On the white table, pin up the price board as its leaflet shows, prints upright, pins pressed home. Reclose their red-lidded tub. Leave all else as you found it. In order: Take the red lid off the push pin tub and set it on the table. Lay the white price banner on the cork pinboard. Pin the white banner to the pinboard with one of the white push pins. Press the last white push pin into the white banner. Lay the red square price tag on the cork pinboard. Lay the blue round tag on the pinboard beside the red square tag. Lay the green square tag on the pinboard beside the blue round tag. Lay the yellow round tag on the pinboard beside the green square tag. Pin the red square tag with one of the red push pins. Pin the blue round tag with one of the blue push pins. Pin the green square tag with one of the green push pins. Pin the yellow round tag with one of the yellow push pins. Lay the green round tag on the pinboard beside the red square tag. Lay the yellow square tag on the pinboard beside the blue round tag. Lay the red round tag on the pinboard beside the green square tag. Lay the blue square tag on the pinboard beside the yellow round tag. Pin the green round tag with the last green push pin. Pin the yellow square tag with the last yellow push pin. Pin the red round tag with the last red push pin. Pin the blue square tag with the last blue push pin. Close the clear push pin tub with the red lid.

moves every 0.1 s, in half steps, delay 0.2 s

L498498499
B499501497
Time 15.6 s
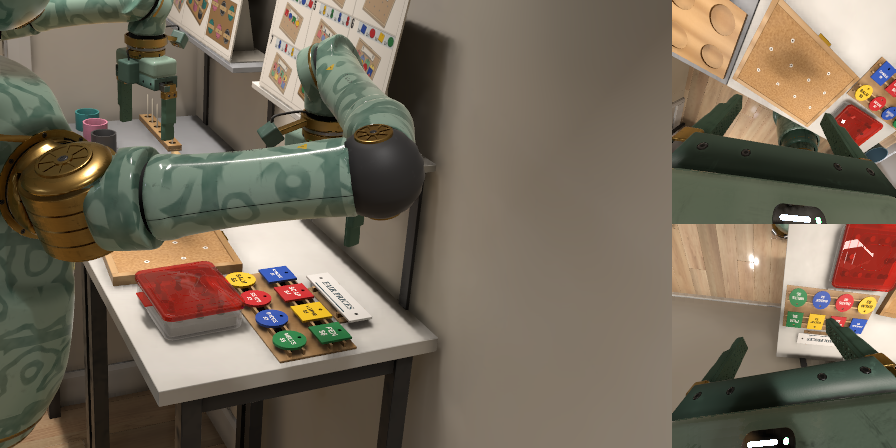C524 R502632541501600500429500570110e516584471 L426633634502600499572498431110e357592639

R498498499 B496503487
B492505475
B489508464
L500498497 B486511452
B483513443
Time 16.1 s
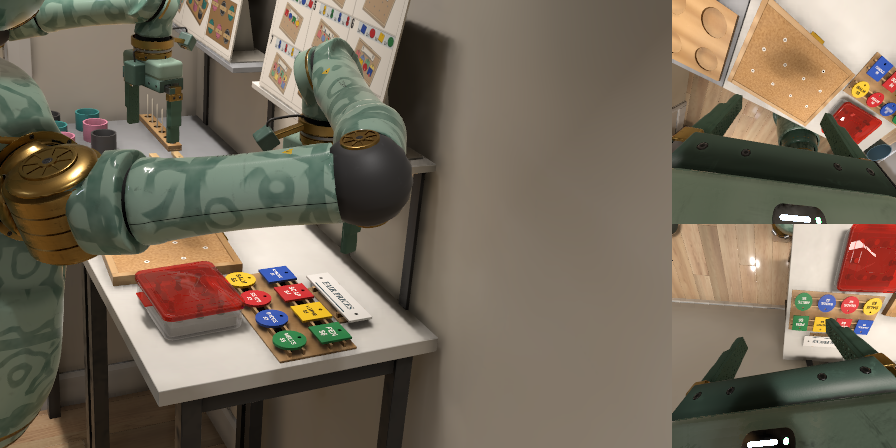C524 R501632534501600500433501574110e512584465 L430633630502600499568498427110e360592640

B480514436
B479516429
B478517426
B477517424
B478517426
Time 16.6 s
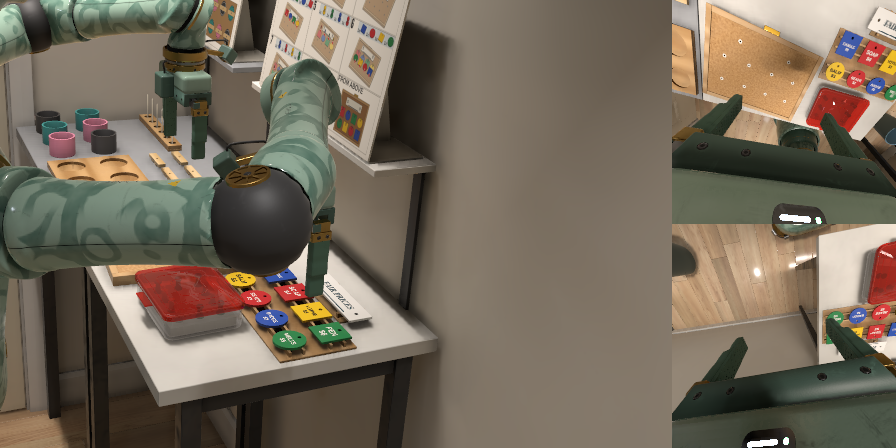C524 R492632503501600500452500588110e489584436 L447632614501600499549498413110e379592640

B478517429
B480515434
B482513441
B485511450
R500500500 B488509460
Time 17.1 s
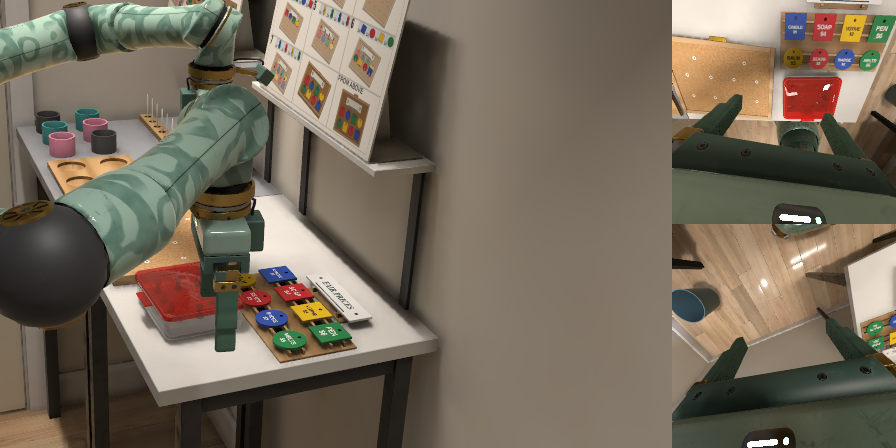C524 R474632472501600500477500597110e451584407 L459632591501600498524498403110e401592634

B491506472
B495503484
hold
hold
hold
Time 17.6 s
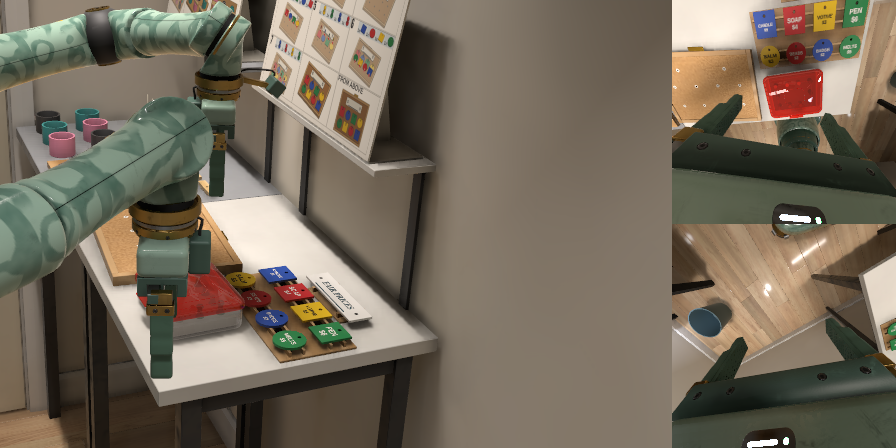C524 R463632461501600500489500599110e430584398 L462632580501600498513498401110e412592629

hold
hold
hold
hold
R500510500e503510500 L500510500e499492502
R500528500e508528499 L500528500e499494504
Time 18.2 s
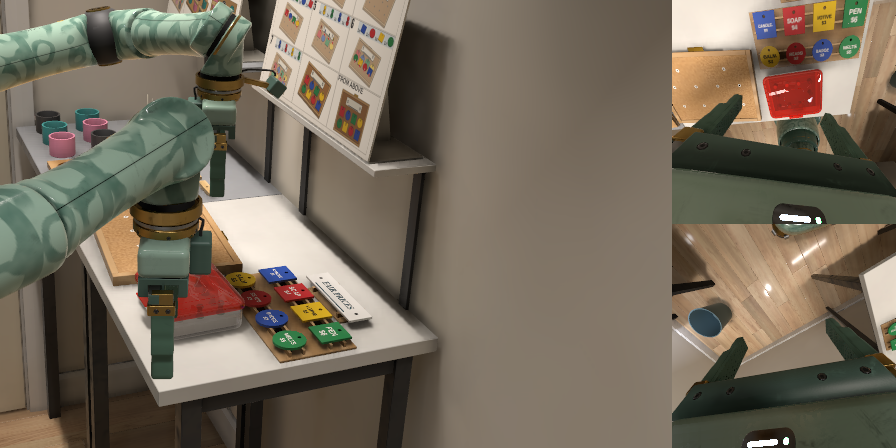C524 R464632461501600500489501599110e430584398 L462633581501600498513498401110e412592629

R501542498e512544496 L502540501e503508507
R502546501e512550496 L502544501499500502500e504518508
R500540500e512548496 L500540500e504520508
R496526499e508536496 L496528499e501512506
Re502518497 L496510499501500498500e498498503
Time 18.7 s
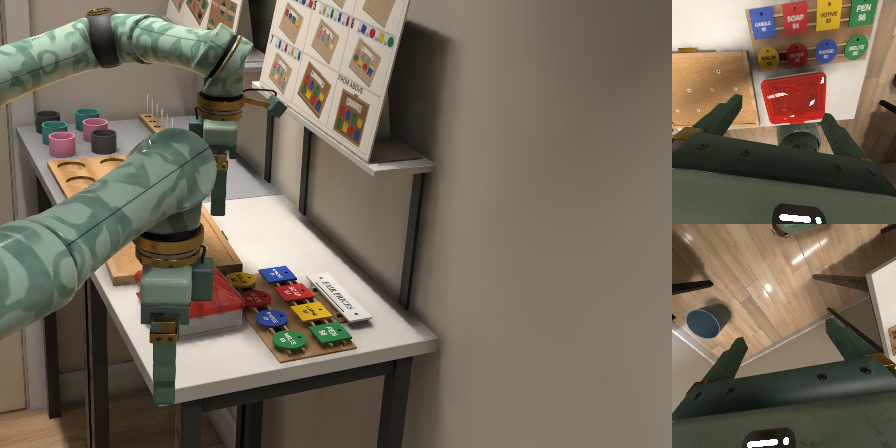C524 R464641461501600499488501599110e432592397 L463641581500600498513498401110e412593630

hold
hold
hold
L500500500
R497500500500500500460 L498498499500500500460
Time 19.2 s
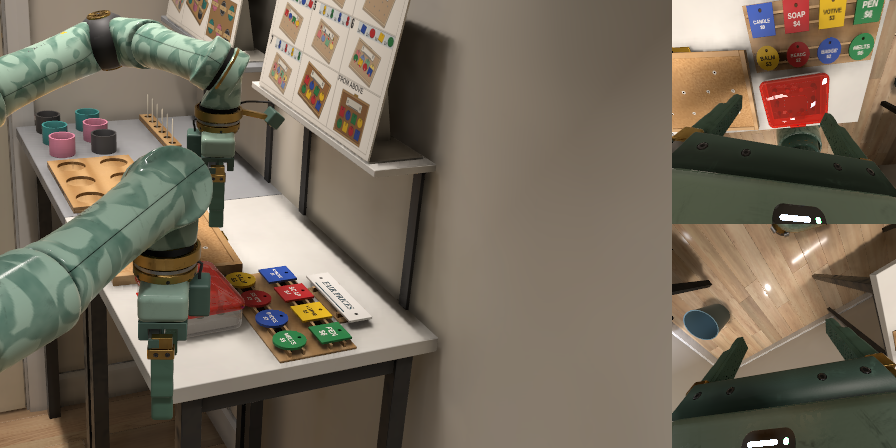C524 R464644461501600500489500599110e433597396 L462645581501600498513498401110e412594631

R496502512502506504460 L489504492500496500460
R496506529504512508460 L477512481500490500465
R498514558508524516460 L458524466500482500500
R496522585513534524460 L438536449500474500500
R491526599515540528468 L427542441498468499500
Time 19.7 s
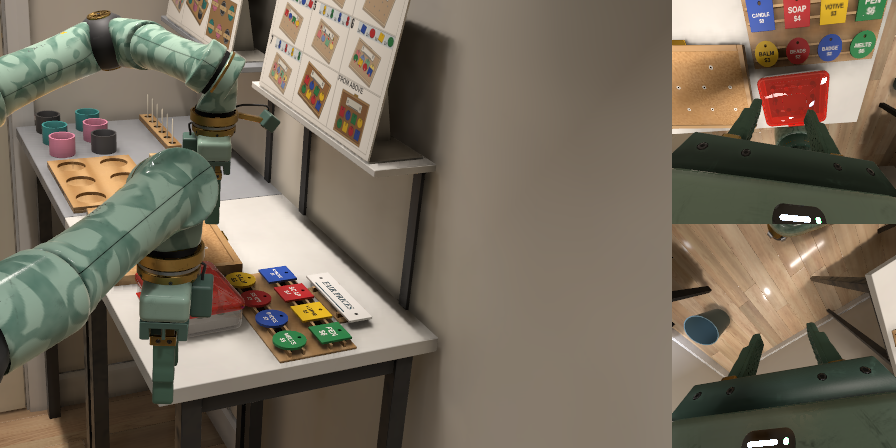C524 R463645464498600501493499600062e435598398 L460646579501600499516498401060e412594631

R488526604516544529500 L421544439498468499500
R490524608516546529500 L432550447500472500500
R493526610516546529500 L448560459499478502500
R493526610516544529500 L469554475499486502500
R493524610518544530500 L484540491
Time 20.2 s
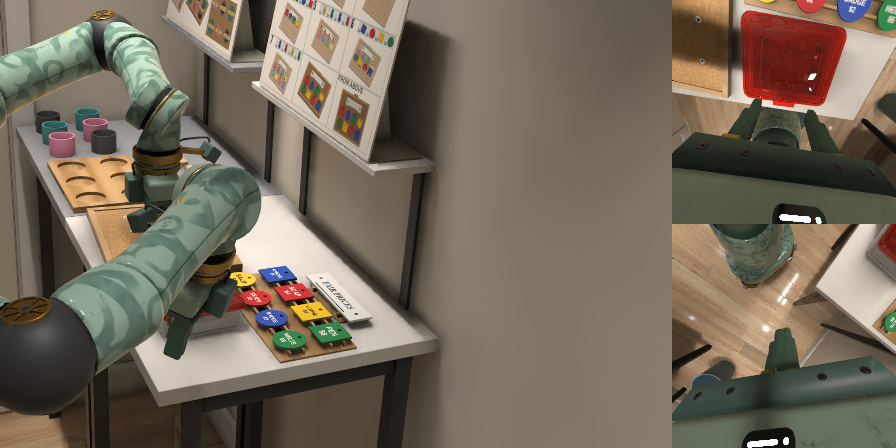C524 R462651491476595519532490594000e448608414 L442658563502600499542499409060e414594629

R494524609518546527500 L496524499
R496526610518546527500 L497512500
R495526607518544527500
R493528600518542527500
R492538587514536522500 L500498500
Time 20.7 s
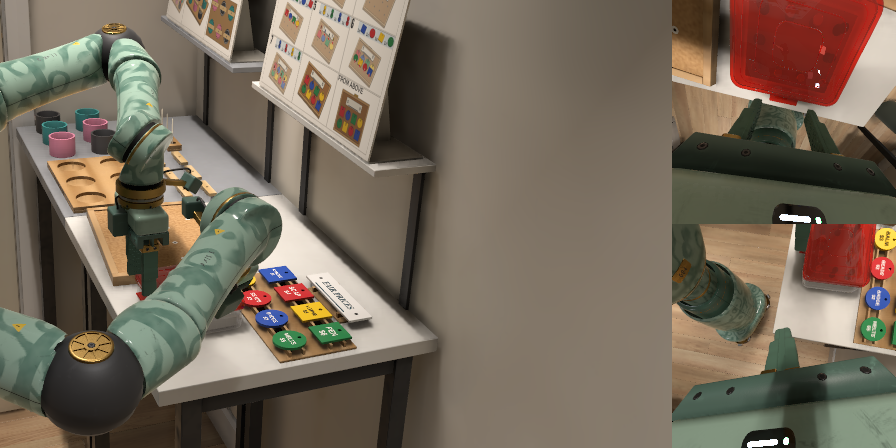C524 R461658522465582544570492571000e454625430 L438668560502600499548499412060e417598628

R494548571510526514500
R494546547507514507500
R494538525503506502500
R496522509
R495510504
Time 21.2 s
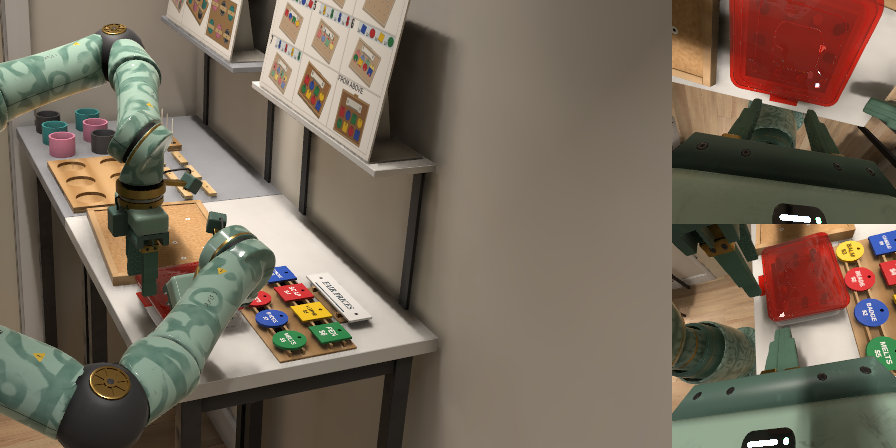C524 R459669543465570562587501549000e452640441 L438668560502600499548498412060e417598628

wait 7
L498498499
R498498499
hold
hold
R496508502 L497508500
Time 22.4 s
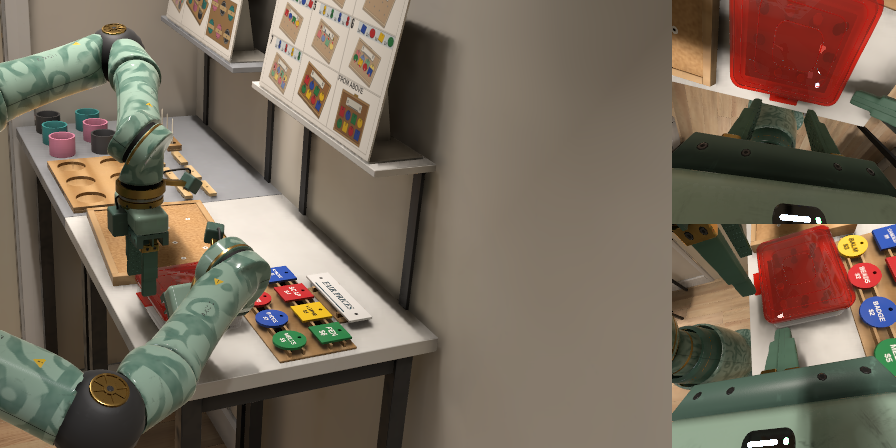C524 R458672544466570562588501548000e451642442 L438668560502600499548498412060e417598628

R493518503 L496518502
R493522507 L496524502
R491522509 L496526499
R490514510 L496522499
R493506510500502500500 L497516500
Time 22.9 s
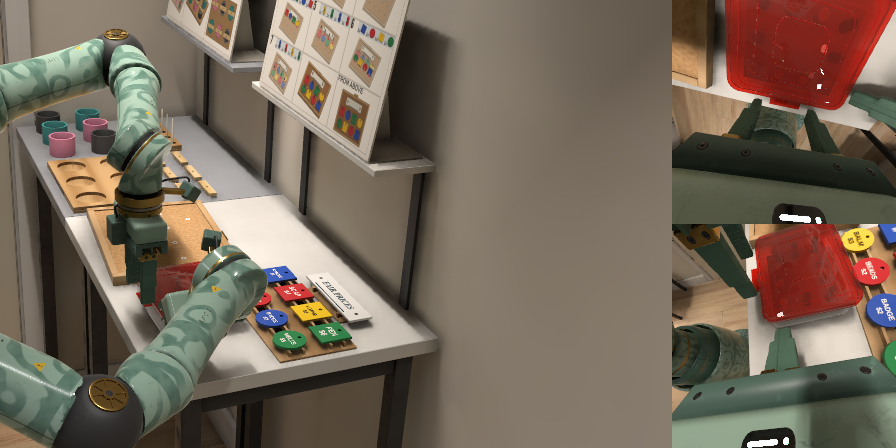C524 R457676546466570562588501548000e451643442 L437672560502600499548498412060e417601628

R495500507
L500502500
hold
R498500499 L498500499498500499460
L498498499498500499460
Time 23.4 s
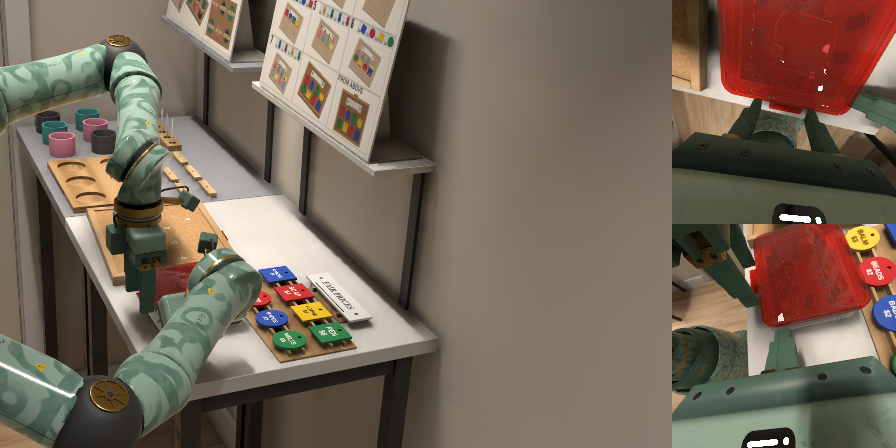C524 R456678547466570562588501547000e450645444 L437675561502600499548498412060e417603628

L498498499500500500460
L500498500500500500490
L500498500500500500490
R498498503 L500498500500500500490
R495498507 L501498496
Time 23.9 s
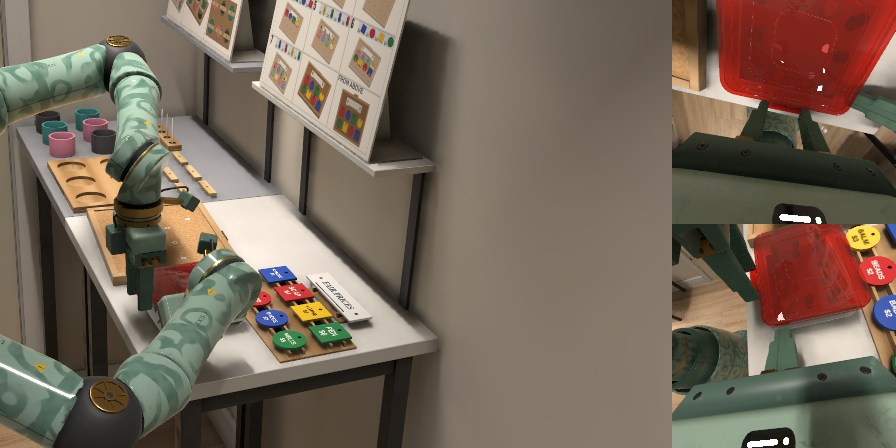C524 R456678547466570562588501547000e450645444 L437675560502600498548498412043e417603628

R494500508 L502498494
R493502507
R491502509 L502494494
L501492496
L503488495
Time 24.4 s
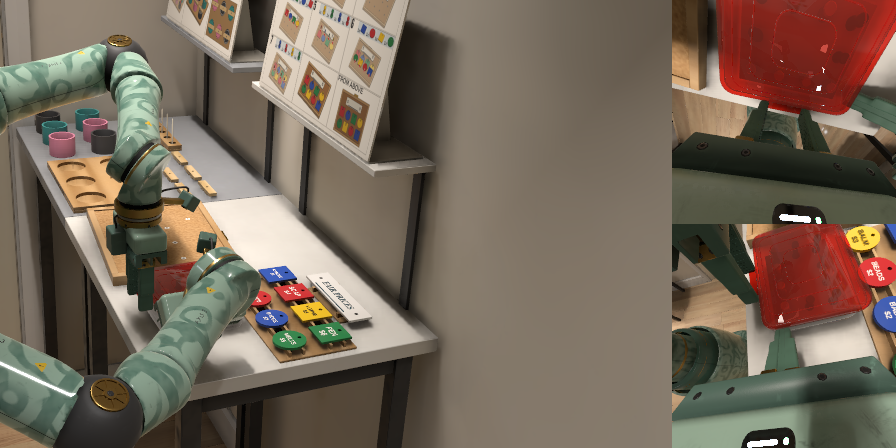C524 R456678548466571562588501547000e450645444 L437675560501600500548499413043e418603628

L503486495
hold
hold
hold
R494498505 L501496496
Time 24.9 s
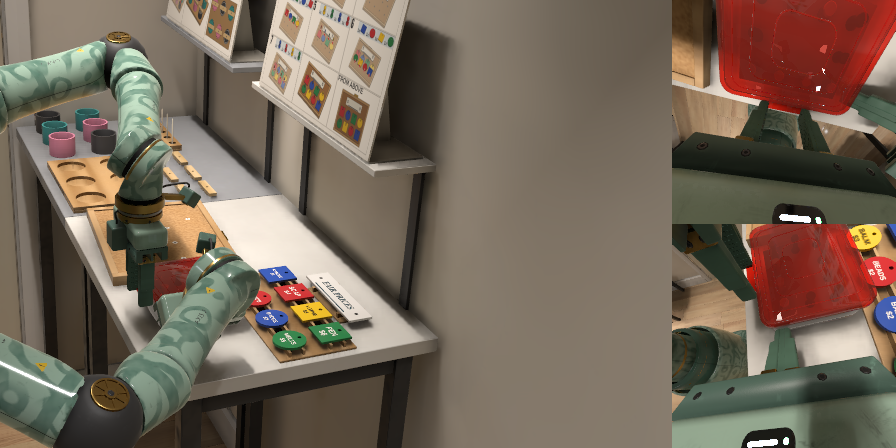C524 R456678548467571562588501547000e450645444 L437673560500600500549500413043e418601628

R496498502 L498496499
R498496499 L497494500
R501498496 L499490502
R503496492 L500484503
R506488487 L500482503
R509480484 L499482502
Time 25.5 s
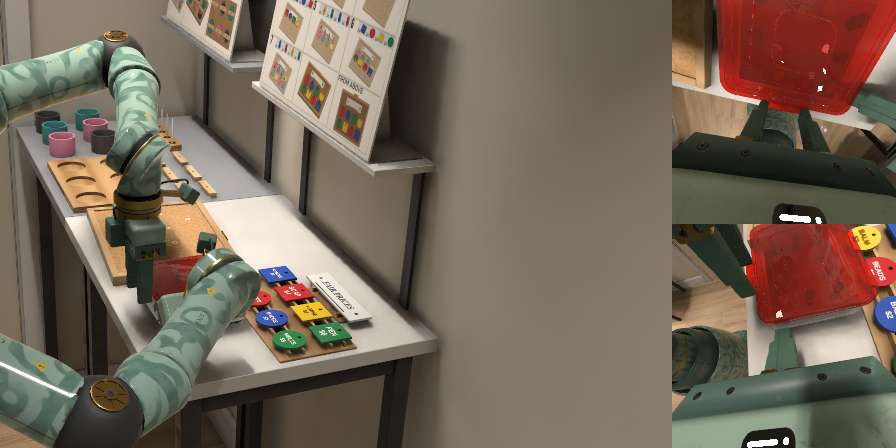C524 R456678548466570562588501547000e450645444 L437672561502600498548498412043e416601629

R507474483 L500488500
R506474485
R503484492
hold
hold
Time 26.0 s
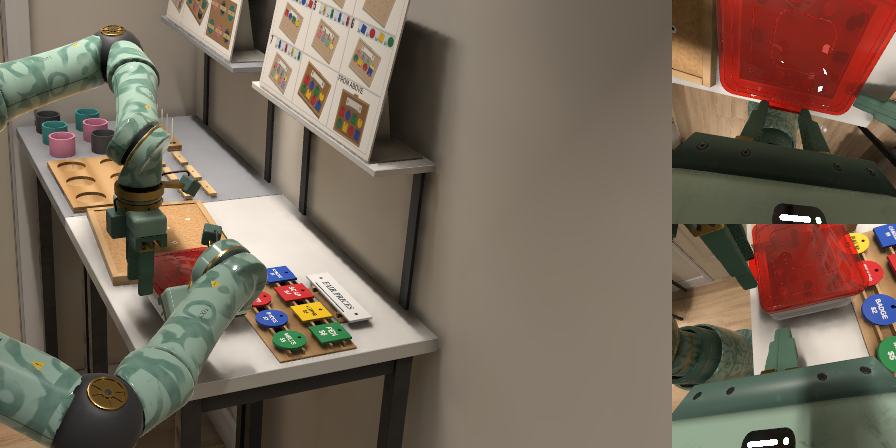C524 R458672544466570562588501547000e451642441 L437669561502600498548498412043e416599629

hold
R499508502 L498506499
R497518505 L500514500
R494524508 L499518502
R495524511 L499520502
R494516513 L497516500
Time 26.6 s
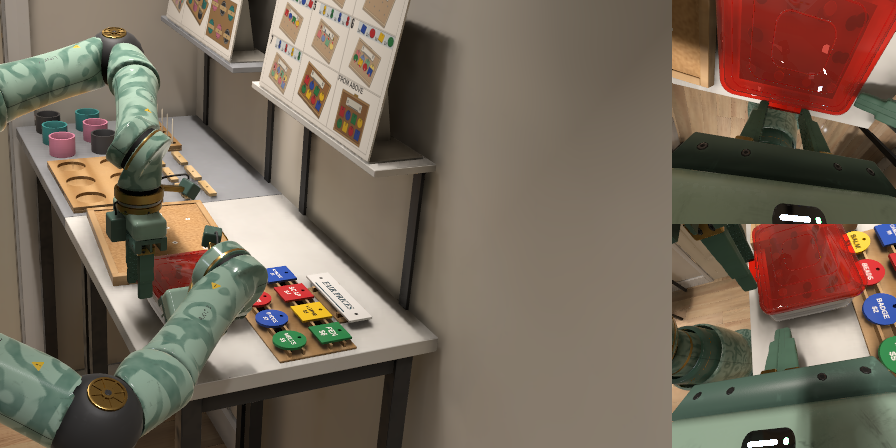C524 R458674544466570562588501547000e451643441 L437671561501600498548498412043e416600629

R491506513 L498510499
R492502511 L498504496
R493500510 L501500496
R493500510 L501498496
R494502508 L499498494
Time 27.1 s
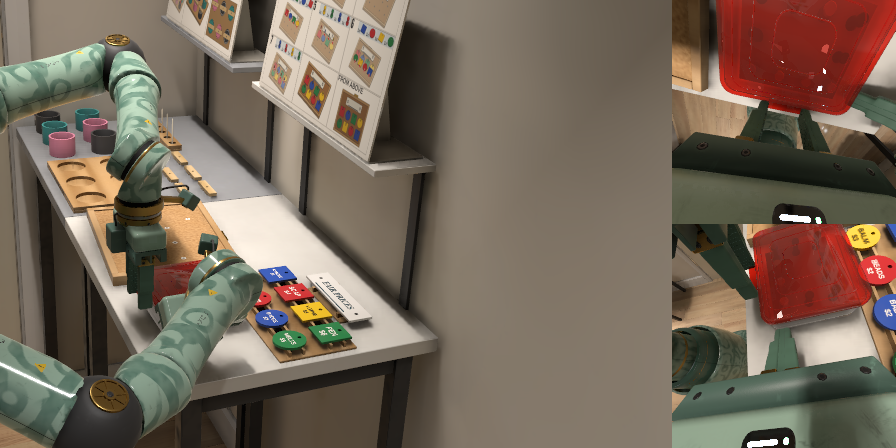C524 R456678548466570562588501547000e450645444 L437675561502600498548498412043e417603629

L500498493
hold
L500492493
L500486493
L502484494
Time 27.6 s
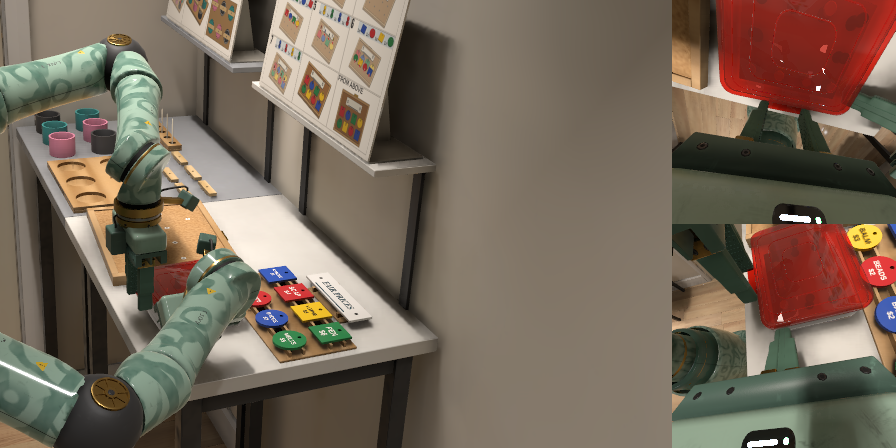C524 R456678548466571562588501547000e450645445 L437675560501600500549499413043e418602628

L502486494
hold
hold
hold
hold
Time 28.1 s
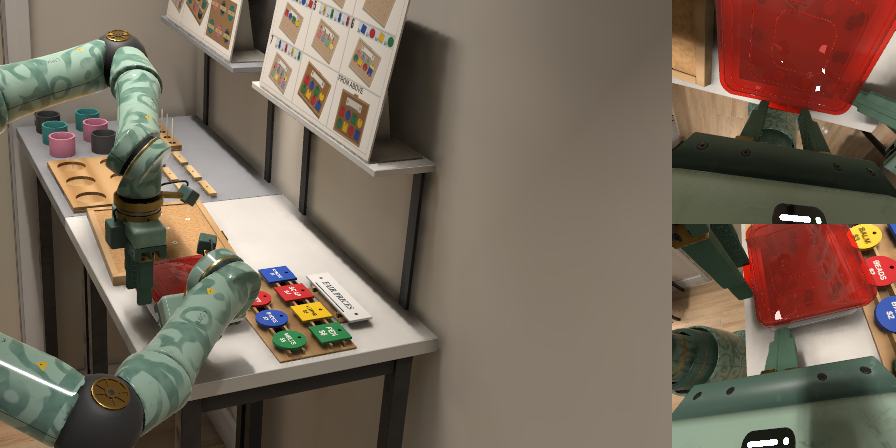C524 R456679548466571562588501547000e450645445 L437673560501600500549500413043e418601627

hold
R494498505
R494496501 L501496498
R498496496 L499496502
R502496494 L497492500
R503494492 L497486500
R505486486 L499484502
R506478482 L499484502
R507474480 L500488500
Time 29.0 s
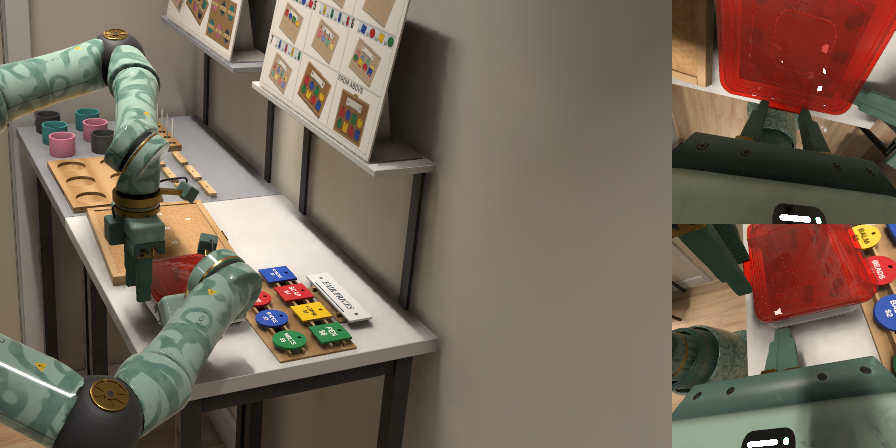C524 R456678547466570562588501547000e450645444 L437671560502600498548498412043e416600629

R507474483
R503484490
hold
hold
hold
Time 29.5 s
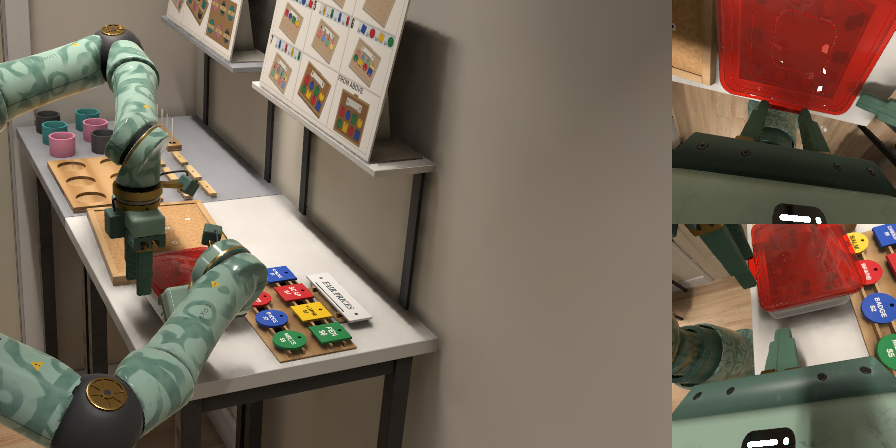C524 R458672543466570562588501547000e451642440 L437669561502600498548498412043e416599629

R498508503 L498508499
R497518508 L497516500
R495524511 L499520502
R492526514 L499520502
R492518514 L499518502
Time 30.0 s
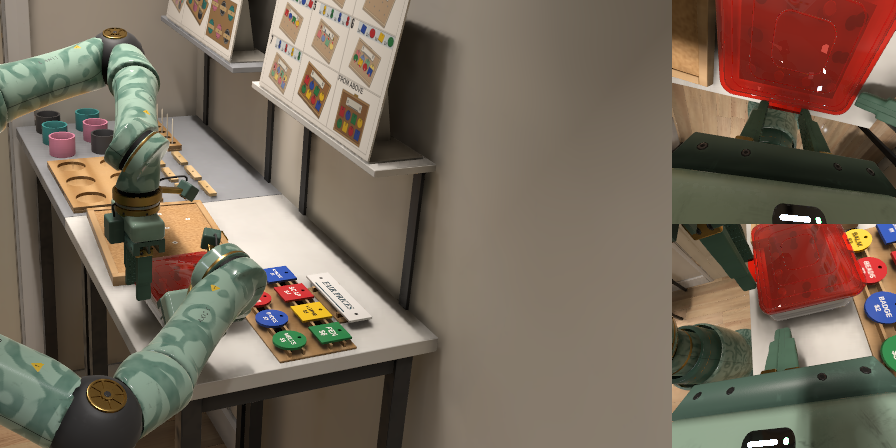C524 R457675544466570562588501547000e451643441 L437671561502600498548498412043e416600629

R492506511 L502512501
R494502513 L503504500
R495500511 L501498496
R496502509 L501498496
R495502507 L502498497
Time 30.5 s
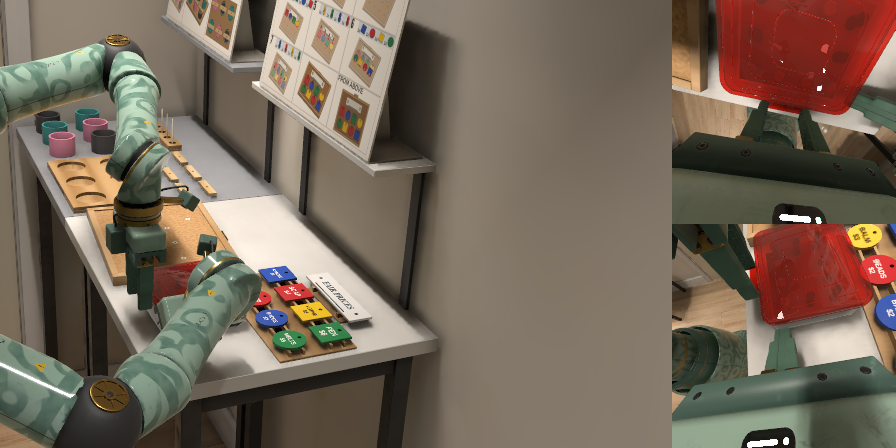C524 R456678548466570562588501547000e450645444 L437675561502600498548498412043e417603629

R495502507
hold
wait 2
L501494496
L501492496
L502488494
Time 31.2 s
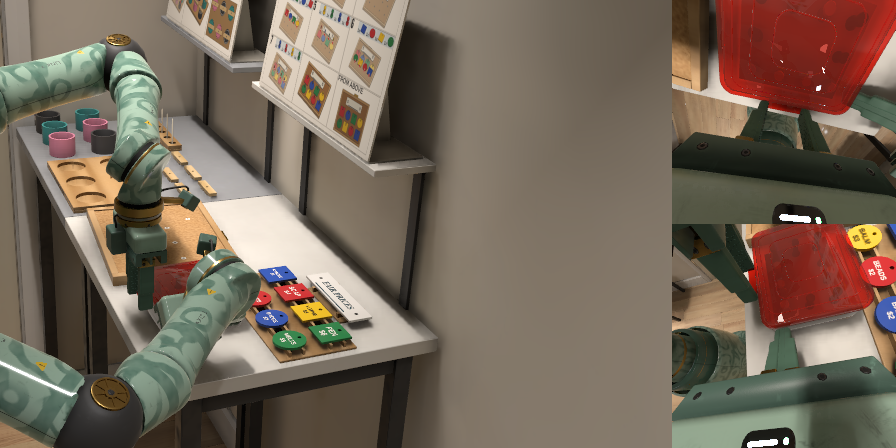C524 R456679548466570562588501547000e450645445 L437675561501600499548499412043e417603628

L502484494
L502486494
L501488496
hold
hold
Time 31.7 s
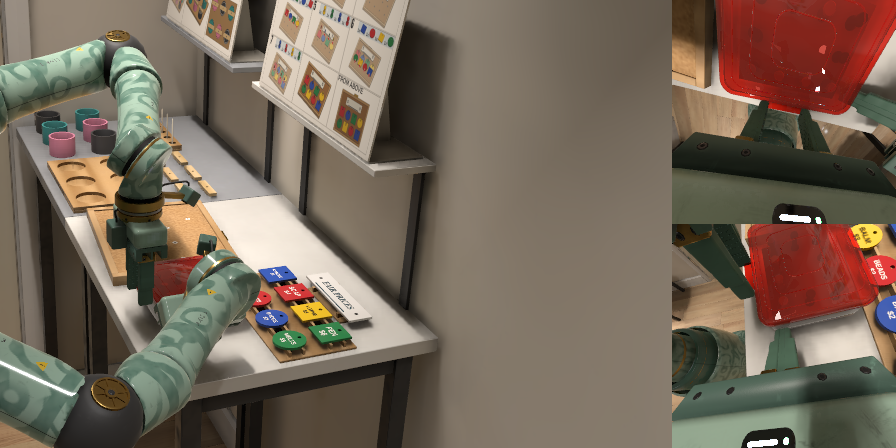C524 R456679549466571562588501547000e450645445 L437673561501600500549499413043e417601628

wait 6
R496498499 L498496499
R498496496 L496496502
R499496494 L496492502
R503492492e499504494 L499488502
R506484487 L500486500
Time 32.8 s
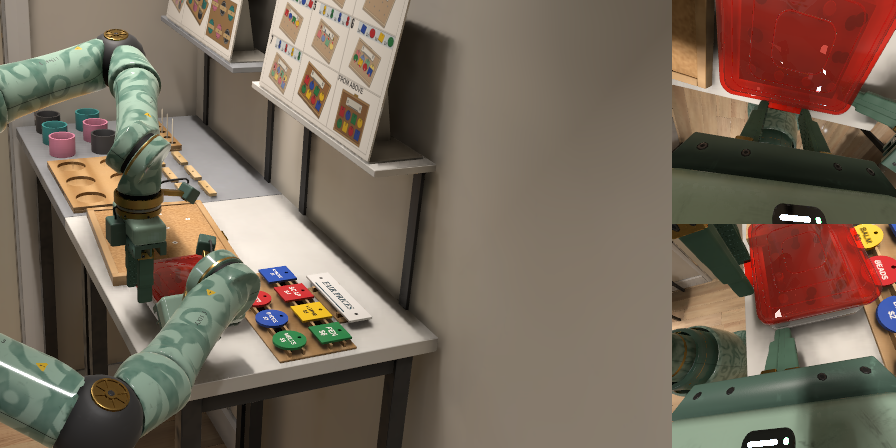C524 R455679548466570562588501547000e450645444 L437672561502600498548498412043e416601629

R508478486 L500488500
R509474484 L498492499
R508476481
R504486488
hold
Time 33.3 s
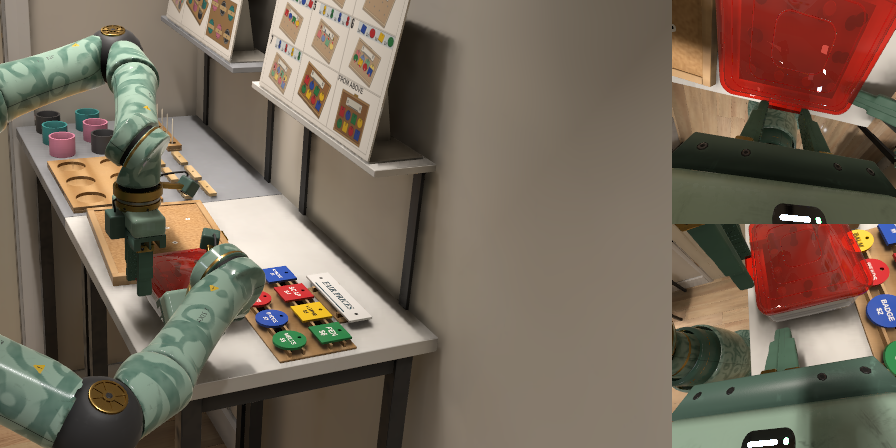C524 R457674545466570562588501547000e451643442 L437669561502600498548498412043e416599629

hold
R498508503 L498506499
R495516507 L500512497
R495522511 L501518498
R495524514 L502520501
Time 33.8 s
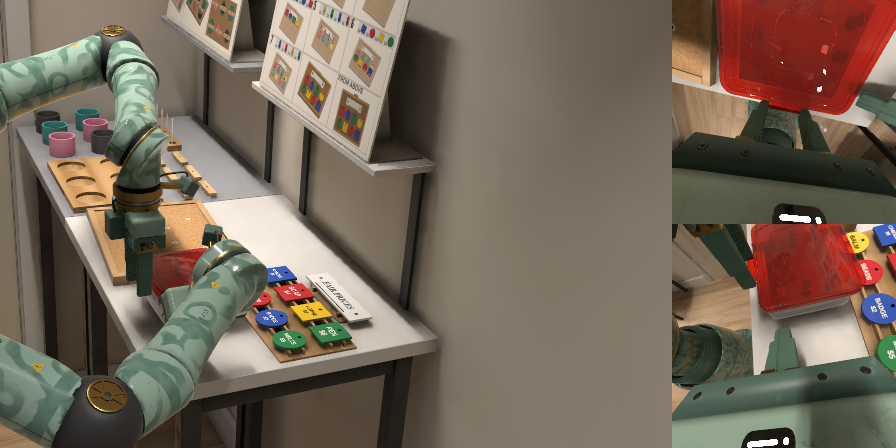C524 R458673544466570562588501547000e451643441 L437670561502600498548498412043e416600629

R492516514 L500518503
R491506513 L500512500
R491500513 L501504496
R492500511 L500500493
R493500510 L503500492
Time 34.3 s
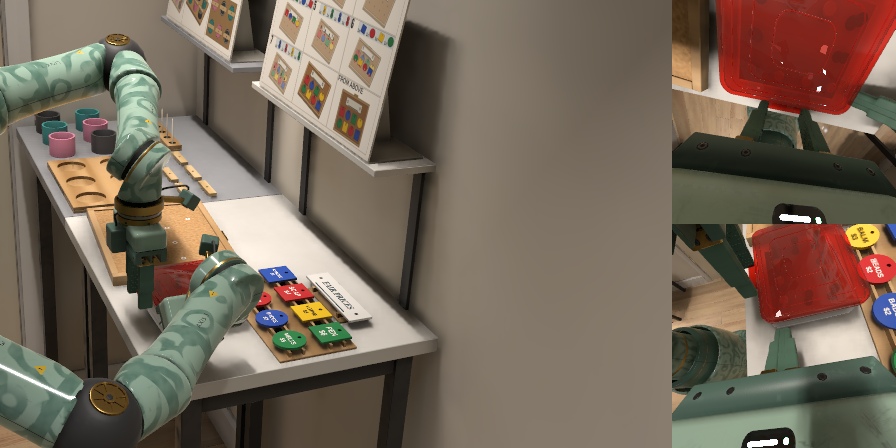C524 R456678547466570562588501547000e450645444 L437675561502600498548498412043e417603629

R492500511 L504498491
R491502513 L504496491
R490504515 L504490491495504497500
R488504514 L504486491492504497500
R487504511 L507486490
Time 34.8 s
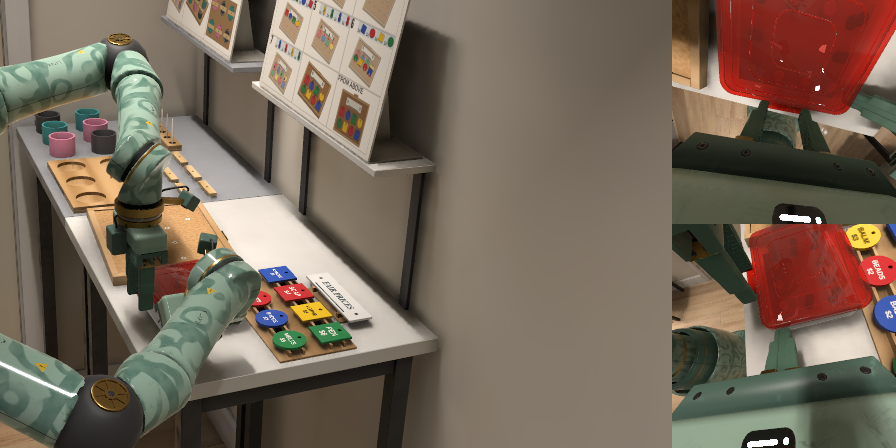C524 R456679548467571562588501547000e450645445 L437675560501600500549500413043e418602627

L507490490
hold
L506500492495502497462
hold
hold
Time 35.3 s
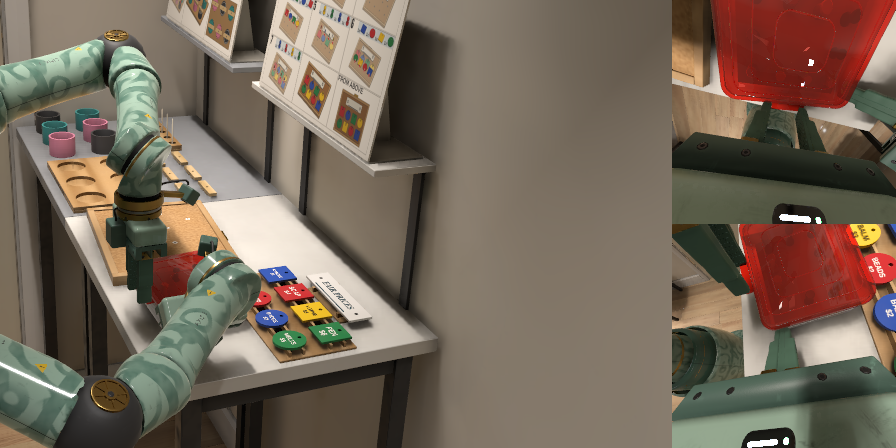C524 R456679549467571562589500546000e450646445 L437672560501600498549498413035e417601628

hold
hold
hold
hold
hold
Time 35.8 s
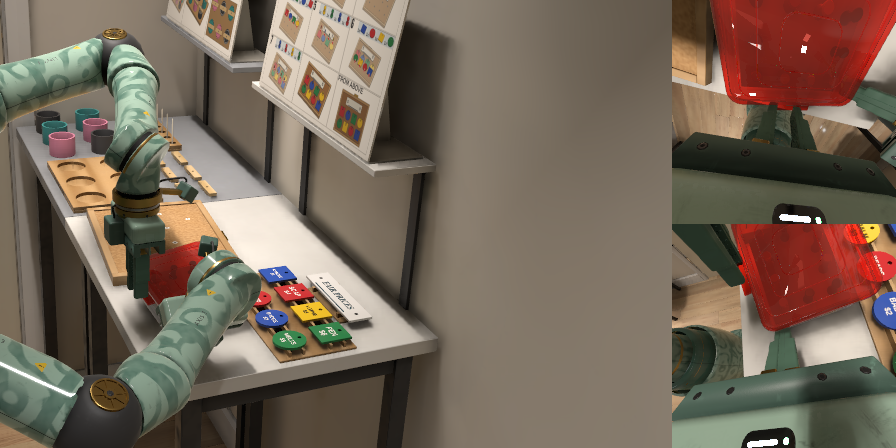C524 R457680548468572562589500546000e450645445 L437671560501600498549498413020e417601629

hold
hold
hold
hold
hold
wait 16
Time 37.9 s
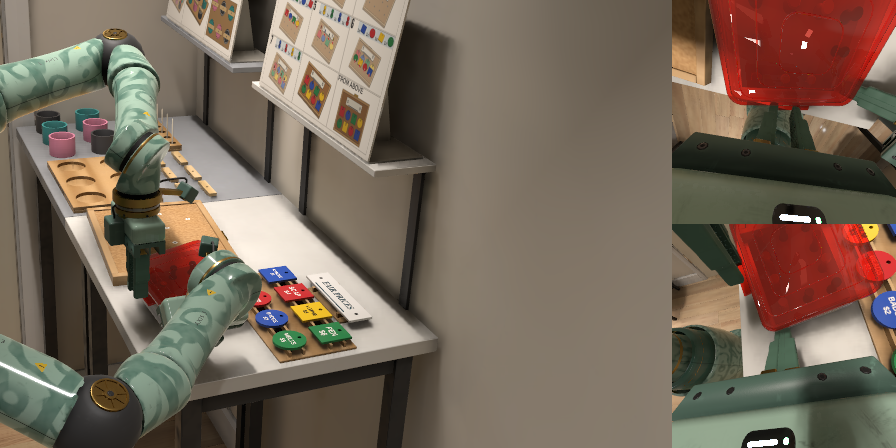C524 R457680548468572562589500546000e450645445 L437671560501600498549498413018e417601628

hold
hold
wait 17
R480498515 L510510493498502496515
R481496513 L510512493
R487498508 L506512495498502499489
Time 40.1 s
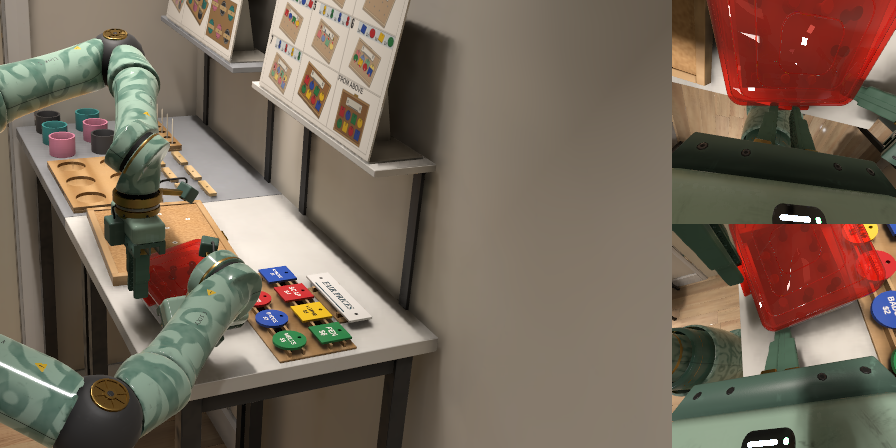C524 R457680548468572562589500546000e450645445 L437672560501600498549498413017e417601628

R489498505 L505506496498502499500
R490496503 L504506498
R490496503 L504510498500502500500
R493496503
R495494497 L502504497
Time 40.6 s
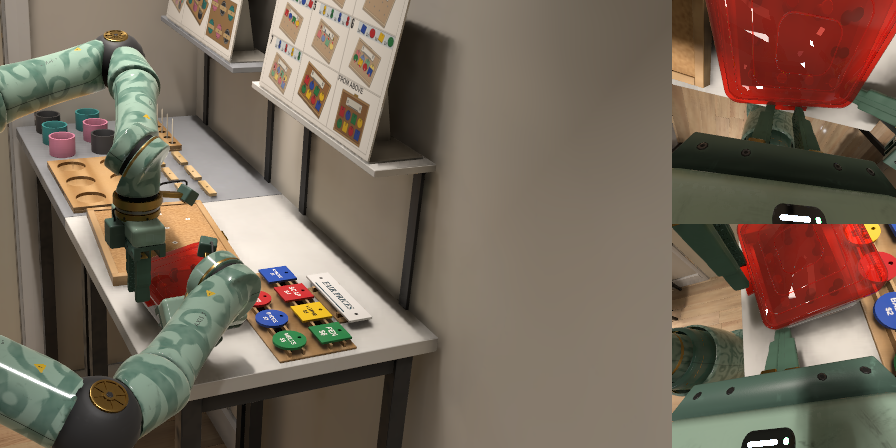C524 R456680548468571562589500546000e450645444 L437673560502600498548498413025e417601628

R497494493 L500504500
R500492490 L499502502502500501536
R503484485 L502494497500496500500
R509474480 L502486494500492500500
R509472480 L502482494500488500500
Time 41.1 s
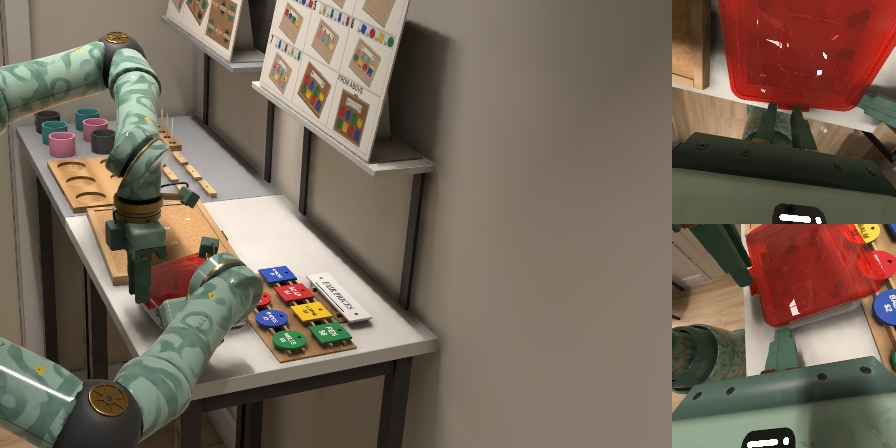C524 R457679546466571562588501547000e450645443 L437674561502600499548498412034e417602628

R507476483 L502480494500486500500
R505484489 L501482496500488500500
R502492497 L501486496500492500500
R500496500 L501492498500496500500
L501496498500498500500
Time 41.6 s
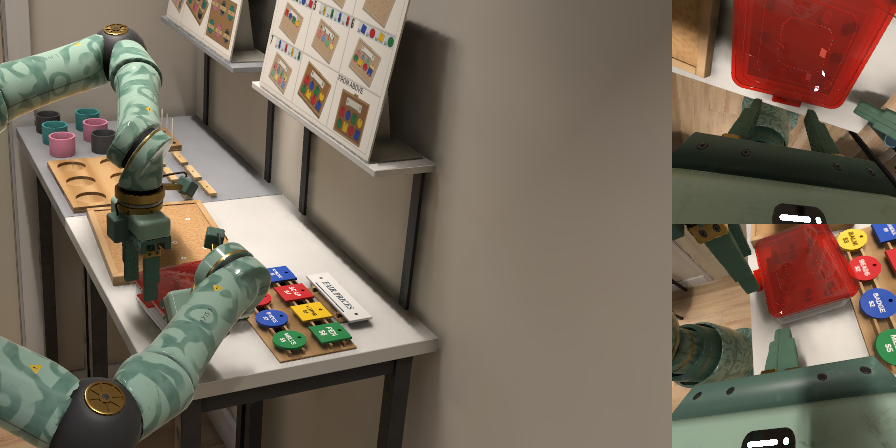C524 R459673542466570562588501547000e451642439 L438669559502600499557498418060e417598627

hold
R498500499
hold
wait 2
R496496492502500497500 L500508500500502500500
R491492481504500491500 L500518503500506500500
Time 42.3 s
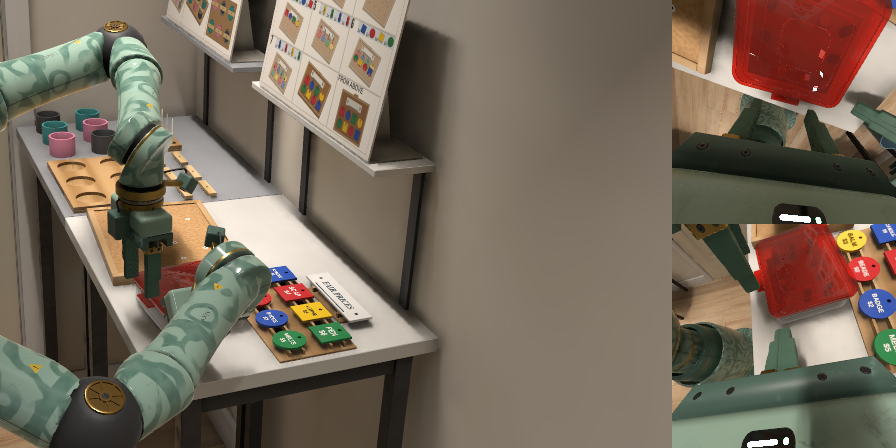C524 R459672541466570562588501547000e451642439 L438668559502600499559498419060e418597627

R487488466508502486500 L500524503500508500500
R479484453512504484500 L500524503500506500500
R475484448517510490500 L502520501500504500500
R475484453521516498500 L500514500501502498460
R477486464521518505500 L498508499501500498460
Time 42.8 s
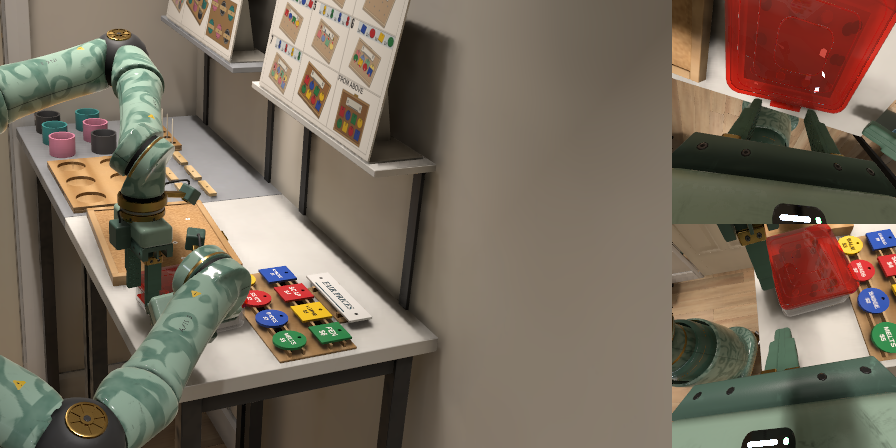C524 R456670535474570567588489545000e448643428 L439673559501600499555498416060e418601627

R480488476520520509500 L498502499500500500460
R486488485520520509500 L500502500500500500490
R489488487519520508540 L500502500500500500490
R491490491519522508540 L498502496500496500490
R495492494520524507540 L499502492500492500500
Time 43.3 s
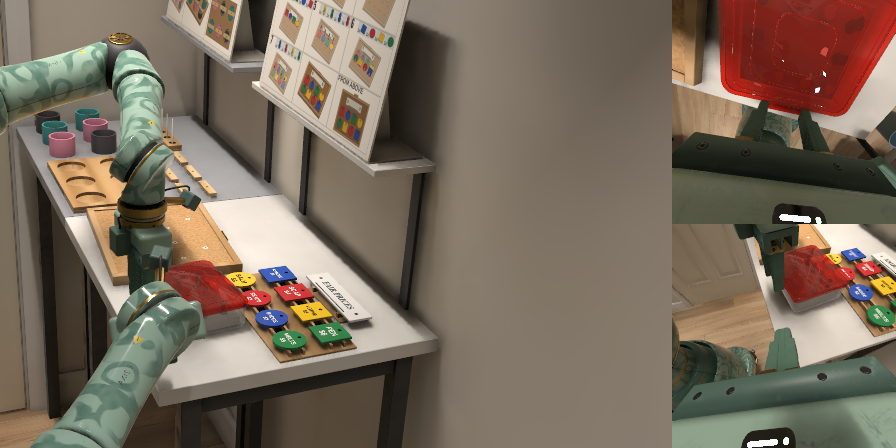C524 R451666526486555583595485526000e436650412 L439675559502600499554498416043e419602627

R498494496518524506540 L498502482500486500500
R501496498515522506540 L497502476499480502500
R502500501515524506500 L499502474499476502500
R500502503517524504500 L497500473500476500500e519500479
R501508506515524503500 L495500472500476500500e518500481
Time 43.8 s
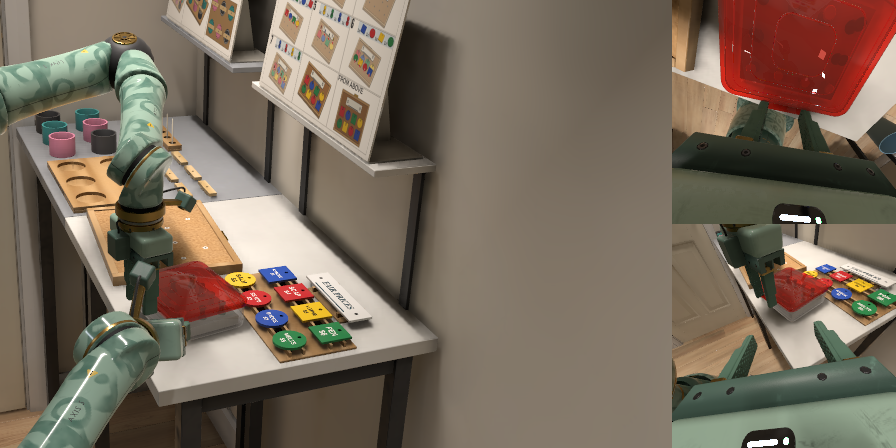C524 R450664524502540592599489503080e425657405 L439675556502600499563498422043e421601624

R500512510513524502500 L499500474500476500500e517494480
R499512509510518503500 L504500481500476500500e514492480
R498506506507512500500 L506500487500478500500e509494487
R500504503 L507500493498482499500e503496495
L505500496498490499500
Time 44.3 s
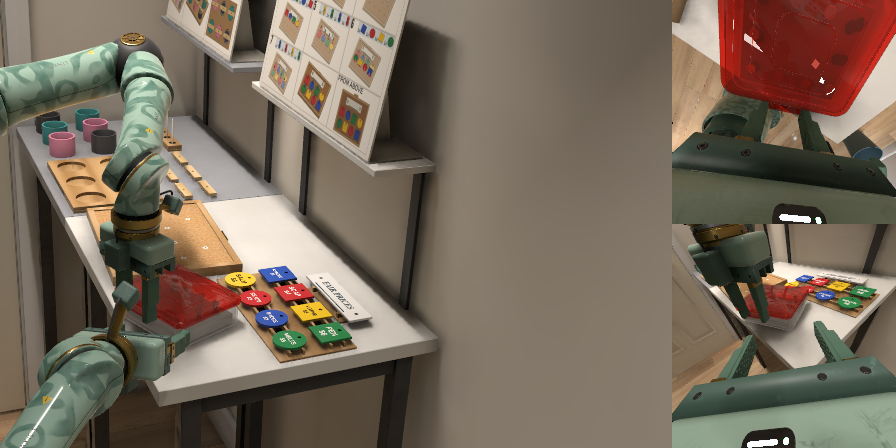C524 R451666525520528594598494481080e414667407 L439675549502600500579498438043e426599618

L501500498500496500500
R500500500 L500500497
hold
hold
hold
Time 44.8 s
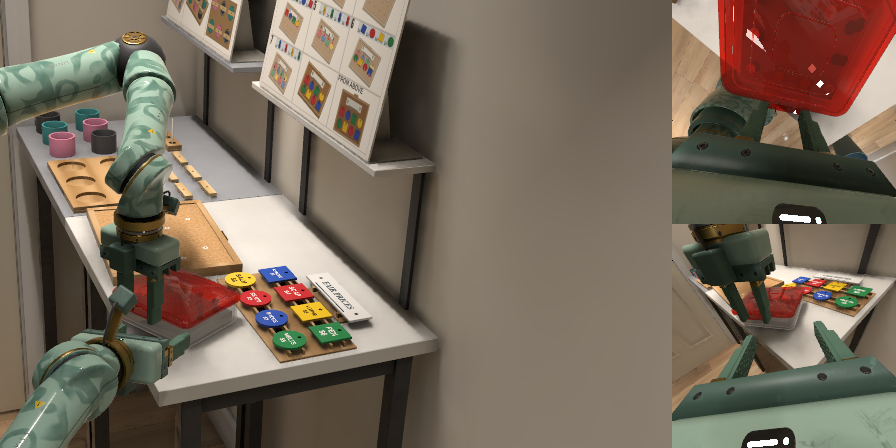C524 R451667526523526594597494478080e412669408 L440675548502600500584498446043e427598617

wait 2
R499498502
R493496507503498500500
R482494514511492498500e507494497
R473492520517486497500e519482491
R472490519520486499500e527474490
R474492513522488501500e531468488
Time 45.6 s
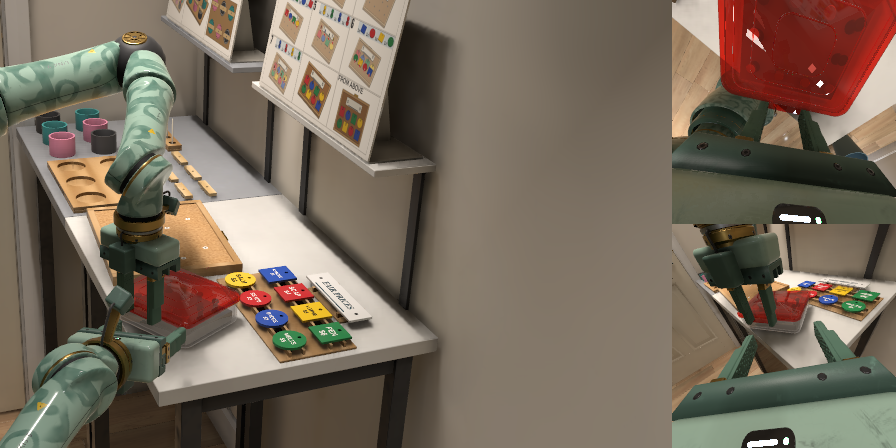C524 R448666528519521596598494482080e413669408 L440675548502600500584498446043e427598616

R482496504523494502500e530464485
R496500495522502503500
R509506484519506504500
R518510478516512502500e529458486
R525510476512514501500e520468489
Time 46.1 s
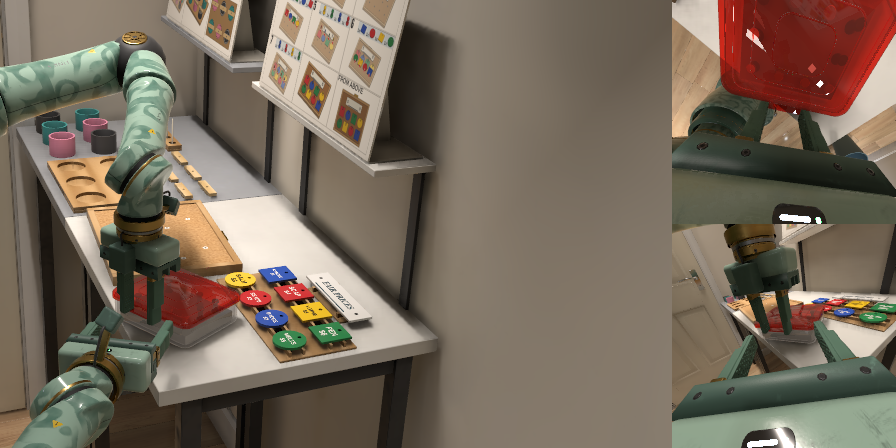C524 R444665529514501599599498486080e419661404 L440675548502600500584498446043e427598616

R522510479507512500500e511480491
R514506488504508501500e506490495
R506502495
hold
hold
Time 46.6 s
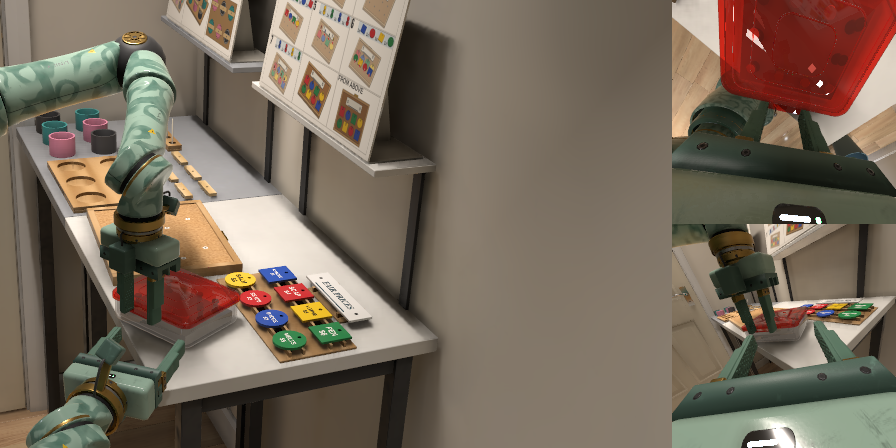C524 R450667524524493597597501476080e424654402 L440675548502600500584498446043e427598616

R497502508497504500500
R494504515494508501500
R491508523494510501500
R489510529493514503500
R487512535490516503500
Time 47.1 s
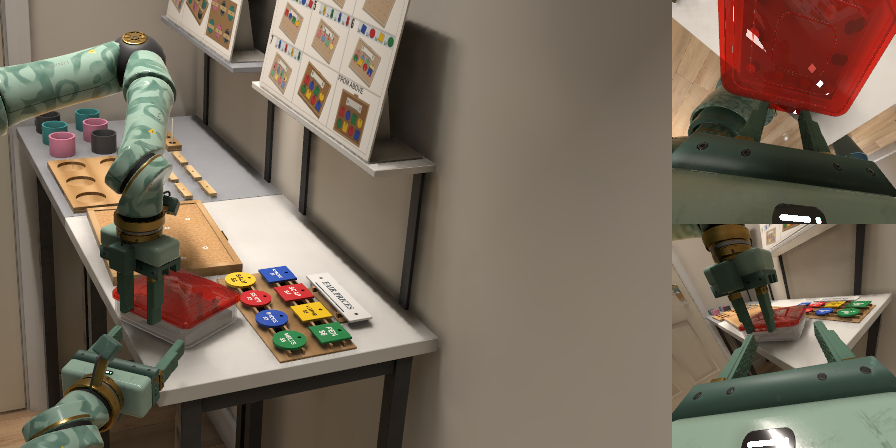C524 R449668526528496596596501472080e422657403 L440675548502600500584498446043e427598616

R487518535488518504500
R484518533488518504500
R482514529489516505500
R480512528492514504500
R476512527492512504500
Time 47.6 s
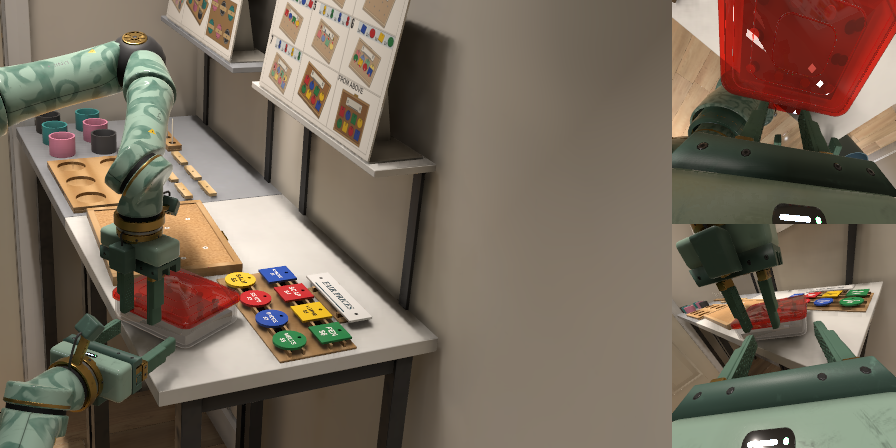C524 R446672535543505590590500457080e426662412 L440675548502600500584498446043e427598616

R474512526492514504500
R474512526492514504500
R482510529495510504500
R498506530498506503500
R508504527499504502500
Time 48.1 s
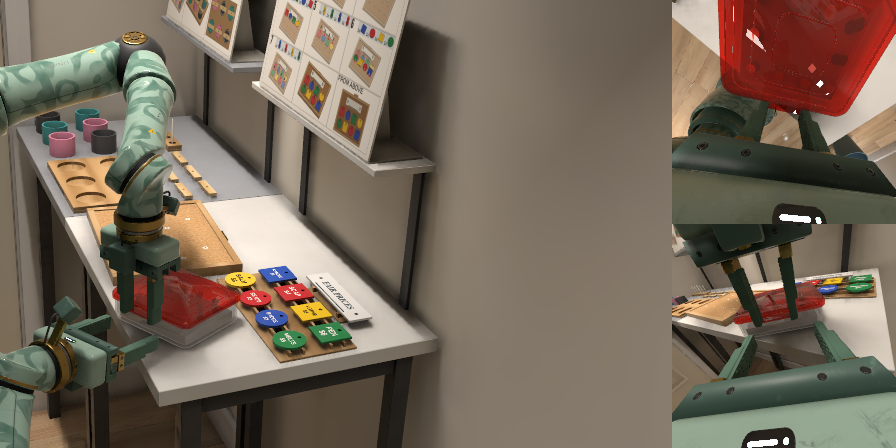C524 R439676543553514584584500446080e425671425 L440675548502600500584498446043e427598616

R509502521
R508502513
R504500505
R502500501
hold
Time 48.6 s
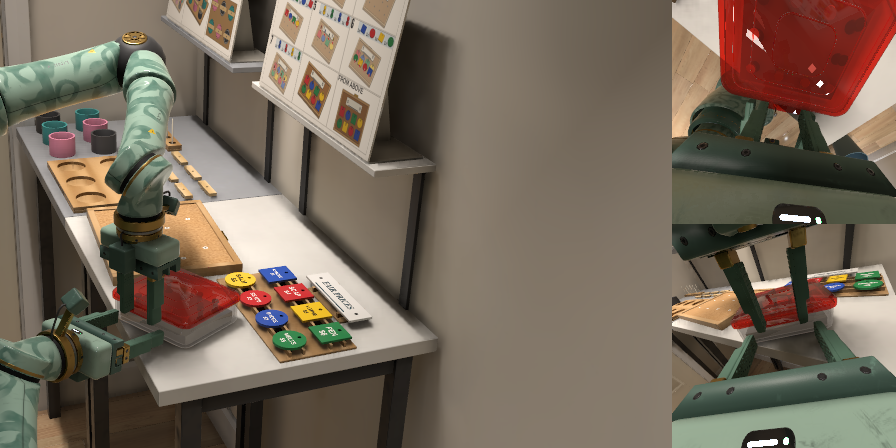C524 R441677549555515582583501444080e425673432 L440675548502600500584498446043e427598616

hold
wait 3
R504498505
R507498510
R509498511
R509500511
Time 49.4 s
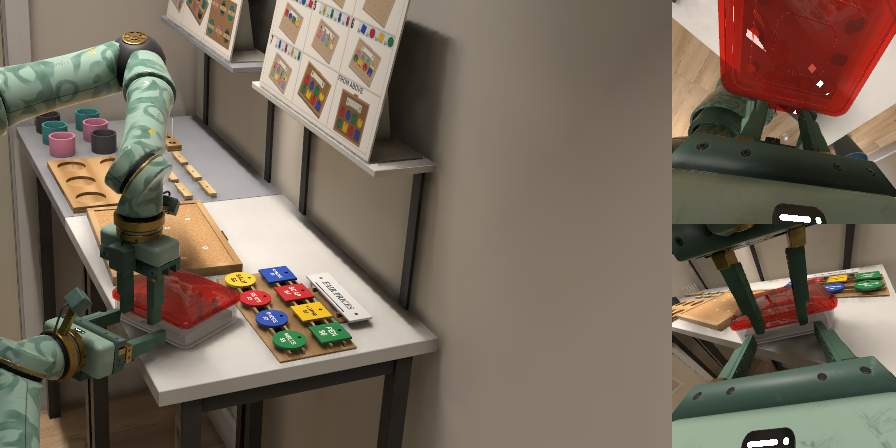C524 R442677550555515582583501444080e425673433 L440675548502600500584498446043e427598616

R506500509 L498500499
R504500505 L497500498
R502500504 L495498497
R504500505
R505502506 L495496494
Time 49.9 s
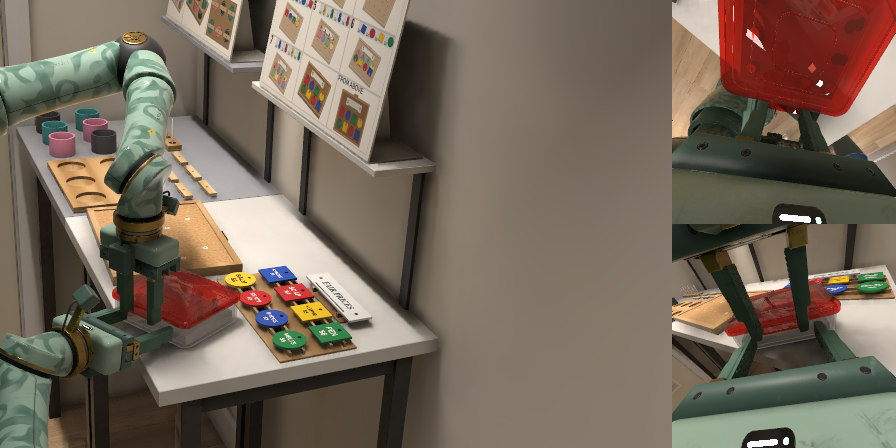C524 R444677552555515582583501444080e426673435 L440675548503600500584498446043e427598616

R504502508
R505504506 L493496493
L493496493
R507506507 L493494493
L493494493
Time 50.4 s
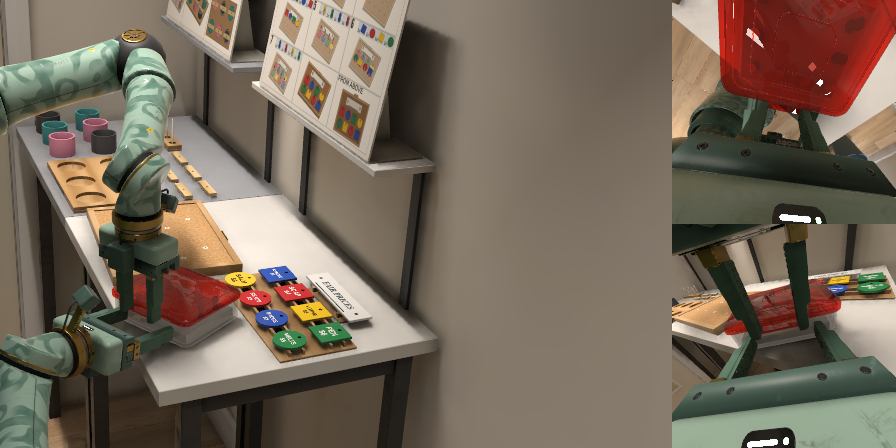C524 R444677552555514582583501444080e426673435 L440674548503600501584498446043e427597616

hold
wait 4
R505506506 L495500494
R505506503 L496502495
R503506502 L495502497
R502504501 L497500498
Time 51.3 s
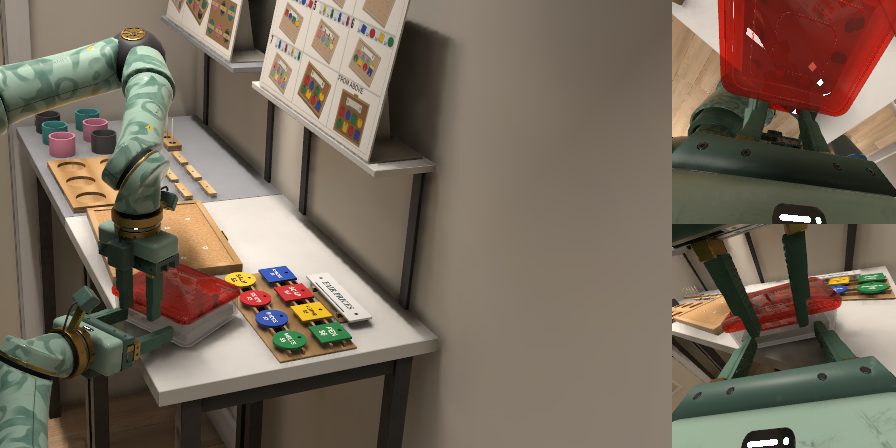C524 R444677552555513582583501445080e426673435 L440673547503600501584498446043e427596616

R500502500 L497500498
R500500497
R498500496 L500500497
R496500495
R493498493
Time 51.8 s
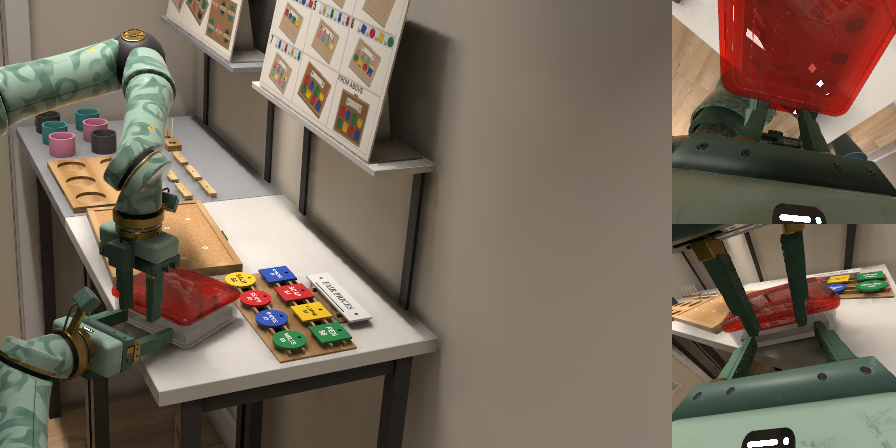C524 R444678551555515582583501444080e426673435 L440673547502600500584498446043e427597616

R491496491
hold
hold
hold
hold
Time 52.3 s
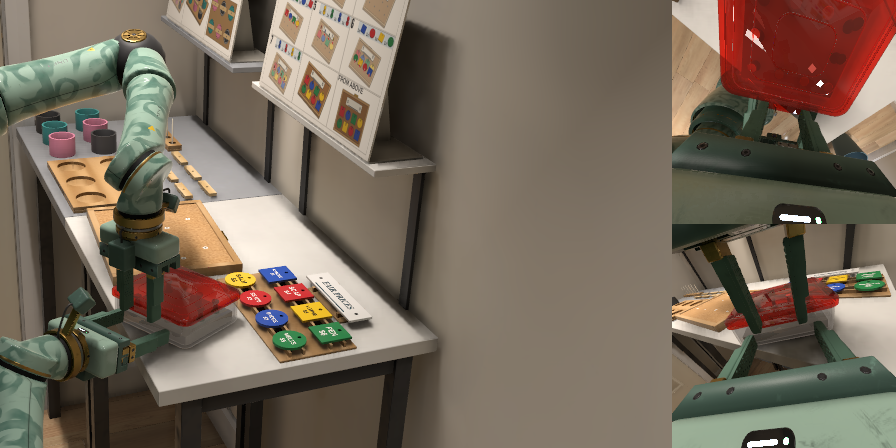C524 R443677550555515582583501444080e425673433 L440673547502600500584498446043e427597616

hold
R492496487
R485492472 L497502500
R490484456
R504474446
R533466443500500500500 L499500502500502500500
R558464443 L497500505500508500500
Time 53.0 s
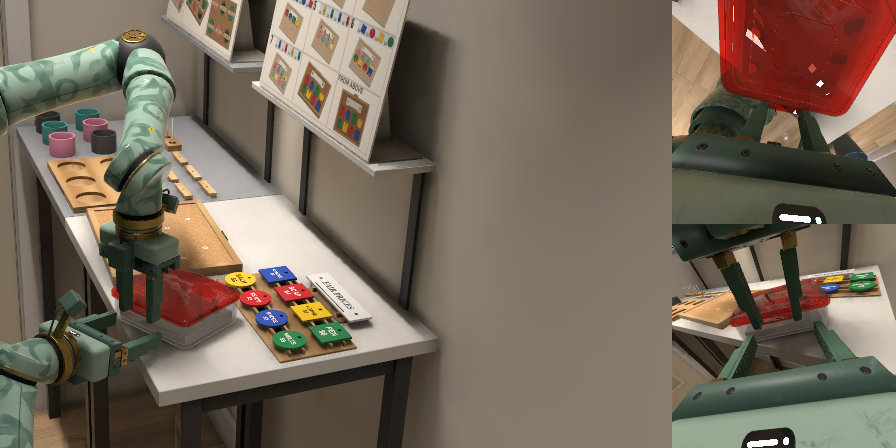C524 R441676544555515582583501444080e424672428 L440674547502600500584498446043e427598616

R564466437497504500500e525436434 L493500510500516500500
R558472428496506502530 L491498513500520500500
R551476421495508504500 L491498516500524500500
R547476416494508505500 L492500519500524500500
R548478411494508505500 L491500523500524500500
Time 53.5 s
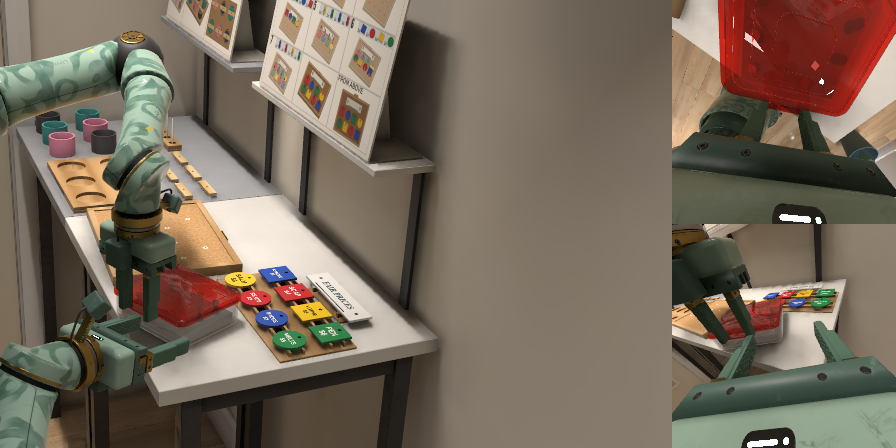C524 R454667527556517581582501443089e429657410 L439674549502600499578498437043e425599619

R551478411494510505500 L490498525502526501500
R549478417492510504500 L493498524502524501500
R546480428493508503500 L495500524500522500500
R534486445496506502500 L495500521500520500500
R520492465498504503500 L497498518500516500500
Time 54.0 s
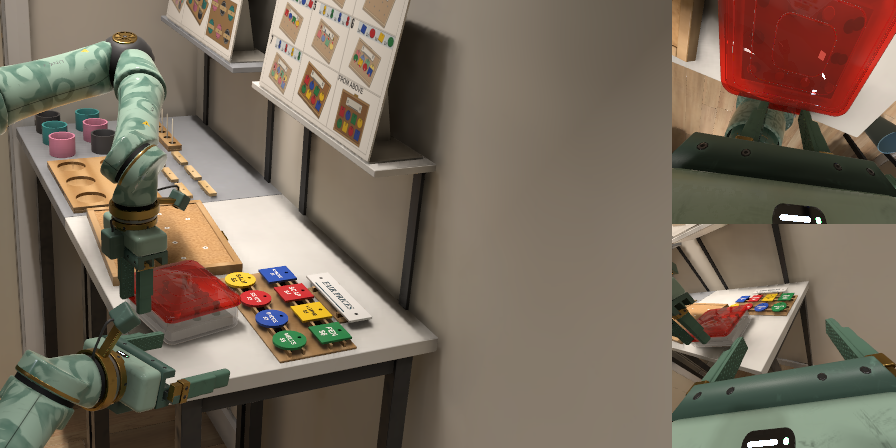C524 R468661503562525575577501436110e422639391 L437674556502600499561498420043e421601625

R510494483 L499498512501510498500
L498500506501506498500
hold
L500498500
L498490499
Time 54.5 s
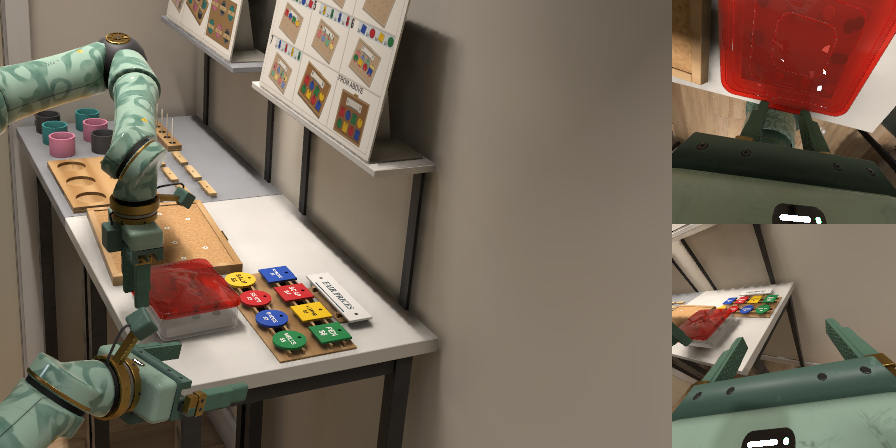C524 R474659494563528572575501434110e418632386 L436674560502600499549498413043e417602628

L498482499
L497480500
L499480502
L500486500
L500494500
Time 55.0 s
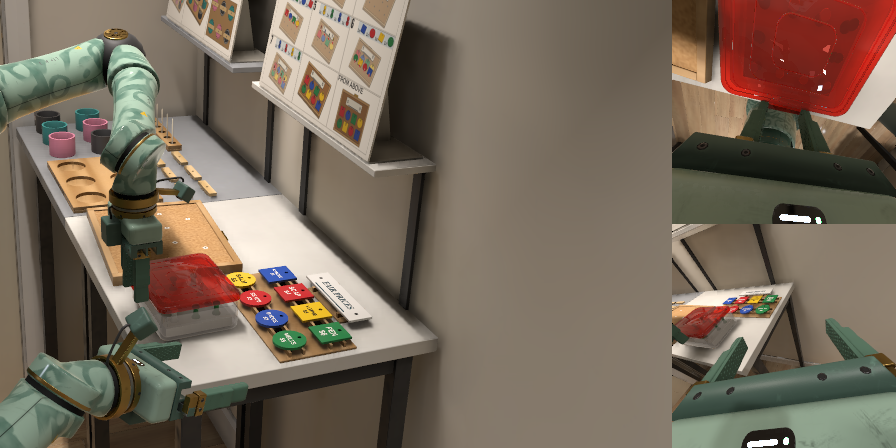C524 R474659494563528572575501434110e418632386 L436671560502600499549498413043e417600628

hold
L500498500
hold
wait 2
L505500513
L515500530500502500500
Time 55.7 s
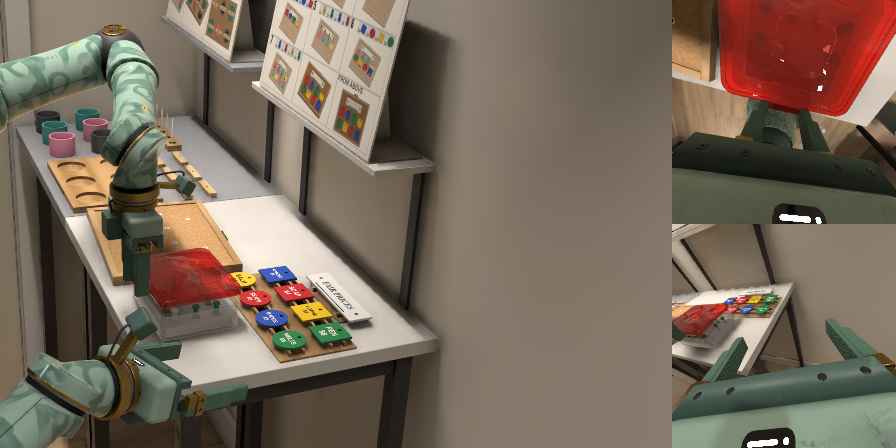C524 R474659494563528572575501434110e418632386 L436669560502600499549498413043e416599628

L531498554
L544496573
L547498585
L548500588500502500500
L548498588
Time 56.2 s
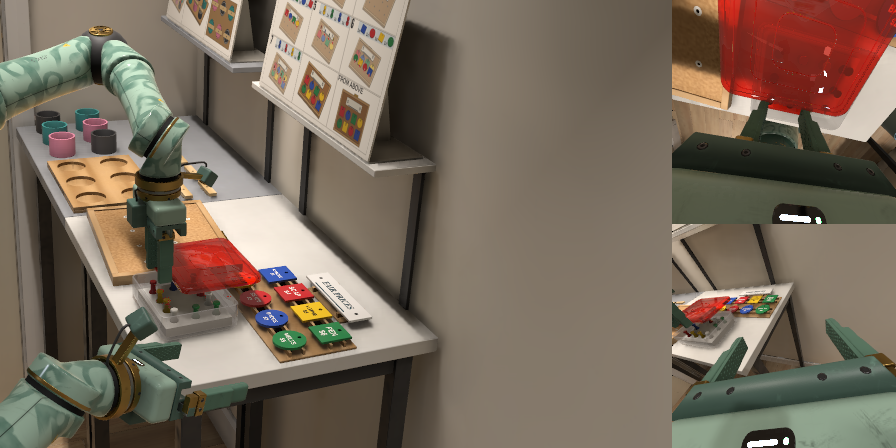C524 R474659494563528572575501434110e418632386 L444669573502600498548498413043e409601634

L550496589503502500500
L550498589
L550500589501502498500
L550500589
L550500589
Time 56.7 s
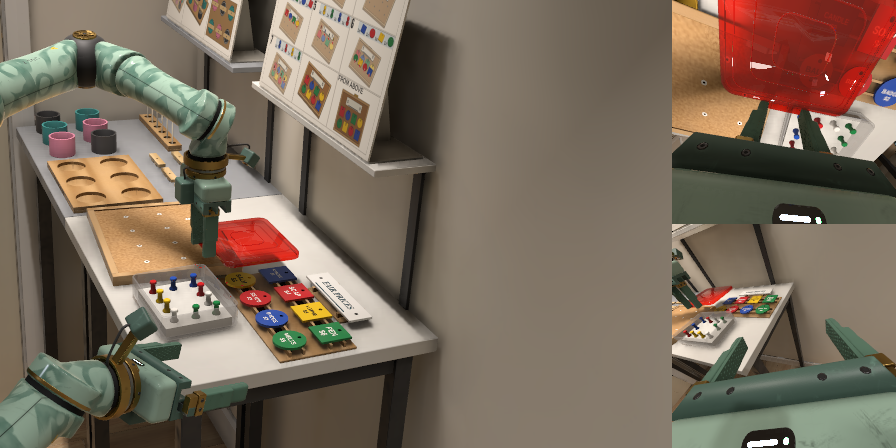C524 R474659494563528572575501434110e418632386 L457669598501600498547498412043e401605640

L549500586501502498500
L547504582
L532528555
L518552527
L506556509
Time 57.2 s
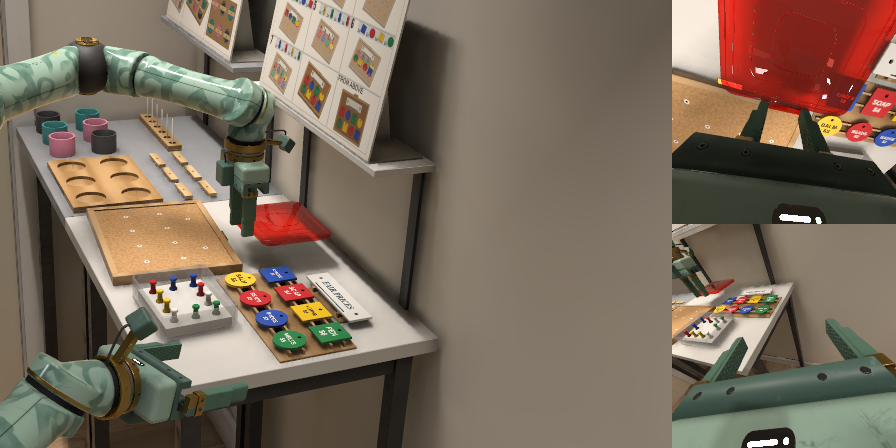C524 R474659494563528572575501434110e418632386 L470670621501600497546497411043e401608640

L502546501
L500532500
L500520500501500498515
L500510500
hold
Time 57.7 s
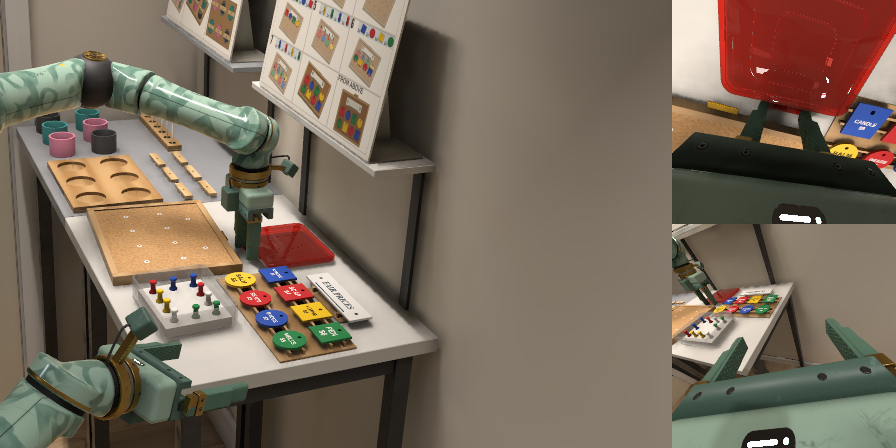C524 R474659494563528572575501434110e418632386 L472683624501600498546498411045e403613639

hold
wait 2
L498486499
L500470497
L501452491496494499500
L506444482490482497490
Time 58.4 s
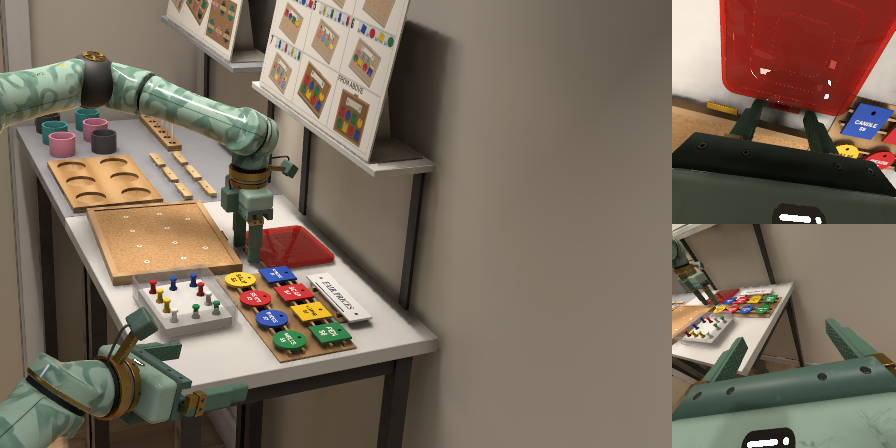C524 R474659494563528572575501434110e418632386 L472682624502600499545498411058e403613639

L512464466482466497500
L515488452473454496500
L519500449469448495500
L520502451469446495500
L521500449467446498500
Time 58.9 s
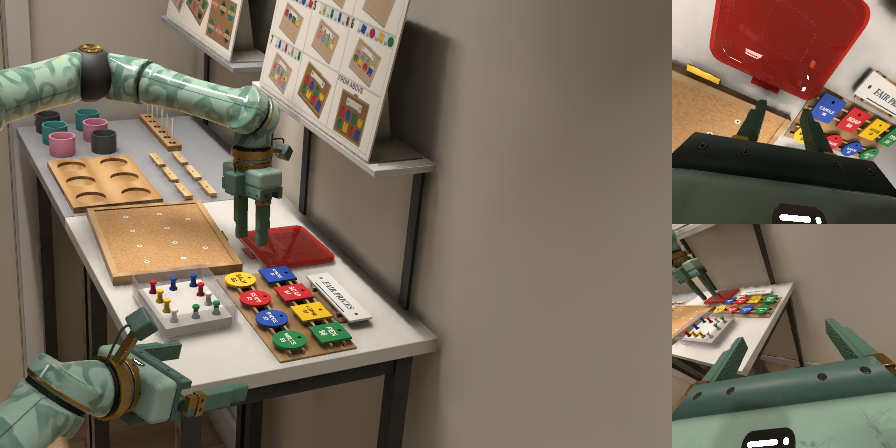C524 R474659494563528572575501434110e418632386 L475673615507598484569483429048e403610639

L521498446464448502500e503502500
L522498445465450505500
L525498444464450506500
L522498445461452509500
L521500446460454511500
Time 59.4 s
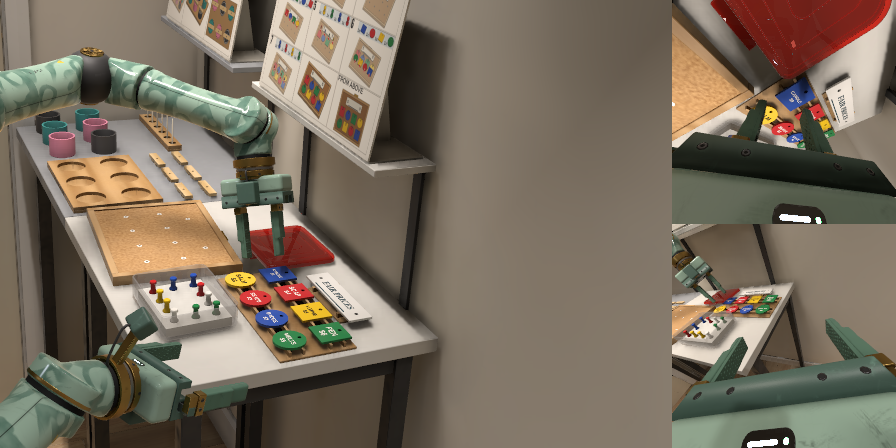C524 R474659494563528572575501434110e418632386 L482673600520590461593470478048e403612639

L521498446459456513500
L522496445457456516500
L524496449457458519500
L530496458461464517500
L552496475473476510500
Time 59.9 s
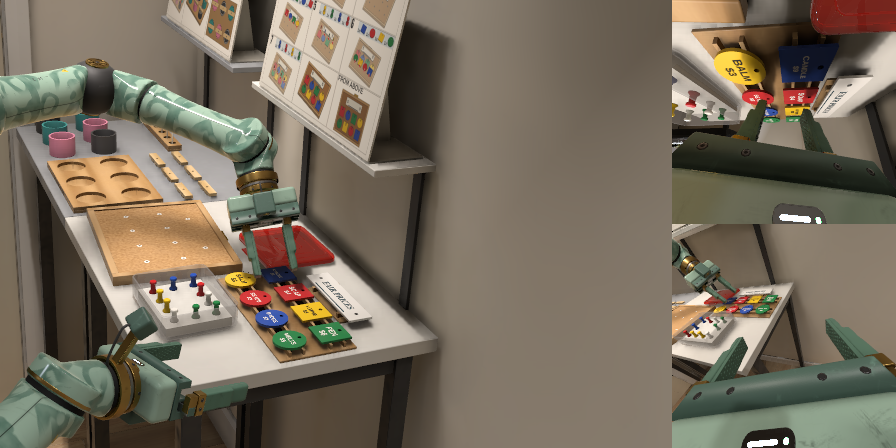C524 R474659494563528572575501434110e418632386 L489672585530574440594485529048e404616638

L572498495485486507500e548528463
L585496509493492503500e560536450
L584498516e564536437
L557504513e547528448
L527512507e525520469
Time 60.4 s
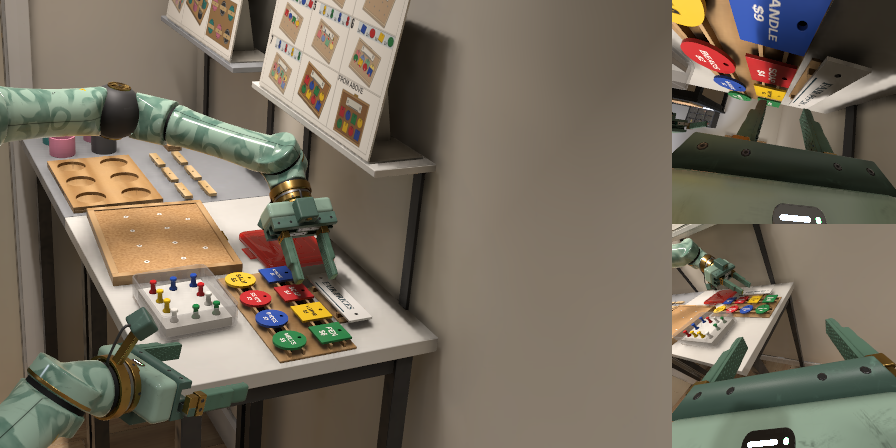C524 R474659494563528572575501434110e419632386 L507670582535565433589500546048e415623630

L512510504e510512485
Le505510493
hold
L499500502
hold
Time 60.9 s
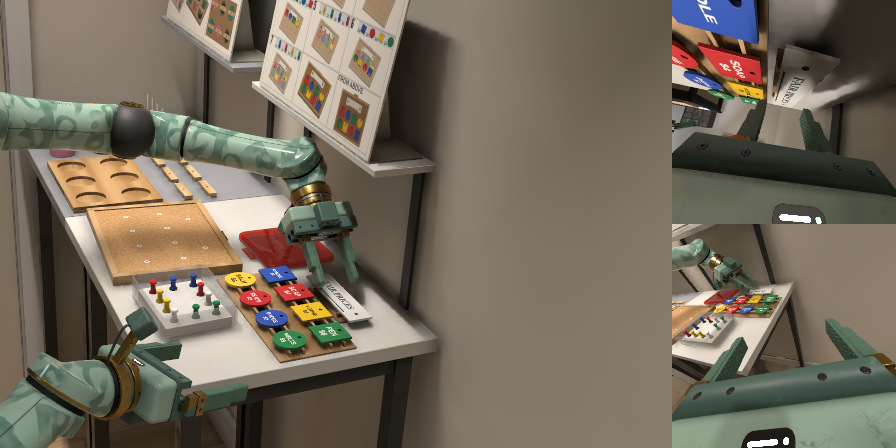C524 R474659494563528572575501434110e418632386 L513672583535565433589500546048e422628622

hold
hold
L503510500
L506520499
L504522498
L501516498e504518491
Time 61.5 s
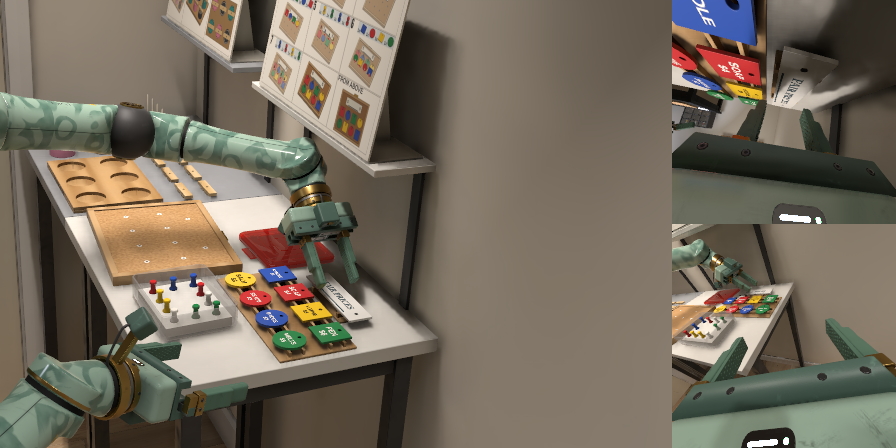C524 R473659494563528572575501434110e418632386 L514673583536565433589499547048e423629621

L500508500
L500502500
hold
L498498499500500500490
hold
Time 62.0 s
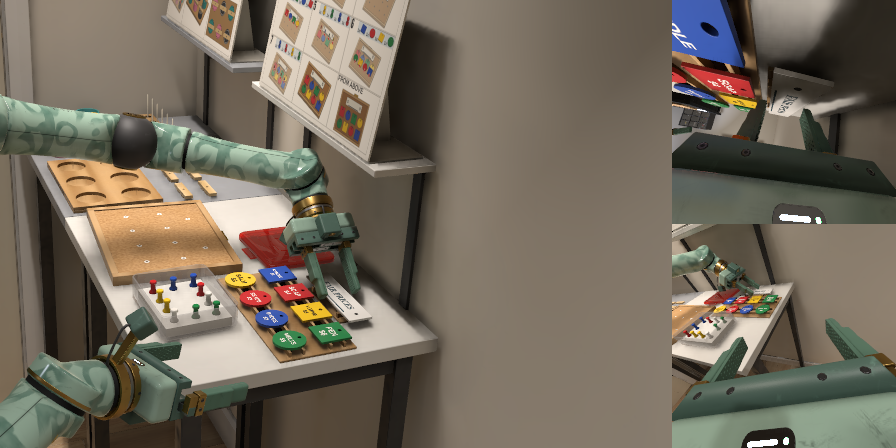C524 R474659494563528572575501434110e418632386 L514677583536565433589499546048e423632619

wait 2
L498496499
L497486500
L492476504
L466474513
L437478519
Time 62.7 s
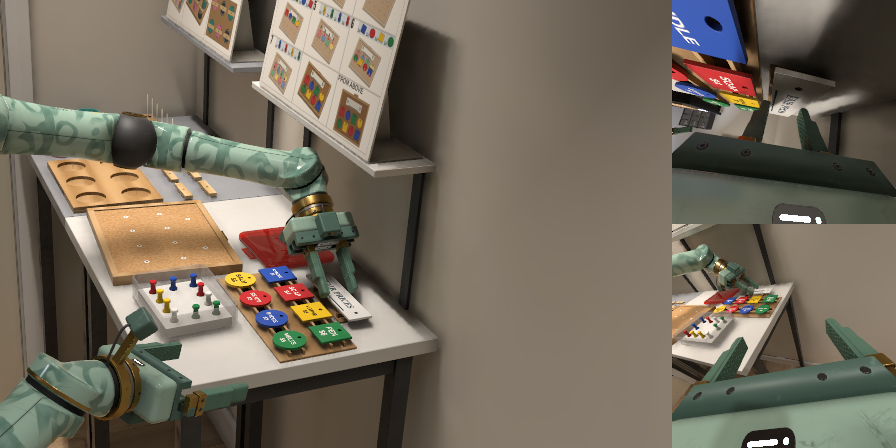C524 R474659494563528572575501434110e418632386 L514676583536565433589500547039e423632619

L415484526
L408488530
L406490536
L408490543499504502500
L415492557
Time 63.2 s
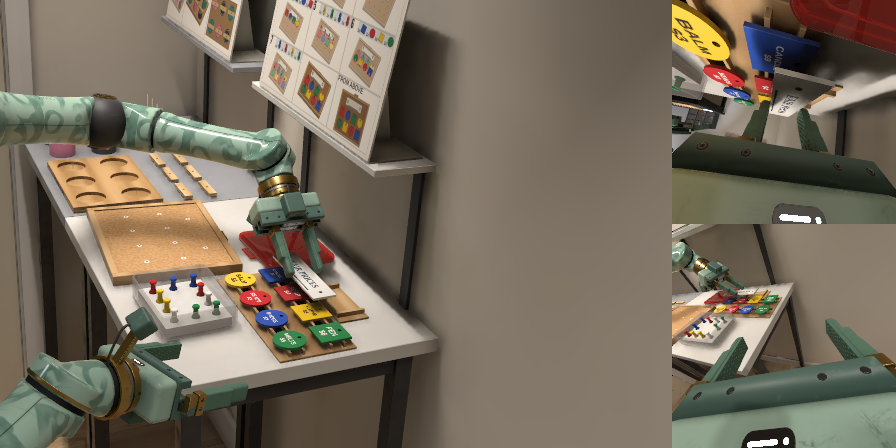C524 R474659494563528572575501434110e418632386 L497671589536565434588499547039e406629635

L423498568500506500500
L426502573
L428500574497506500500
L427498576
L428500577500504500500
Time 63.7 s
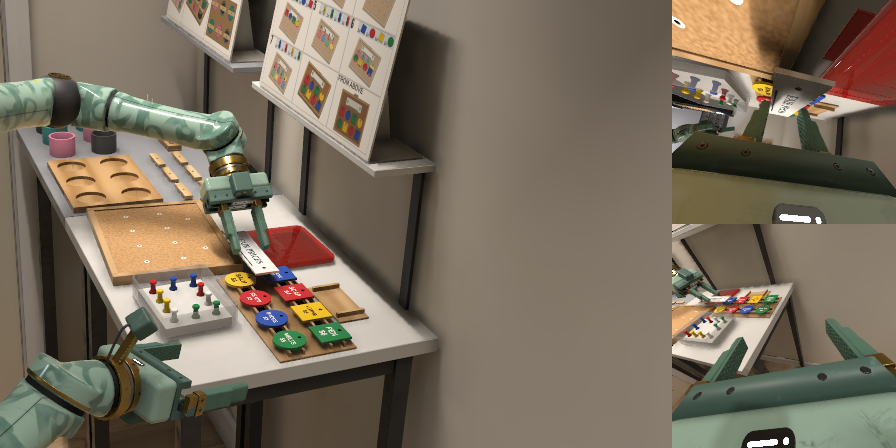C524 R474659494563528572575501434110e418632386 L475670605535566433589499545039e385625646

L431500576500506500500
L436498573499506502500
L450502557e472500502
L461508541500504500500e478516499
L469512534e484520498
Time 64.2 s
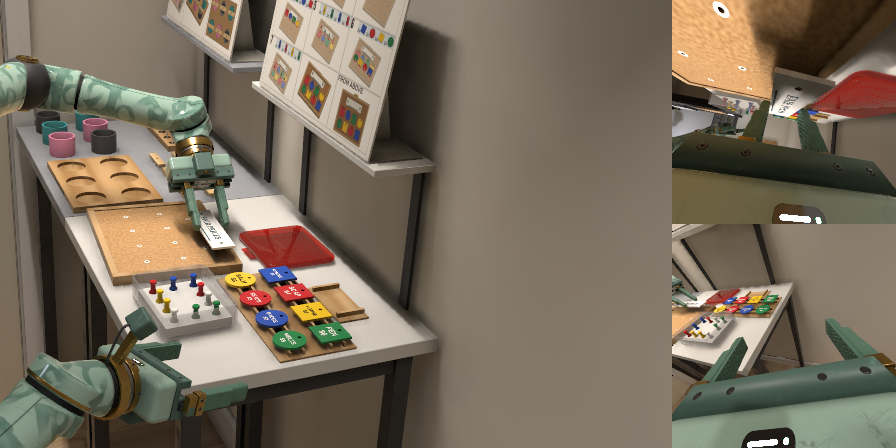C524 R474659494563528572575501434110e418632386 L457670625532565431591499541039e371619649

L479516522e491516499
L491520509
L499514502
L500506500
L500502500502500501500
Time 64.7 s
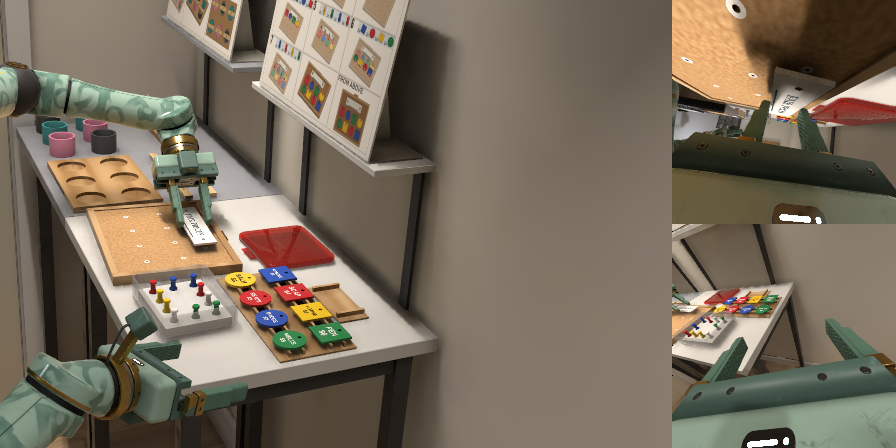C524 R473659494563528572575501434110e418632386 L450674633531565430592499540039e367623648

L500500500
hold
hold
hold
L502502501
L503506502
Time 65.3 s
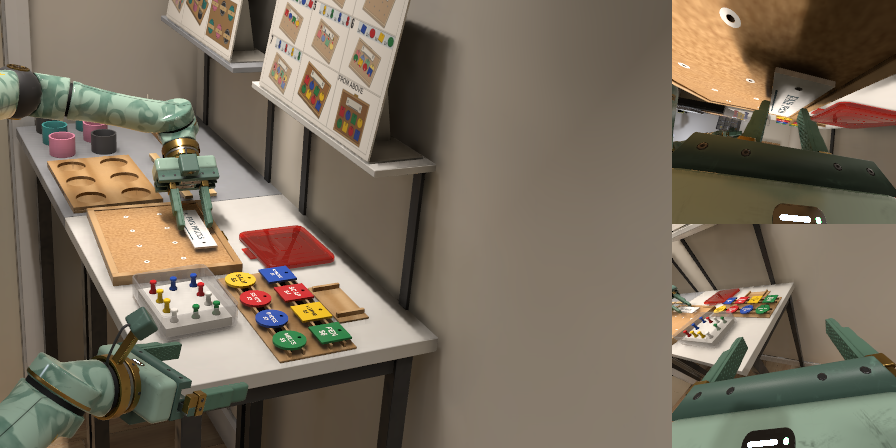C524 R474659494563528572575501434110e418632386 L450675633530565431592500539039e367624648

L502508501
L500506500500500500506
hold
L500498500500500500497
L503484500
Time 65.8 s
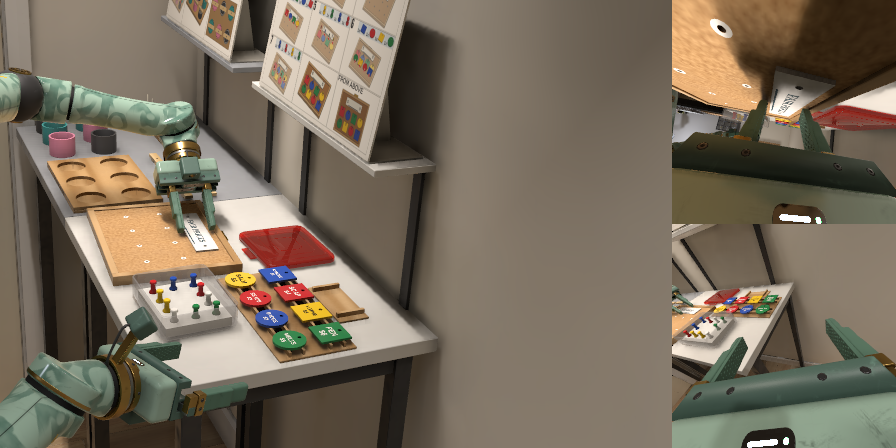C524 R473659494563528572575501434110e418632386 L450676633530565430592500539045e368625648

L502468497501502498500
L502450487504508498500
L502442472511516495479
L506462443522532493500
L511490419531548490500
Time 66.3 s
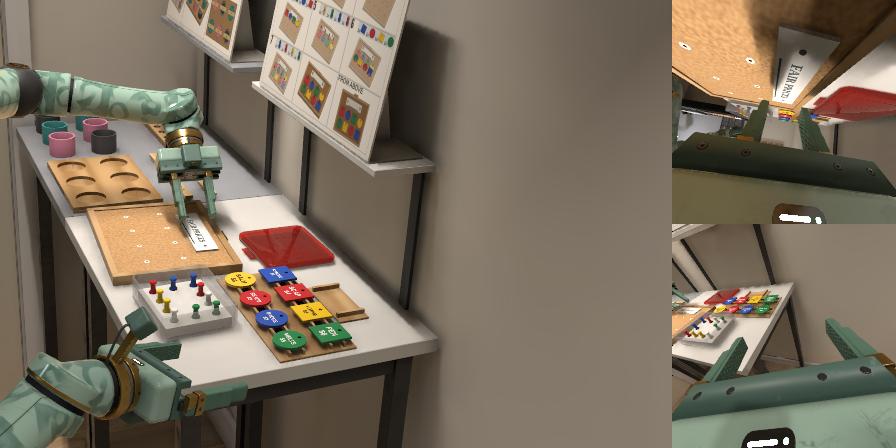C524 R473659494563528572575501434110e418632386 L451668631528567431594497535028e368623648

L515502410534554487500
L518504409535554485500
L514502407536554487500
L512502408536554487500
L515502410535556488500
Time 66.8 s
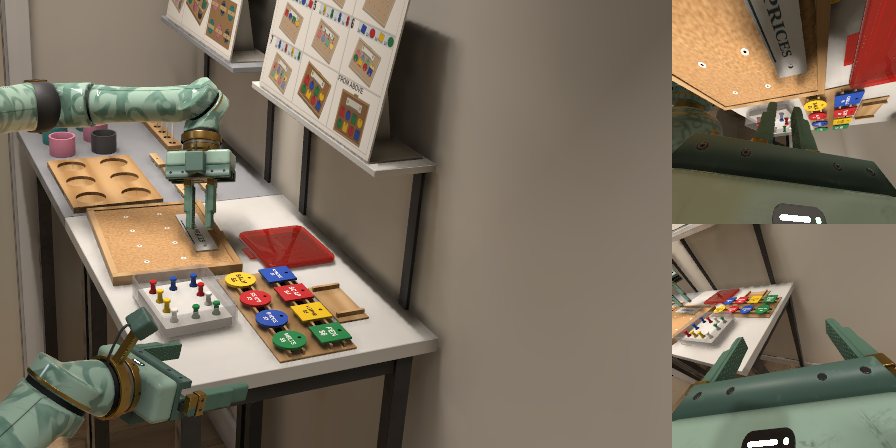C524 R474659495563528572575501434110e418632386 L454666609507584446598483487021e378629646

L518502412535556488500
L519500411535554485500
L518498409535554485500
L519496415535554488500e592500440
L520498426533548489500e580498439
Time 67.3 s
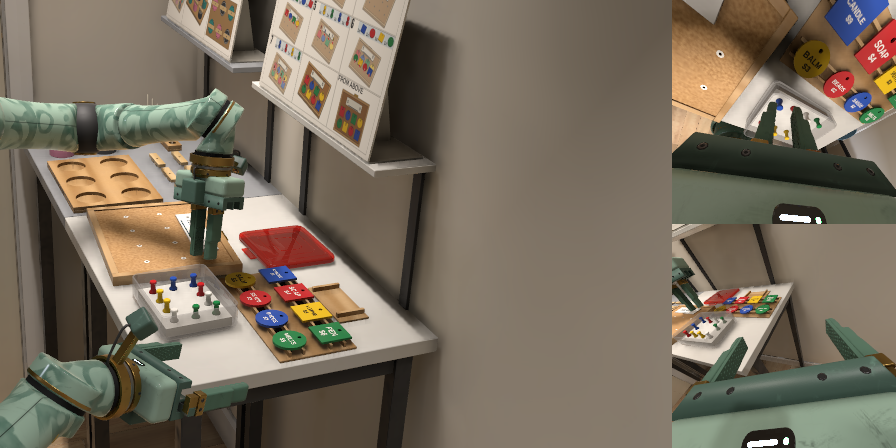C524 R474659495564528572575501434110e418632386 L458668584498597477574486435021e400634637

L514506449520532492500e550502457
L504512473510516497500
L499510492504506498500
L500504497
hold
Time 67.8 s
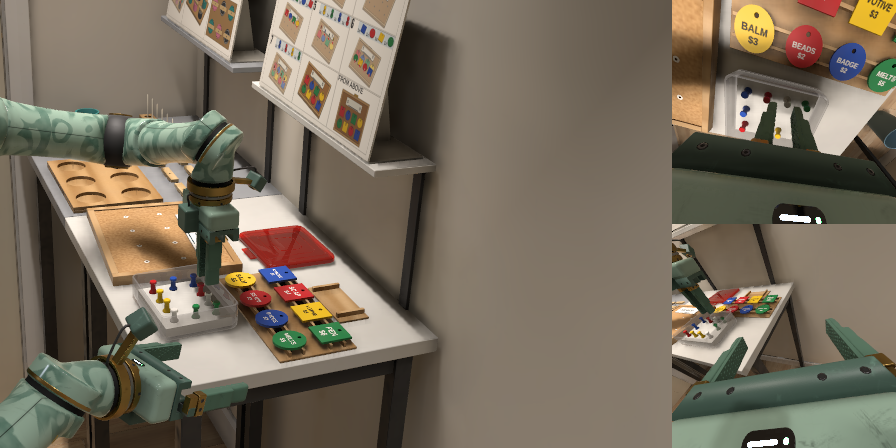C524 R474659495563528572575501434110e418632386 L461670570501600499549498413021e418634624

hold
hold
hold
L500500500500502500500
hold
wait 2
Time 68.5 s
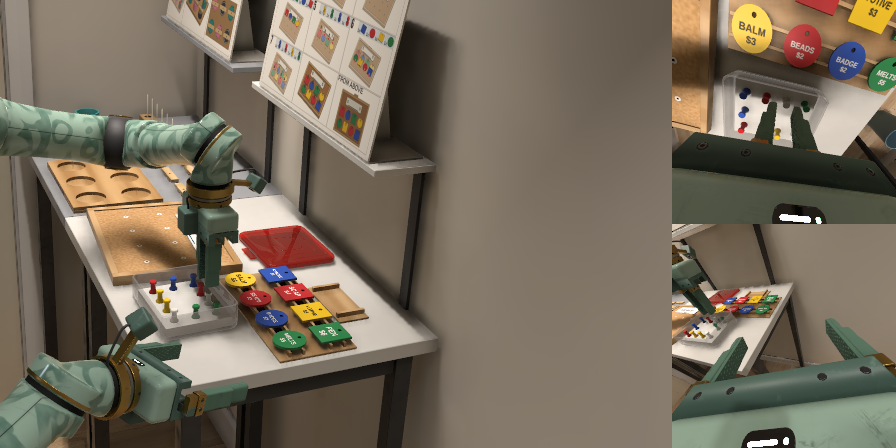C524 R474659494563528572575501434110e418632386 L461670570502600499549498413021e418635624

L498508496
L499518494
L501526496
L501530498
L500524500
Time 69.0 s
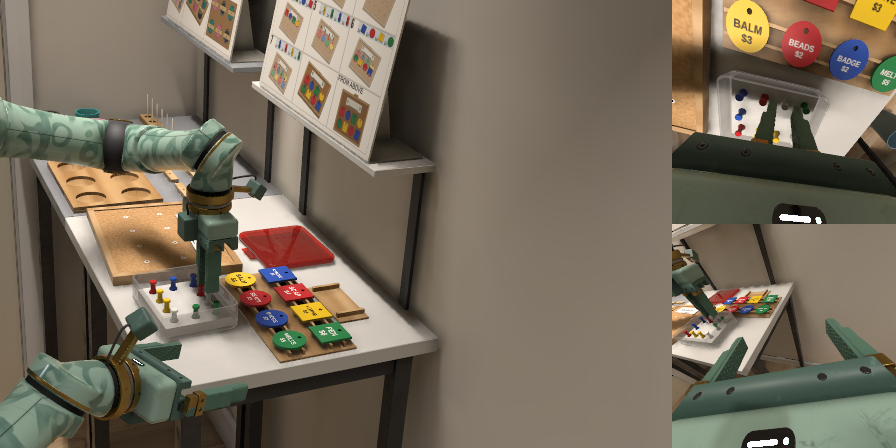C524 R474659494563528572575501434110e418632386 L462673569501600499548498413021e418637623

L498512499
L498504499
hold
hold
L500500500500500500487
hold
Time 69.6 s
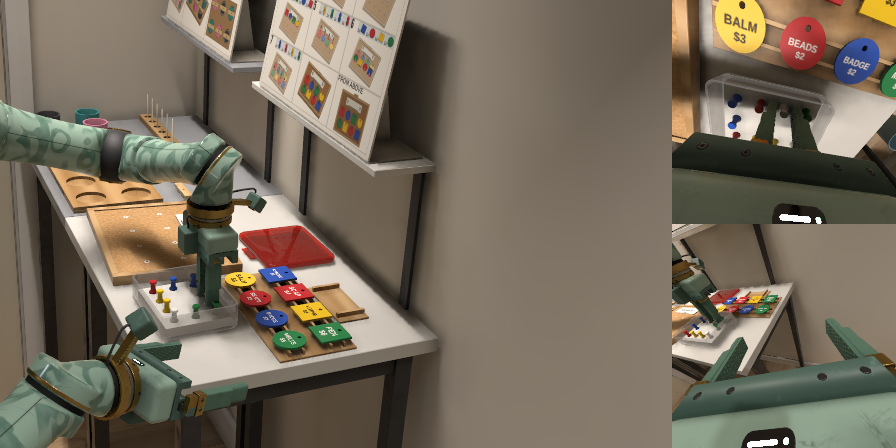C524 R474659494563528572575501434110e418632386 L462677569502600499549498413021e417640622

hold
hold
L498496499
L501482498500500500497
L502466501e509480501
L499446512e506466512
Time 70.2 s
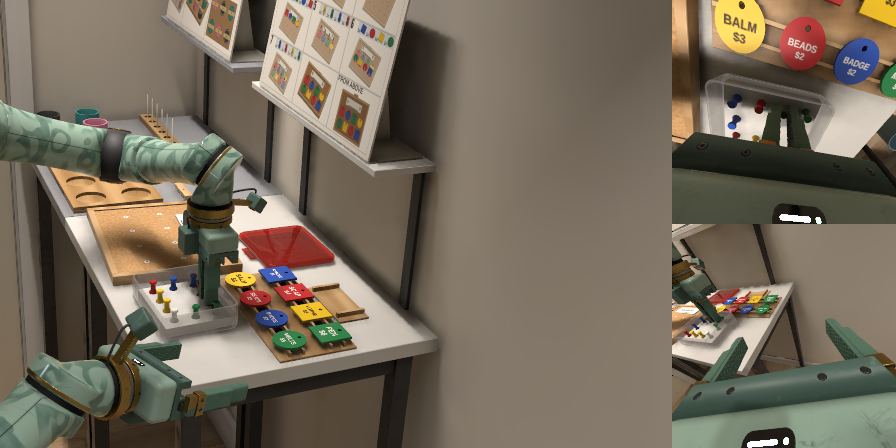C524 R474659494563528572575501434110e418632386 L462677569501600499549498413010e417640622

L495436528e498454523
L486458561500502500500e468468541
L476484593500504500500e439488555
L470498608500504500500e426498556
L470500611500504500500e423500550
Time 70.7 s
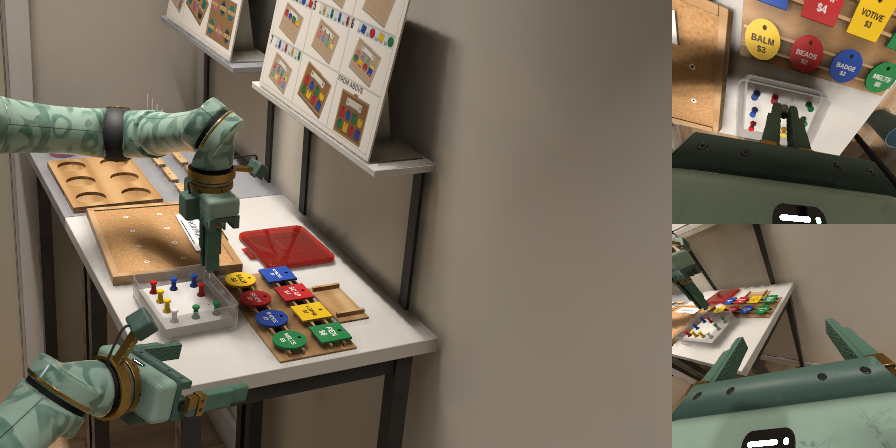C524 R474659494563528572575501434110e418632386 L461665576502600499548498412010e415632628

L471500607502504501500e426496543
L472502602502504501500e429494535
L472500605502504501500e432490530
L474498606500504500500
L473498604500504500500
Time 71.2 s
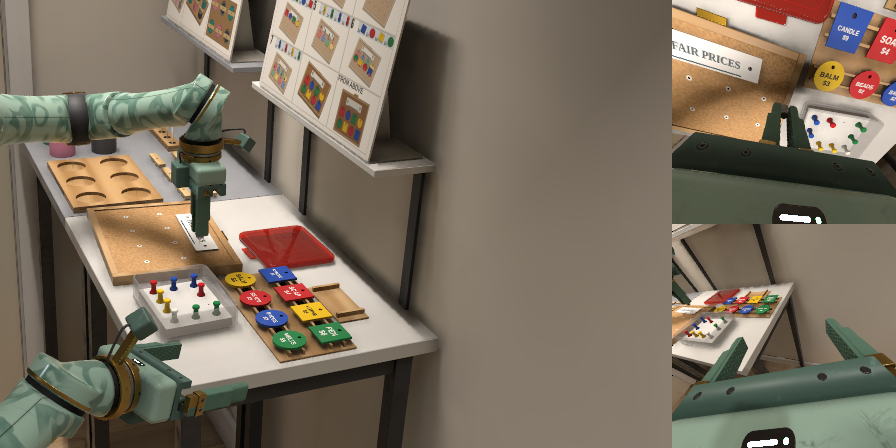C524 R474659494563528572575501434110e418632386 L453665606502600498544498410010e394631641

L473496604502504501500
L475496605502504501500
L478498604502504501500
L480510591501504498500e469494505
L482522573501504498500
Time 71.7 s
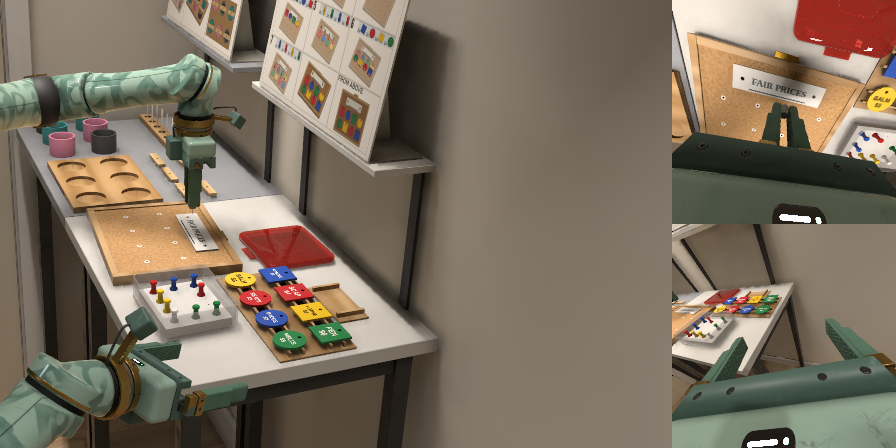C524 R474659494563528572575501434110e418632386 L446664635501600498541497409010e378626647

L487528542
L495530514
L498522499
L500512497
hold
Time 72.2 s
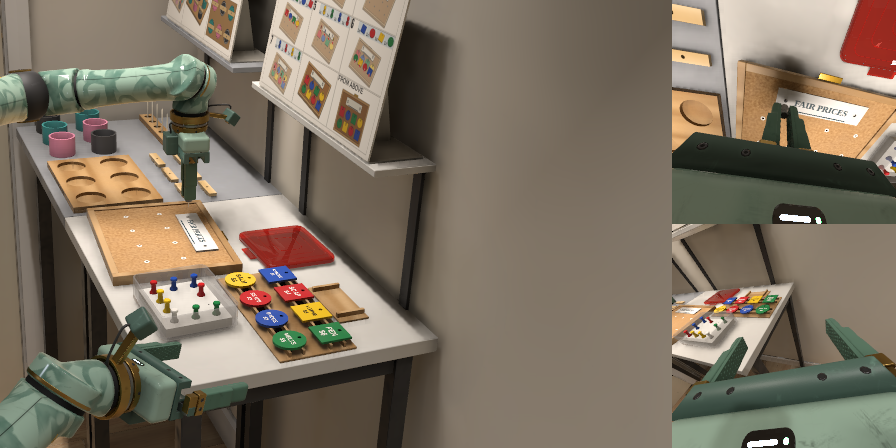C524 R474659494563528572575501434110e418632386 L442670651502600498538497408010e372625648

hold
hold
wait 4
L498508496502500501500
L495518494
L496522495502500501500
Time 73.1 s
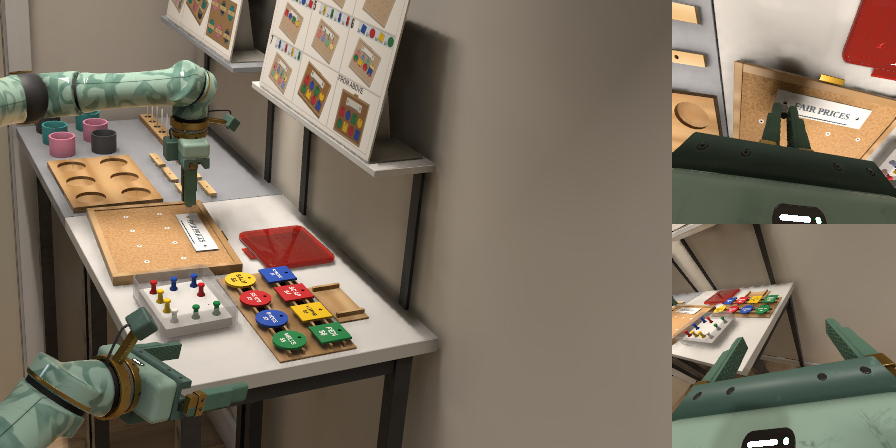C524 R474659494563528572575501434110e418632386 L442672651502600498538498408010e372626648

L498522499
L498522499
L498520499
L498516499
L498512499
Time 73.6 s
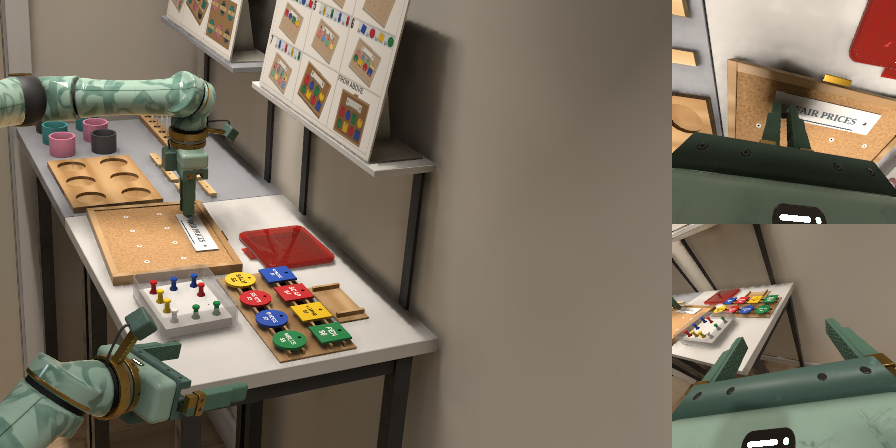C524 R473659494563528572575501434110e418632386 L442677650501600500538499408010e371627647

L498506499
L498500499499500502504
hold
L498498499
L498494499500500500497
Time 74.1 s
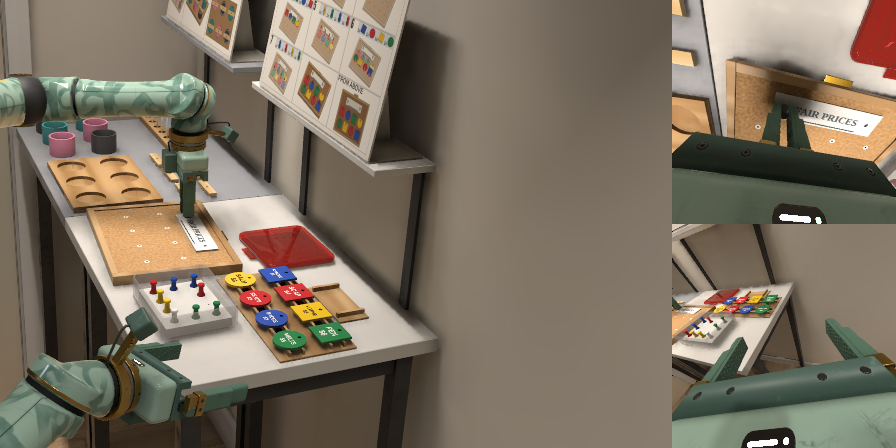C524 R474659495563528572575501434110e418632386 L442677650501600500538499408010e371627647

L500492500
L500492500
L501492498
hold
hold
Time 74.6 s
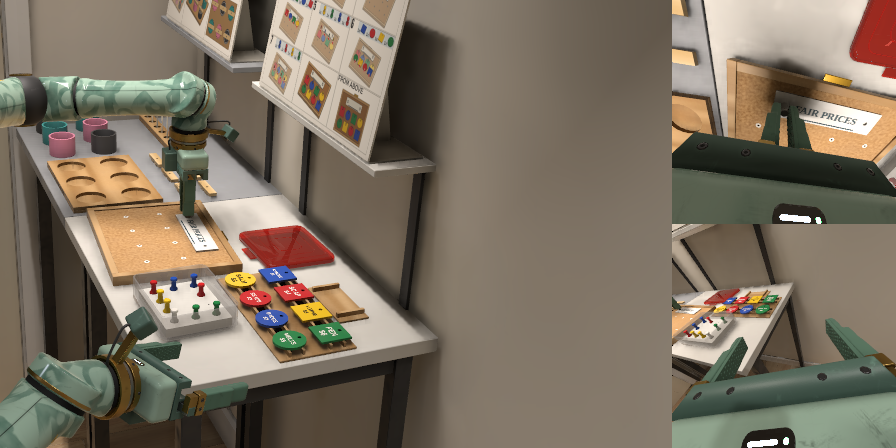C524 R474659495563528572575501434110e418632386 L442676650500600499538499408011e371627648

L498498499
hold
hold
L500498500500500500508
hold
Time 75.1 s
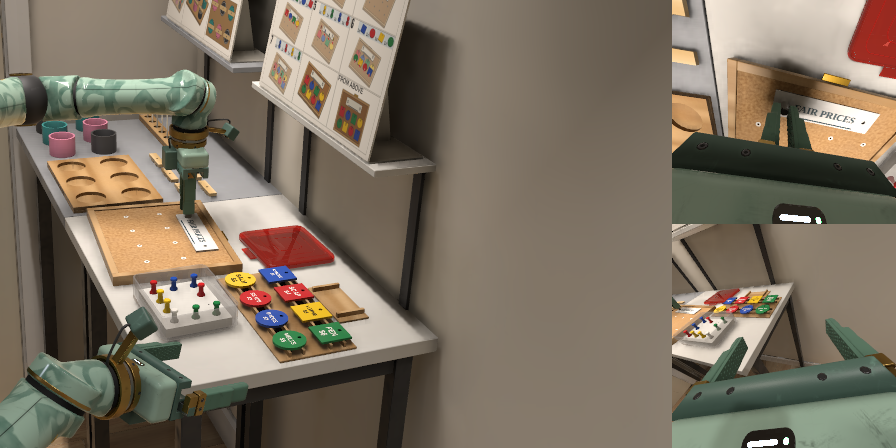C524 R474659495563528572575501434110e418632386 L442676650501600499538499408011e371627648

hold
hold
hold
hold
L498492499
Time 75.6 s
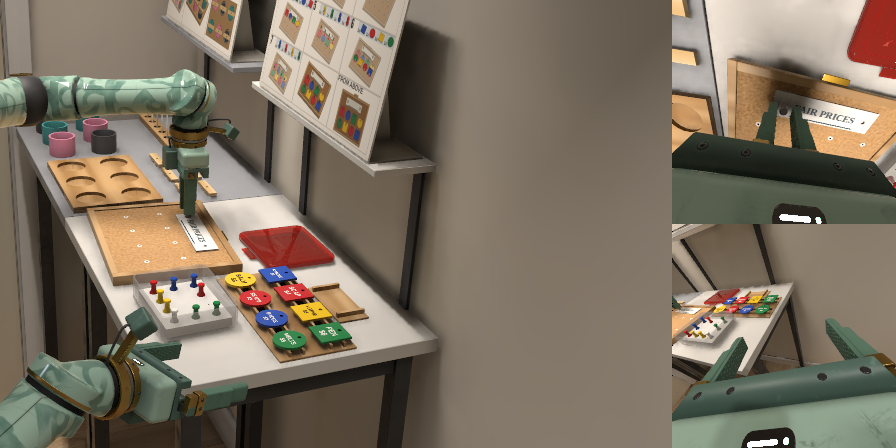C524 R474659494563528572575501434110e418632386 L442676650500600499538499408019e372627647

L500476500
L500468486
L499470453500498500500
L503478423500498500505
L508488403498496499500
L511496390498496499497
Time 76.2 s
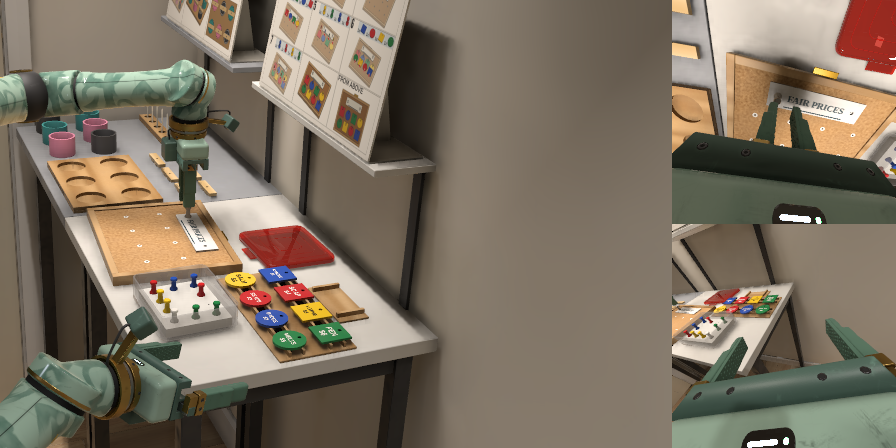C524 R474659495563528572575501434110e418632386 L442670645501600500539499408019e372625648

L510498389
L510498392497496500500
L510500392497496500500
L510500392500496500500e563524476
L511500390e571524469
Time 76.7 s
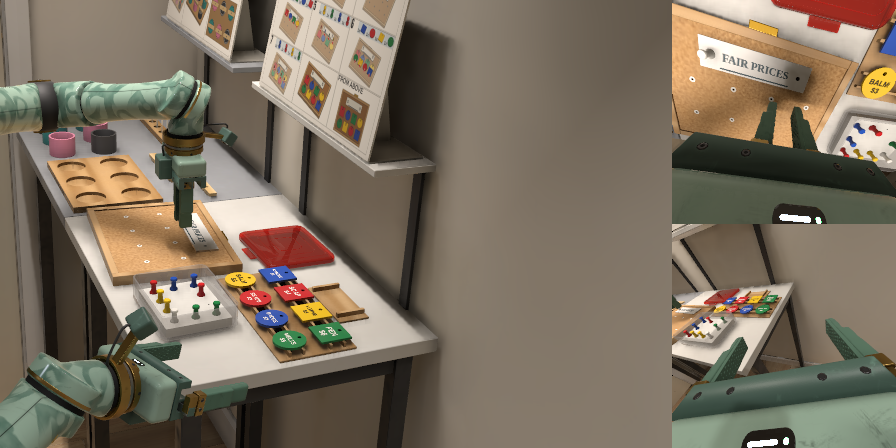C524 R474659494563528572575501434110e418632386 L445668617501600499542499409021e382629645

L514498387498496499500e576516466
L512494386497496500500e581506459
L512490386497496500500
L511492388
L510496392498496499500
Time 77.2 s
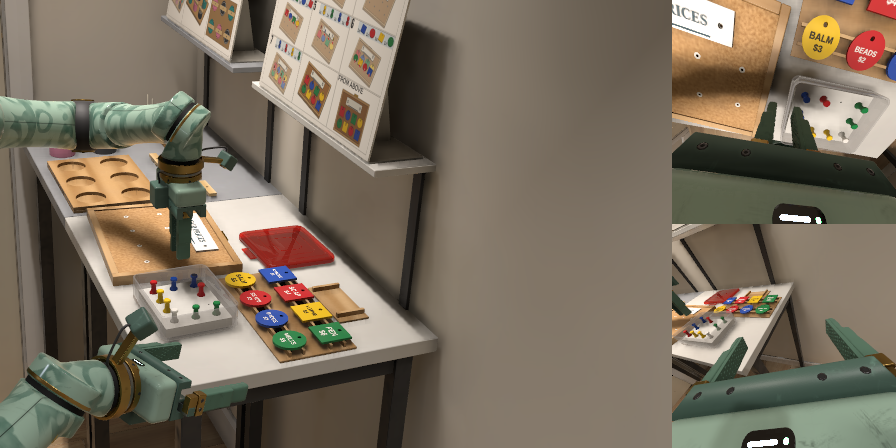C524 R474659495563528572575501434110e418632386 L448668586501600500545499411021e402633637

L510498397498496499500
L505504413e555484451
L503512448497498500500e531490470
L502514477e511502488
L500510490
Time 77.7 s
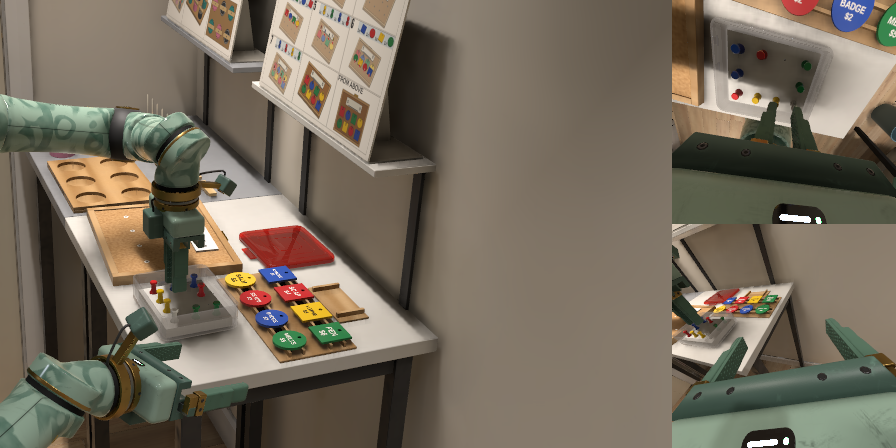C524 R474659494563528572575501434110e418632386 L451668558501600500548499412021e422630621

L498504496498500499500
hold
hold
hold
hold
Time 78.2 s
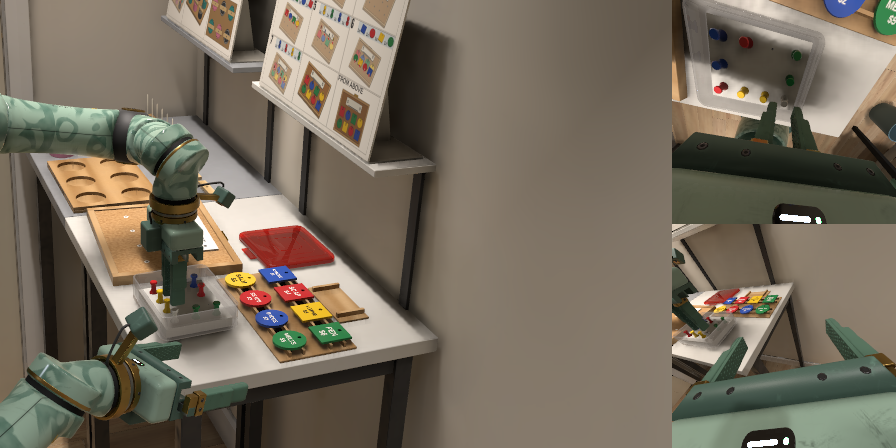C524 R474659494563528572575501434110e418632386 L451670554502600499548498412021e424630620

hold
L500508500
L503520500
L501526498
L501528498
L501524498
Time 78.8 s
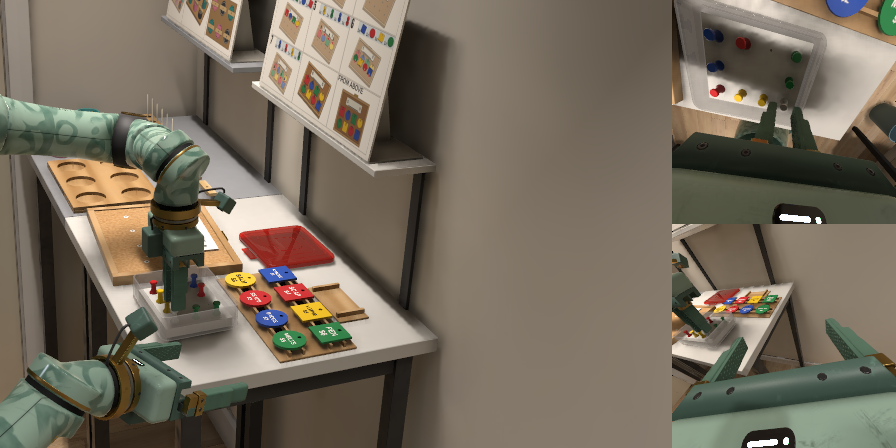C524 R474659494563528572575501434110e418632386 L451673554502600498548498412021e423632619

L498514499
L498506499
hold
hold
L500500500500500500486
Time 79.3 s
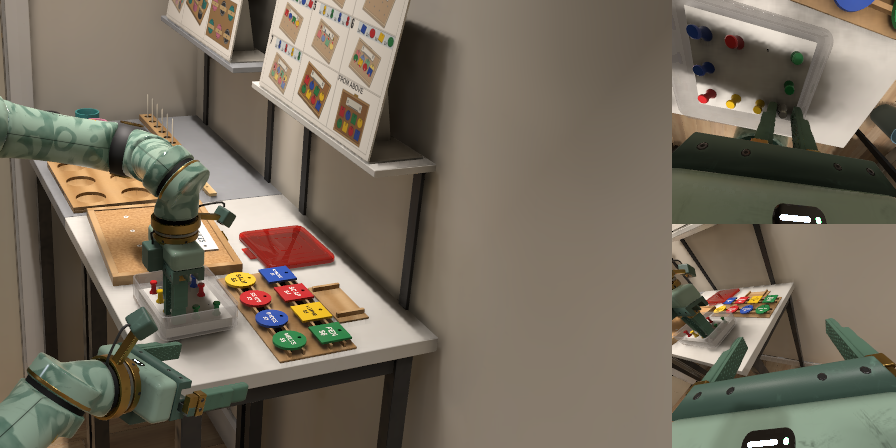C524 R474659494563528572575501434110e418632386 L451678554502600498548498412021e422636619

hold
hold
hold
L497496500
L497484500
L498468503e505480503
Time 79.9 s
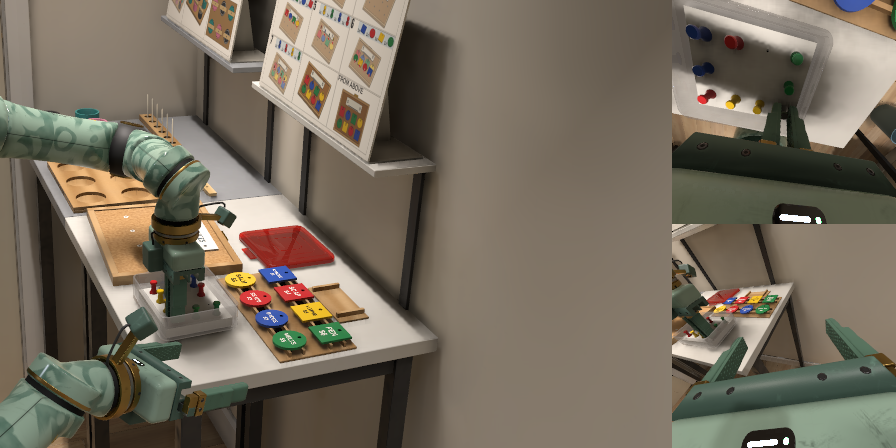C524 R474659494563528572575501434110e418632386 L451678554501600498548498412010e422636619

L500448510e504464508
L502436521e501454516
L505456552500502500500
L505484582500506500500
L504496598500506500500
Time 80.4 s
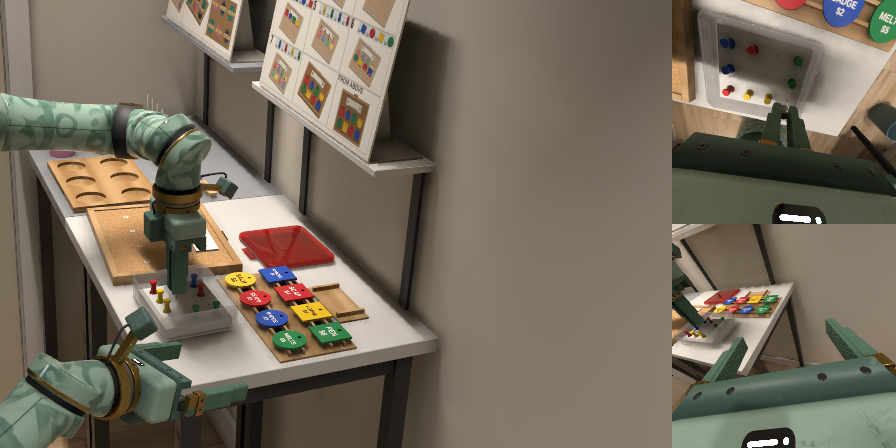C524 R473659494563528572575501434110e418632386 L452666558502600498548498412010e423628621

L503496603502504501500e437504551
L505498604502504501500
L505502604502506501500
L502502604
L500500603501504498500
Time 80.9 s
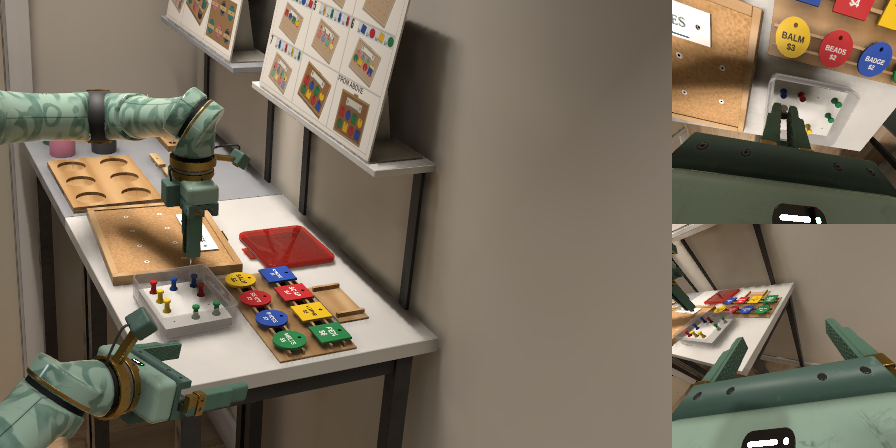C524 R474659494563528572575501434110e418632386 L453665585501600498543498410010e407628635

L502500602501506498500e449502523
L503502600e458504517
L503512586502504501500
L503522566
L499528536
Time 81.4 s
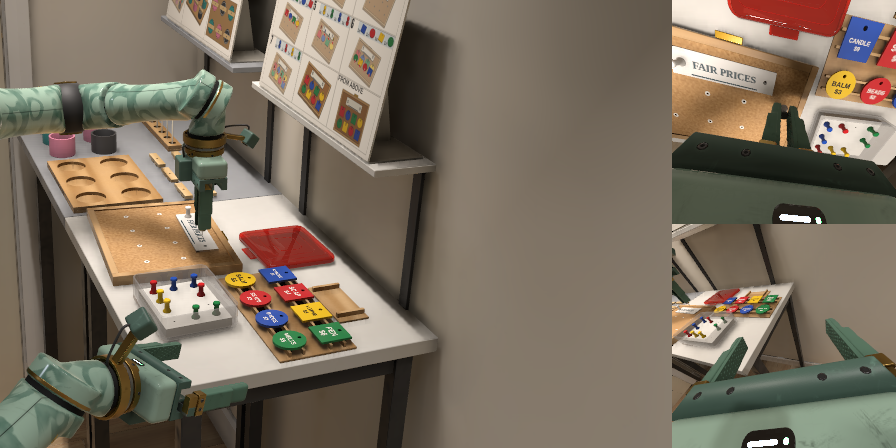C524 R474659494563528572575501434110e418632386 L454666613501600498540497408010e392627643

L496530512501500498500
L497518500
L498508499
hold
hold
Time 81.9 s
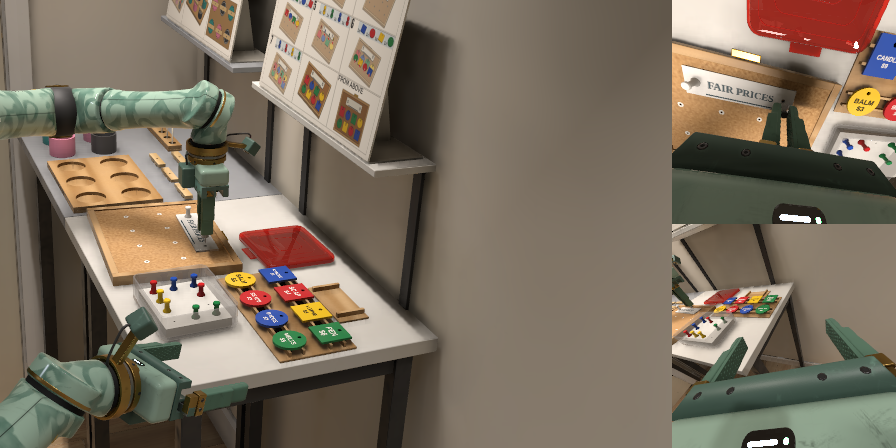C524 R474659494563528572575501434110e418632386 L454672620502600498538498408010e388630644

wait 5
L499500502499500502500
L500502503498500506500
L502504504498500506500
L504504505497500505500
L502510504498500503500
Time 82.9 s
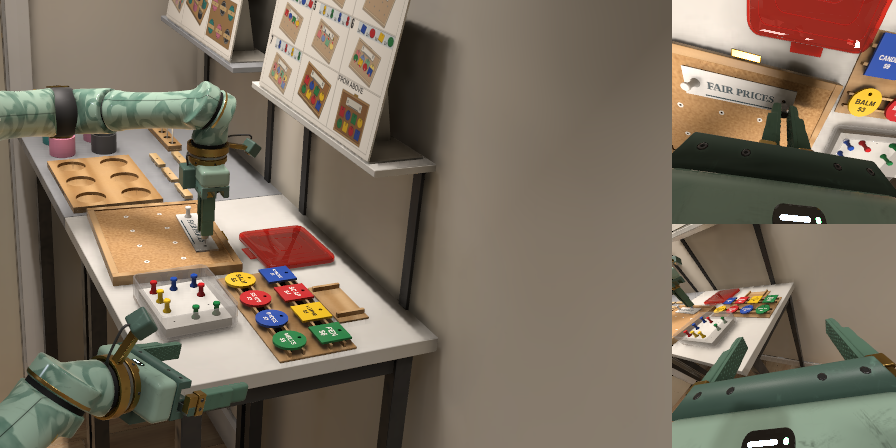C524 R473659494563528572575501434110e418632386 L454672620500600498538498408010e389630643

L499516502500500503500
L498520499
L500520500500500500500
L499520502
L499518502
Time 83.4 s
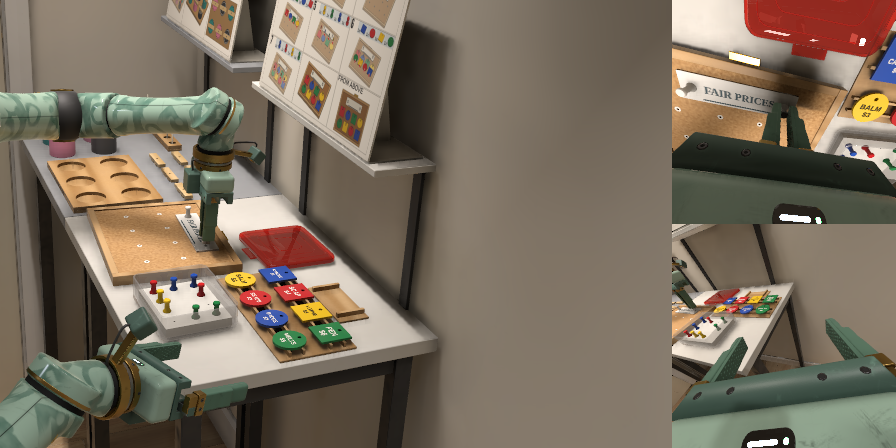C524 R473659494563528572575501434110e418632386 L454675621496600497538498408010e390631643

hold
L499512502
L499504502
L499500502500500500504
L499498502
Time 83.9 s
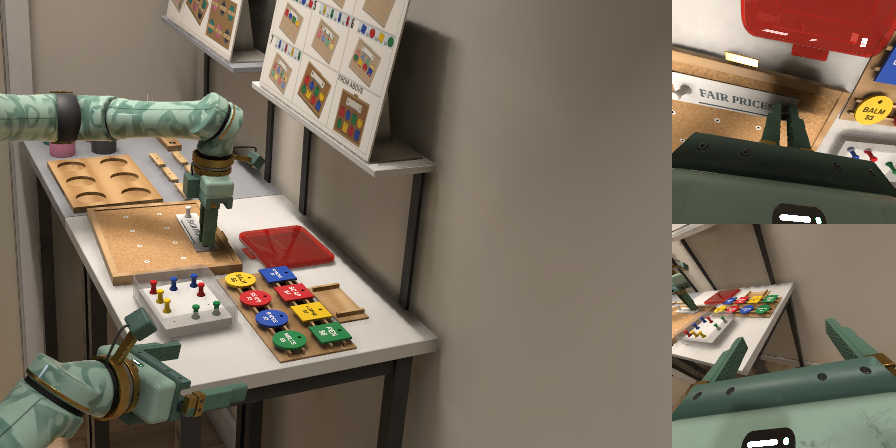C524 R473659494563528572575501434110e418632386 L454677621497600496538498408010e390632643

hold
L500494500500500500497
L500492500
L500492500
L500494500
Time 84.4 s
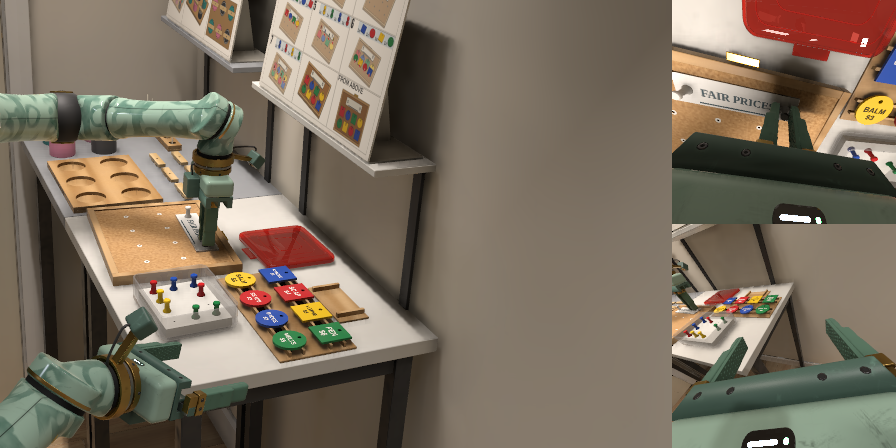C524 R474659494563528572575501434110e418632386 L454677621496600496538498408011e390632643

L500496500
hold
hold
hold
hold
L500498500500500500508
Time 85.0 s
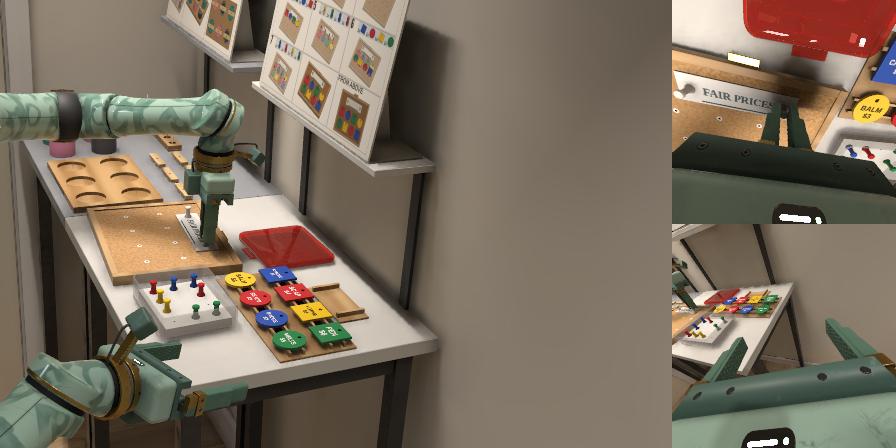C524 R474659494563528572575501434110e418632386 L455676621496600496538498408011e390631643

hold
hold
hold
L500492500
L501478498
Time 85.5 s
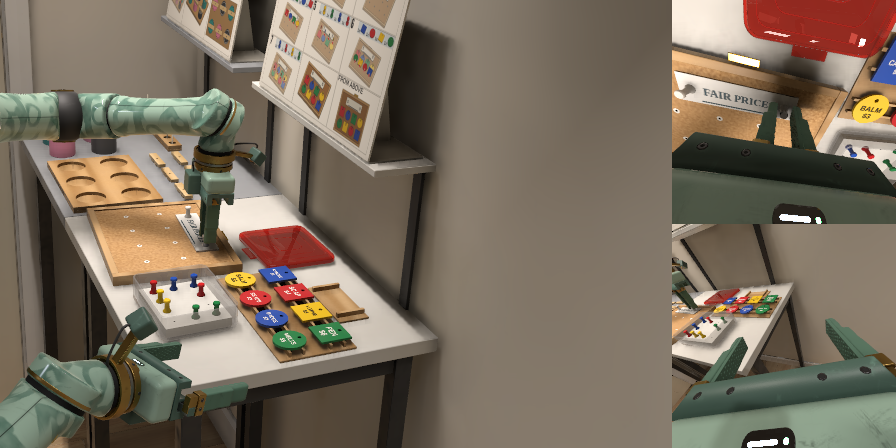C524 R474659494563528572575501434110e418632386 L455676621496600496538498408019e390631643

L513470485501500498500
L534472463502498497500
L557482444503496495536
L572492433503496492500e574518457
L581496427504496491500
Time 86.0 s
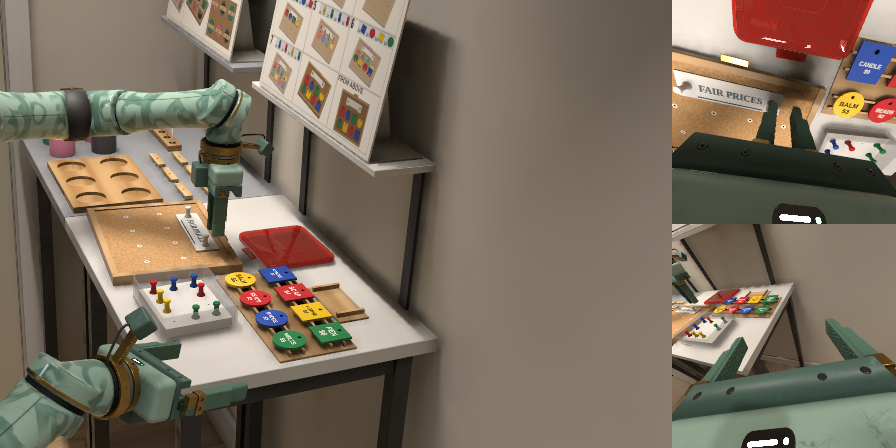C524 R473659494564528572575501434110e418632386 L460670616498600497539498408019e395630641

L584498427504496491500
L584500427504496491500
L583502429504496491500
L575506436504496491500
L564518445503496492500e547520433
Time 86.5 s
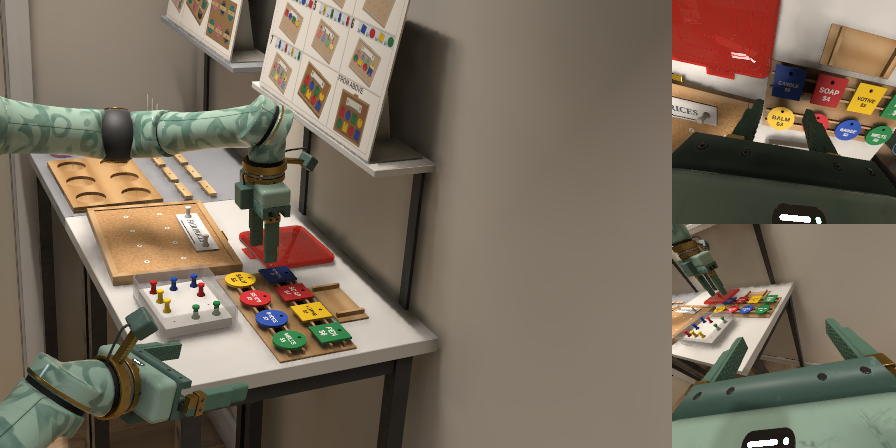C524 R474659494564528572575501434110e418632386 L483670596505600501543499410055e416633626

L545528461500498493500
L520530482
L504522498
L499512502
hold
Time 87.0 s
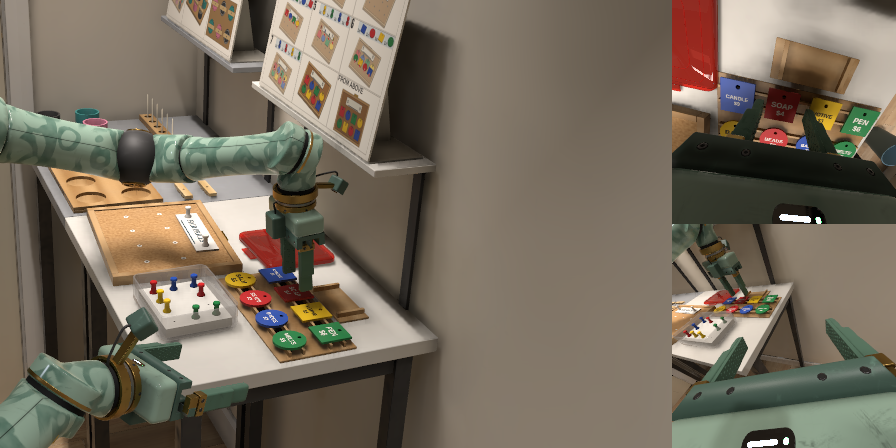C524 R474659494563528572575501434110e419632386 L495675585509600502545498411055e427637612

L498500499
hold
hold
hold
hold
L498508503
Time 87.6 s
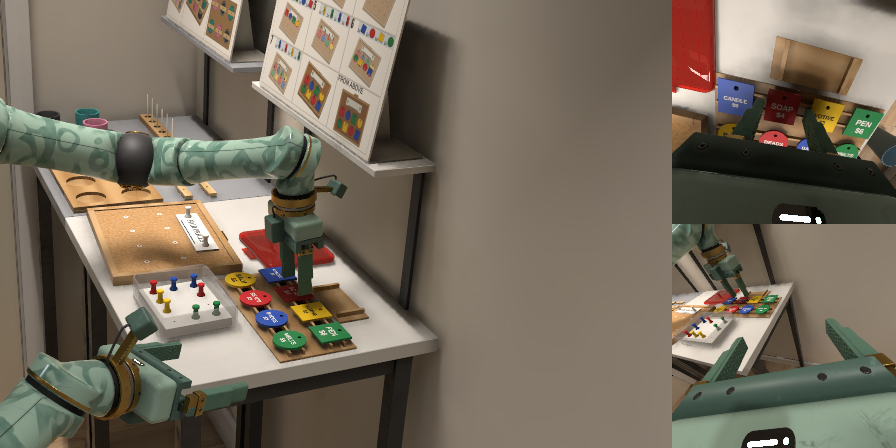C524 R474659494563528572575501434110e418632386 L495677585510599502545498411055e427638612

L499516504
L499516504
L500514503
hold
hold
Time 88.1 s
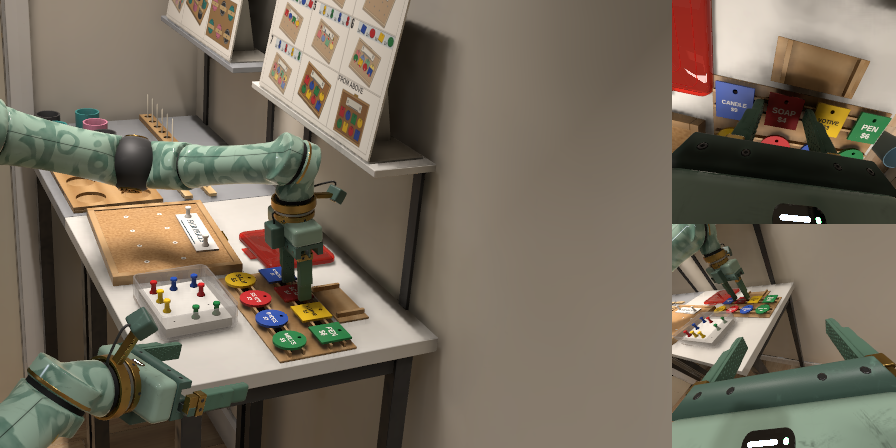C524 R474659494563528572575501434110e418632386 L495680586510599502545498411055e426639612

hold
L497498500500498500490
hold
hold
hold
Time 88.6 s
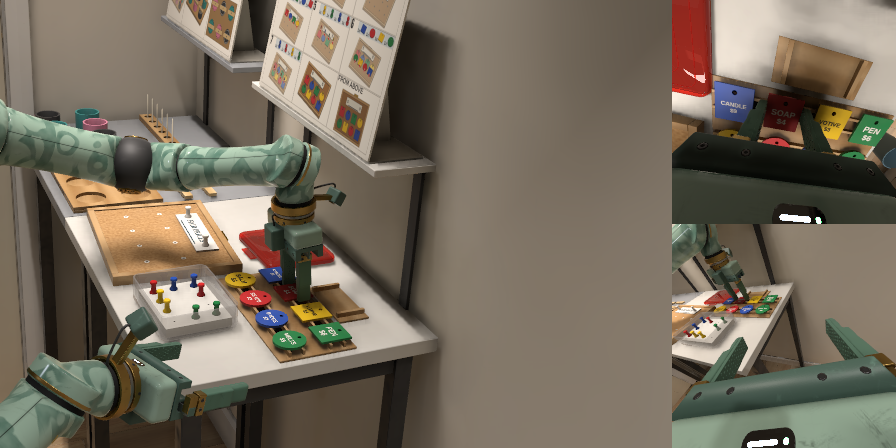C524 R474659494563528572575501434110e418632386 L495680586510599502545498411047e426640612

L499490502
L499474502
L491458509
L482446519500502500500
L462454537
L438480556
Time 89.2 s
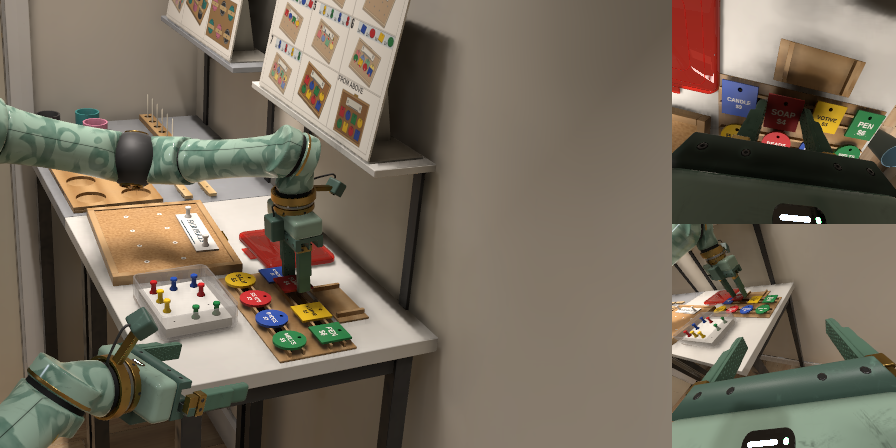C524 R474659494563528572575501434110e418632386 L494675587510599502545498411047e426637613

L423496570502502501500
L417500571
L417498571499502502500e416500563
L421498574499504502500
L418500577
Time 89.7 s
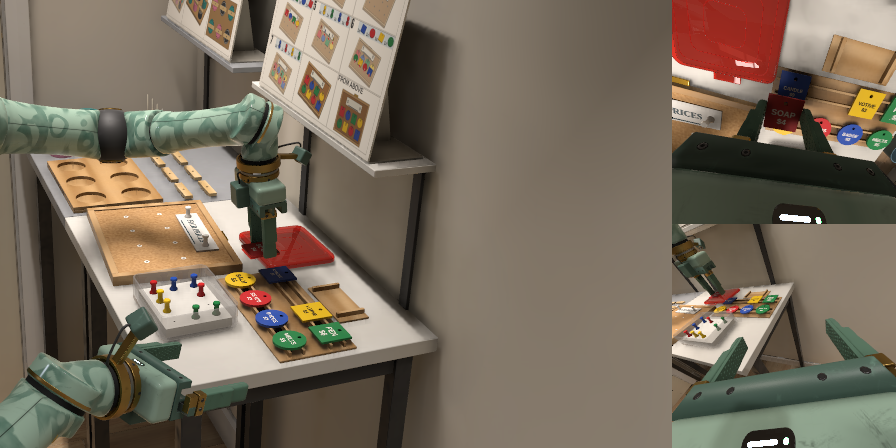C524 R474659495563528572575501434110e418632386 L478669602511599503544498410047e411634630

L417500579499502502500
L417502579499502502500
L418502577
L421500574500502503500
L425496572502504501500
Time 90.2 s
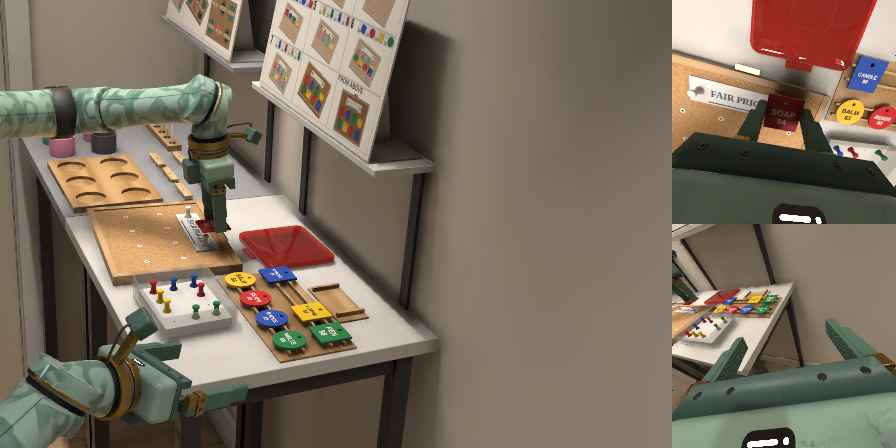C524 R474659494563528572575501434110e418632386 L456669623511599502541497409047e385629645

L427496571
L424498573499502502500
L427506568499502502500
L440522558500502500500
L461534538
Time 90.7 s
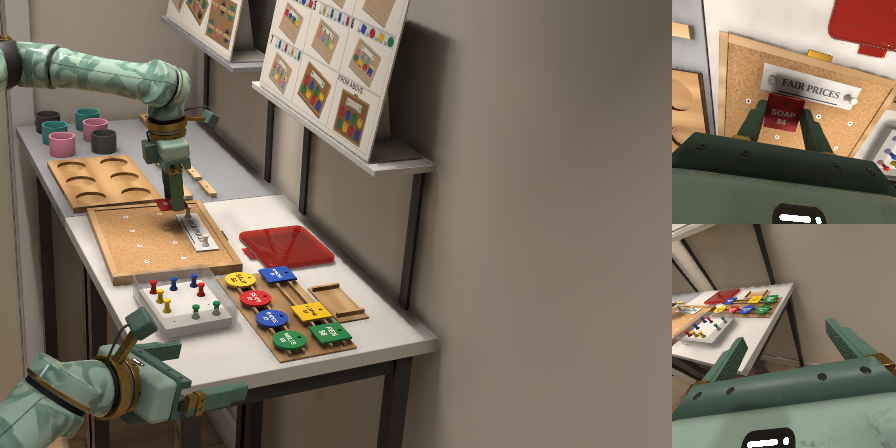C524 R474659494563528572575501434110e418632386 L435669644510599502539498408047e360609649

L486534517
L499526504
L500516500
L497506500
hold
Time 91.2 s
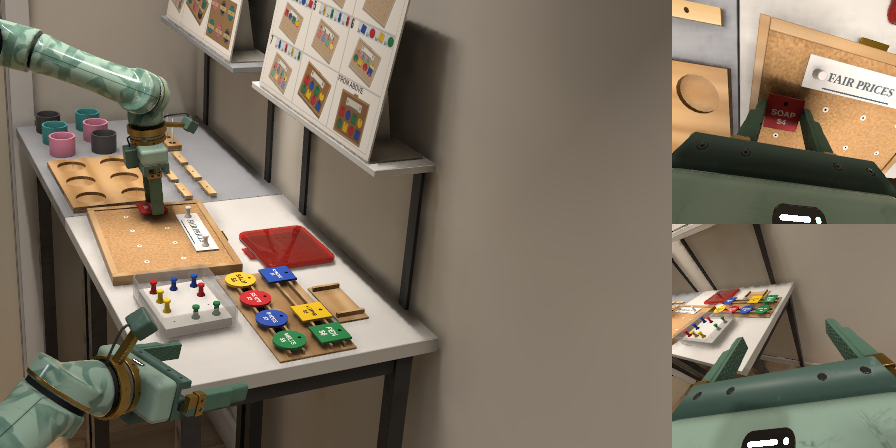C524 R474659494563528572575501434110e418632386 L427677652510599502538498408047e354601647

hold
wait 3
L498504499
L497508500500502500500
L497508500
L498508499500500500503
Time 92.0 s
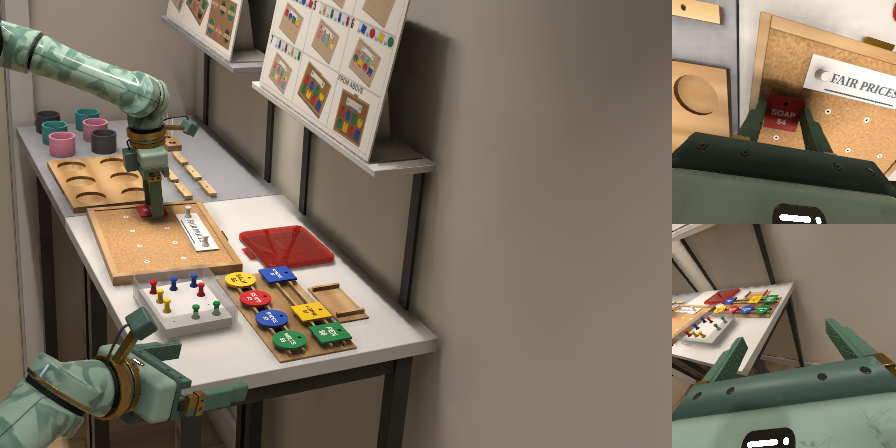C524 R474659494563528572575501434110e418632386 L426678653510599502538498408047e354601648

hold
L498498499
L498486499
L501468498
L510456483
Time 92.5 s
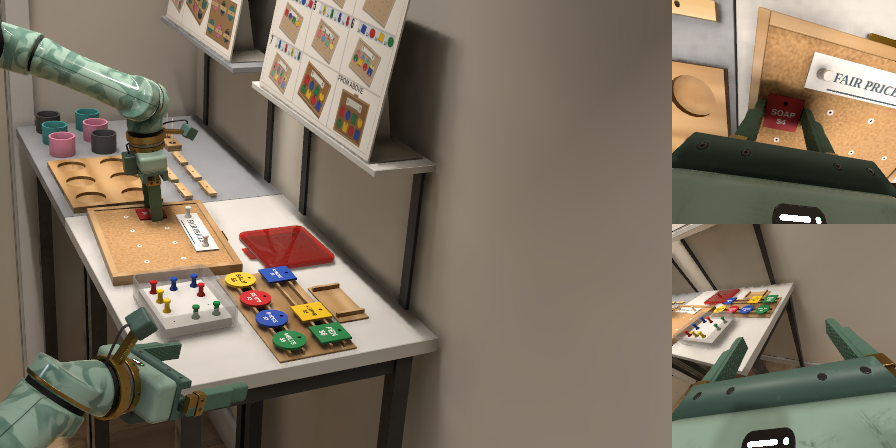C524 R474659494563528572575501434110e418632386 L426680652510600502538498407050e354601648

L522454462500498500507
L543470440499498502500
L558488421498498503500
L562500412
L562502409499498502500e585608494
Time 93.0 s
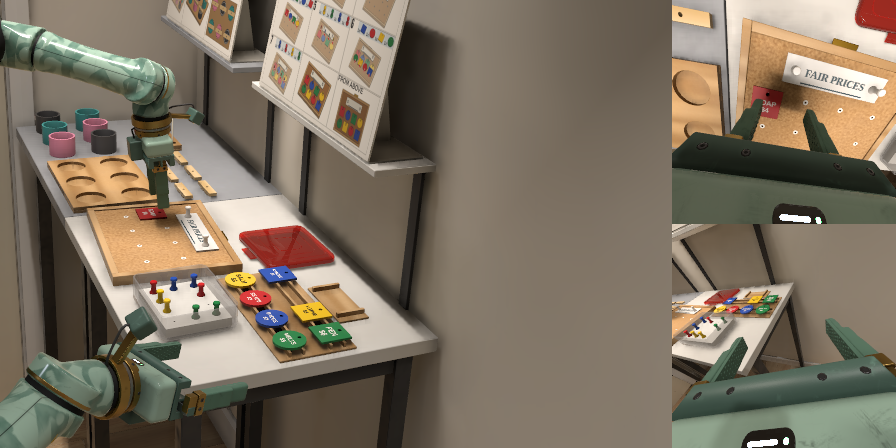C524 R473659494564528572575501434110e418632386 L431670644510600502539498408057e357604648

L561500411499496502500e596588482
L562496409500498503500
L562492409499498502500
L562492412499498502500
L560496415499498502500
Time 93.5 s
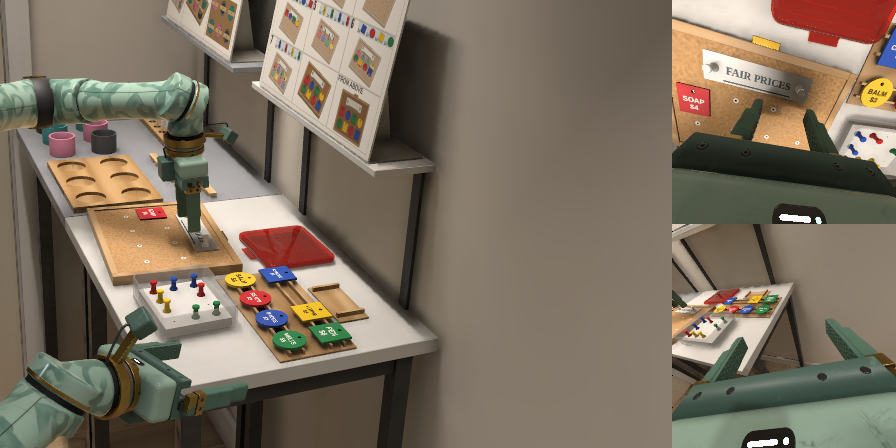C524 R473659495563528572575501434110e418632386 L448670620507600501541498409057e381629646

L559500414499498502500
L557500413499498502500
L557498413499498502500e582508443
L557498413497498500500e577508437
L558500411497498500500e573504432
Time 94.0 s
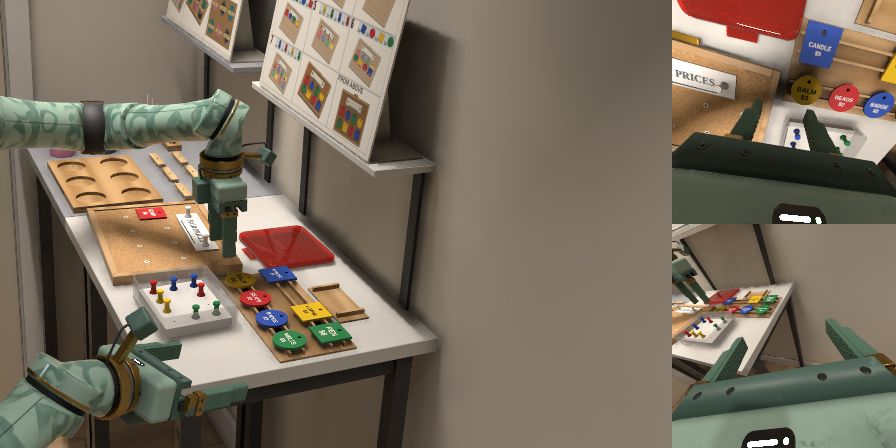C524 R474659494564528572575501434110e418632386 L465669596504600500543499410057e407633634

L556500410499498502500e570500425
L556502410499496502500e564502420
L550514423
L537528441497498500500
L520534468
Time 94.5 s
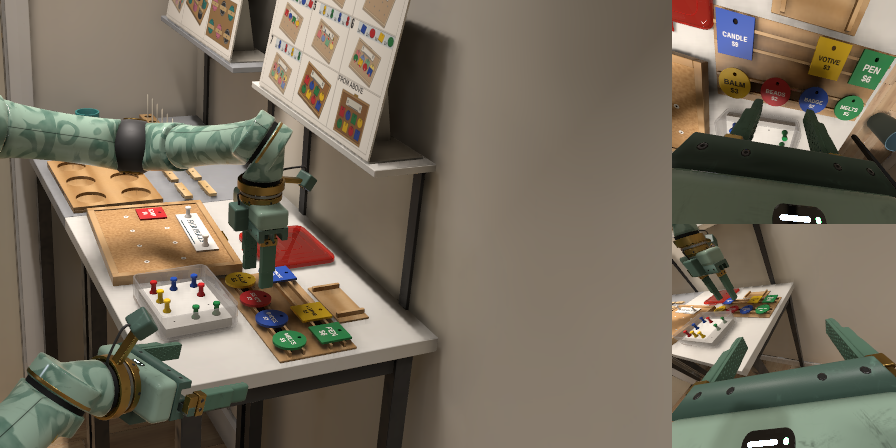C524 R474659494564528572575501434110e418632386 L481669571502600500545499411057e427633614

L507532490
L498522499
L497510500
hold
hold
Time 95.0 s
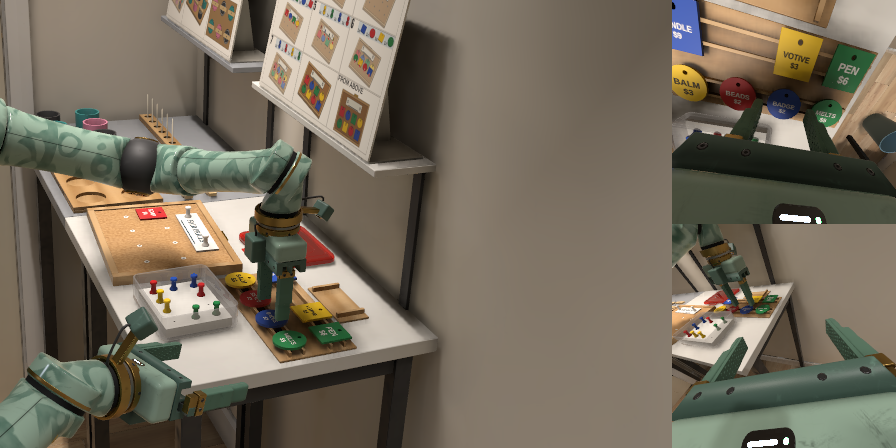C524 R474659495563528572575501434110e418632386 L487676563501600499546498411057e431638604

hold
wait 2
L499510502
L499520502
L500518500
L500512500
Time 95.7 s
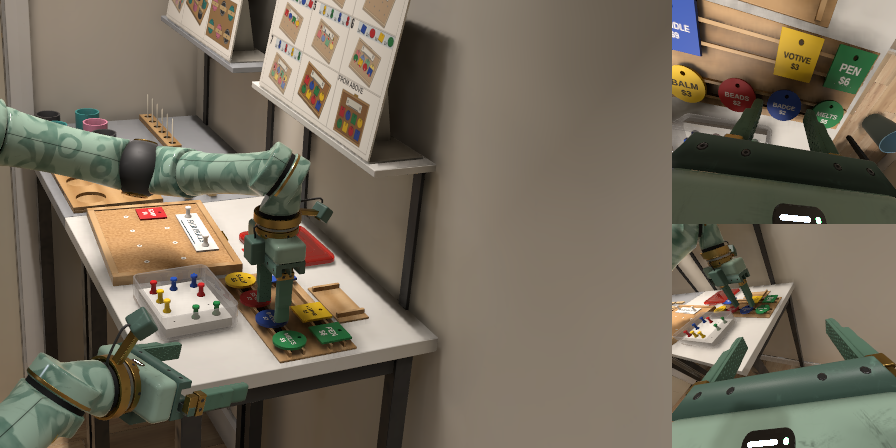C524 R474659494563528572575501434110e418632386 L487677563501600499546498411057e431639605

L499506502
hold
hold
L500500500500500500490
hold
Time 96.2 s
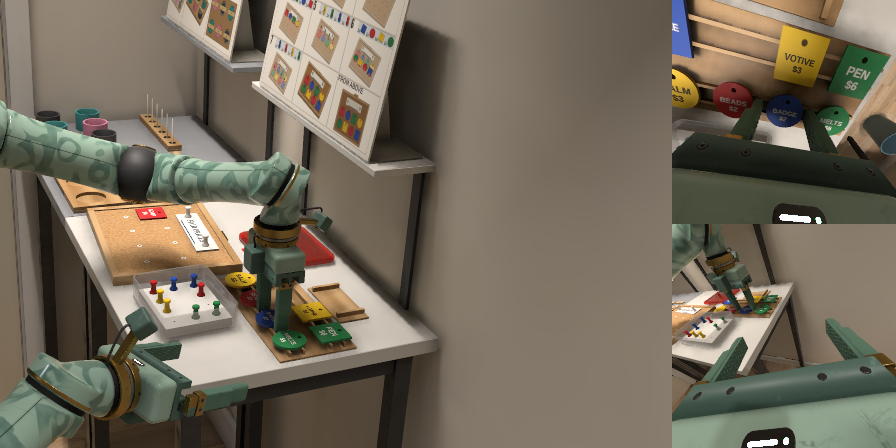C524 R474659494563528572575501434110e418632386 L487681564501600499546498411057e430641604

hold
hold
L498496499
L498482499
L497464500
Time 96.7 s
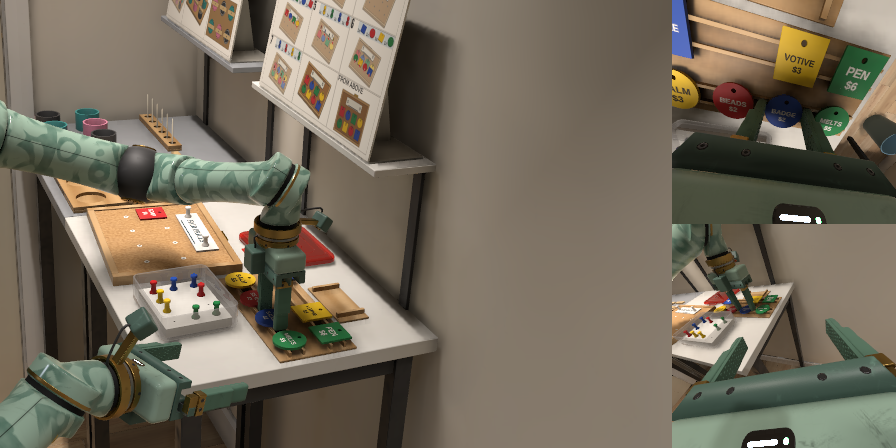C524 R474659494563528572575501434110e418632386 L487681563501600499546498411049e430641604

L489448512e500472517
L476442530
L459462554500502500500
L443486577
L435498584499502502500e436502580
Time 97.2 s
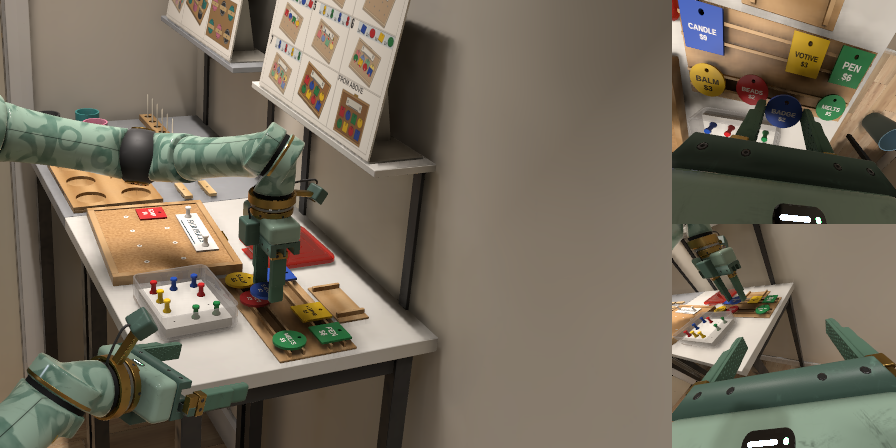C524 R474659494563528572575501434110e418632386 L483669568502600499545498411049e430635609

L431498586499504502500e430504575
L436496587e426498570
L438496588502502501500e423492563
L433498587e420490558
L431500583500502503500
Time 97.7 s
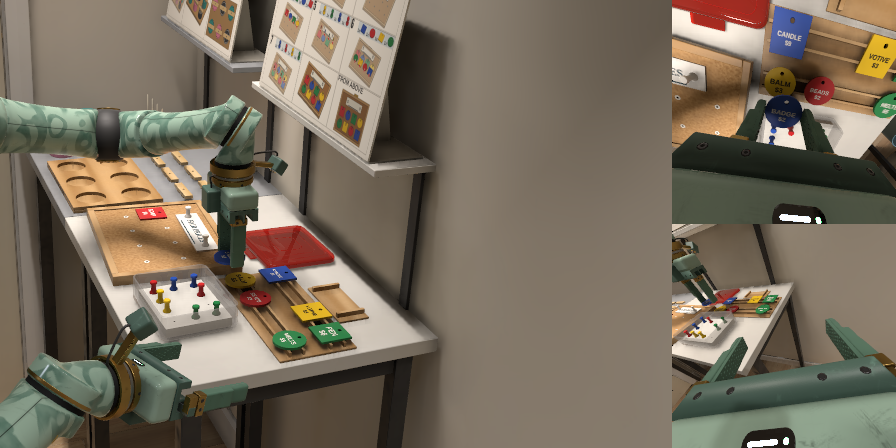C524 R474659494563528572575501434110e418632386 L466668591503600498543497410049e412634629

L432504582500504503500
L437504583
L437502585500502500500
L436500587500502500500
L434502586500502503500
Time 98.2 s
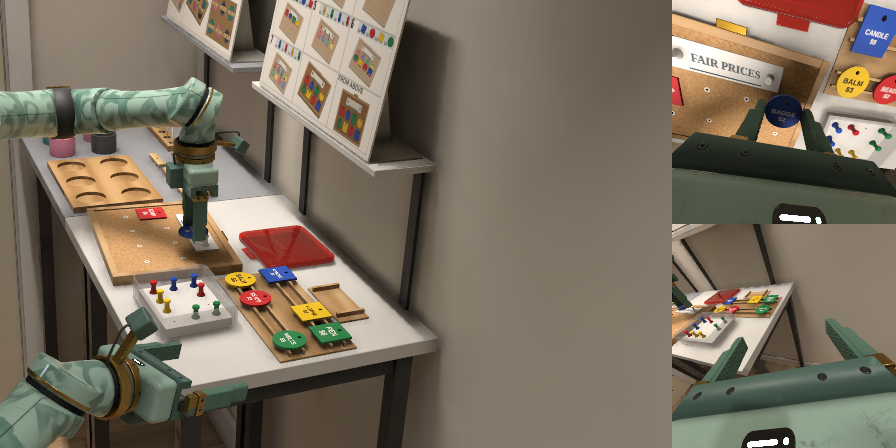C524 R474659494563528572575501434110e418632386 L449669614502600498541498409049e388630643

L436506580500504503500
L448516566
L460528553
L478534531
L490532510
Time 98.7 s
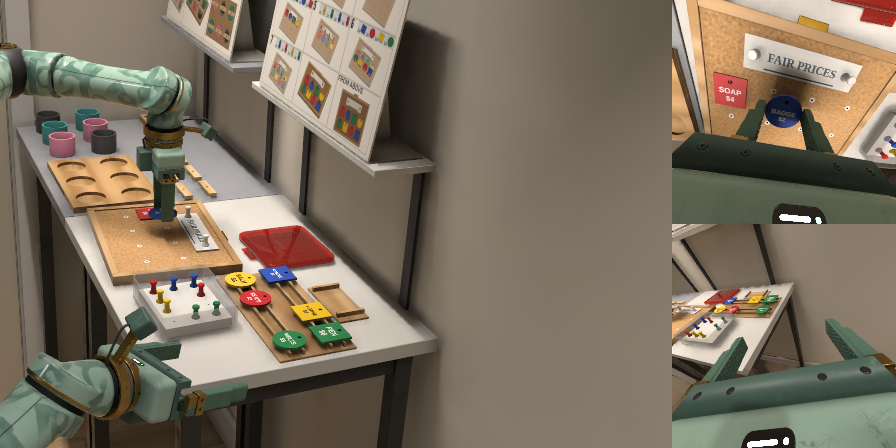C524 R473659494563528572575501434110e418632386 L433672635501600498539498408049e364615649

L496522502
hold
hold
hold
L501500498
hold
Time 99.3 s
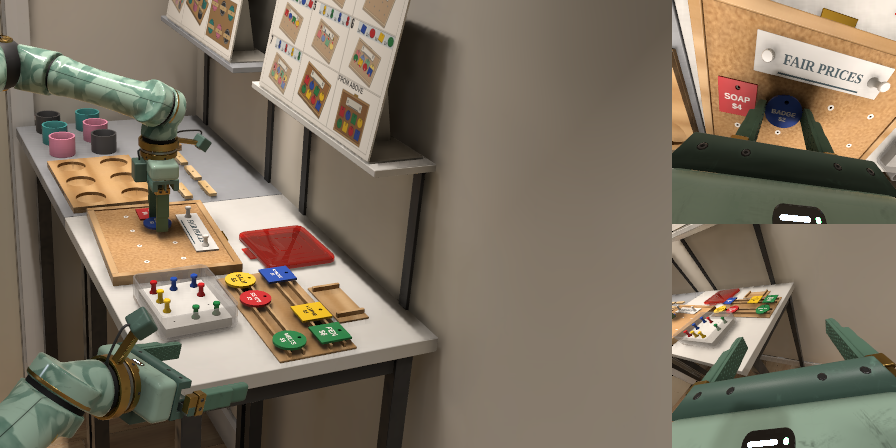C524 R474659494563528572575501434110e418632386 L431678637501600498539498408049e361612649

hold
hold
L500504500
L500508500
L500508500
L500506500501500498503
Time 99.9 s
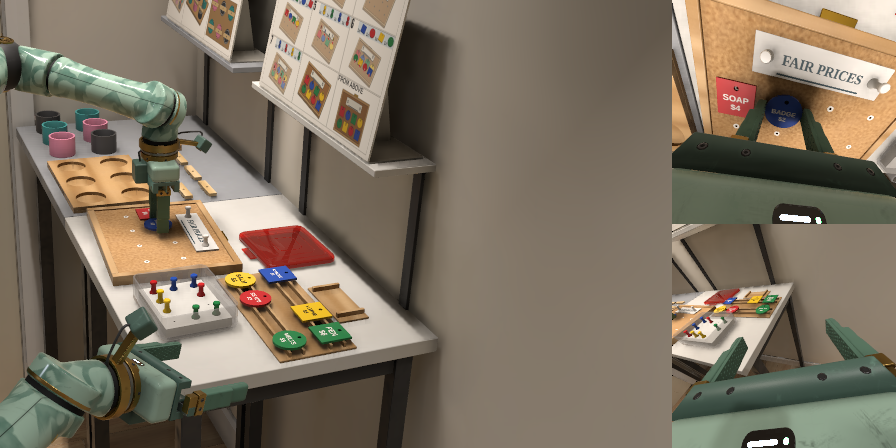C524 R474659494563528572575501434110e418632386 L431679637501600498539498408049e362612649

L498504499
L498498499
L498484499
L501464498
L512452484
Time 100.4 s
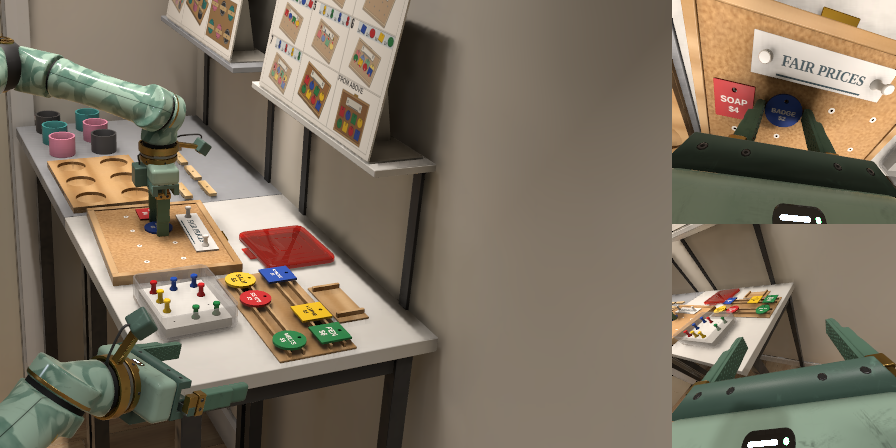C524 R474659494563528572575501434110e418632386 L431679637502600499539498408052e362612649

L526452467500500500503
L548470446500498500500
L568490428500498497500
L578498421
L579496419502498497500
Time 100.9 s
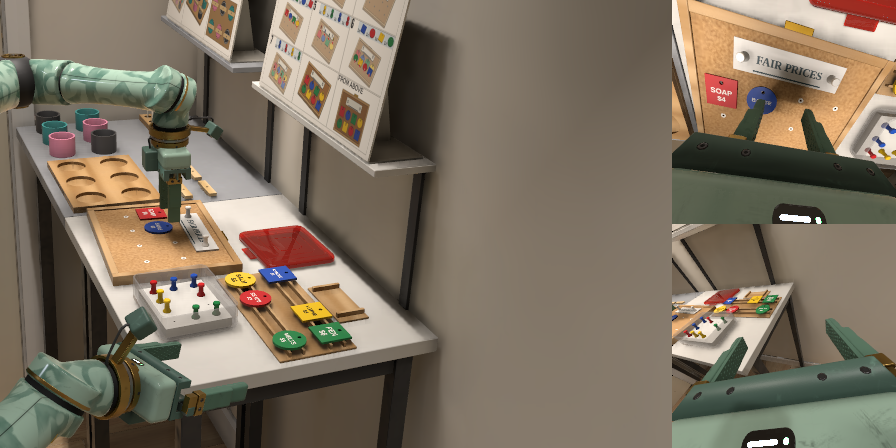C524 R473659494564528572575501434110e418632386 L439669628502600499539498408052e368619649

L578496418
L578498418502498497500
L579500419501498496500
L581502420501498496500e592522440
L579504419501498496500e586520434
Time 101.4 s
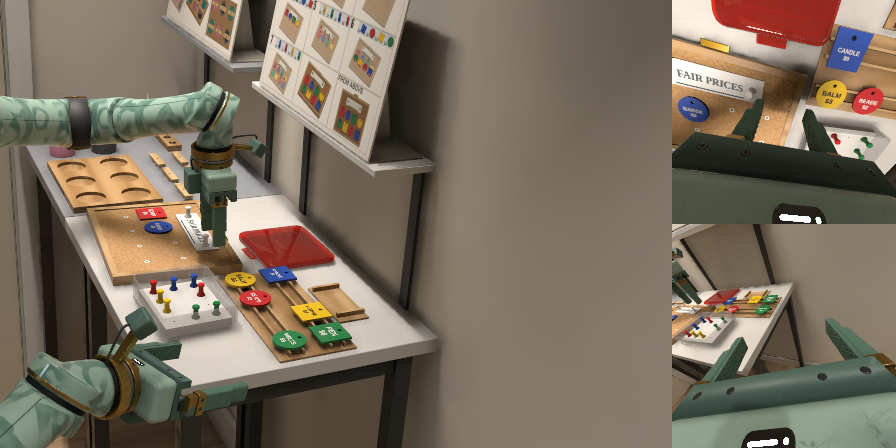C524 R474659494564528572575501434110e419632386 L461669606504600500541499409055e397633640

L575506418501498496500e579512431
L575504418501498496500e574508423
L576502417501498496500e572506416
L576502414501496496500e566502410
L576502414e561498404
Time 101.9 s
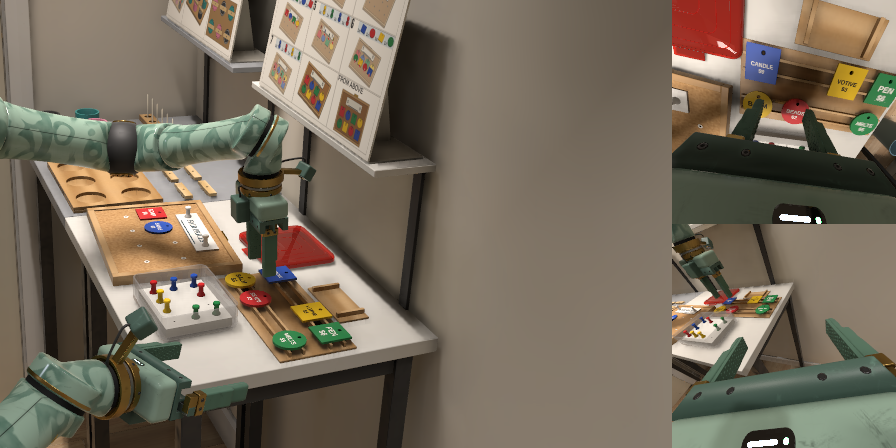C524 R474659494564528572575501434110e418632386 L483670584507600502543499410055e420636621

L578502421501498496500e554492396
L578504428
L566512434501498496500
L551522445
L532528469499500494500
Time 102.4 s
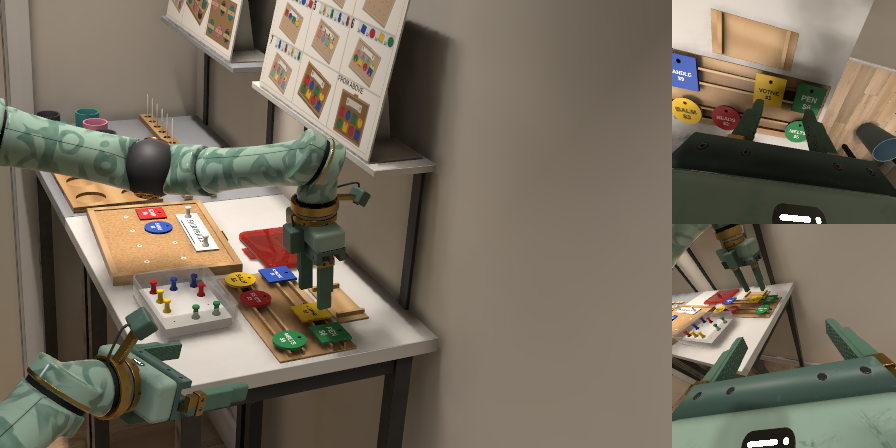C524 R474659494564528572575501434110e418632386 L504670562508600503545499411055e437633592

L511528491
L502522501
hold
L499504502
hold
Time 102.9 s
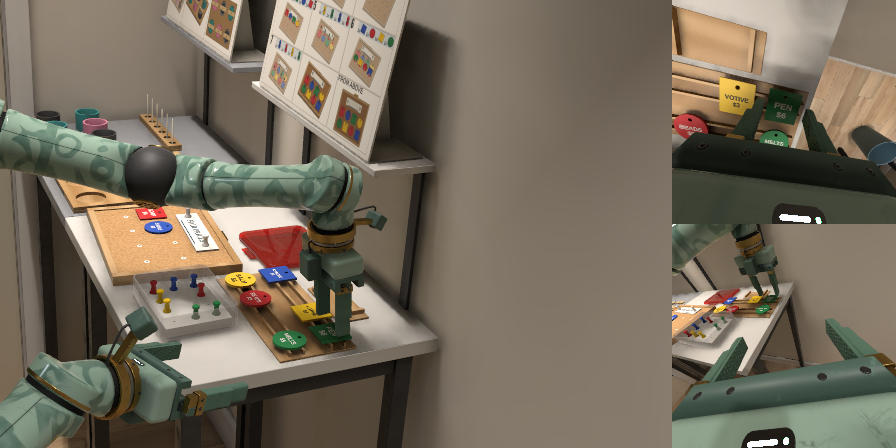C524 R474659495563528572575501434110e418632386 L510677556510599503545498411055e440632581

hold
hold
L500498500
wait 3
L500508503
L502516504
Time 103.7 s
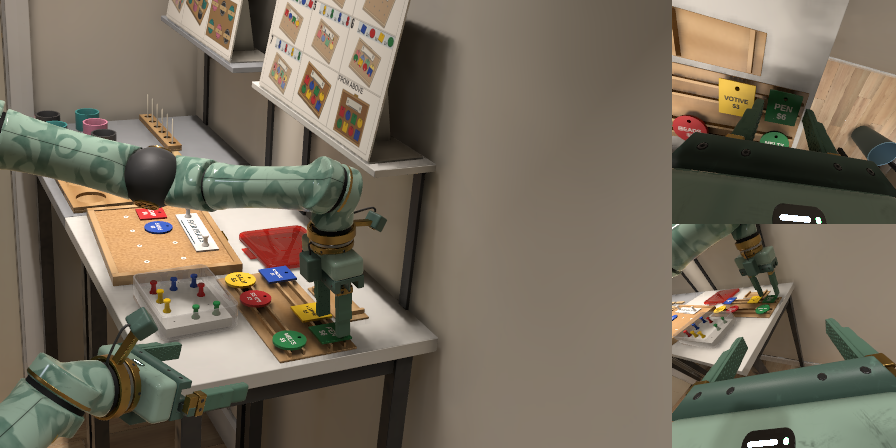C524 R474659494563528572575501434110e418632386 L510677556510599503545498411055e440633581

L503518502
L503514502
L502508501
hold
hold
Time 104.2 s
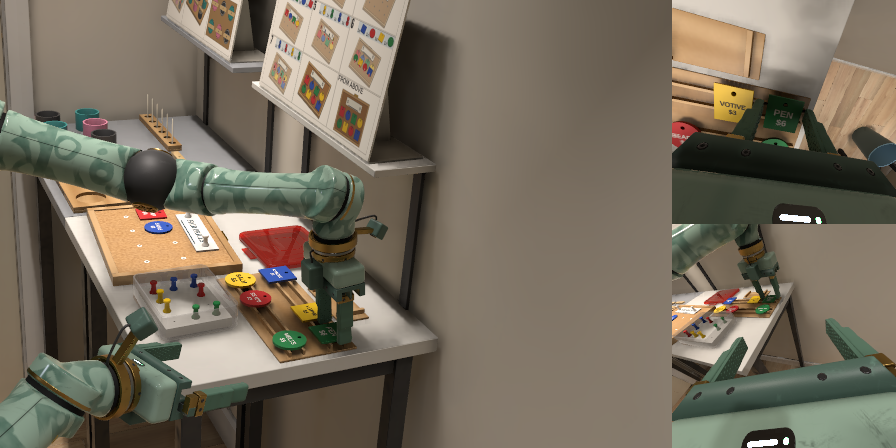C524 R474659494563528572575501434110e418632386 L511680556510599502545498411055e440633580

L500500500500500500490
hold
hold
hold
L498496499
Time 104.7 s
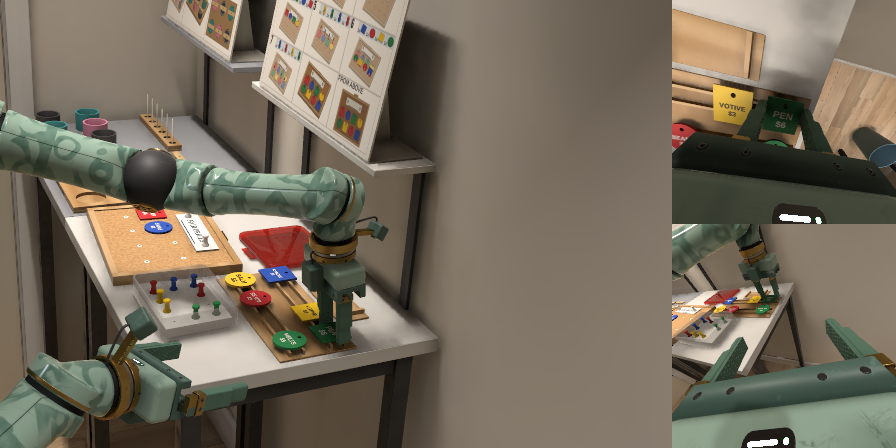C524 R474659494563528572575501434110e418632386 L511681556510599503545498411047e440633580

L497482500
L495466504
L487448511
L477440523
L457458540500502500500
L437482558
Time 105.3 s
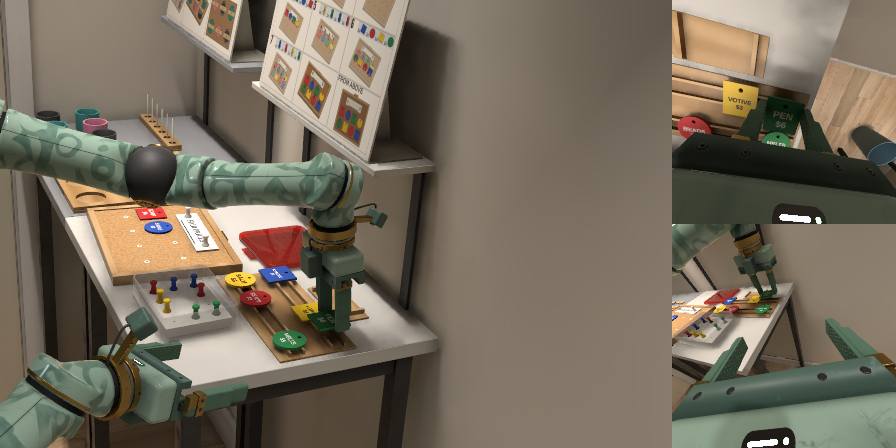C524 R474659494563528572575501434110e418632386 L510674557510599503545498411047e440632582

L427494568500502503500
L423498570500504503500
L423502570
L424504569
L424504569500502503500
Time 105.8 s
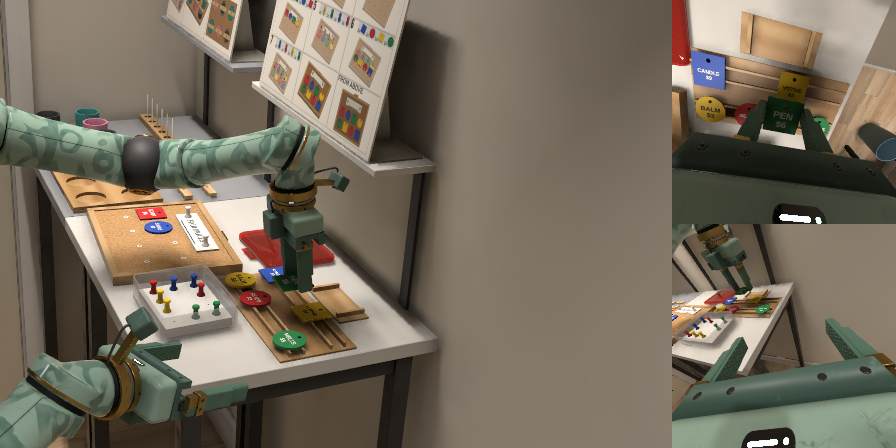C524 R474659494563528572575501434110e418632386 L493668573512599503543497410047e430637606

L421504569e430504575
L419502570499502502500e426502570
L419500570499502502500e420494568
L420496571500502503500e416488563
L419494573500502503500e411482557
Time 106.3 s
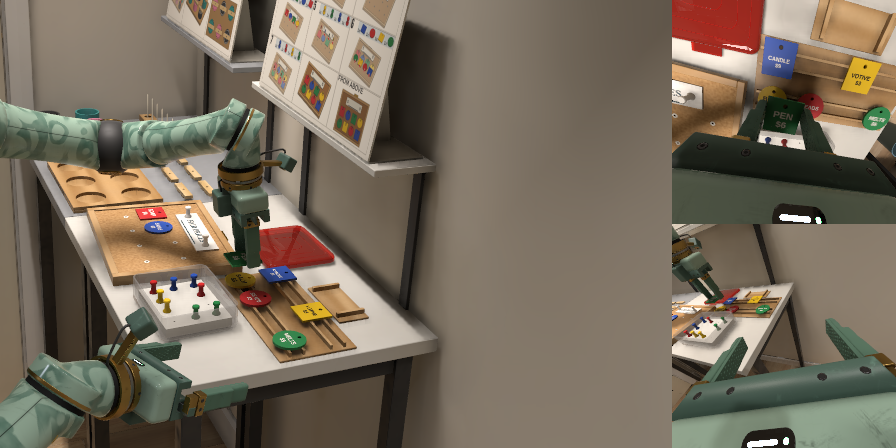C524 R474659494563528572575501434110e418632386 L473669591512599503542497409047e412638628

L419498573500502503500e405480551
L422502572500502503500
L425504572499502502500
L428504567499502502500
L440518553500502503500
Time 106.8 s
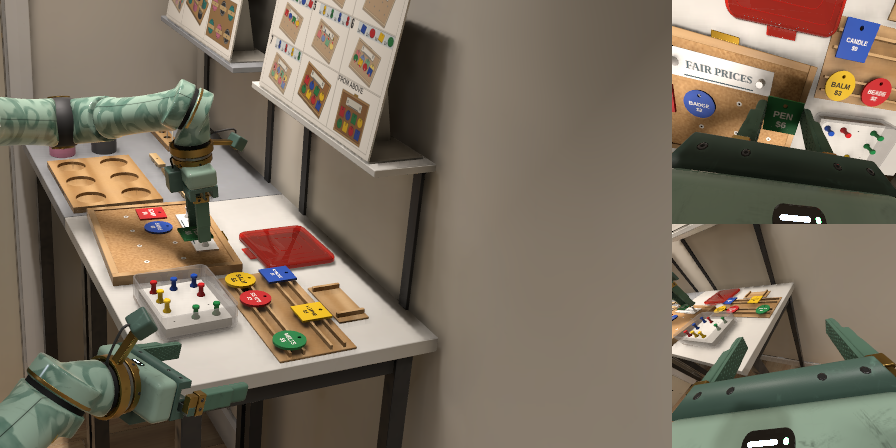C524 R473659494563528572575501434110e418632386 L451668611511599503540498408047e386633643

L460534535
L480538518500502500500
L494530505
L498518499
L498508499
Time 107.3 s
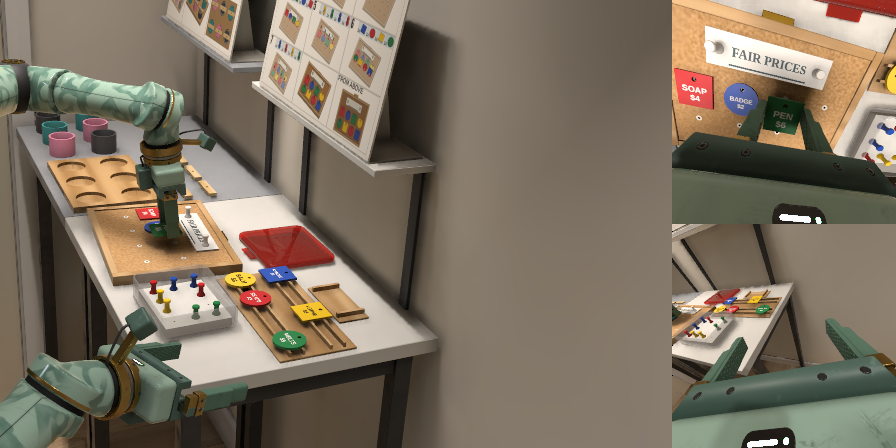C524 R474659494563528572575501434110e418632386 L438675623511599502538498408047e367621649

hold
hold
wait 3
L501502498
L502506497
L502508497
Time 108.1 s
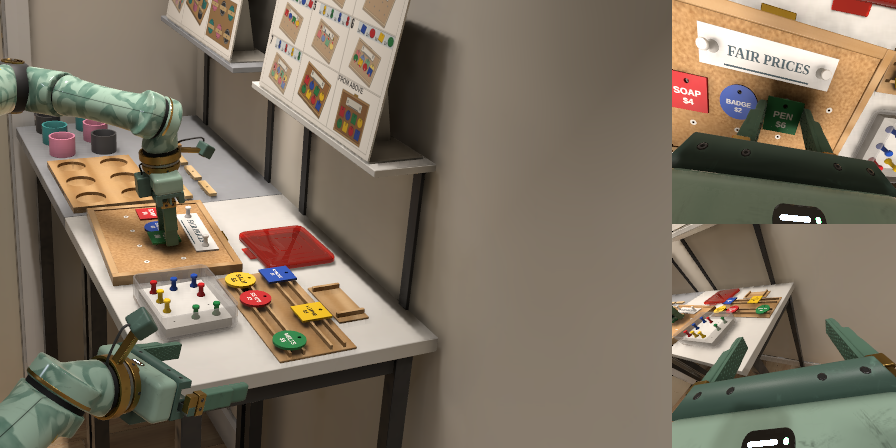C524 R474659494563528572575501434110e418632386 L438678623511599502538498407047e367621649

L500506497500500500503
L498502499
hold
L500486500
L502470497
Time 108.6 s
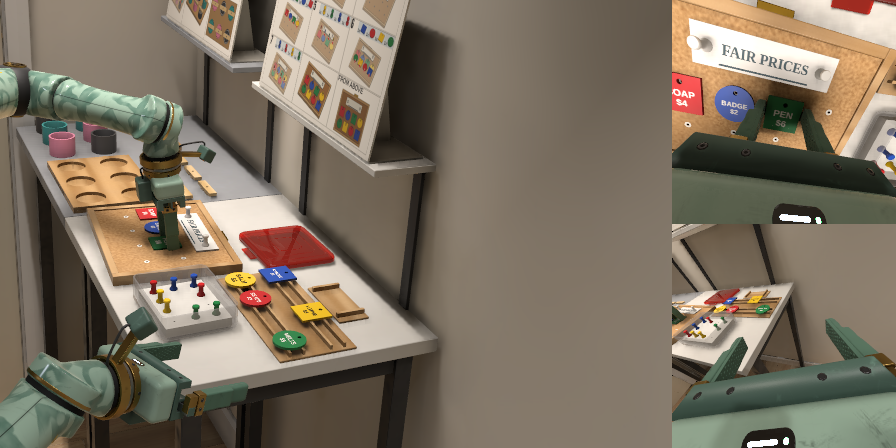C524 R474659494563528572575501434110e418632386 L438679623511599502538498407050e367623648

L511456488
L522452476499498502507
L545464461498496506500
L565482446497496508500
L580494436498496506500
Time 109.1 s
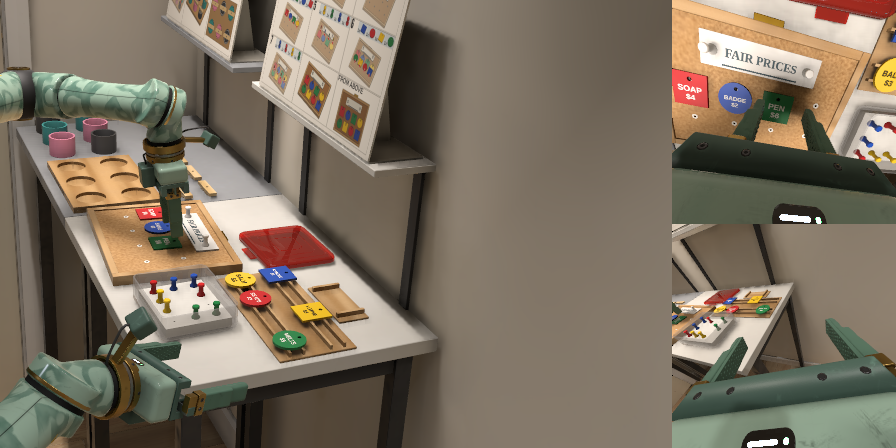C524 R473659494564528572575501434110e418632386 L441671620511599502539497408057e372625648

L581498435499494504500
L576500434499494504500
L571504435497496505500
L560518442498496503500e569520448
L547530455499496502500e548530453
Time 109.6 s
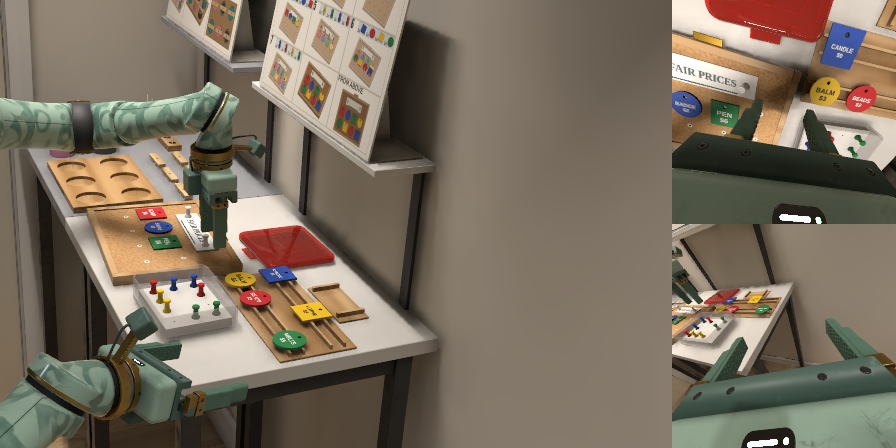C524 R474659494564528572575501434110e419632386 L461668603504600500543499410057e401635637

L527534472
L509530491
L500520500498500499500
L500510500
hold
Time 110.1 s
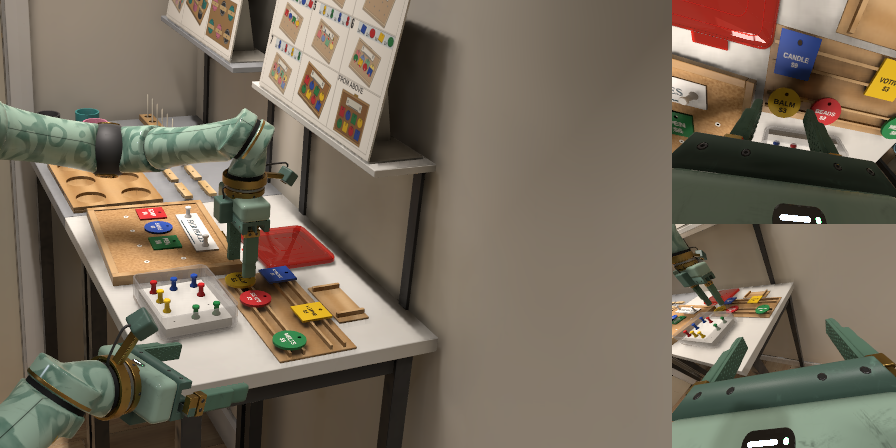C524 R474659494563528572575501434110e418632386 L472675593501600499545499411057e412640627

hold
hold
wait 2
L498508499
L497518498
L496518499
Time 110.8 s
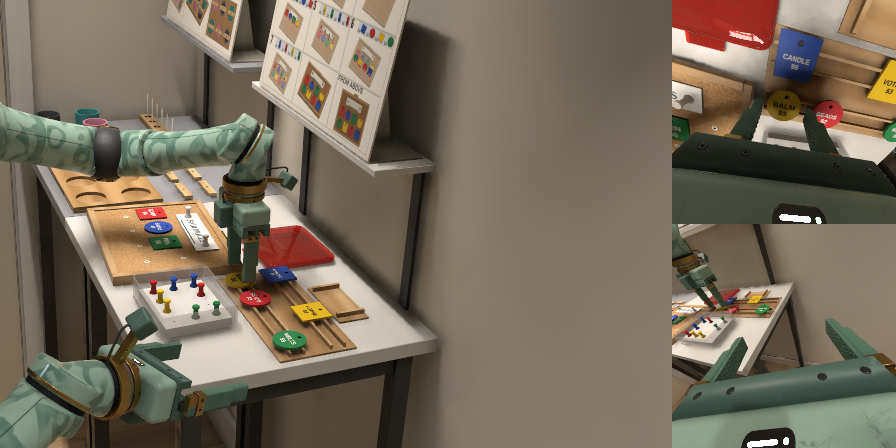C524 R474659494563528572575501434110e418632386 L472677593502600498545498411057e412641627

L497514500
hold
hold
L498500499
L498500499500498500490
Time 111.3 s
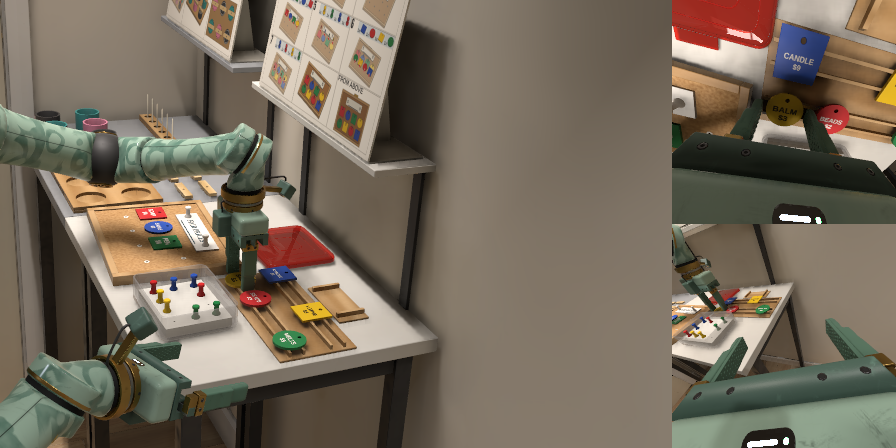C524 R474659494563528572575501434110e418632386 L472680593502600498545498411057e411644626

hold
L499498502500500500500
hold
L500490500
L500474500
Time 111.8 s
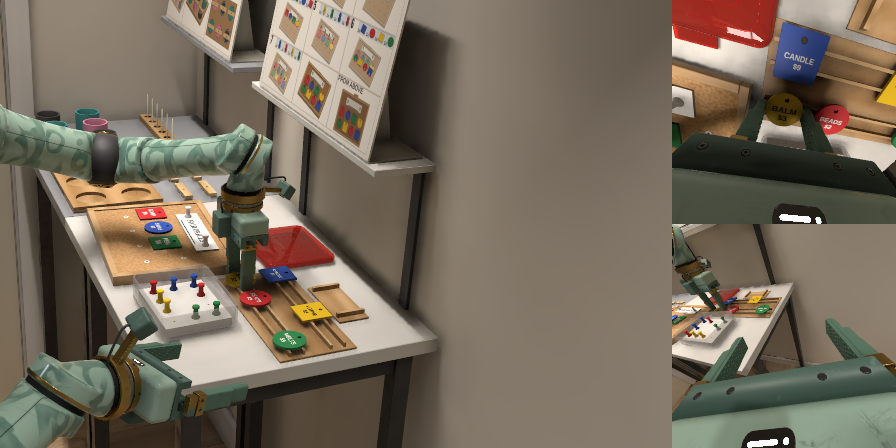C524 R474659494563528572575501434110e418632386 L472681593502600498546498411049e411644626

L493458503
L483446507500502500500e496466519
L460452518500504500500e475470531
L432472533500506500500e445478547
L412490541500506500500e420484554
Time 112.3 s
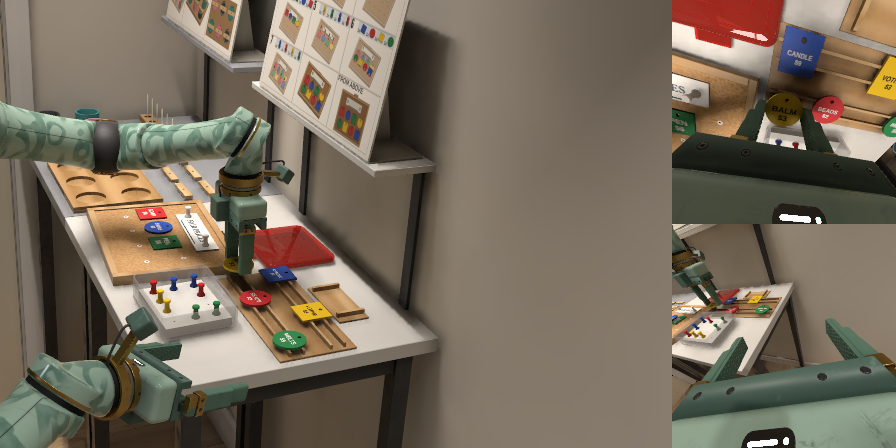C524 R474659494563528572575501434110e418632386 L470672594502600499545498411049e411638629

L406498543499506502500e409484553
L415510540499506502500e414488542
L434528531500506503500e426498528
L459538520500504503500
L481538509
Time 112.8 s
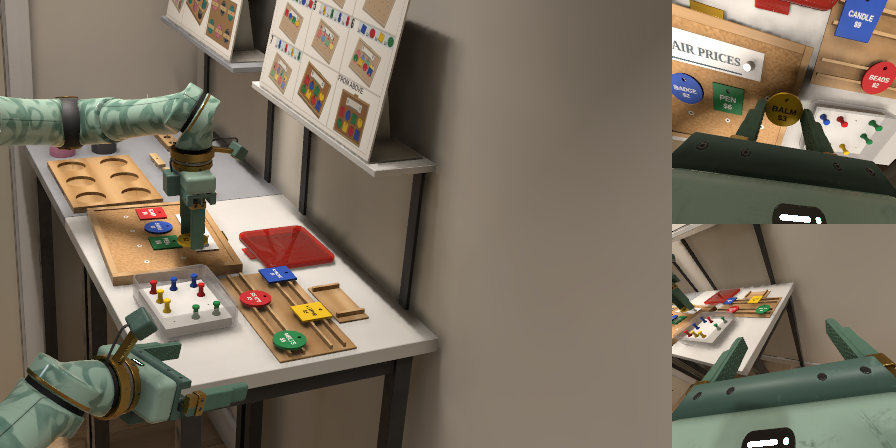C524 R473659494563528572575501434110e418632386 L449670604503600498540497408049e390634642

L493528503
L497514500
L498504499
hold
L500500500
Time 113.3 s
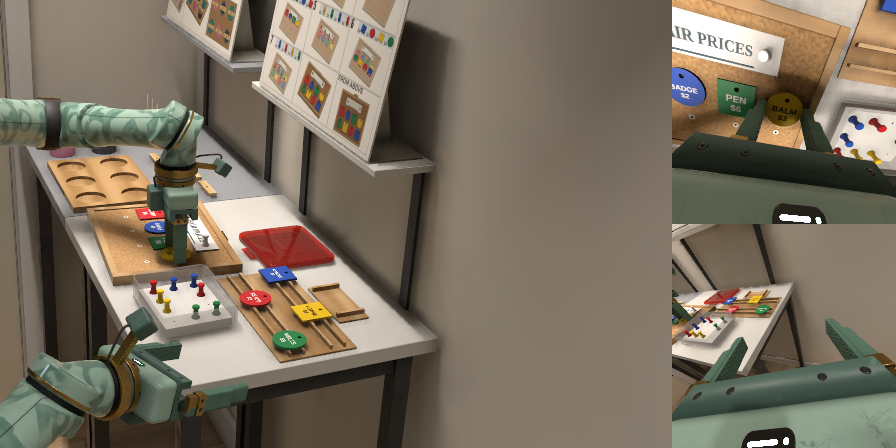C524 R474659494563528572575501434110e418632386 L443678607501600499538498408049e383636643

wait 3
L496504502
L495508504
L495506504
L496506502500500500503
hold
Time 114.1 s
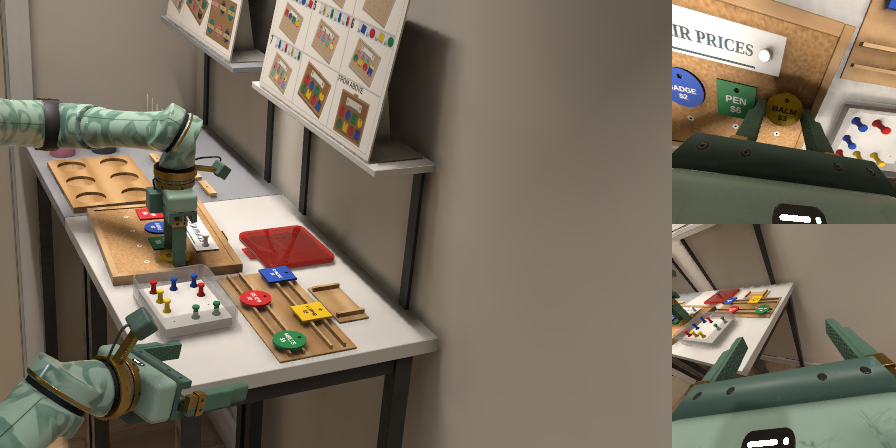C524 R474659494563528572575501434110e418632386 L443679607501600499539498408049e382636643

L500498500
L500486500
L500472497
L499454492
L498446482500498500469
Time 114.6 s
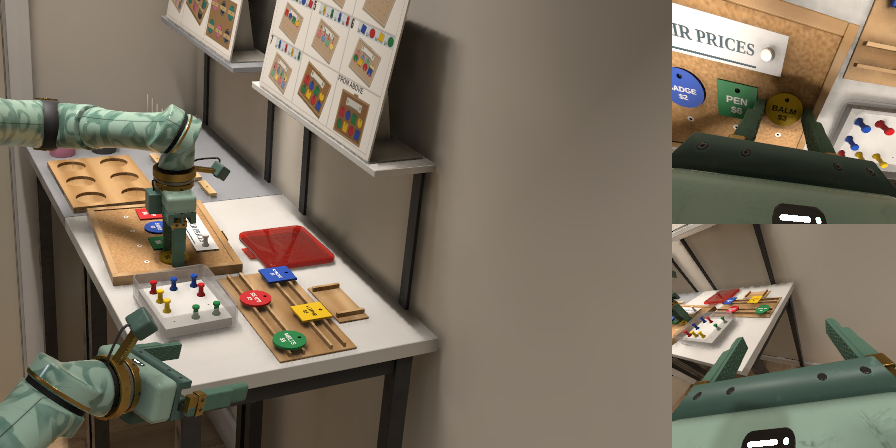C524 R474659495563528572575501434110e418632386 L442679608501600499539498408052e382635644

L498460454500496500500
L496482426500494500500
L492494411500492500500e554512479
L489500409500490500500e558514473
L490502410500492500500e561510470
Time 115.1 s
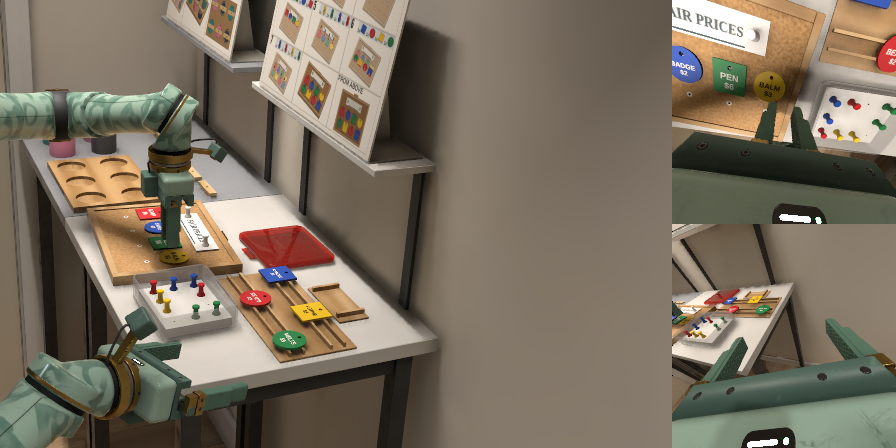C524 R474659494563528572575501434110e418632386 L442669598502600499541498409021e389631643

L493502417497492500500e558508467
L495508448
L496512478
hold
L500502500500500500500
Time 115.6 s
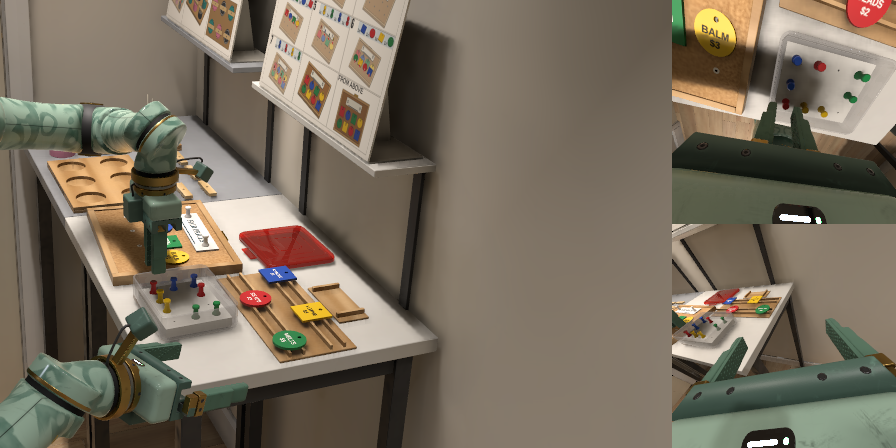C524 R474659494563528572575501434110e418632386 L440670576502600499548498412021e404634635

hold
hold
hold
hold
hold
L498506499
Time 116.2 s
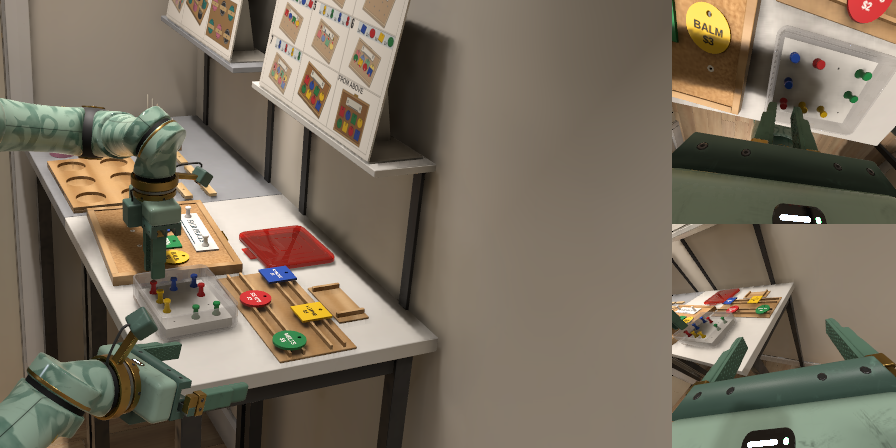C524 R474659494563528572575501434110e418632386 L440671575502600499548498412021e404635635

L497516500
L497522500
L499524502
L499520502
L499514502
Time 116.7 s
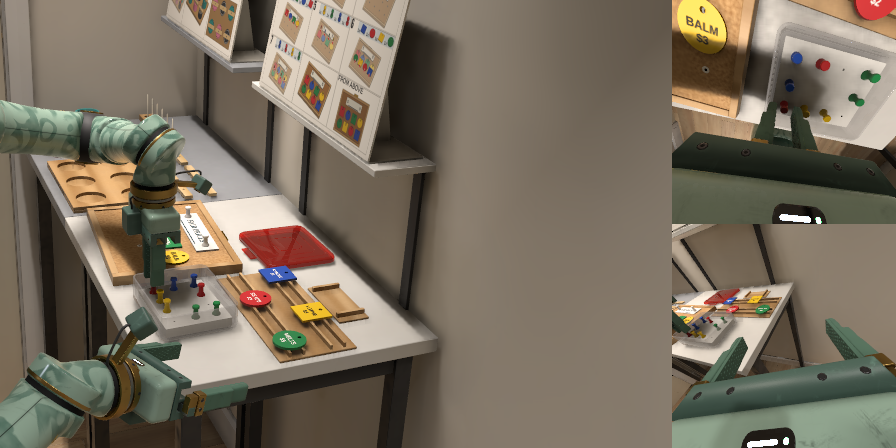C524 R474659494563528572575501434110e418632386 L440675576501600499548498412021e403637635

L500506500
hold
hold
L500500500500500500487
hold
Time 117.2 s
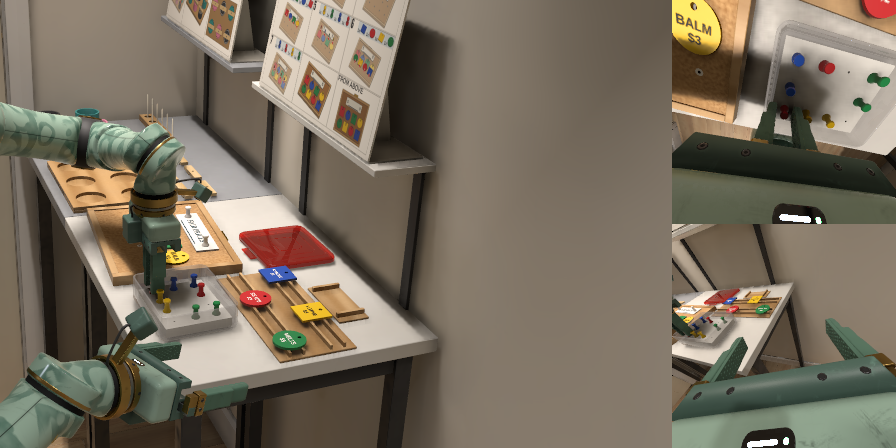C524 R474659494563528572575501434110e418632386 L440677576501600499548498412021e402640634

hold
hold
L497496500
L497484500500500500497
L499468502
L497448510
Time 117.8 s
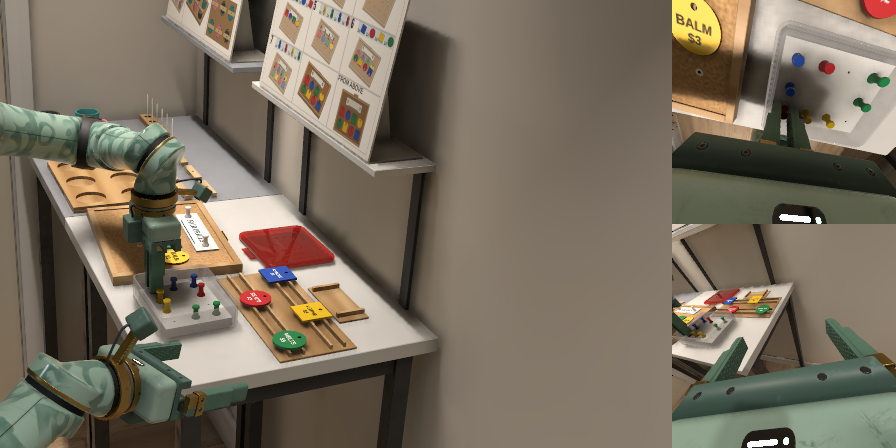C524 R474659494563528572575501434110e418632386 L440677576501600499548498412010e402639634

L494436525
L492454556500502500500
L490480584500504500500
L488496597500504500500
L484498602500504500500
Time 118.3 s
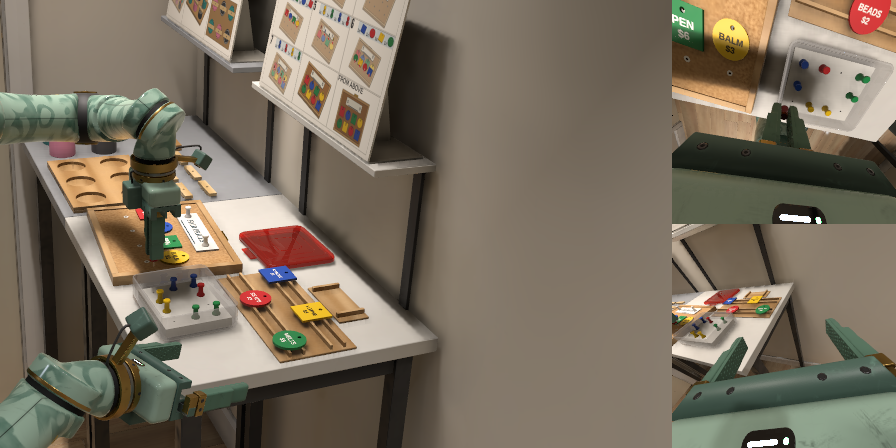C524 R474659494563528572575501434110e418632386 L439665582502600499547498412010e399629639

L480500601500504500500
L478500600502504501500
L480500601502504501500
L481500599501504498500
L486500603501504498500
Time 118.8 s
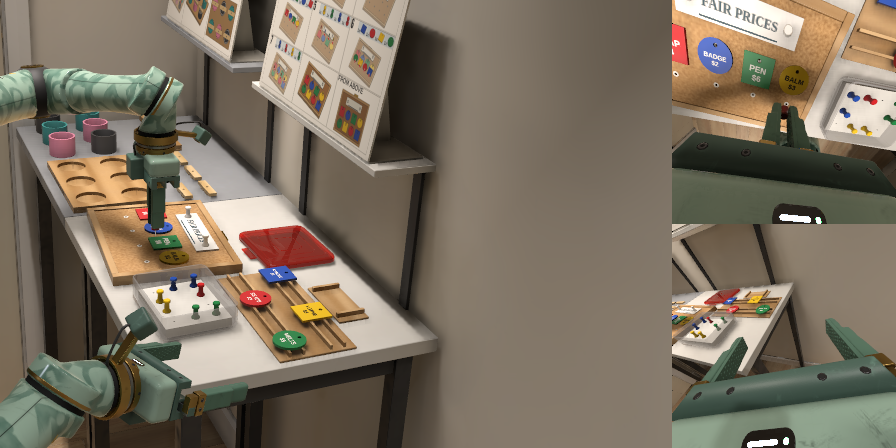C524 R473659494563528572575501434110e418632386 L434665610501600498544498410010e375621648

L488500607502504501500
L488500607502504501500
L487500601500504500500
L485508587501504498500
L485520566
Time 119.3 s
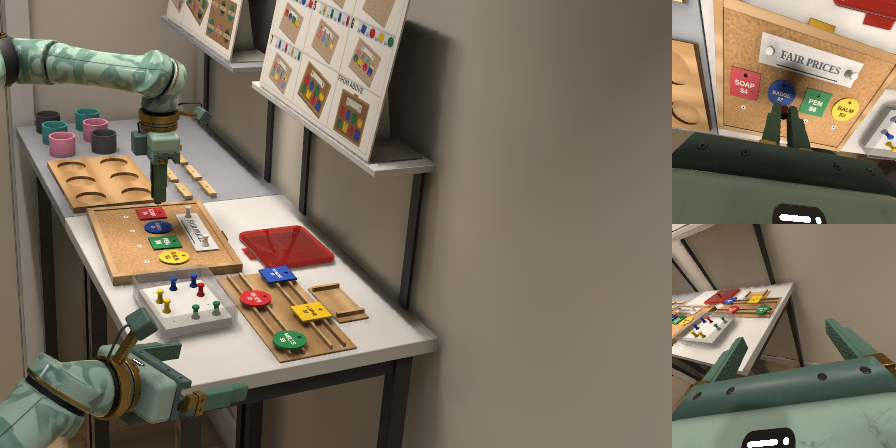C524 R474659494563528572575501434110e418632386 L431665639501600498540498409010e360610649

L492528536
L496528512
L499520502
L498508499500502500500
hold
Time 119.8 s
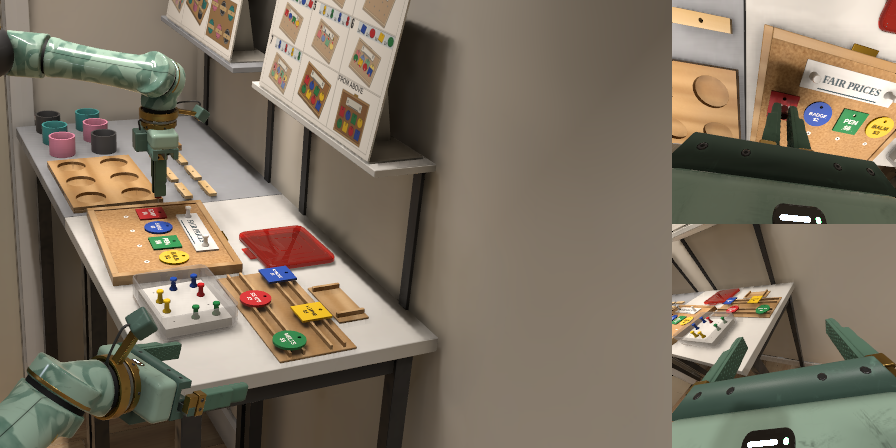C524 R474659494563528572575501434110e418632386 L428670654502600498539498408010e357607649

hold
hold
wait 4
L503504500503500502500
L504508501506500502500
L504512501504500501500
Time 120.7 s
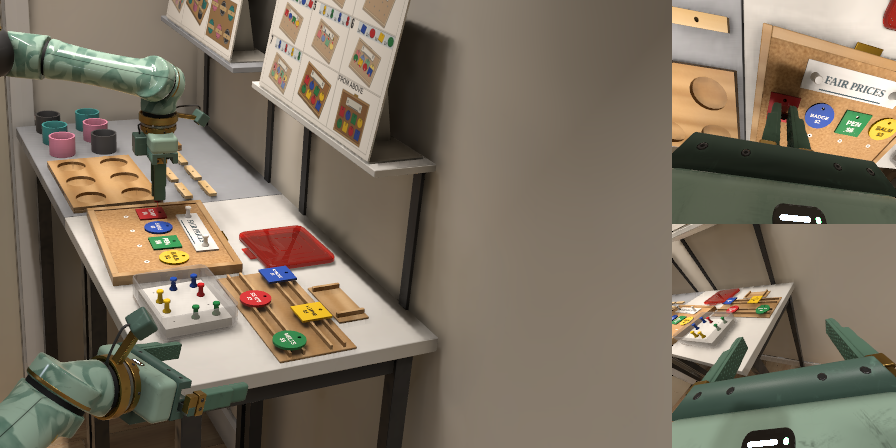C524 R474659494563528572575501434110e418632386 L428672654502600498538498408010e357607649

L500514500503500502500
L499518502
L499520502
L499520502
L500518500
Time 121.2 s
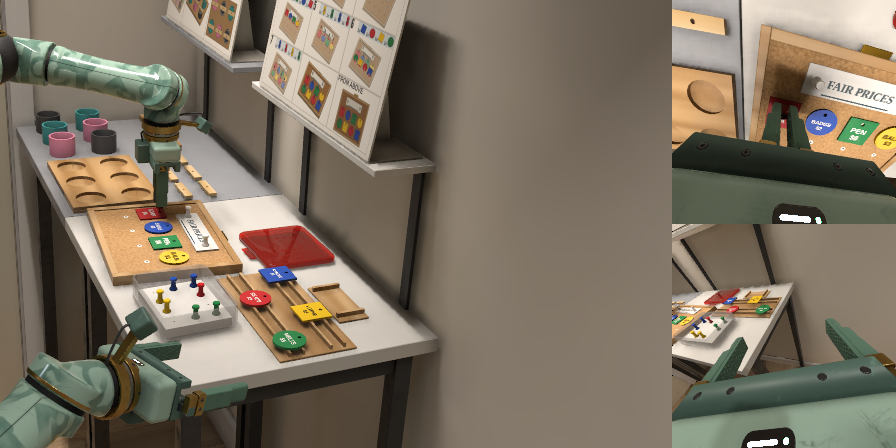C524 R473659494563528572575501434110e418632386 L429675654500600502538502408010e359609649

L500514500
hold
L502504501
L502498501500500500504
hold
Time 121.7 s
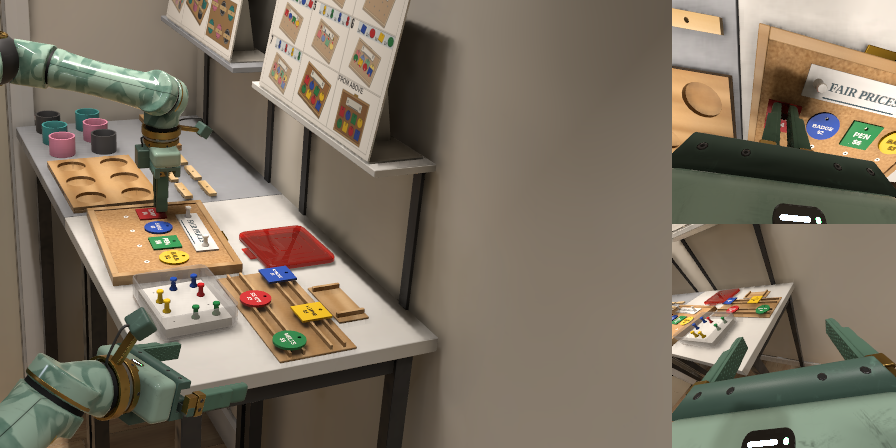C524 R473659494563528572575501434110e418632386 L429677654500600502538502408010e360610649

L500496500500500500497
L498494499
L500492500
L500492500
L498492499
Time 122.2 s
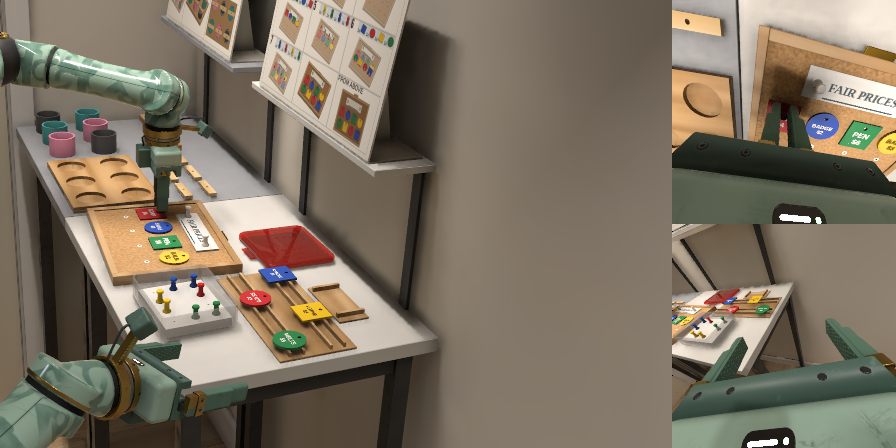C524 R474659494563528572575501434110e418632386 L429677654500600502538502408011e360610649

hold
hold
L500498500
hold
hold
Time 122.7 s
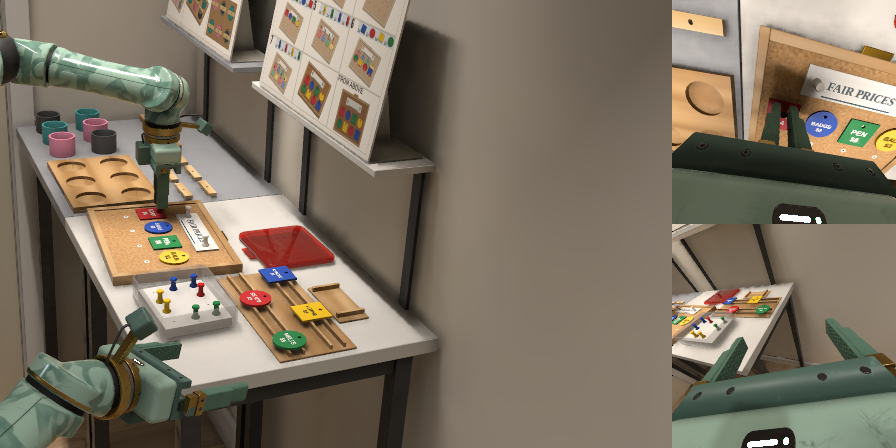C524 R474659494563528572575501434110e418632386 L429675654500600502538502408011e360610649

L500500500500500500508
hold
hold
hold
L498496499
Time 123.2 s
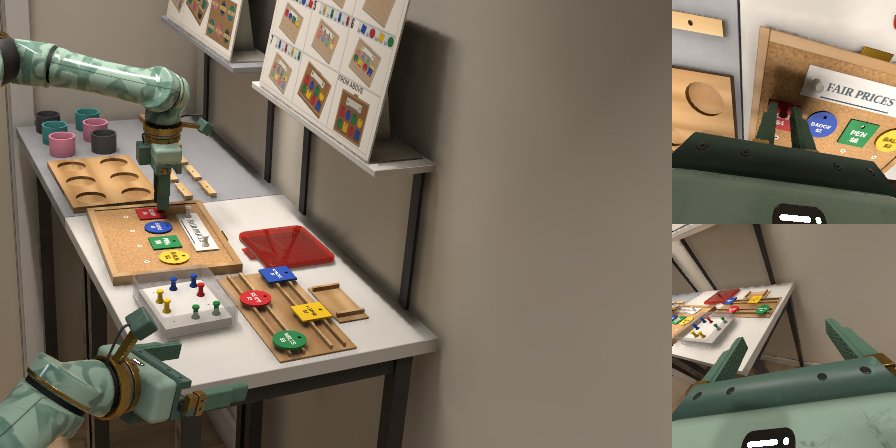C524 R474659494563528572575501434110e418632386 L429675654500600502538502408019e360610649

L498484499
L498470496
L507466476498498499500
L516470453498498499505
L525484430500496500500
L531496412500496500500
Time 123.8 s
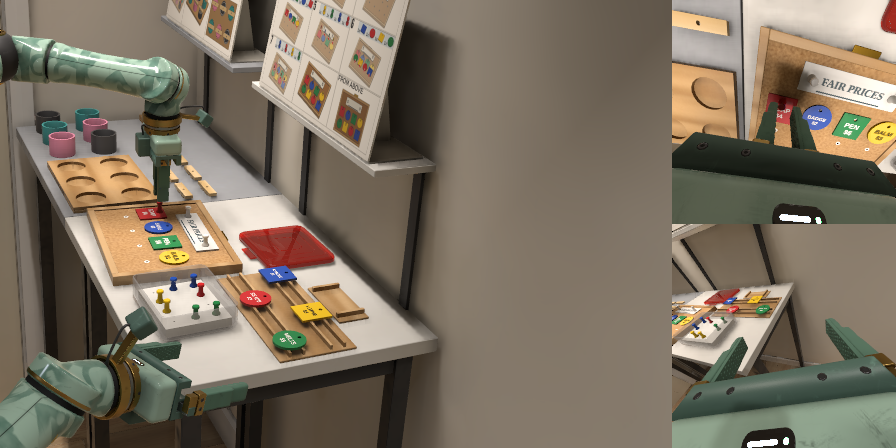C524 R473659495563528572575501434110e418632386 L430670652500600502539501408019e360609649

L534500404498496499497
L534498404498496499500
L533498405497496500500
L533500405497496500500
L533498405498496499500
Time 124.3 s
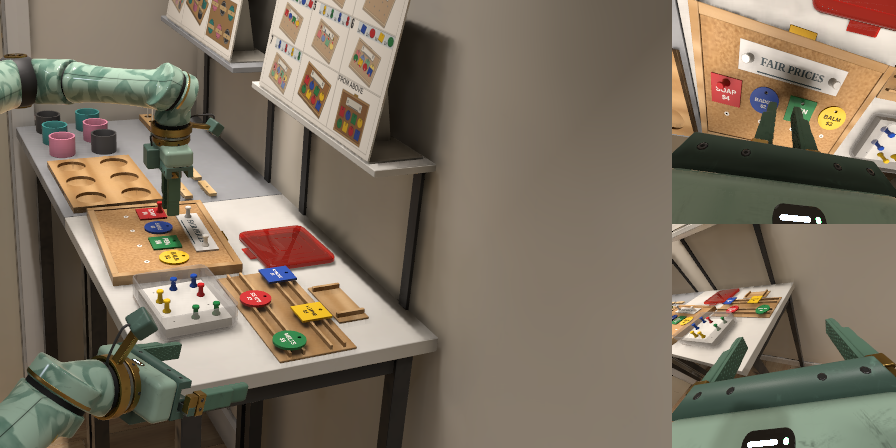C524 R474659494563528572575501434110e418632386 L438668628501600501542501409021e371620649

L532496403498494499500
L535498402
L538500405498496499500
L535500409497496498500
L529502418497496498500
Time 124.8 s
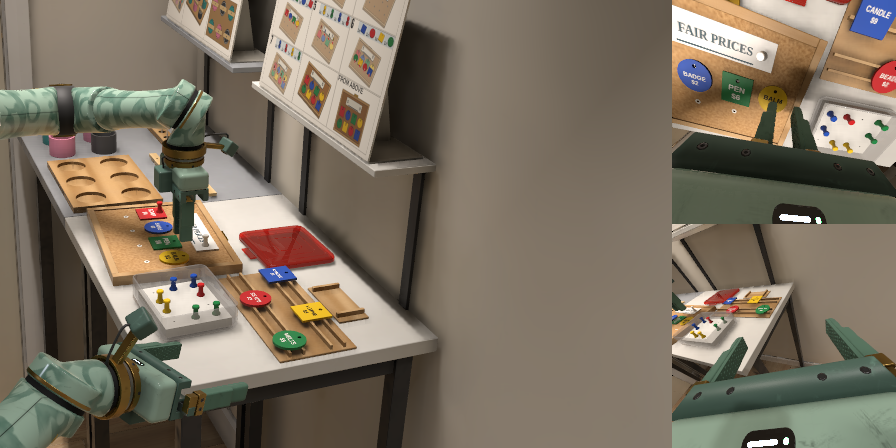C524 R474659494564528572575501434110e418632386 L448668602501600500546500411021e392629642

L518508444
L509514474
L503512492
hold
hold
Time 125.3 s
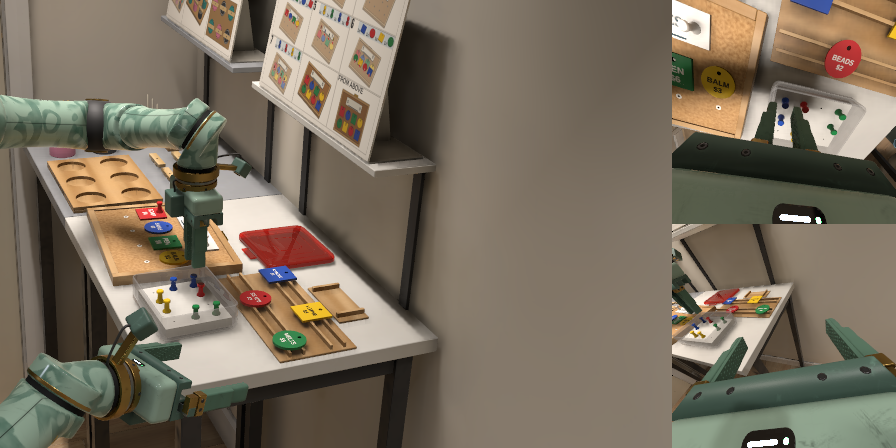C524 R474659494563528572575501434110e418632386 L455670584502600499548498412021e406632634

hold
hold
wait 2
L497508500
L496518499
L497524498e493524495
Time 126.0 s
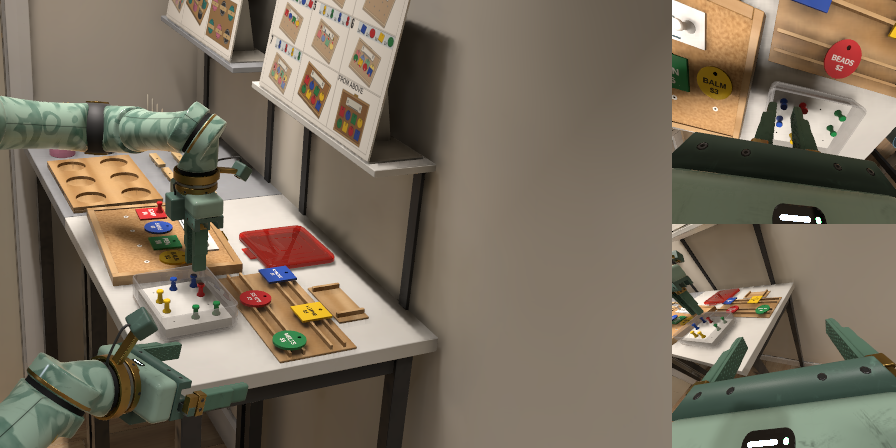C524 R474659494563528572575501434110e418632386 L455671584502600499548498412021e406633634

L497528498
L498522499
L499512502
hold
hold
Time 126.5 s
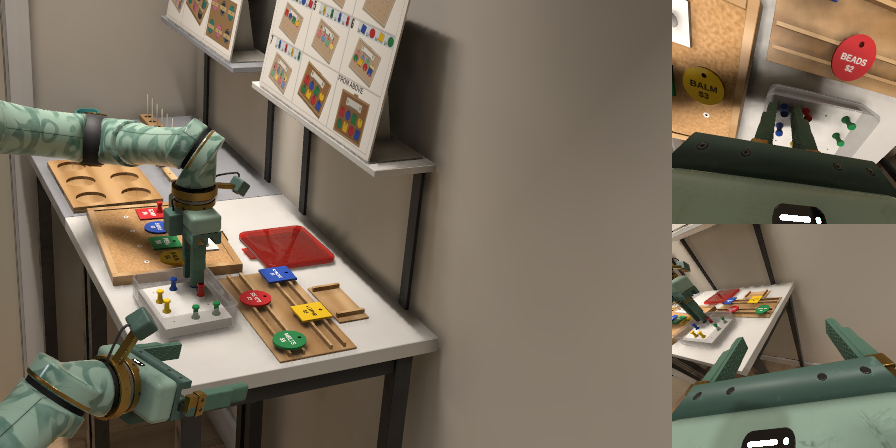C524 R474659494563528572575501434110e418632386 L454677583502600499548498412021e405638633

hold
L500500500500498500487
hold
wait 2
L498490499500502500497
L500474497
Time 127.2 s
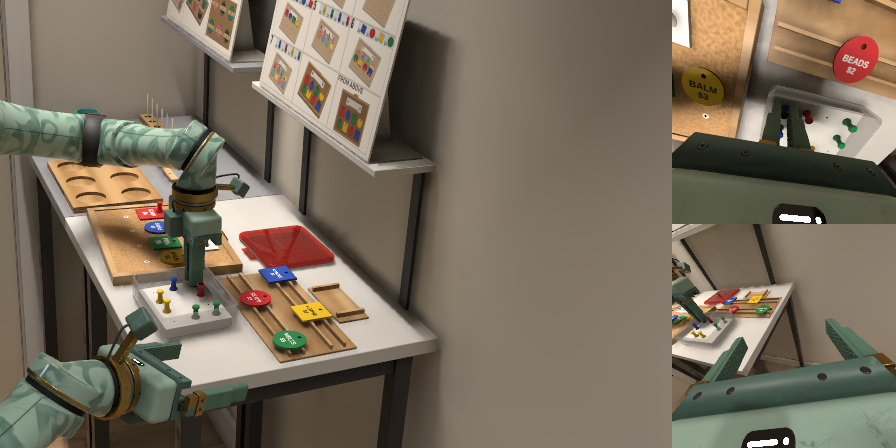C524 R474659494563528572575501434110e418632386 L454677584502600499549498413010e404638633

L497454505
L491436516
L484444540500502500500
L475470570499504502500e446484535
L468494590499506502500
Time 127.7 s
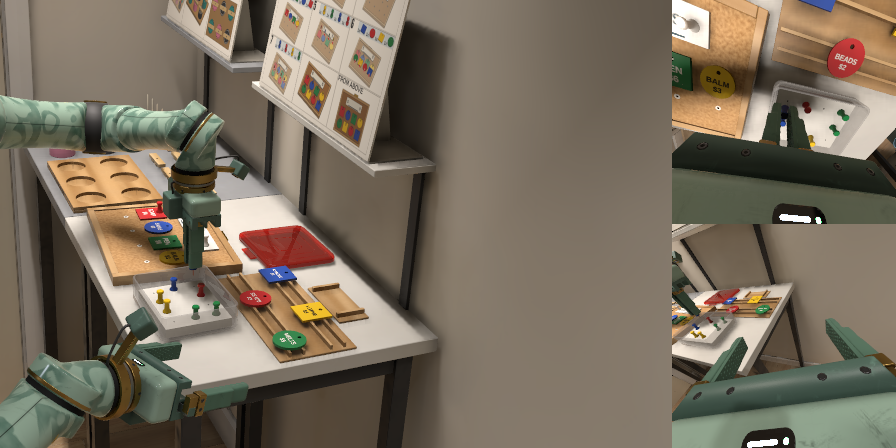C524 R474659494563528572575501434110e418632386 L453668585502600499548498412010e405631635

L465502601500506500500
L466500603502506501500
L468498605502506501500
L468502605500506500500
L466504606500506500500
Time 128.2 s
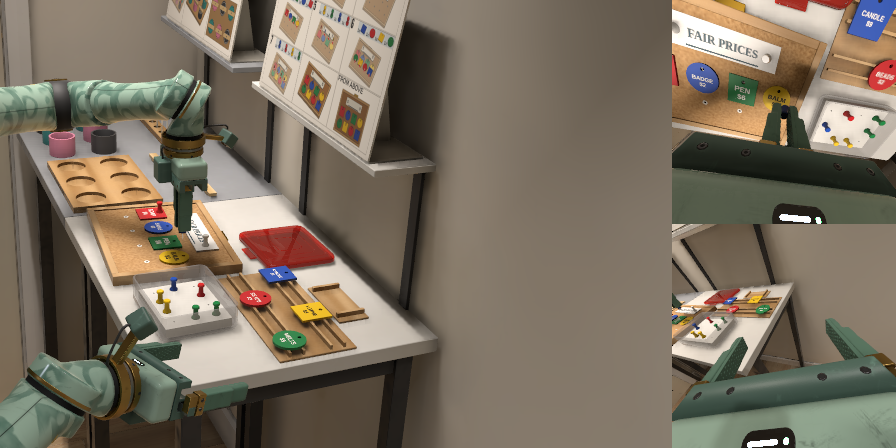C524 R473659494563528572575501434110e418632386 L445665609502600498543498410010e386626645

L469510596
L472520581503504500500
L478526558
L487526525500502500500
L495522504
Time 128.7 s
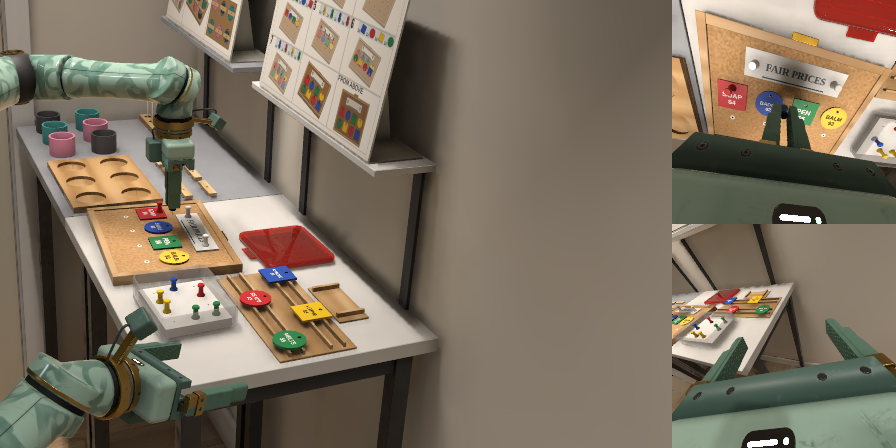C524 R474659494563528572575501434110e418632386 L437668636502600498539498408010e367616649

hold
L498502496
hold
L498500499
hold
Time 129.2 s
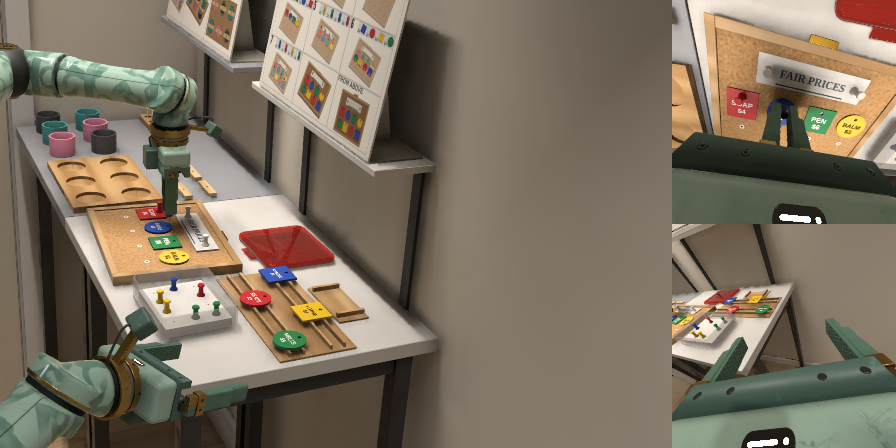C524 R474659494563528572575501434110e418632386 L435672639502600498538498408010e365615649

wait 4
L497506498499500502500
L494514498497500500500
L496520499497500500500
L498522499
L500522497
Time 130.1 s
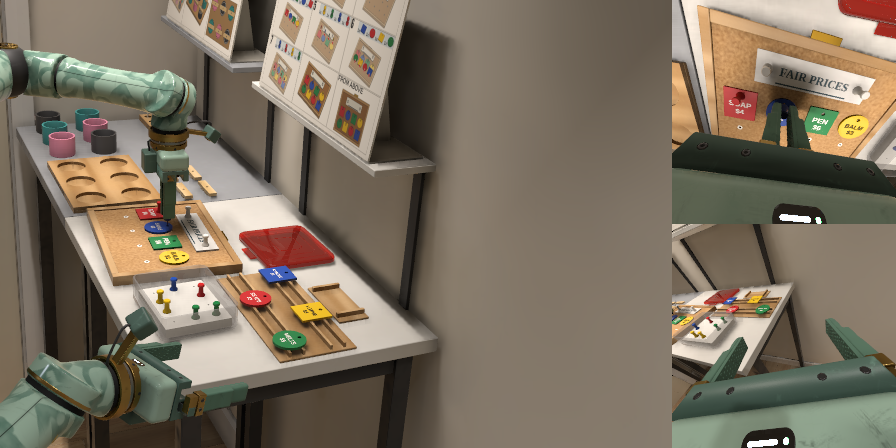C524 R474659494563528572575501434110e418632386 L435674639501600497538497408010e364615649

L500520497
hold
hold
L498504499
L498500499499500502504
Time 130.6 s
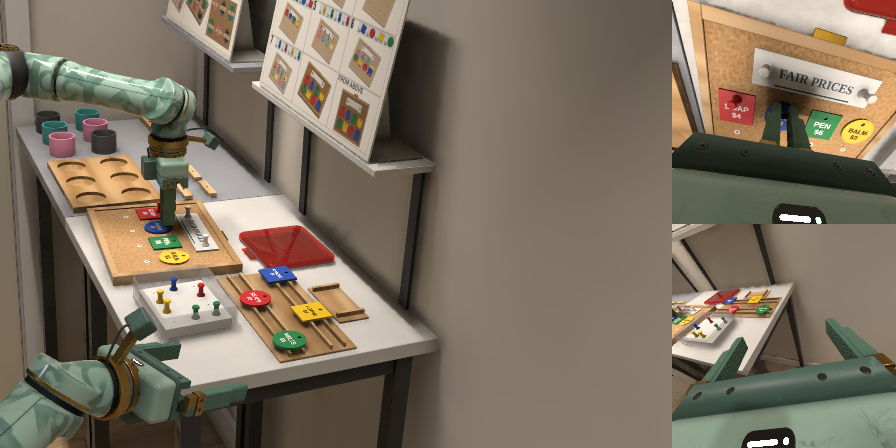C524 R473659494563528572575501434110e418632386 L435677639501600497538497408010e365615649

L498498499
hold
L499494502501500498497
L499492502
L500492500
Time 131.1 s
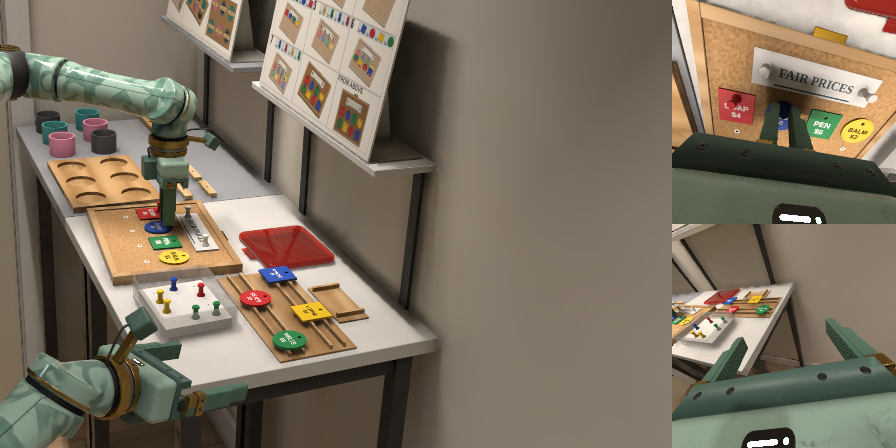C524 R474659494563528572575501434110e418632386 L434677638501600497538497408014e365616649

L500492500
hold
L498498499
hold
hold
hold
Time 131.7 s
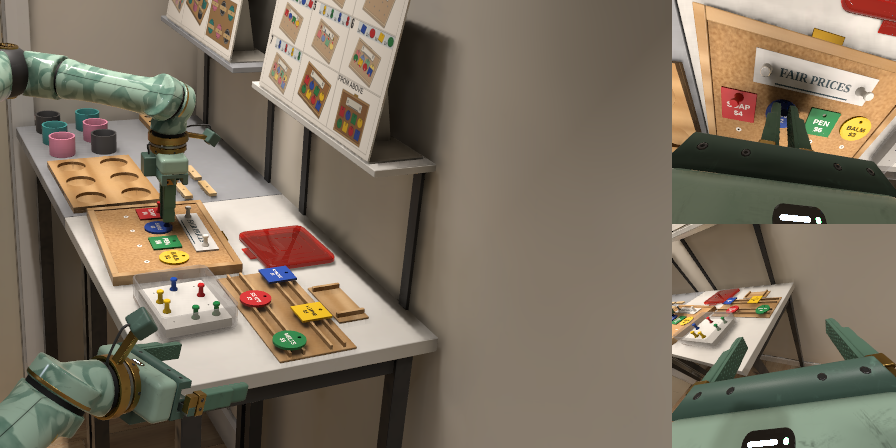C524 R474659494563528572575501434110e418632386 L434675639501600497538497408011e364615649

L500500500500500500508
hold
hold
hold
L498490499
L500474497
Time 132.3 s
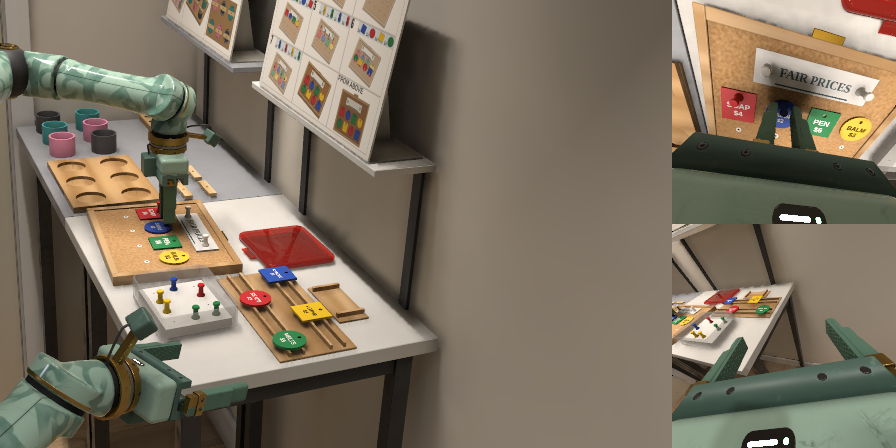C524 R474659494563528572575501434110e418632386 L435676639501600497538497408019e364615649

L507466480
L519468452500498500500
L529478428500496500505
L534492411
L538500402500496500497
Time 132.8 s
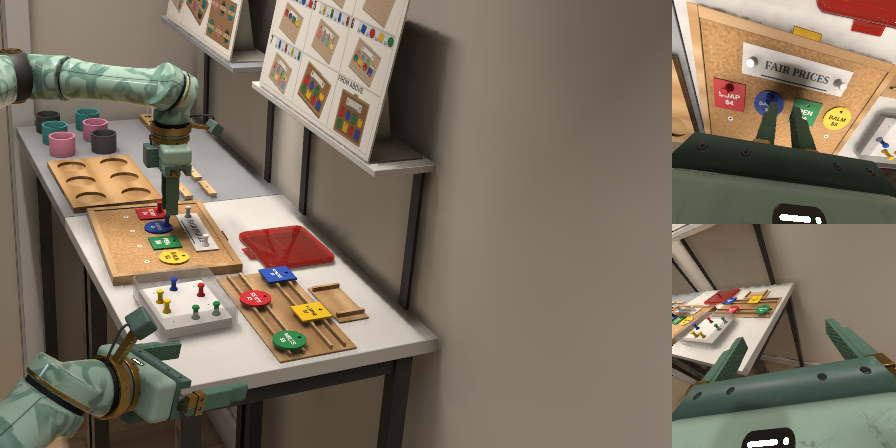C524 R473659494563528572575501434110e418632386 L437669631501600497539497408020e367617649

L541502397
L542500395500496500500
L539496400500496500500
L538494402500496500500
L537492399500496500500e587512454
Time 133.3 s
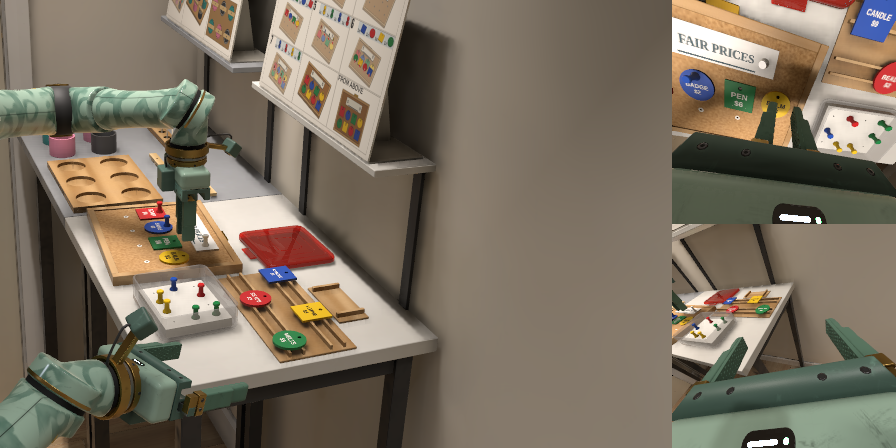C524 R474659494563528572575501434110e418632386 L448669604501600498543497410021e388629644

L538494397500496500500e587510446
L540496398498496499500e582506443
L539500403500496497500e576504438
L539502403501496498500e570504432
L532506424500496500500
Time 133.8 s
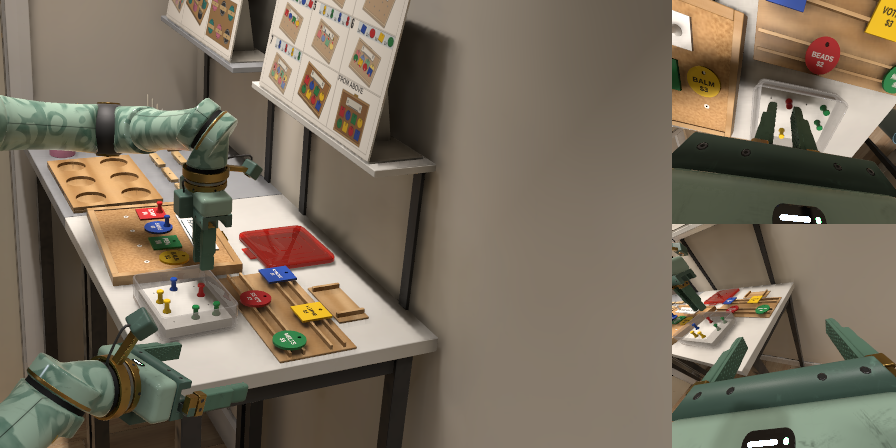C524 R474659494563528572575501434110e418632386 L460667576501600498546498411021e412632630

L517514458498498499500
L506516485
L502510497
L501504498
hold
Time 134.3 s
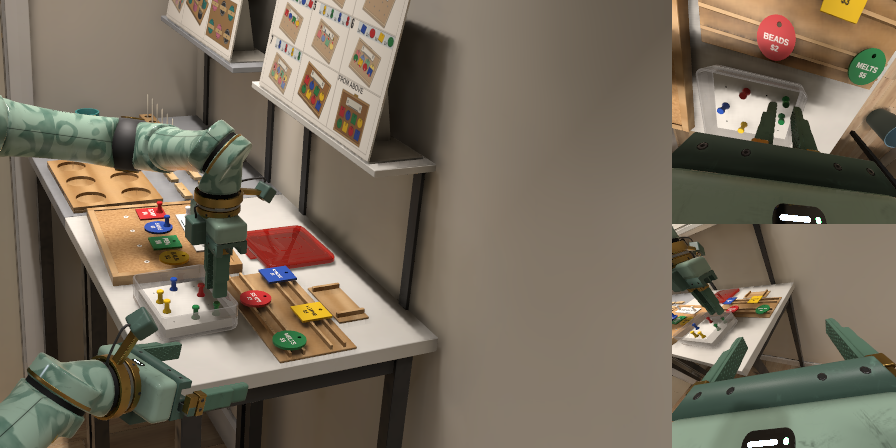C524 R474659495563528572575501434110e418632386 L465670562501600499548498412021e424633618

hold
hold
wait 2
L500508500
L501516498
L502524497
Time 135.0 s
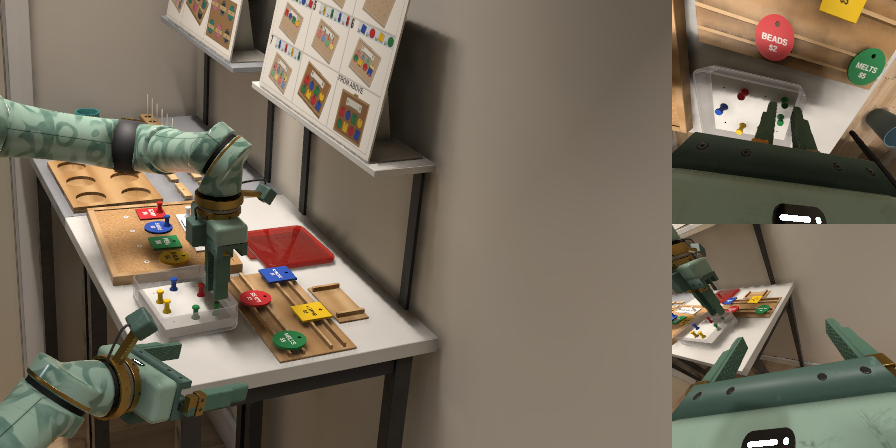C524 R474659494563528572575501434110e418632386 L466671562502600499548498412021e424634618

L501528498
L499522502
L497512500
hold
L498500499
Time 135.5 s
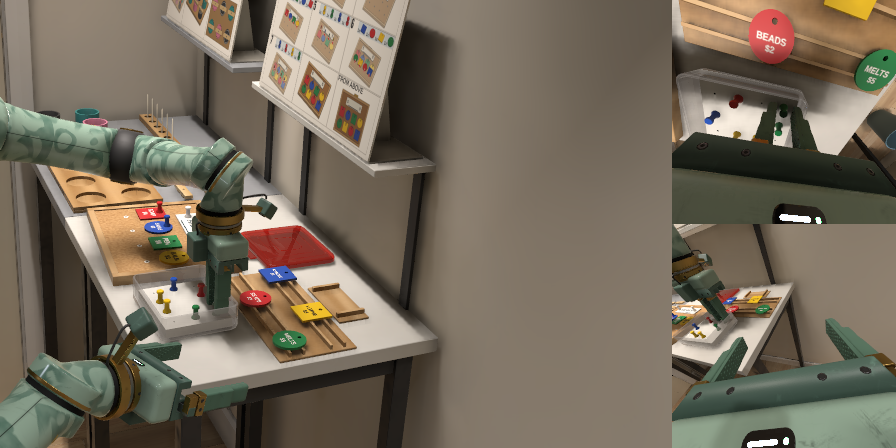C524 R474659494563528572575501434110e418632386 L466677562501600499548498412021e422638617

L497500500500500500487
hold
L500498500
L500498500
L500496500500500500497
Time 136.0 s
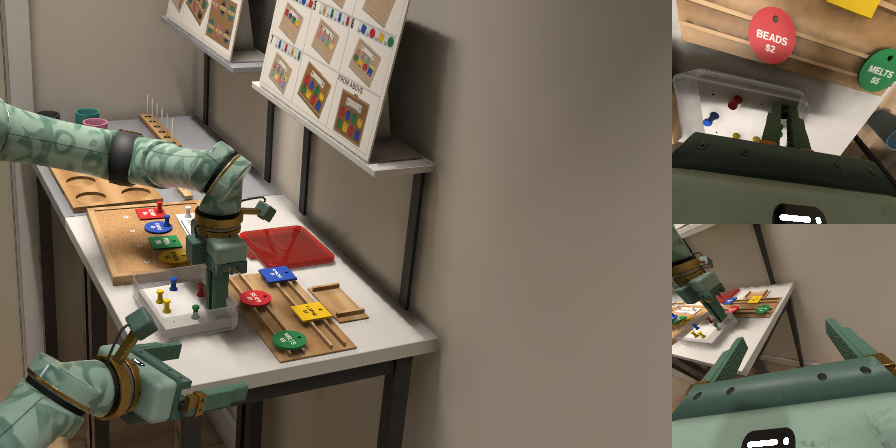C524 R474659494563528572575501434110e418632386 L466678562502600499548498412010e422639617

L500484500
L499468502e508482503
L495448507e507466510
L490438517e501454520
L475456546500502500500e476466541
L461482575500504500500e447488561
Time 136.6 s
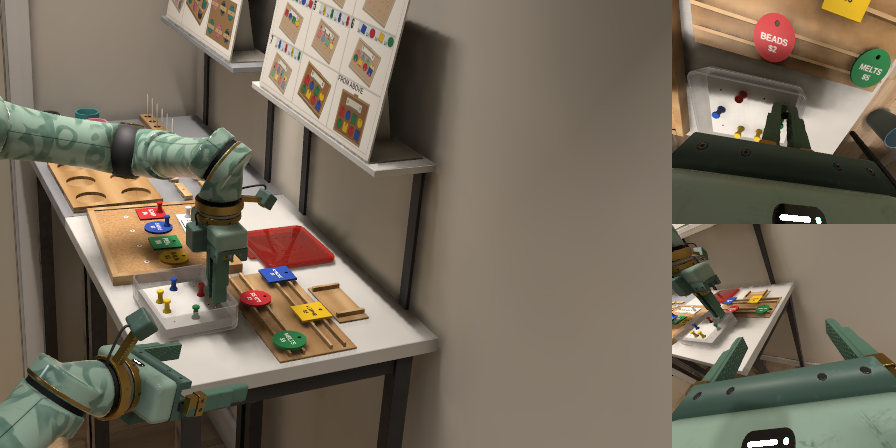C524 R474659494563528572575501434110e418632386 L466671563502600499548498412010e423634618

L457494592500504500500e431496566
L457496595499506502500e424496562
L458496593500506503500e422496555
L458498593502504501500e421494549
L457500599502504501500e413490546
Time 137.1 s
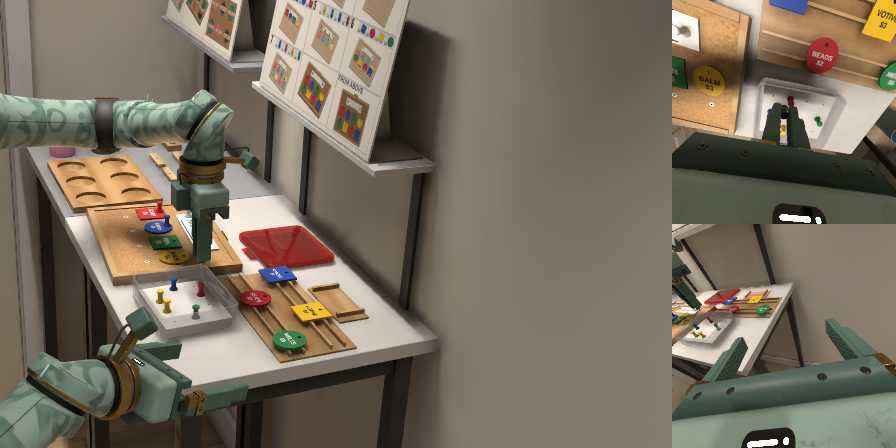C524 R474659495563528572575501434110e418632386 L456665582502600498545497411010e409630633

L455500601502504501500e409486541
L458500600502504501500
L462502595502506501500
L468514583
L474526568500502500500
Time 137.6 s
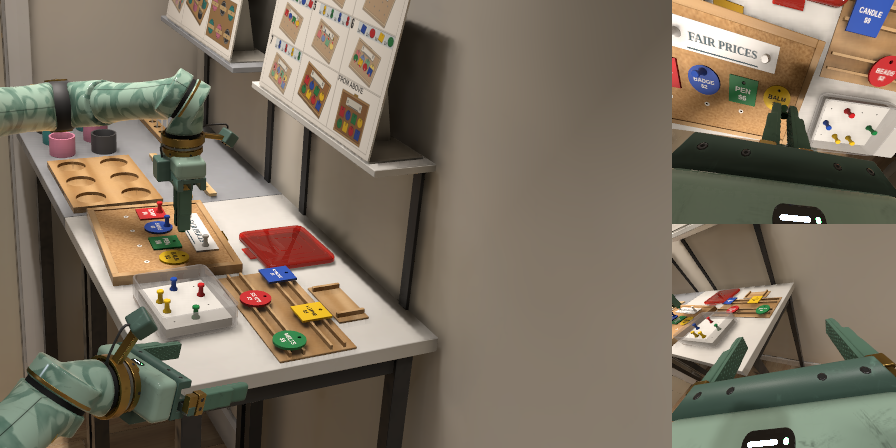C524 R473659494563528572575501434110e418632386 L445664609502600498541498409010e385627645

L485530541500502500500
L495526514
L499518502
L500508500
hold
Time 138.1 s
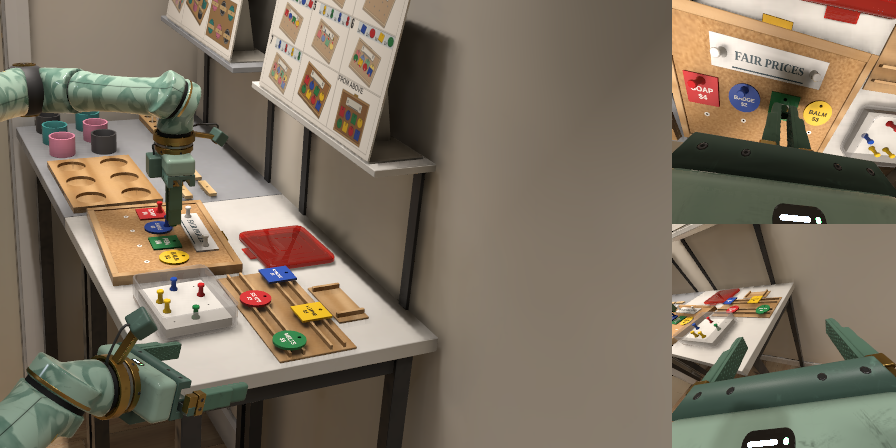C524 R474659494563528572575501434110e418632386 L440671624502600498538498408010e373622648

hold
hold
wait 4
L501508498
L505516496500500497500
L502522497
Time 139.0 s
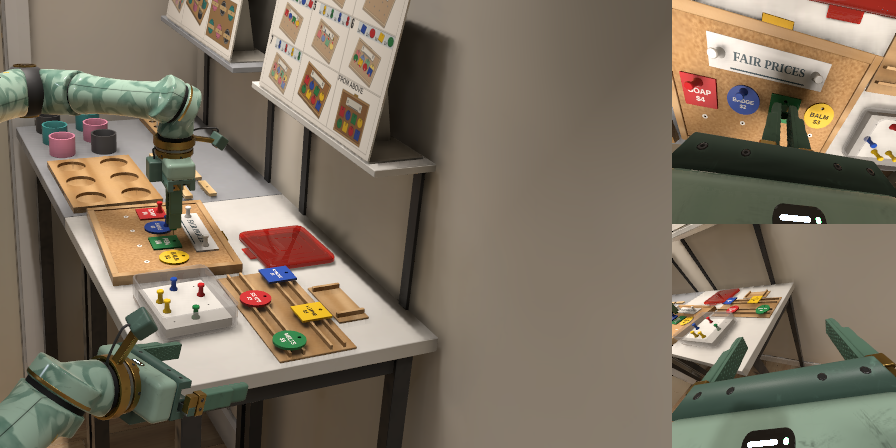C524 R474659494563528572575501434110e418632386 L440672624502600498538498408010e373623648

L500522497
L498520499
L500518500
L500514500
hold
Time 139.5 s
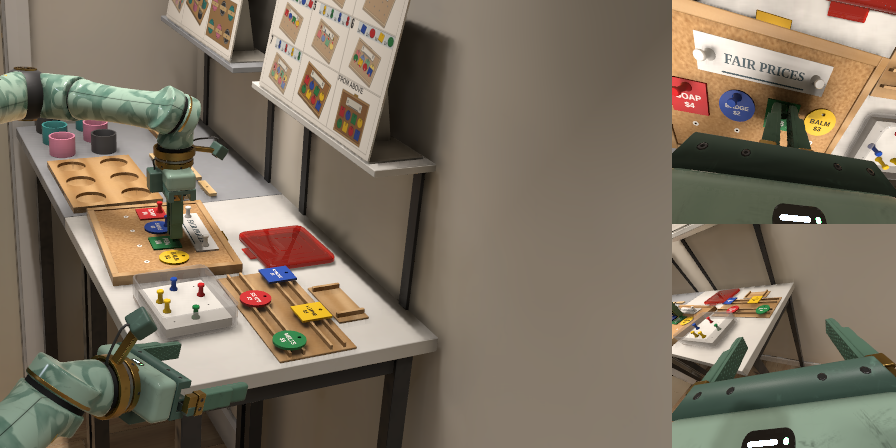C524 R473659494563528572575501434110e418632386 L440676623503600498538497408010e373624648

R500500500 L498502499
L498496499499500502504
hold
L498494499500500500497
L498494499
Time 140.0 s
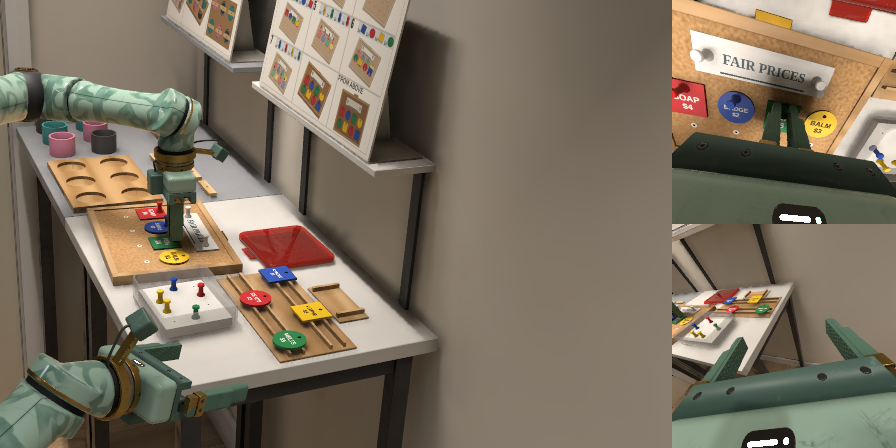C524 R474659494563528572575501434110e418632386 L441677623502600498538497408014e373624648

L500494500
L500492500
L500492500
hold
hold
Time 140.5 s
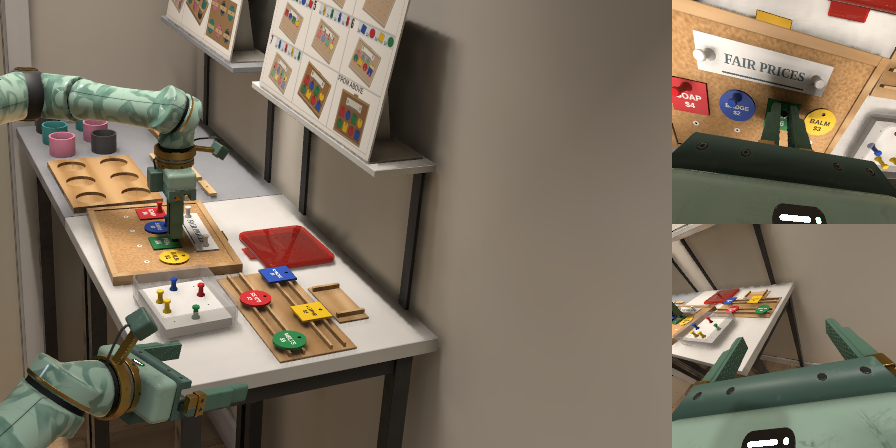C524 R474659494563528572575501434110e418632386 L440676623502600498538497408011e373624648

hold
hold
hold
L500498500500500500508
hold
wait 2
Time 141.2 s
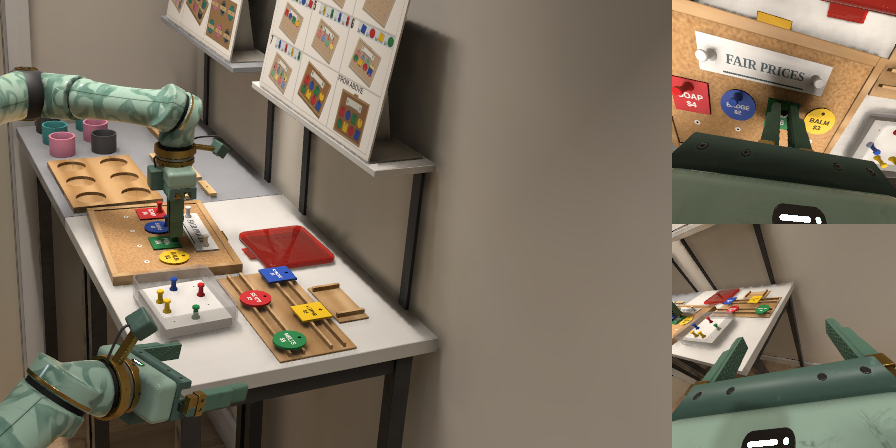C524 R474659494563528572575501434110e418632386 L441675623502600498538497408013e373624648

L498492499
L498476499
L498466482
L499466453500496500500
L503476426500494500505
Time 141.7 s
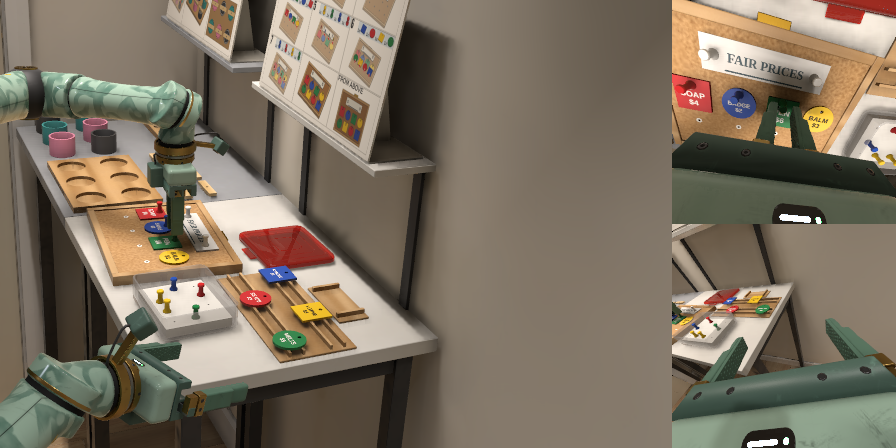C524 R474659494563528572575501434110e418632386 L441673623502600498538497408019e373623648

L506486409500496500500
L505494400502496501497
L501500398500494500500
L502502396499492502500
L506500394499494502500e583520463
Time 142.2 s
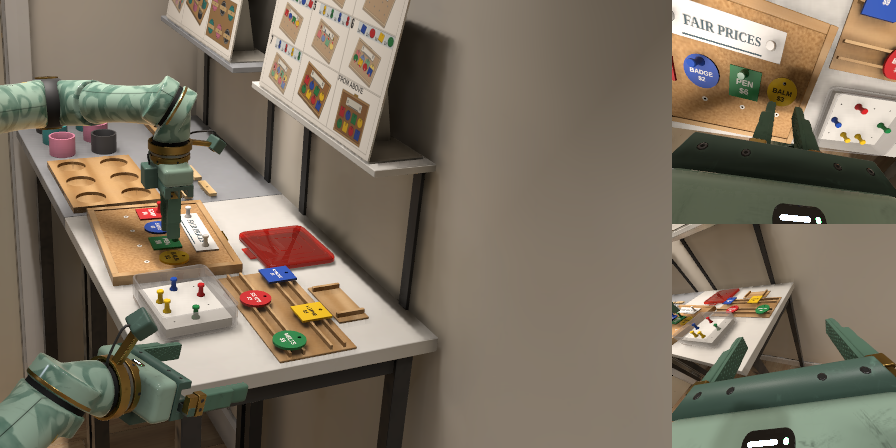C524 R474659494563528572575501434110e418632386 L441667603502600499542498409021e385627645

L507500397500494500500e583516456
L506502399500494500500e580508453
L504506422497496500500e559510458
L501514457497498500500
L500514483
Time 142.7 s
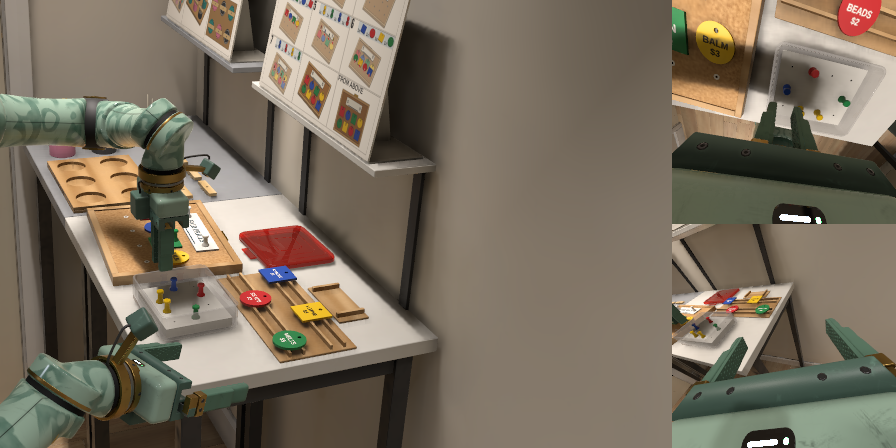C524 R474659494564528572575501434110e418632386 L443668574502600500547499412021e407631634

L500506493
L500502497
hold
hold
hold
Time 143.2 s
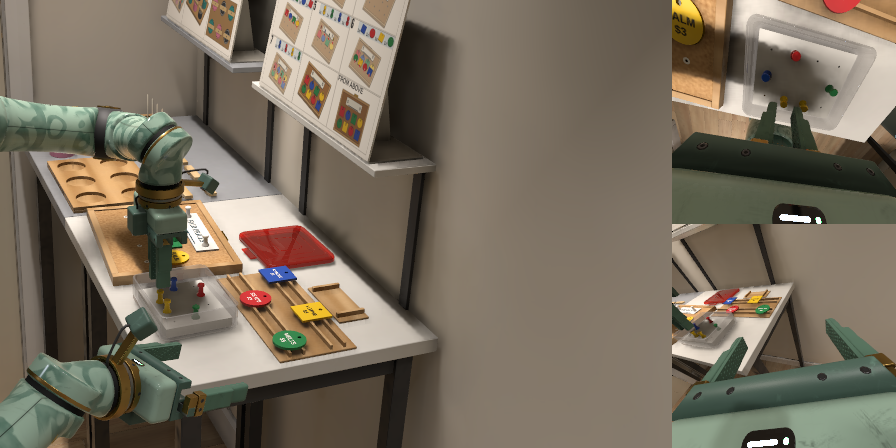C524 R474659494563528572575501434110e418632386 L443671568502600499548498412021e411633630

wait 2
L499508502
L500518503
L500524503
L502526501
L500520500
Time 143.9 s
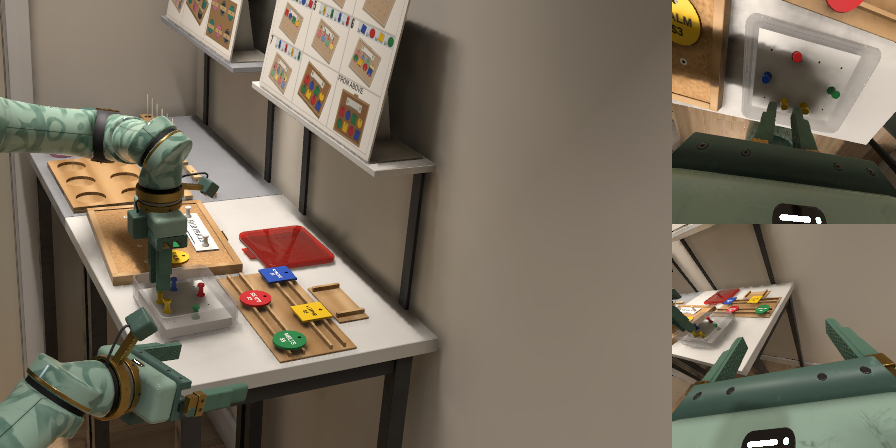C524 R474659494563528572575501434110e418632386 L443673568502600498548498412021e410635630

L500514500
hold
hold
L498500499500498500487
hold
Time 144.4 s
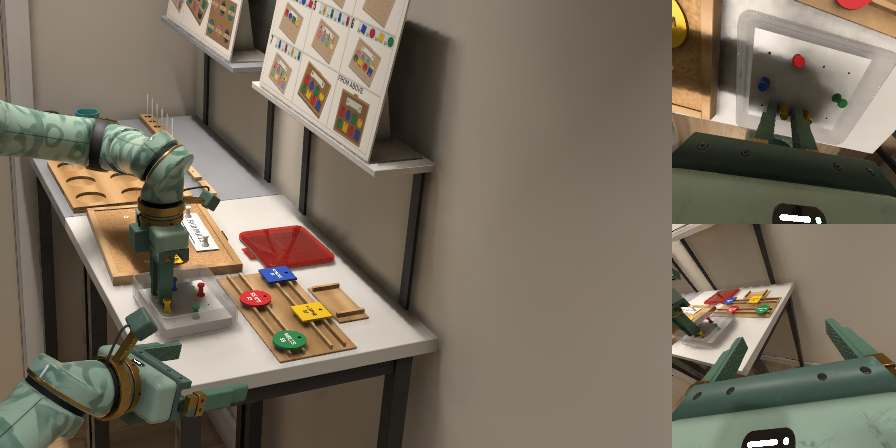C524 R474659494563528572575501434110e418632386 L444678569502600498548498412021e409638630

hold
hold
L500496500500500500497
L500484500
L499468502
L500448507500502500500e507466507
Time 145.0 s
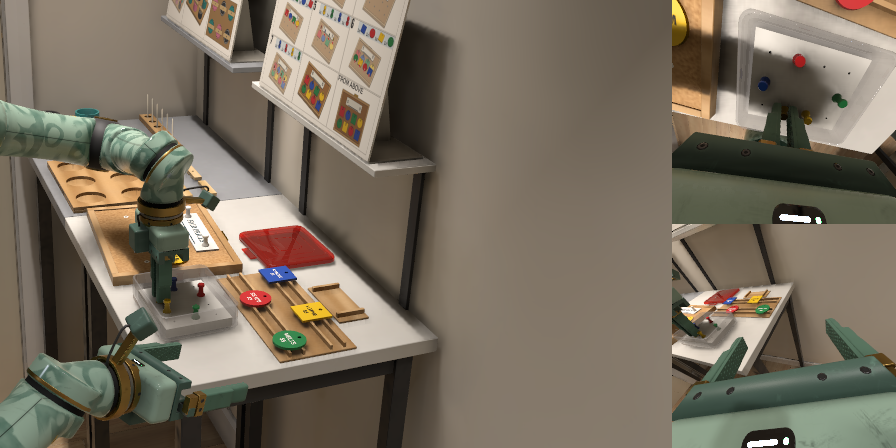C524 R474659494563528572575501434110e418632386 L444677568501600499549498413010e409638630

L502438518e501460513
L505456548500504500500e477470525
L508480579500506500500e452486537
L506494592500508500500e438496539
L502498597500508500500e433498536
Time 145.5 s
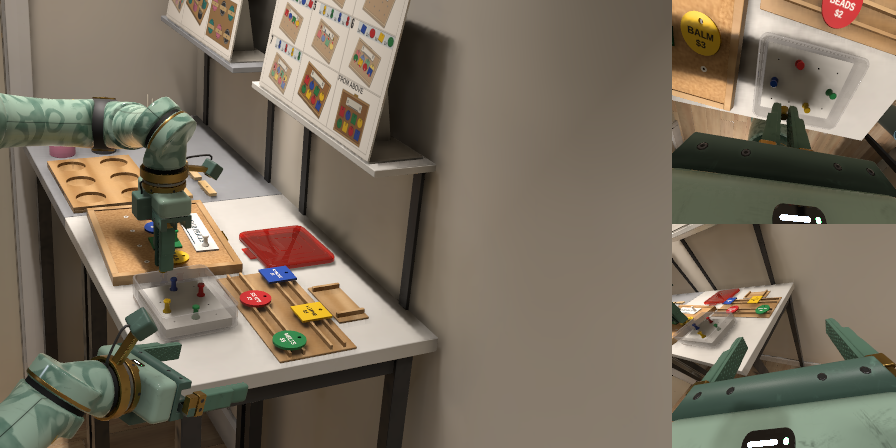C524 R474659494563528572575501434110e418632386 L445665574502600498547498412010e408630634

L501500599502508501500e436496531
L502502597503508500500e440498526
L503514583501506498500
L503528561500504500500
L503530534
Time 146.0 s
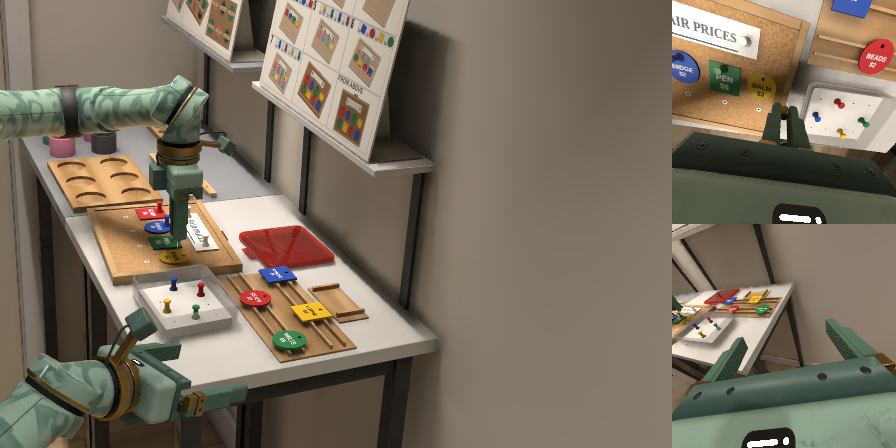C524 R474659494563528572575501434110e418632386 L446665601502600498540497408010e391629643

L501526508503502500500
L501516498
L500508497
hold
hold
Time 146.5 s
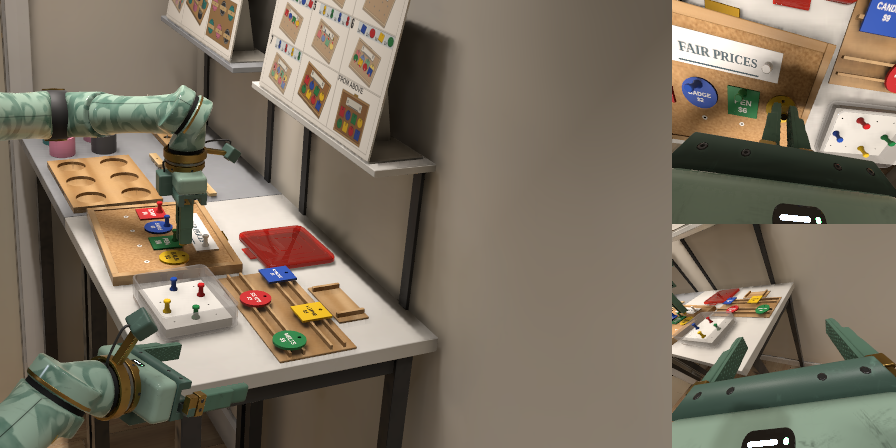C524 R474659494563528572575501434110e418632386 L447672609501600498538498407010e386631644

hold
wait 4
L500502500502500501500
L502506501503500502500
L502510501503500502500
L502514501503500502500
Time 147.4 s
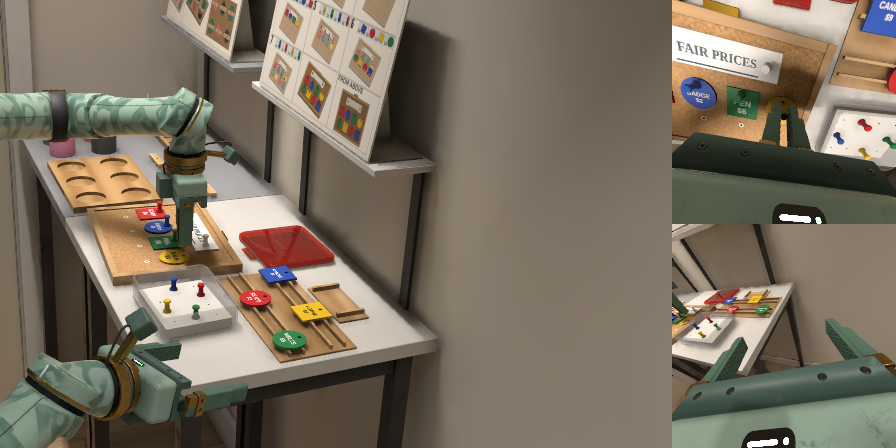C524 R474659494563528572575501434110e418632386 L447673609501600499538499407010e386632644

L500518500
L499520502
L499516502
L500518500
hold
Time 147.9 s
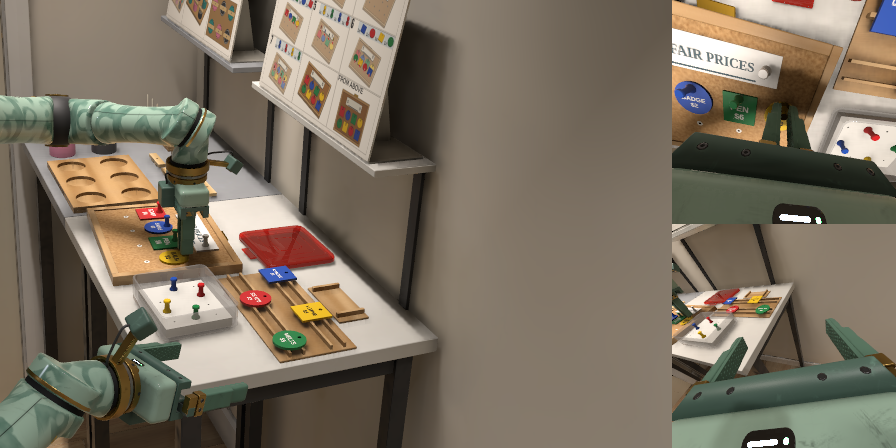C524 R473659494563528572575501434110e418632386 L447677609500600501538501407010e387634643

hold
L498502499
L498496499500500500504
hold
L498496499500500500497
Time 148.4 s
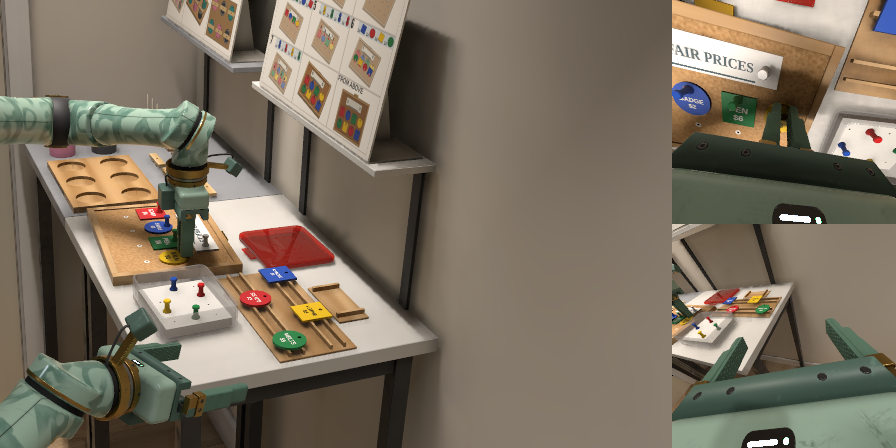C524 R474659494563528572575501434110e418632386 L447677609500600501538501407012e387634643

L498494499
L500492500
L500492500500500500507
L500494500
L500496500
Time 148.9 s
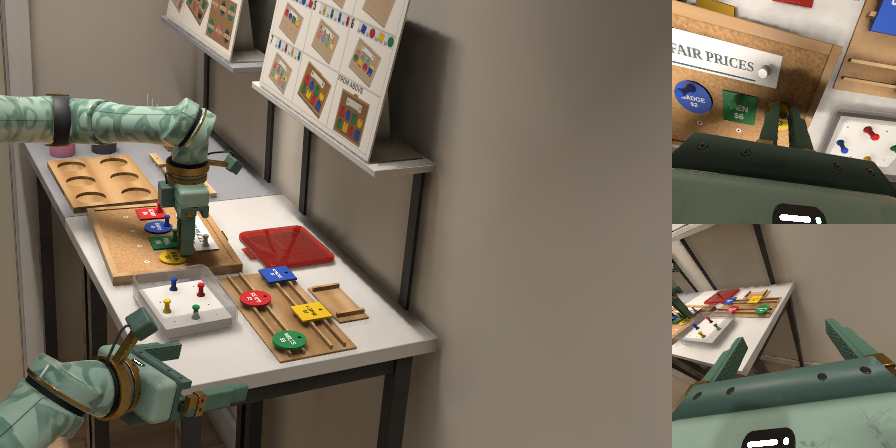C524 R474659494563528572575501434110e418632386 L447676609500600501538501407014e387633643

hold
hold
hold
hold
L498498499500500500508
hold
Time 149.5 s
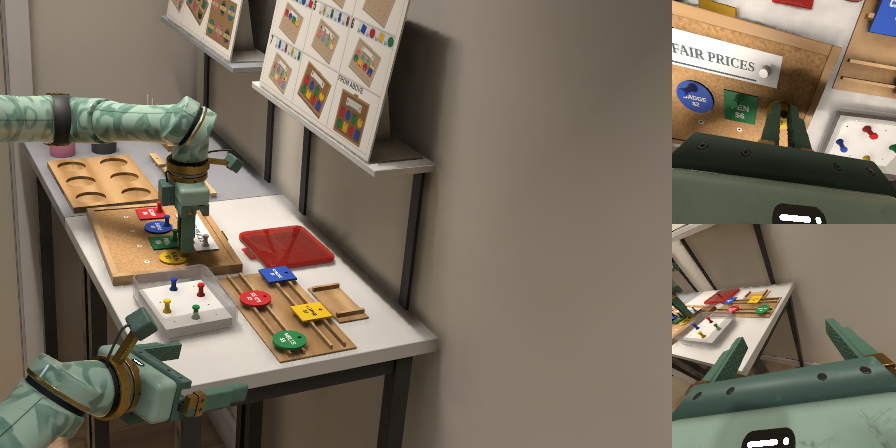C524 R474659494563528572575501434110e418632386 L447675609499600501538501407011e387633643

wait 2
L500492500
L501476496
L512468479501498498500
L530470455
L546480435498498499538
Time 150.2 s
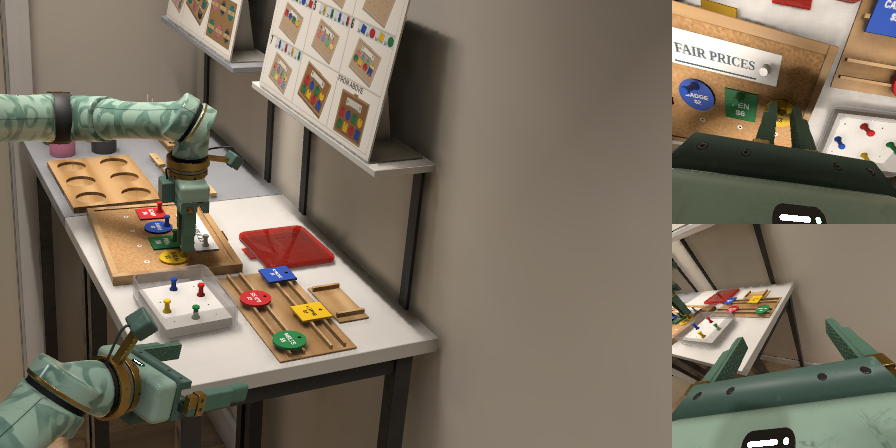C524 R474659494563528572575501434110e418632386 L447673609499600501538501407019e388632643

L559490424497496500500e583514456
L563496417498496499500e587518444
L567500413
L569498409498498499500
L568496411498496499500
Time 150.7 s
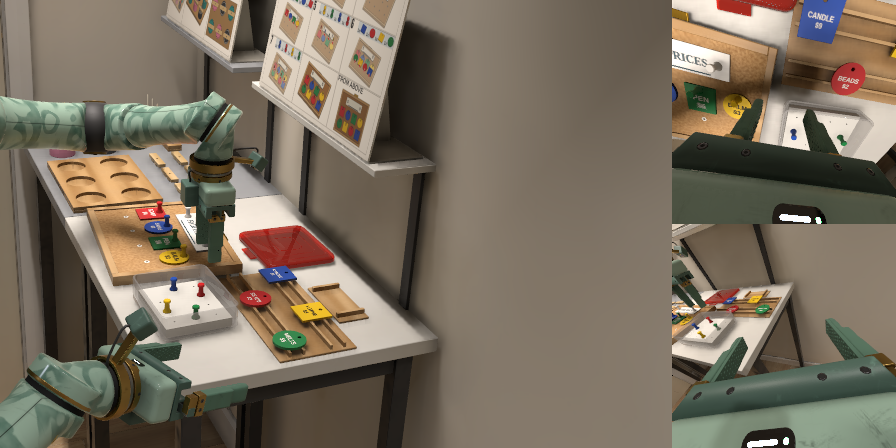C524 R474659494563528572575501434110e418632386 L460669591500600501541501409057e408633633

L567498413498496496500e567504423
L563500417498496496500e558510418
L562502416e554508413
L563502415498498496500e548504409
L557510423498496496500e538506412
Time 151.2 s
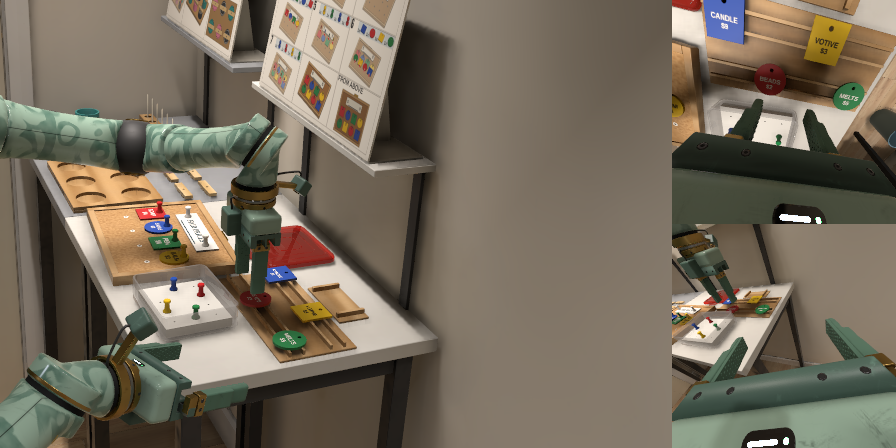C524 R474659494564528572575501434110e418632386 L479668567500600500544500410057e428633612

L550518437e526510418
L534526458
L516530482
L504526498
L502514501
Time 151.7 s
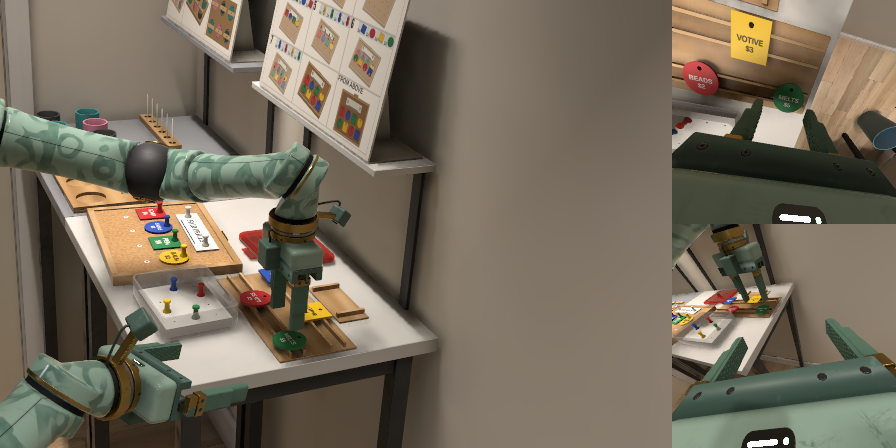C524 R474659494564528572575501434110e418632386 L493672548501600499545499411057e438634589

L500506500
hold
L499500502
hold
hold
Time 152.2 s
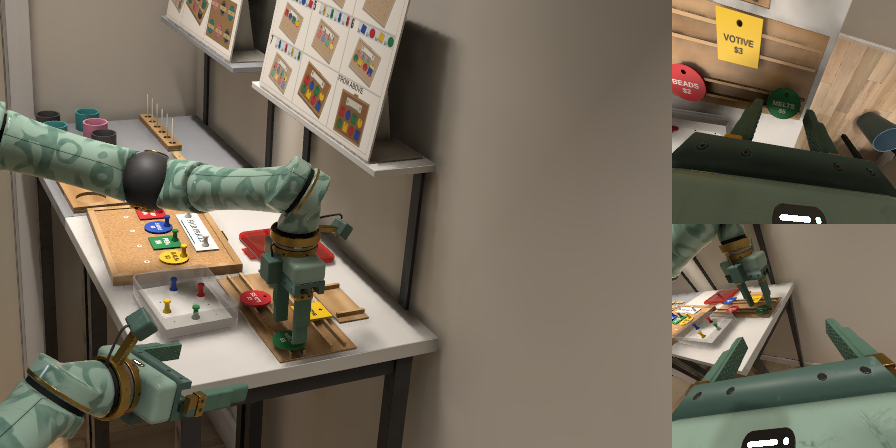C524 R474659494563528572575501434110e418632386 L494676548502600499545498411057e437637588

hold
L502508501500498500500
L502518501
L500520500
L500514500
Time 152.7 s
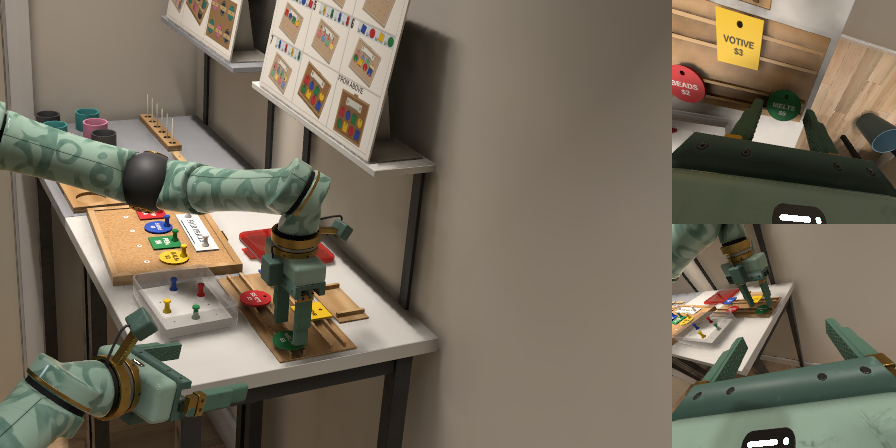C524 R474659494563528572575501434110e418632386 L494678548502600499546498411057e437637588

L500506500
hold
hold
L499500502500500500490
hold
hold
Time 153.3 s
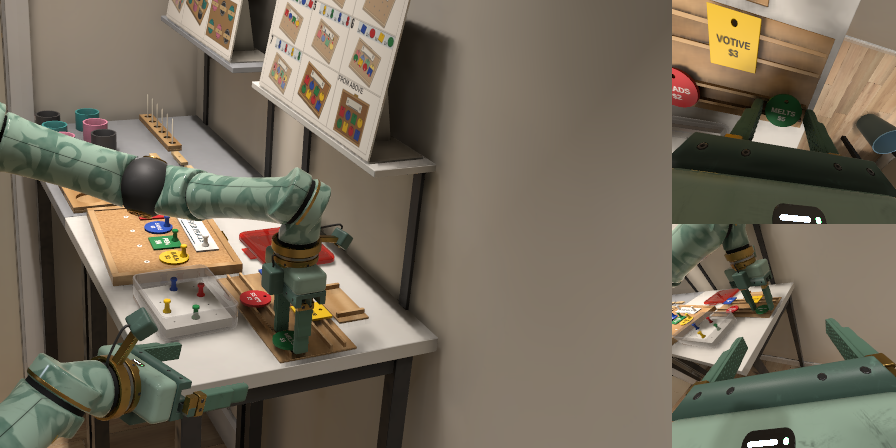C524 R474659494563528572575501434110e418632386 L495680548502600499546498411057e436639588

L498498499
L498496499
L500482500
L498466503
L489450512
L478442524
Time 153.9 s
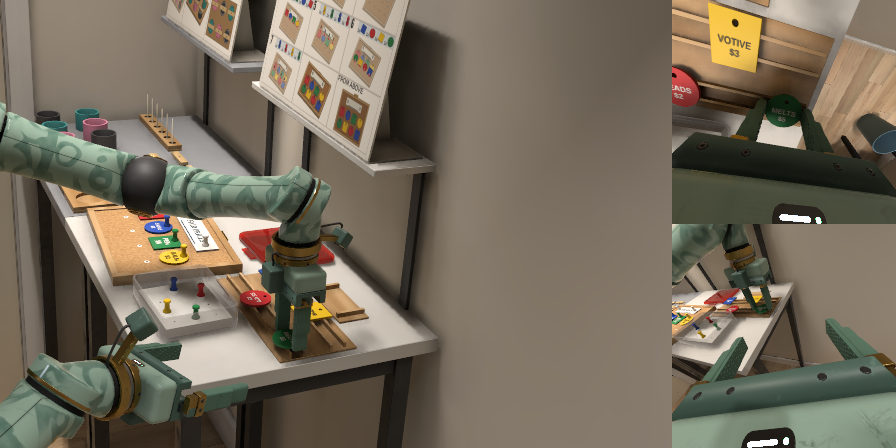C524 R474659494563528572575501434110e418632386 L495679548502600499546498411049e437638588

L458458546500502500500
L438484566e464502589
L428496581499502502500e451510597
L424500586e442504599
L427500586500502503500e438500591
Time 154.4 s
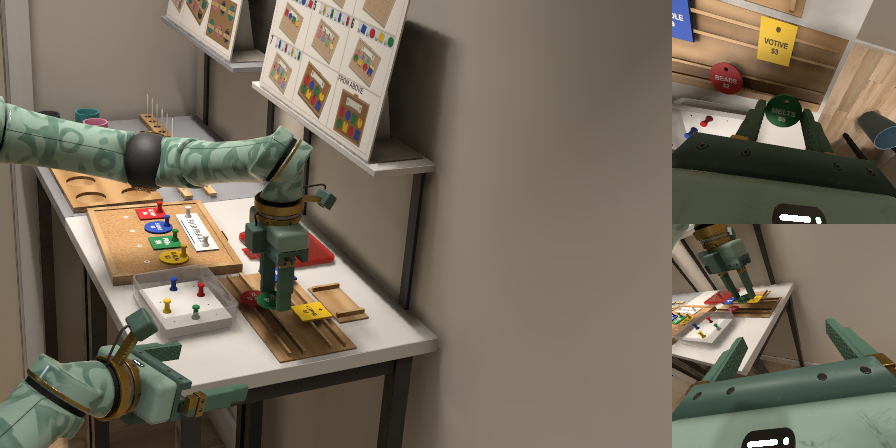C524 R474659494563528572575501434110e418632386 L486668558503600499545498411049e433634603

L431500583500502503500e433498580
L429498587500502503500e426496577
L425500589500502503500e418496574
L424502586500502503500e411494567
L423504580e406492561
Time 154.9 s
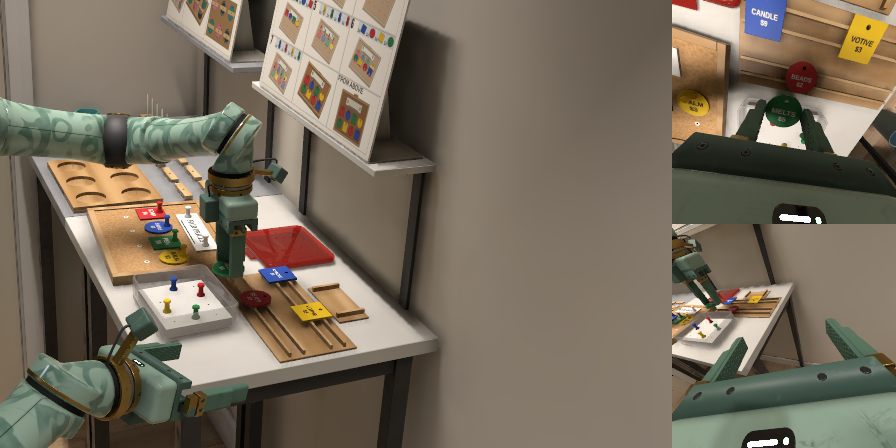C524 R474659494563528572575501434110e418632386 L467668581503600498544497410049e415634627

L424506579500502503500
L429506580
L433502580499502502500
L433500580
L433502580502502501500
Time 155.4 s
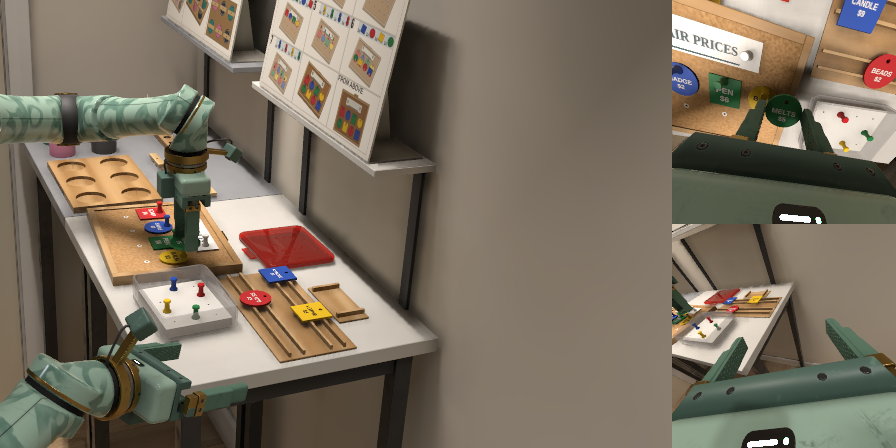C524 R474659494563528572575501434110e418632386 L447669603502600498542498409049e389632643

L431504583502502501500
L431500581500502500500
L430494578500502500500
L429496580500502500500
L432504579500502500500
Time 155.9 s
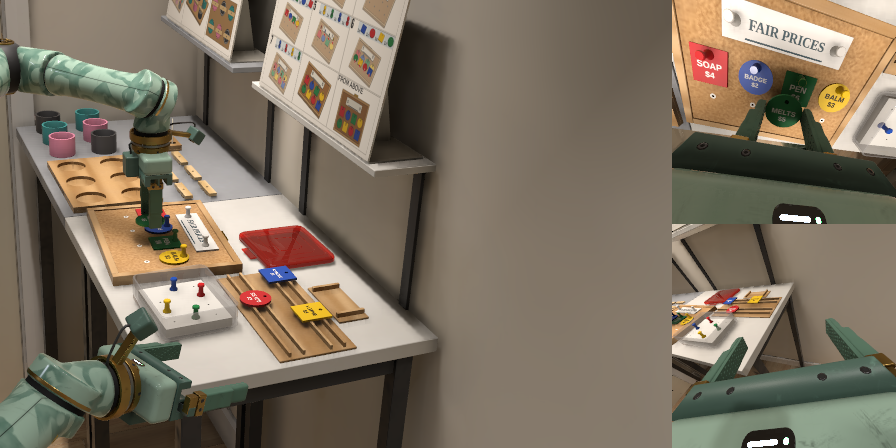C524 R474659494563528572575501434110e418632386 L428670626502600498540498408049e361609649

L440520570500502500500
L454532551
L473534528
L491530506
L500518500
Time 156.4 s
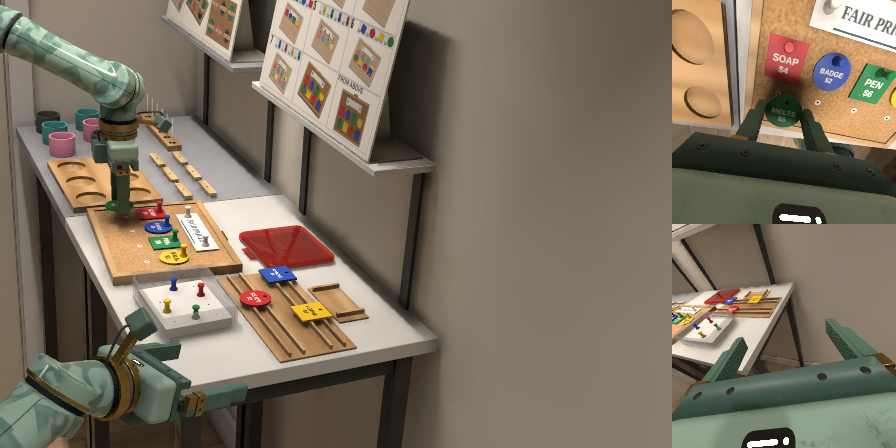C524 R473659494563528572575501434110e418632386 L412674645502600498539497408049e346590643

hold
L500502500
hold
hold
hold
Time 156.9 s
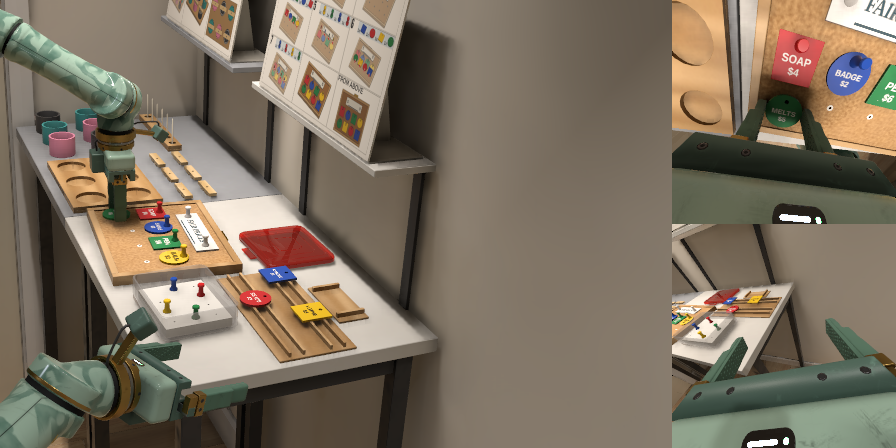C524 R473659494563528572575501434110e418632386 L411678646502600498539498408049e346592644

hold
L502502501
L503506502
L502506501
L500504500500500500503
hold
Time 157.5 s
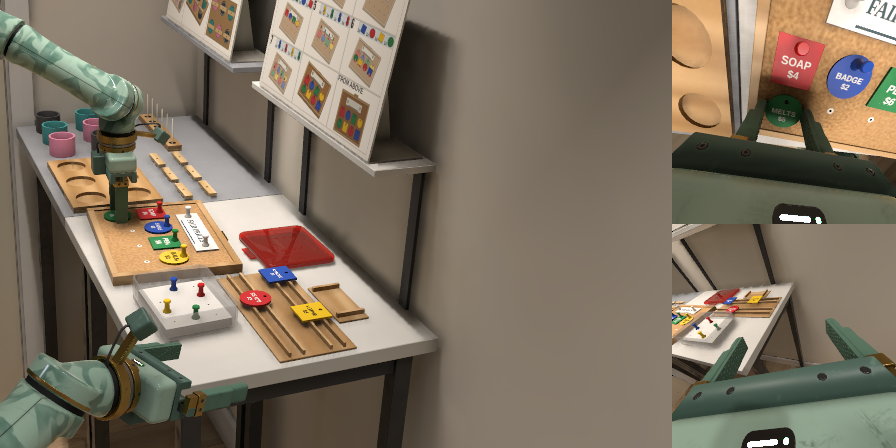C524 R474659494563528572575501434110e418632386 L411679646502600498539498408049e347592644

L500498500
L500482500e494500498
L503464500
L515454489
L531452473501500498503
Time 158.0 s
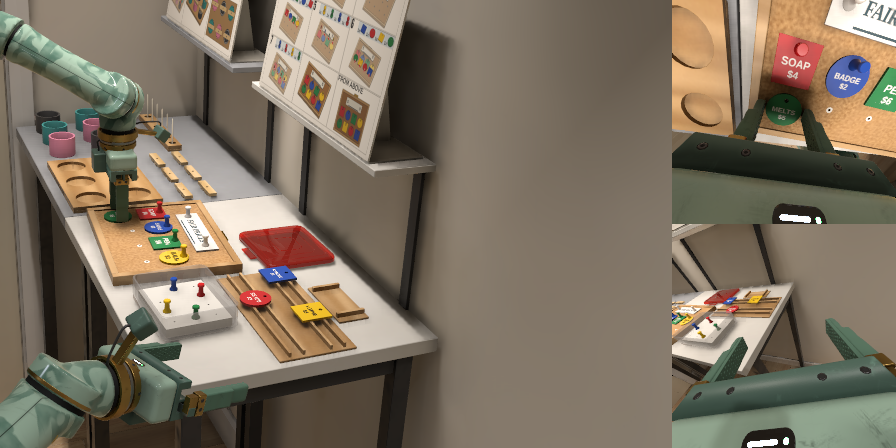C524 R474659494563528572575501434110e418632386 L411677646502600498539498408052e347592644

L555470453
L576488438501498498500
L585498433
L586500431500498497500
L583502431e599642499
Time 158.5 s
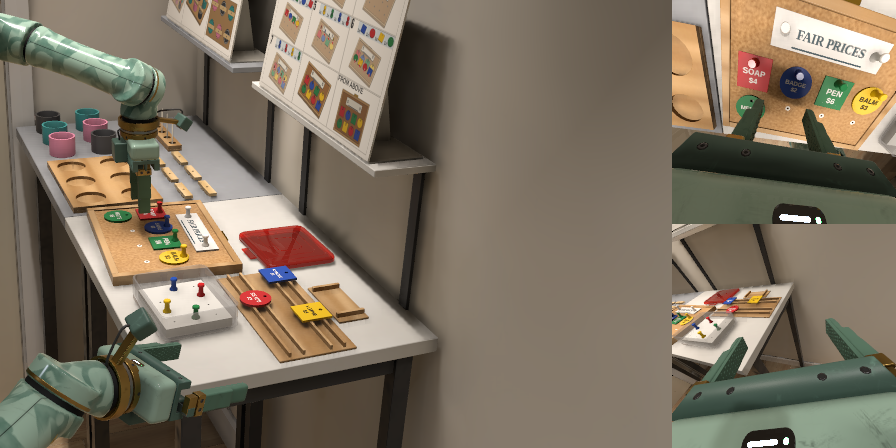C524 R474659494564528572575501434110e418632386 L425669635503600499539498408055e354598647

L582500433502496497500e605618484
L580498432503498495500
L579498433
L578500435501498496500
L578502435
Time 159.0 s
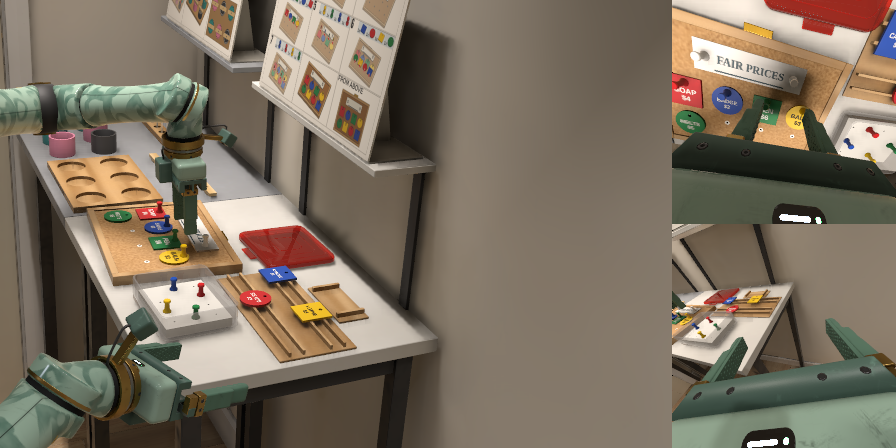C524 R474659494563528572575501434110e419632386 L448669617505600500541498409055e380630646

L578500435502498497500
L575498436502498497500
L576496434501498496500e579514441
L580496432e580512432
L583500431501498496500e578508425
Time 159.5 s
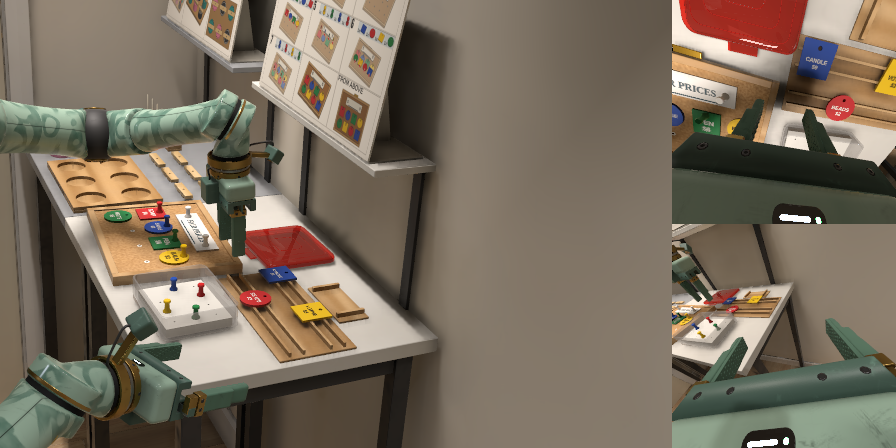C524 R474659494564528572575501434110e418632386 L470669599507600502543499410055e406636634

L586502431e573506417
L582500433501498496500e566500414
L578500435501498496500e558498411
L569512441501498496500
L555526451
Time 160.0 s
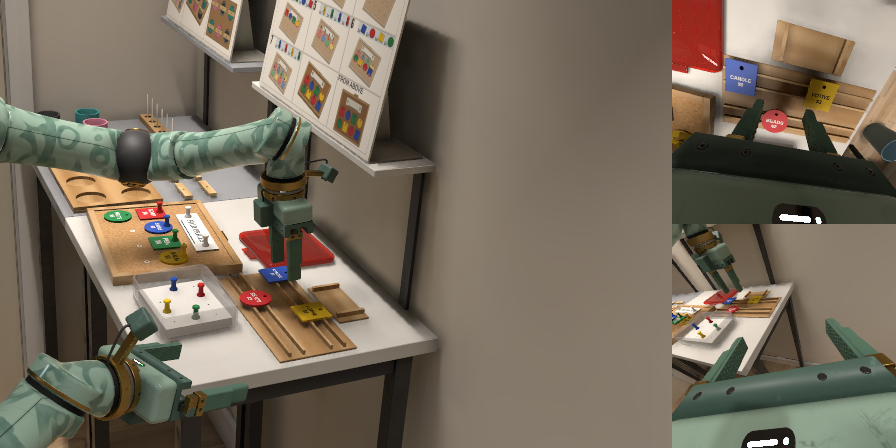C524 R474659494564528572575501434110e418632386 L493669580509600503544498410055e427637612

L532530472
L511528491
L502520501
L500510503
hold
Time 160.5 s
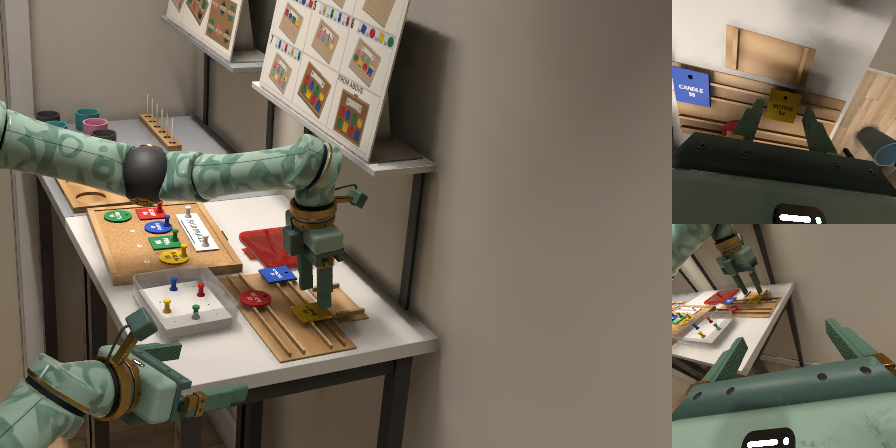C524 R474659494563528572575501434110e418632386 L503675571510599503545498411055e435638596

hold
hold
hold
L498500499
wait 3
L498508499
L496518499
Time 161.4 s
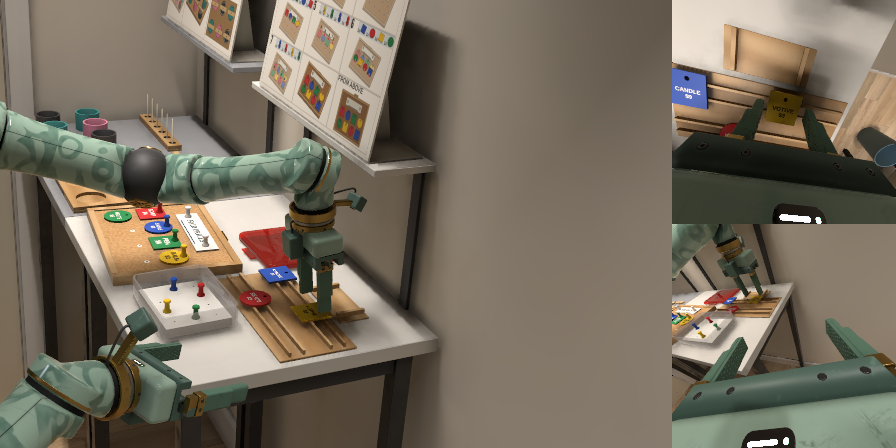C524 R474659494563528572575501434110e418632386 L503676571510599503545498411055e434639596

L497520498
L498516499
L498510499
hold
hold
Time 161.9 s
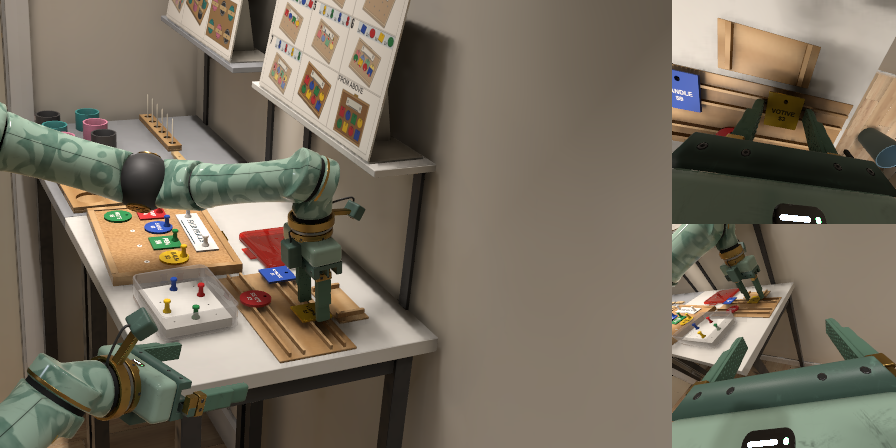C524 R474659494563528572575501434110e418632386 L502680571510599503545498411055e433641596

L500498500501500498490
hold
hold
hold
L497496500
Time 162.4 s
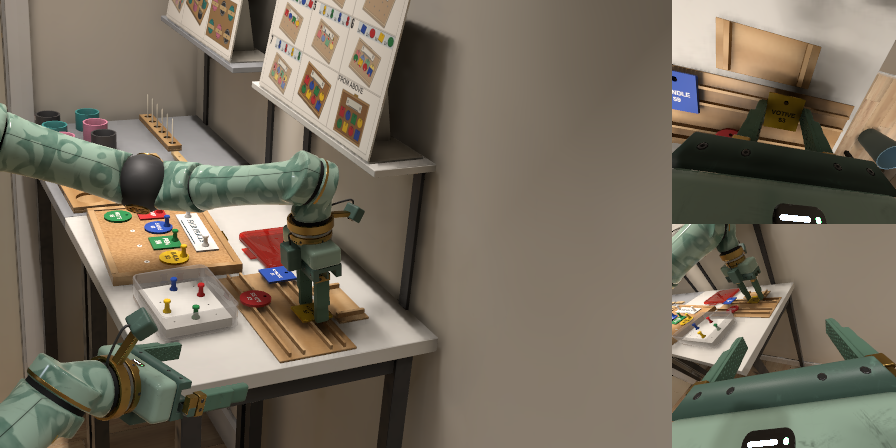C524 R474659494563528572575501434110e418632386 L502680571511599503545498411047e433641596

L498482499
L497464500
L487450508
L471448521
L446464542499502502500
L421486559
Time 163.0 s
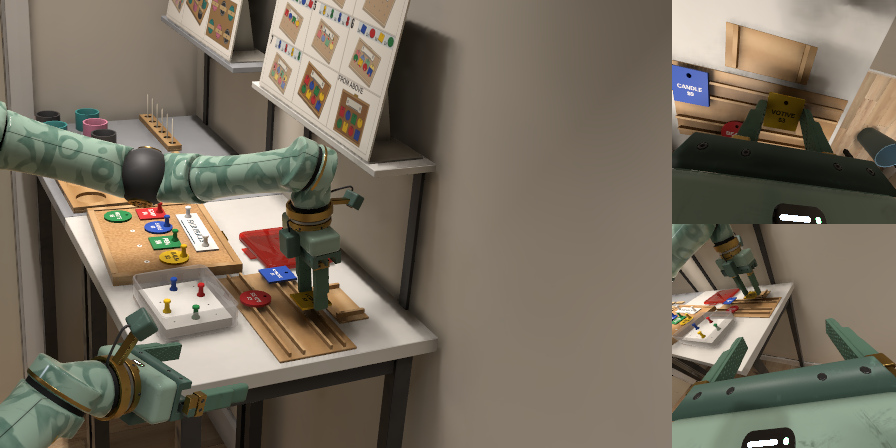C524 R474659494563528572575501434110e418632386 L501674571511599503545498411047e434638598

L410496564499502502500
L408496564e429504590
L412496562500502503500e427500578
L412500562500502503500e424496573
L414502562500502503500e418494567
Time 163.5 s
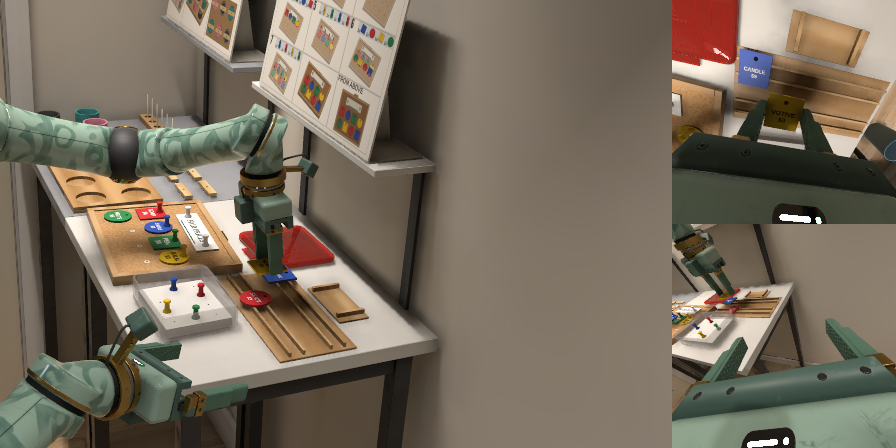C524 R474659494563528572575501434110e418632386 L481668586512599503543497410047e420638621

L415504565e413492561
L415502565499502502500
L410500564499502502500
L410500564500502503500
L409500566500502503500
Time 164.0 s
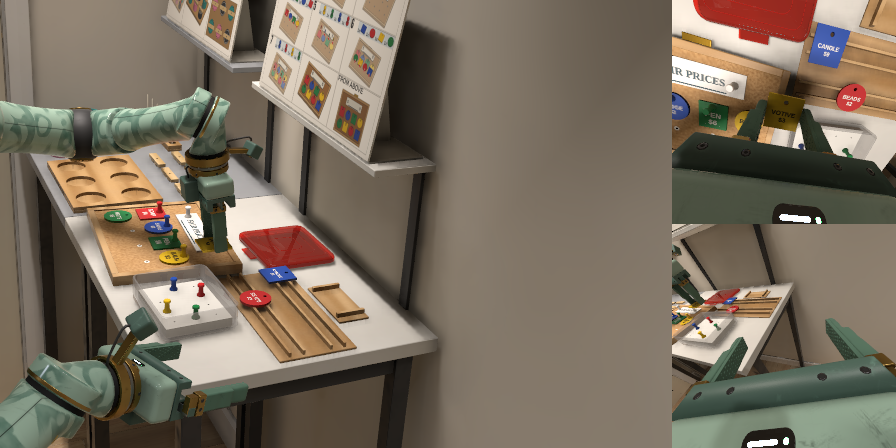C524 R474659494563528572575501434110e418632386 L458669603512599503542497409047e396637638

L413500564499502502500
L416498563499502502500
L420498561500504503500
L420498561e413330478
L427510554500502500500e428386471
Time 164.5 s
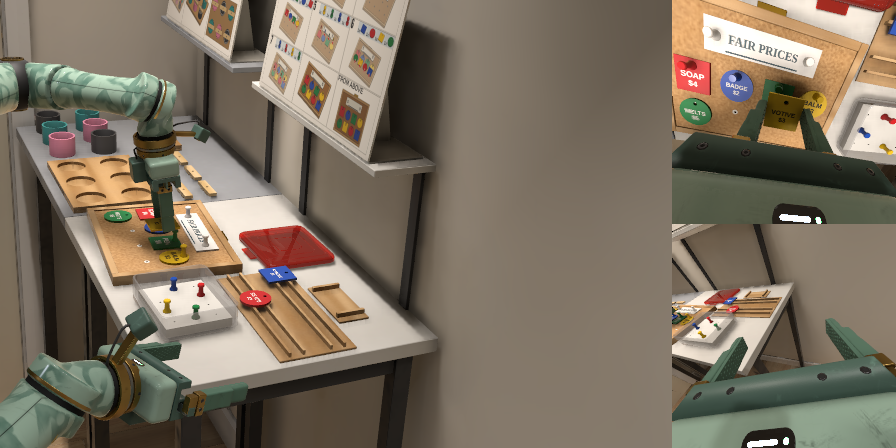C524 R473659495563528572575501434110e418632386 L434669621511599502540497408047e364616649

L440524543
L463534525
L487534508
L500524500
L500512500
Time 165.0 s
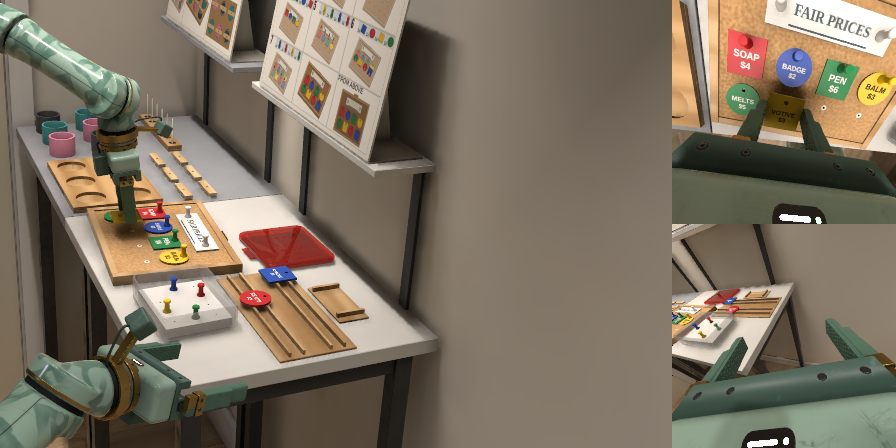C524 R473659494563528572575501434110e418632386 L418674633511599502538498408047e349589644

L498502499
hold
hold
hold
hold
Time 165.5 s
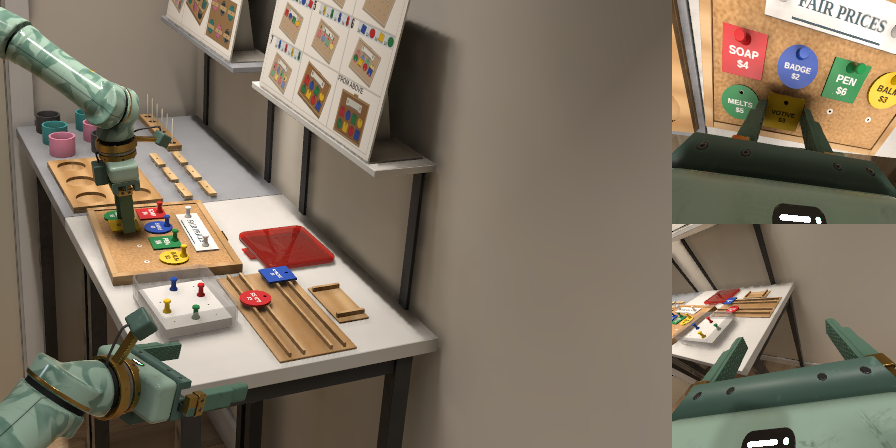C524 R474659494563528572575501434110e418632386 L418677633511599502538498408047e350591645

L501504496
L501508491500502500500
L500508493
L498506496500500500503
hold
L498498499
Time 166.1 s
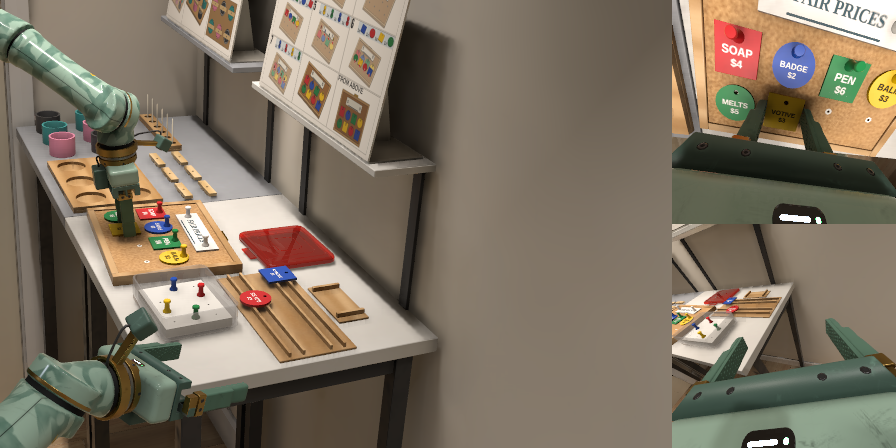C524 R474659494563528572575501434110e418632386 L418679632511599502537498407048e351592645

L498484499
L501470496
L515458486
L532452476500500500507
L551468460499498502500
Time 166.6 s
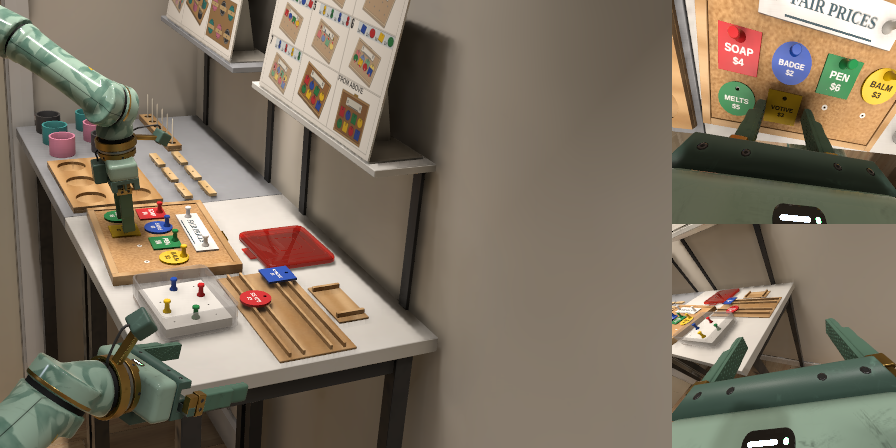C524 R473659494563528572575501434110e418632386 L418675631511599502538498407050e350590644

L565490446498498503500
L570502442497496505500e585686521
L570502442e601690496
L574500437499498502500
L574500430500498503500
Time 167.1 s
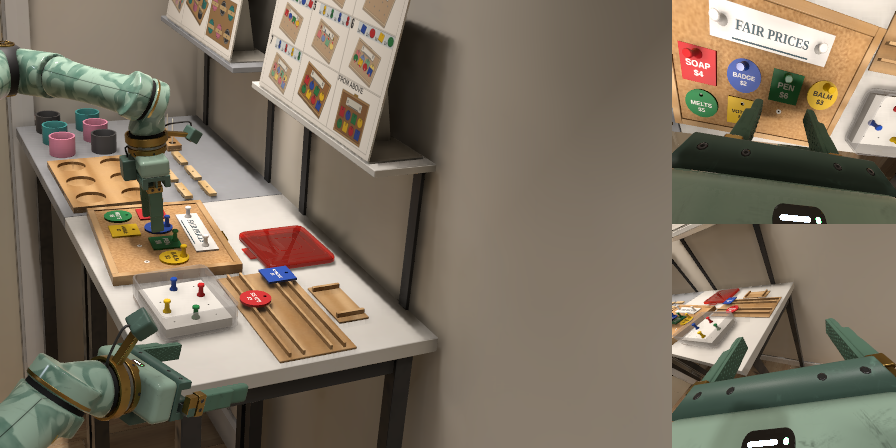C524 R474659494563528572575501434110e418632386 L434669618508600500540497408057e363614649

L575500428500498503500
L577500430500496503500
L577500430499496502500
L577500430499498502500e594514444
L579500431499498502500e589504440
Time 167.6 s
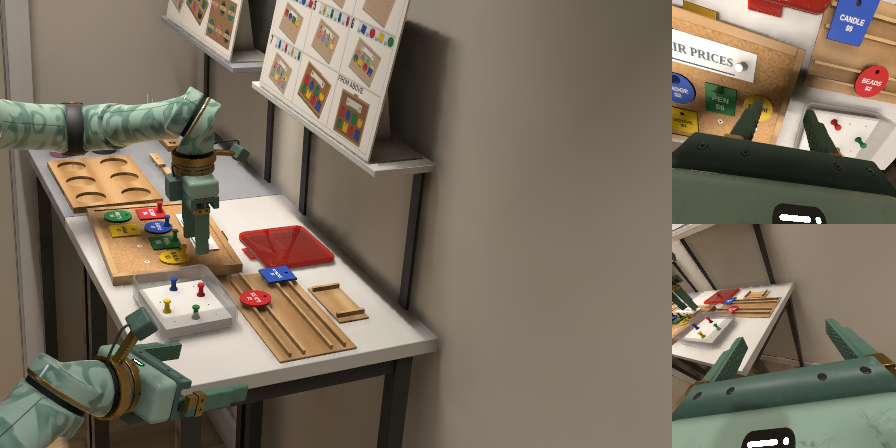C524 R474659494564528572575501434110e418632386 L455670599505600500543498410057e395636639

L581498435499496502500e582490440
L572504443497496500500e567496440
L560518454497498500500e550514443
L540530467
L519532484
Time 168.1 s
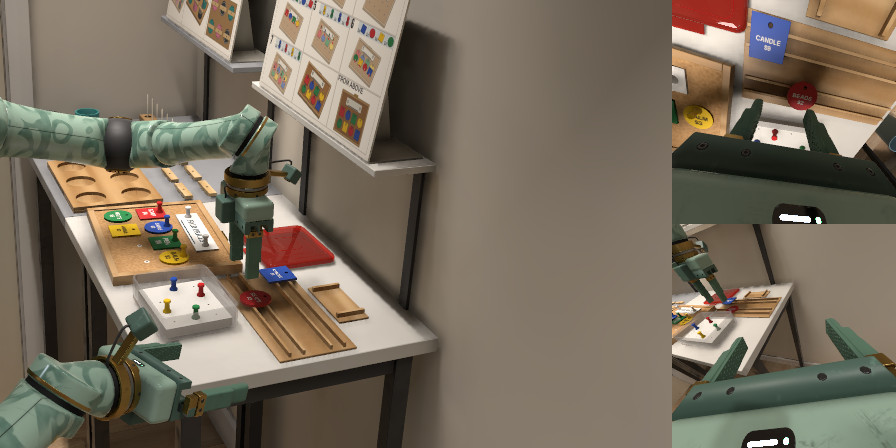C524 R474659494564528572575501434110e418632386 L475670582501600499545499411057e418636623

L505522493
L500512497
hold
L498502499
hold
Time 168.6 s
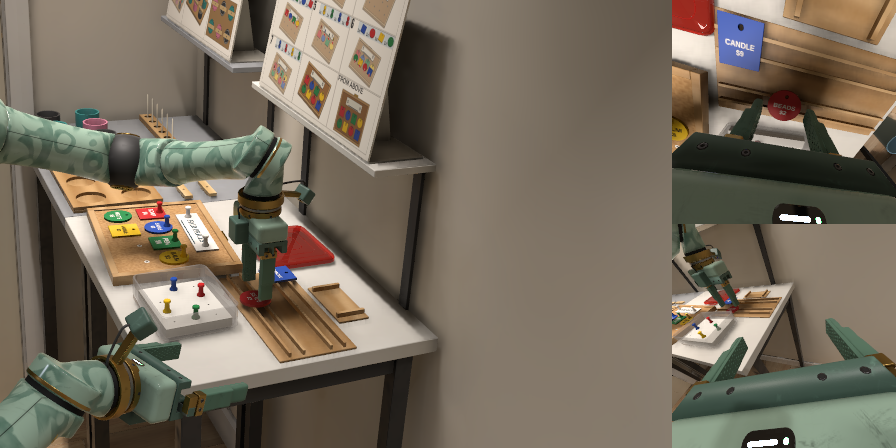C524 R474659494563528572575501434110e418632386 L480676578502600499545498411057e422640616

hold
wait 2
L498508499
L500518497500498500500
L497520498
L496516499
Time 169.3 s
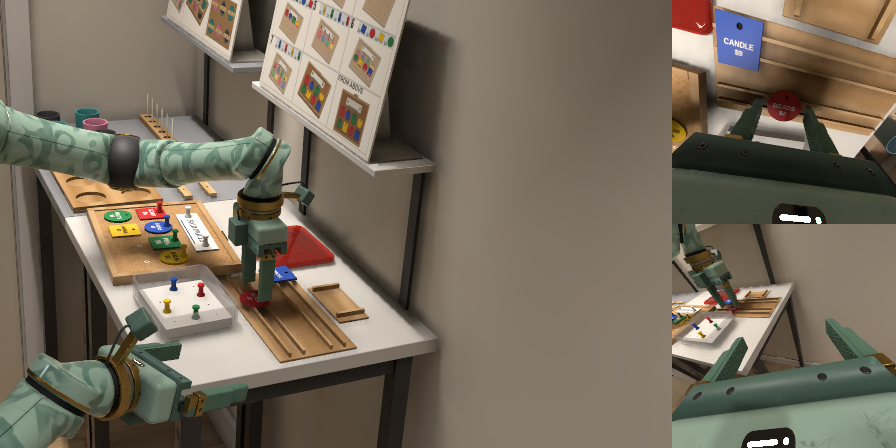C524 R474659494563528572575501434110e418632386 L479677578502600499545498411057e422641616

L497508500
hold
hold
L500500500500500500490
hold
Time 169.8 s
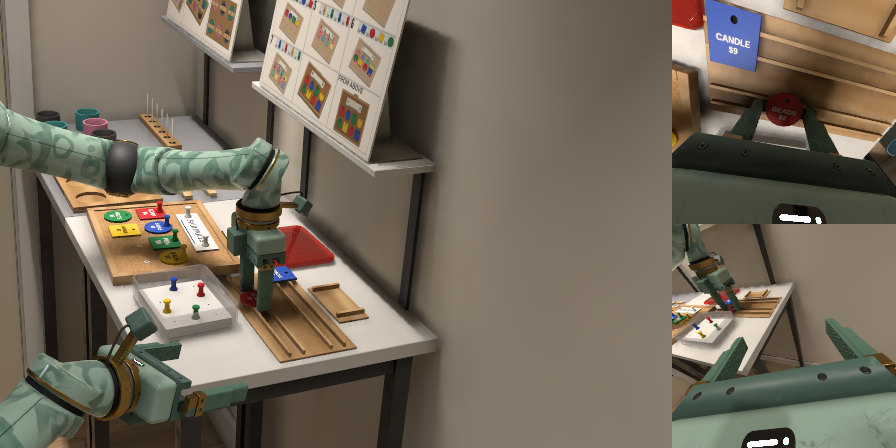C524 R474659494563528572575501434110e418632386 L479681578502600499546498411057e421643616

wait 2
L498498499
L498484499
L496464502
L486448510e499468519
L470444518500502500500e490466532
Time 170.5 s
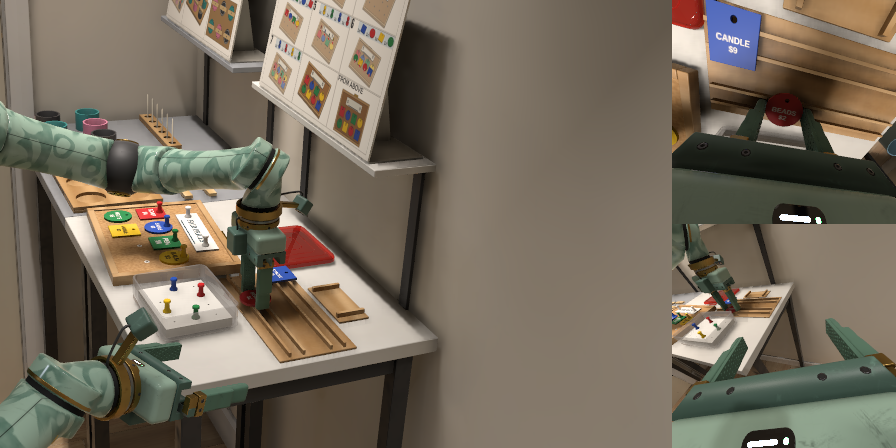C524 R474659494563528572575501434110e418632386 L479679578502600499546498411049e421642616

L445462532e464474551
L425486547499504502500e439486565
L413496556499504502500e423492568
L410500558499504502500e416492563
L412500558500504503500e412488558
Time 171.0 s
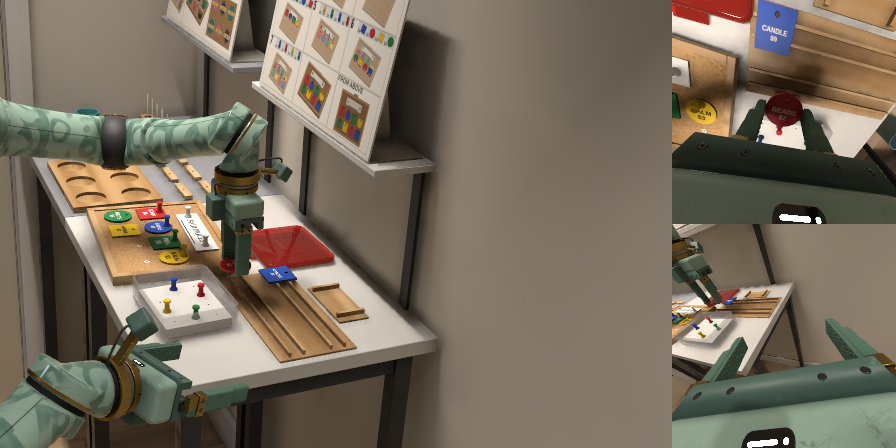C524 R474659494563528572575501434110e418632386 L468669585502600499544498410049e414635627

L416500560500504503500e410484551
L416498560
L410498561499504502500
L406500563
L408506560500504503500
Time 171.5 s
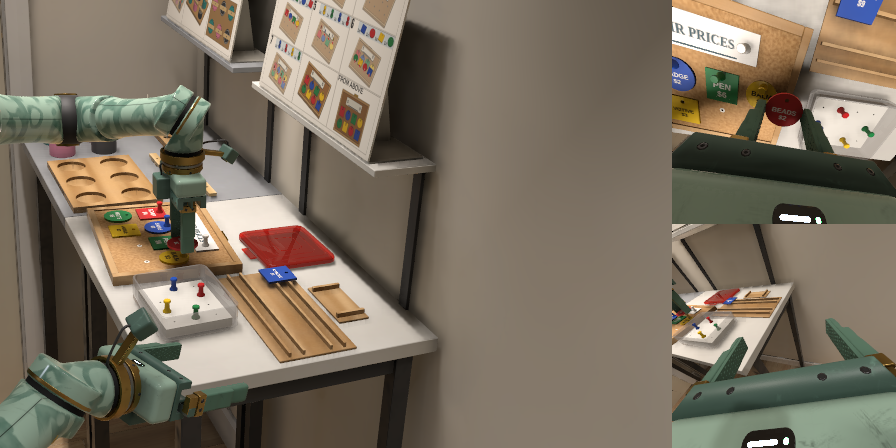C524 R474659494563528572575501434110e418632386 L445669601502600498542498409049e389632643

L428518550502504501500
L452530537
L473534520
L491530506
L497520500
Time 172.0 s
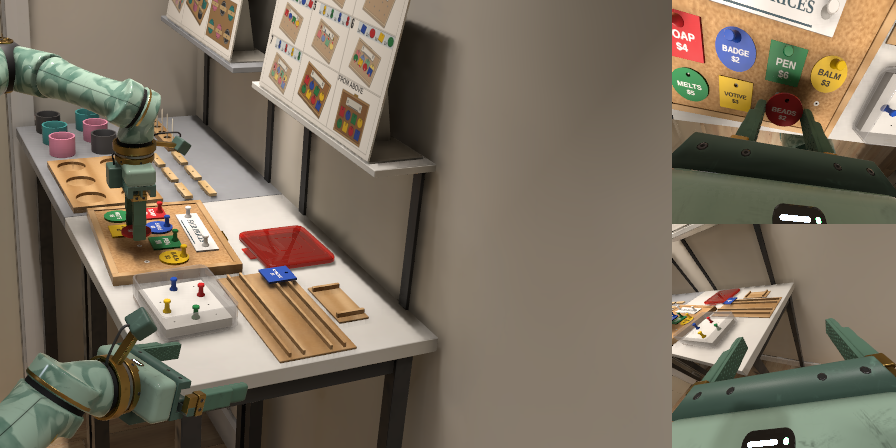C524 R473659494563528572575501434110e418632386 L424673615502600499539498408049e361611649

L500508500
hold
hold
hold
hold
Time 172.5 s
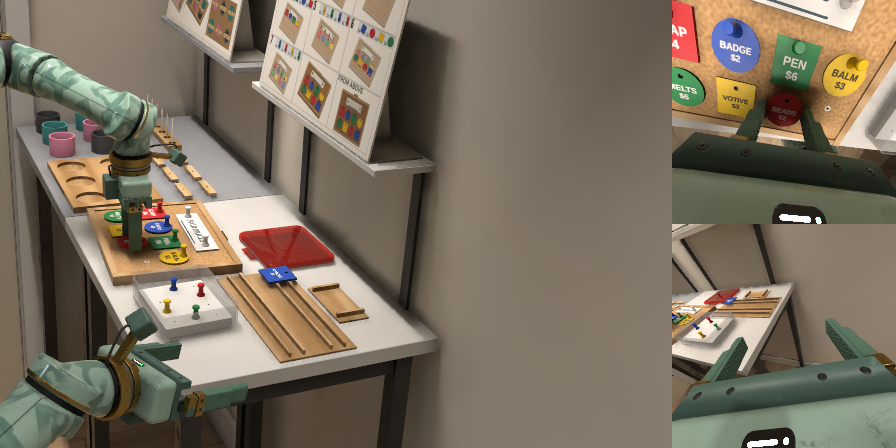C524 R474659494563528572575501434110e418632386 L423678616502600499539498408049e361610649

hold
L496502499
L492506501
L492508501
L496508499500500500503
hold
L500498500
L498484499
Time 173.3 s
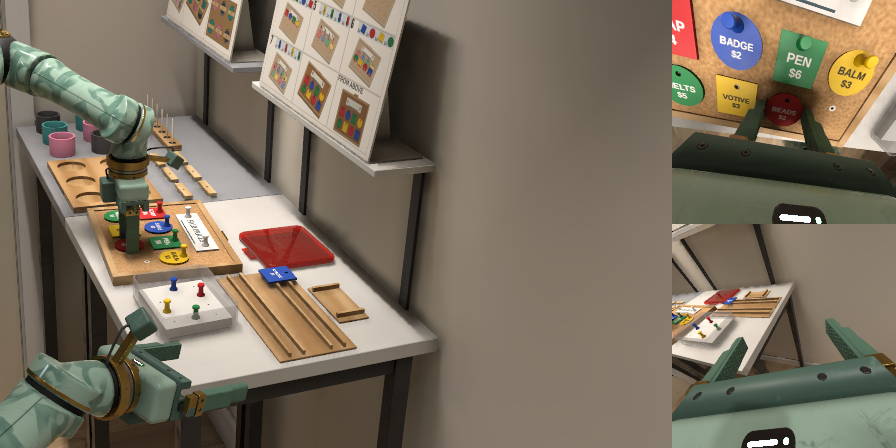C524 R473659494563528572575501434110e418632386 L422679616502600499539498408052e360609649

L501470498
L513456495
L533450489500500500503
L562466482500498497500
L587490481501496496500
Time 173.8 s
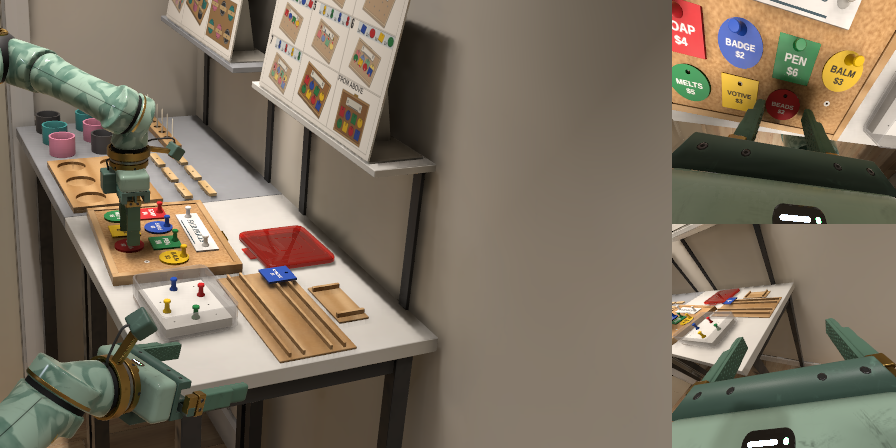C524 R473659494563528572575501434110e418632386 L423674616502600499539498408052e360609649

L599500477502496497500
L602502477502498497500
L599498477503498495500
L597496478503496495500
L598498476503496495500
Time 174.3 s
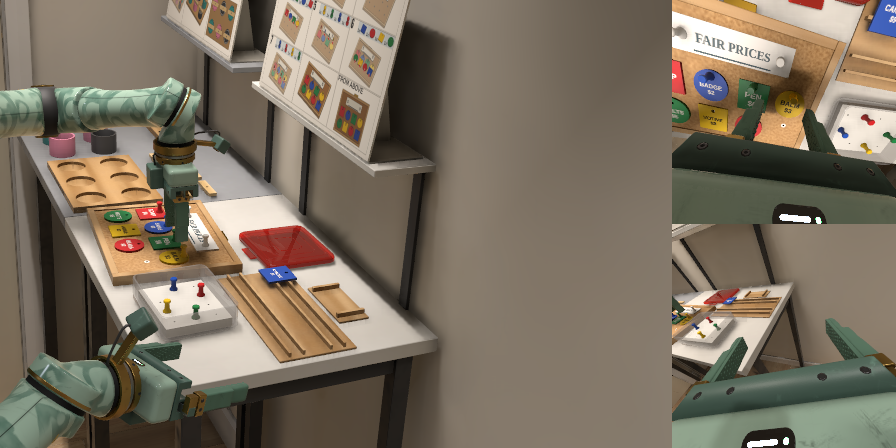C524 R474659494563528572575501434110e418632386 L446669611504600499541497409055e384632644

L599498475503496495500
L602498474502496494500e583518441
L601500476503498492500e579520433
L584512479e562520436
L563524481503498495500e543524447
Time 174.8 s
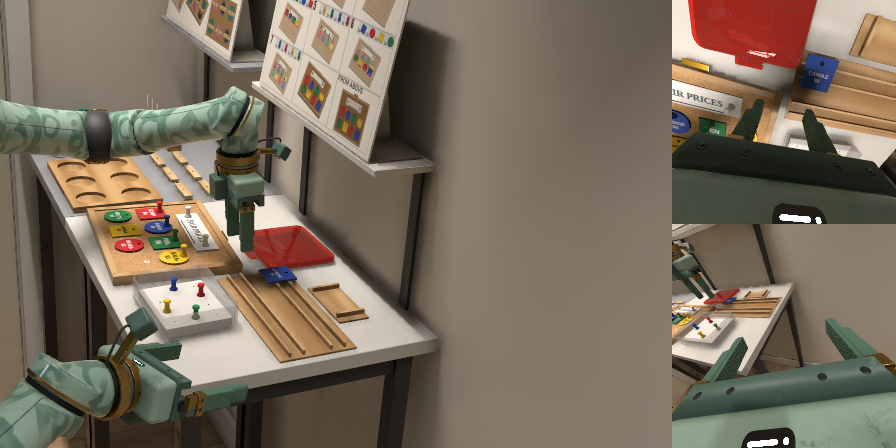C524 R474659494564528572575501434110e418632386 L473669604507600501544498410055e409637631

L536532491
L513532499
L500520503500500497500
L497508500
L498502499
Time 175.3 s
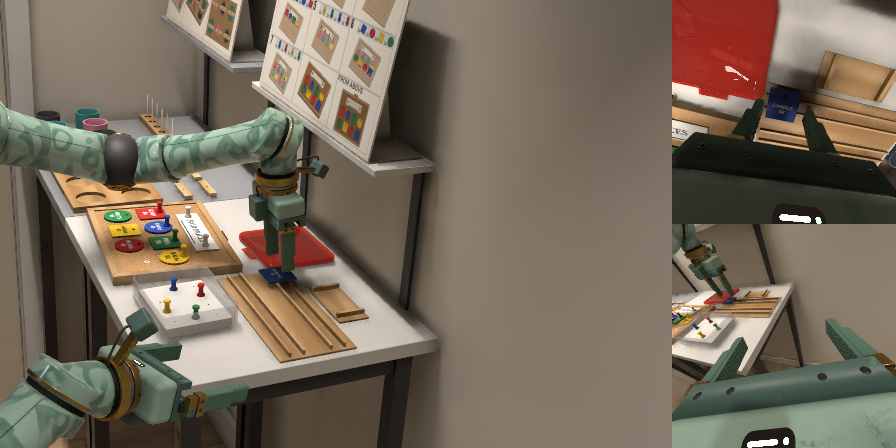C524 R474659494563528572575501434110e418632386 L488675601509600503545498411055e419642619

hold
hold
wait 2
L502510501
L503520500
L502520501
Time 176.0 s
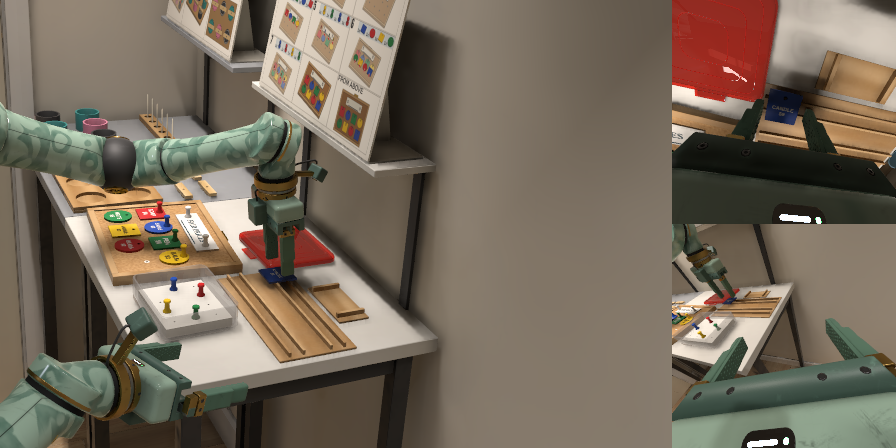C524 R474659494563528572575501434110e418632386 L487676601510599503545498411055e418643620

L500514503
hold
L499506502
hold
L499506502500500500490
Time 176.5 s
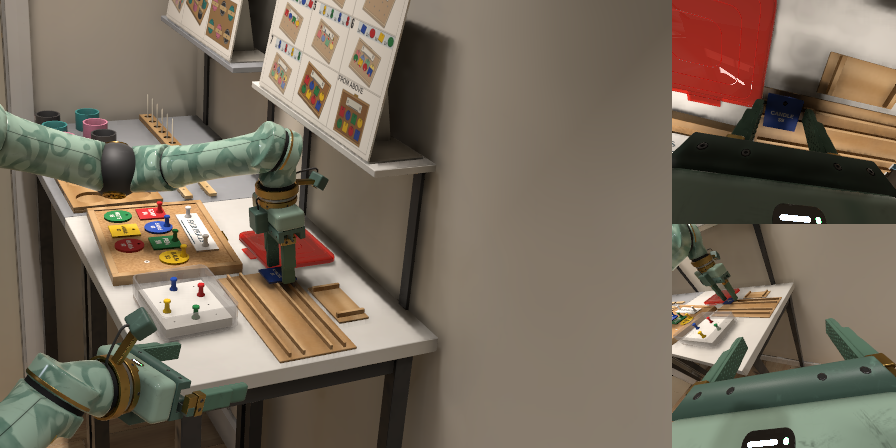C524 R473659494563528572575501434110e418632386 L488680601511599503545498411055e418645618

hold
hold
hold
L498502499
L498488499
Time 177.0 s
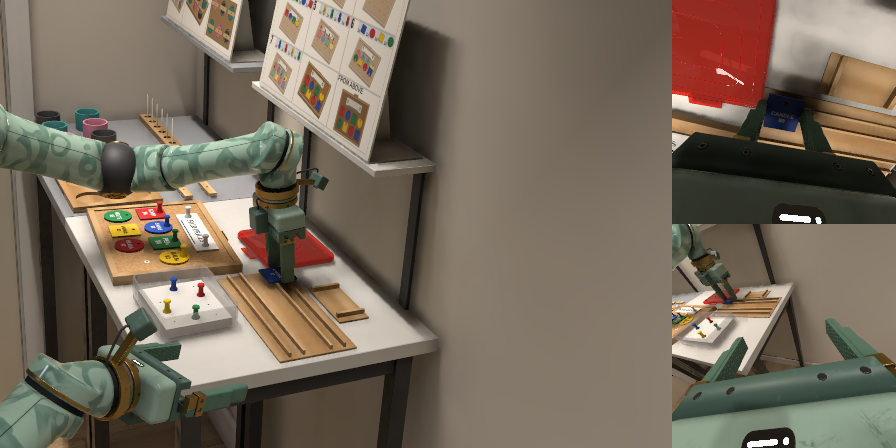C524 R473659494563528572575501434110e418632386 L488680601510599503545498411047e418645618

L494468498
L481448499
L464442502
L433462501499502502500
L402488499499504502500e434492559
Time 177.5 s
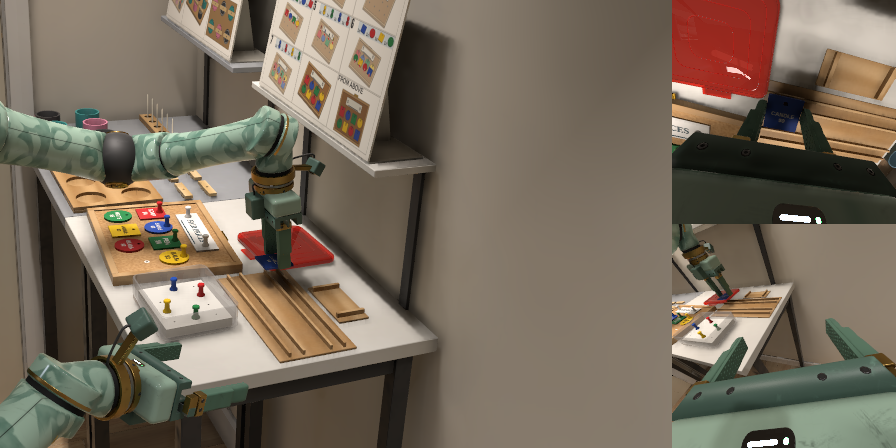C524 R474659494563528572575501434110e418632386 L485672601511599503545498411047e418642621

L390500503499504502500e421496559
L391500506499504502500e418488557
L390498503499504502500e417480551
L388498502499504502500e414474545
L388498502500504503500e412468541
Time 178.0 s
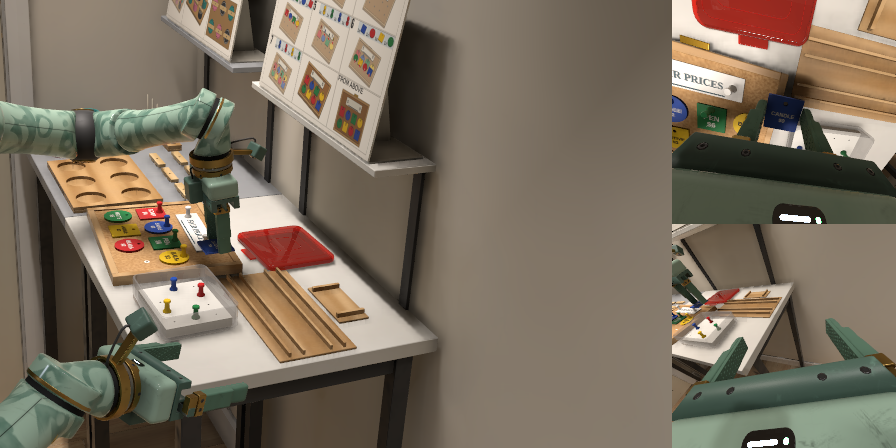C524 R474659494563528572575501434110e418632386 L459669602512599503542498409047e400637636

L394502501499504504500
L411518501498504503500
L432534503
L462538502
L487532501
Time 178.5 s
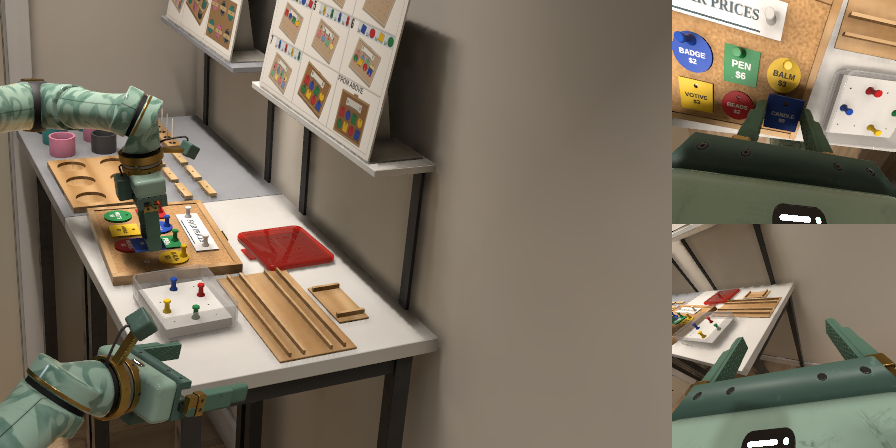C524 R473659494563528572575501434110e418632386 L433672602511599502539498408047e376629647

L498520499
L500508500
hold
hold
hold
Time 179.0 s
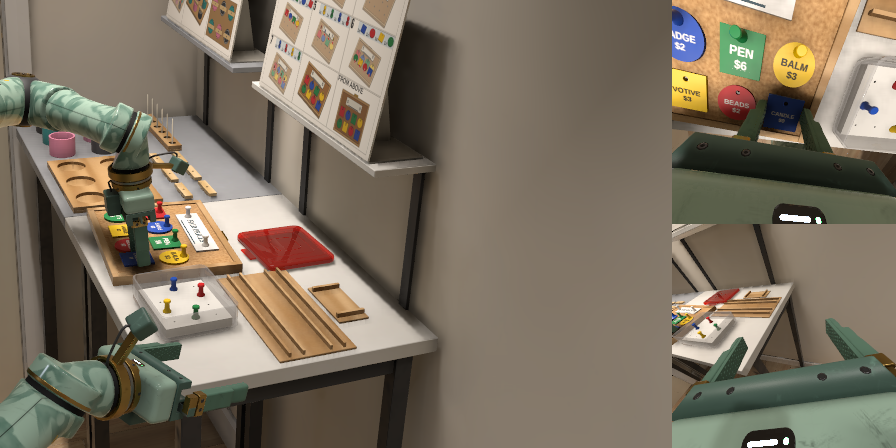C524 R473659494563528572575501434110e418632386 L430678602511599502539497408047e371627648

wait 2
L500502500500502500500
L500504500500504500500
L498506499
L498506499500500500503
hold
L500498500
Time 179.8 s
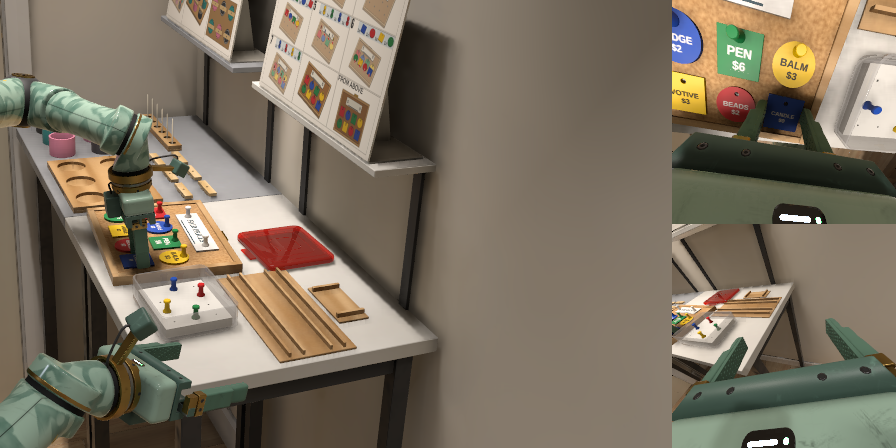C524 R474659494563528572575501434110e418632386 L429679602510599501537498407048e371627648

L500484500
L501466498
L509452484
L520446465499498502471
L537464441499494504500
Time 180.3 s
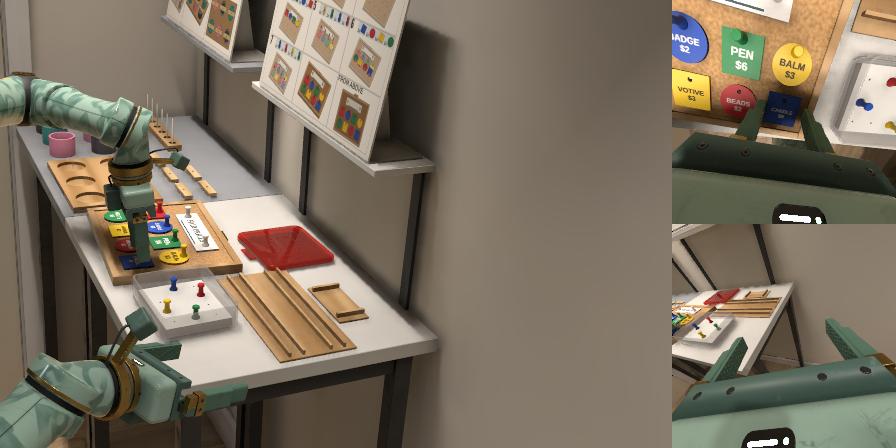C524 R473659494563528572575501434110e418632386 L430674602510599502537498407050e371626648

L551486421499494504500
L560498408499494504500
L561498404497492505500
L558498408497492505500
L556500414497494505500
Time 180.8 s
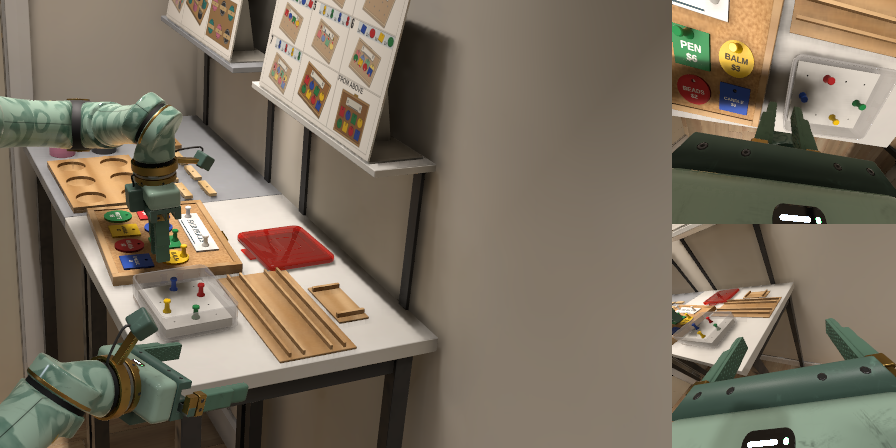C524 R474659494564528572575501434110e418632386 L443668582506600501542498409021e397634639

L556500417497494505500e578482438
L556500422496494502500
L537506445497494500500
L515516472
L506514492
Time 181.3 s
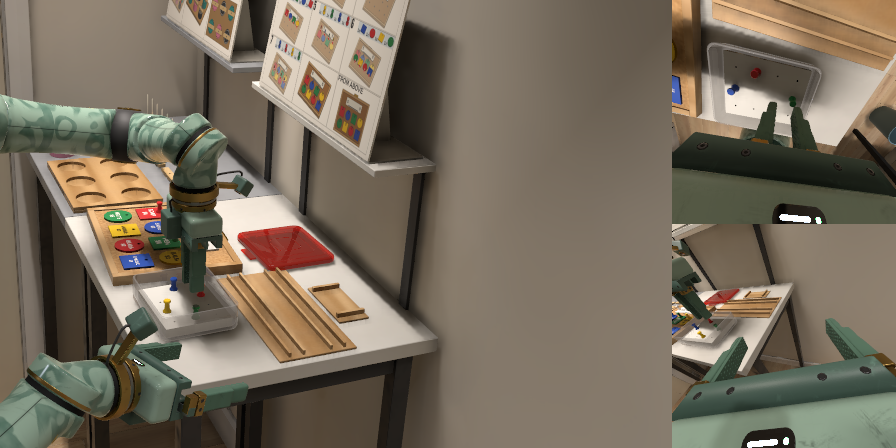C524 R474659494564528572575501434110e418632386 L458668560501600500548499412021e422631621

L501508498
hold
hold
hold
hold
hold
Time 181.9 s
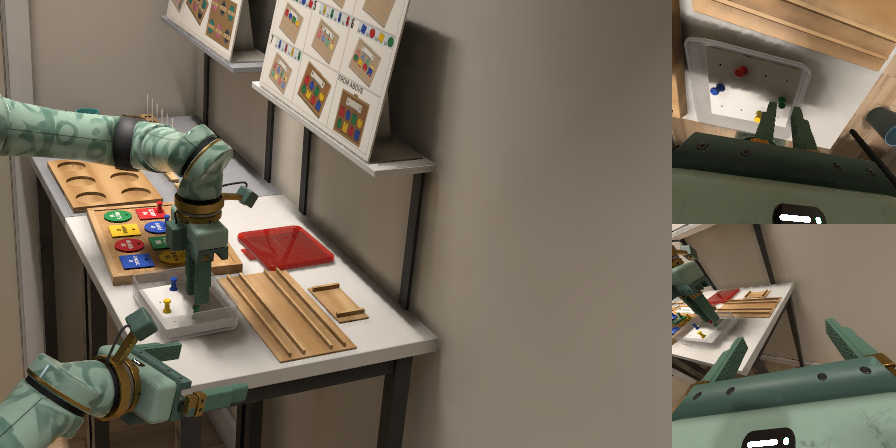C524 R474659494563528572575501434110e418632386 L459671558502600499549498413021e424633618

L496506502
L494516505
L497522505
L498526503
L499522502
L499514502
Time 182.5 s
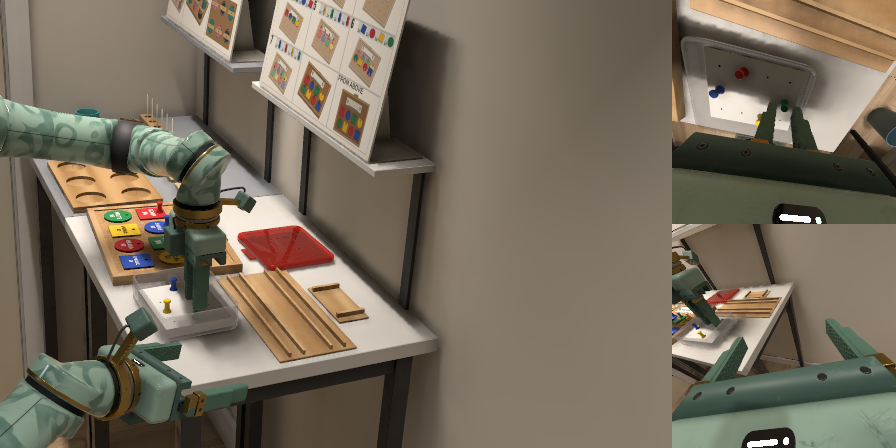C524 R474659494563528572575501434110e418632386 L458674558502600499549498413021e423635619

hold
hold
L497500500500500500486
hold
hold
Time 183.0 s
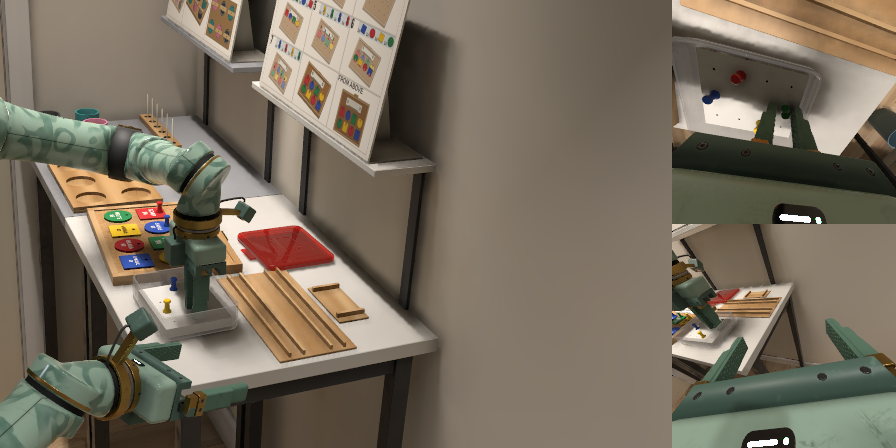C524 R474659494563528572575501434110e418632386 L459677559502600499549498413021e421638619

L500498500
L500496500
L500486500
L497470500e505484503
L493450507e505468511
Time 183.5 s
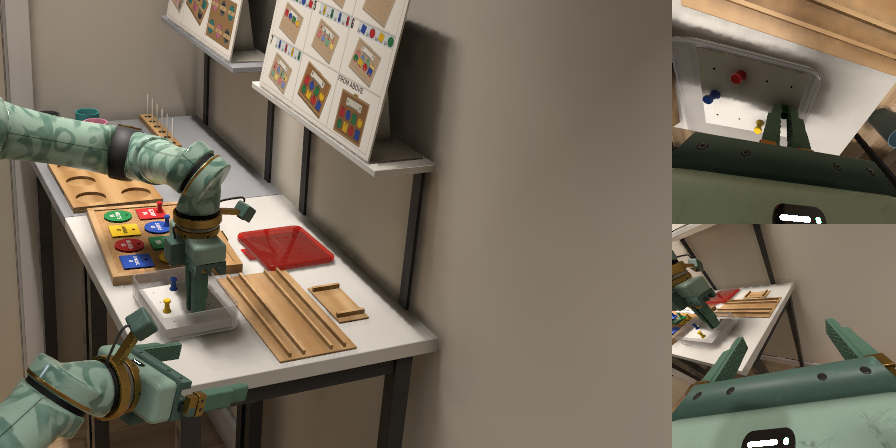C524 R474659494563528572575501434110e418632386 L458677559502600499549498413010e421637619

L486442520e497456522
L475460549500502500500e470468542
L462484574500504500500e444488558
L456494586499504502500e429494565
L456498589e422494562
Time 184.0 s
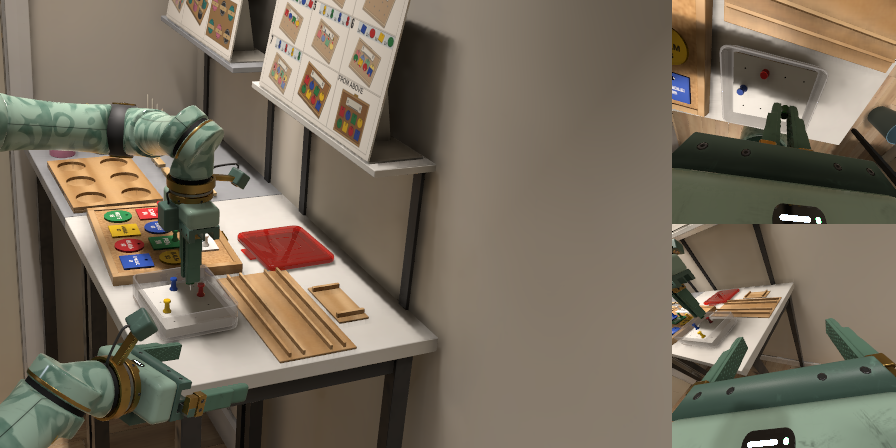C524 R474659494563528572575501434110e418632386 L454666566502600499548498412010e419629624

L455500591502504501500e413494556
L454502590e408492550
L452500591502504501500e403486547
L454500592
L452498591500504500500
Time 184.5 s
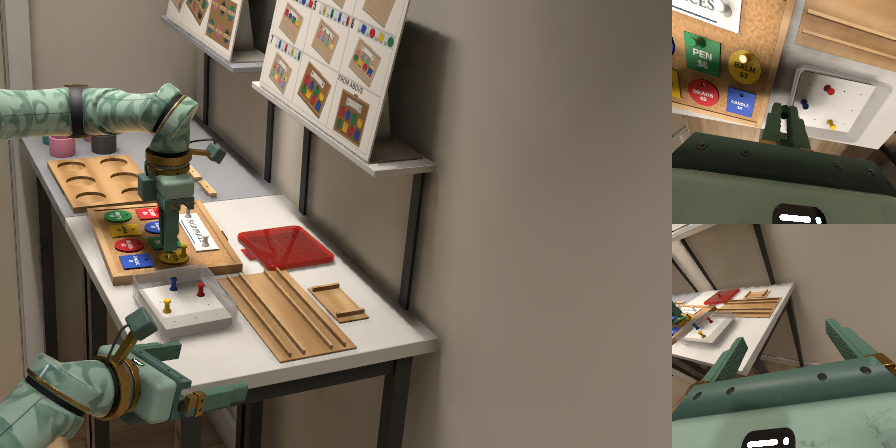C524 R473659494563528572575501434110e418632386 L442666591502600498545498411010e397628641

L449496589500504500500
L451498590
L454500592502502501500
L457498592502504501500
L457498592500504500500
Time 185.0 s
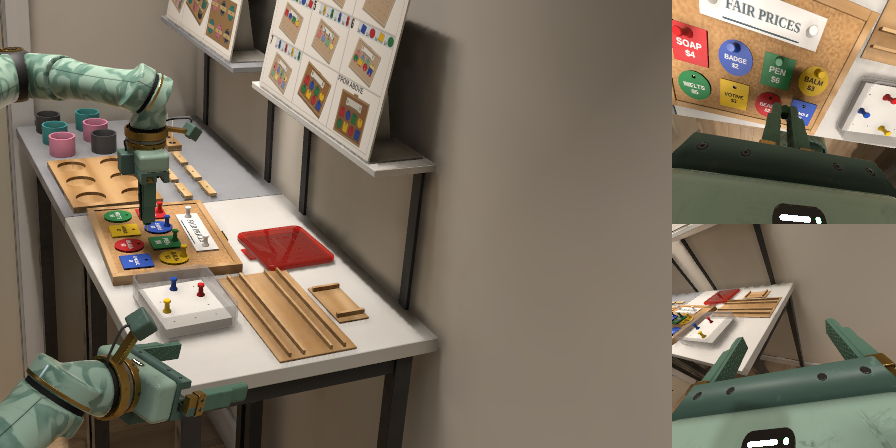C524 R473659494563528572575501434110e418632386 L429665616502600498542497409010e368616649

L456498589500504500500
L454500585
L460512574502504501500e458476487
L468524558e471492492
L482528536
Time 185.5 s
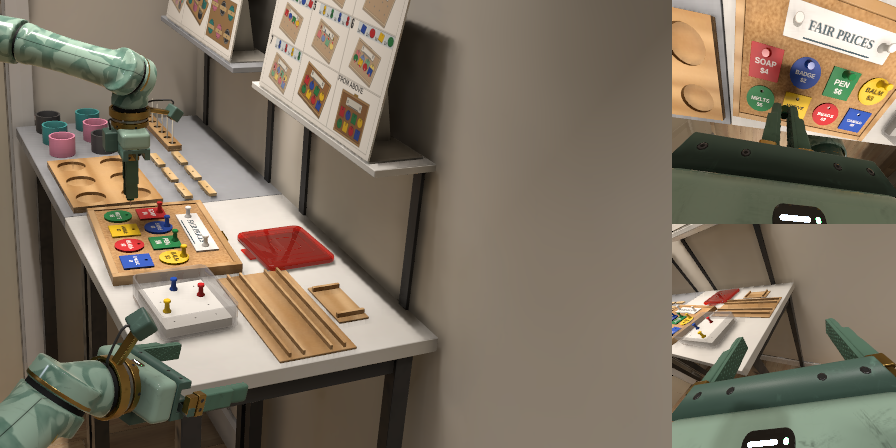C524 R473659494563528572575501434110e418632386 L417666641502600498539498408010e348599646

L495526514500500500500
L500518503
L500506500
hold
hold
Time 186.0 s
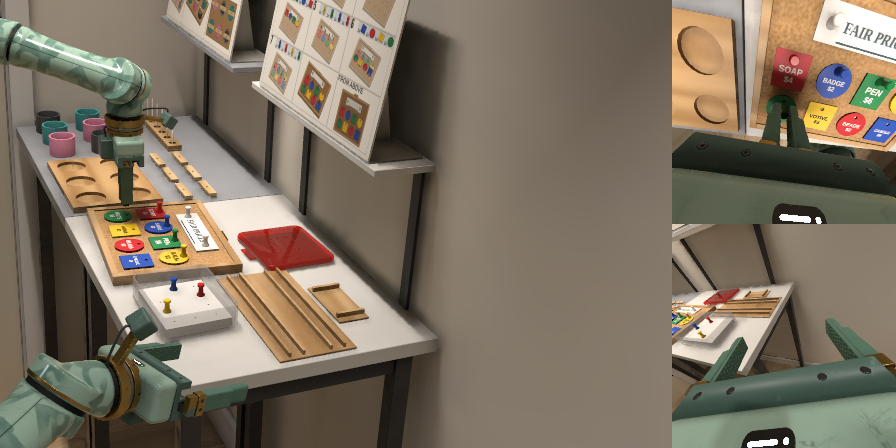C524 R474659494563528572575501434110e418632386 L414672647502600498538498408010e345598645

L500500500
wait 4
L499500502504500501500
L498500503506500502500
L499502502506500502500
L499502502508500503500
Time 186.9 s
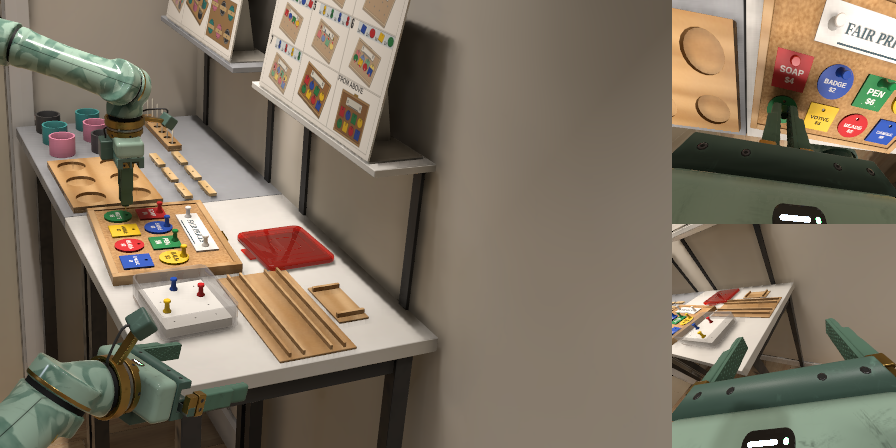C524 R474659494563528572575501434110e418632386 L414672648501600500538500408010e345598645

L499502502508500503500
L500504500506500502500
L500510503506500502500
L500514503
L499516502502500501500
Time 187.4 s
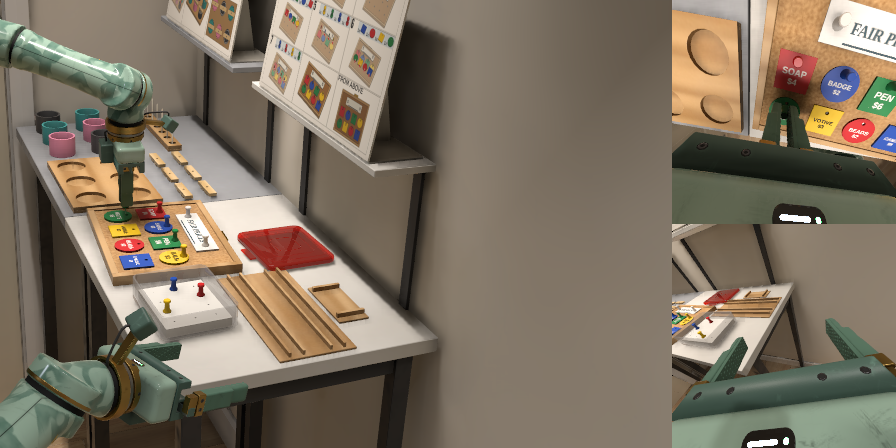C524 R474659494563528572575501434110e418632386 L414673648499600506538506408010e347599646

L499518502
L499518502
L497518500
L497514500
L499510502
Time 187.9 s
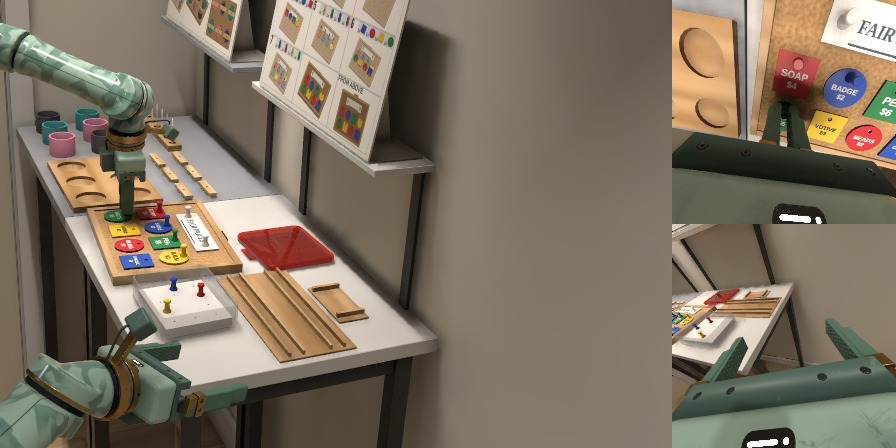C524 R473659494563528572575501434110e418632386 L414677648498600508538508408010e348600646

L498504503
L498498503500500500504
hold
hold
L499496502500500500497
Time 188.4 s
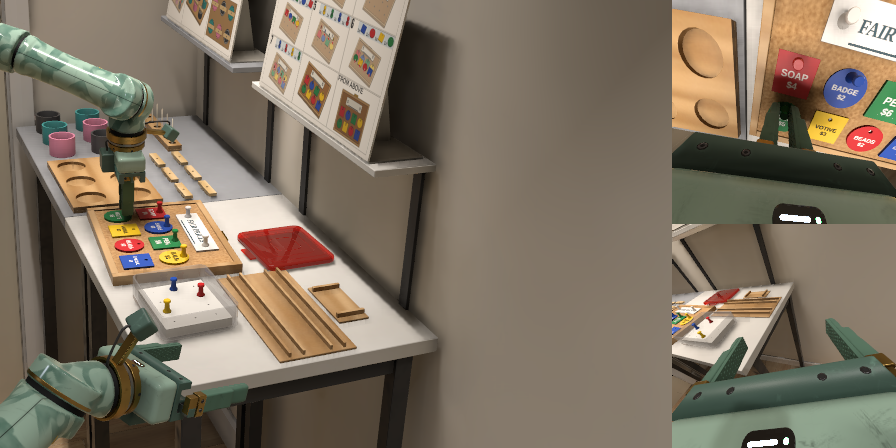C524 R474659494563528572575501434110e418632386 L414677648498600508538508408014e348600646

L499492502
L500490503
L500492503
L499494502
hold
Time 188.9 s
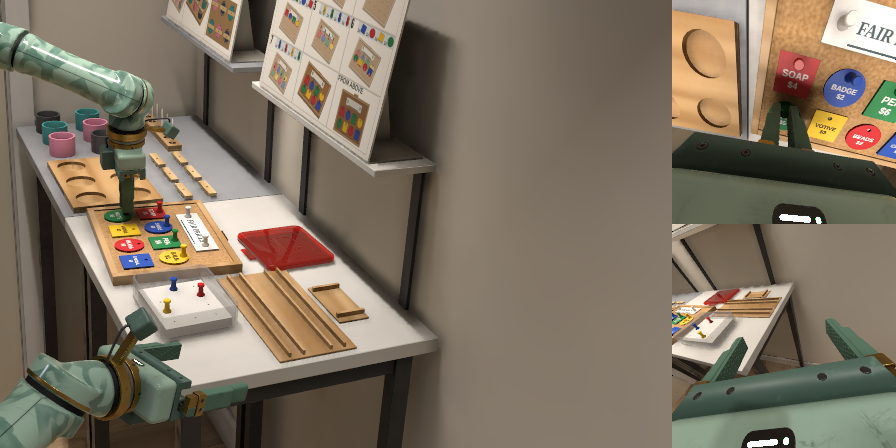C524 R474659494563528572575501434110e418632386 L414676649498600507538507408011e348600646

hold
hold
hold
L499498502502500501508
hold
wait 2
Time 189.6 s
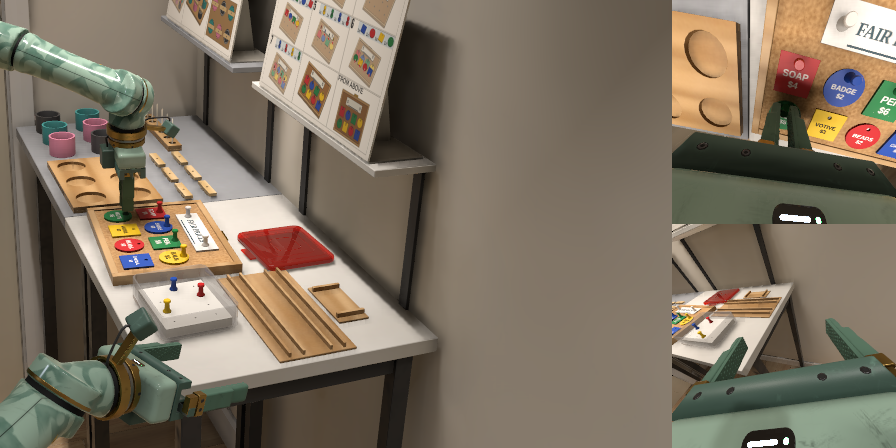C524 R474659494563528572575501434110e418632386 L414675649498600508538508408019e348600646

L500492497
L501476496
L506466482
L514466453498498499500
L523476426497498498505e521522508
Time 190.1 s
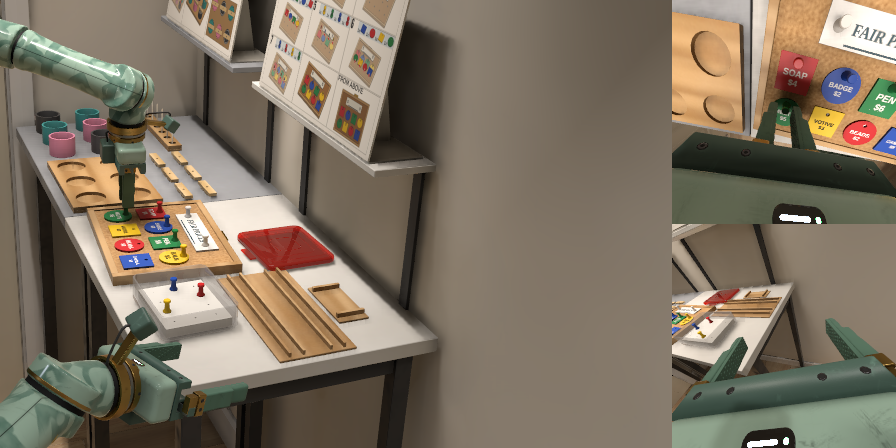C524 R474659494563528572575501434110e418632386 L414672648498600508538508408019e348599646

L532490413496496499500
L535498405496496499500
L535502399496496499497
L537500399497496498500
L539502400497496498500
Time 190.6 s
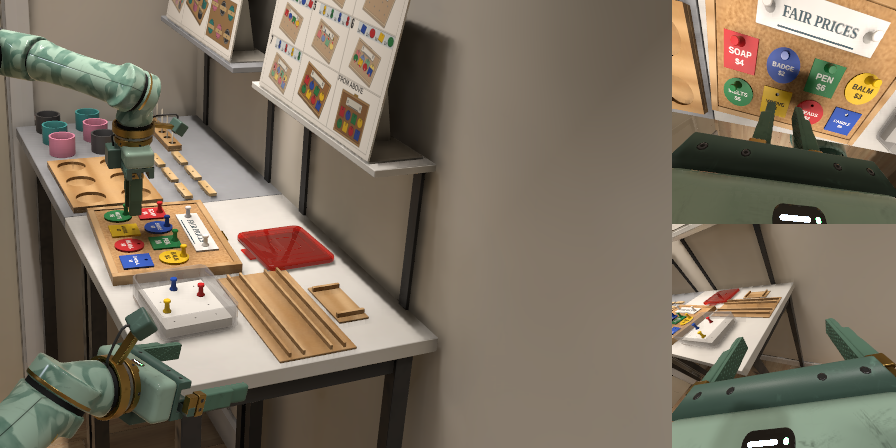C524 R474659494563528572575501434110e418632386 L422668626499600505541505409024e356606648

L540500398496496499500
L541498397496496499500
L540496396497496498500
L538496397497496498500
L540498398497496498500
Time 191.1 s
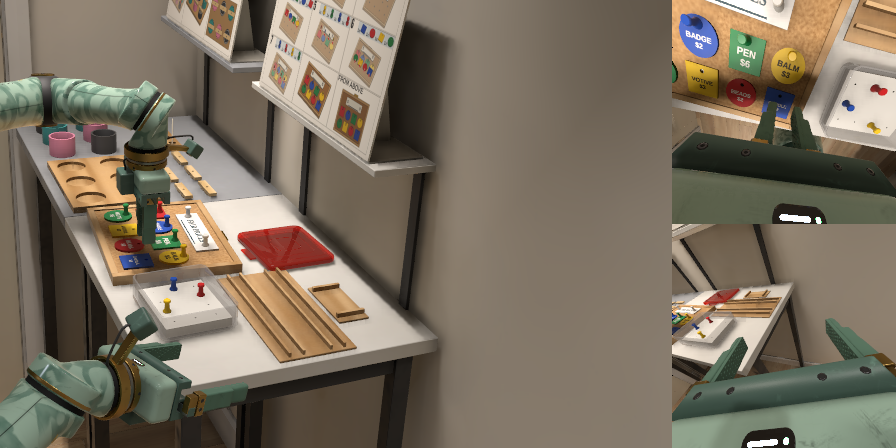C524 R474659494563528572575501434110e418632386 L433668598500600502544502410021e381626646

L542496402496496499500
L539494403496496499500
L533496401497494498500
L523502419497496498500
L514512456
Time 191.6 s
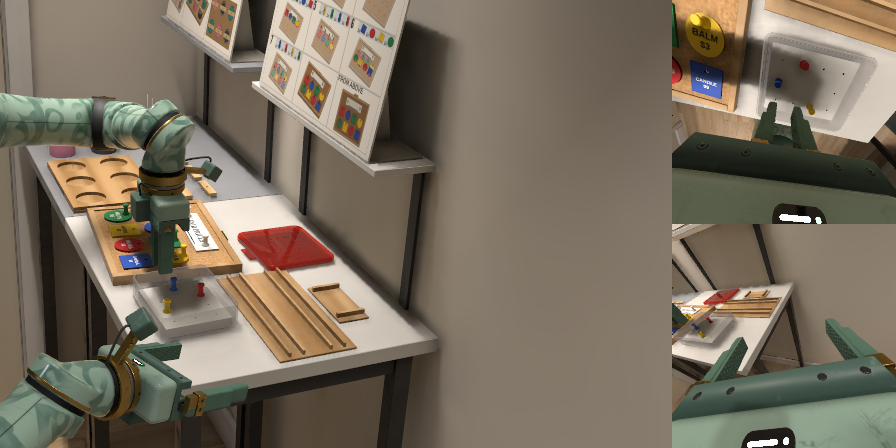C524 R474659494564528572575501434110e418632386 L444667570501600500547500412021e409630633

L506516485
L502512497
hold
L500500500
hold
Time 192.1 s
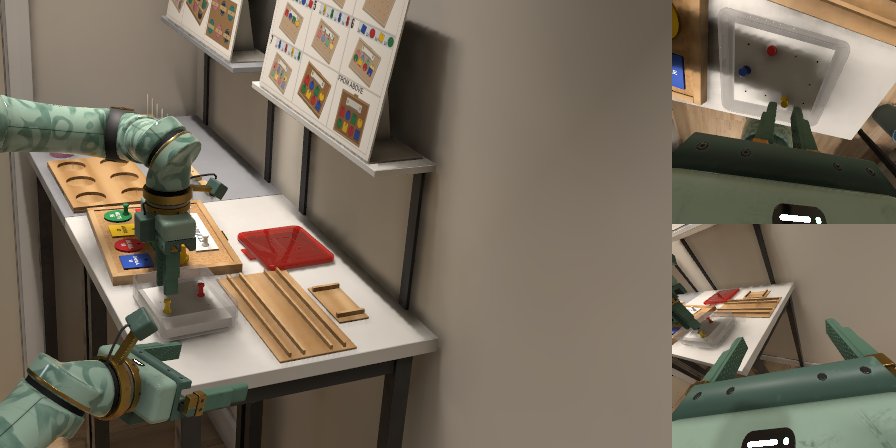C524 R474659494563528572575501434110e418632386 L447670561501600499548499412021e418632625

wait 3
L497510500
L497520500
L497526500
L499528502
L499524502
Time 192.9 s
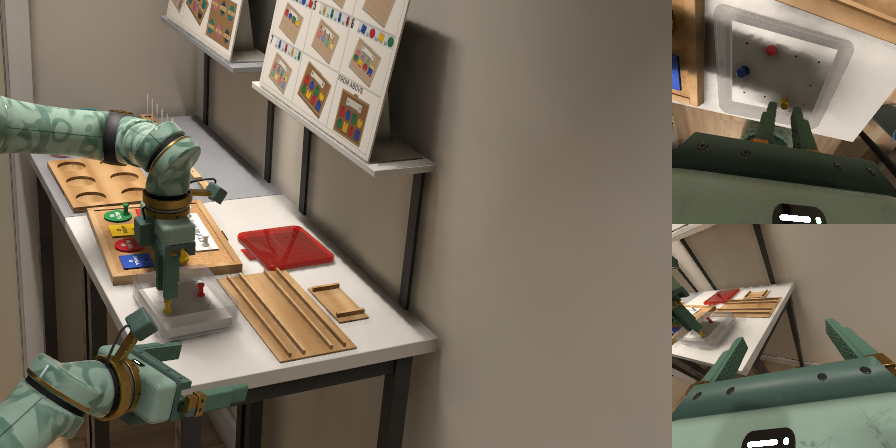C524 R474659494563528572575501434110e418632386 L447672561502600499548498412021e417634625

L500516500
hold
L498500499
L497500500500500500486
hold
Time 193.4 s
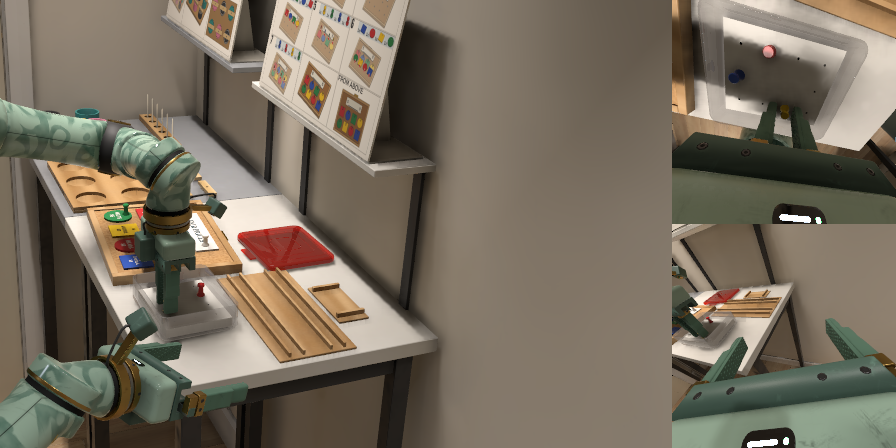C524 R474659494563528572575501434110e418632386 L447677562502600499548498412021e416638625

hold
hold
L500496500
L500484500
L499468502
L495450507
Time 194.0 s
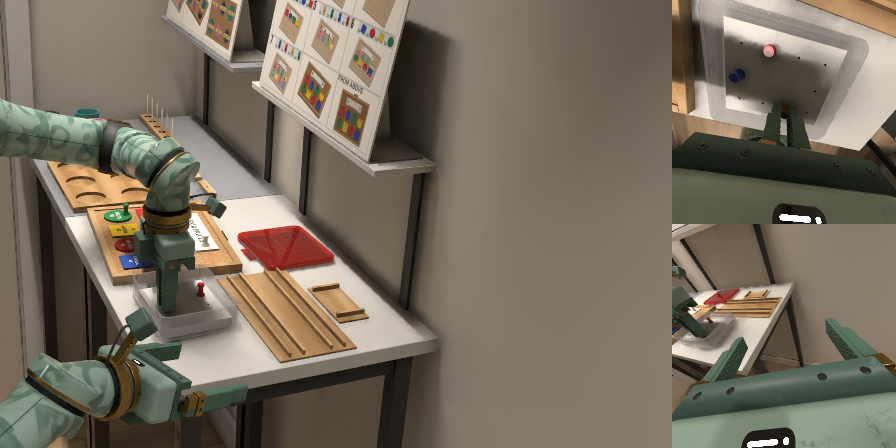C524 R474659494563528572575501434110e418632386 L447677562501600499548498412010e416637625

L490440517
L479456547500502500500e468470538
L467482577500504500500e433492556
L463498594499504502500e412498562
L463502594500504500500e405496558
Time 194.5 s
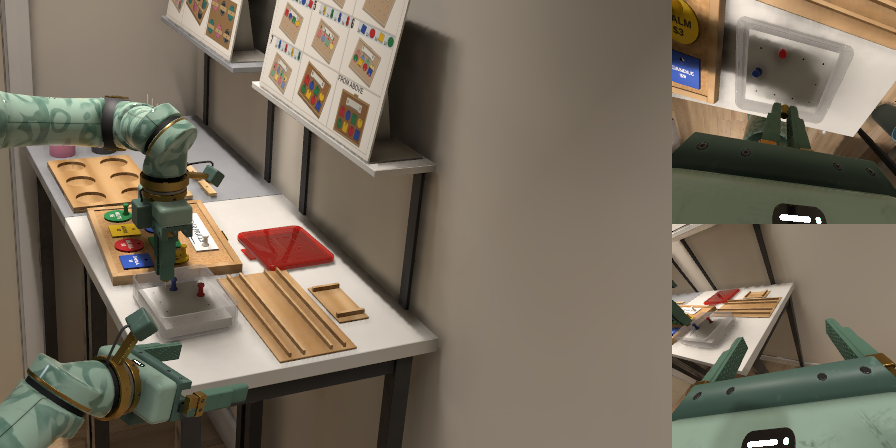C524 R474659494563528572575501434110e418632386 L445666567502600499548498412010e414628630

L465502595502504501500
L468500597502504501500
L466498603500504500500
L462498603500506500500
L461496597
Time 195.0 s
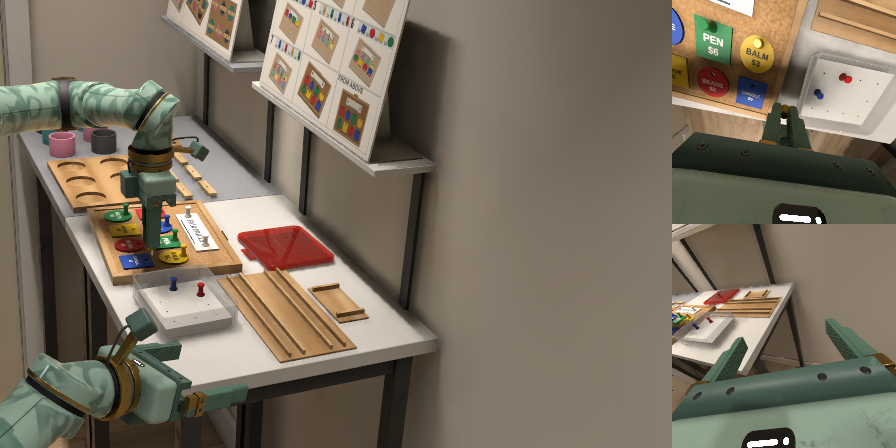C524 R474659494563528572575501434110e418632386 L436665593502600498544498410010e388625645

L464496592502504501500
L466496593502506501500
L467498595
L468510580500504500500
L473524562
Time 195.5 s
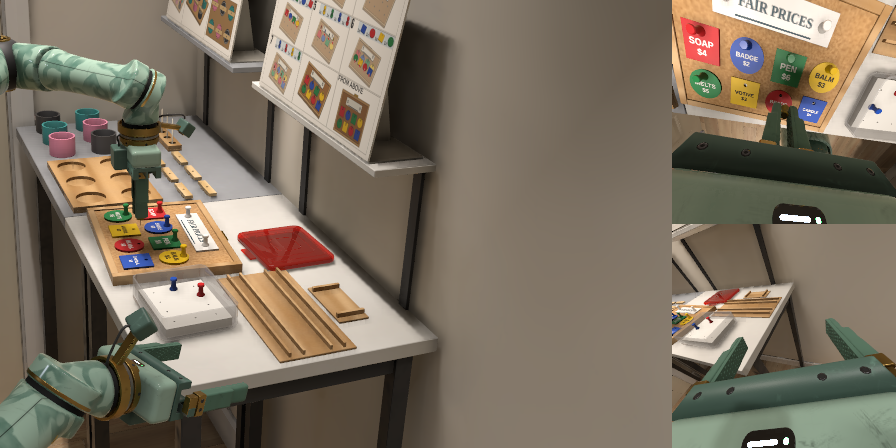C524 R474659494563528572575501434110e418632386 L426665620502600498540498408010e360610649

L485530536
L494530513
L499520502
hold
L498502499
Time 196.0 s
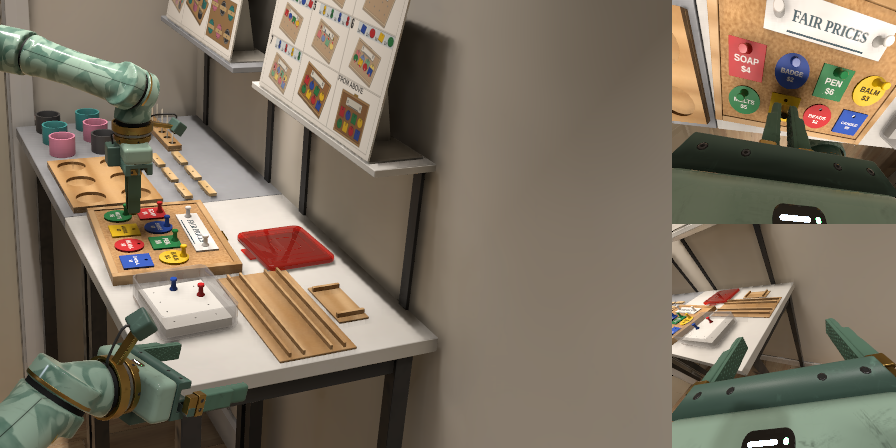C524 R474659494563528572575501434110e418632386 L420671634501600498538497408010e351603647

L498500499
hold
hold
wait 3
L500502497504500501500
L500504497506500502500
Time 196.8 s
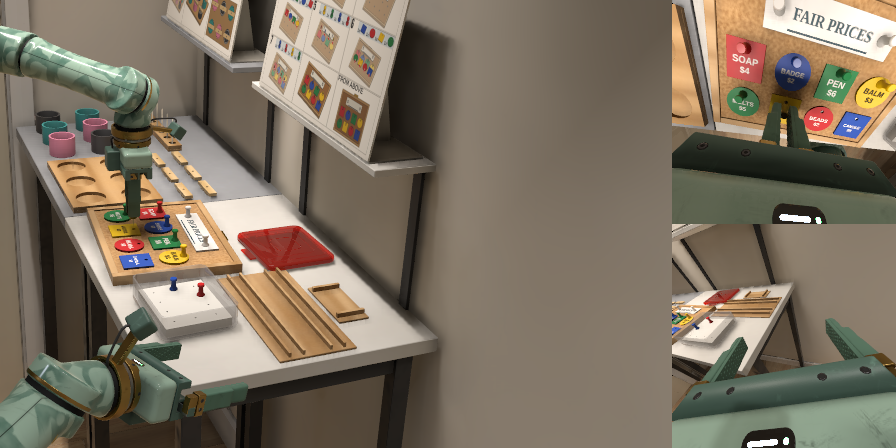C524 R474659494563528572575501434110e418632386 L420672633502600498538498408010e351603647

L501504498506500502500
L501504498509500501500
L501506498
L501506498504500501500
L498506499
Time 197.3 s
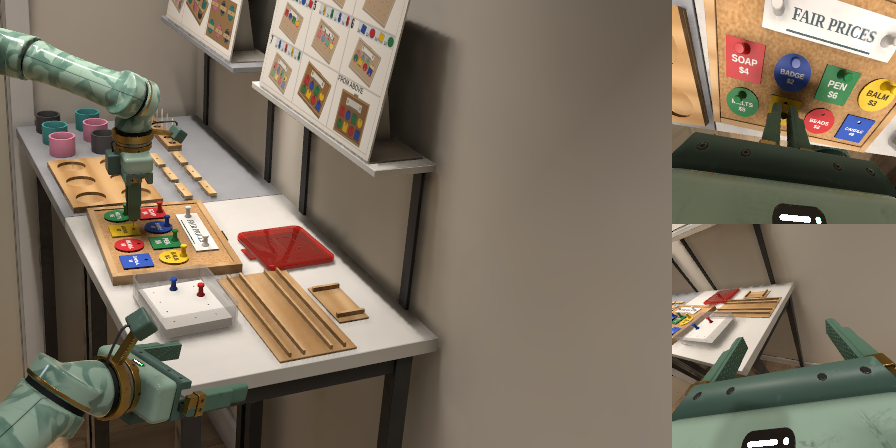C524 R474659494563528572575501434110e418632386 L420673633500600503538503408010e353604648

L496508499
L496514499
L496518499
L497520498
L498520499
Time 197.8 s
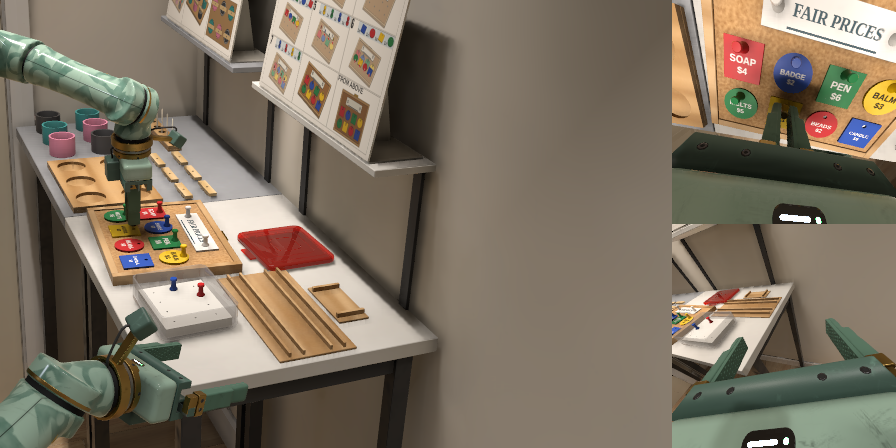C524 R473659494563528572575501434110e418632386 L420676633500600506538505408010e354605648

L498514499
L498510499
L498504499
L498498499499500502504
hold
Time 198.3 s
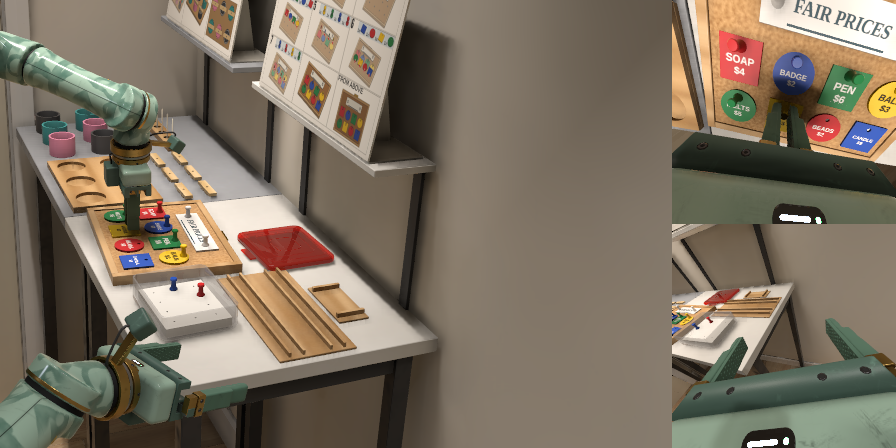C524 R473659494563528572575501434110e418632386 L420678633500600506538505408010e354605648

L498496499500500500497
L500494500
L500492500
L500492500
L500492500
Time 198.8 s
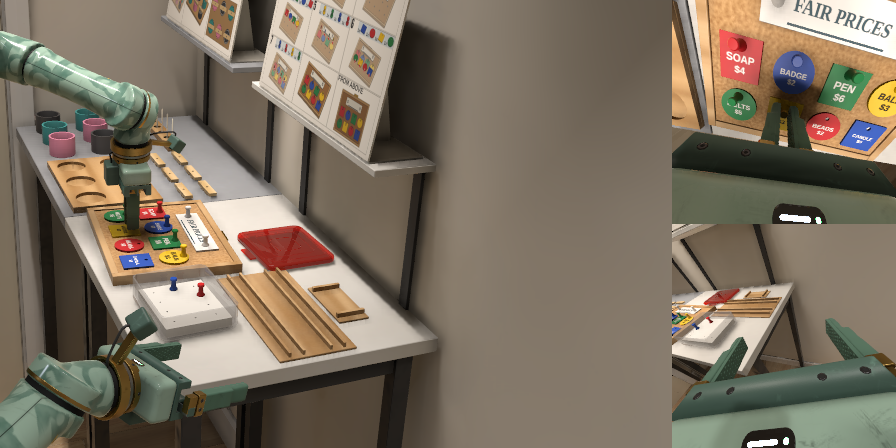C524 R473659494563528572575501434110e418632386 L420677633499600505538505408011e354605648

hold
hold
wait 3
L498498499500502500508
hold
hold
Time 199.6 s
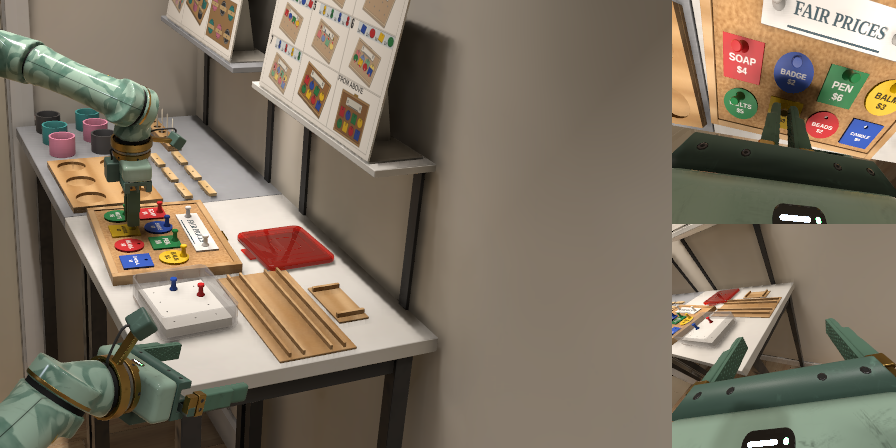C524 R474659494563528572575501434110e418632386 L420676633500600505538505408011e354605648

L500500500
L500492500
L500478500
L508468489500498500500
L524468466500496500500
L542478444498496499505
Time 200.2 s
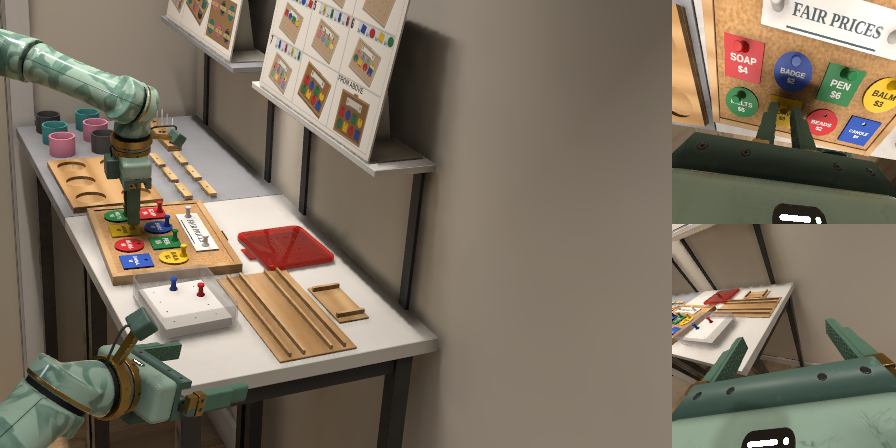C524 R474659494563528572575501434110e418632386 L420673633500600505538505407019e354604648

L554492428496496499500
L558502418496496499500
L559502414498494499497e596568489
L558500411498494499500
L559498410497494498500
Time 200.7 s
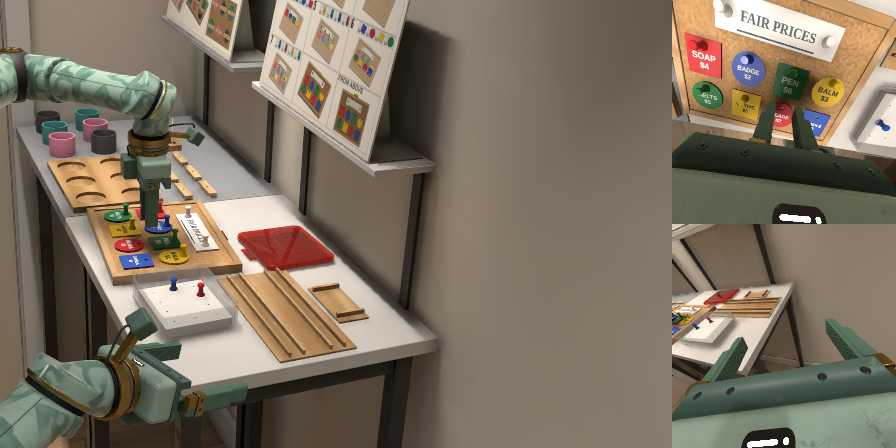C524 R474659494563528572575501434110e418632386 L431669617500600503541503409024e370619649

L559500410496494499500
L562498409496496499500
L561496411497496498500
L559496414497494498500
L546500432497496498500
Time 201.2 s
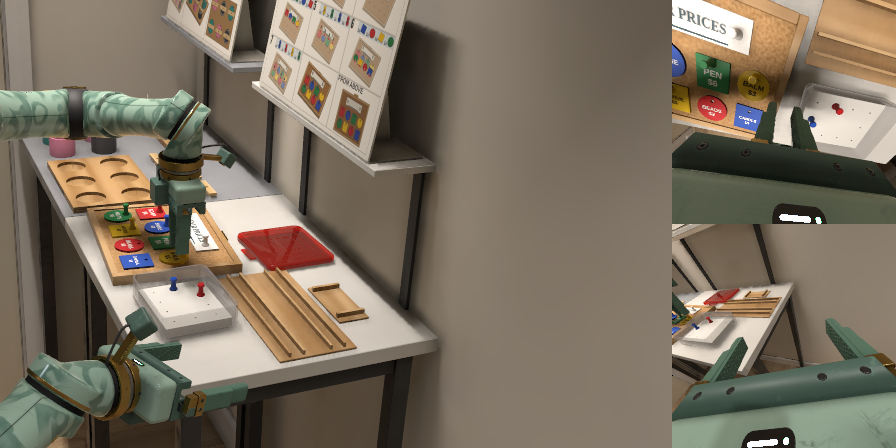C524 R474659494564528572575501434110e418632386 L448669592500600501546500411021e398629640

L525510461497498498500e529518474
L506512485e508520489
L499508494
hold
hold
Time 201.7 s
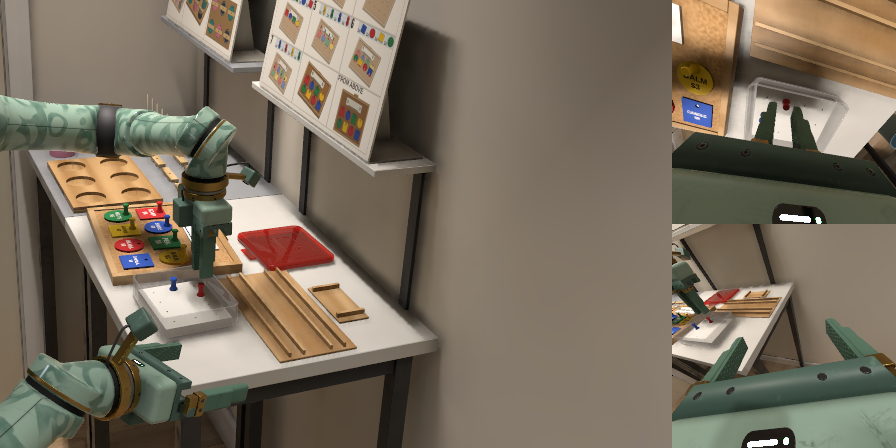C524 R474659494563528572575501434110e418632386 L458670577501600499549499413021e412632630

hold
hold
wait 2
L498506496
L499516494
L498522496
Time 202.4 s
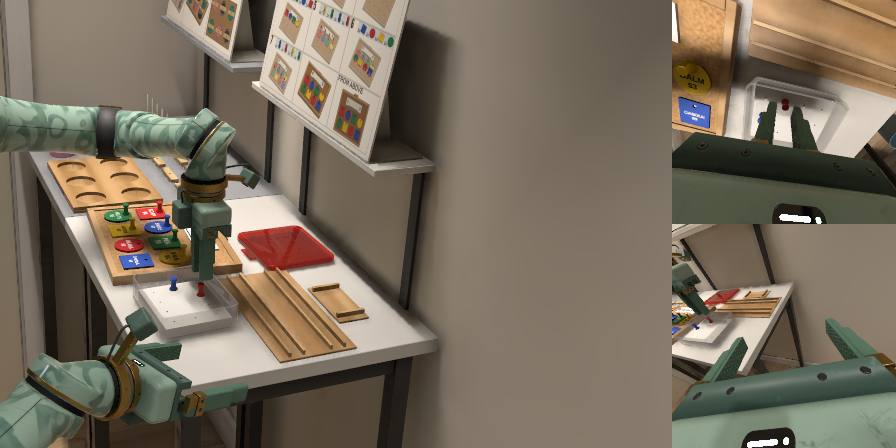C524 R474659494563528572575501434110e418632386 L458671577502600499548498413021e412633630

L500524497
L500520497
L498514499
hold
hold
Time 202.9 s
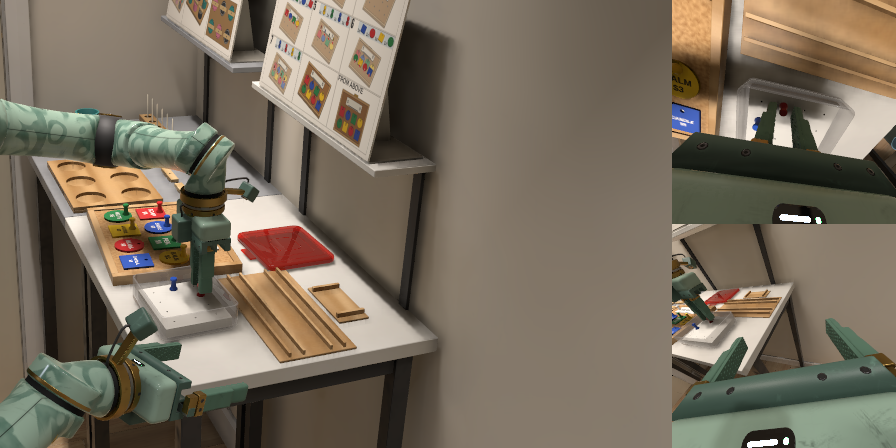C524 R474659494563528572575501434110e418632386 L458676576501600499548498413021e412637629

L498500499500500500487
hold
hold
L499498502
L499496502500500500497
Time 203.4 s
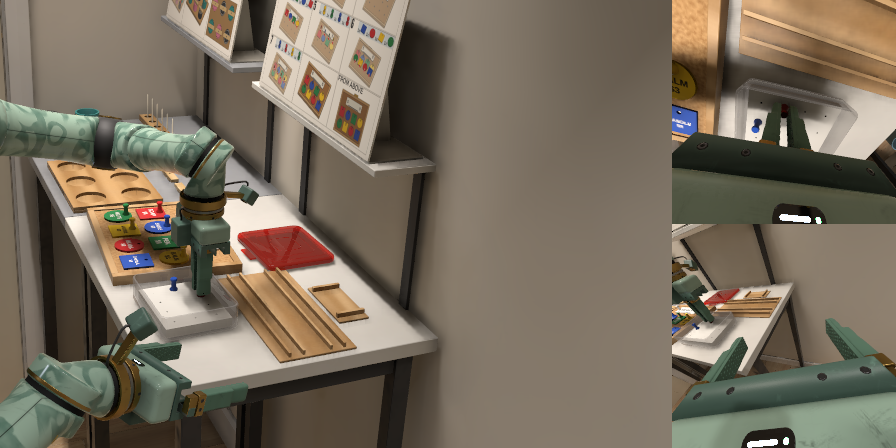C524 R474659494563528572575501434110e418632386 L458677576501600499548498413010e412637629

L500484497
L500470497
L497448505
L487436518
L466456542500504500500e464472533
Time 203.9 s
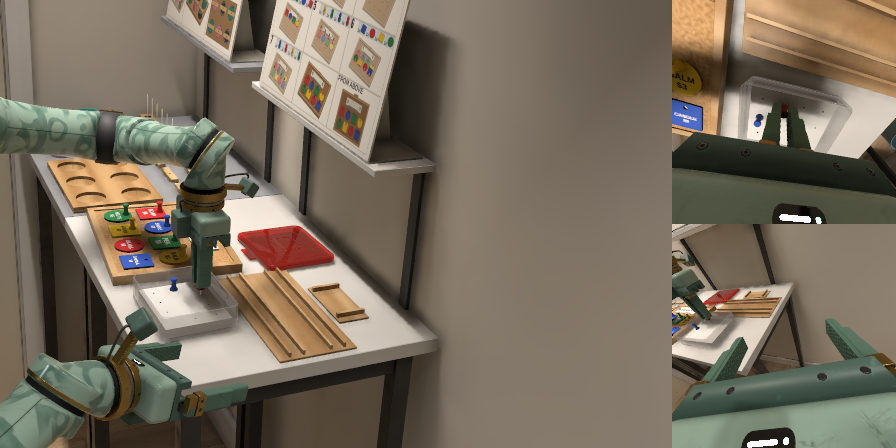C524 R474659494563528572575501434110e418632386 L458672576501600499548498412010e413635629

L444482566500506500500e431490549
L433494577500506500500e410492554
L431496583500506500500
L433500580502506501500
L436502577500506503500
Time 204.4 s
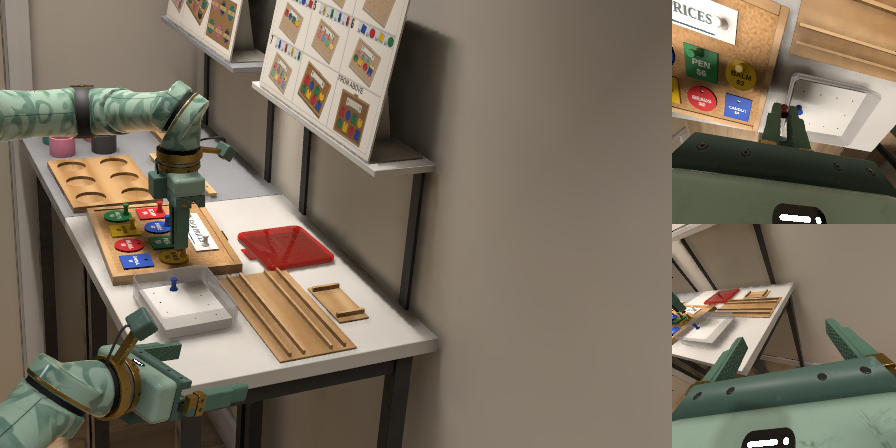C524 R474659494563528572575501434110e418632386 L446664591502600498545497411010e399628639

L438502576499506502500
L441502576500506500500
L448512566502506501500
L462524554502504501500
L477530533
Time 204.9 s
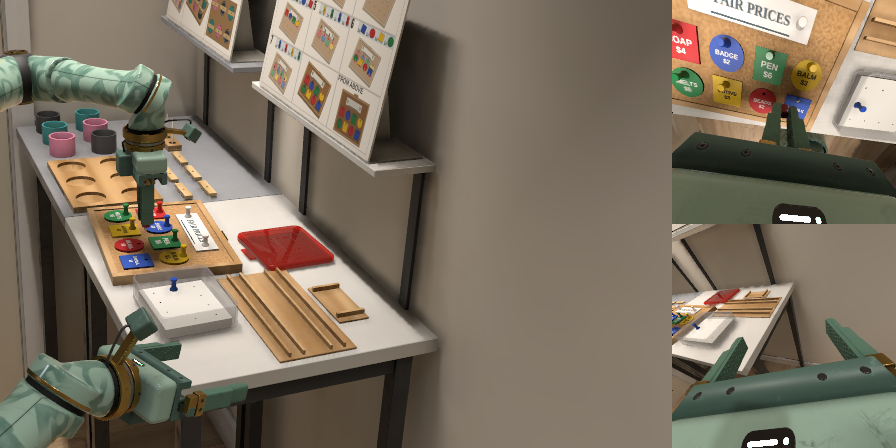C524 R473659494563528572575501434110e418632386 L429665612502600498540497408010e370617649

L492528511
L500518500
L503508500500500500500
hold
hold
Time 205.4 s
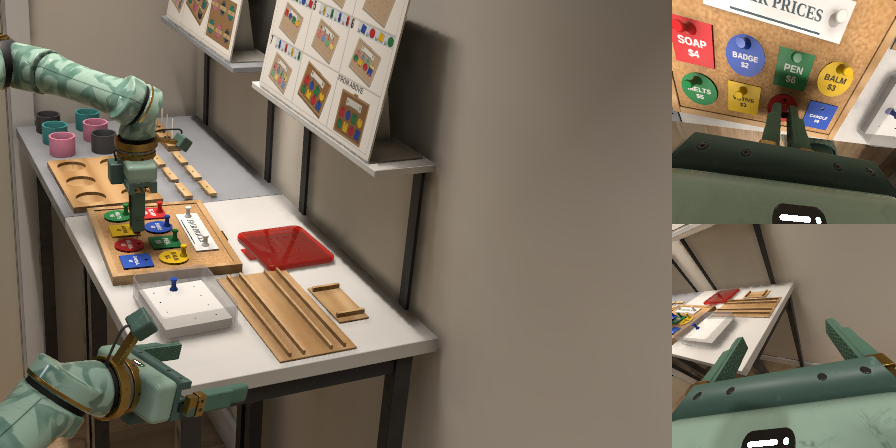C524 R474659494563528572575501434110e418632386 L425672618502600499538498408010e361611649

L498500499
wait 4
L502508501
L506516502
L506520502
L503522500
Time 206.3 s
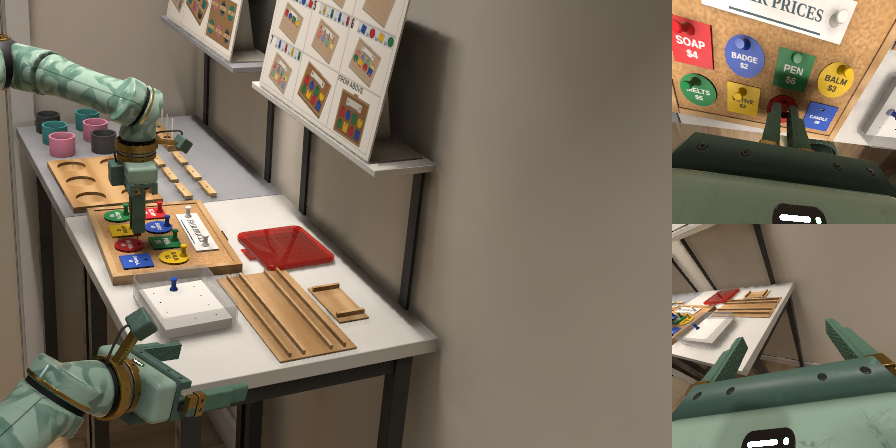C524 R473659494563528572575501434110e418632386 L425673618502600499538498408010e361611649

L501520498498500499500
L500520497
hold
hold
L500504500
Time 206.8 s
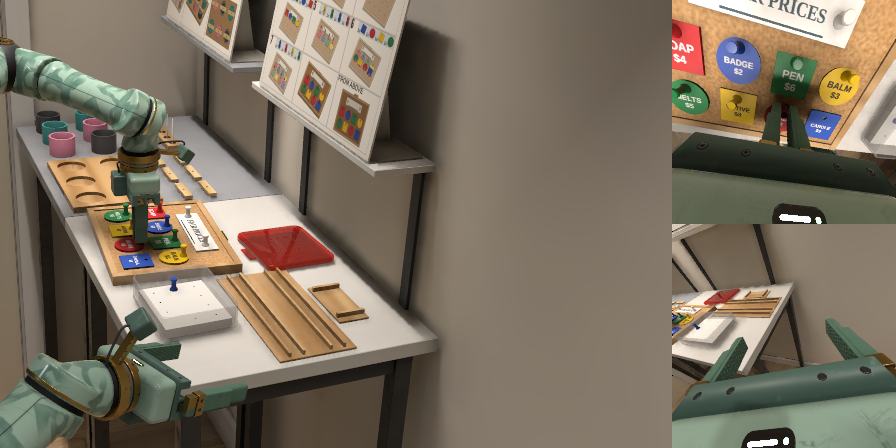C524 R473659494563528572575501434110e418632386 L426677618502600498538497408010e362613649

L502498501499500502504
L503496500
L501496498500500500497
L498496499
L498494499
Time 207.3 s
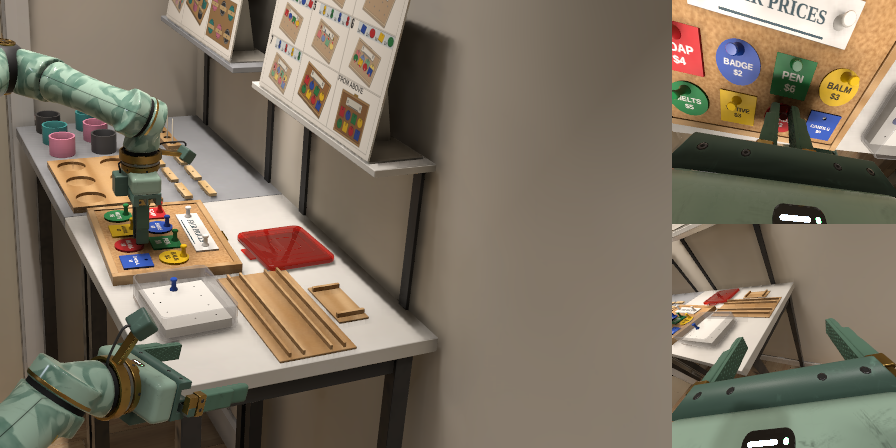C524 R474659494563528572575501434110e418632386 L427677618501600498538497408014e363613649

L498492499
L498492499
hold
hold
L500498500
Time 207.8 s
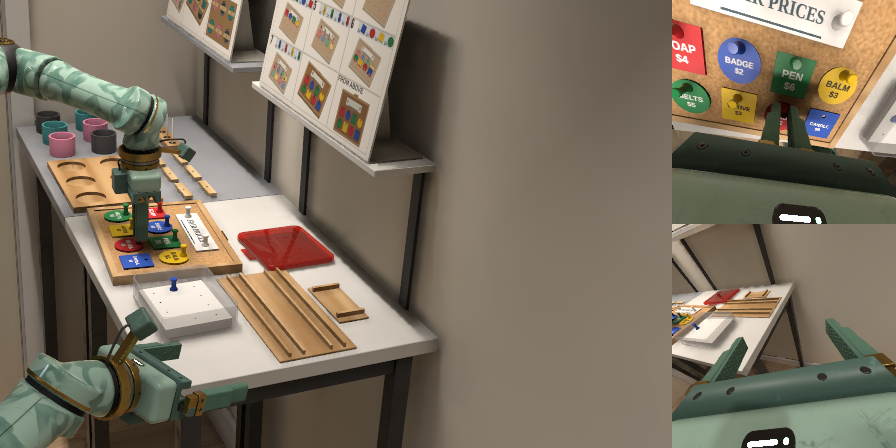C524 R474659494563528572575501434110e418632386 L426676618501600498538497408011e362613649

hold
hold
L500498500500500500508
hold
hold
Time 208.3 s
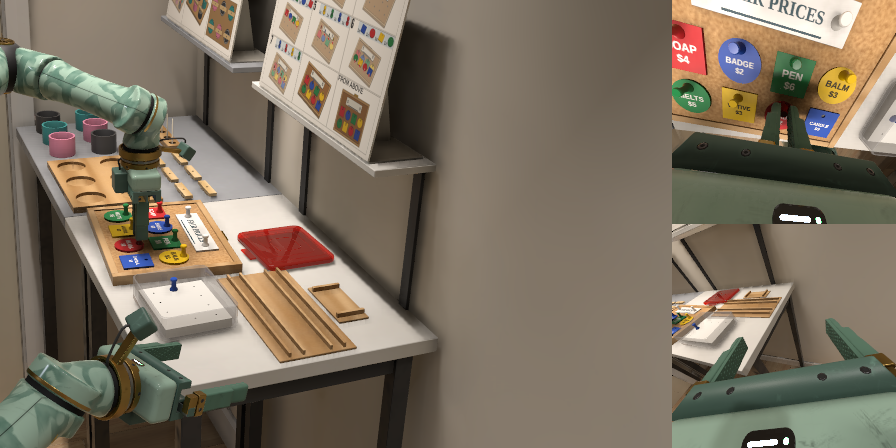C524 R474659494563528572575501434110e418632386 L426675618501600498538497408011e362613649

L498500499
L498496499
L498480499
L504466491
L522466466500498500500
L534474441500496500505
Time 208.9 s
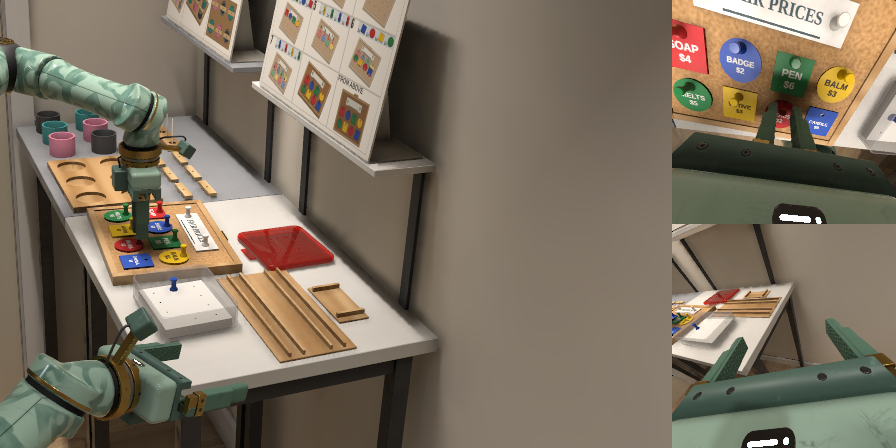C524 R474659494563528572575501434110e418632386 L426674618501600498539497408019e362612649

L544484424500494500500
L547494413500492500497
L549500407500492500500
L549500403500492500500
L549498407501494498500
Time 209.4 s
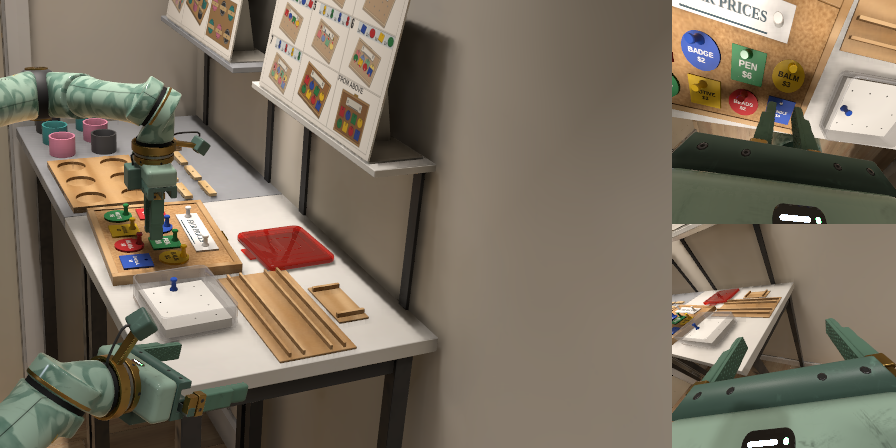C524 R474659494563528572575501434110e418632386 L436668601502600498543497410021e381625646

L541500418501494498500
L524508449
L508514479
L499510494
hold
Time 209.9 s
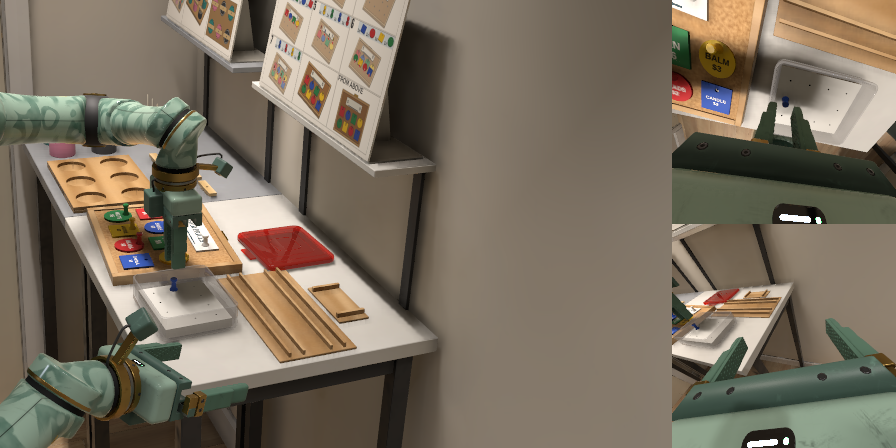C524 R474659494563528572575501434110e418632386 L448669579502600499548499412021e406630635

L498500499
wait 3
L500500500
hold
hold
L497508500
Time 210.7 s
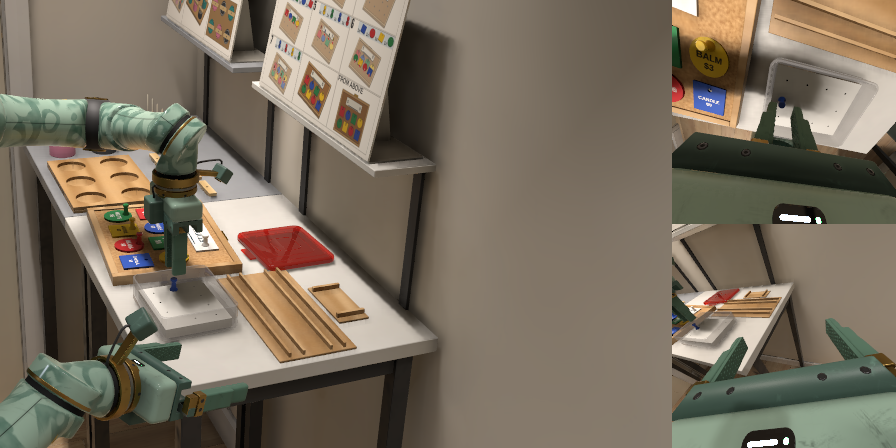C524 R474659494563528572575501434110e418632386 L448670578502600499548498412021e406631635

L496518502
L498524503
L497528500
L497522500
L497514500
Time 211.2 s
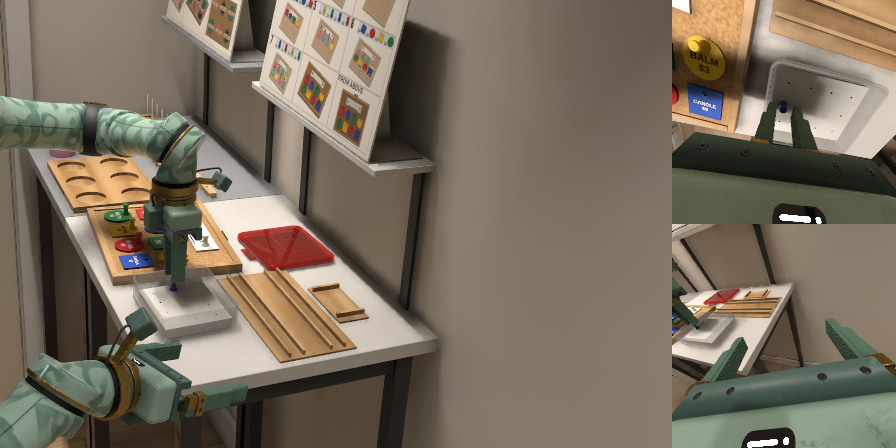C524 R474659494563528572575501434110e418632386 L447674579502600499548498412021e404633635

L500506500500498500500
hold
hold
L497498500500500500486
hold
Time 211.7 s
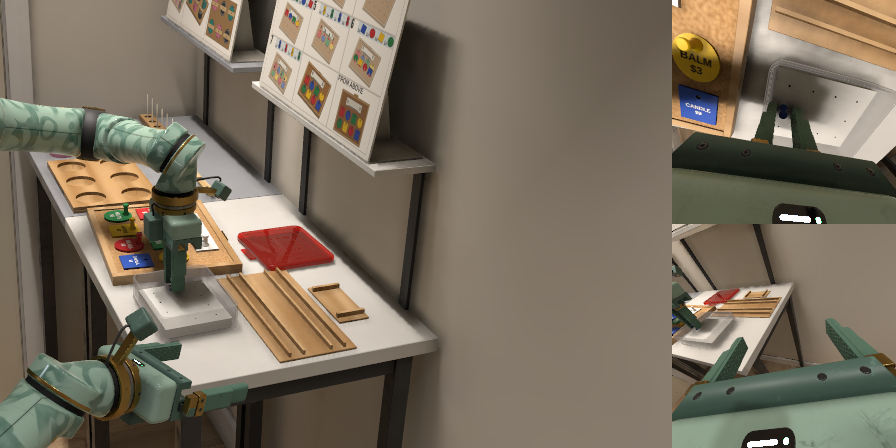C524 R474659494563528572575501434110e418632386 L447677579502600499548498412021e404636635

hold
L500500500
L500498500
L498486499
L497470500
L495450507500502500500e504472508
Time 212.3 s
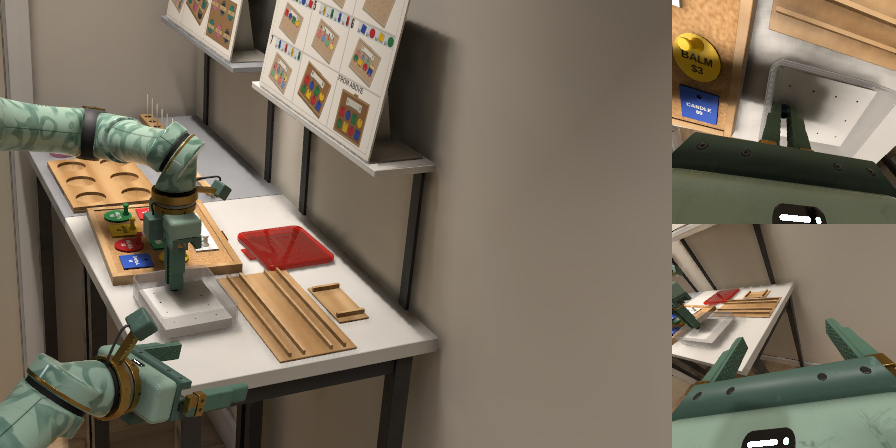C524 R474659494563528572575501434110e418632386 L447677579502600499548498412010e404636635

L490438517e496464512
L477454540500504500500
L465478563500508500500
L454492578500510500500
L453498577500510500500
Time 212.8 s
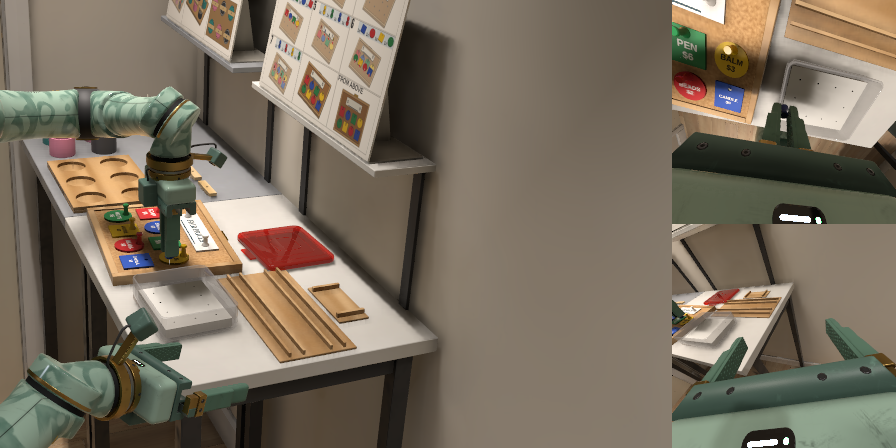C524 R474659494563528572575501434110e418632386 L443665585502600498546498411010e401628638

L458514566502510501500
L470528550500508503500
L483530527
L491526509
L496516499
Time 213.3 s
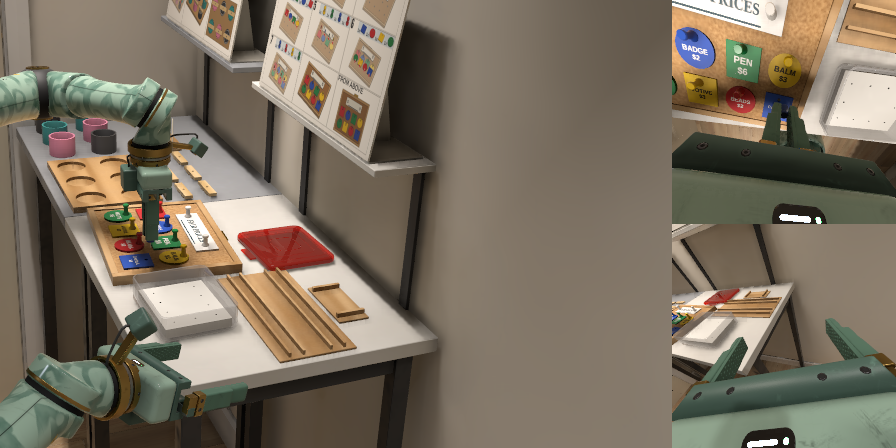C524 R473659494563528572575501434110e418632386 L433669603501600498538498408010e379623647

L497506500
hold
hold
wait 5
L496508499
L493518500500500497500
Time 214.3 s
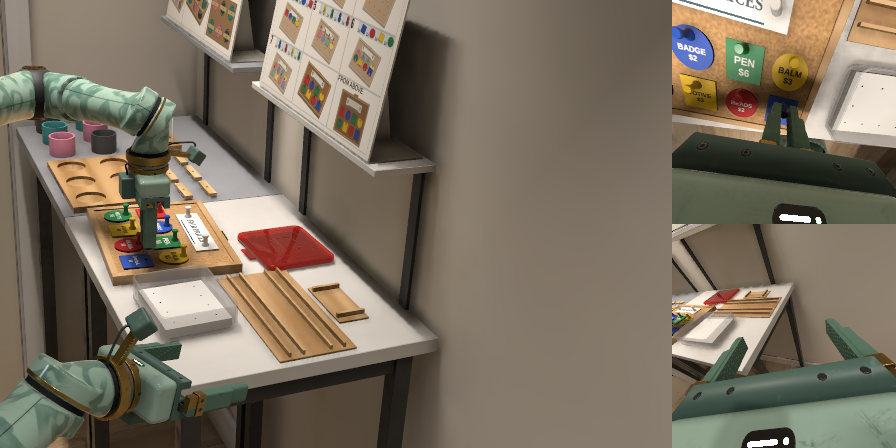C524 R474659494563528572575501434110e418632386 L433672603501600498538498408010e377623647

L494522501
L497522500
L499520502
L499518502
L499514502
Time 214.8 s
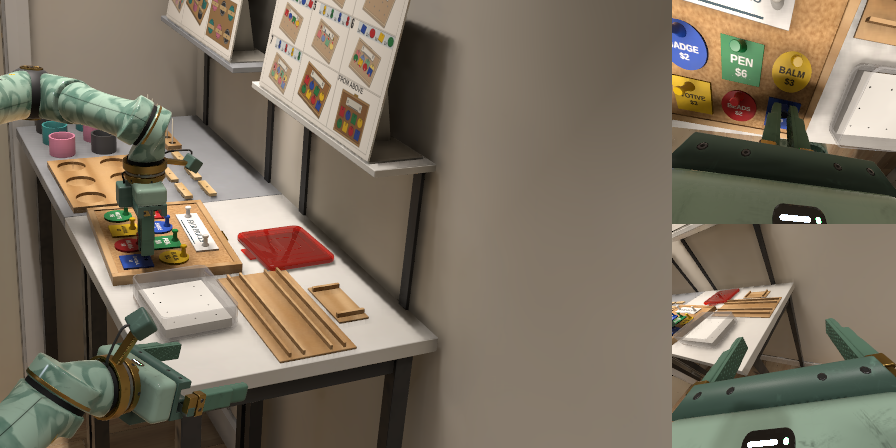C524 R473659494563528572575501434110e418632386 L432676603503600498538497408010e375624648

L499510502
L499504502
L499498502500500503504
L499496502
L500496500500500500497
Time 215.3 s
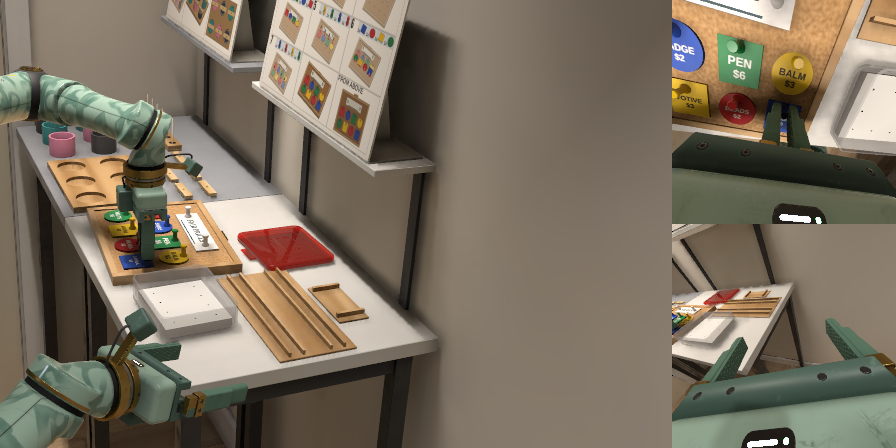C524 R474659494563528572575501434110e418632386 L432677603503600498538497408010e375624648

L498494499
L500494500
L497492500
L497492500
L497494500
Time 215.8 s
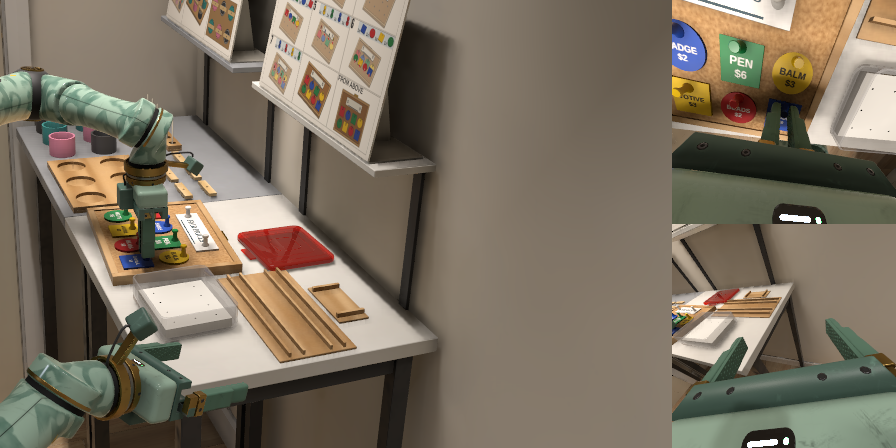C524 R474659494563528572575501434110e418632386 L432676603502600498538497408011e375624648

hold
hold
hold
hold
L500498500500500500508
hold
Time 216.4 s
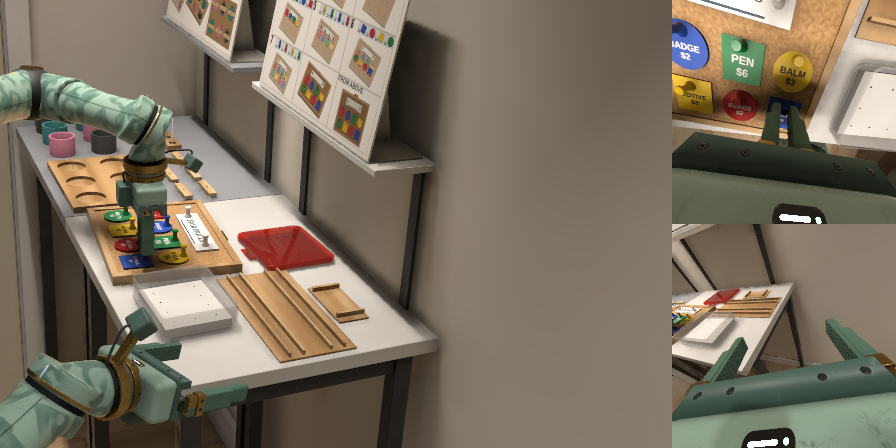C524 R474659494563528572575501434110e418632386 L432675603502600498538497408011e375623648

hold
hold
L500492500
L500480503
L513474509
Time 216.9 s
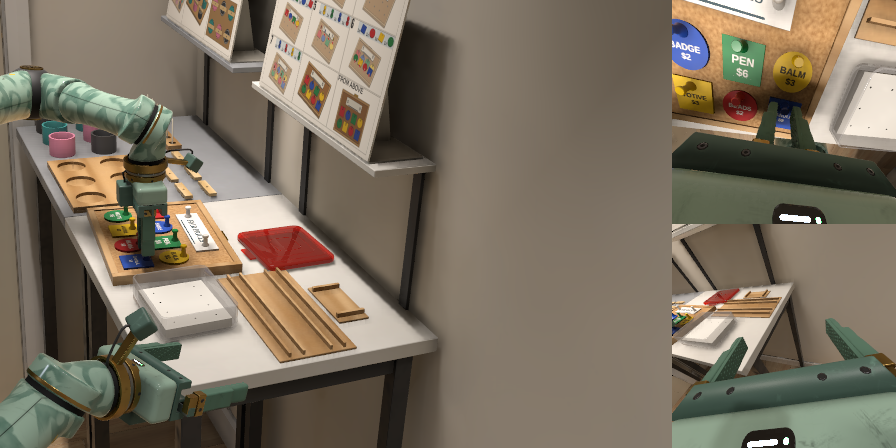C524 R474659494563528572575501434110e418632386 L432675603502600498538497408019e375623648

L534472517500498500500
L556480525500494500540
L573492535500494500500
L583500542501494498500e555530481
L588500542503494500500
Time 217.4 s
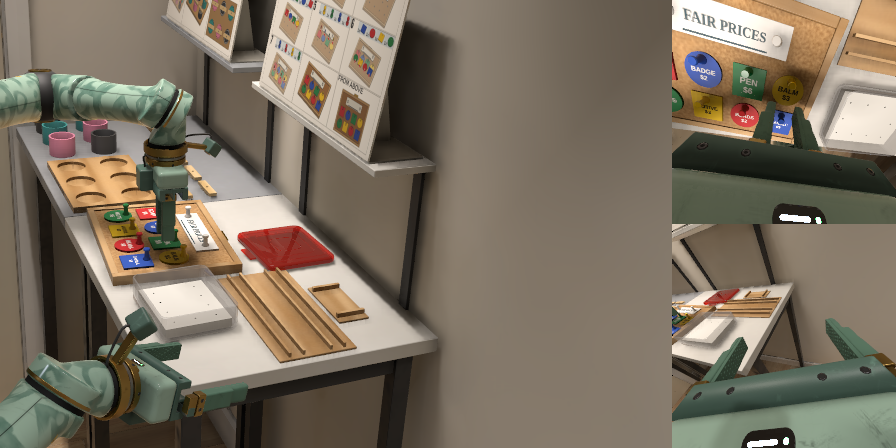C524 R474659494563528572575501434110e418632386 L441669608502600498541497409040e380624647

L589498541503494500500
L590498542501494498500
L578508538501494498500
L556526528501496498500
L533534516
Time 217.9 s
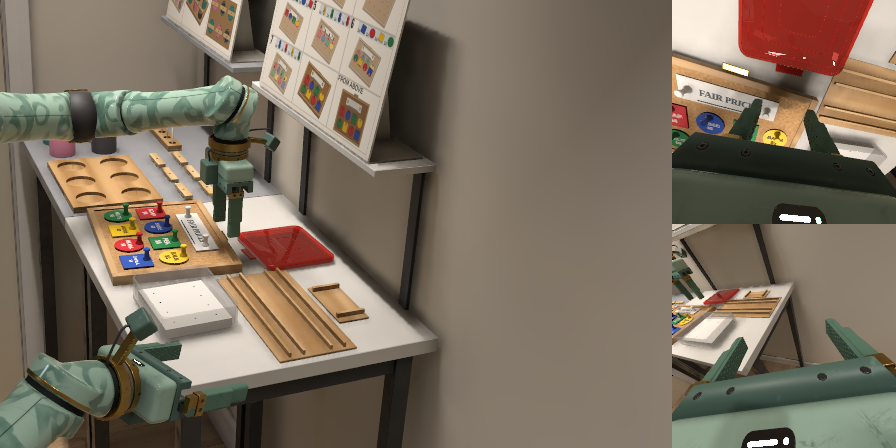C524 R474659494564528572575501434110e418632386 L465669619501600498546497411059e397630640

L514534505502498497500
L502524501
L498512499
L500504500500500500500
hold
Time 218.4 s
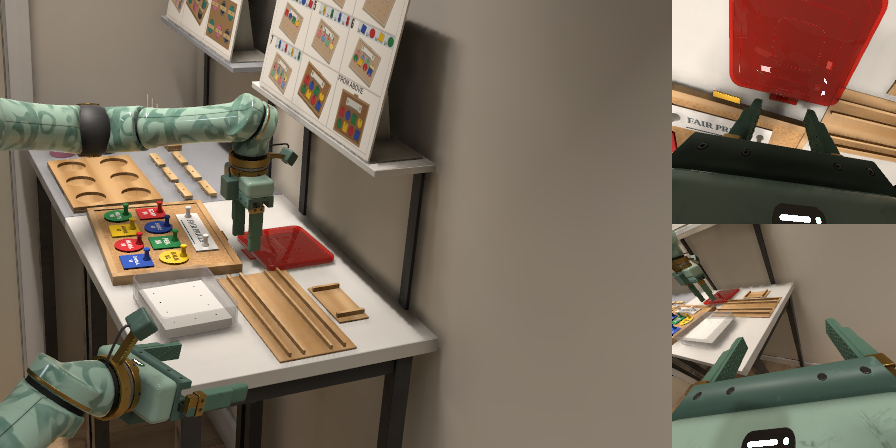C524 R474659494563528572575501434110e418632386 L471677622502600498547498412059e403635636

hold
hold
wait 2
L498508503498500499500
L497516505e493516500
L497520505497500498500
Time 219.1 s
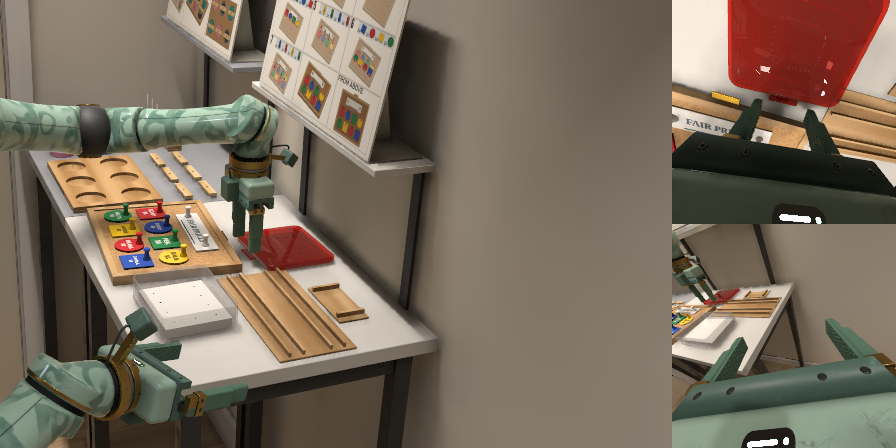C524 R474659494563528572575501434110e418632386 L472677622502600498547498412059e403635636

L500522503
L500516503
L498512499
hold
hold
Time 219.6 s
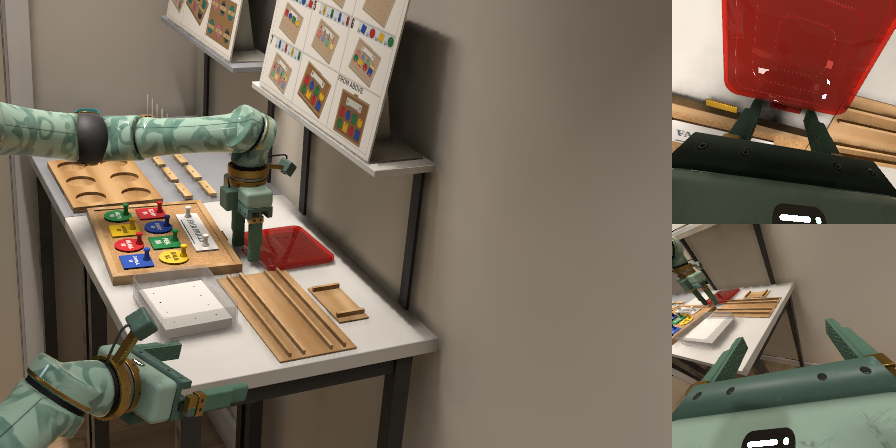C524 R474659494563528572575501434110e418632386 L471683623503600496547495412059e401638635

L498500499500500500460
L498500499500500500460
L500498500500500500460
L499498502500500500490
L498496499500500500490
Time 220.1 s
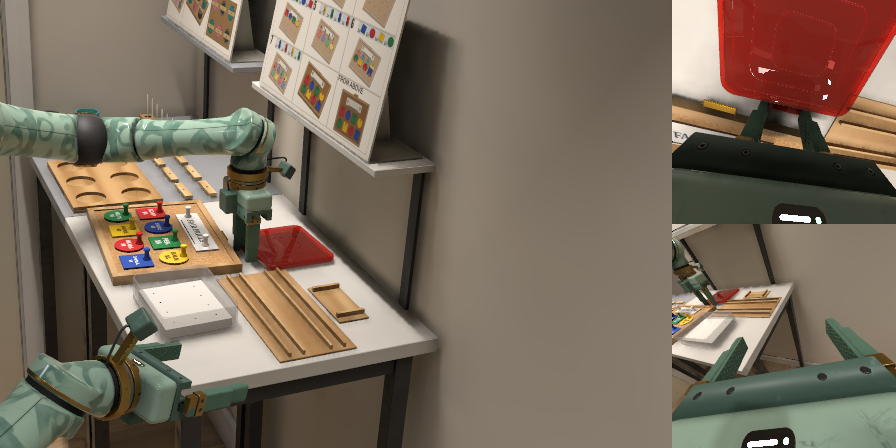C524 R474659494563528572575501434110e418632386 L471683623503600497547496412043e401639635

L498484499502500501490
L498466499
L498440499502500501500
L496424492502500501500
L479442461502500501500
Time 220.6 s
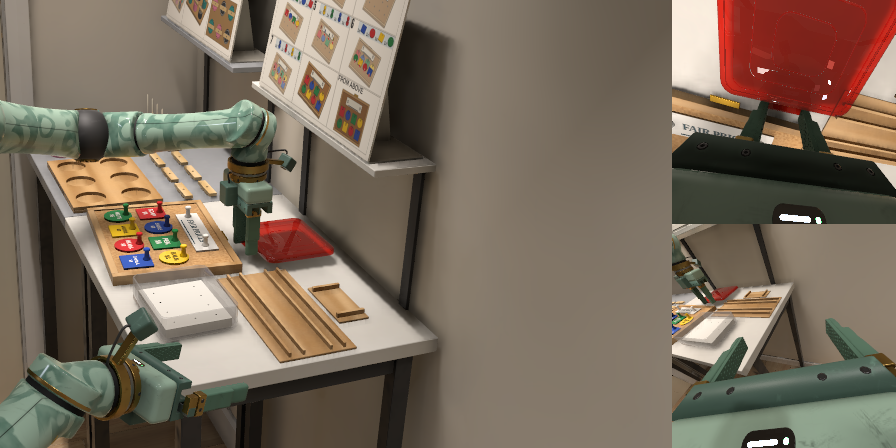C524 R474659494563528572575501434110e418632386 L471678623502600497547497412043e402637636

L461470431
L452488412
L451494406
L448496404e504500498
L446498403
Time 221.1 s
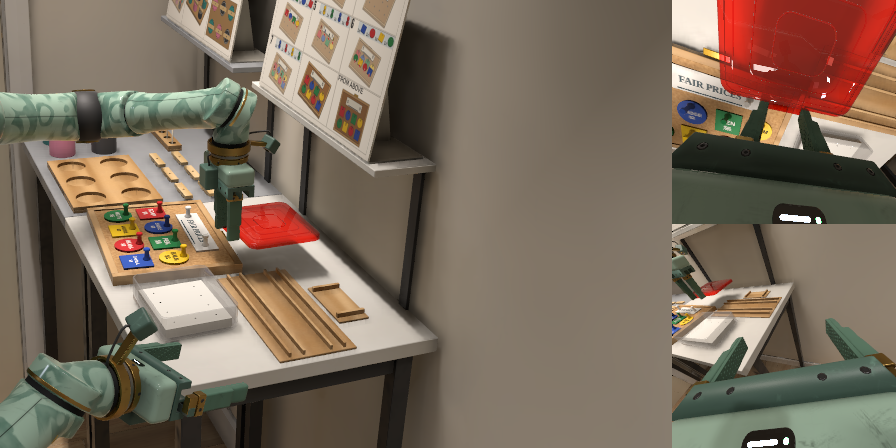C524 R474659494563528572575501434110e418632386 L463667607502600499547498412043e401629639

L443502403
L443502403499498502500
L445504405
L448506407e537504475
L452510409e543512467
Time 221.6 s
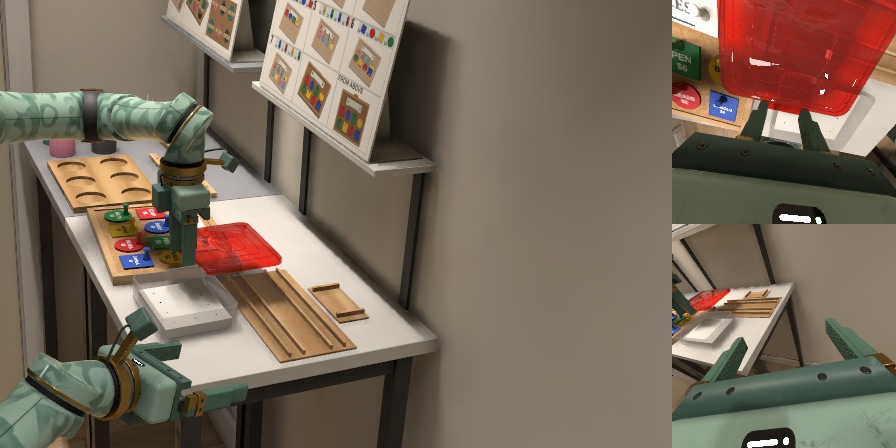C524 R474659494563528572575501434110e418632386 L448668582502600499548498412043e404628637

L459510417
L469508436
L477502459
L485500480
L493498493
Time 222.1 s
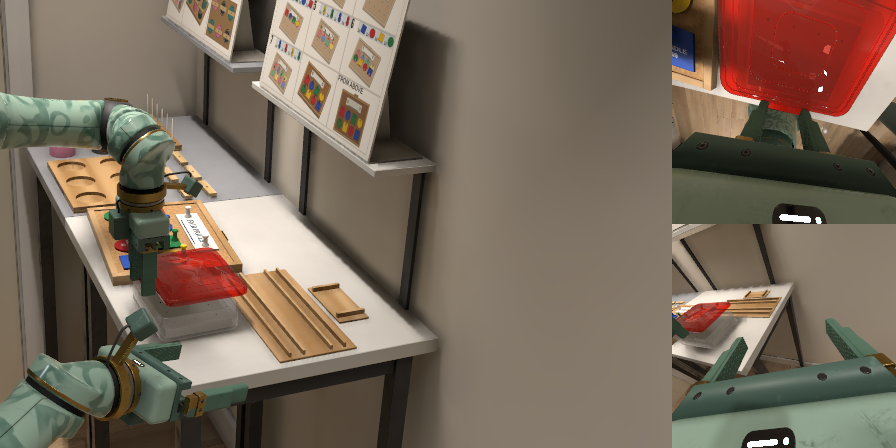C524 R474659494563528572575501434110e418632386 L437670561502600499548499412043e415629629

L497498498
hold
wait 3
L500500500500500503500
L502498501501500506500
L504498501501500506500
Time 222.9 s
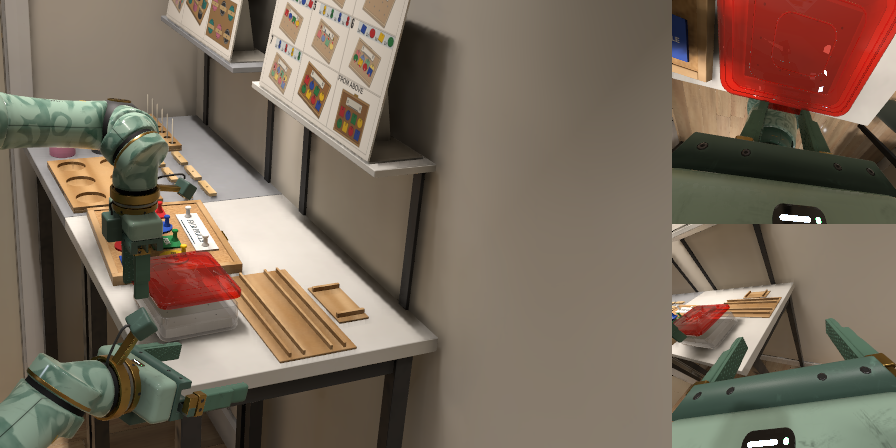C524 R474659494563528572575501434110e418632386 L436670559501600499548498412043e416629628

L503498500503500507500
L502500501503500507500
L502502501501500506500
L502506501
L499510502
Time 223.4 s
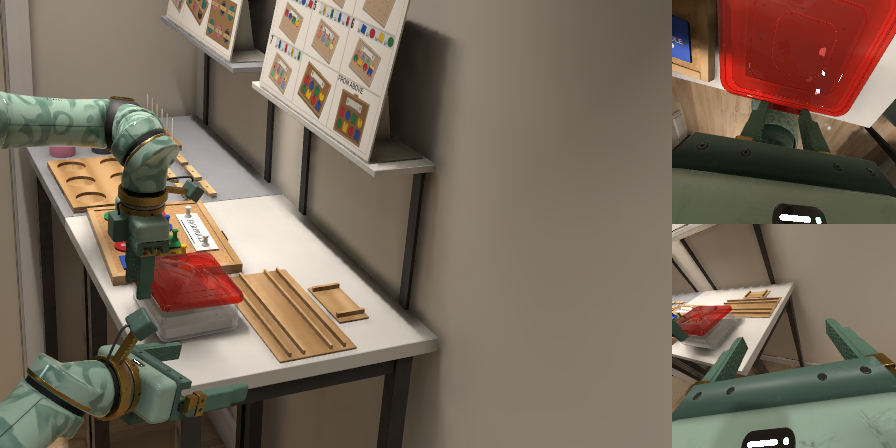C524 R474659494563528572575501434110e418632386 L437670559495600500548502412043e418628626

L492506501500500500500
L485504504
L488506504500500497500
L493512503499500492500
L496514499498500489500e484526506
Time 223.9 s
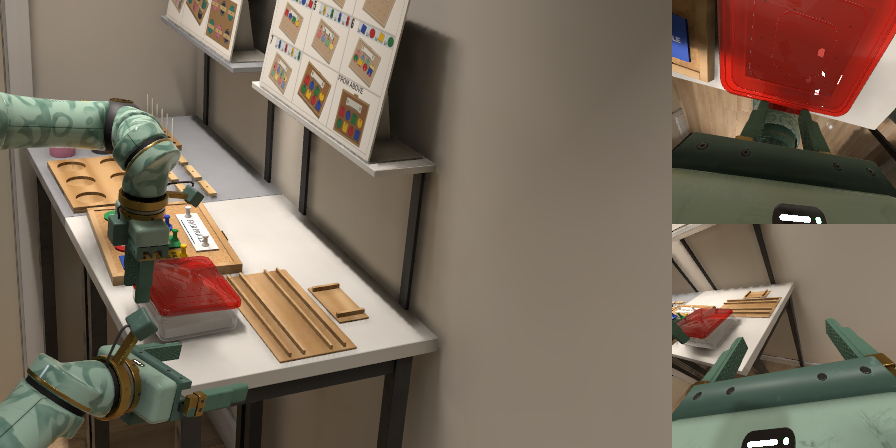C524 R474659494563528572575501434110e418632386 L436671560494600500548503412043e417629627

L496514499498500489515
hold
hold
L500500500
L500498500
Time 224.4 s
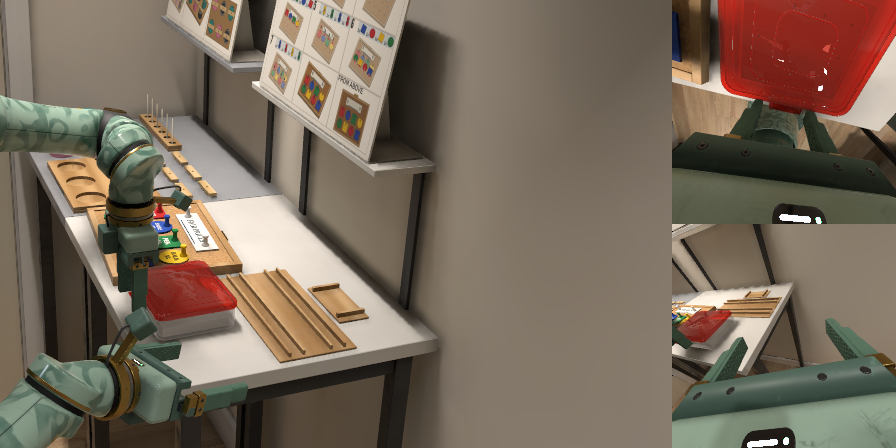C524 R473659494563528572575501434110e418632386 L434675560502600499548498412058e414634628

L497486500
L499474502
L508466506
L524466512
L550480523
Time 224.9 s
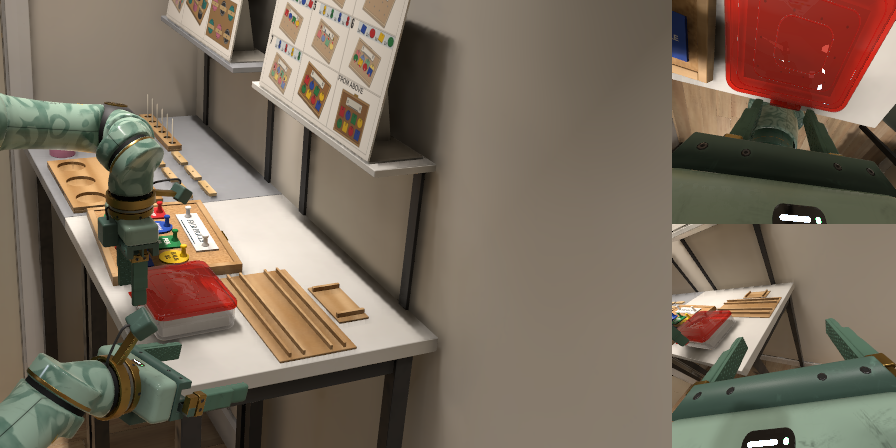C524 R474659494563528572575501434110e418632386 L435671560502600499548498412058e414631629

L572496534e498508499
L567504533e500516497
L550506526e501514496
L530516514
L511524505
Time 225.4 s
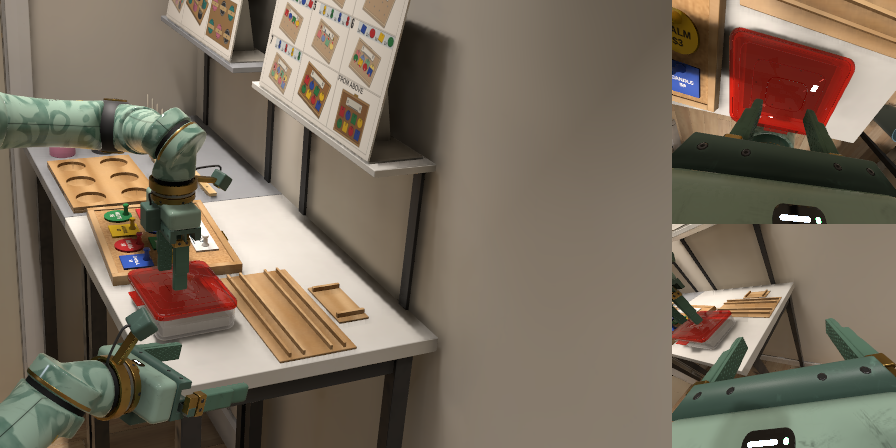C524 R474659494563528572575501434110e418632386 L450668568501600499548498412058e415629629

L500524503
L499520502
L498522503
L498524503
L498526503
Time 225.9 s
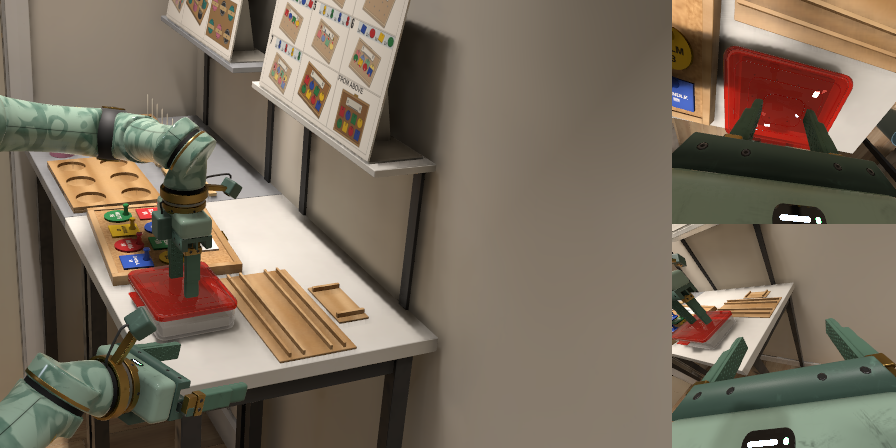C524 R473659494564528572575501434110e418632386 L452672569502600499548498412058e414633628

L498522503
L497508505
L497488505
L494448501
L492410494500500500540e517436504
L489400492500500500540e515420503
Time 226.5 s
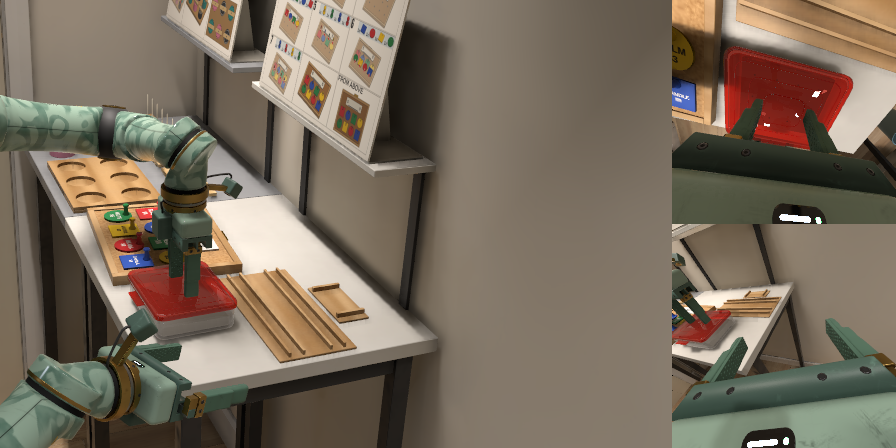C524 R474659494563528572575501434110e418632386 L452671570501600499548498412058e414632629

L489404495500500500540e508410503
L492426497500500500519e500424503
L494454498e497446500
L497478498
L498490499
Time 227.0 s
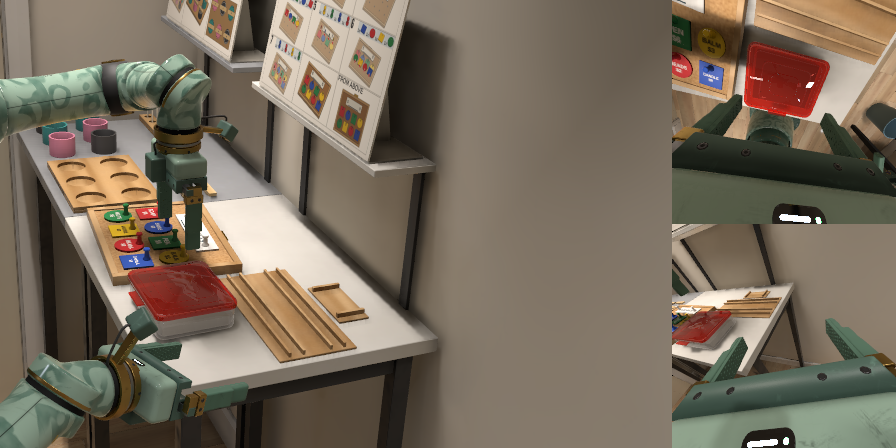C524 R474659494563528572575501434110e418632386 L450648568502600499548498412110e416611630

hold
hold
hold
hold
hold
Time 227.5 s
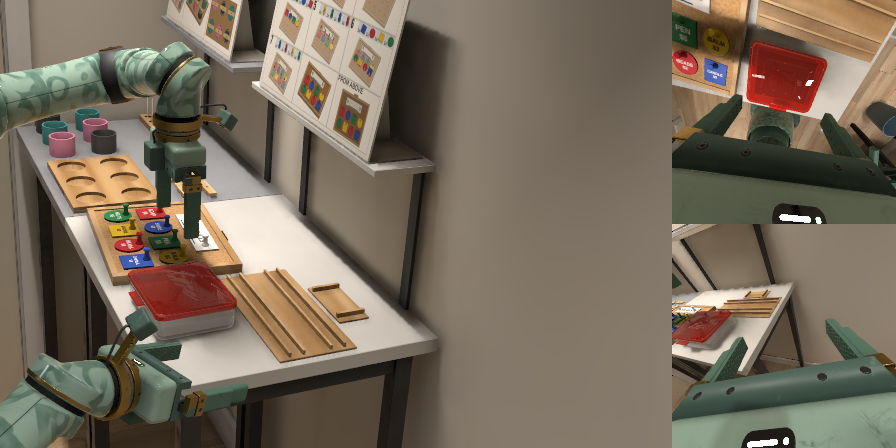C524 R474659494563528572575501434110e418632386 L450645568502600499548498412110e416608630

hold
hold
hold
hold
hold
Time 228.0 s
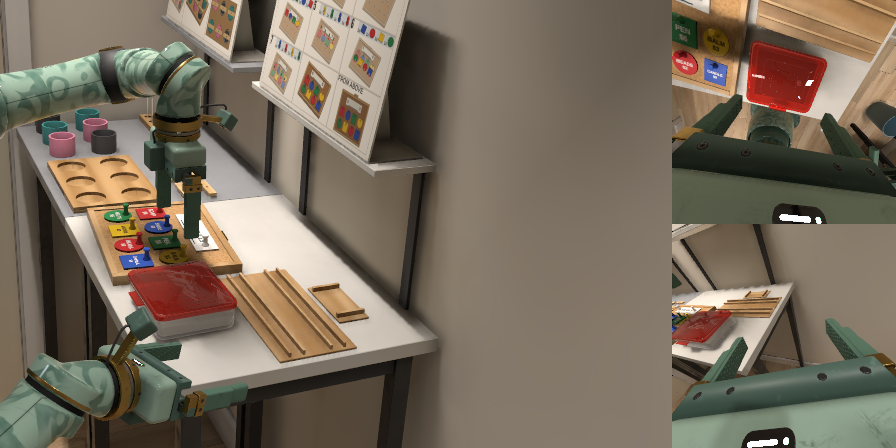C524 R474659494563528572575501434110e418632386 L450645568502600499548498412110e416608630

done
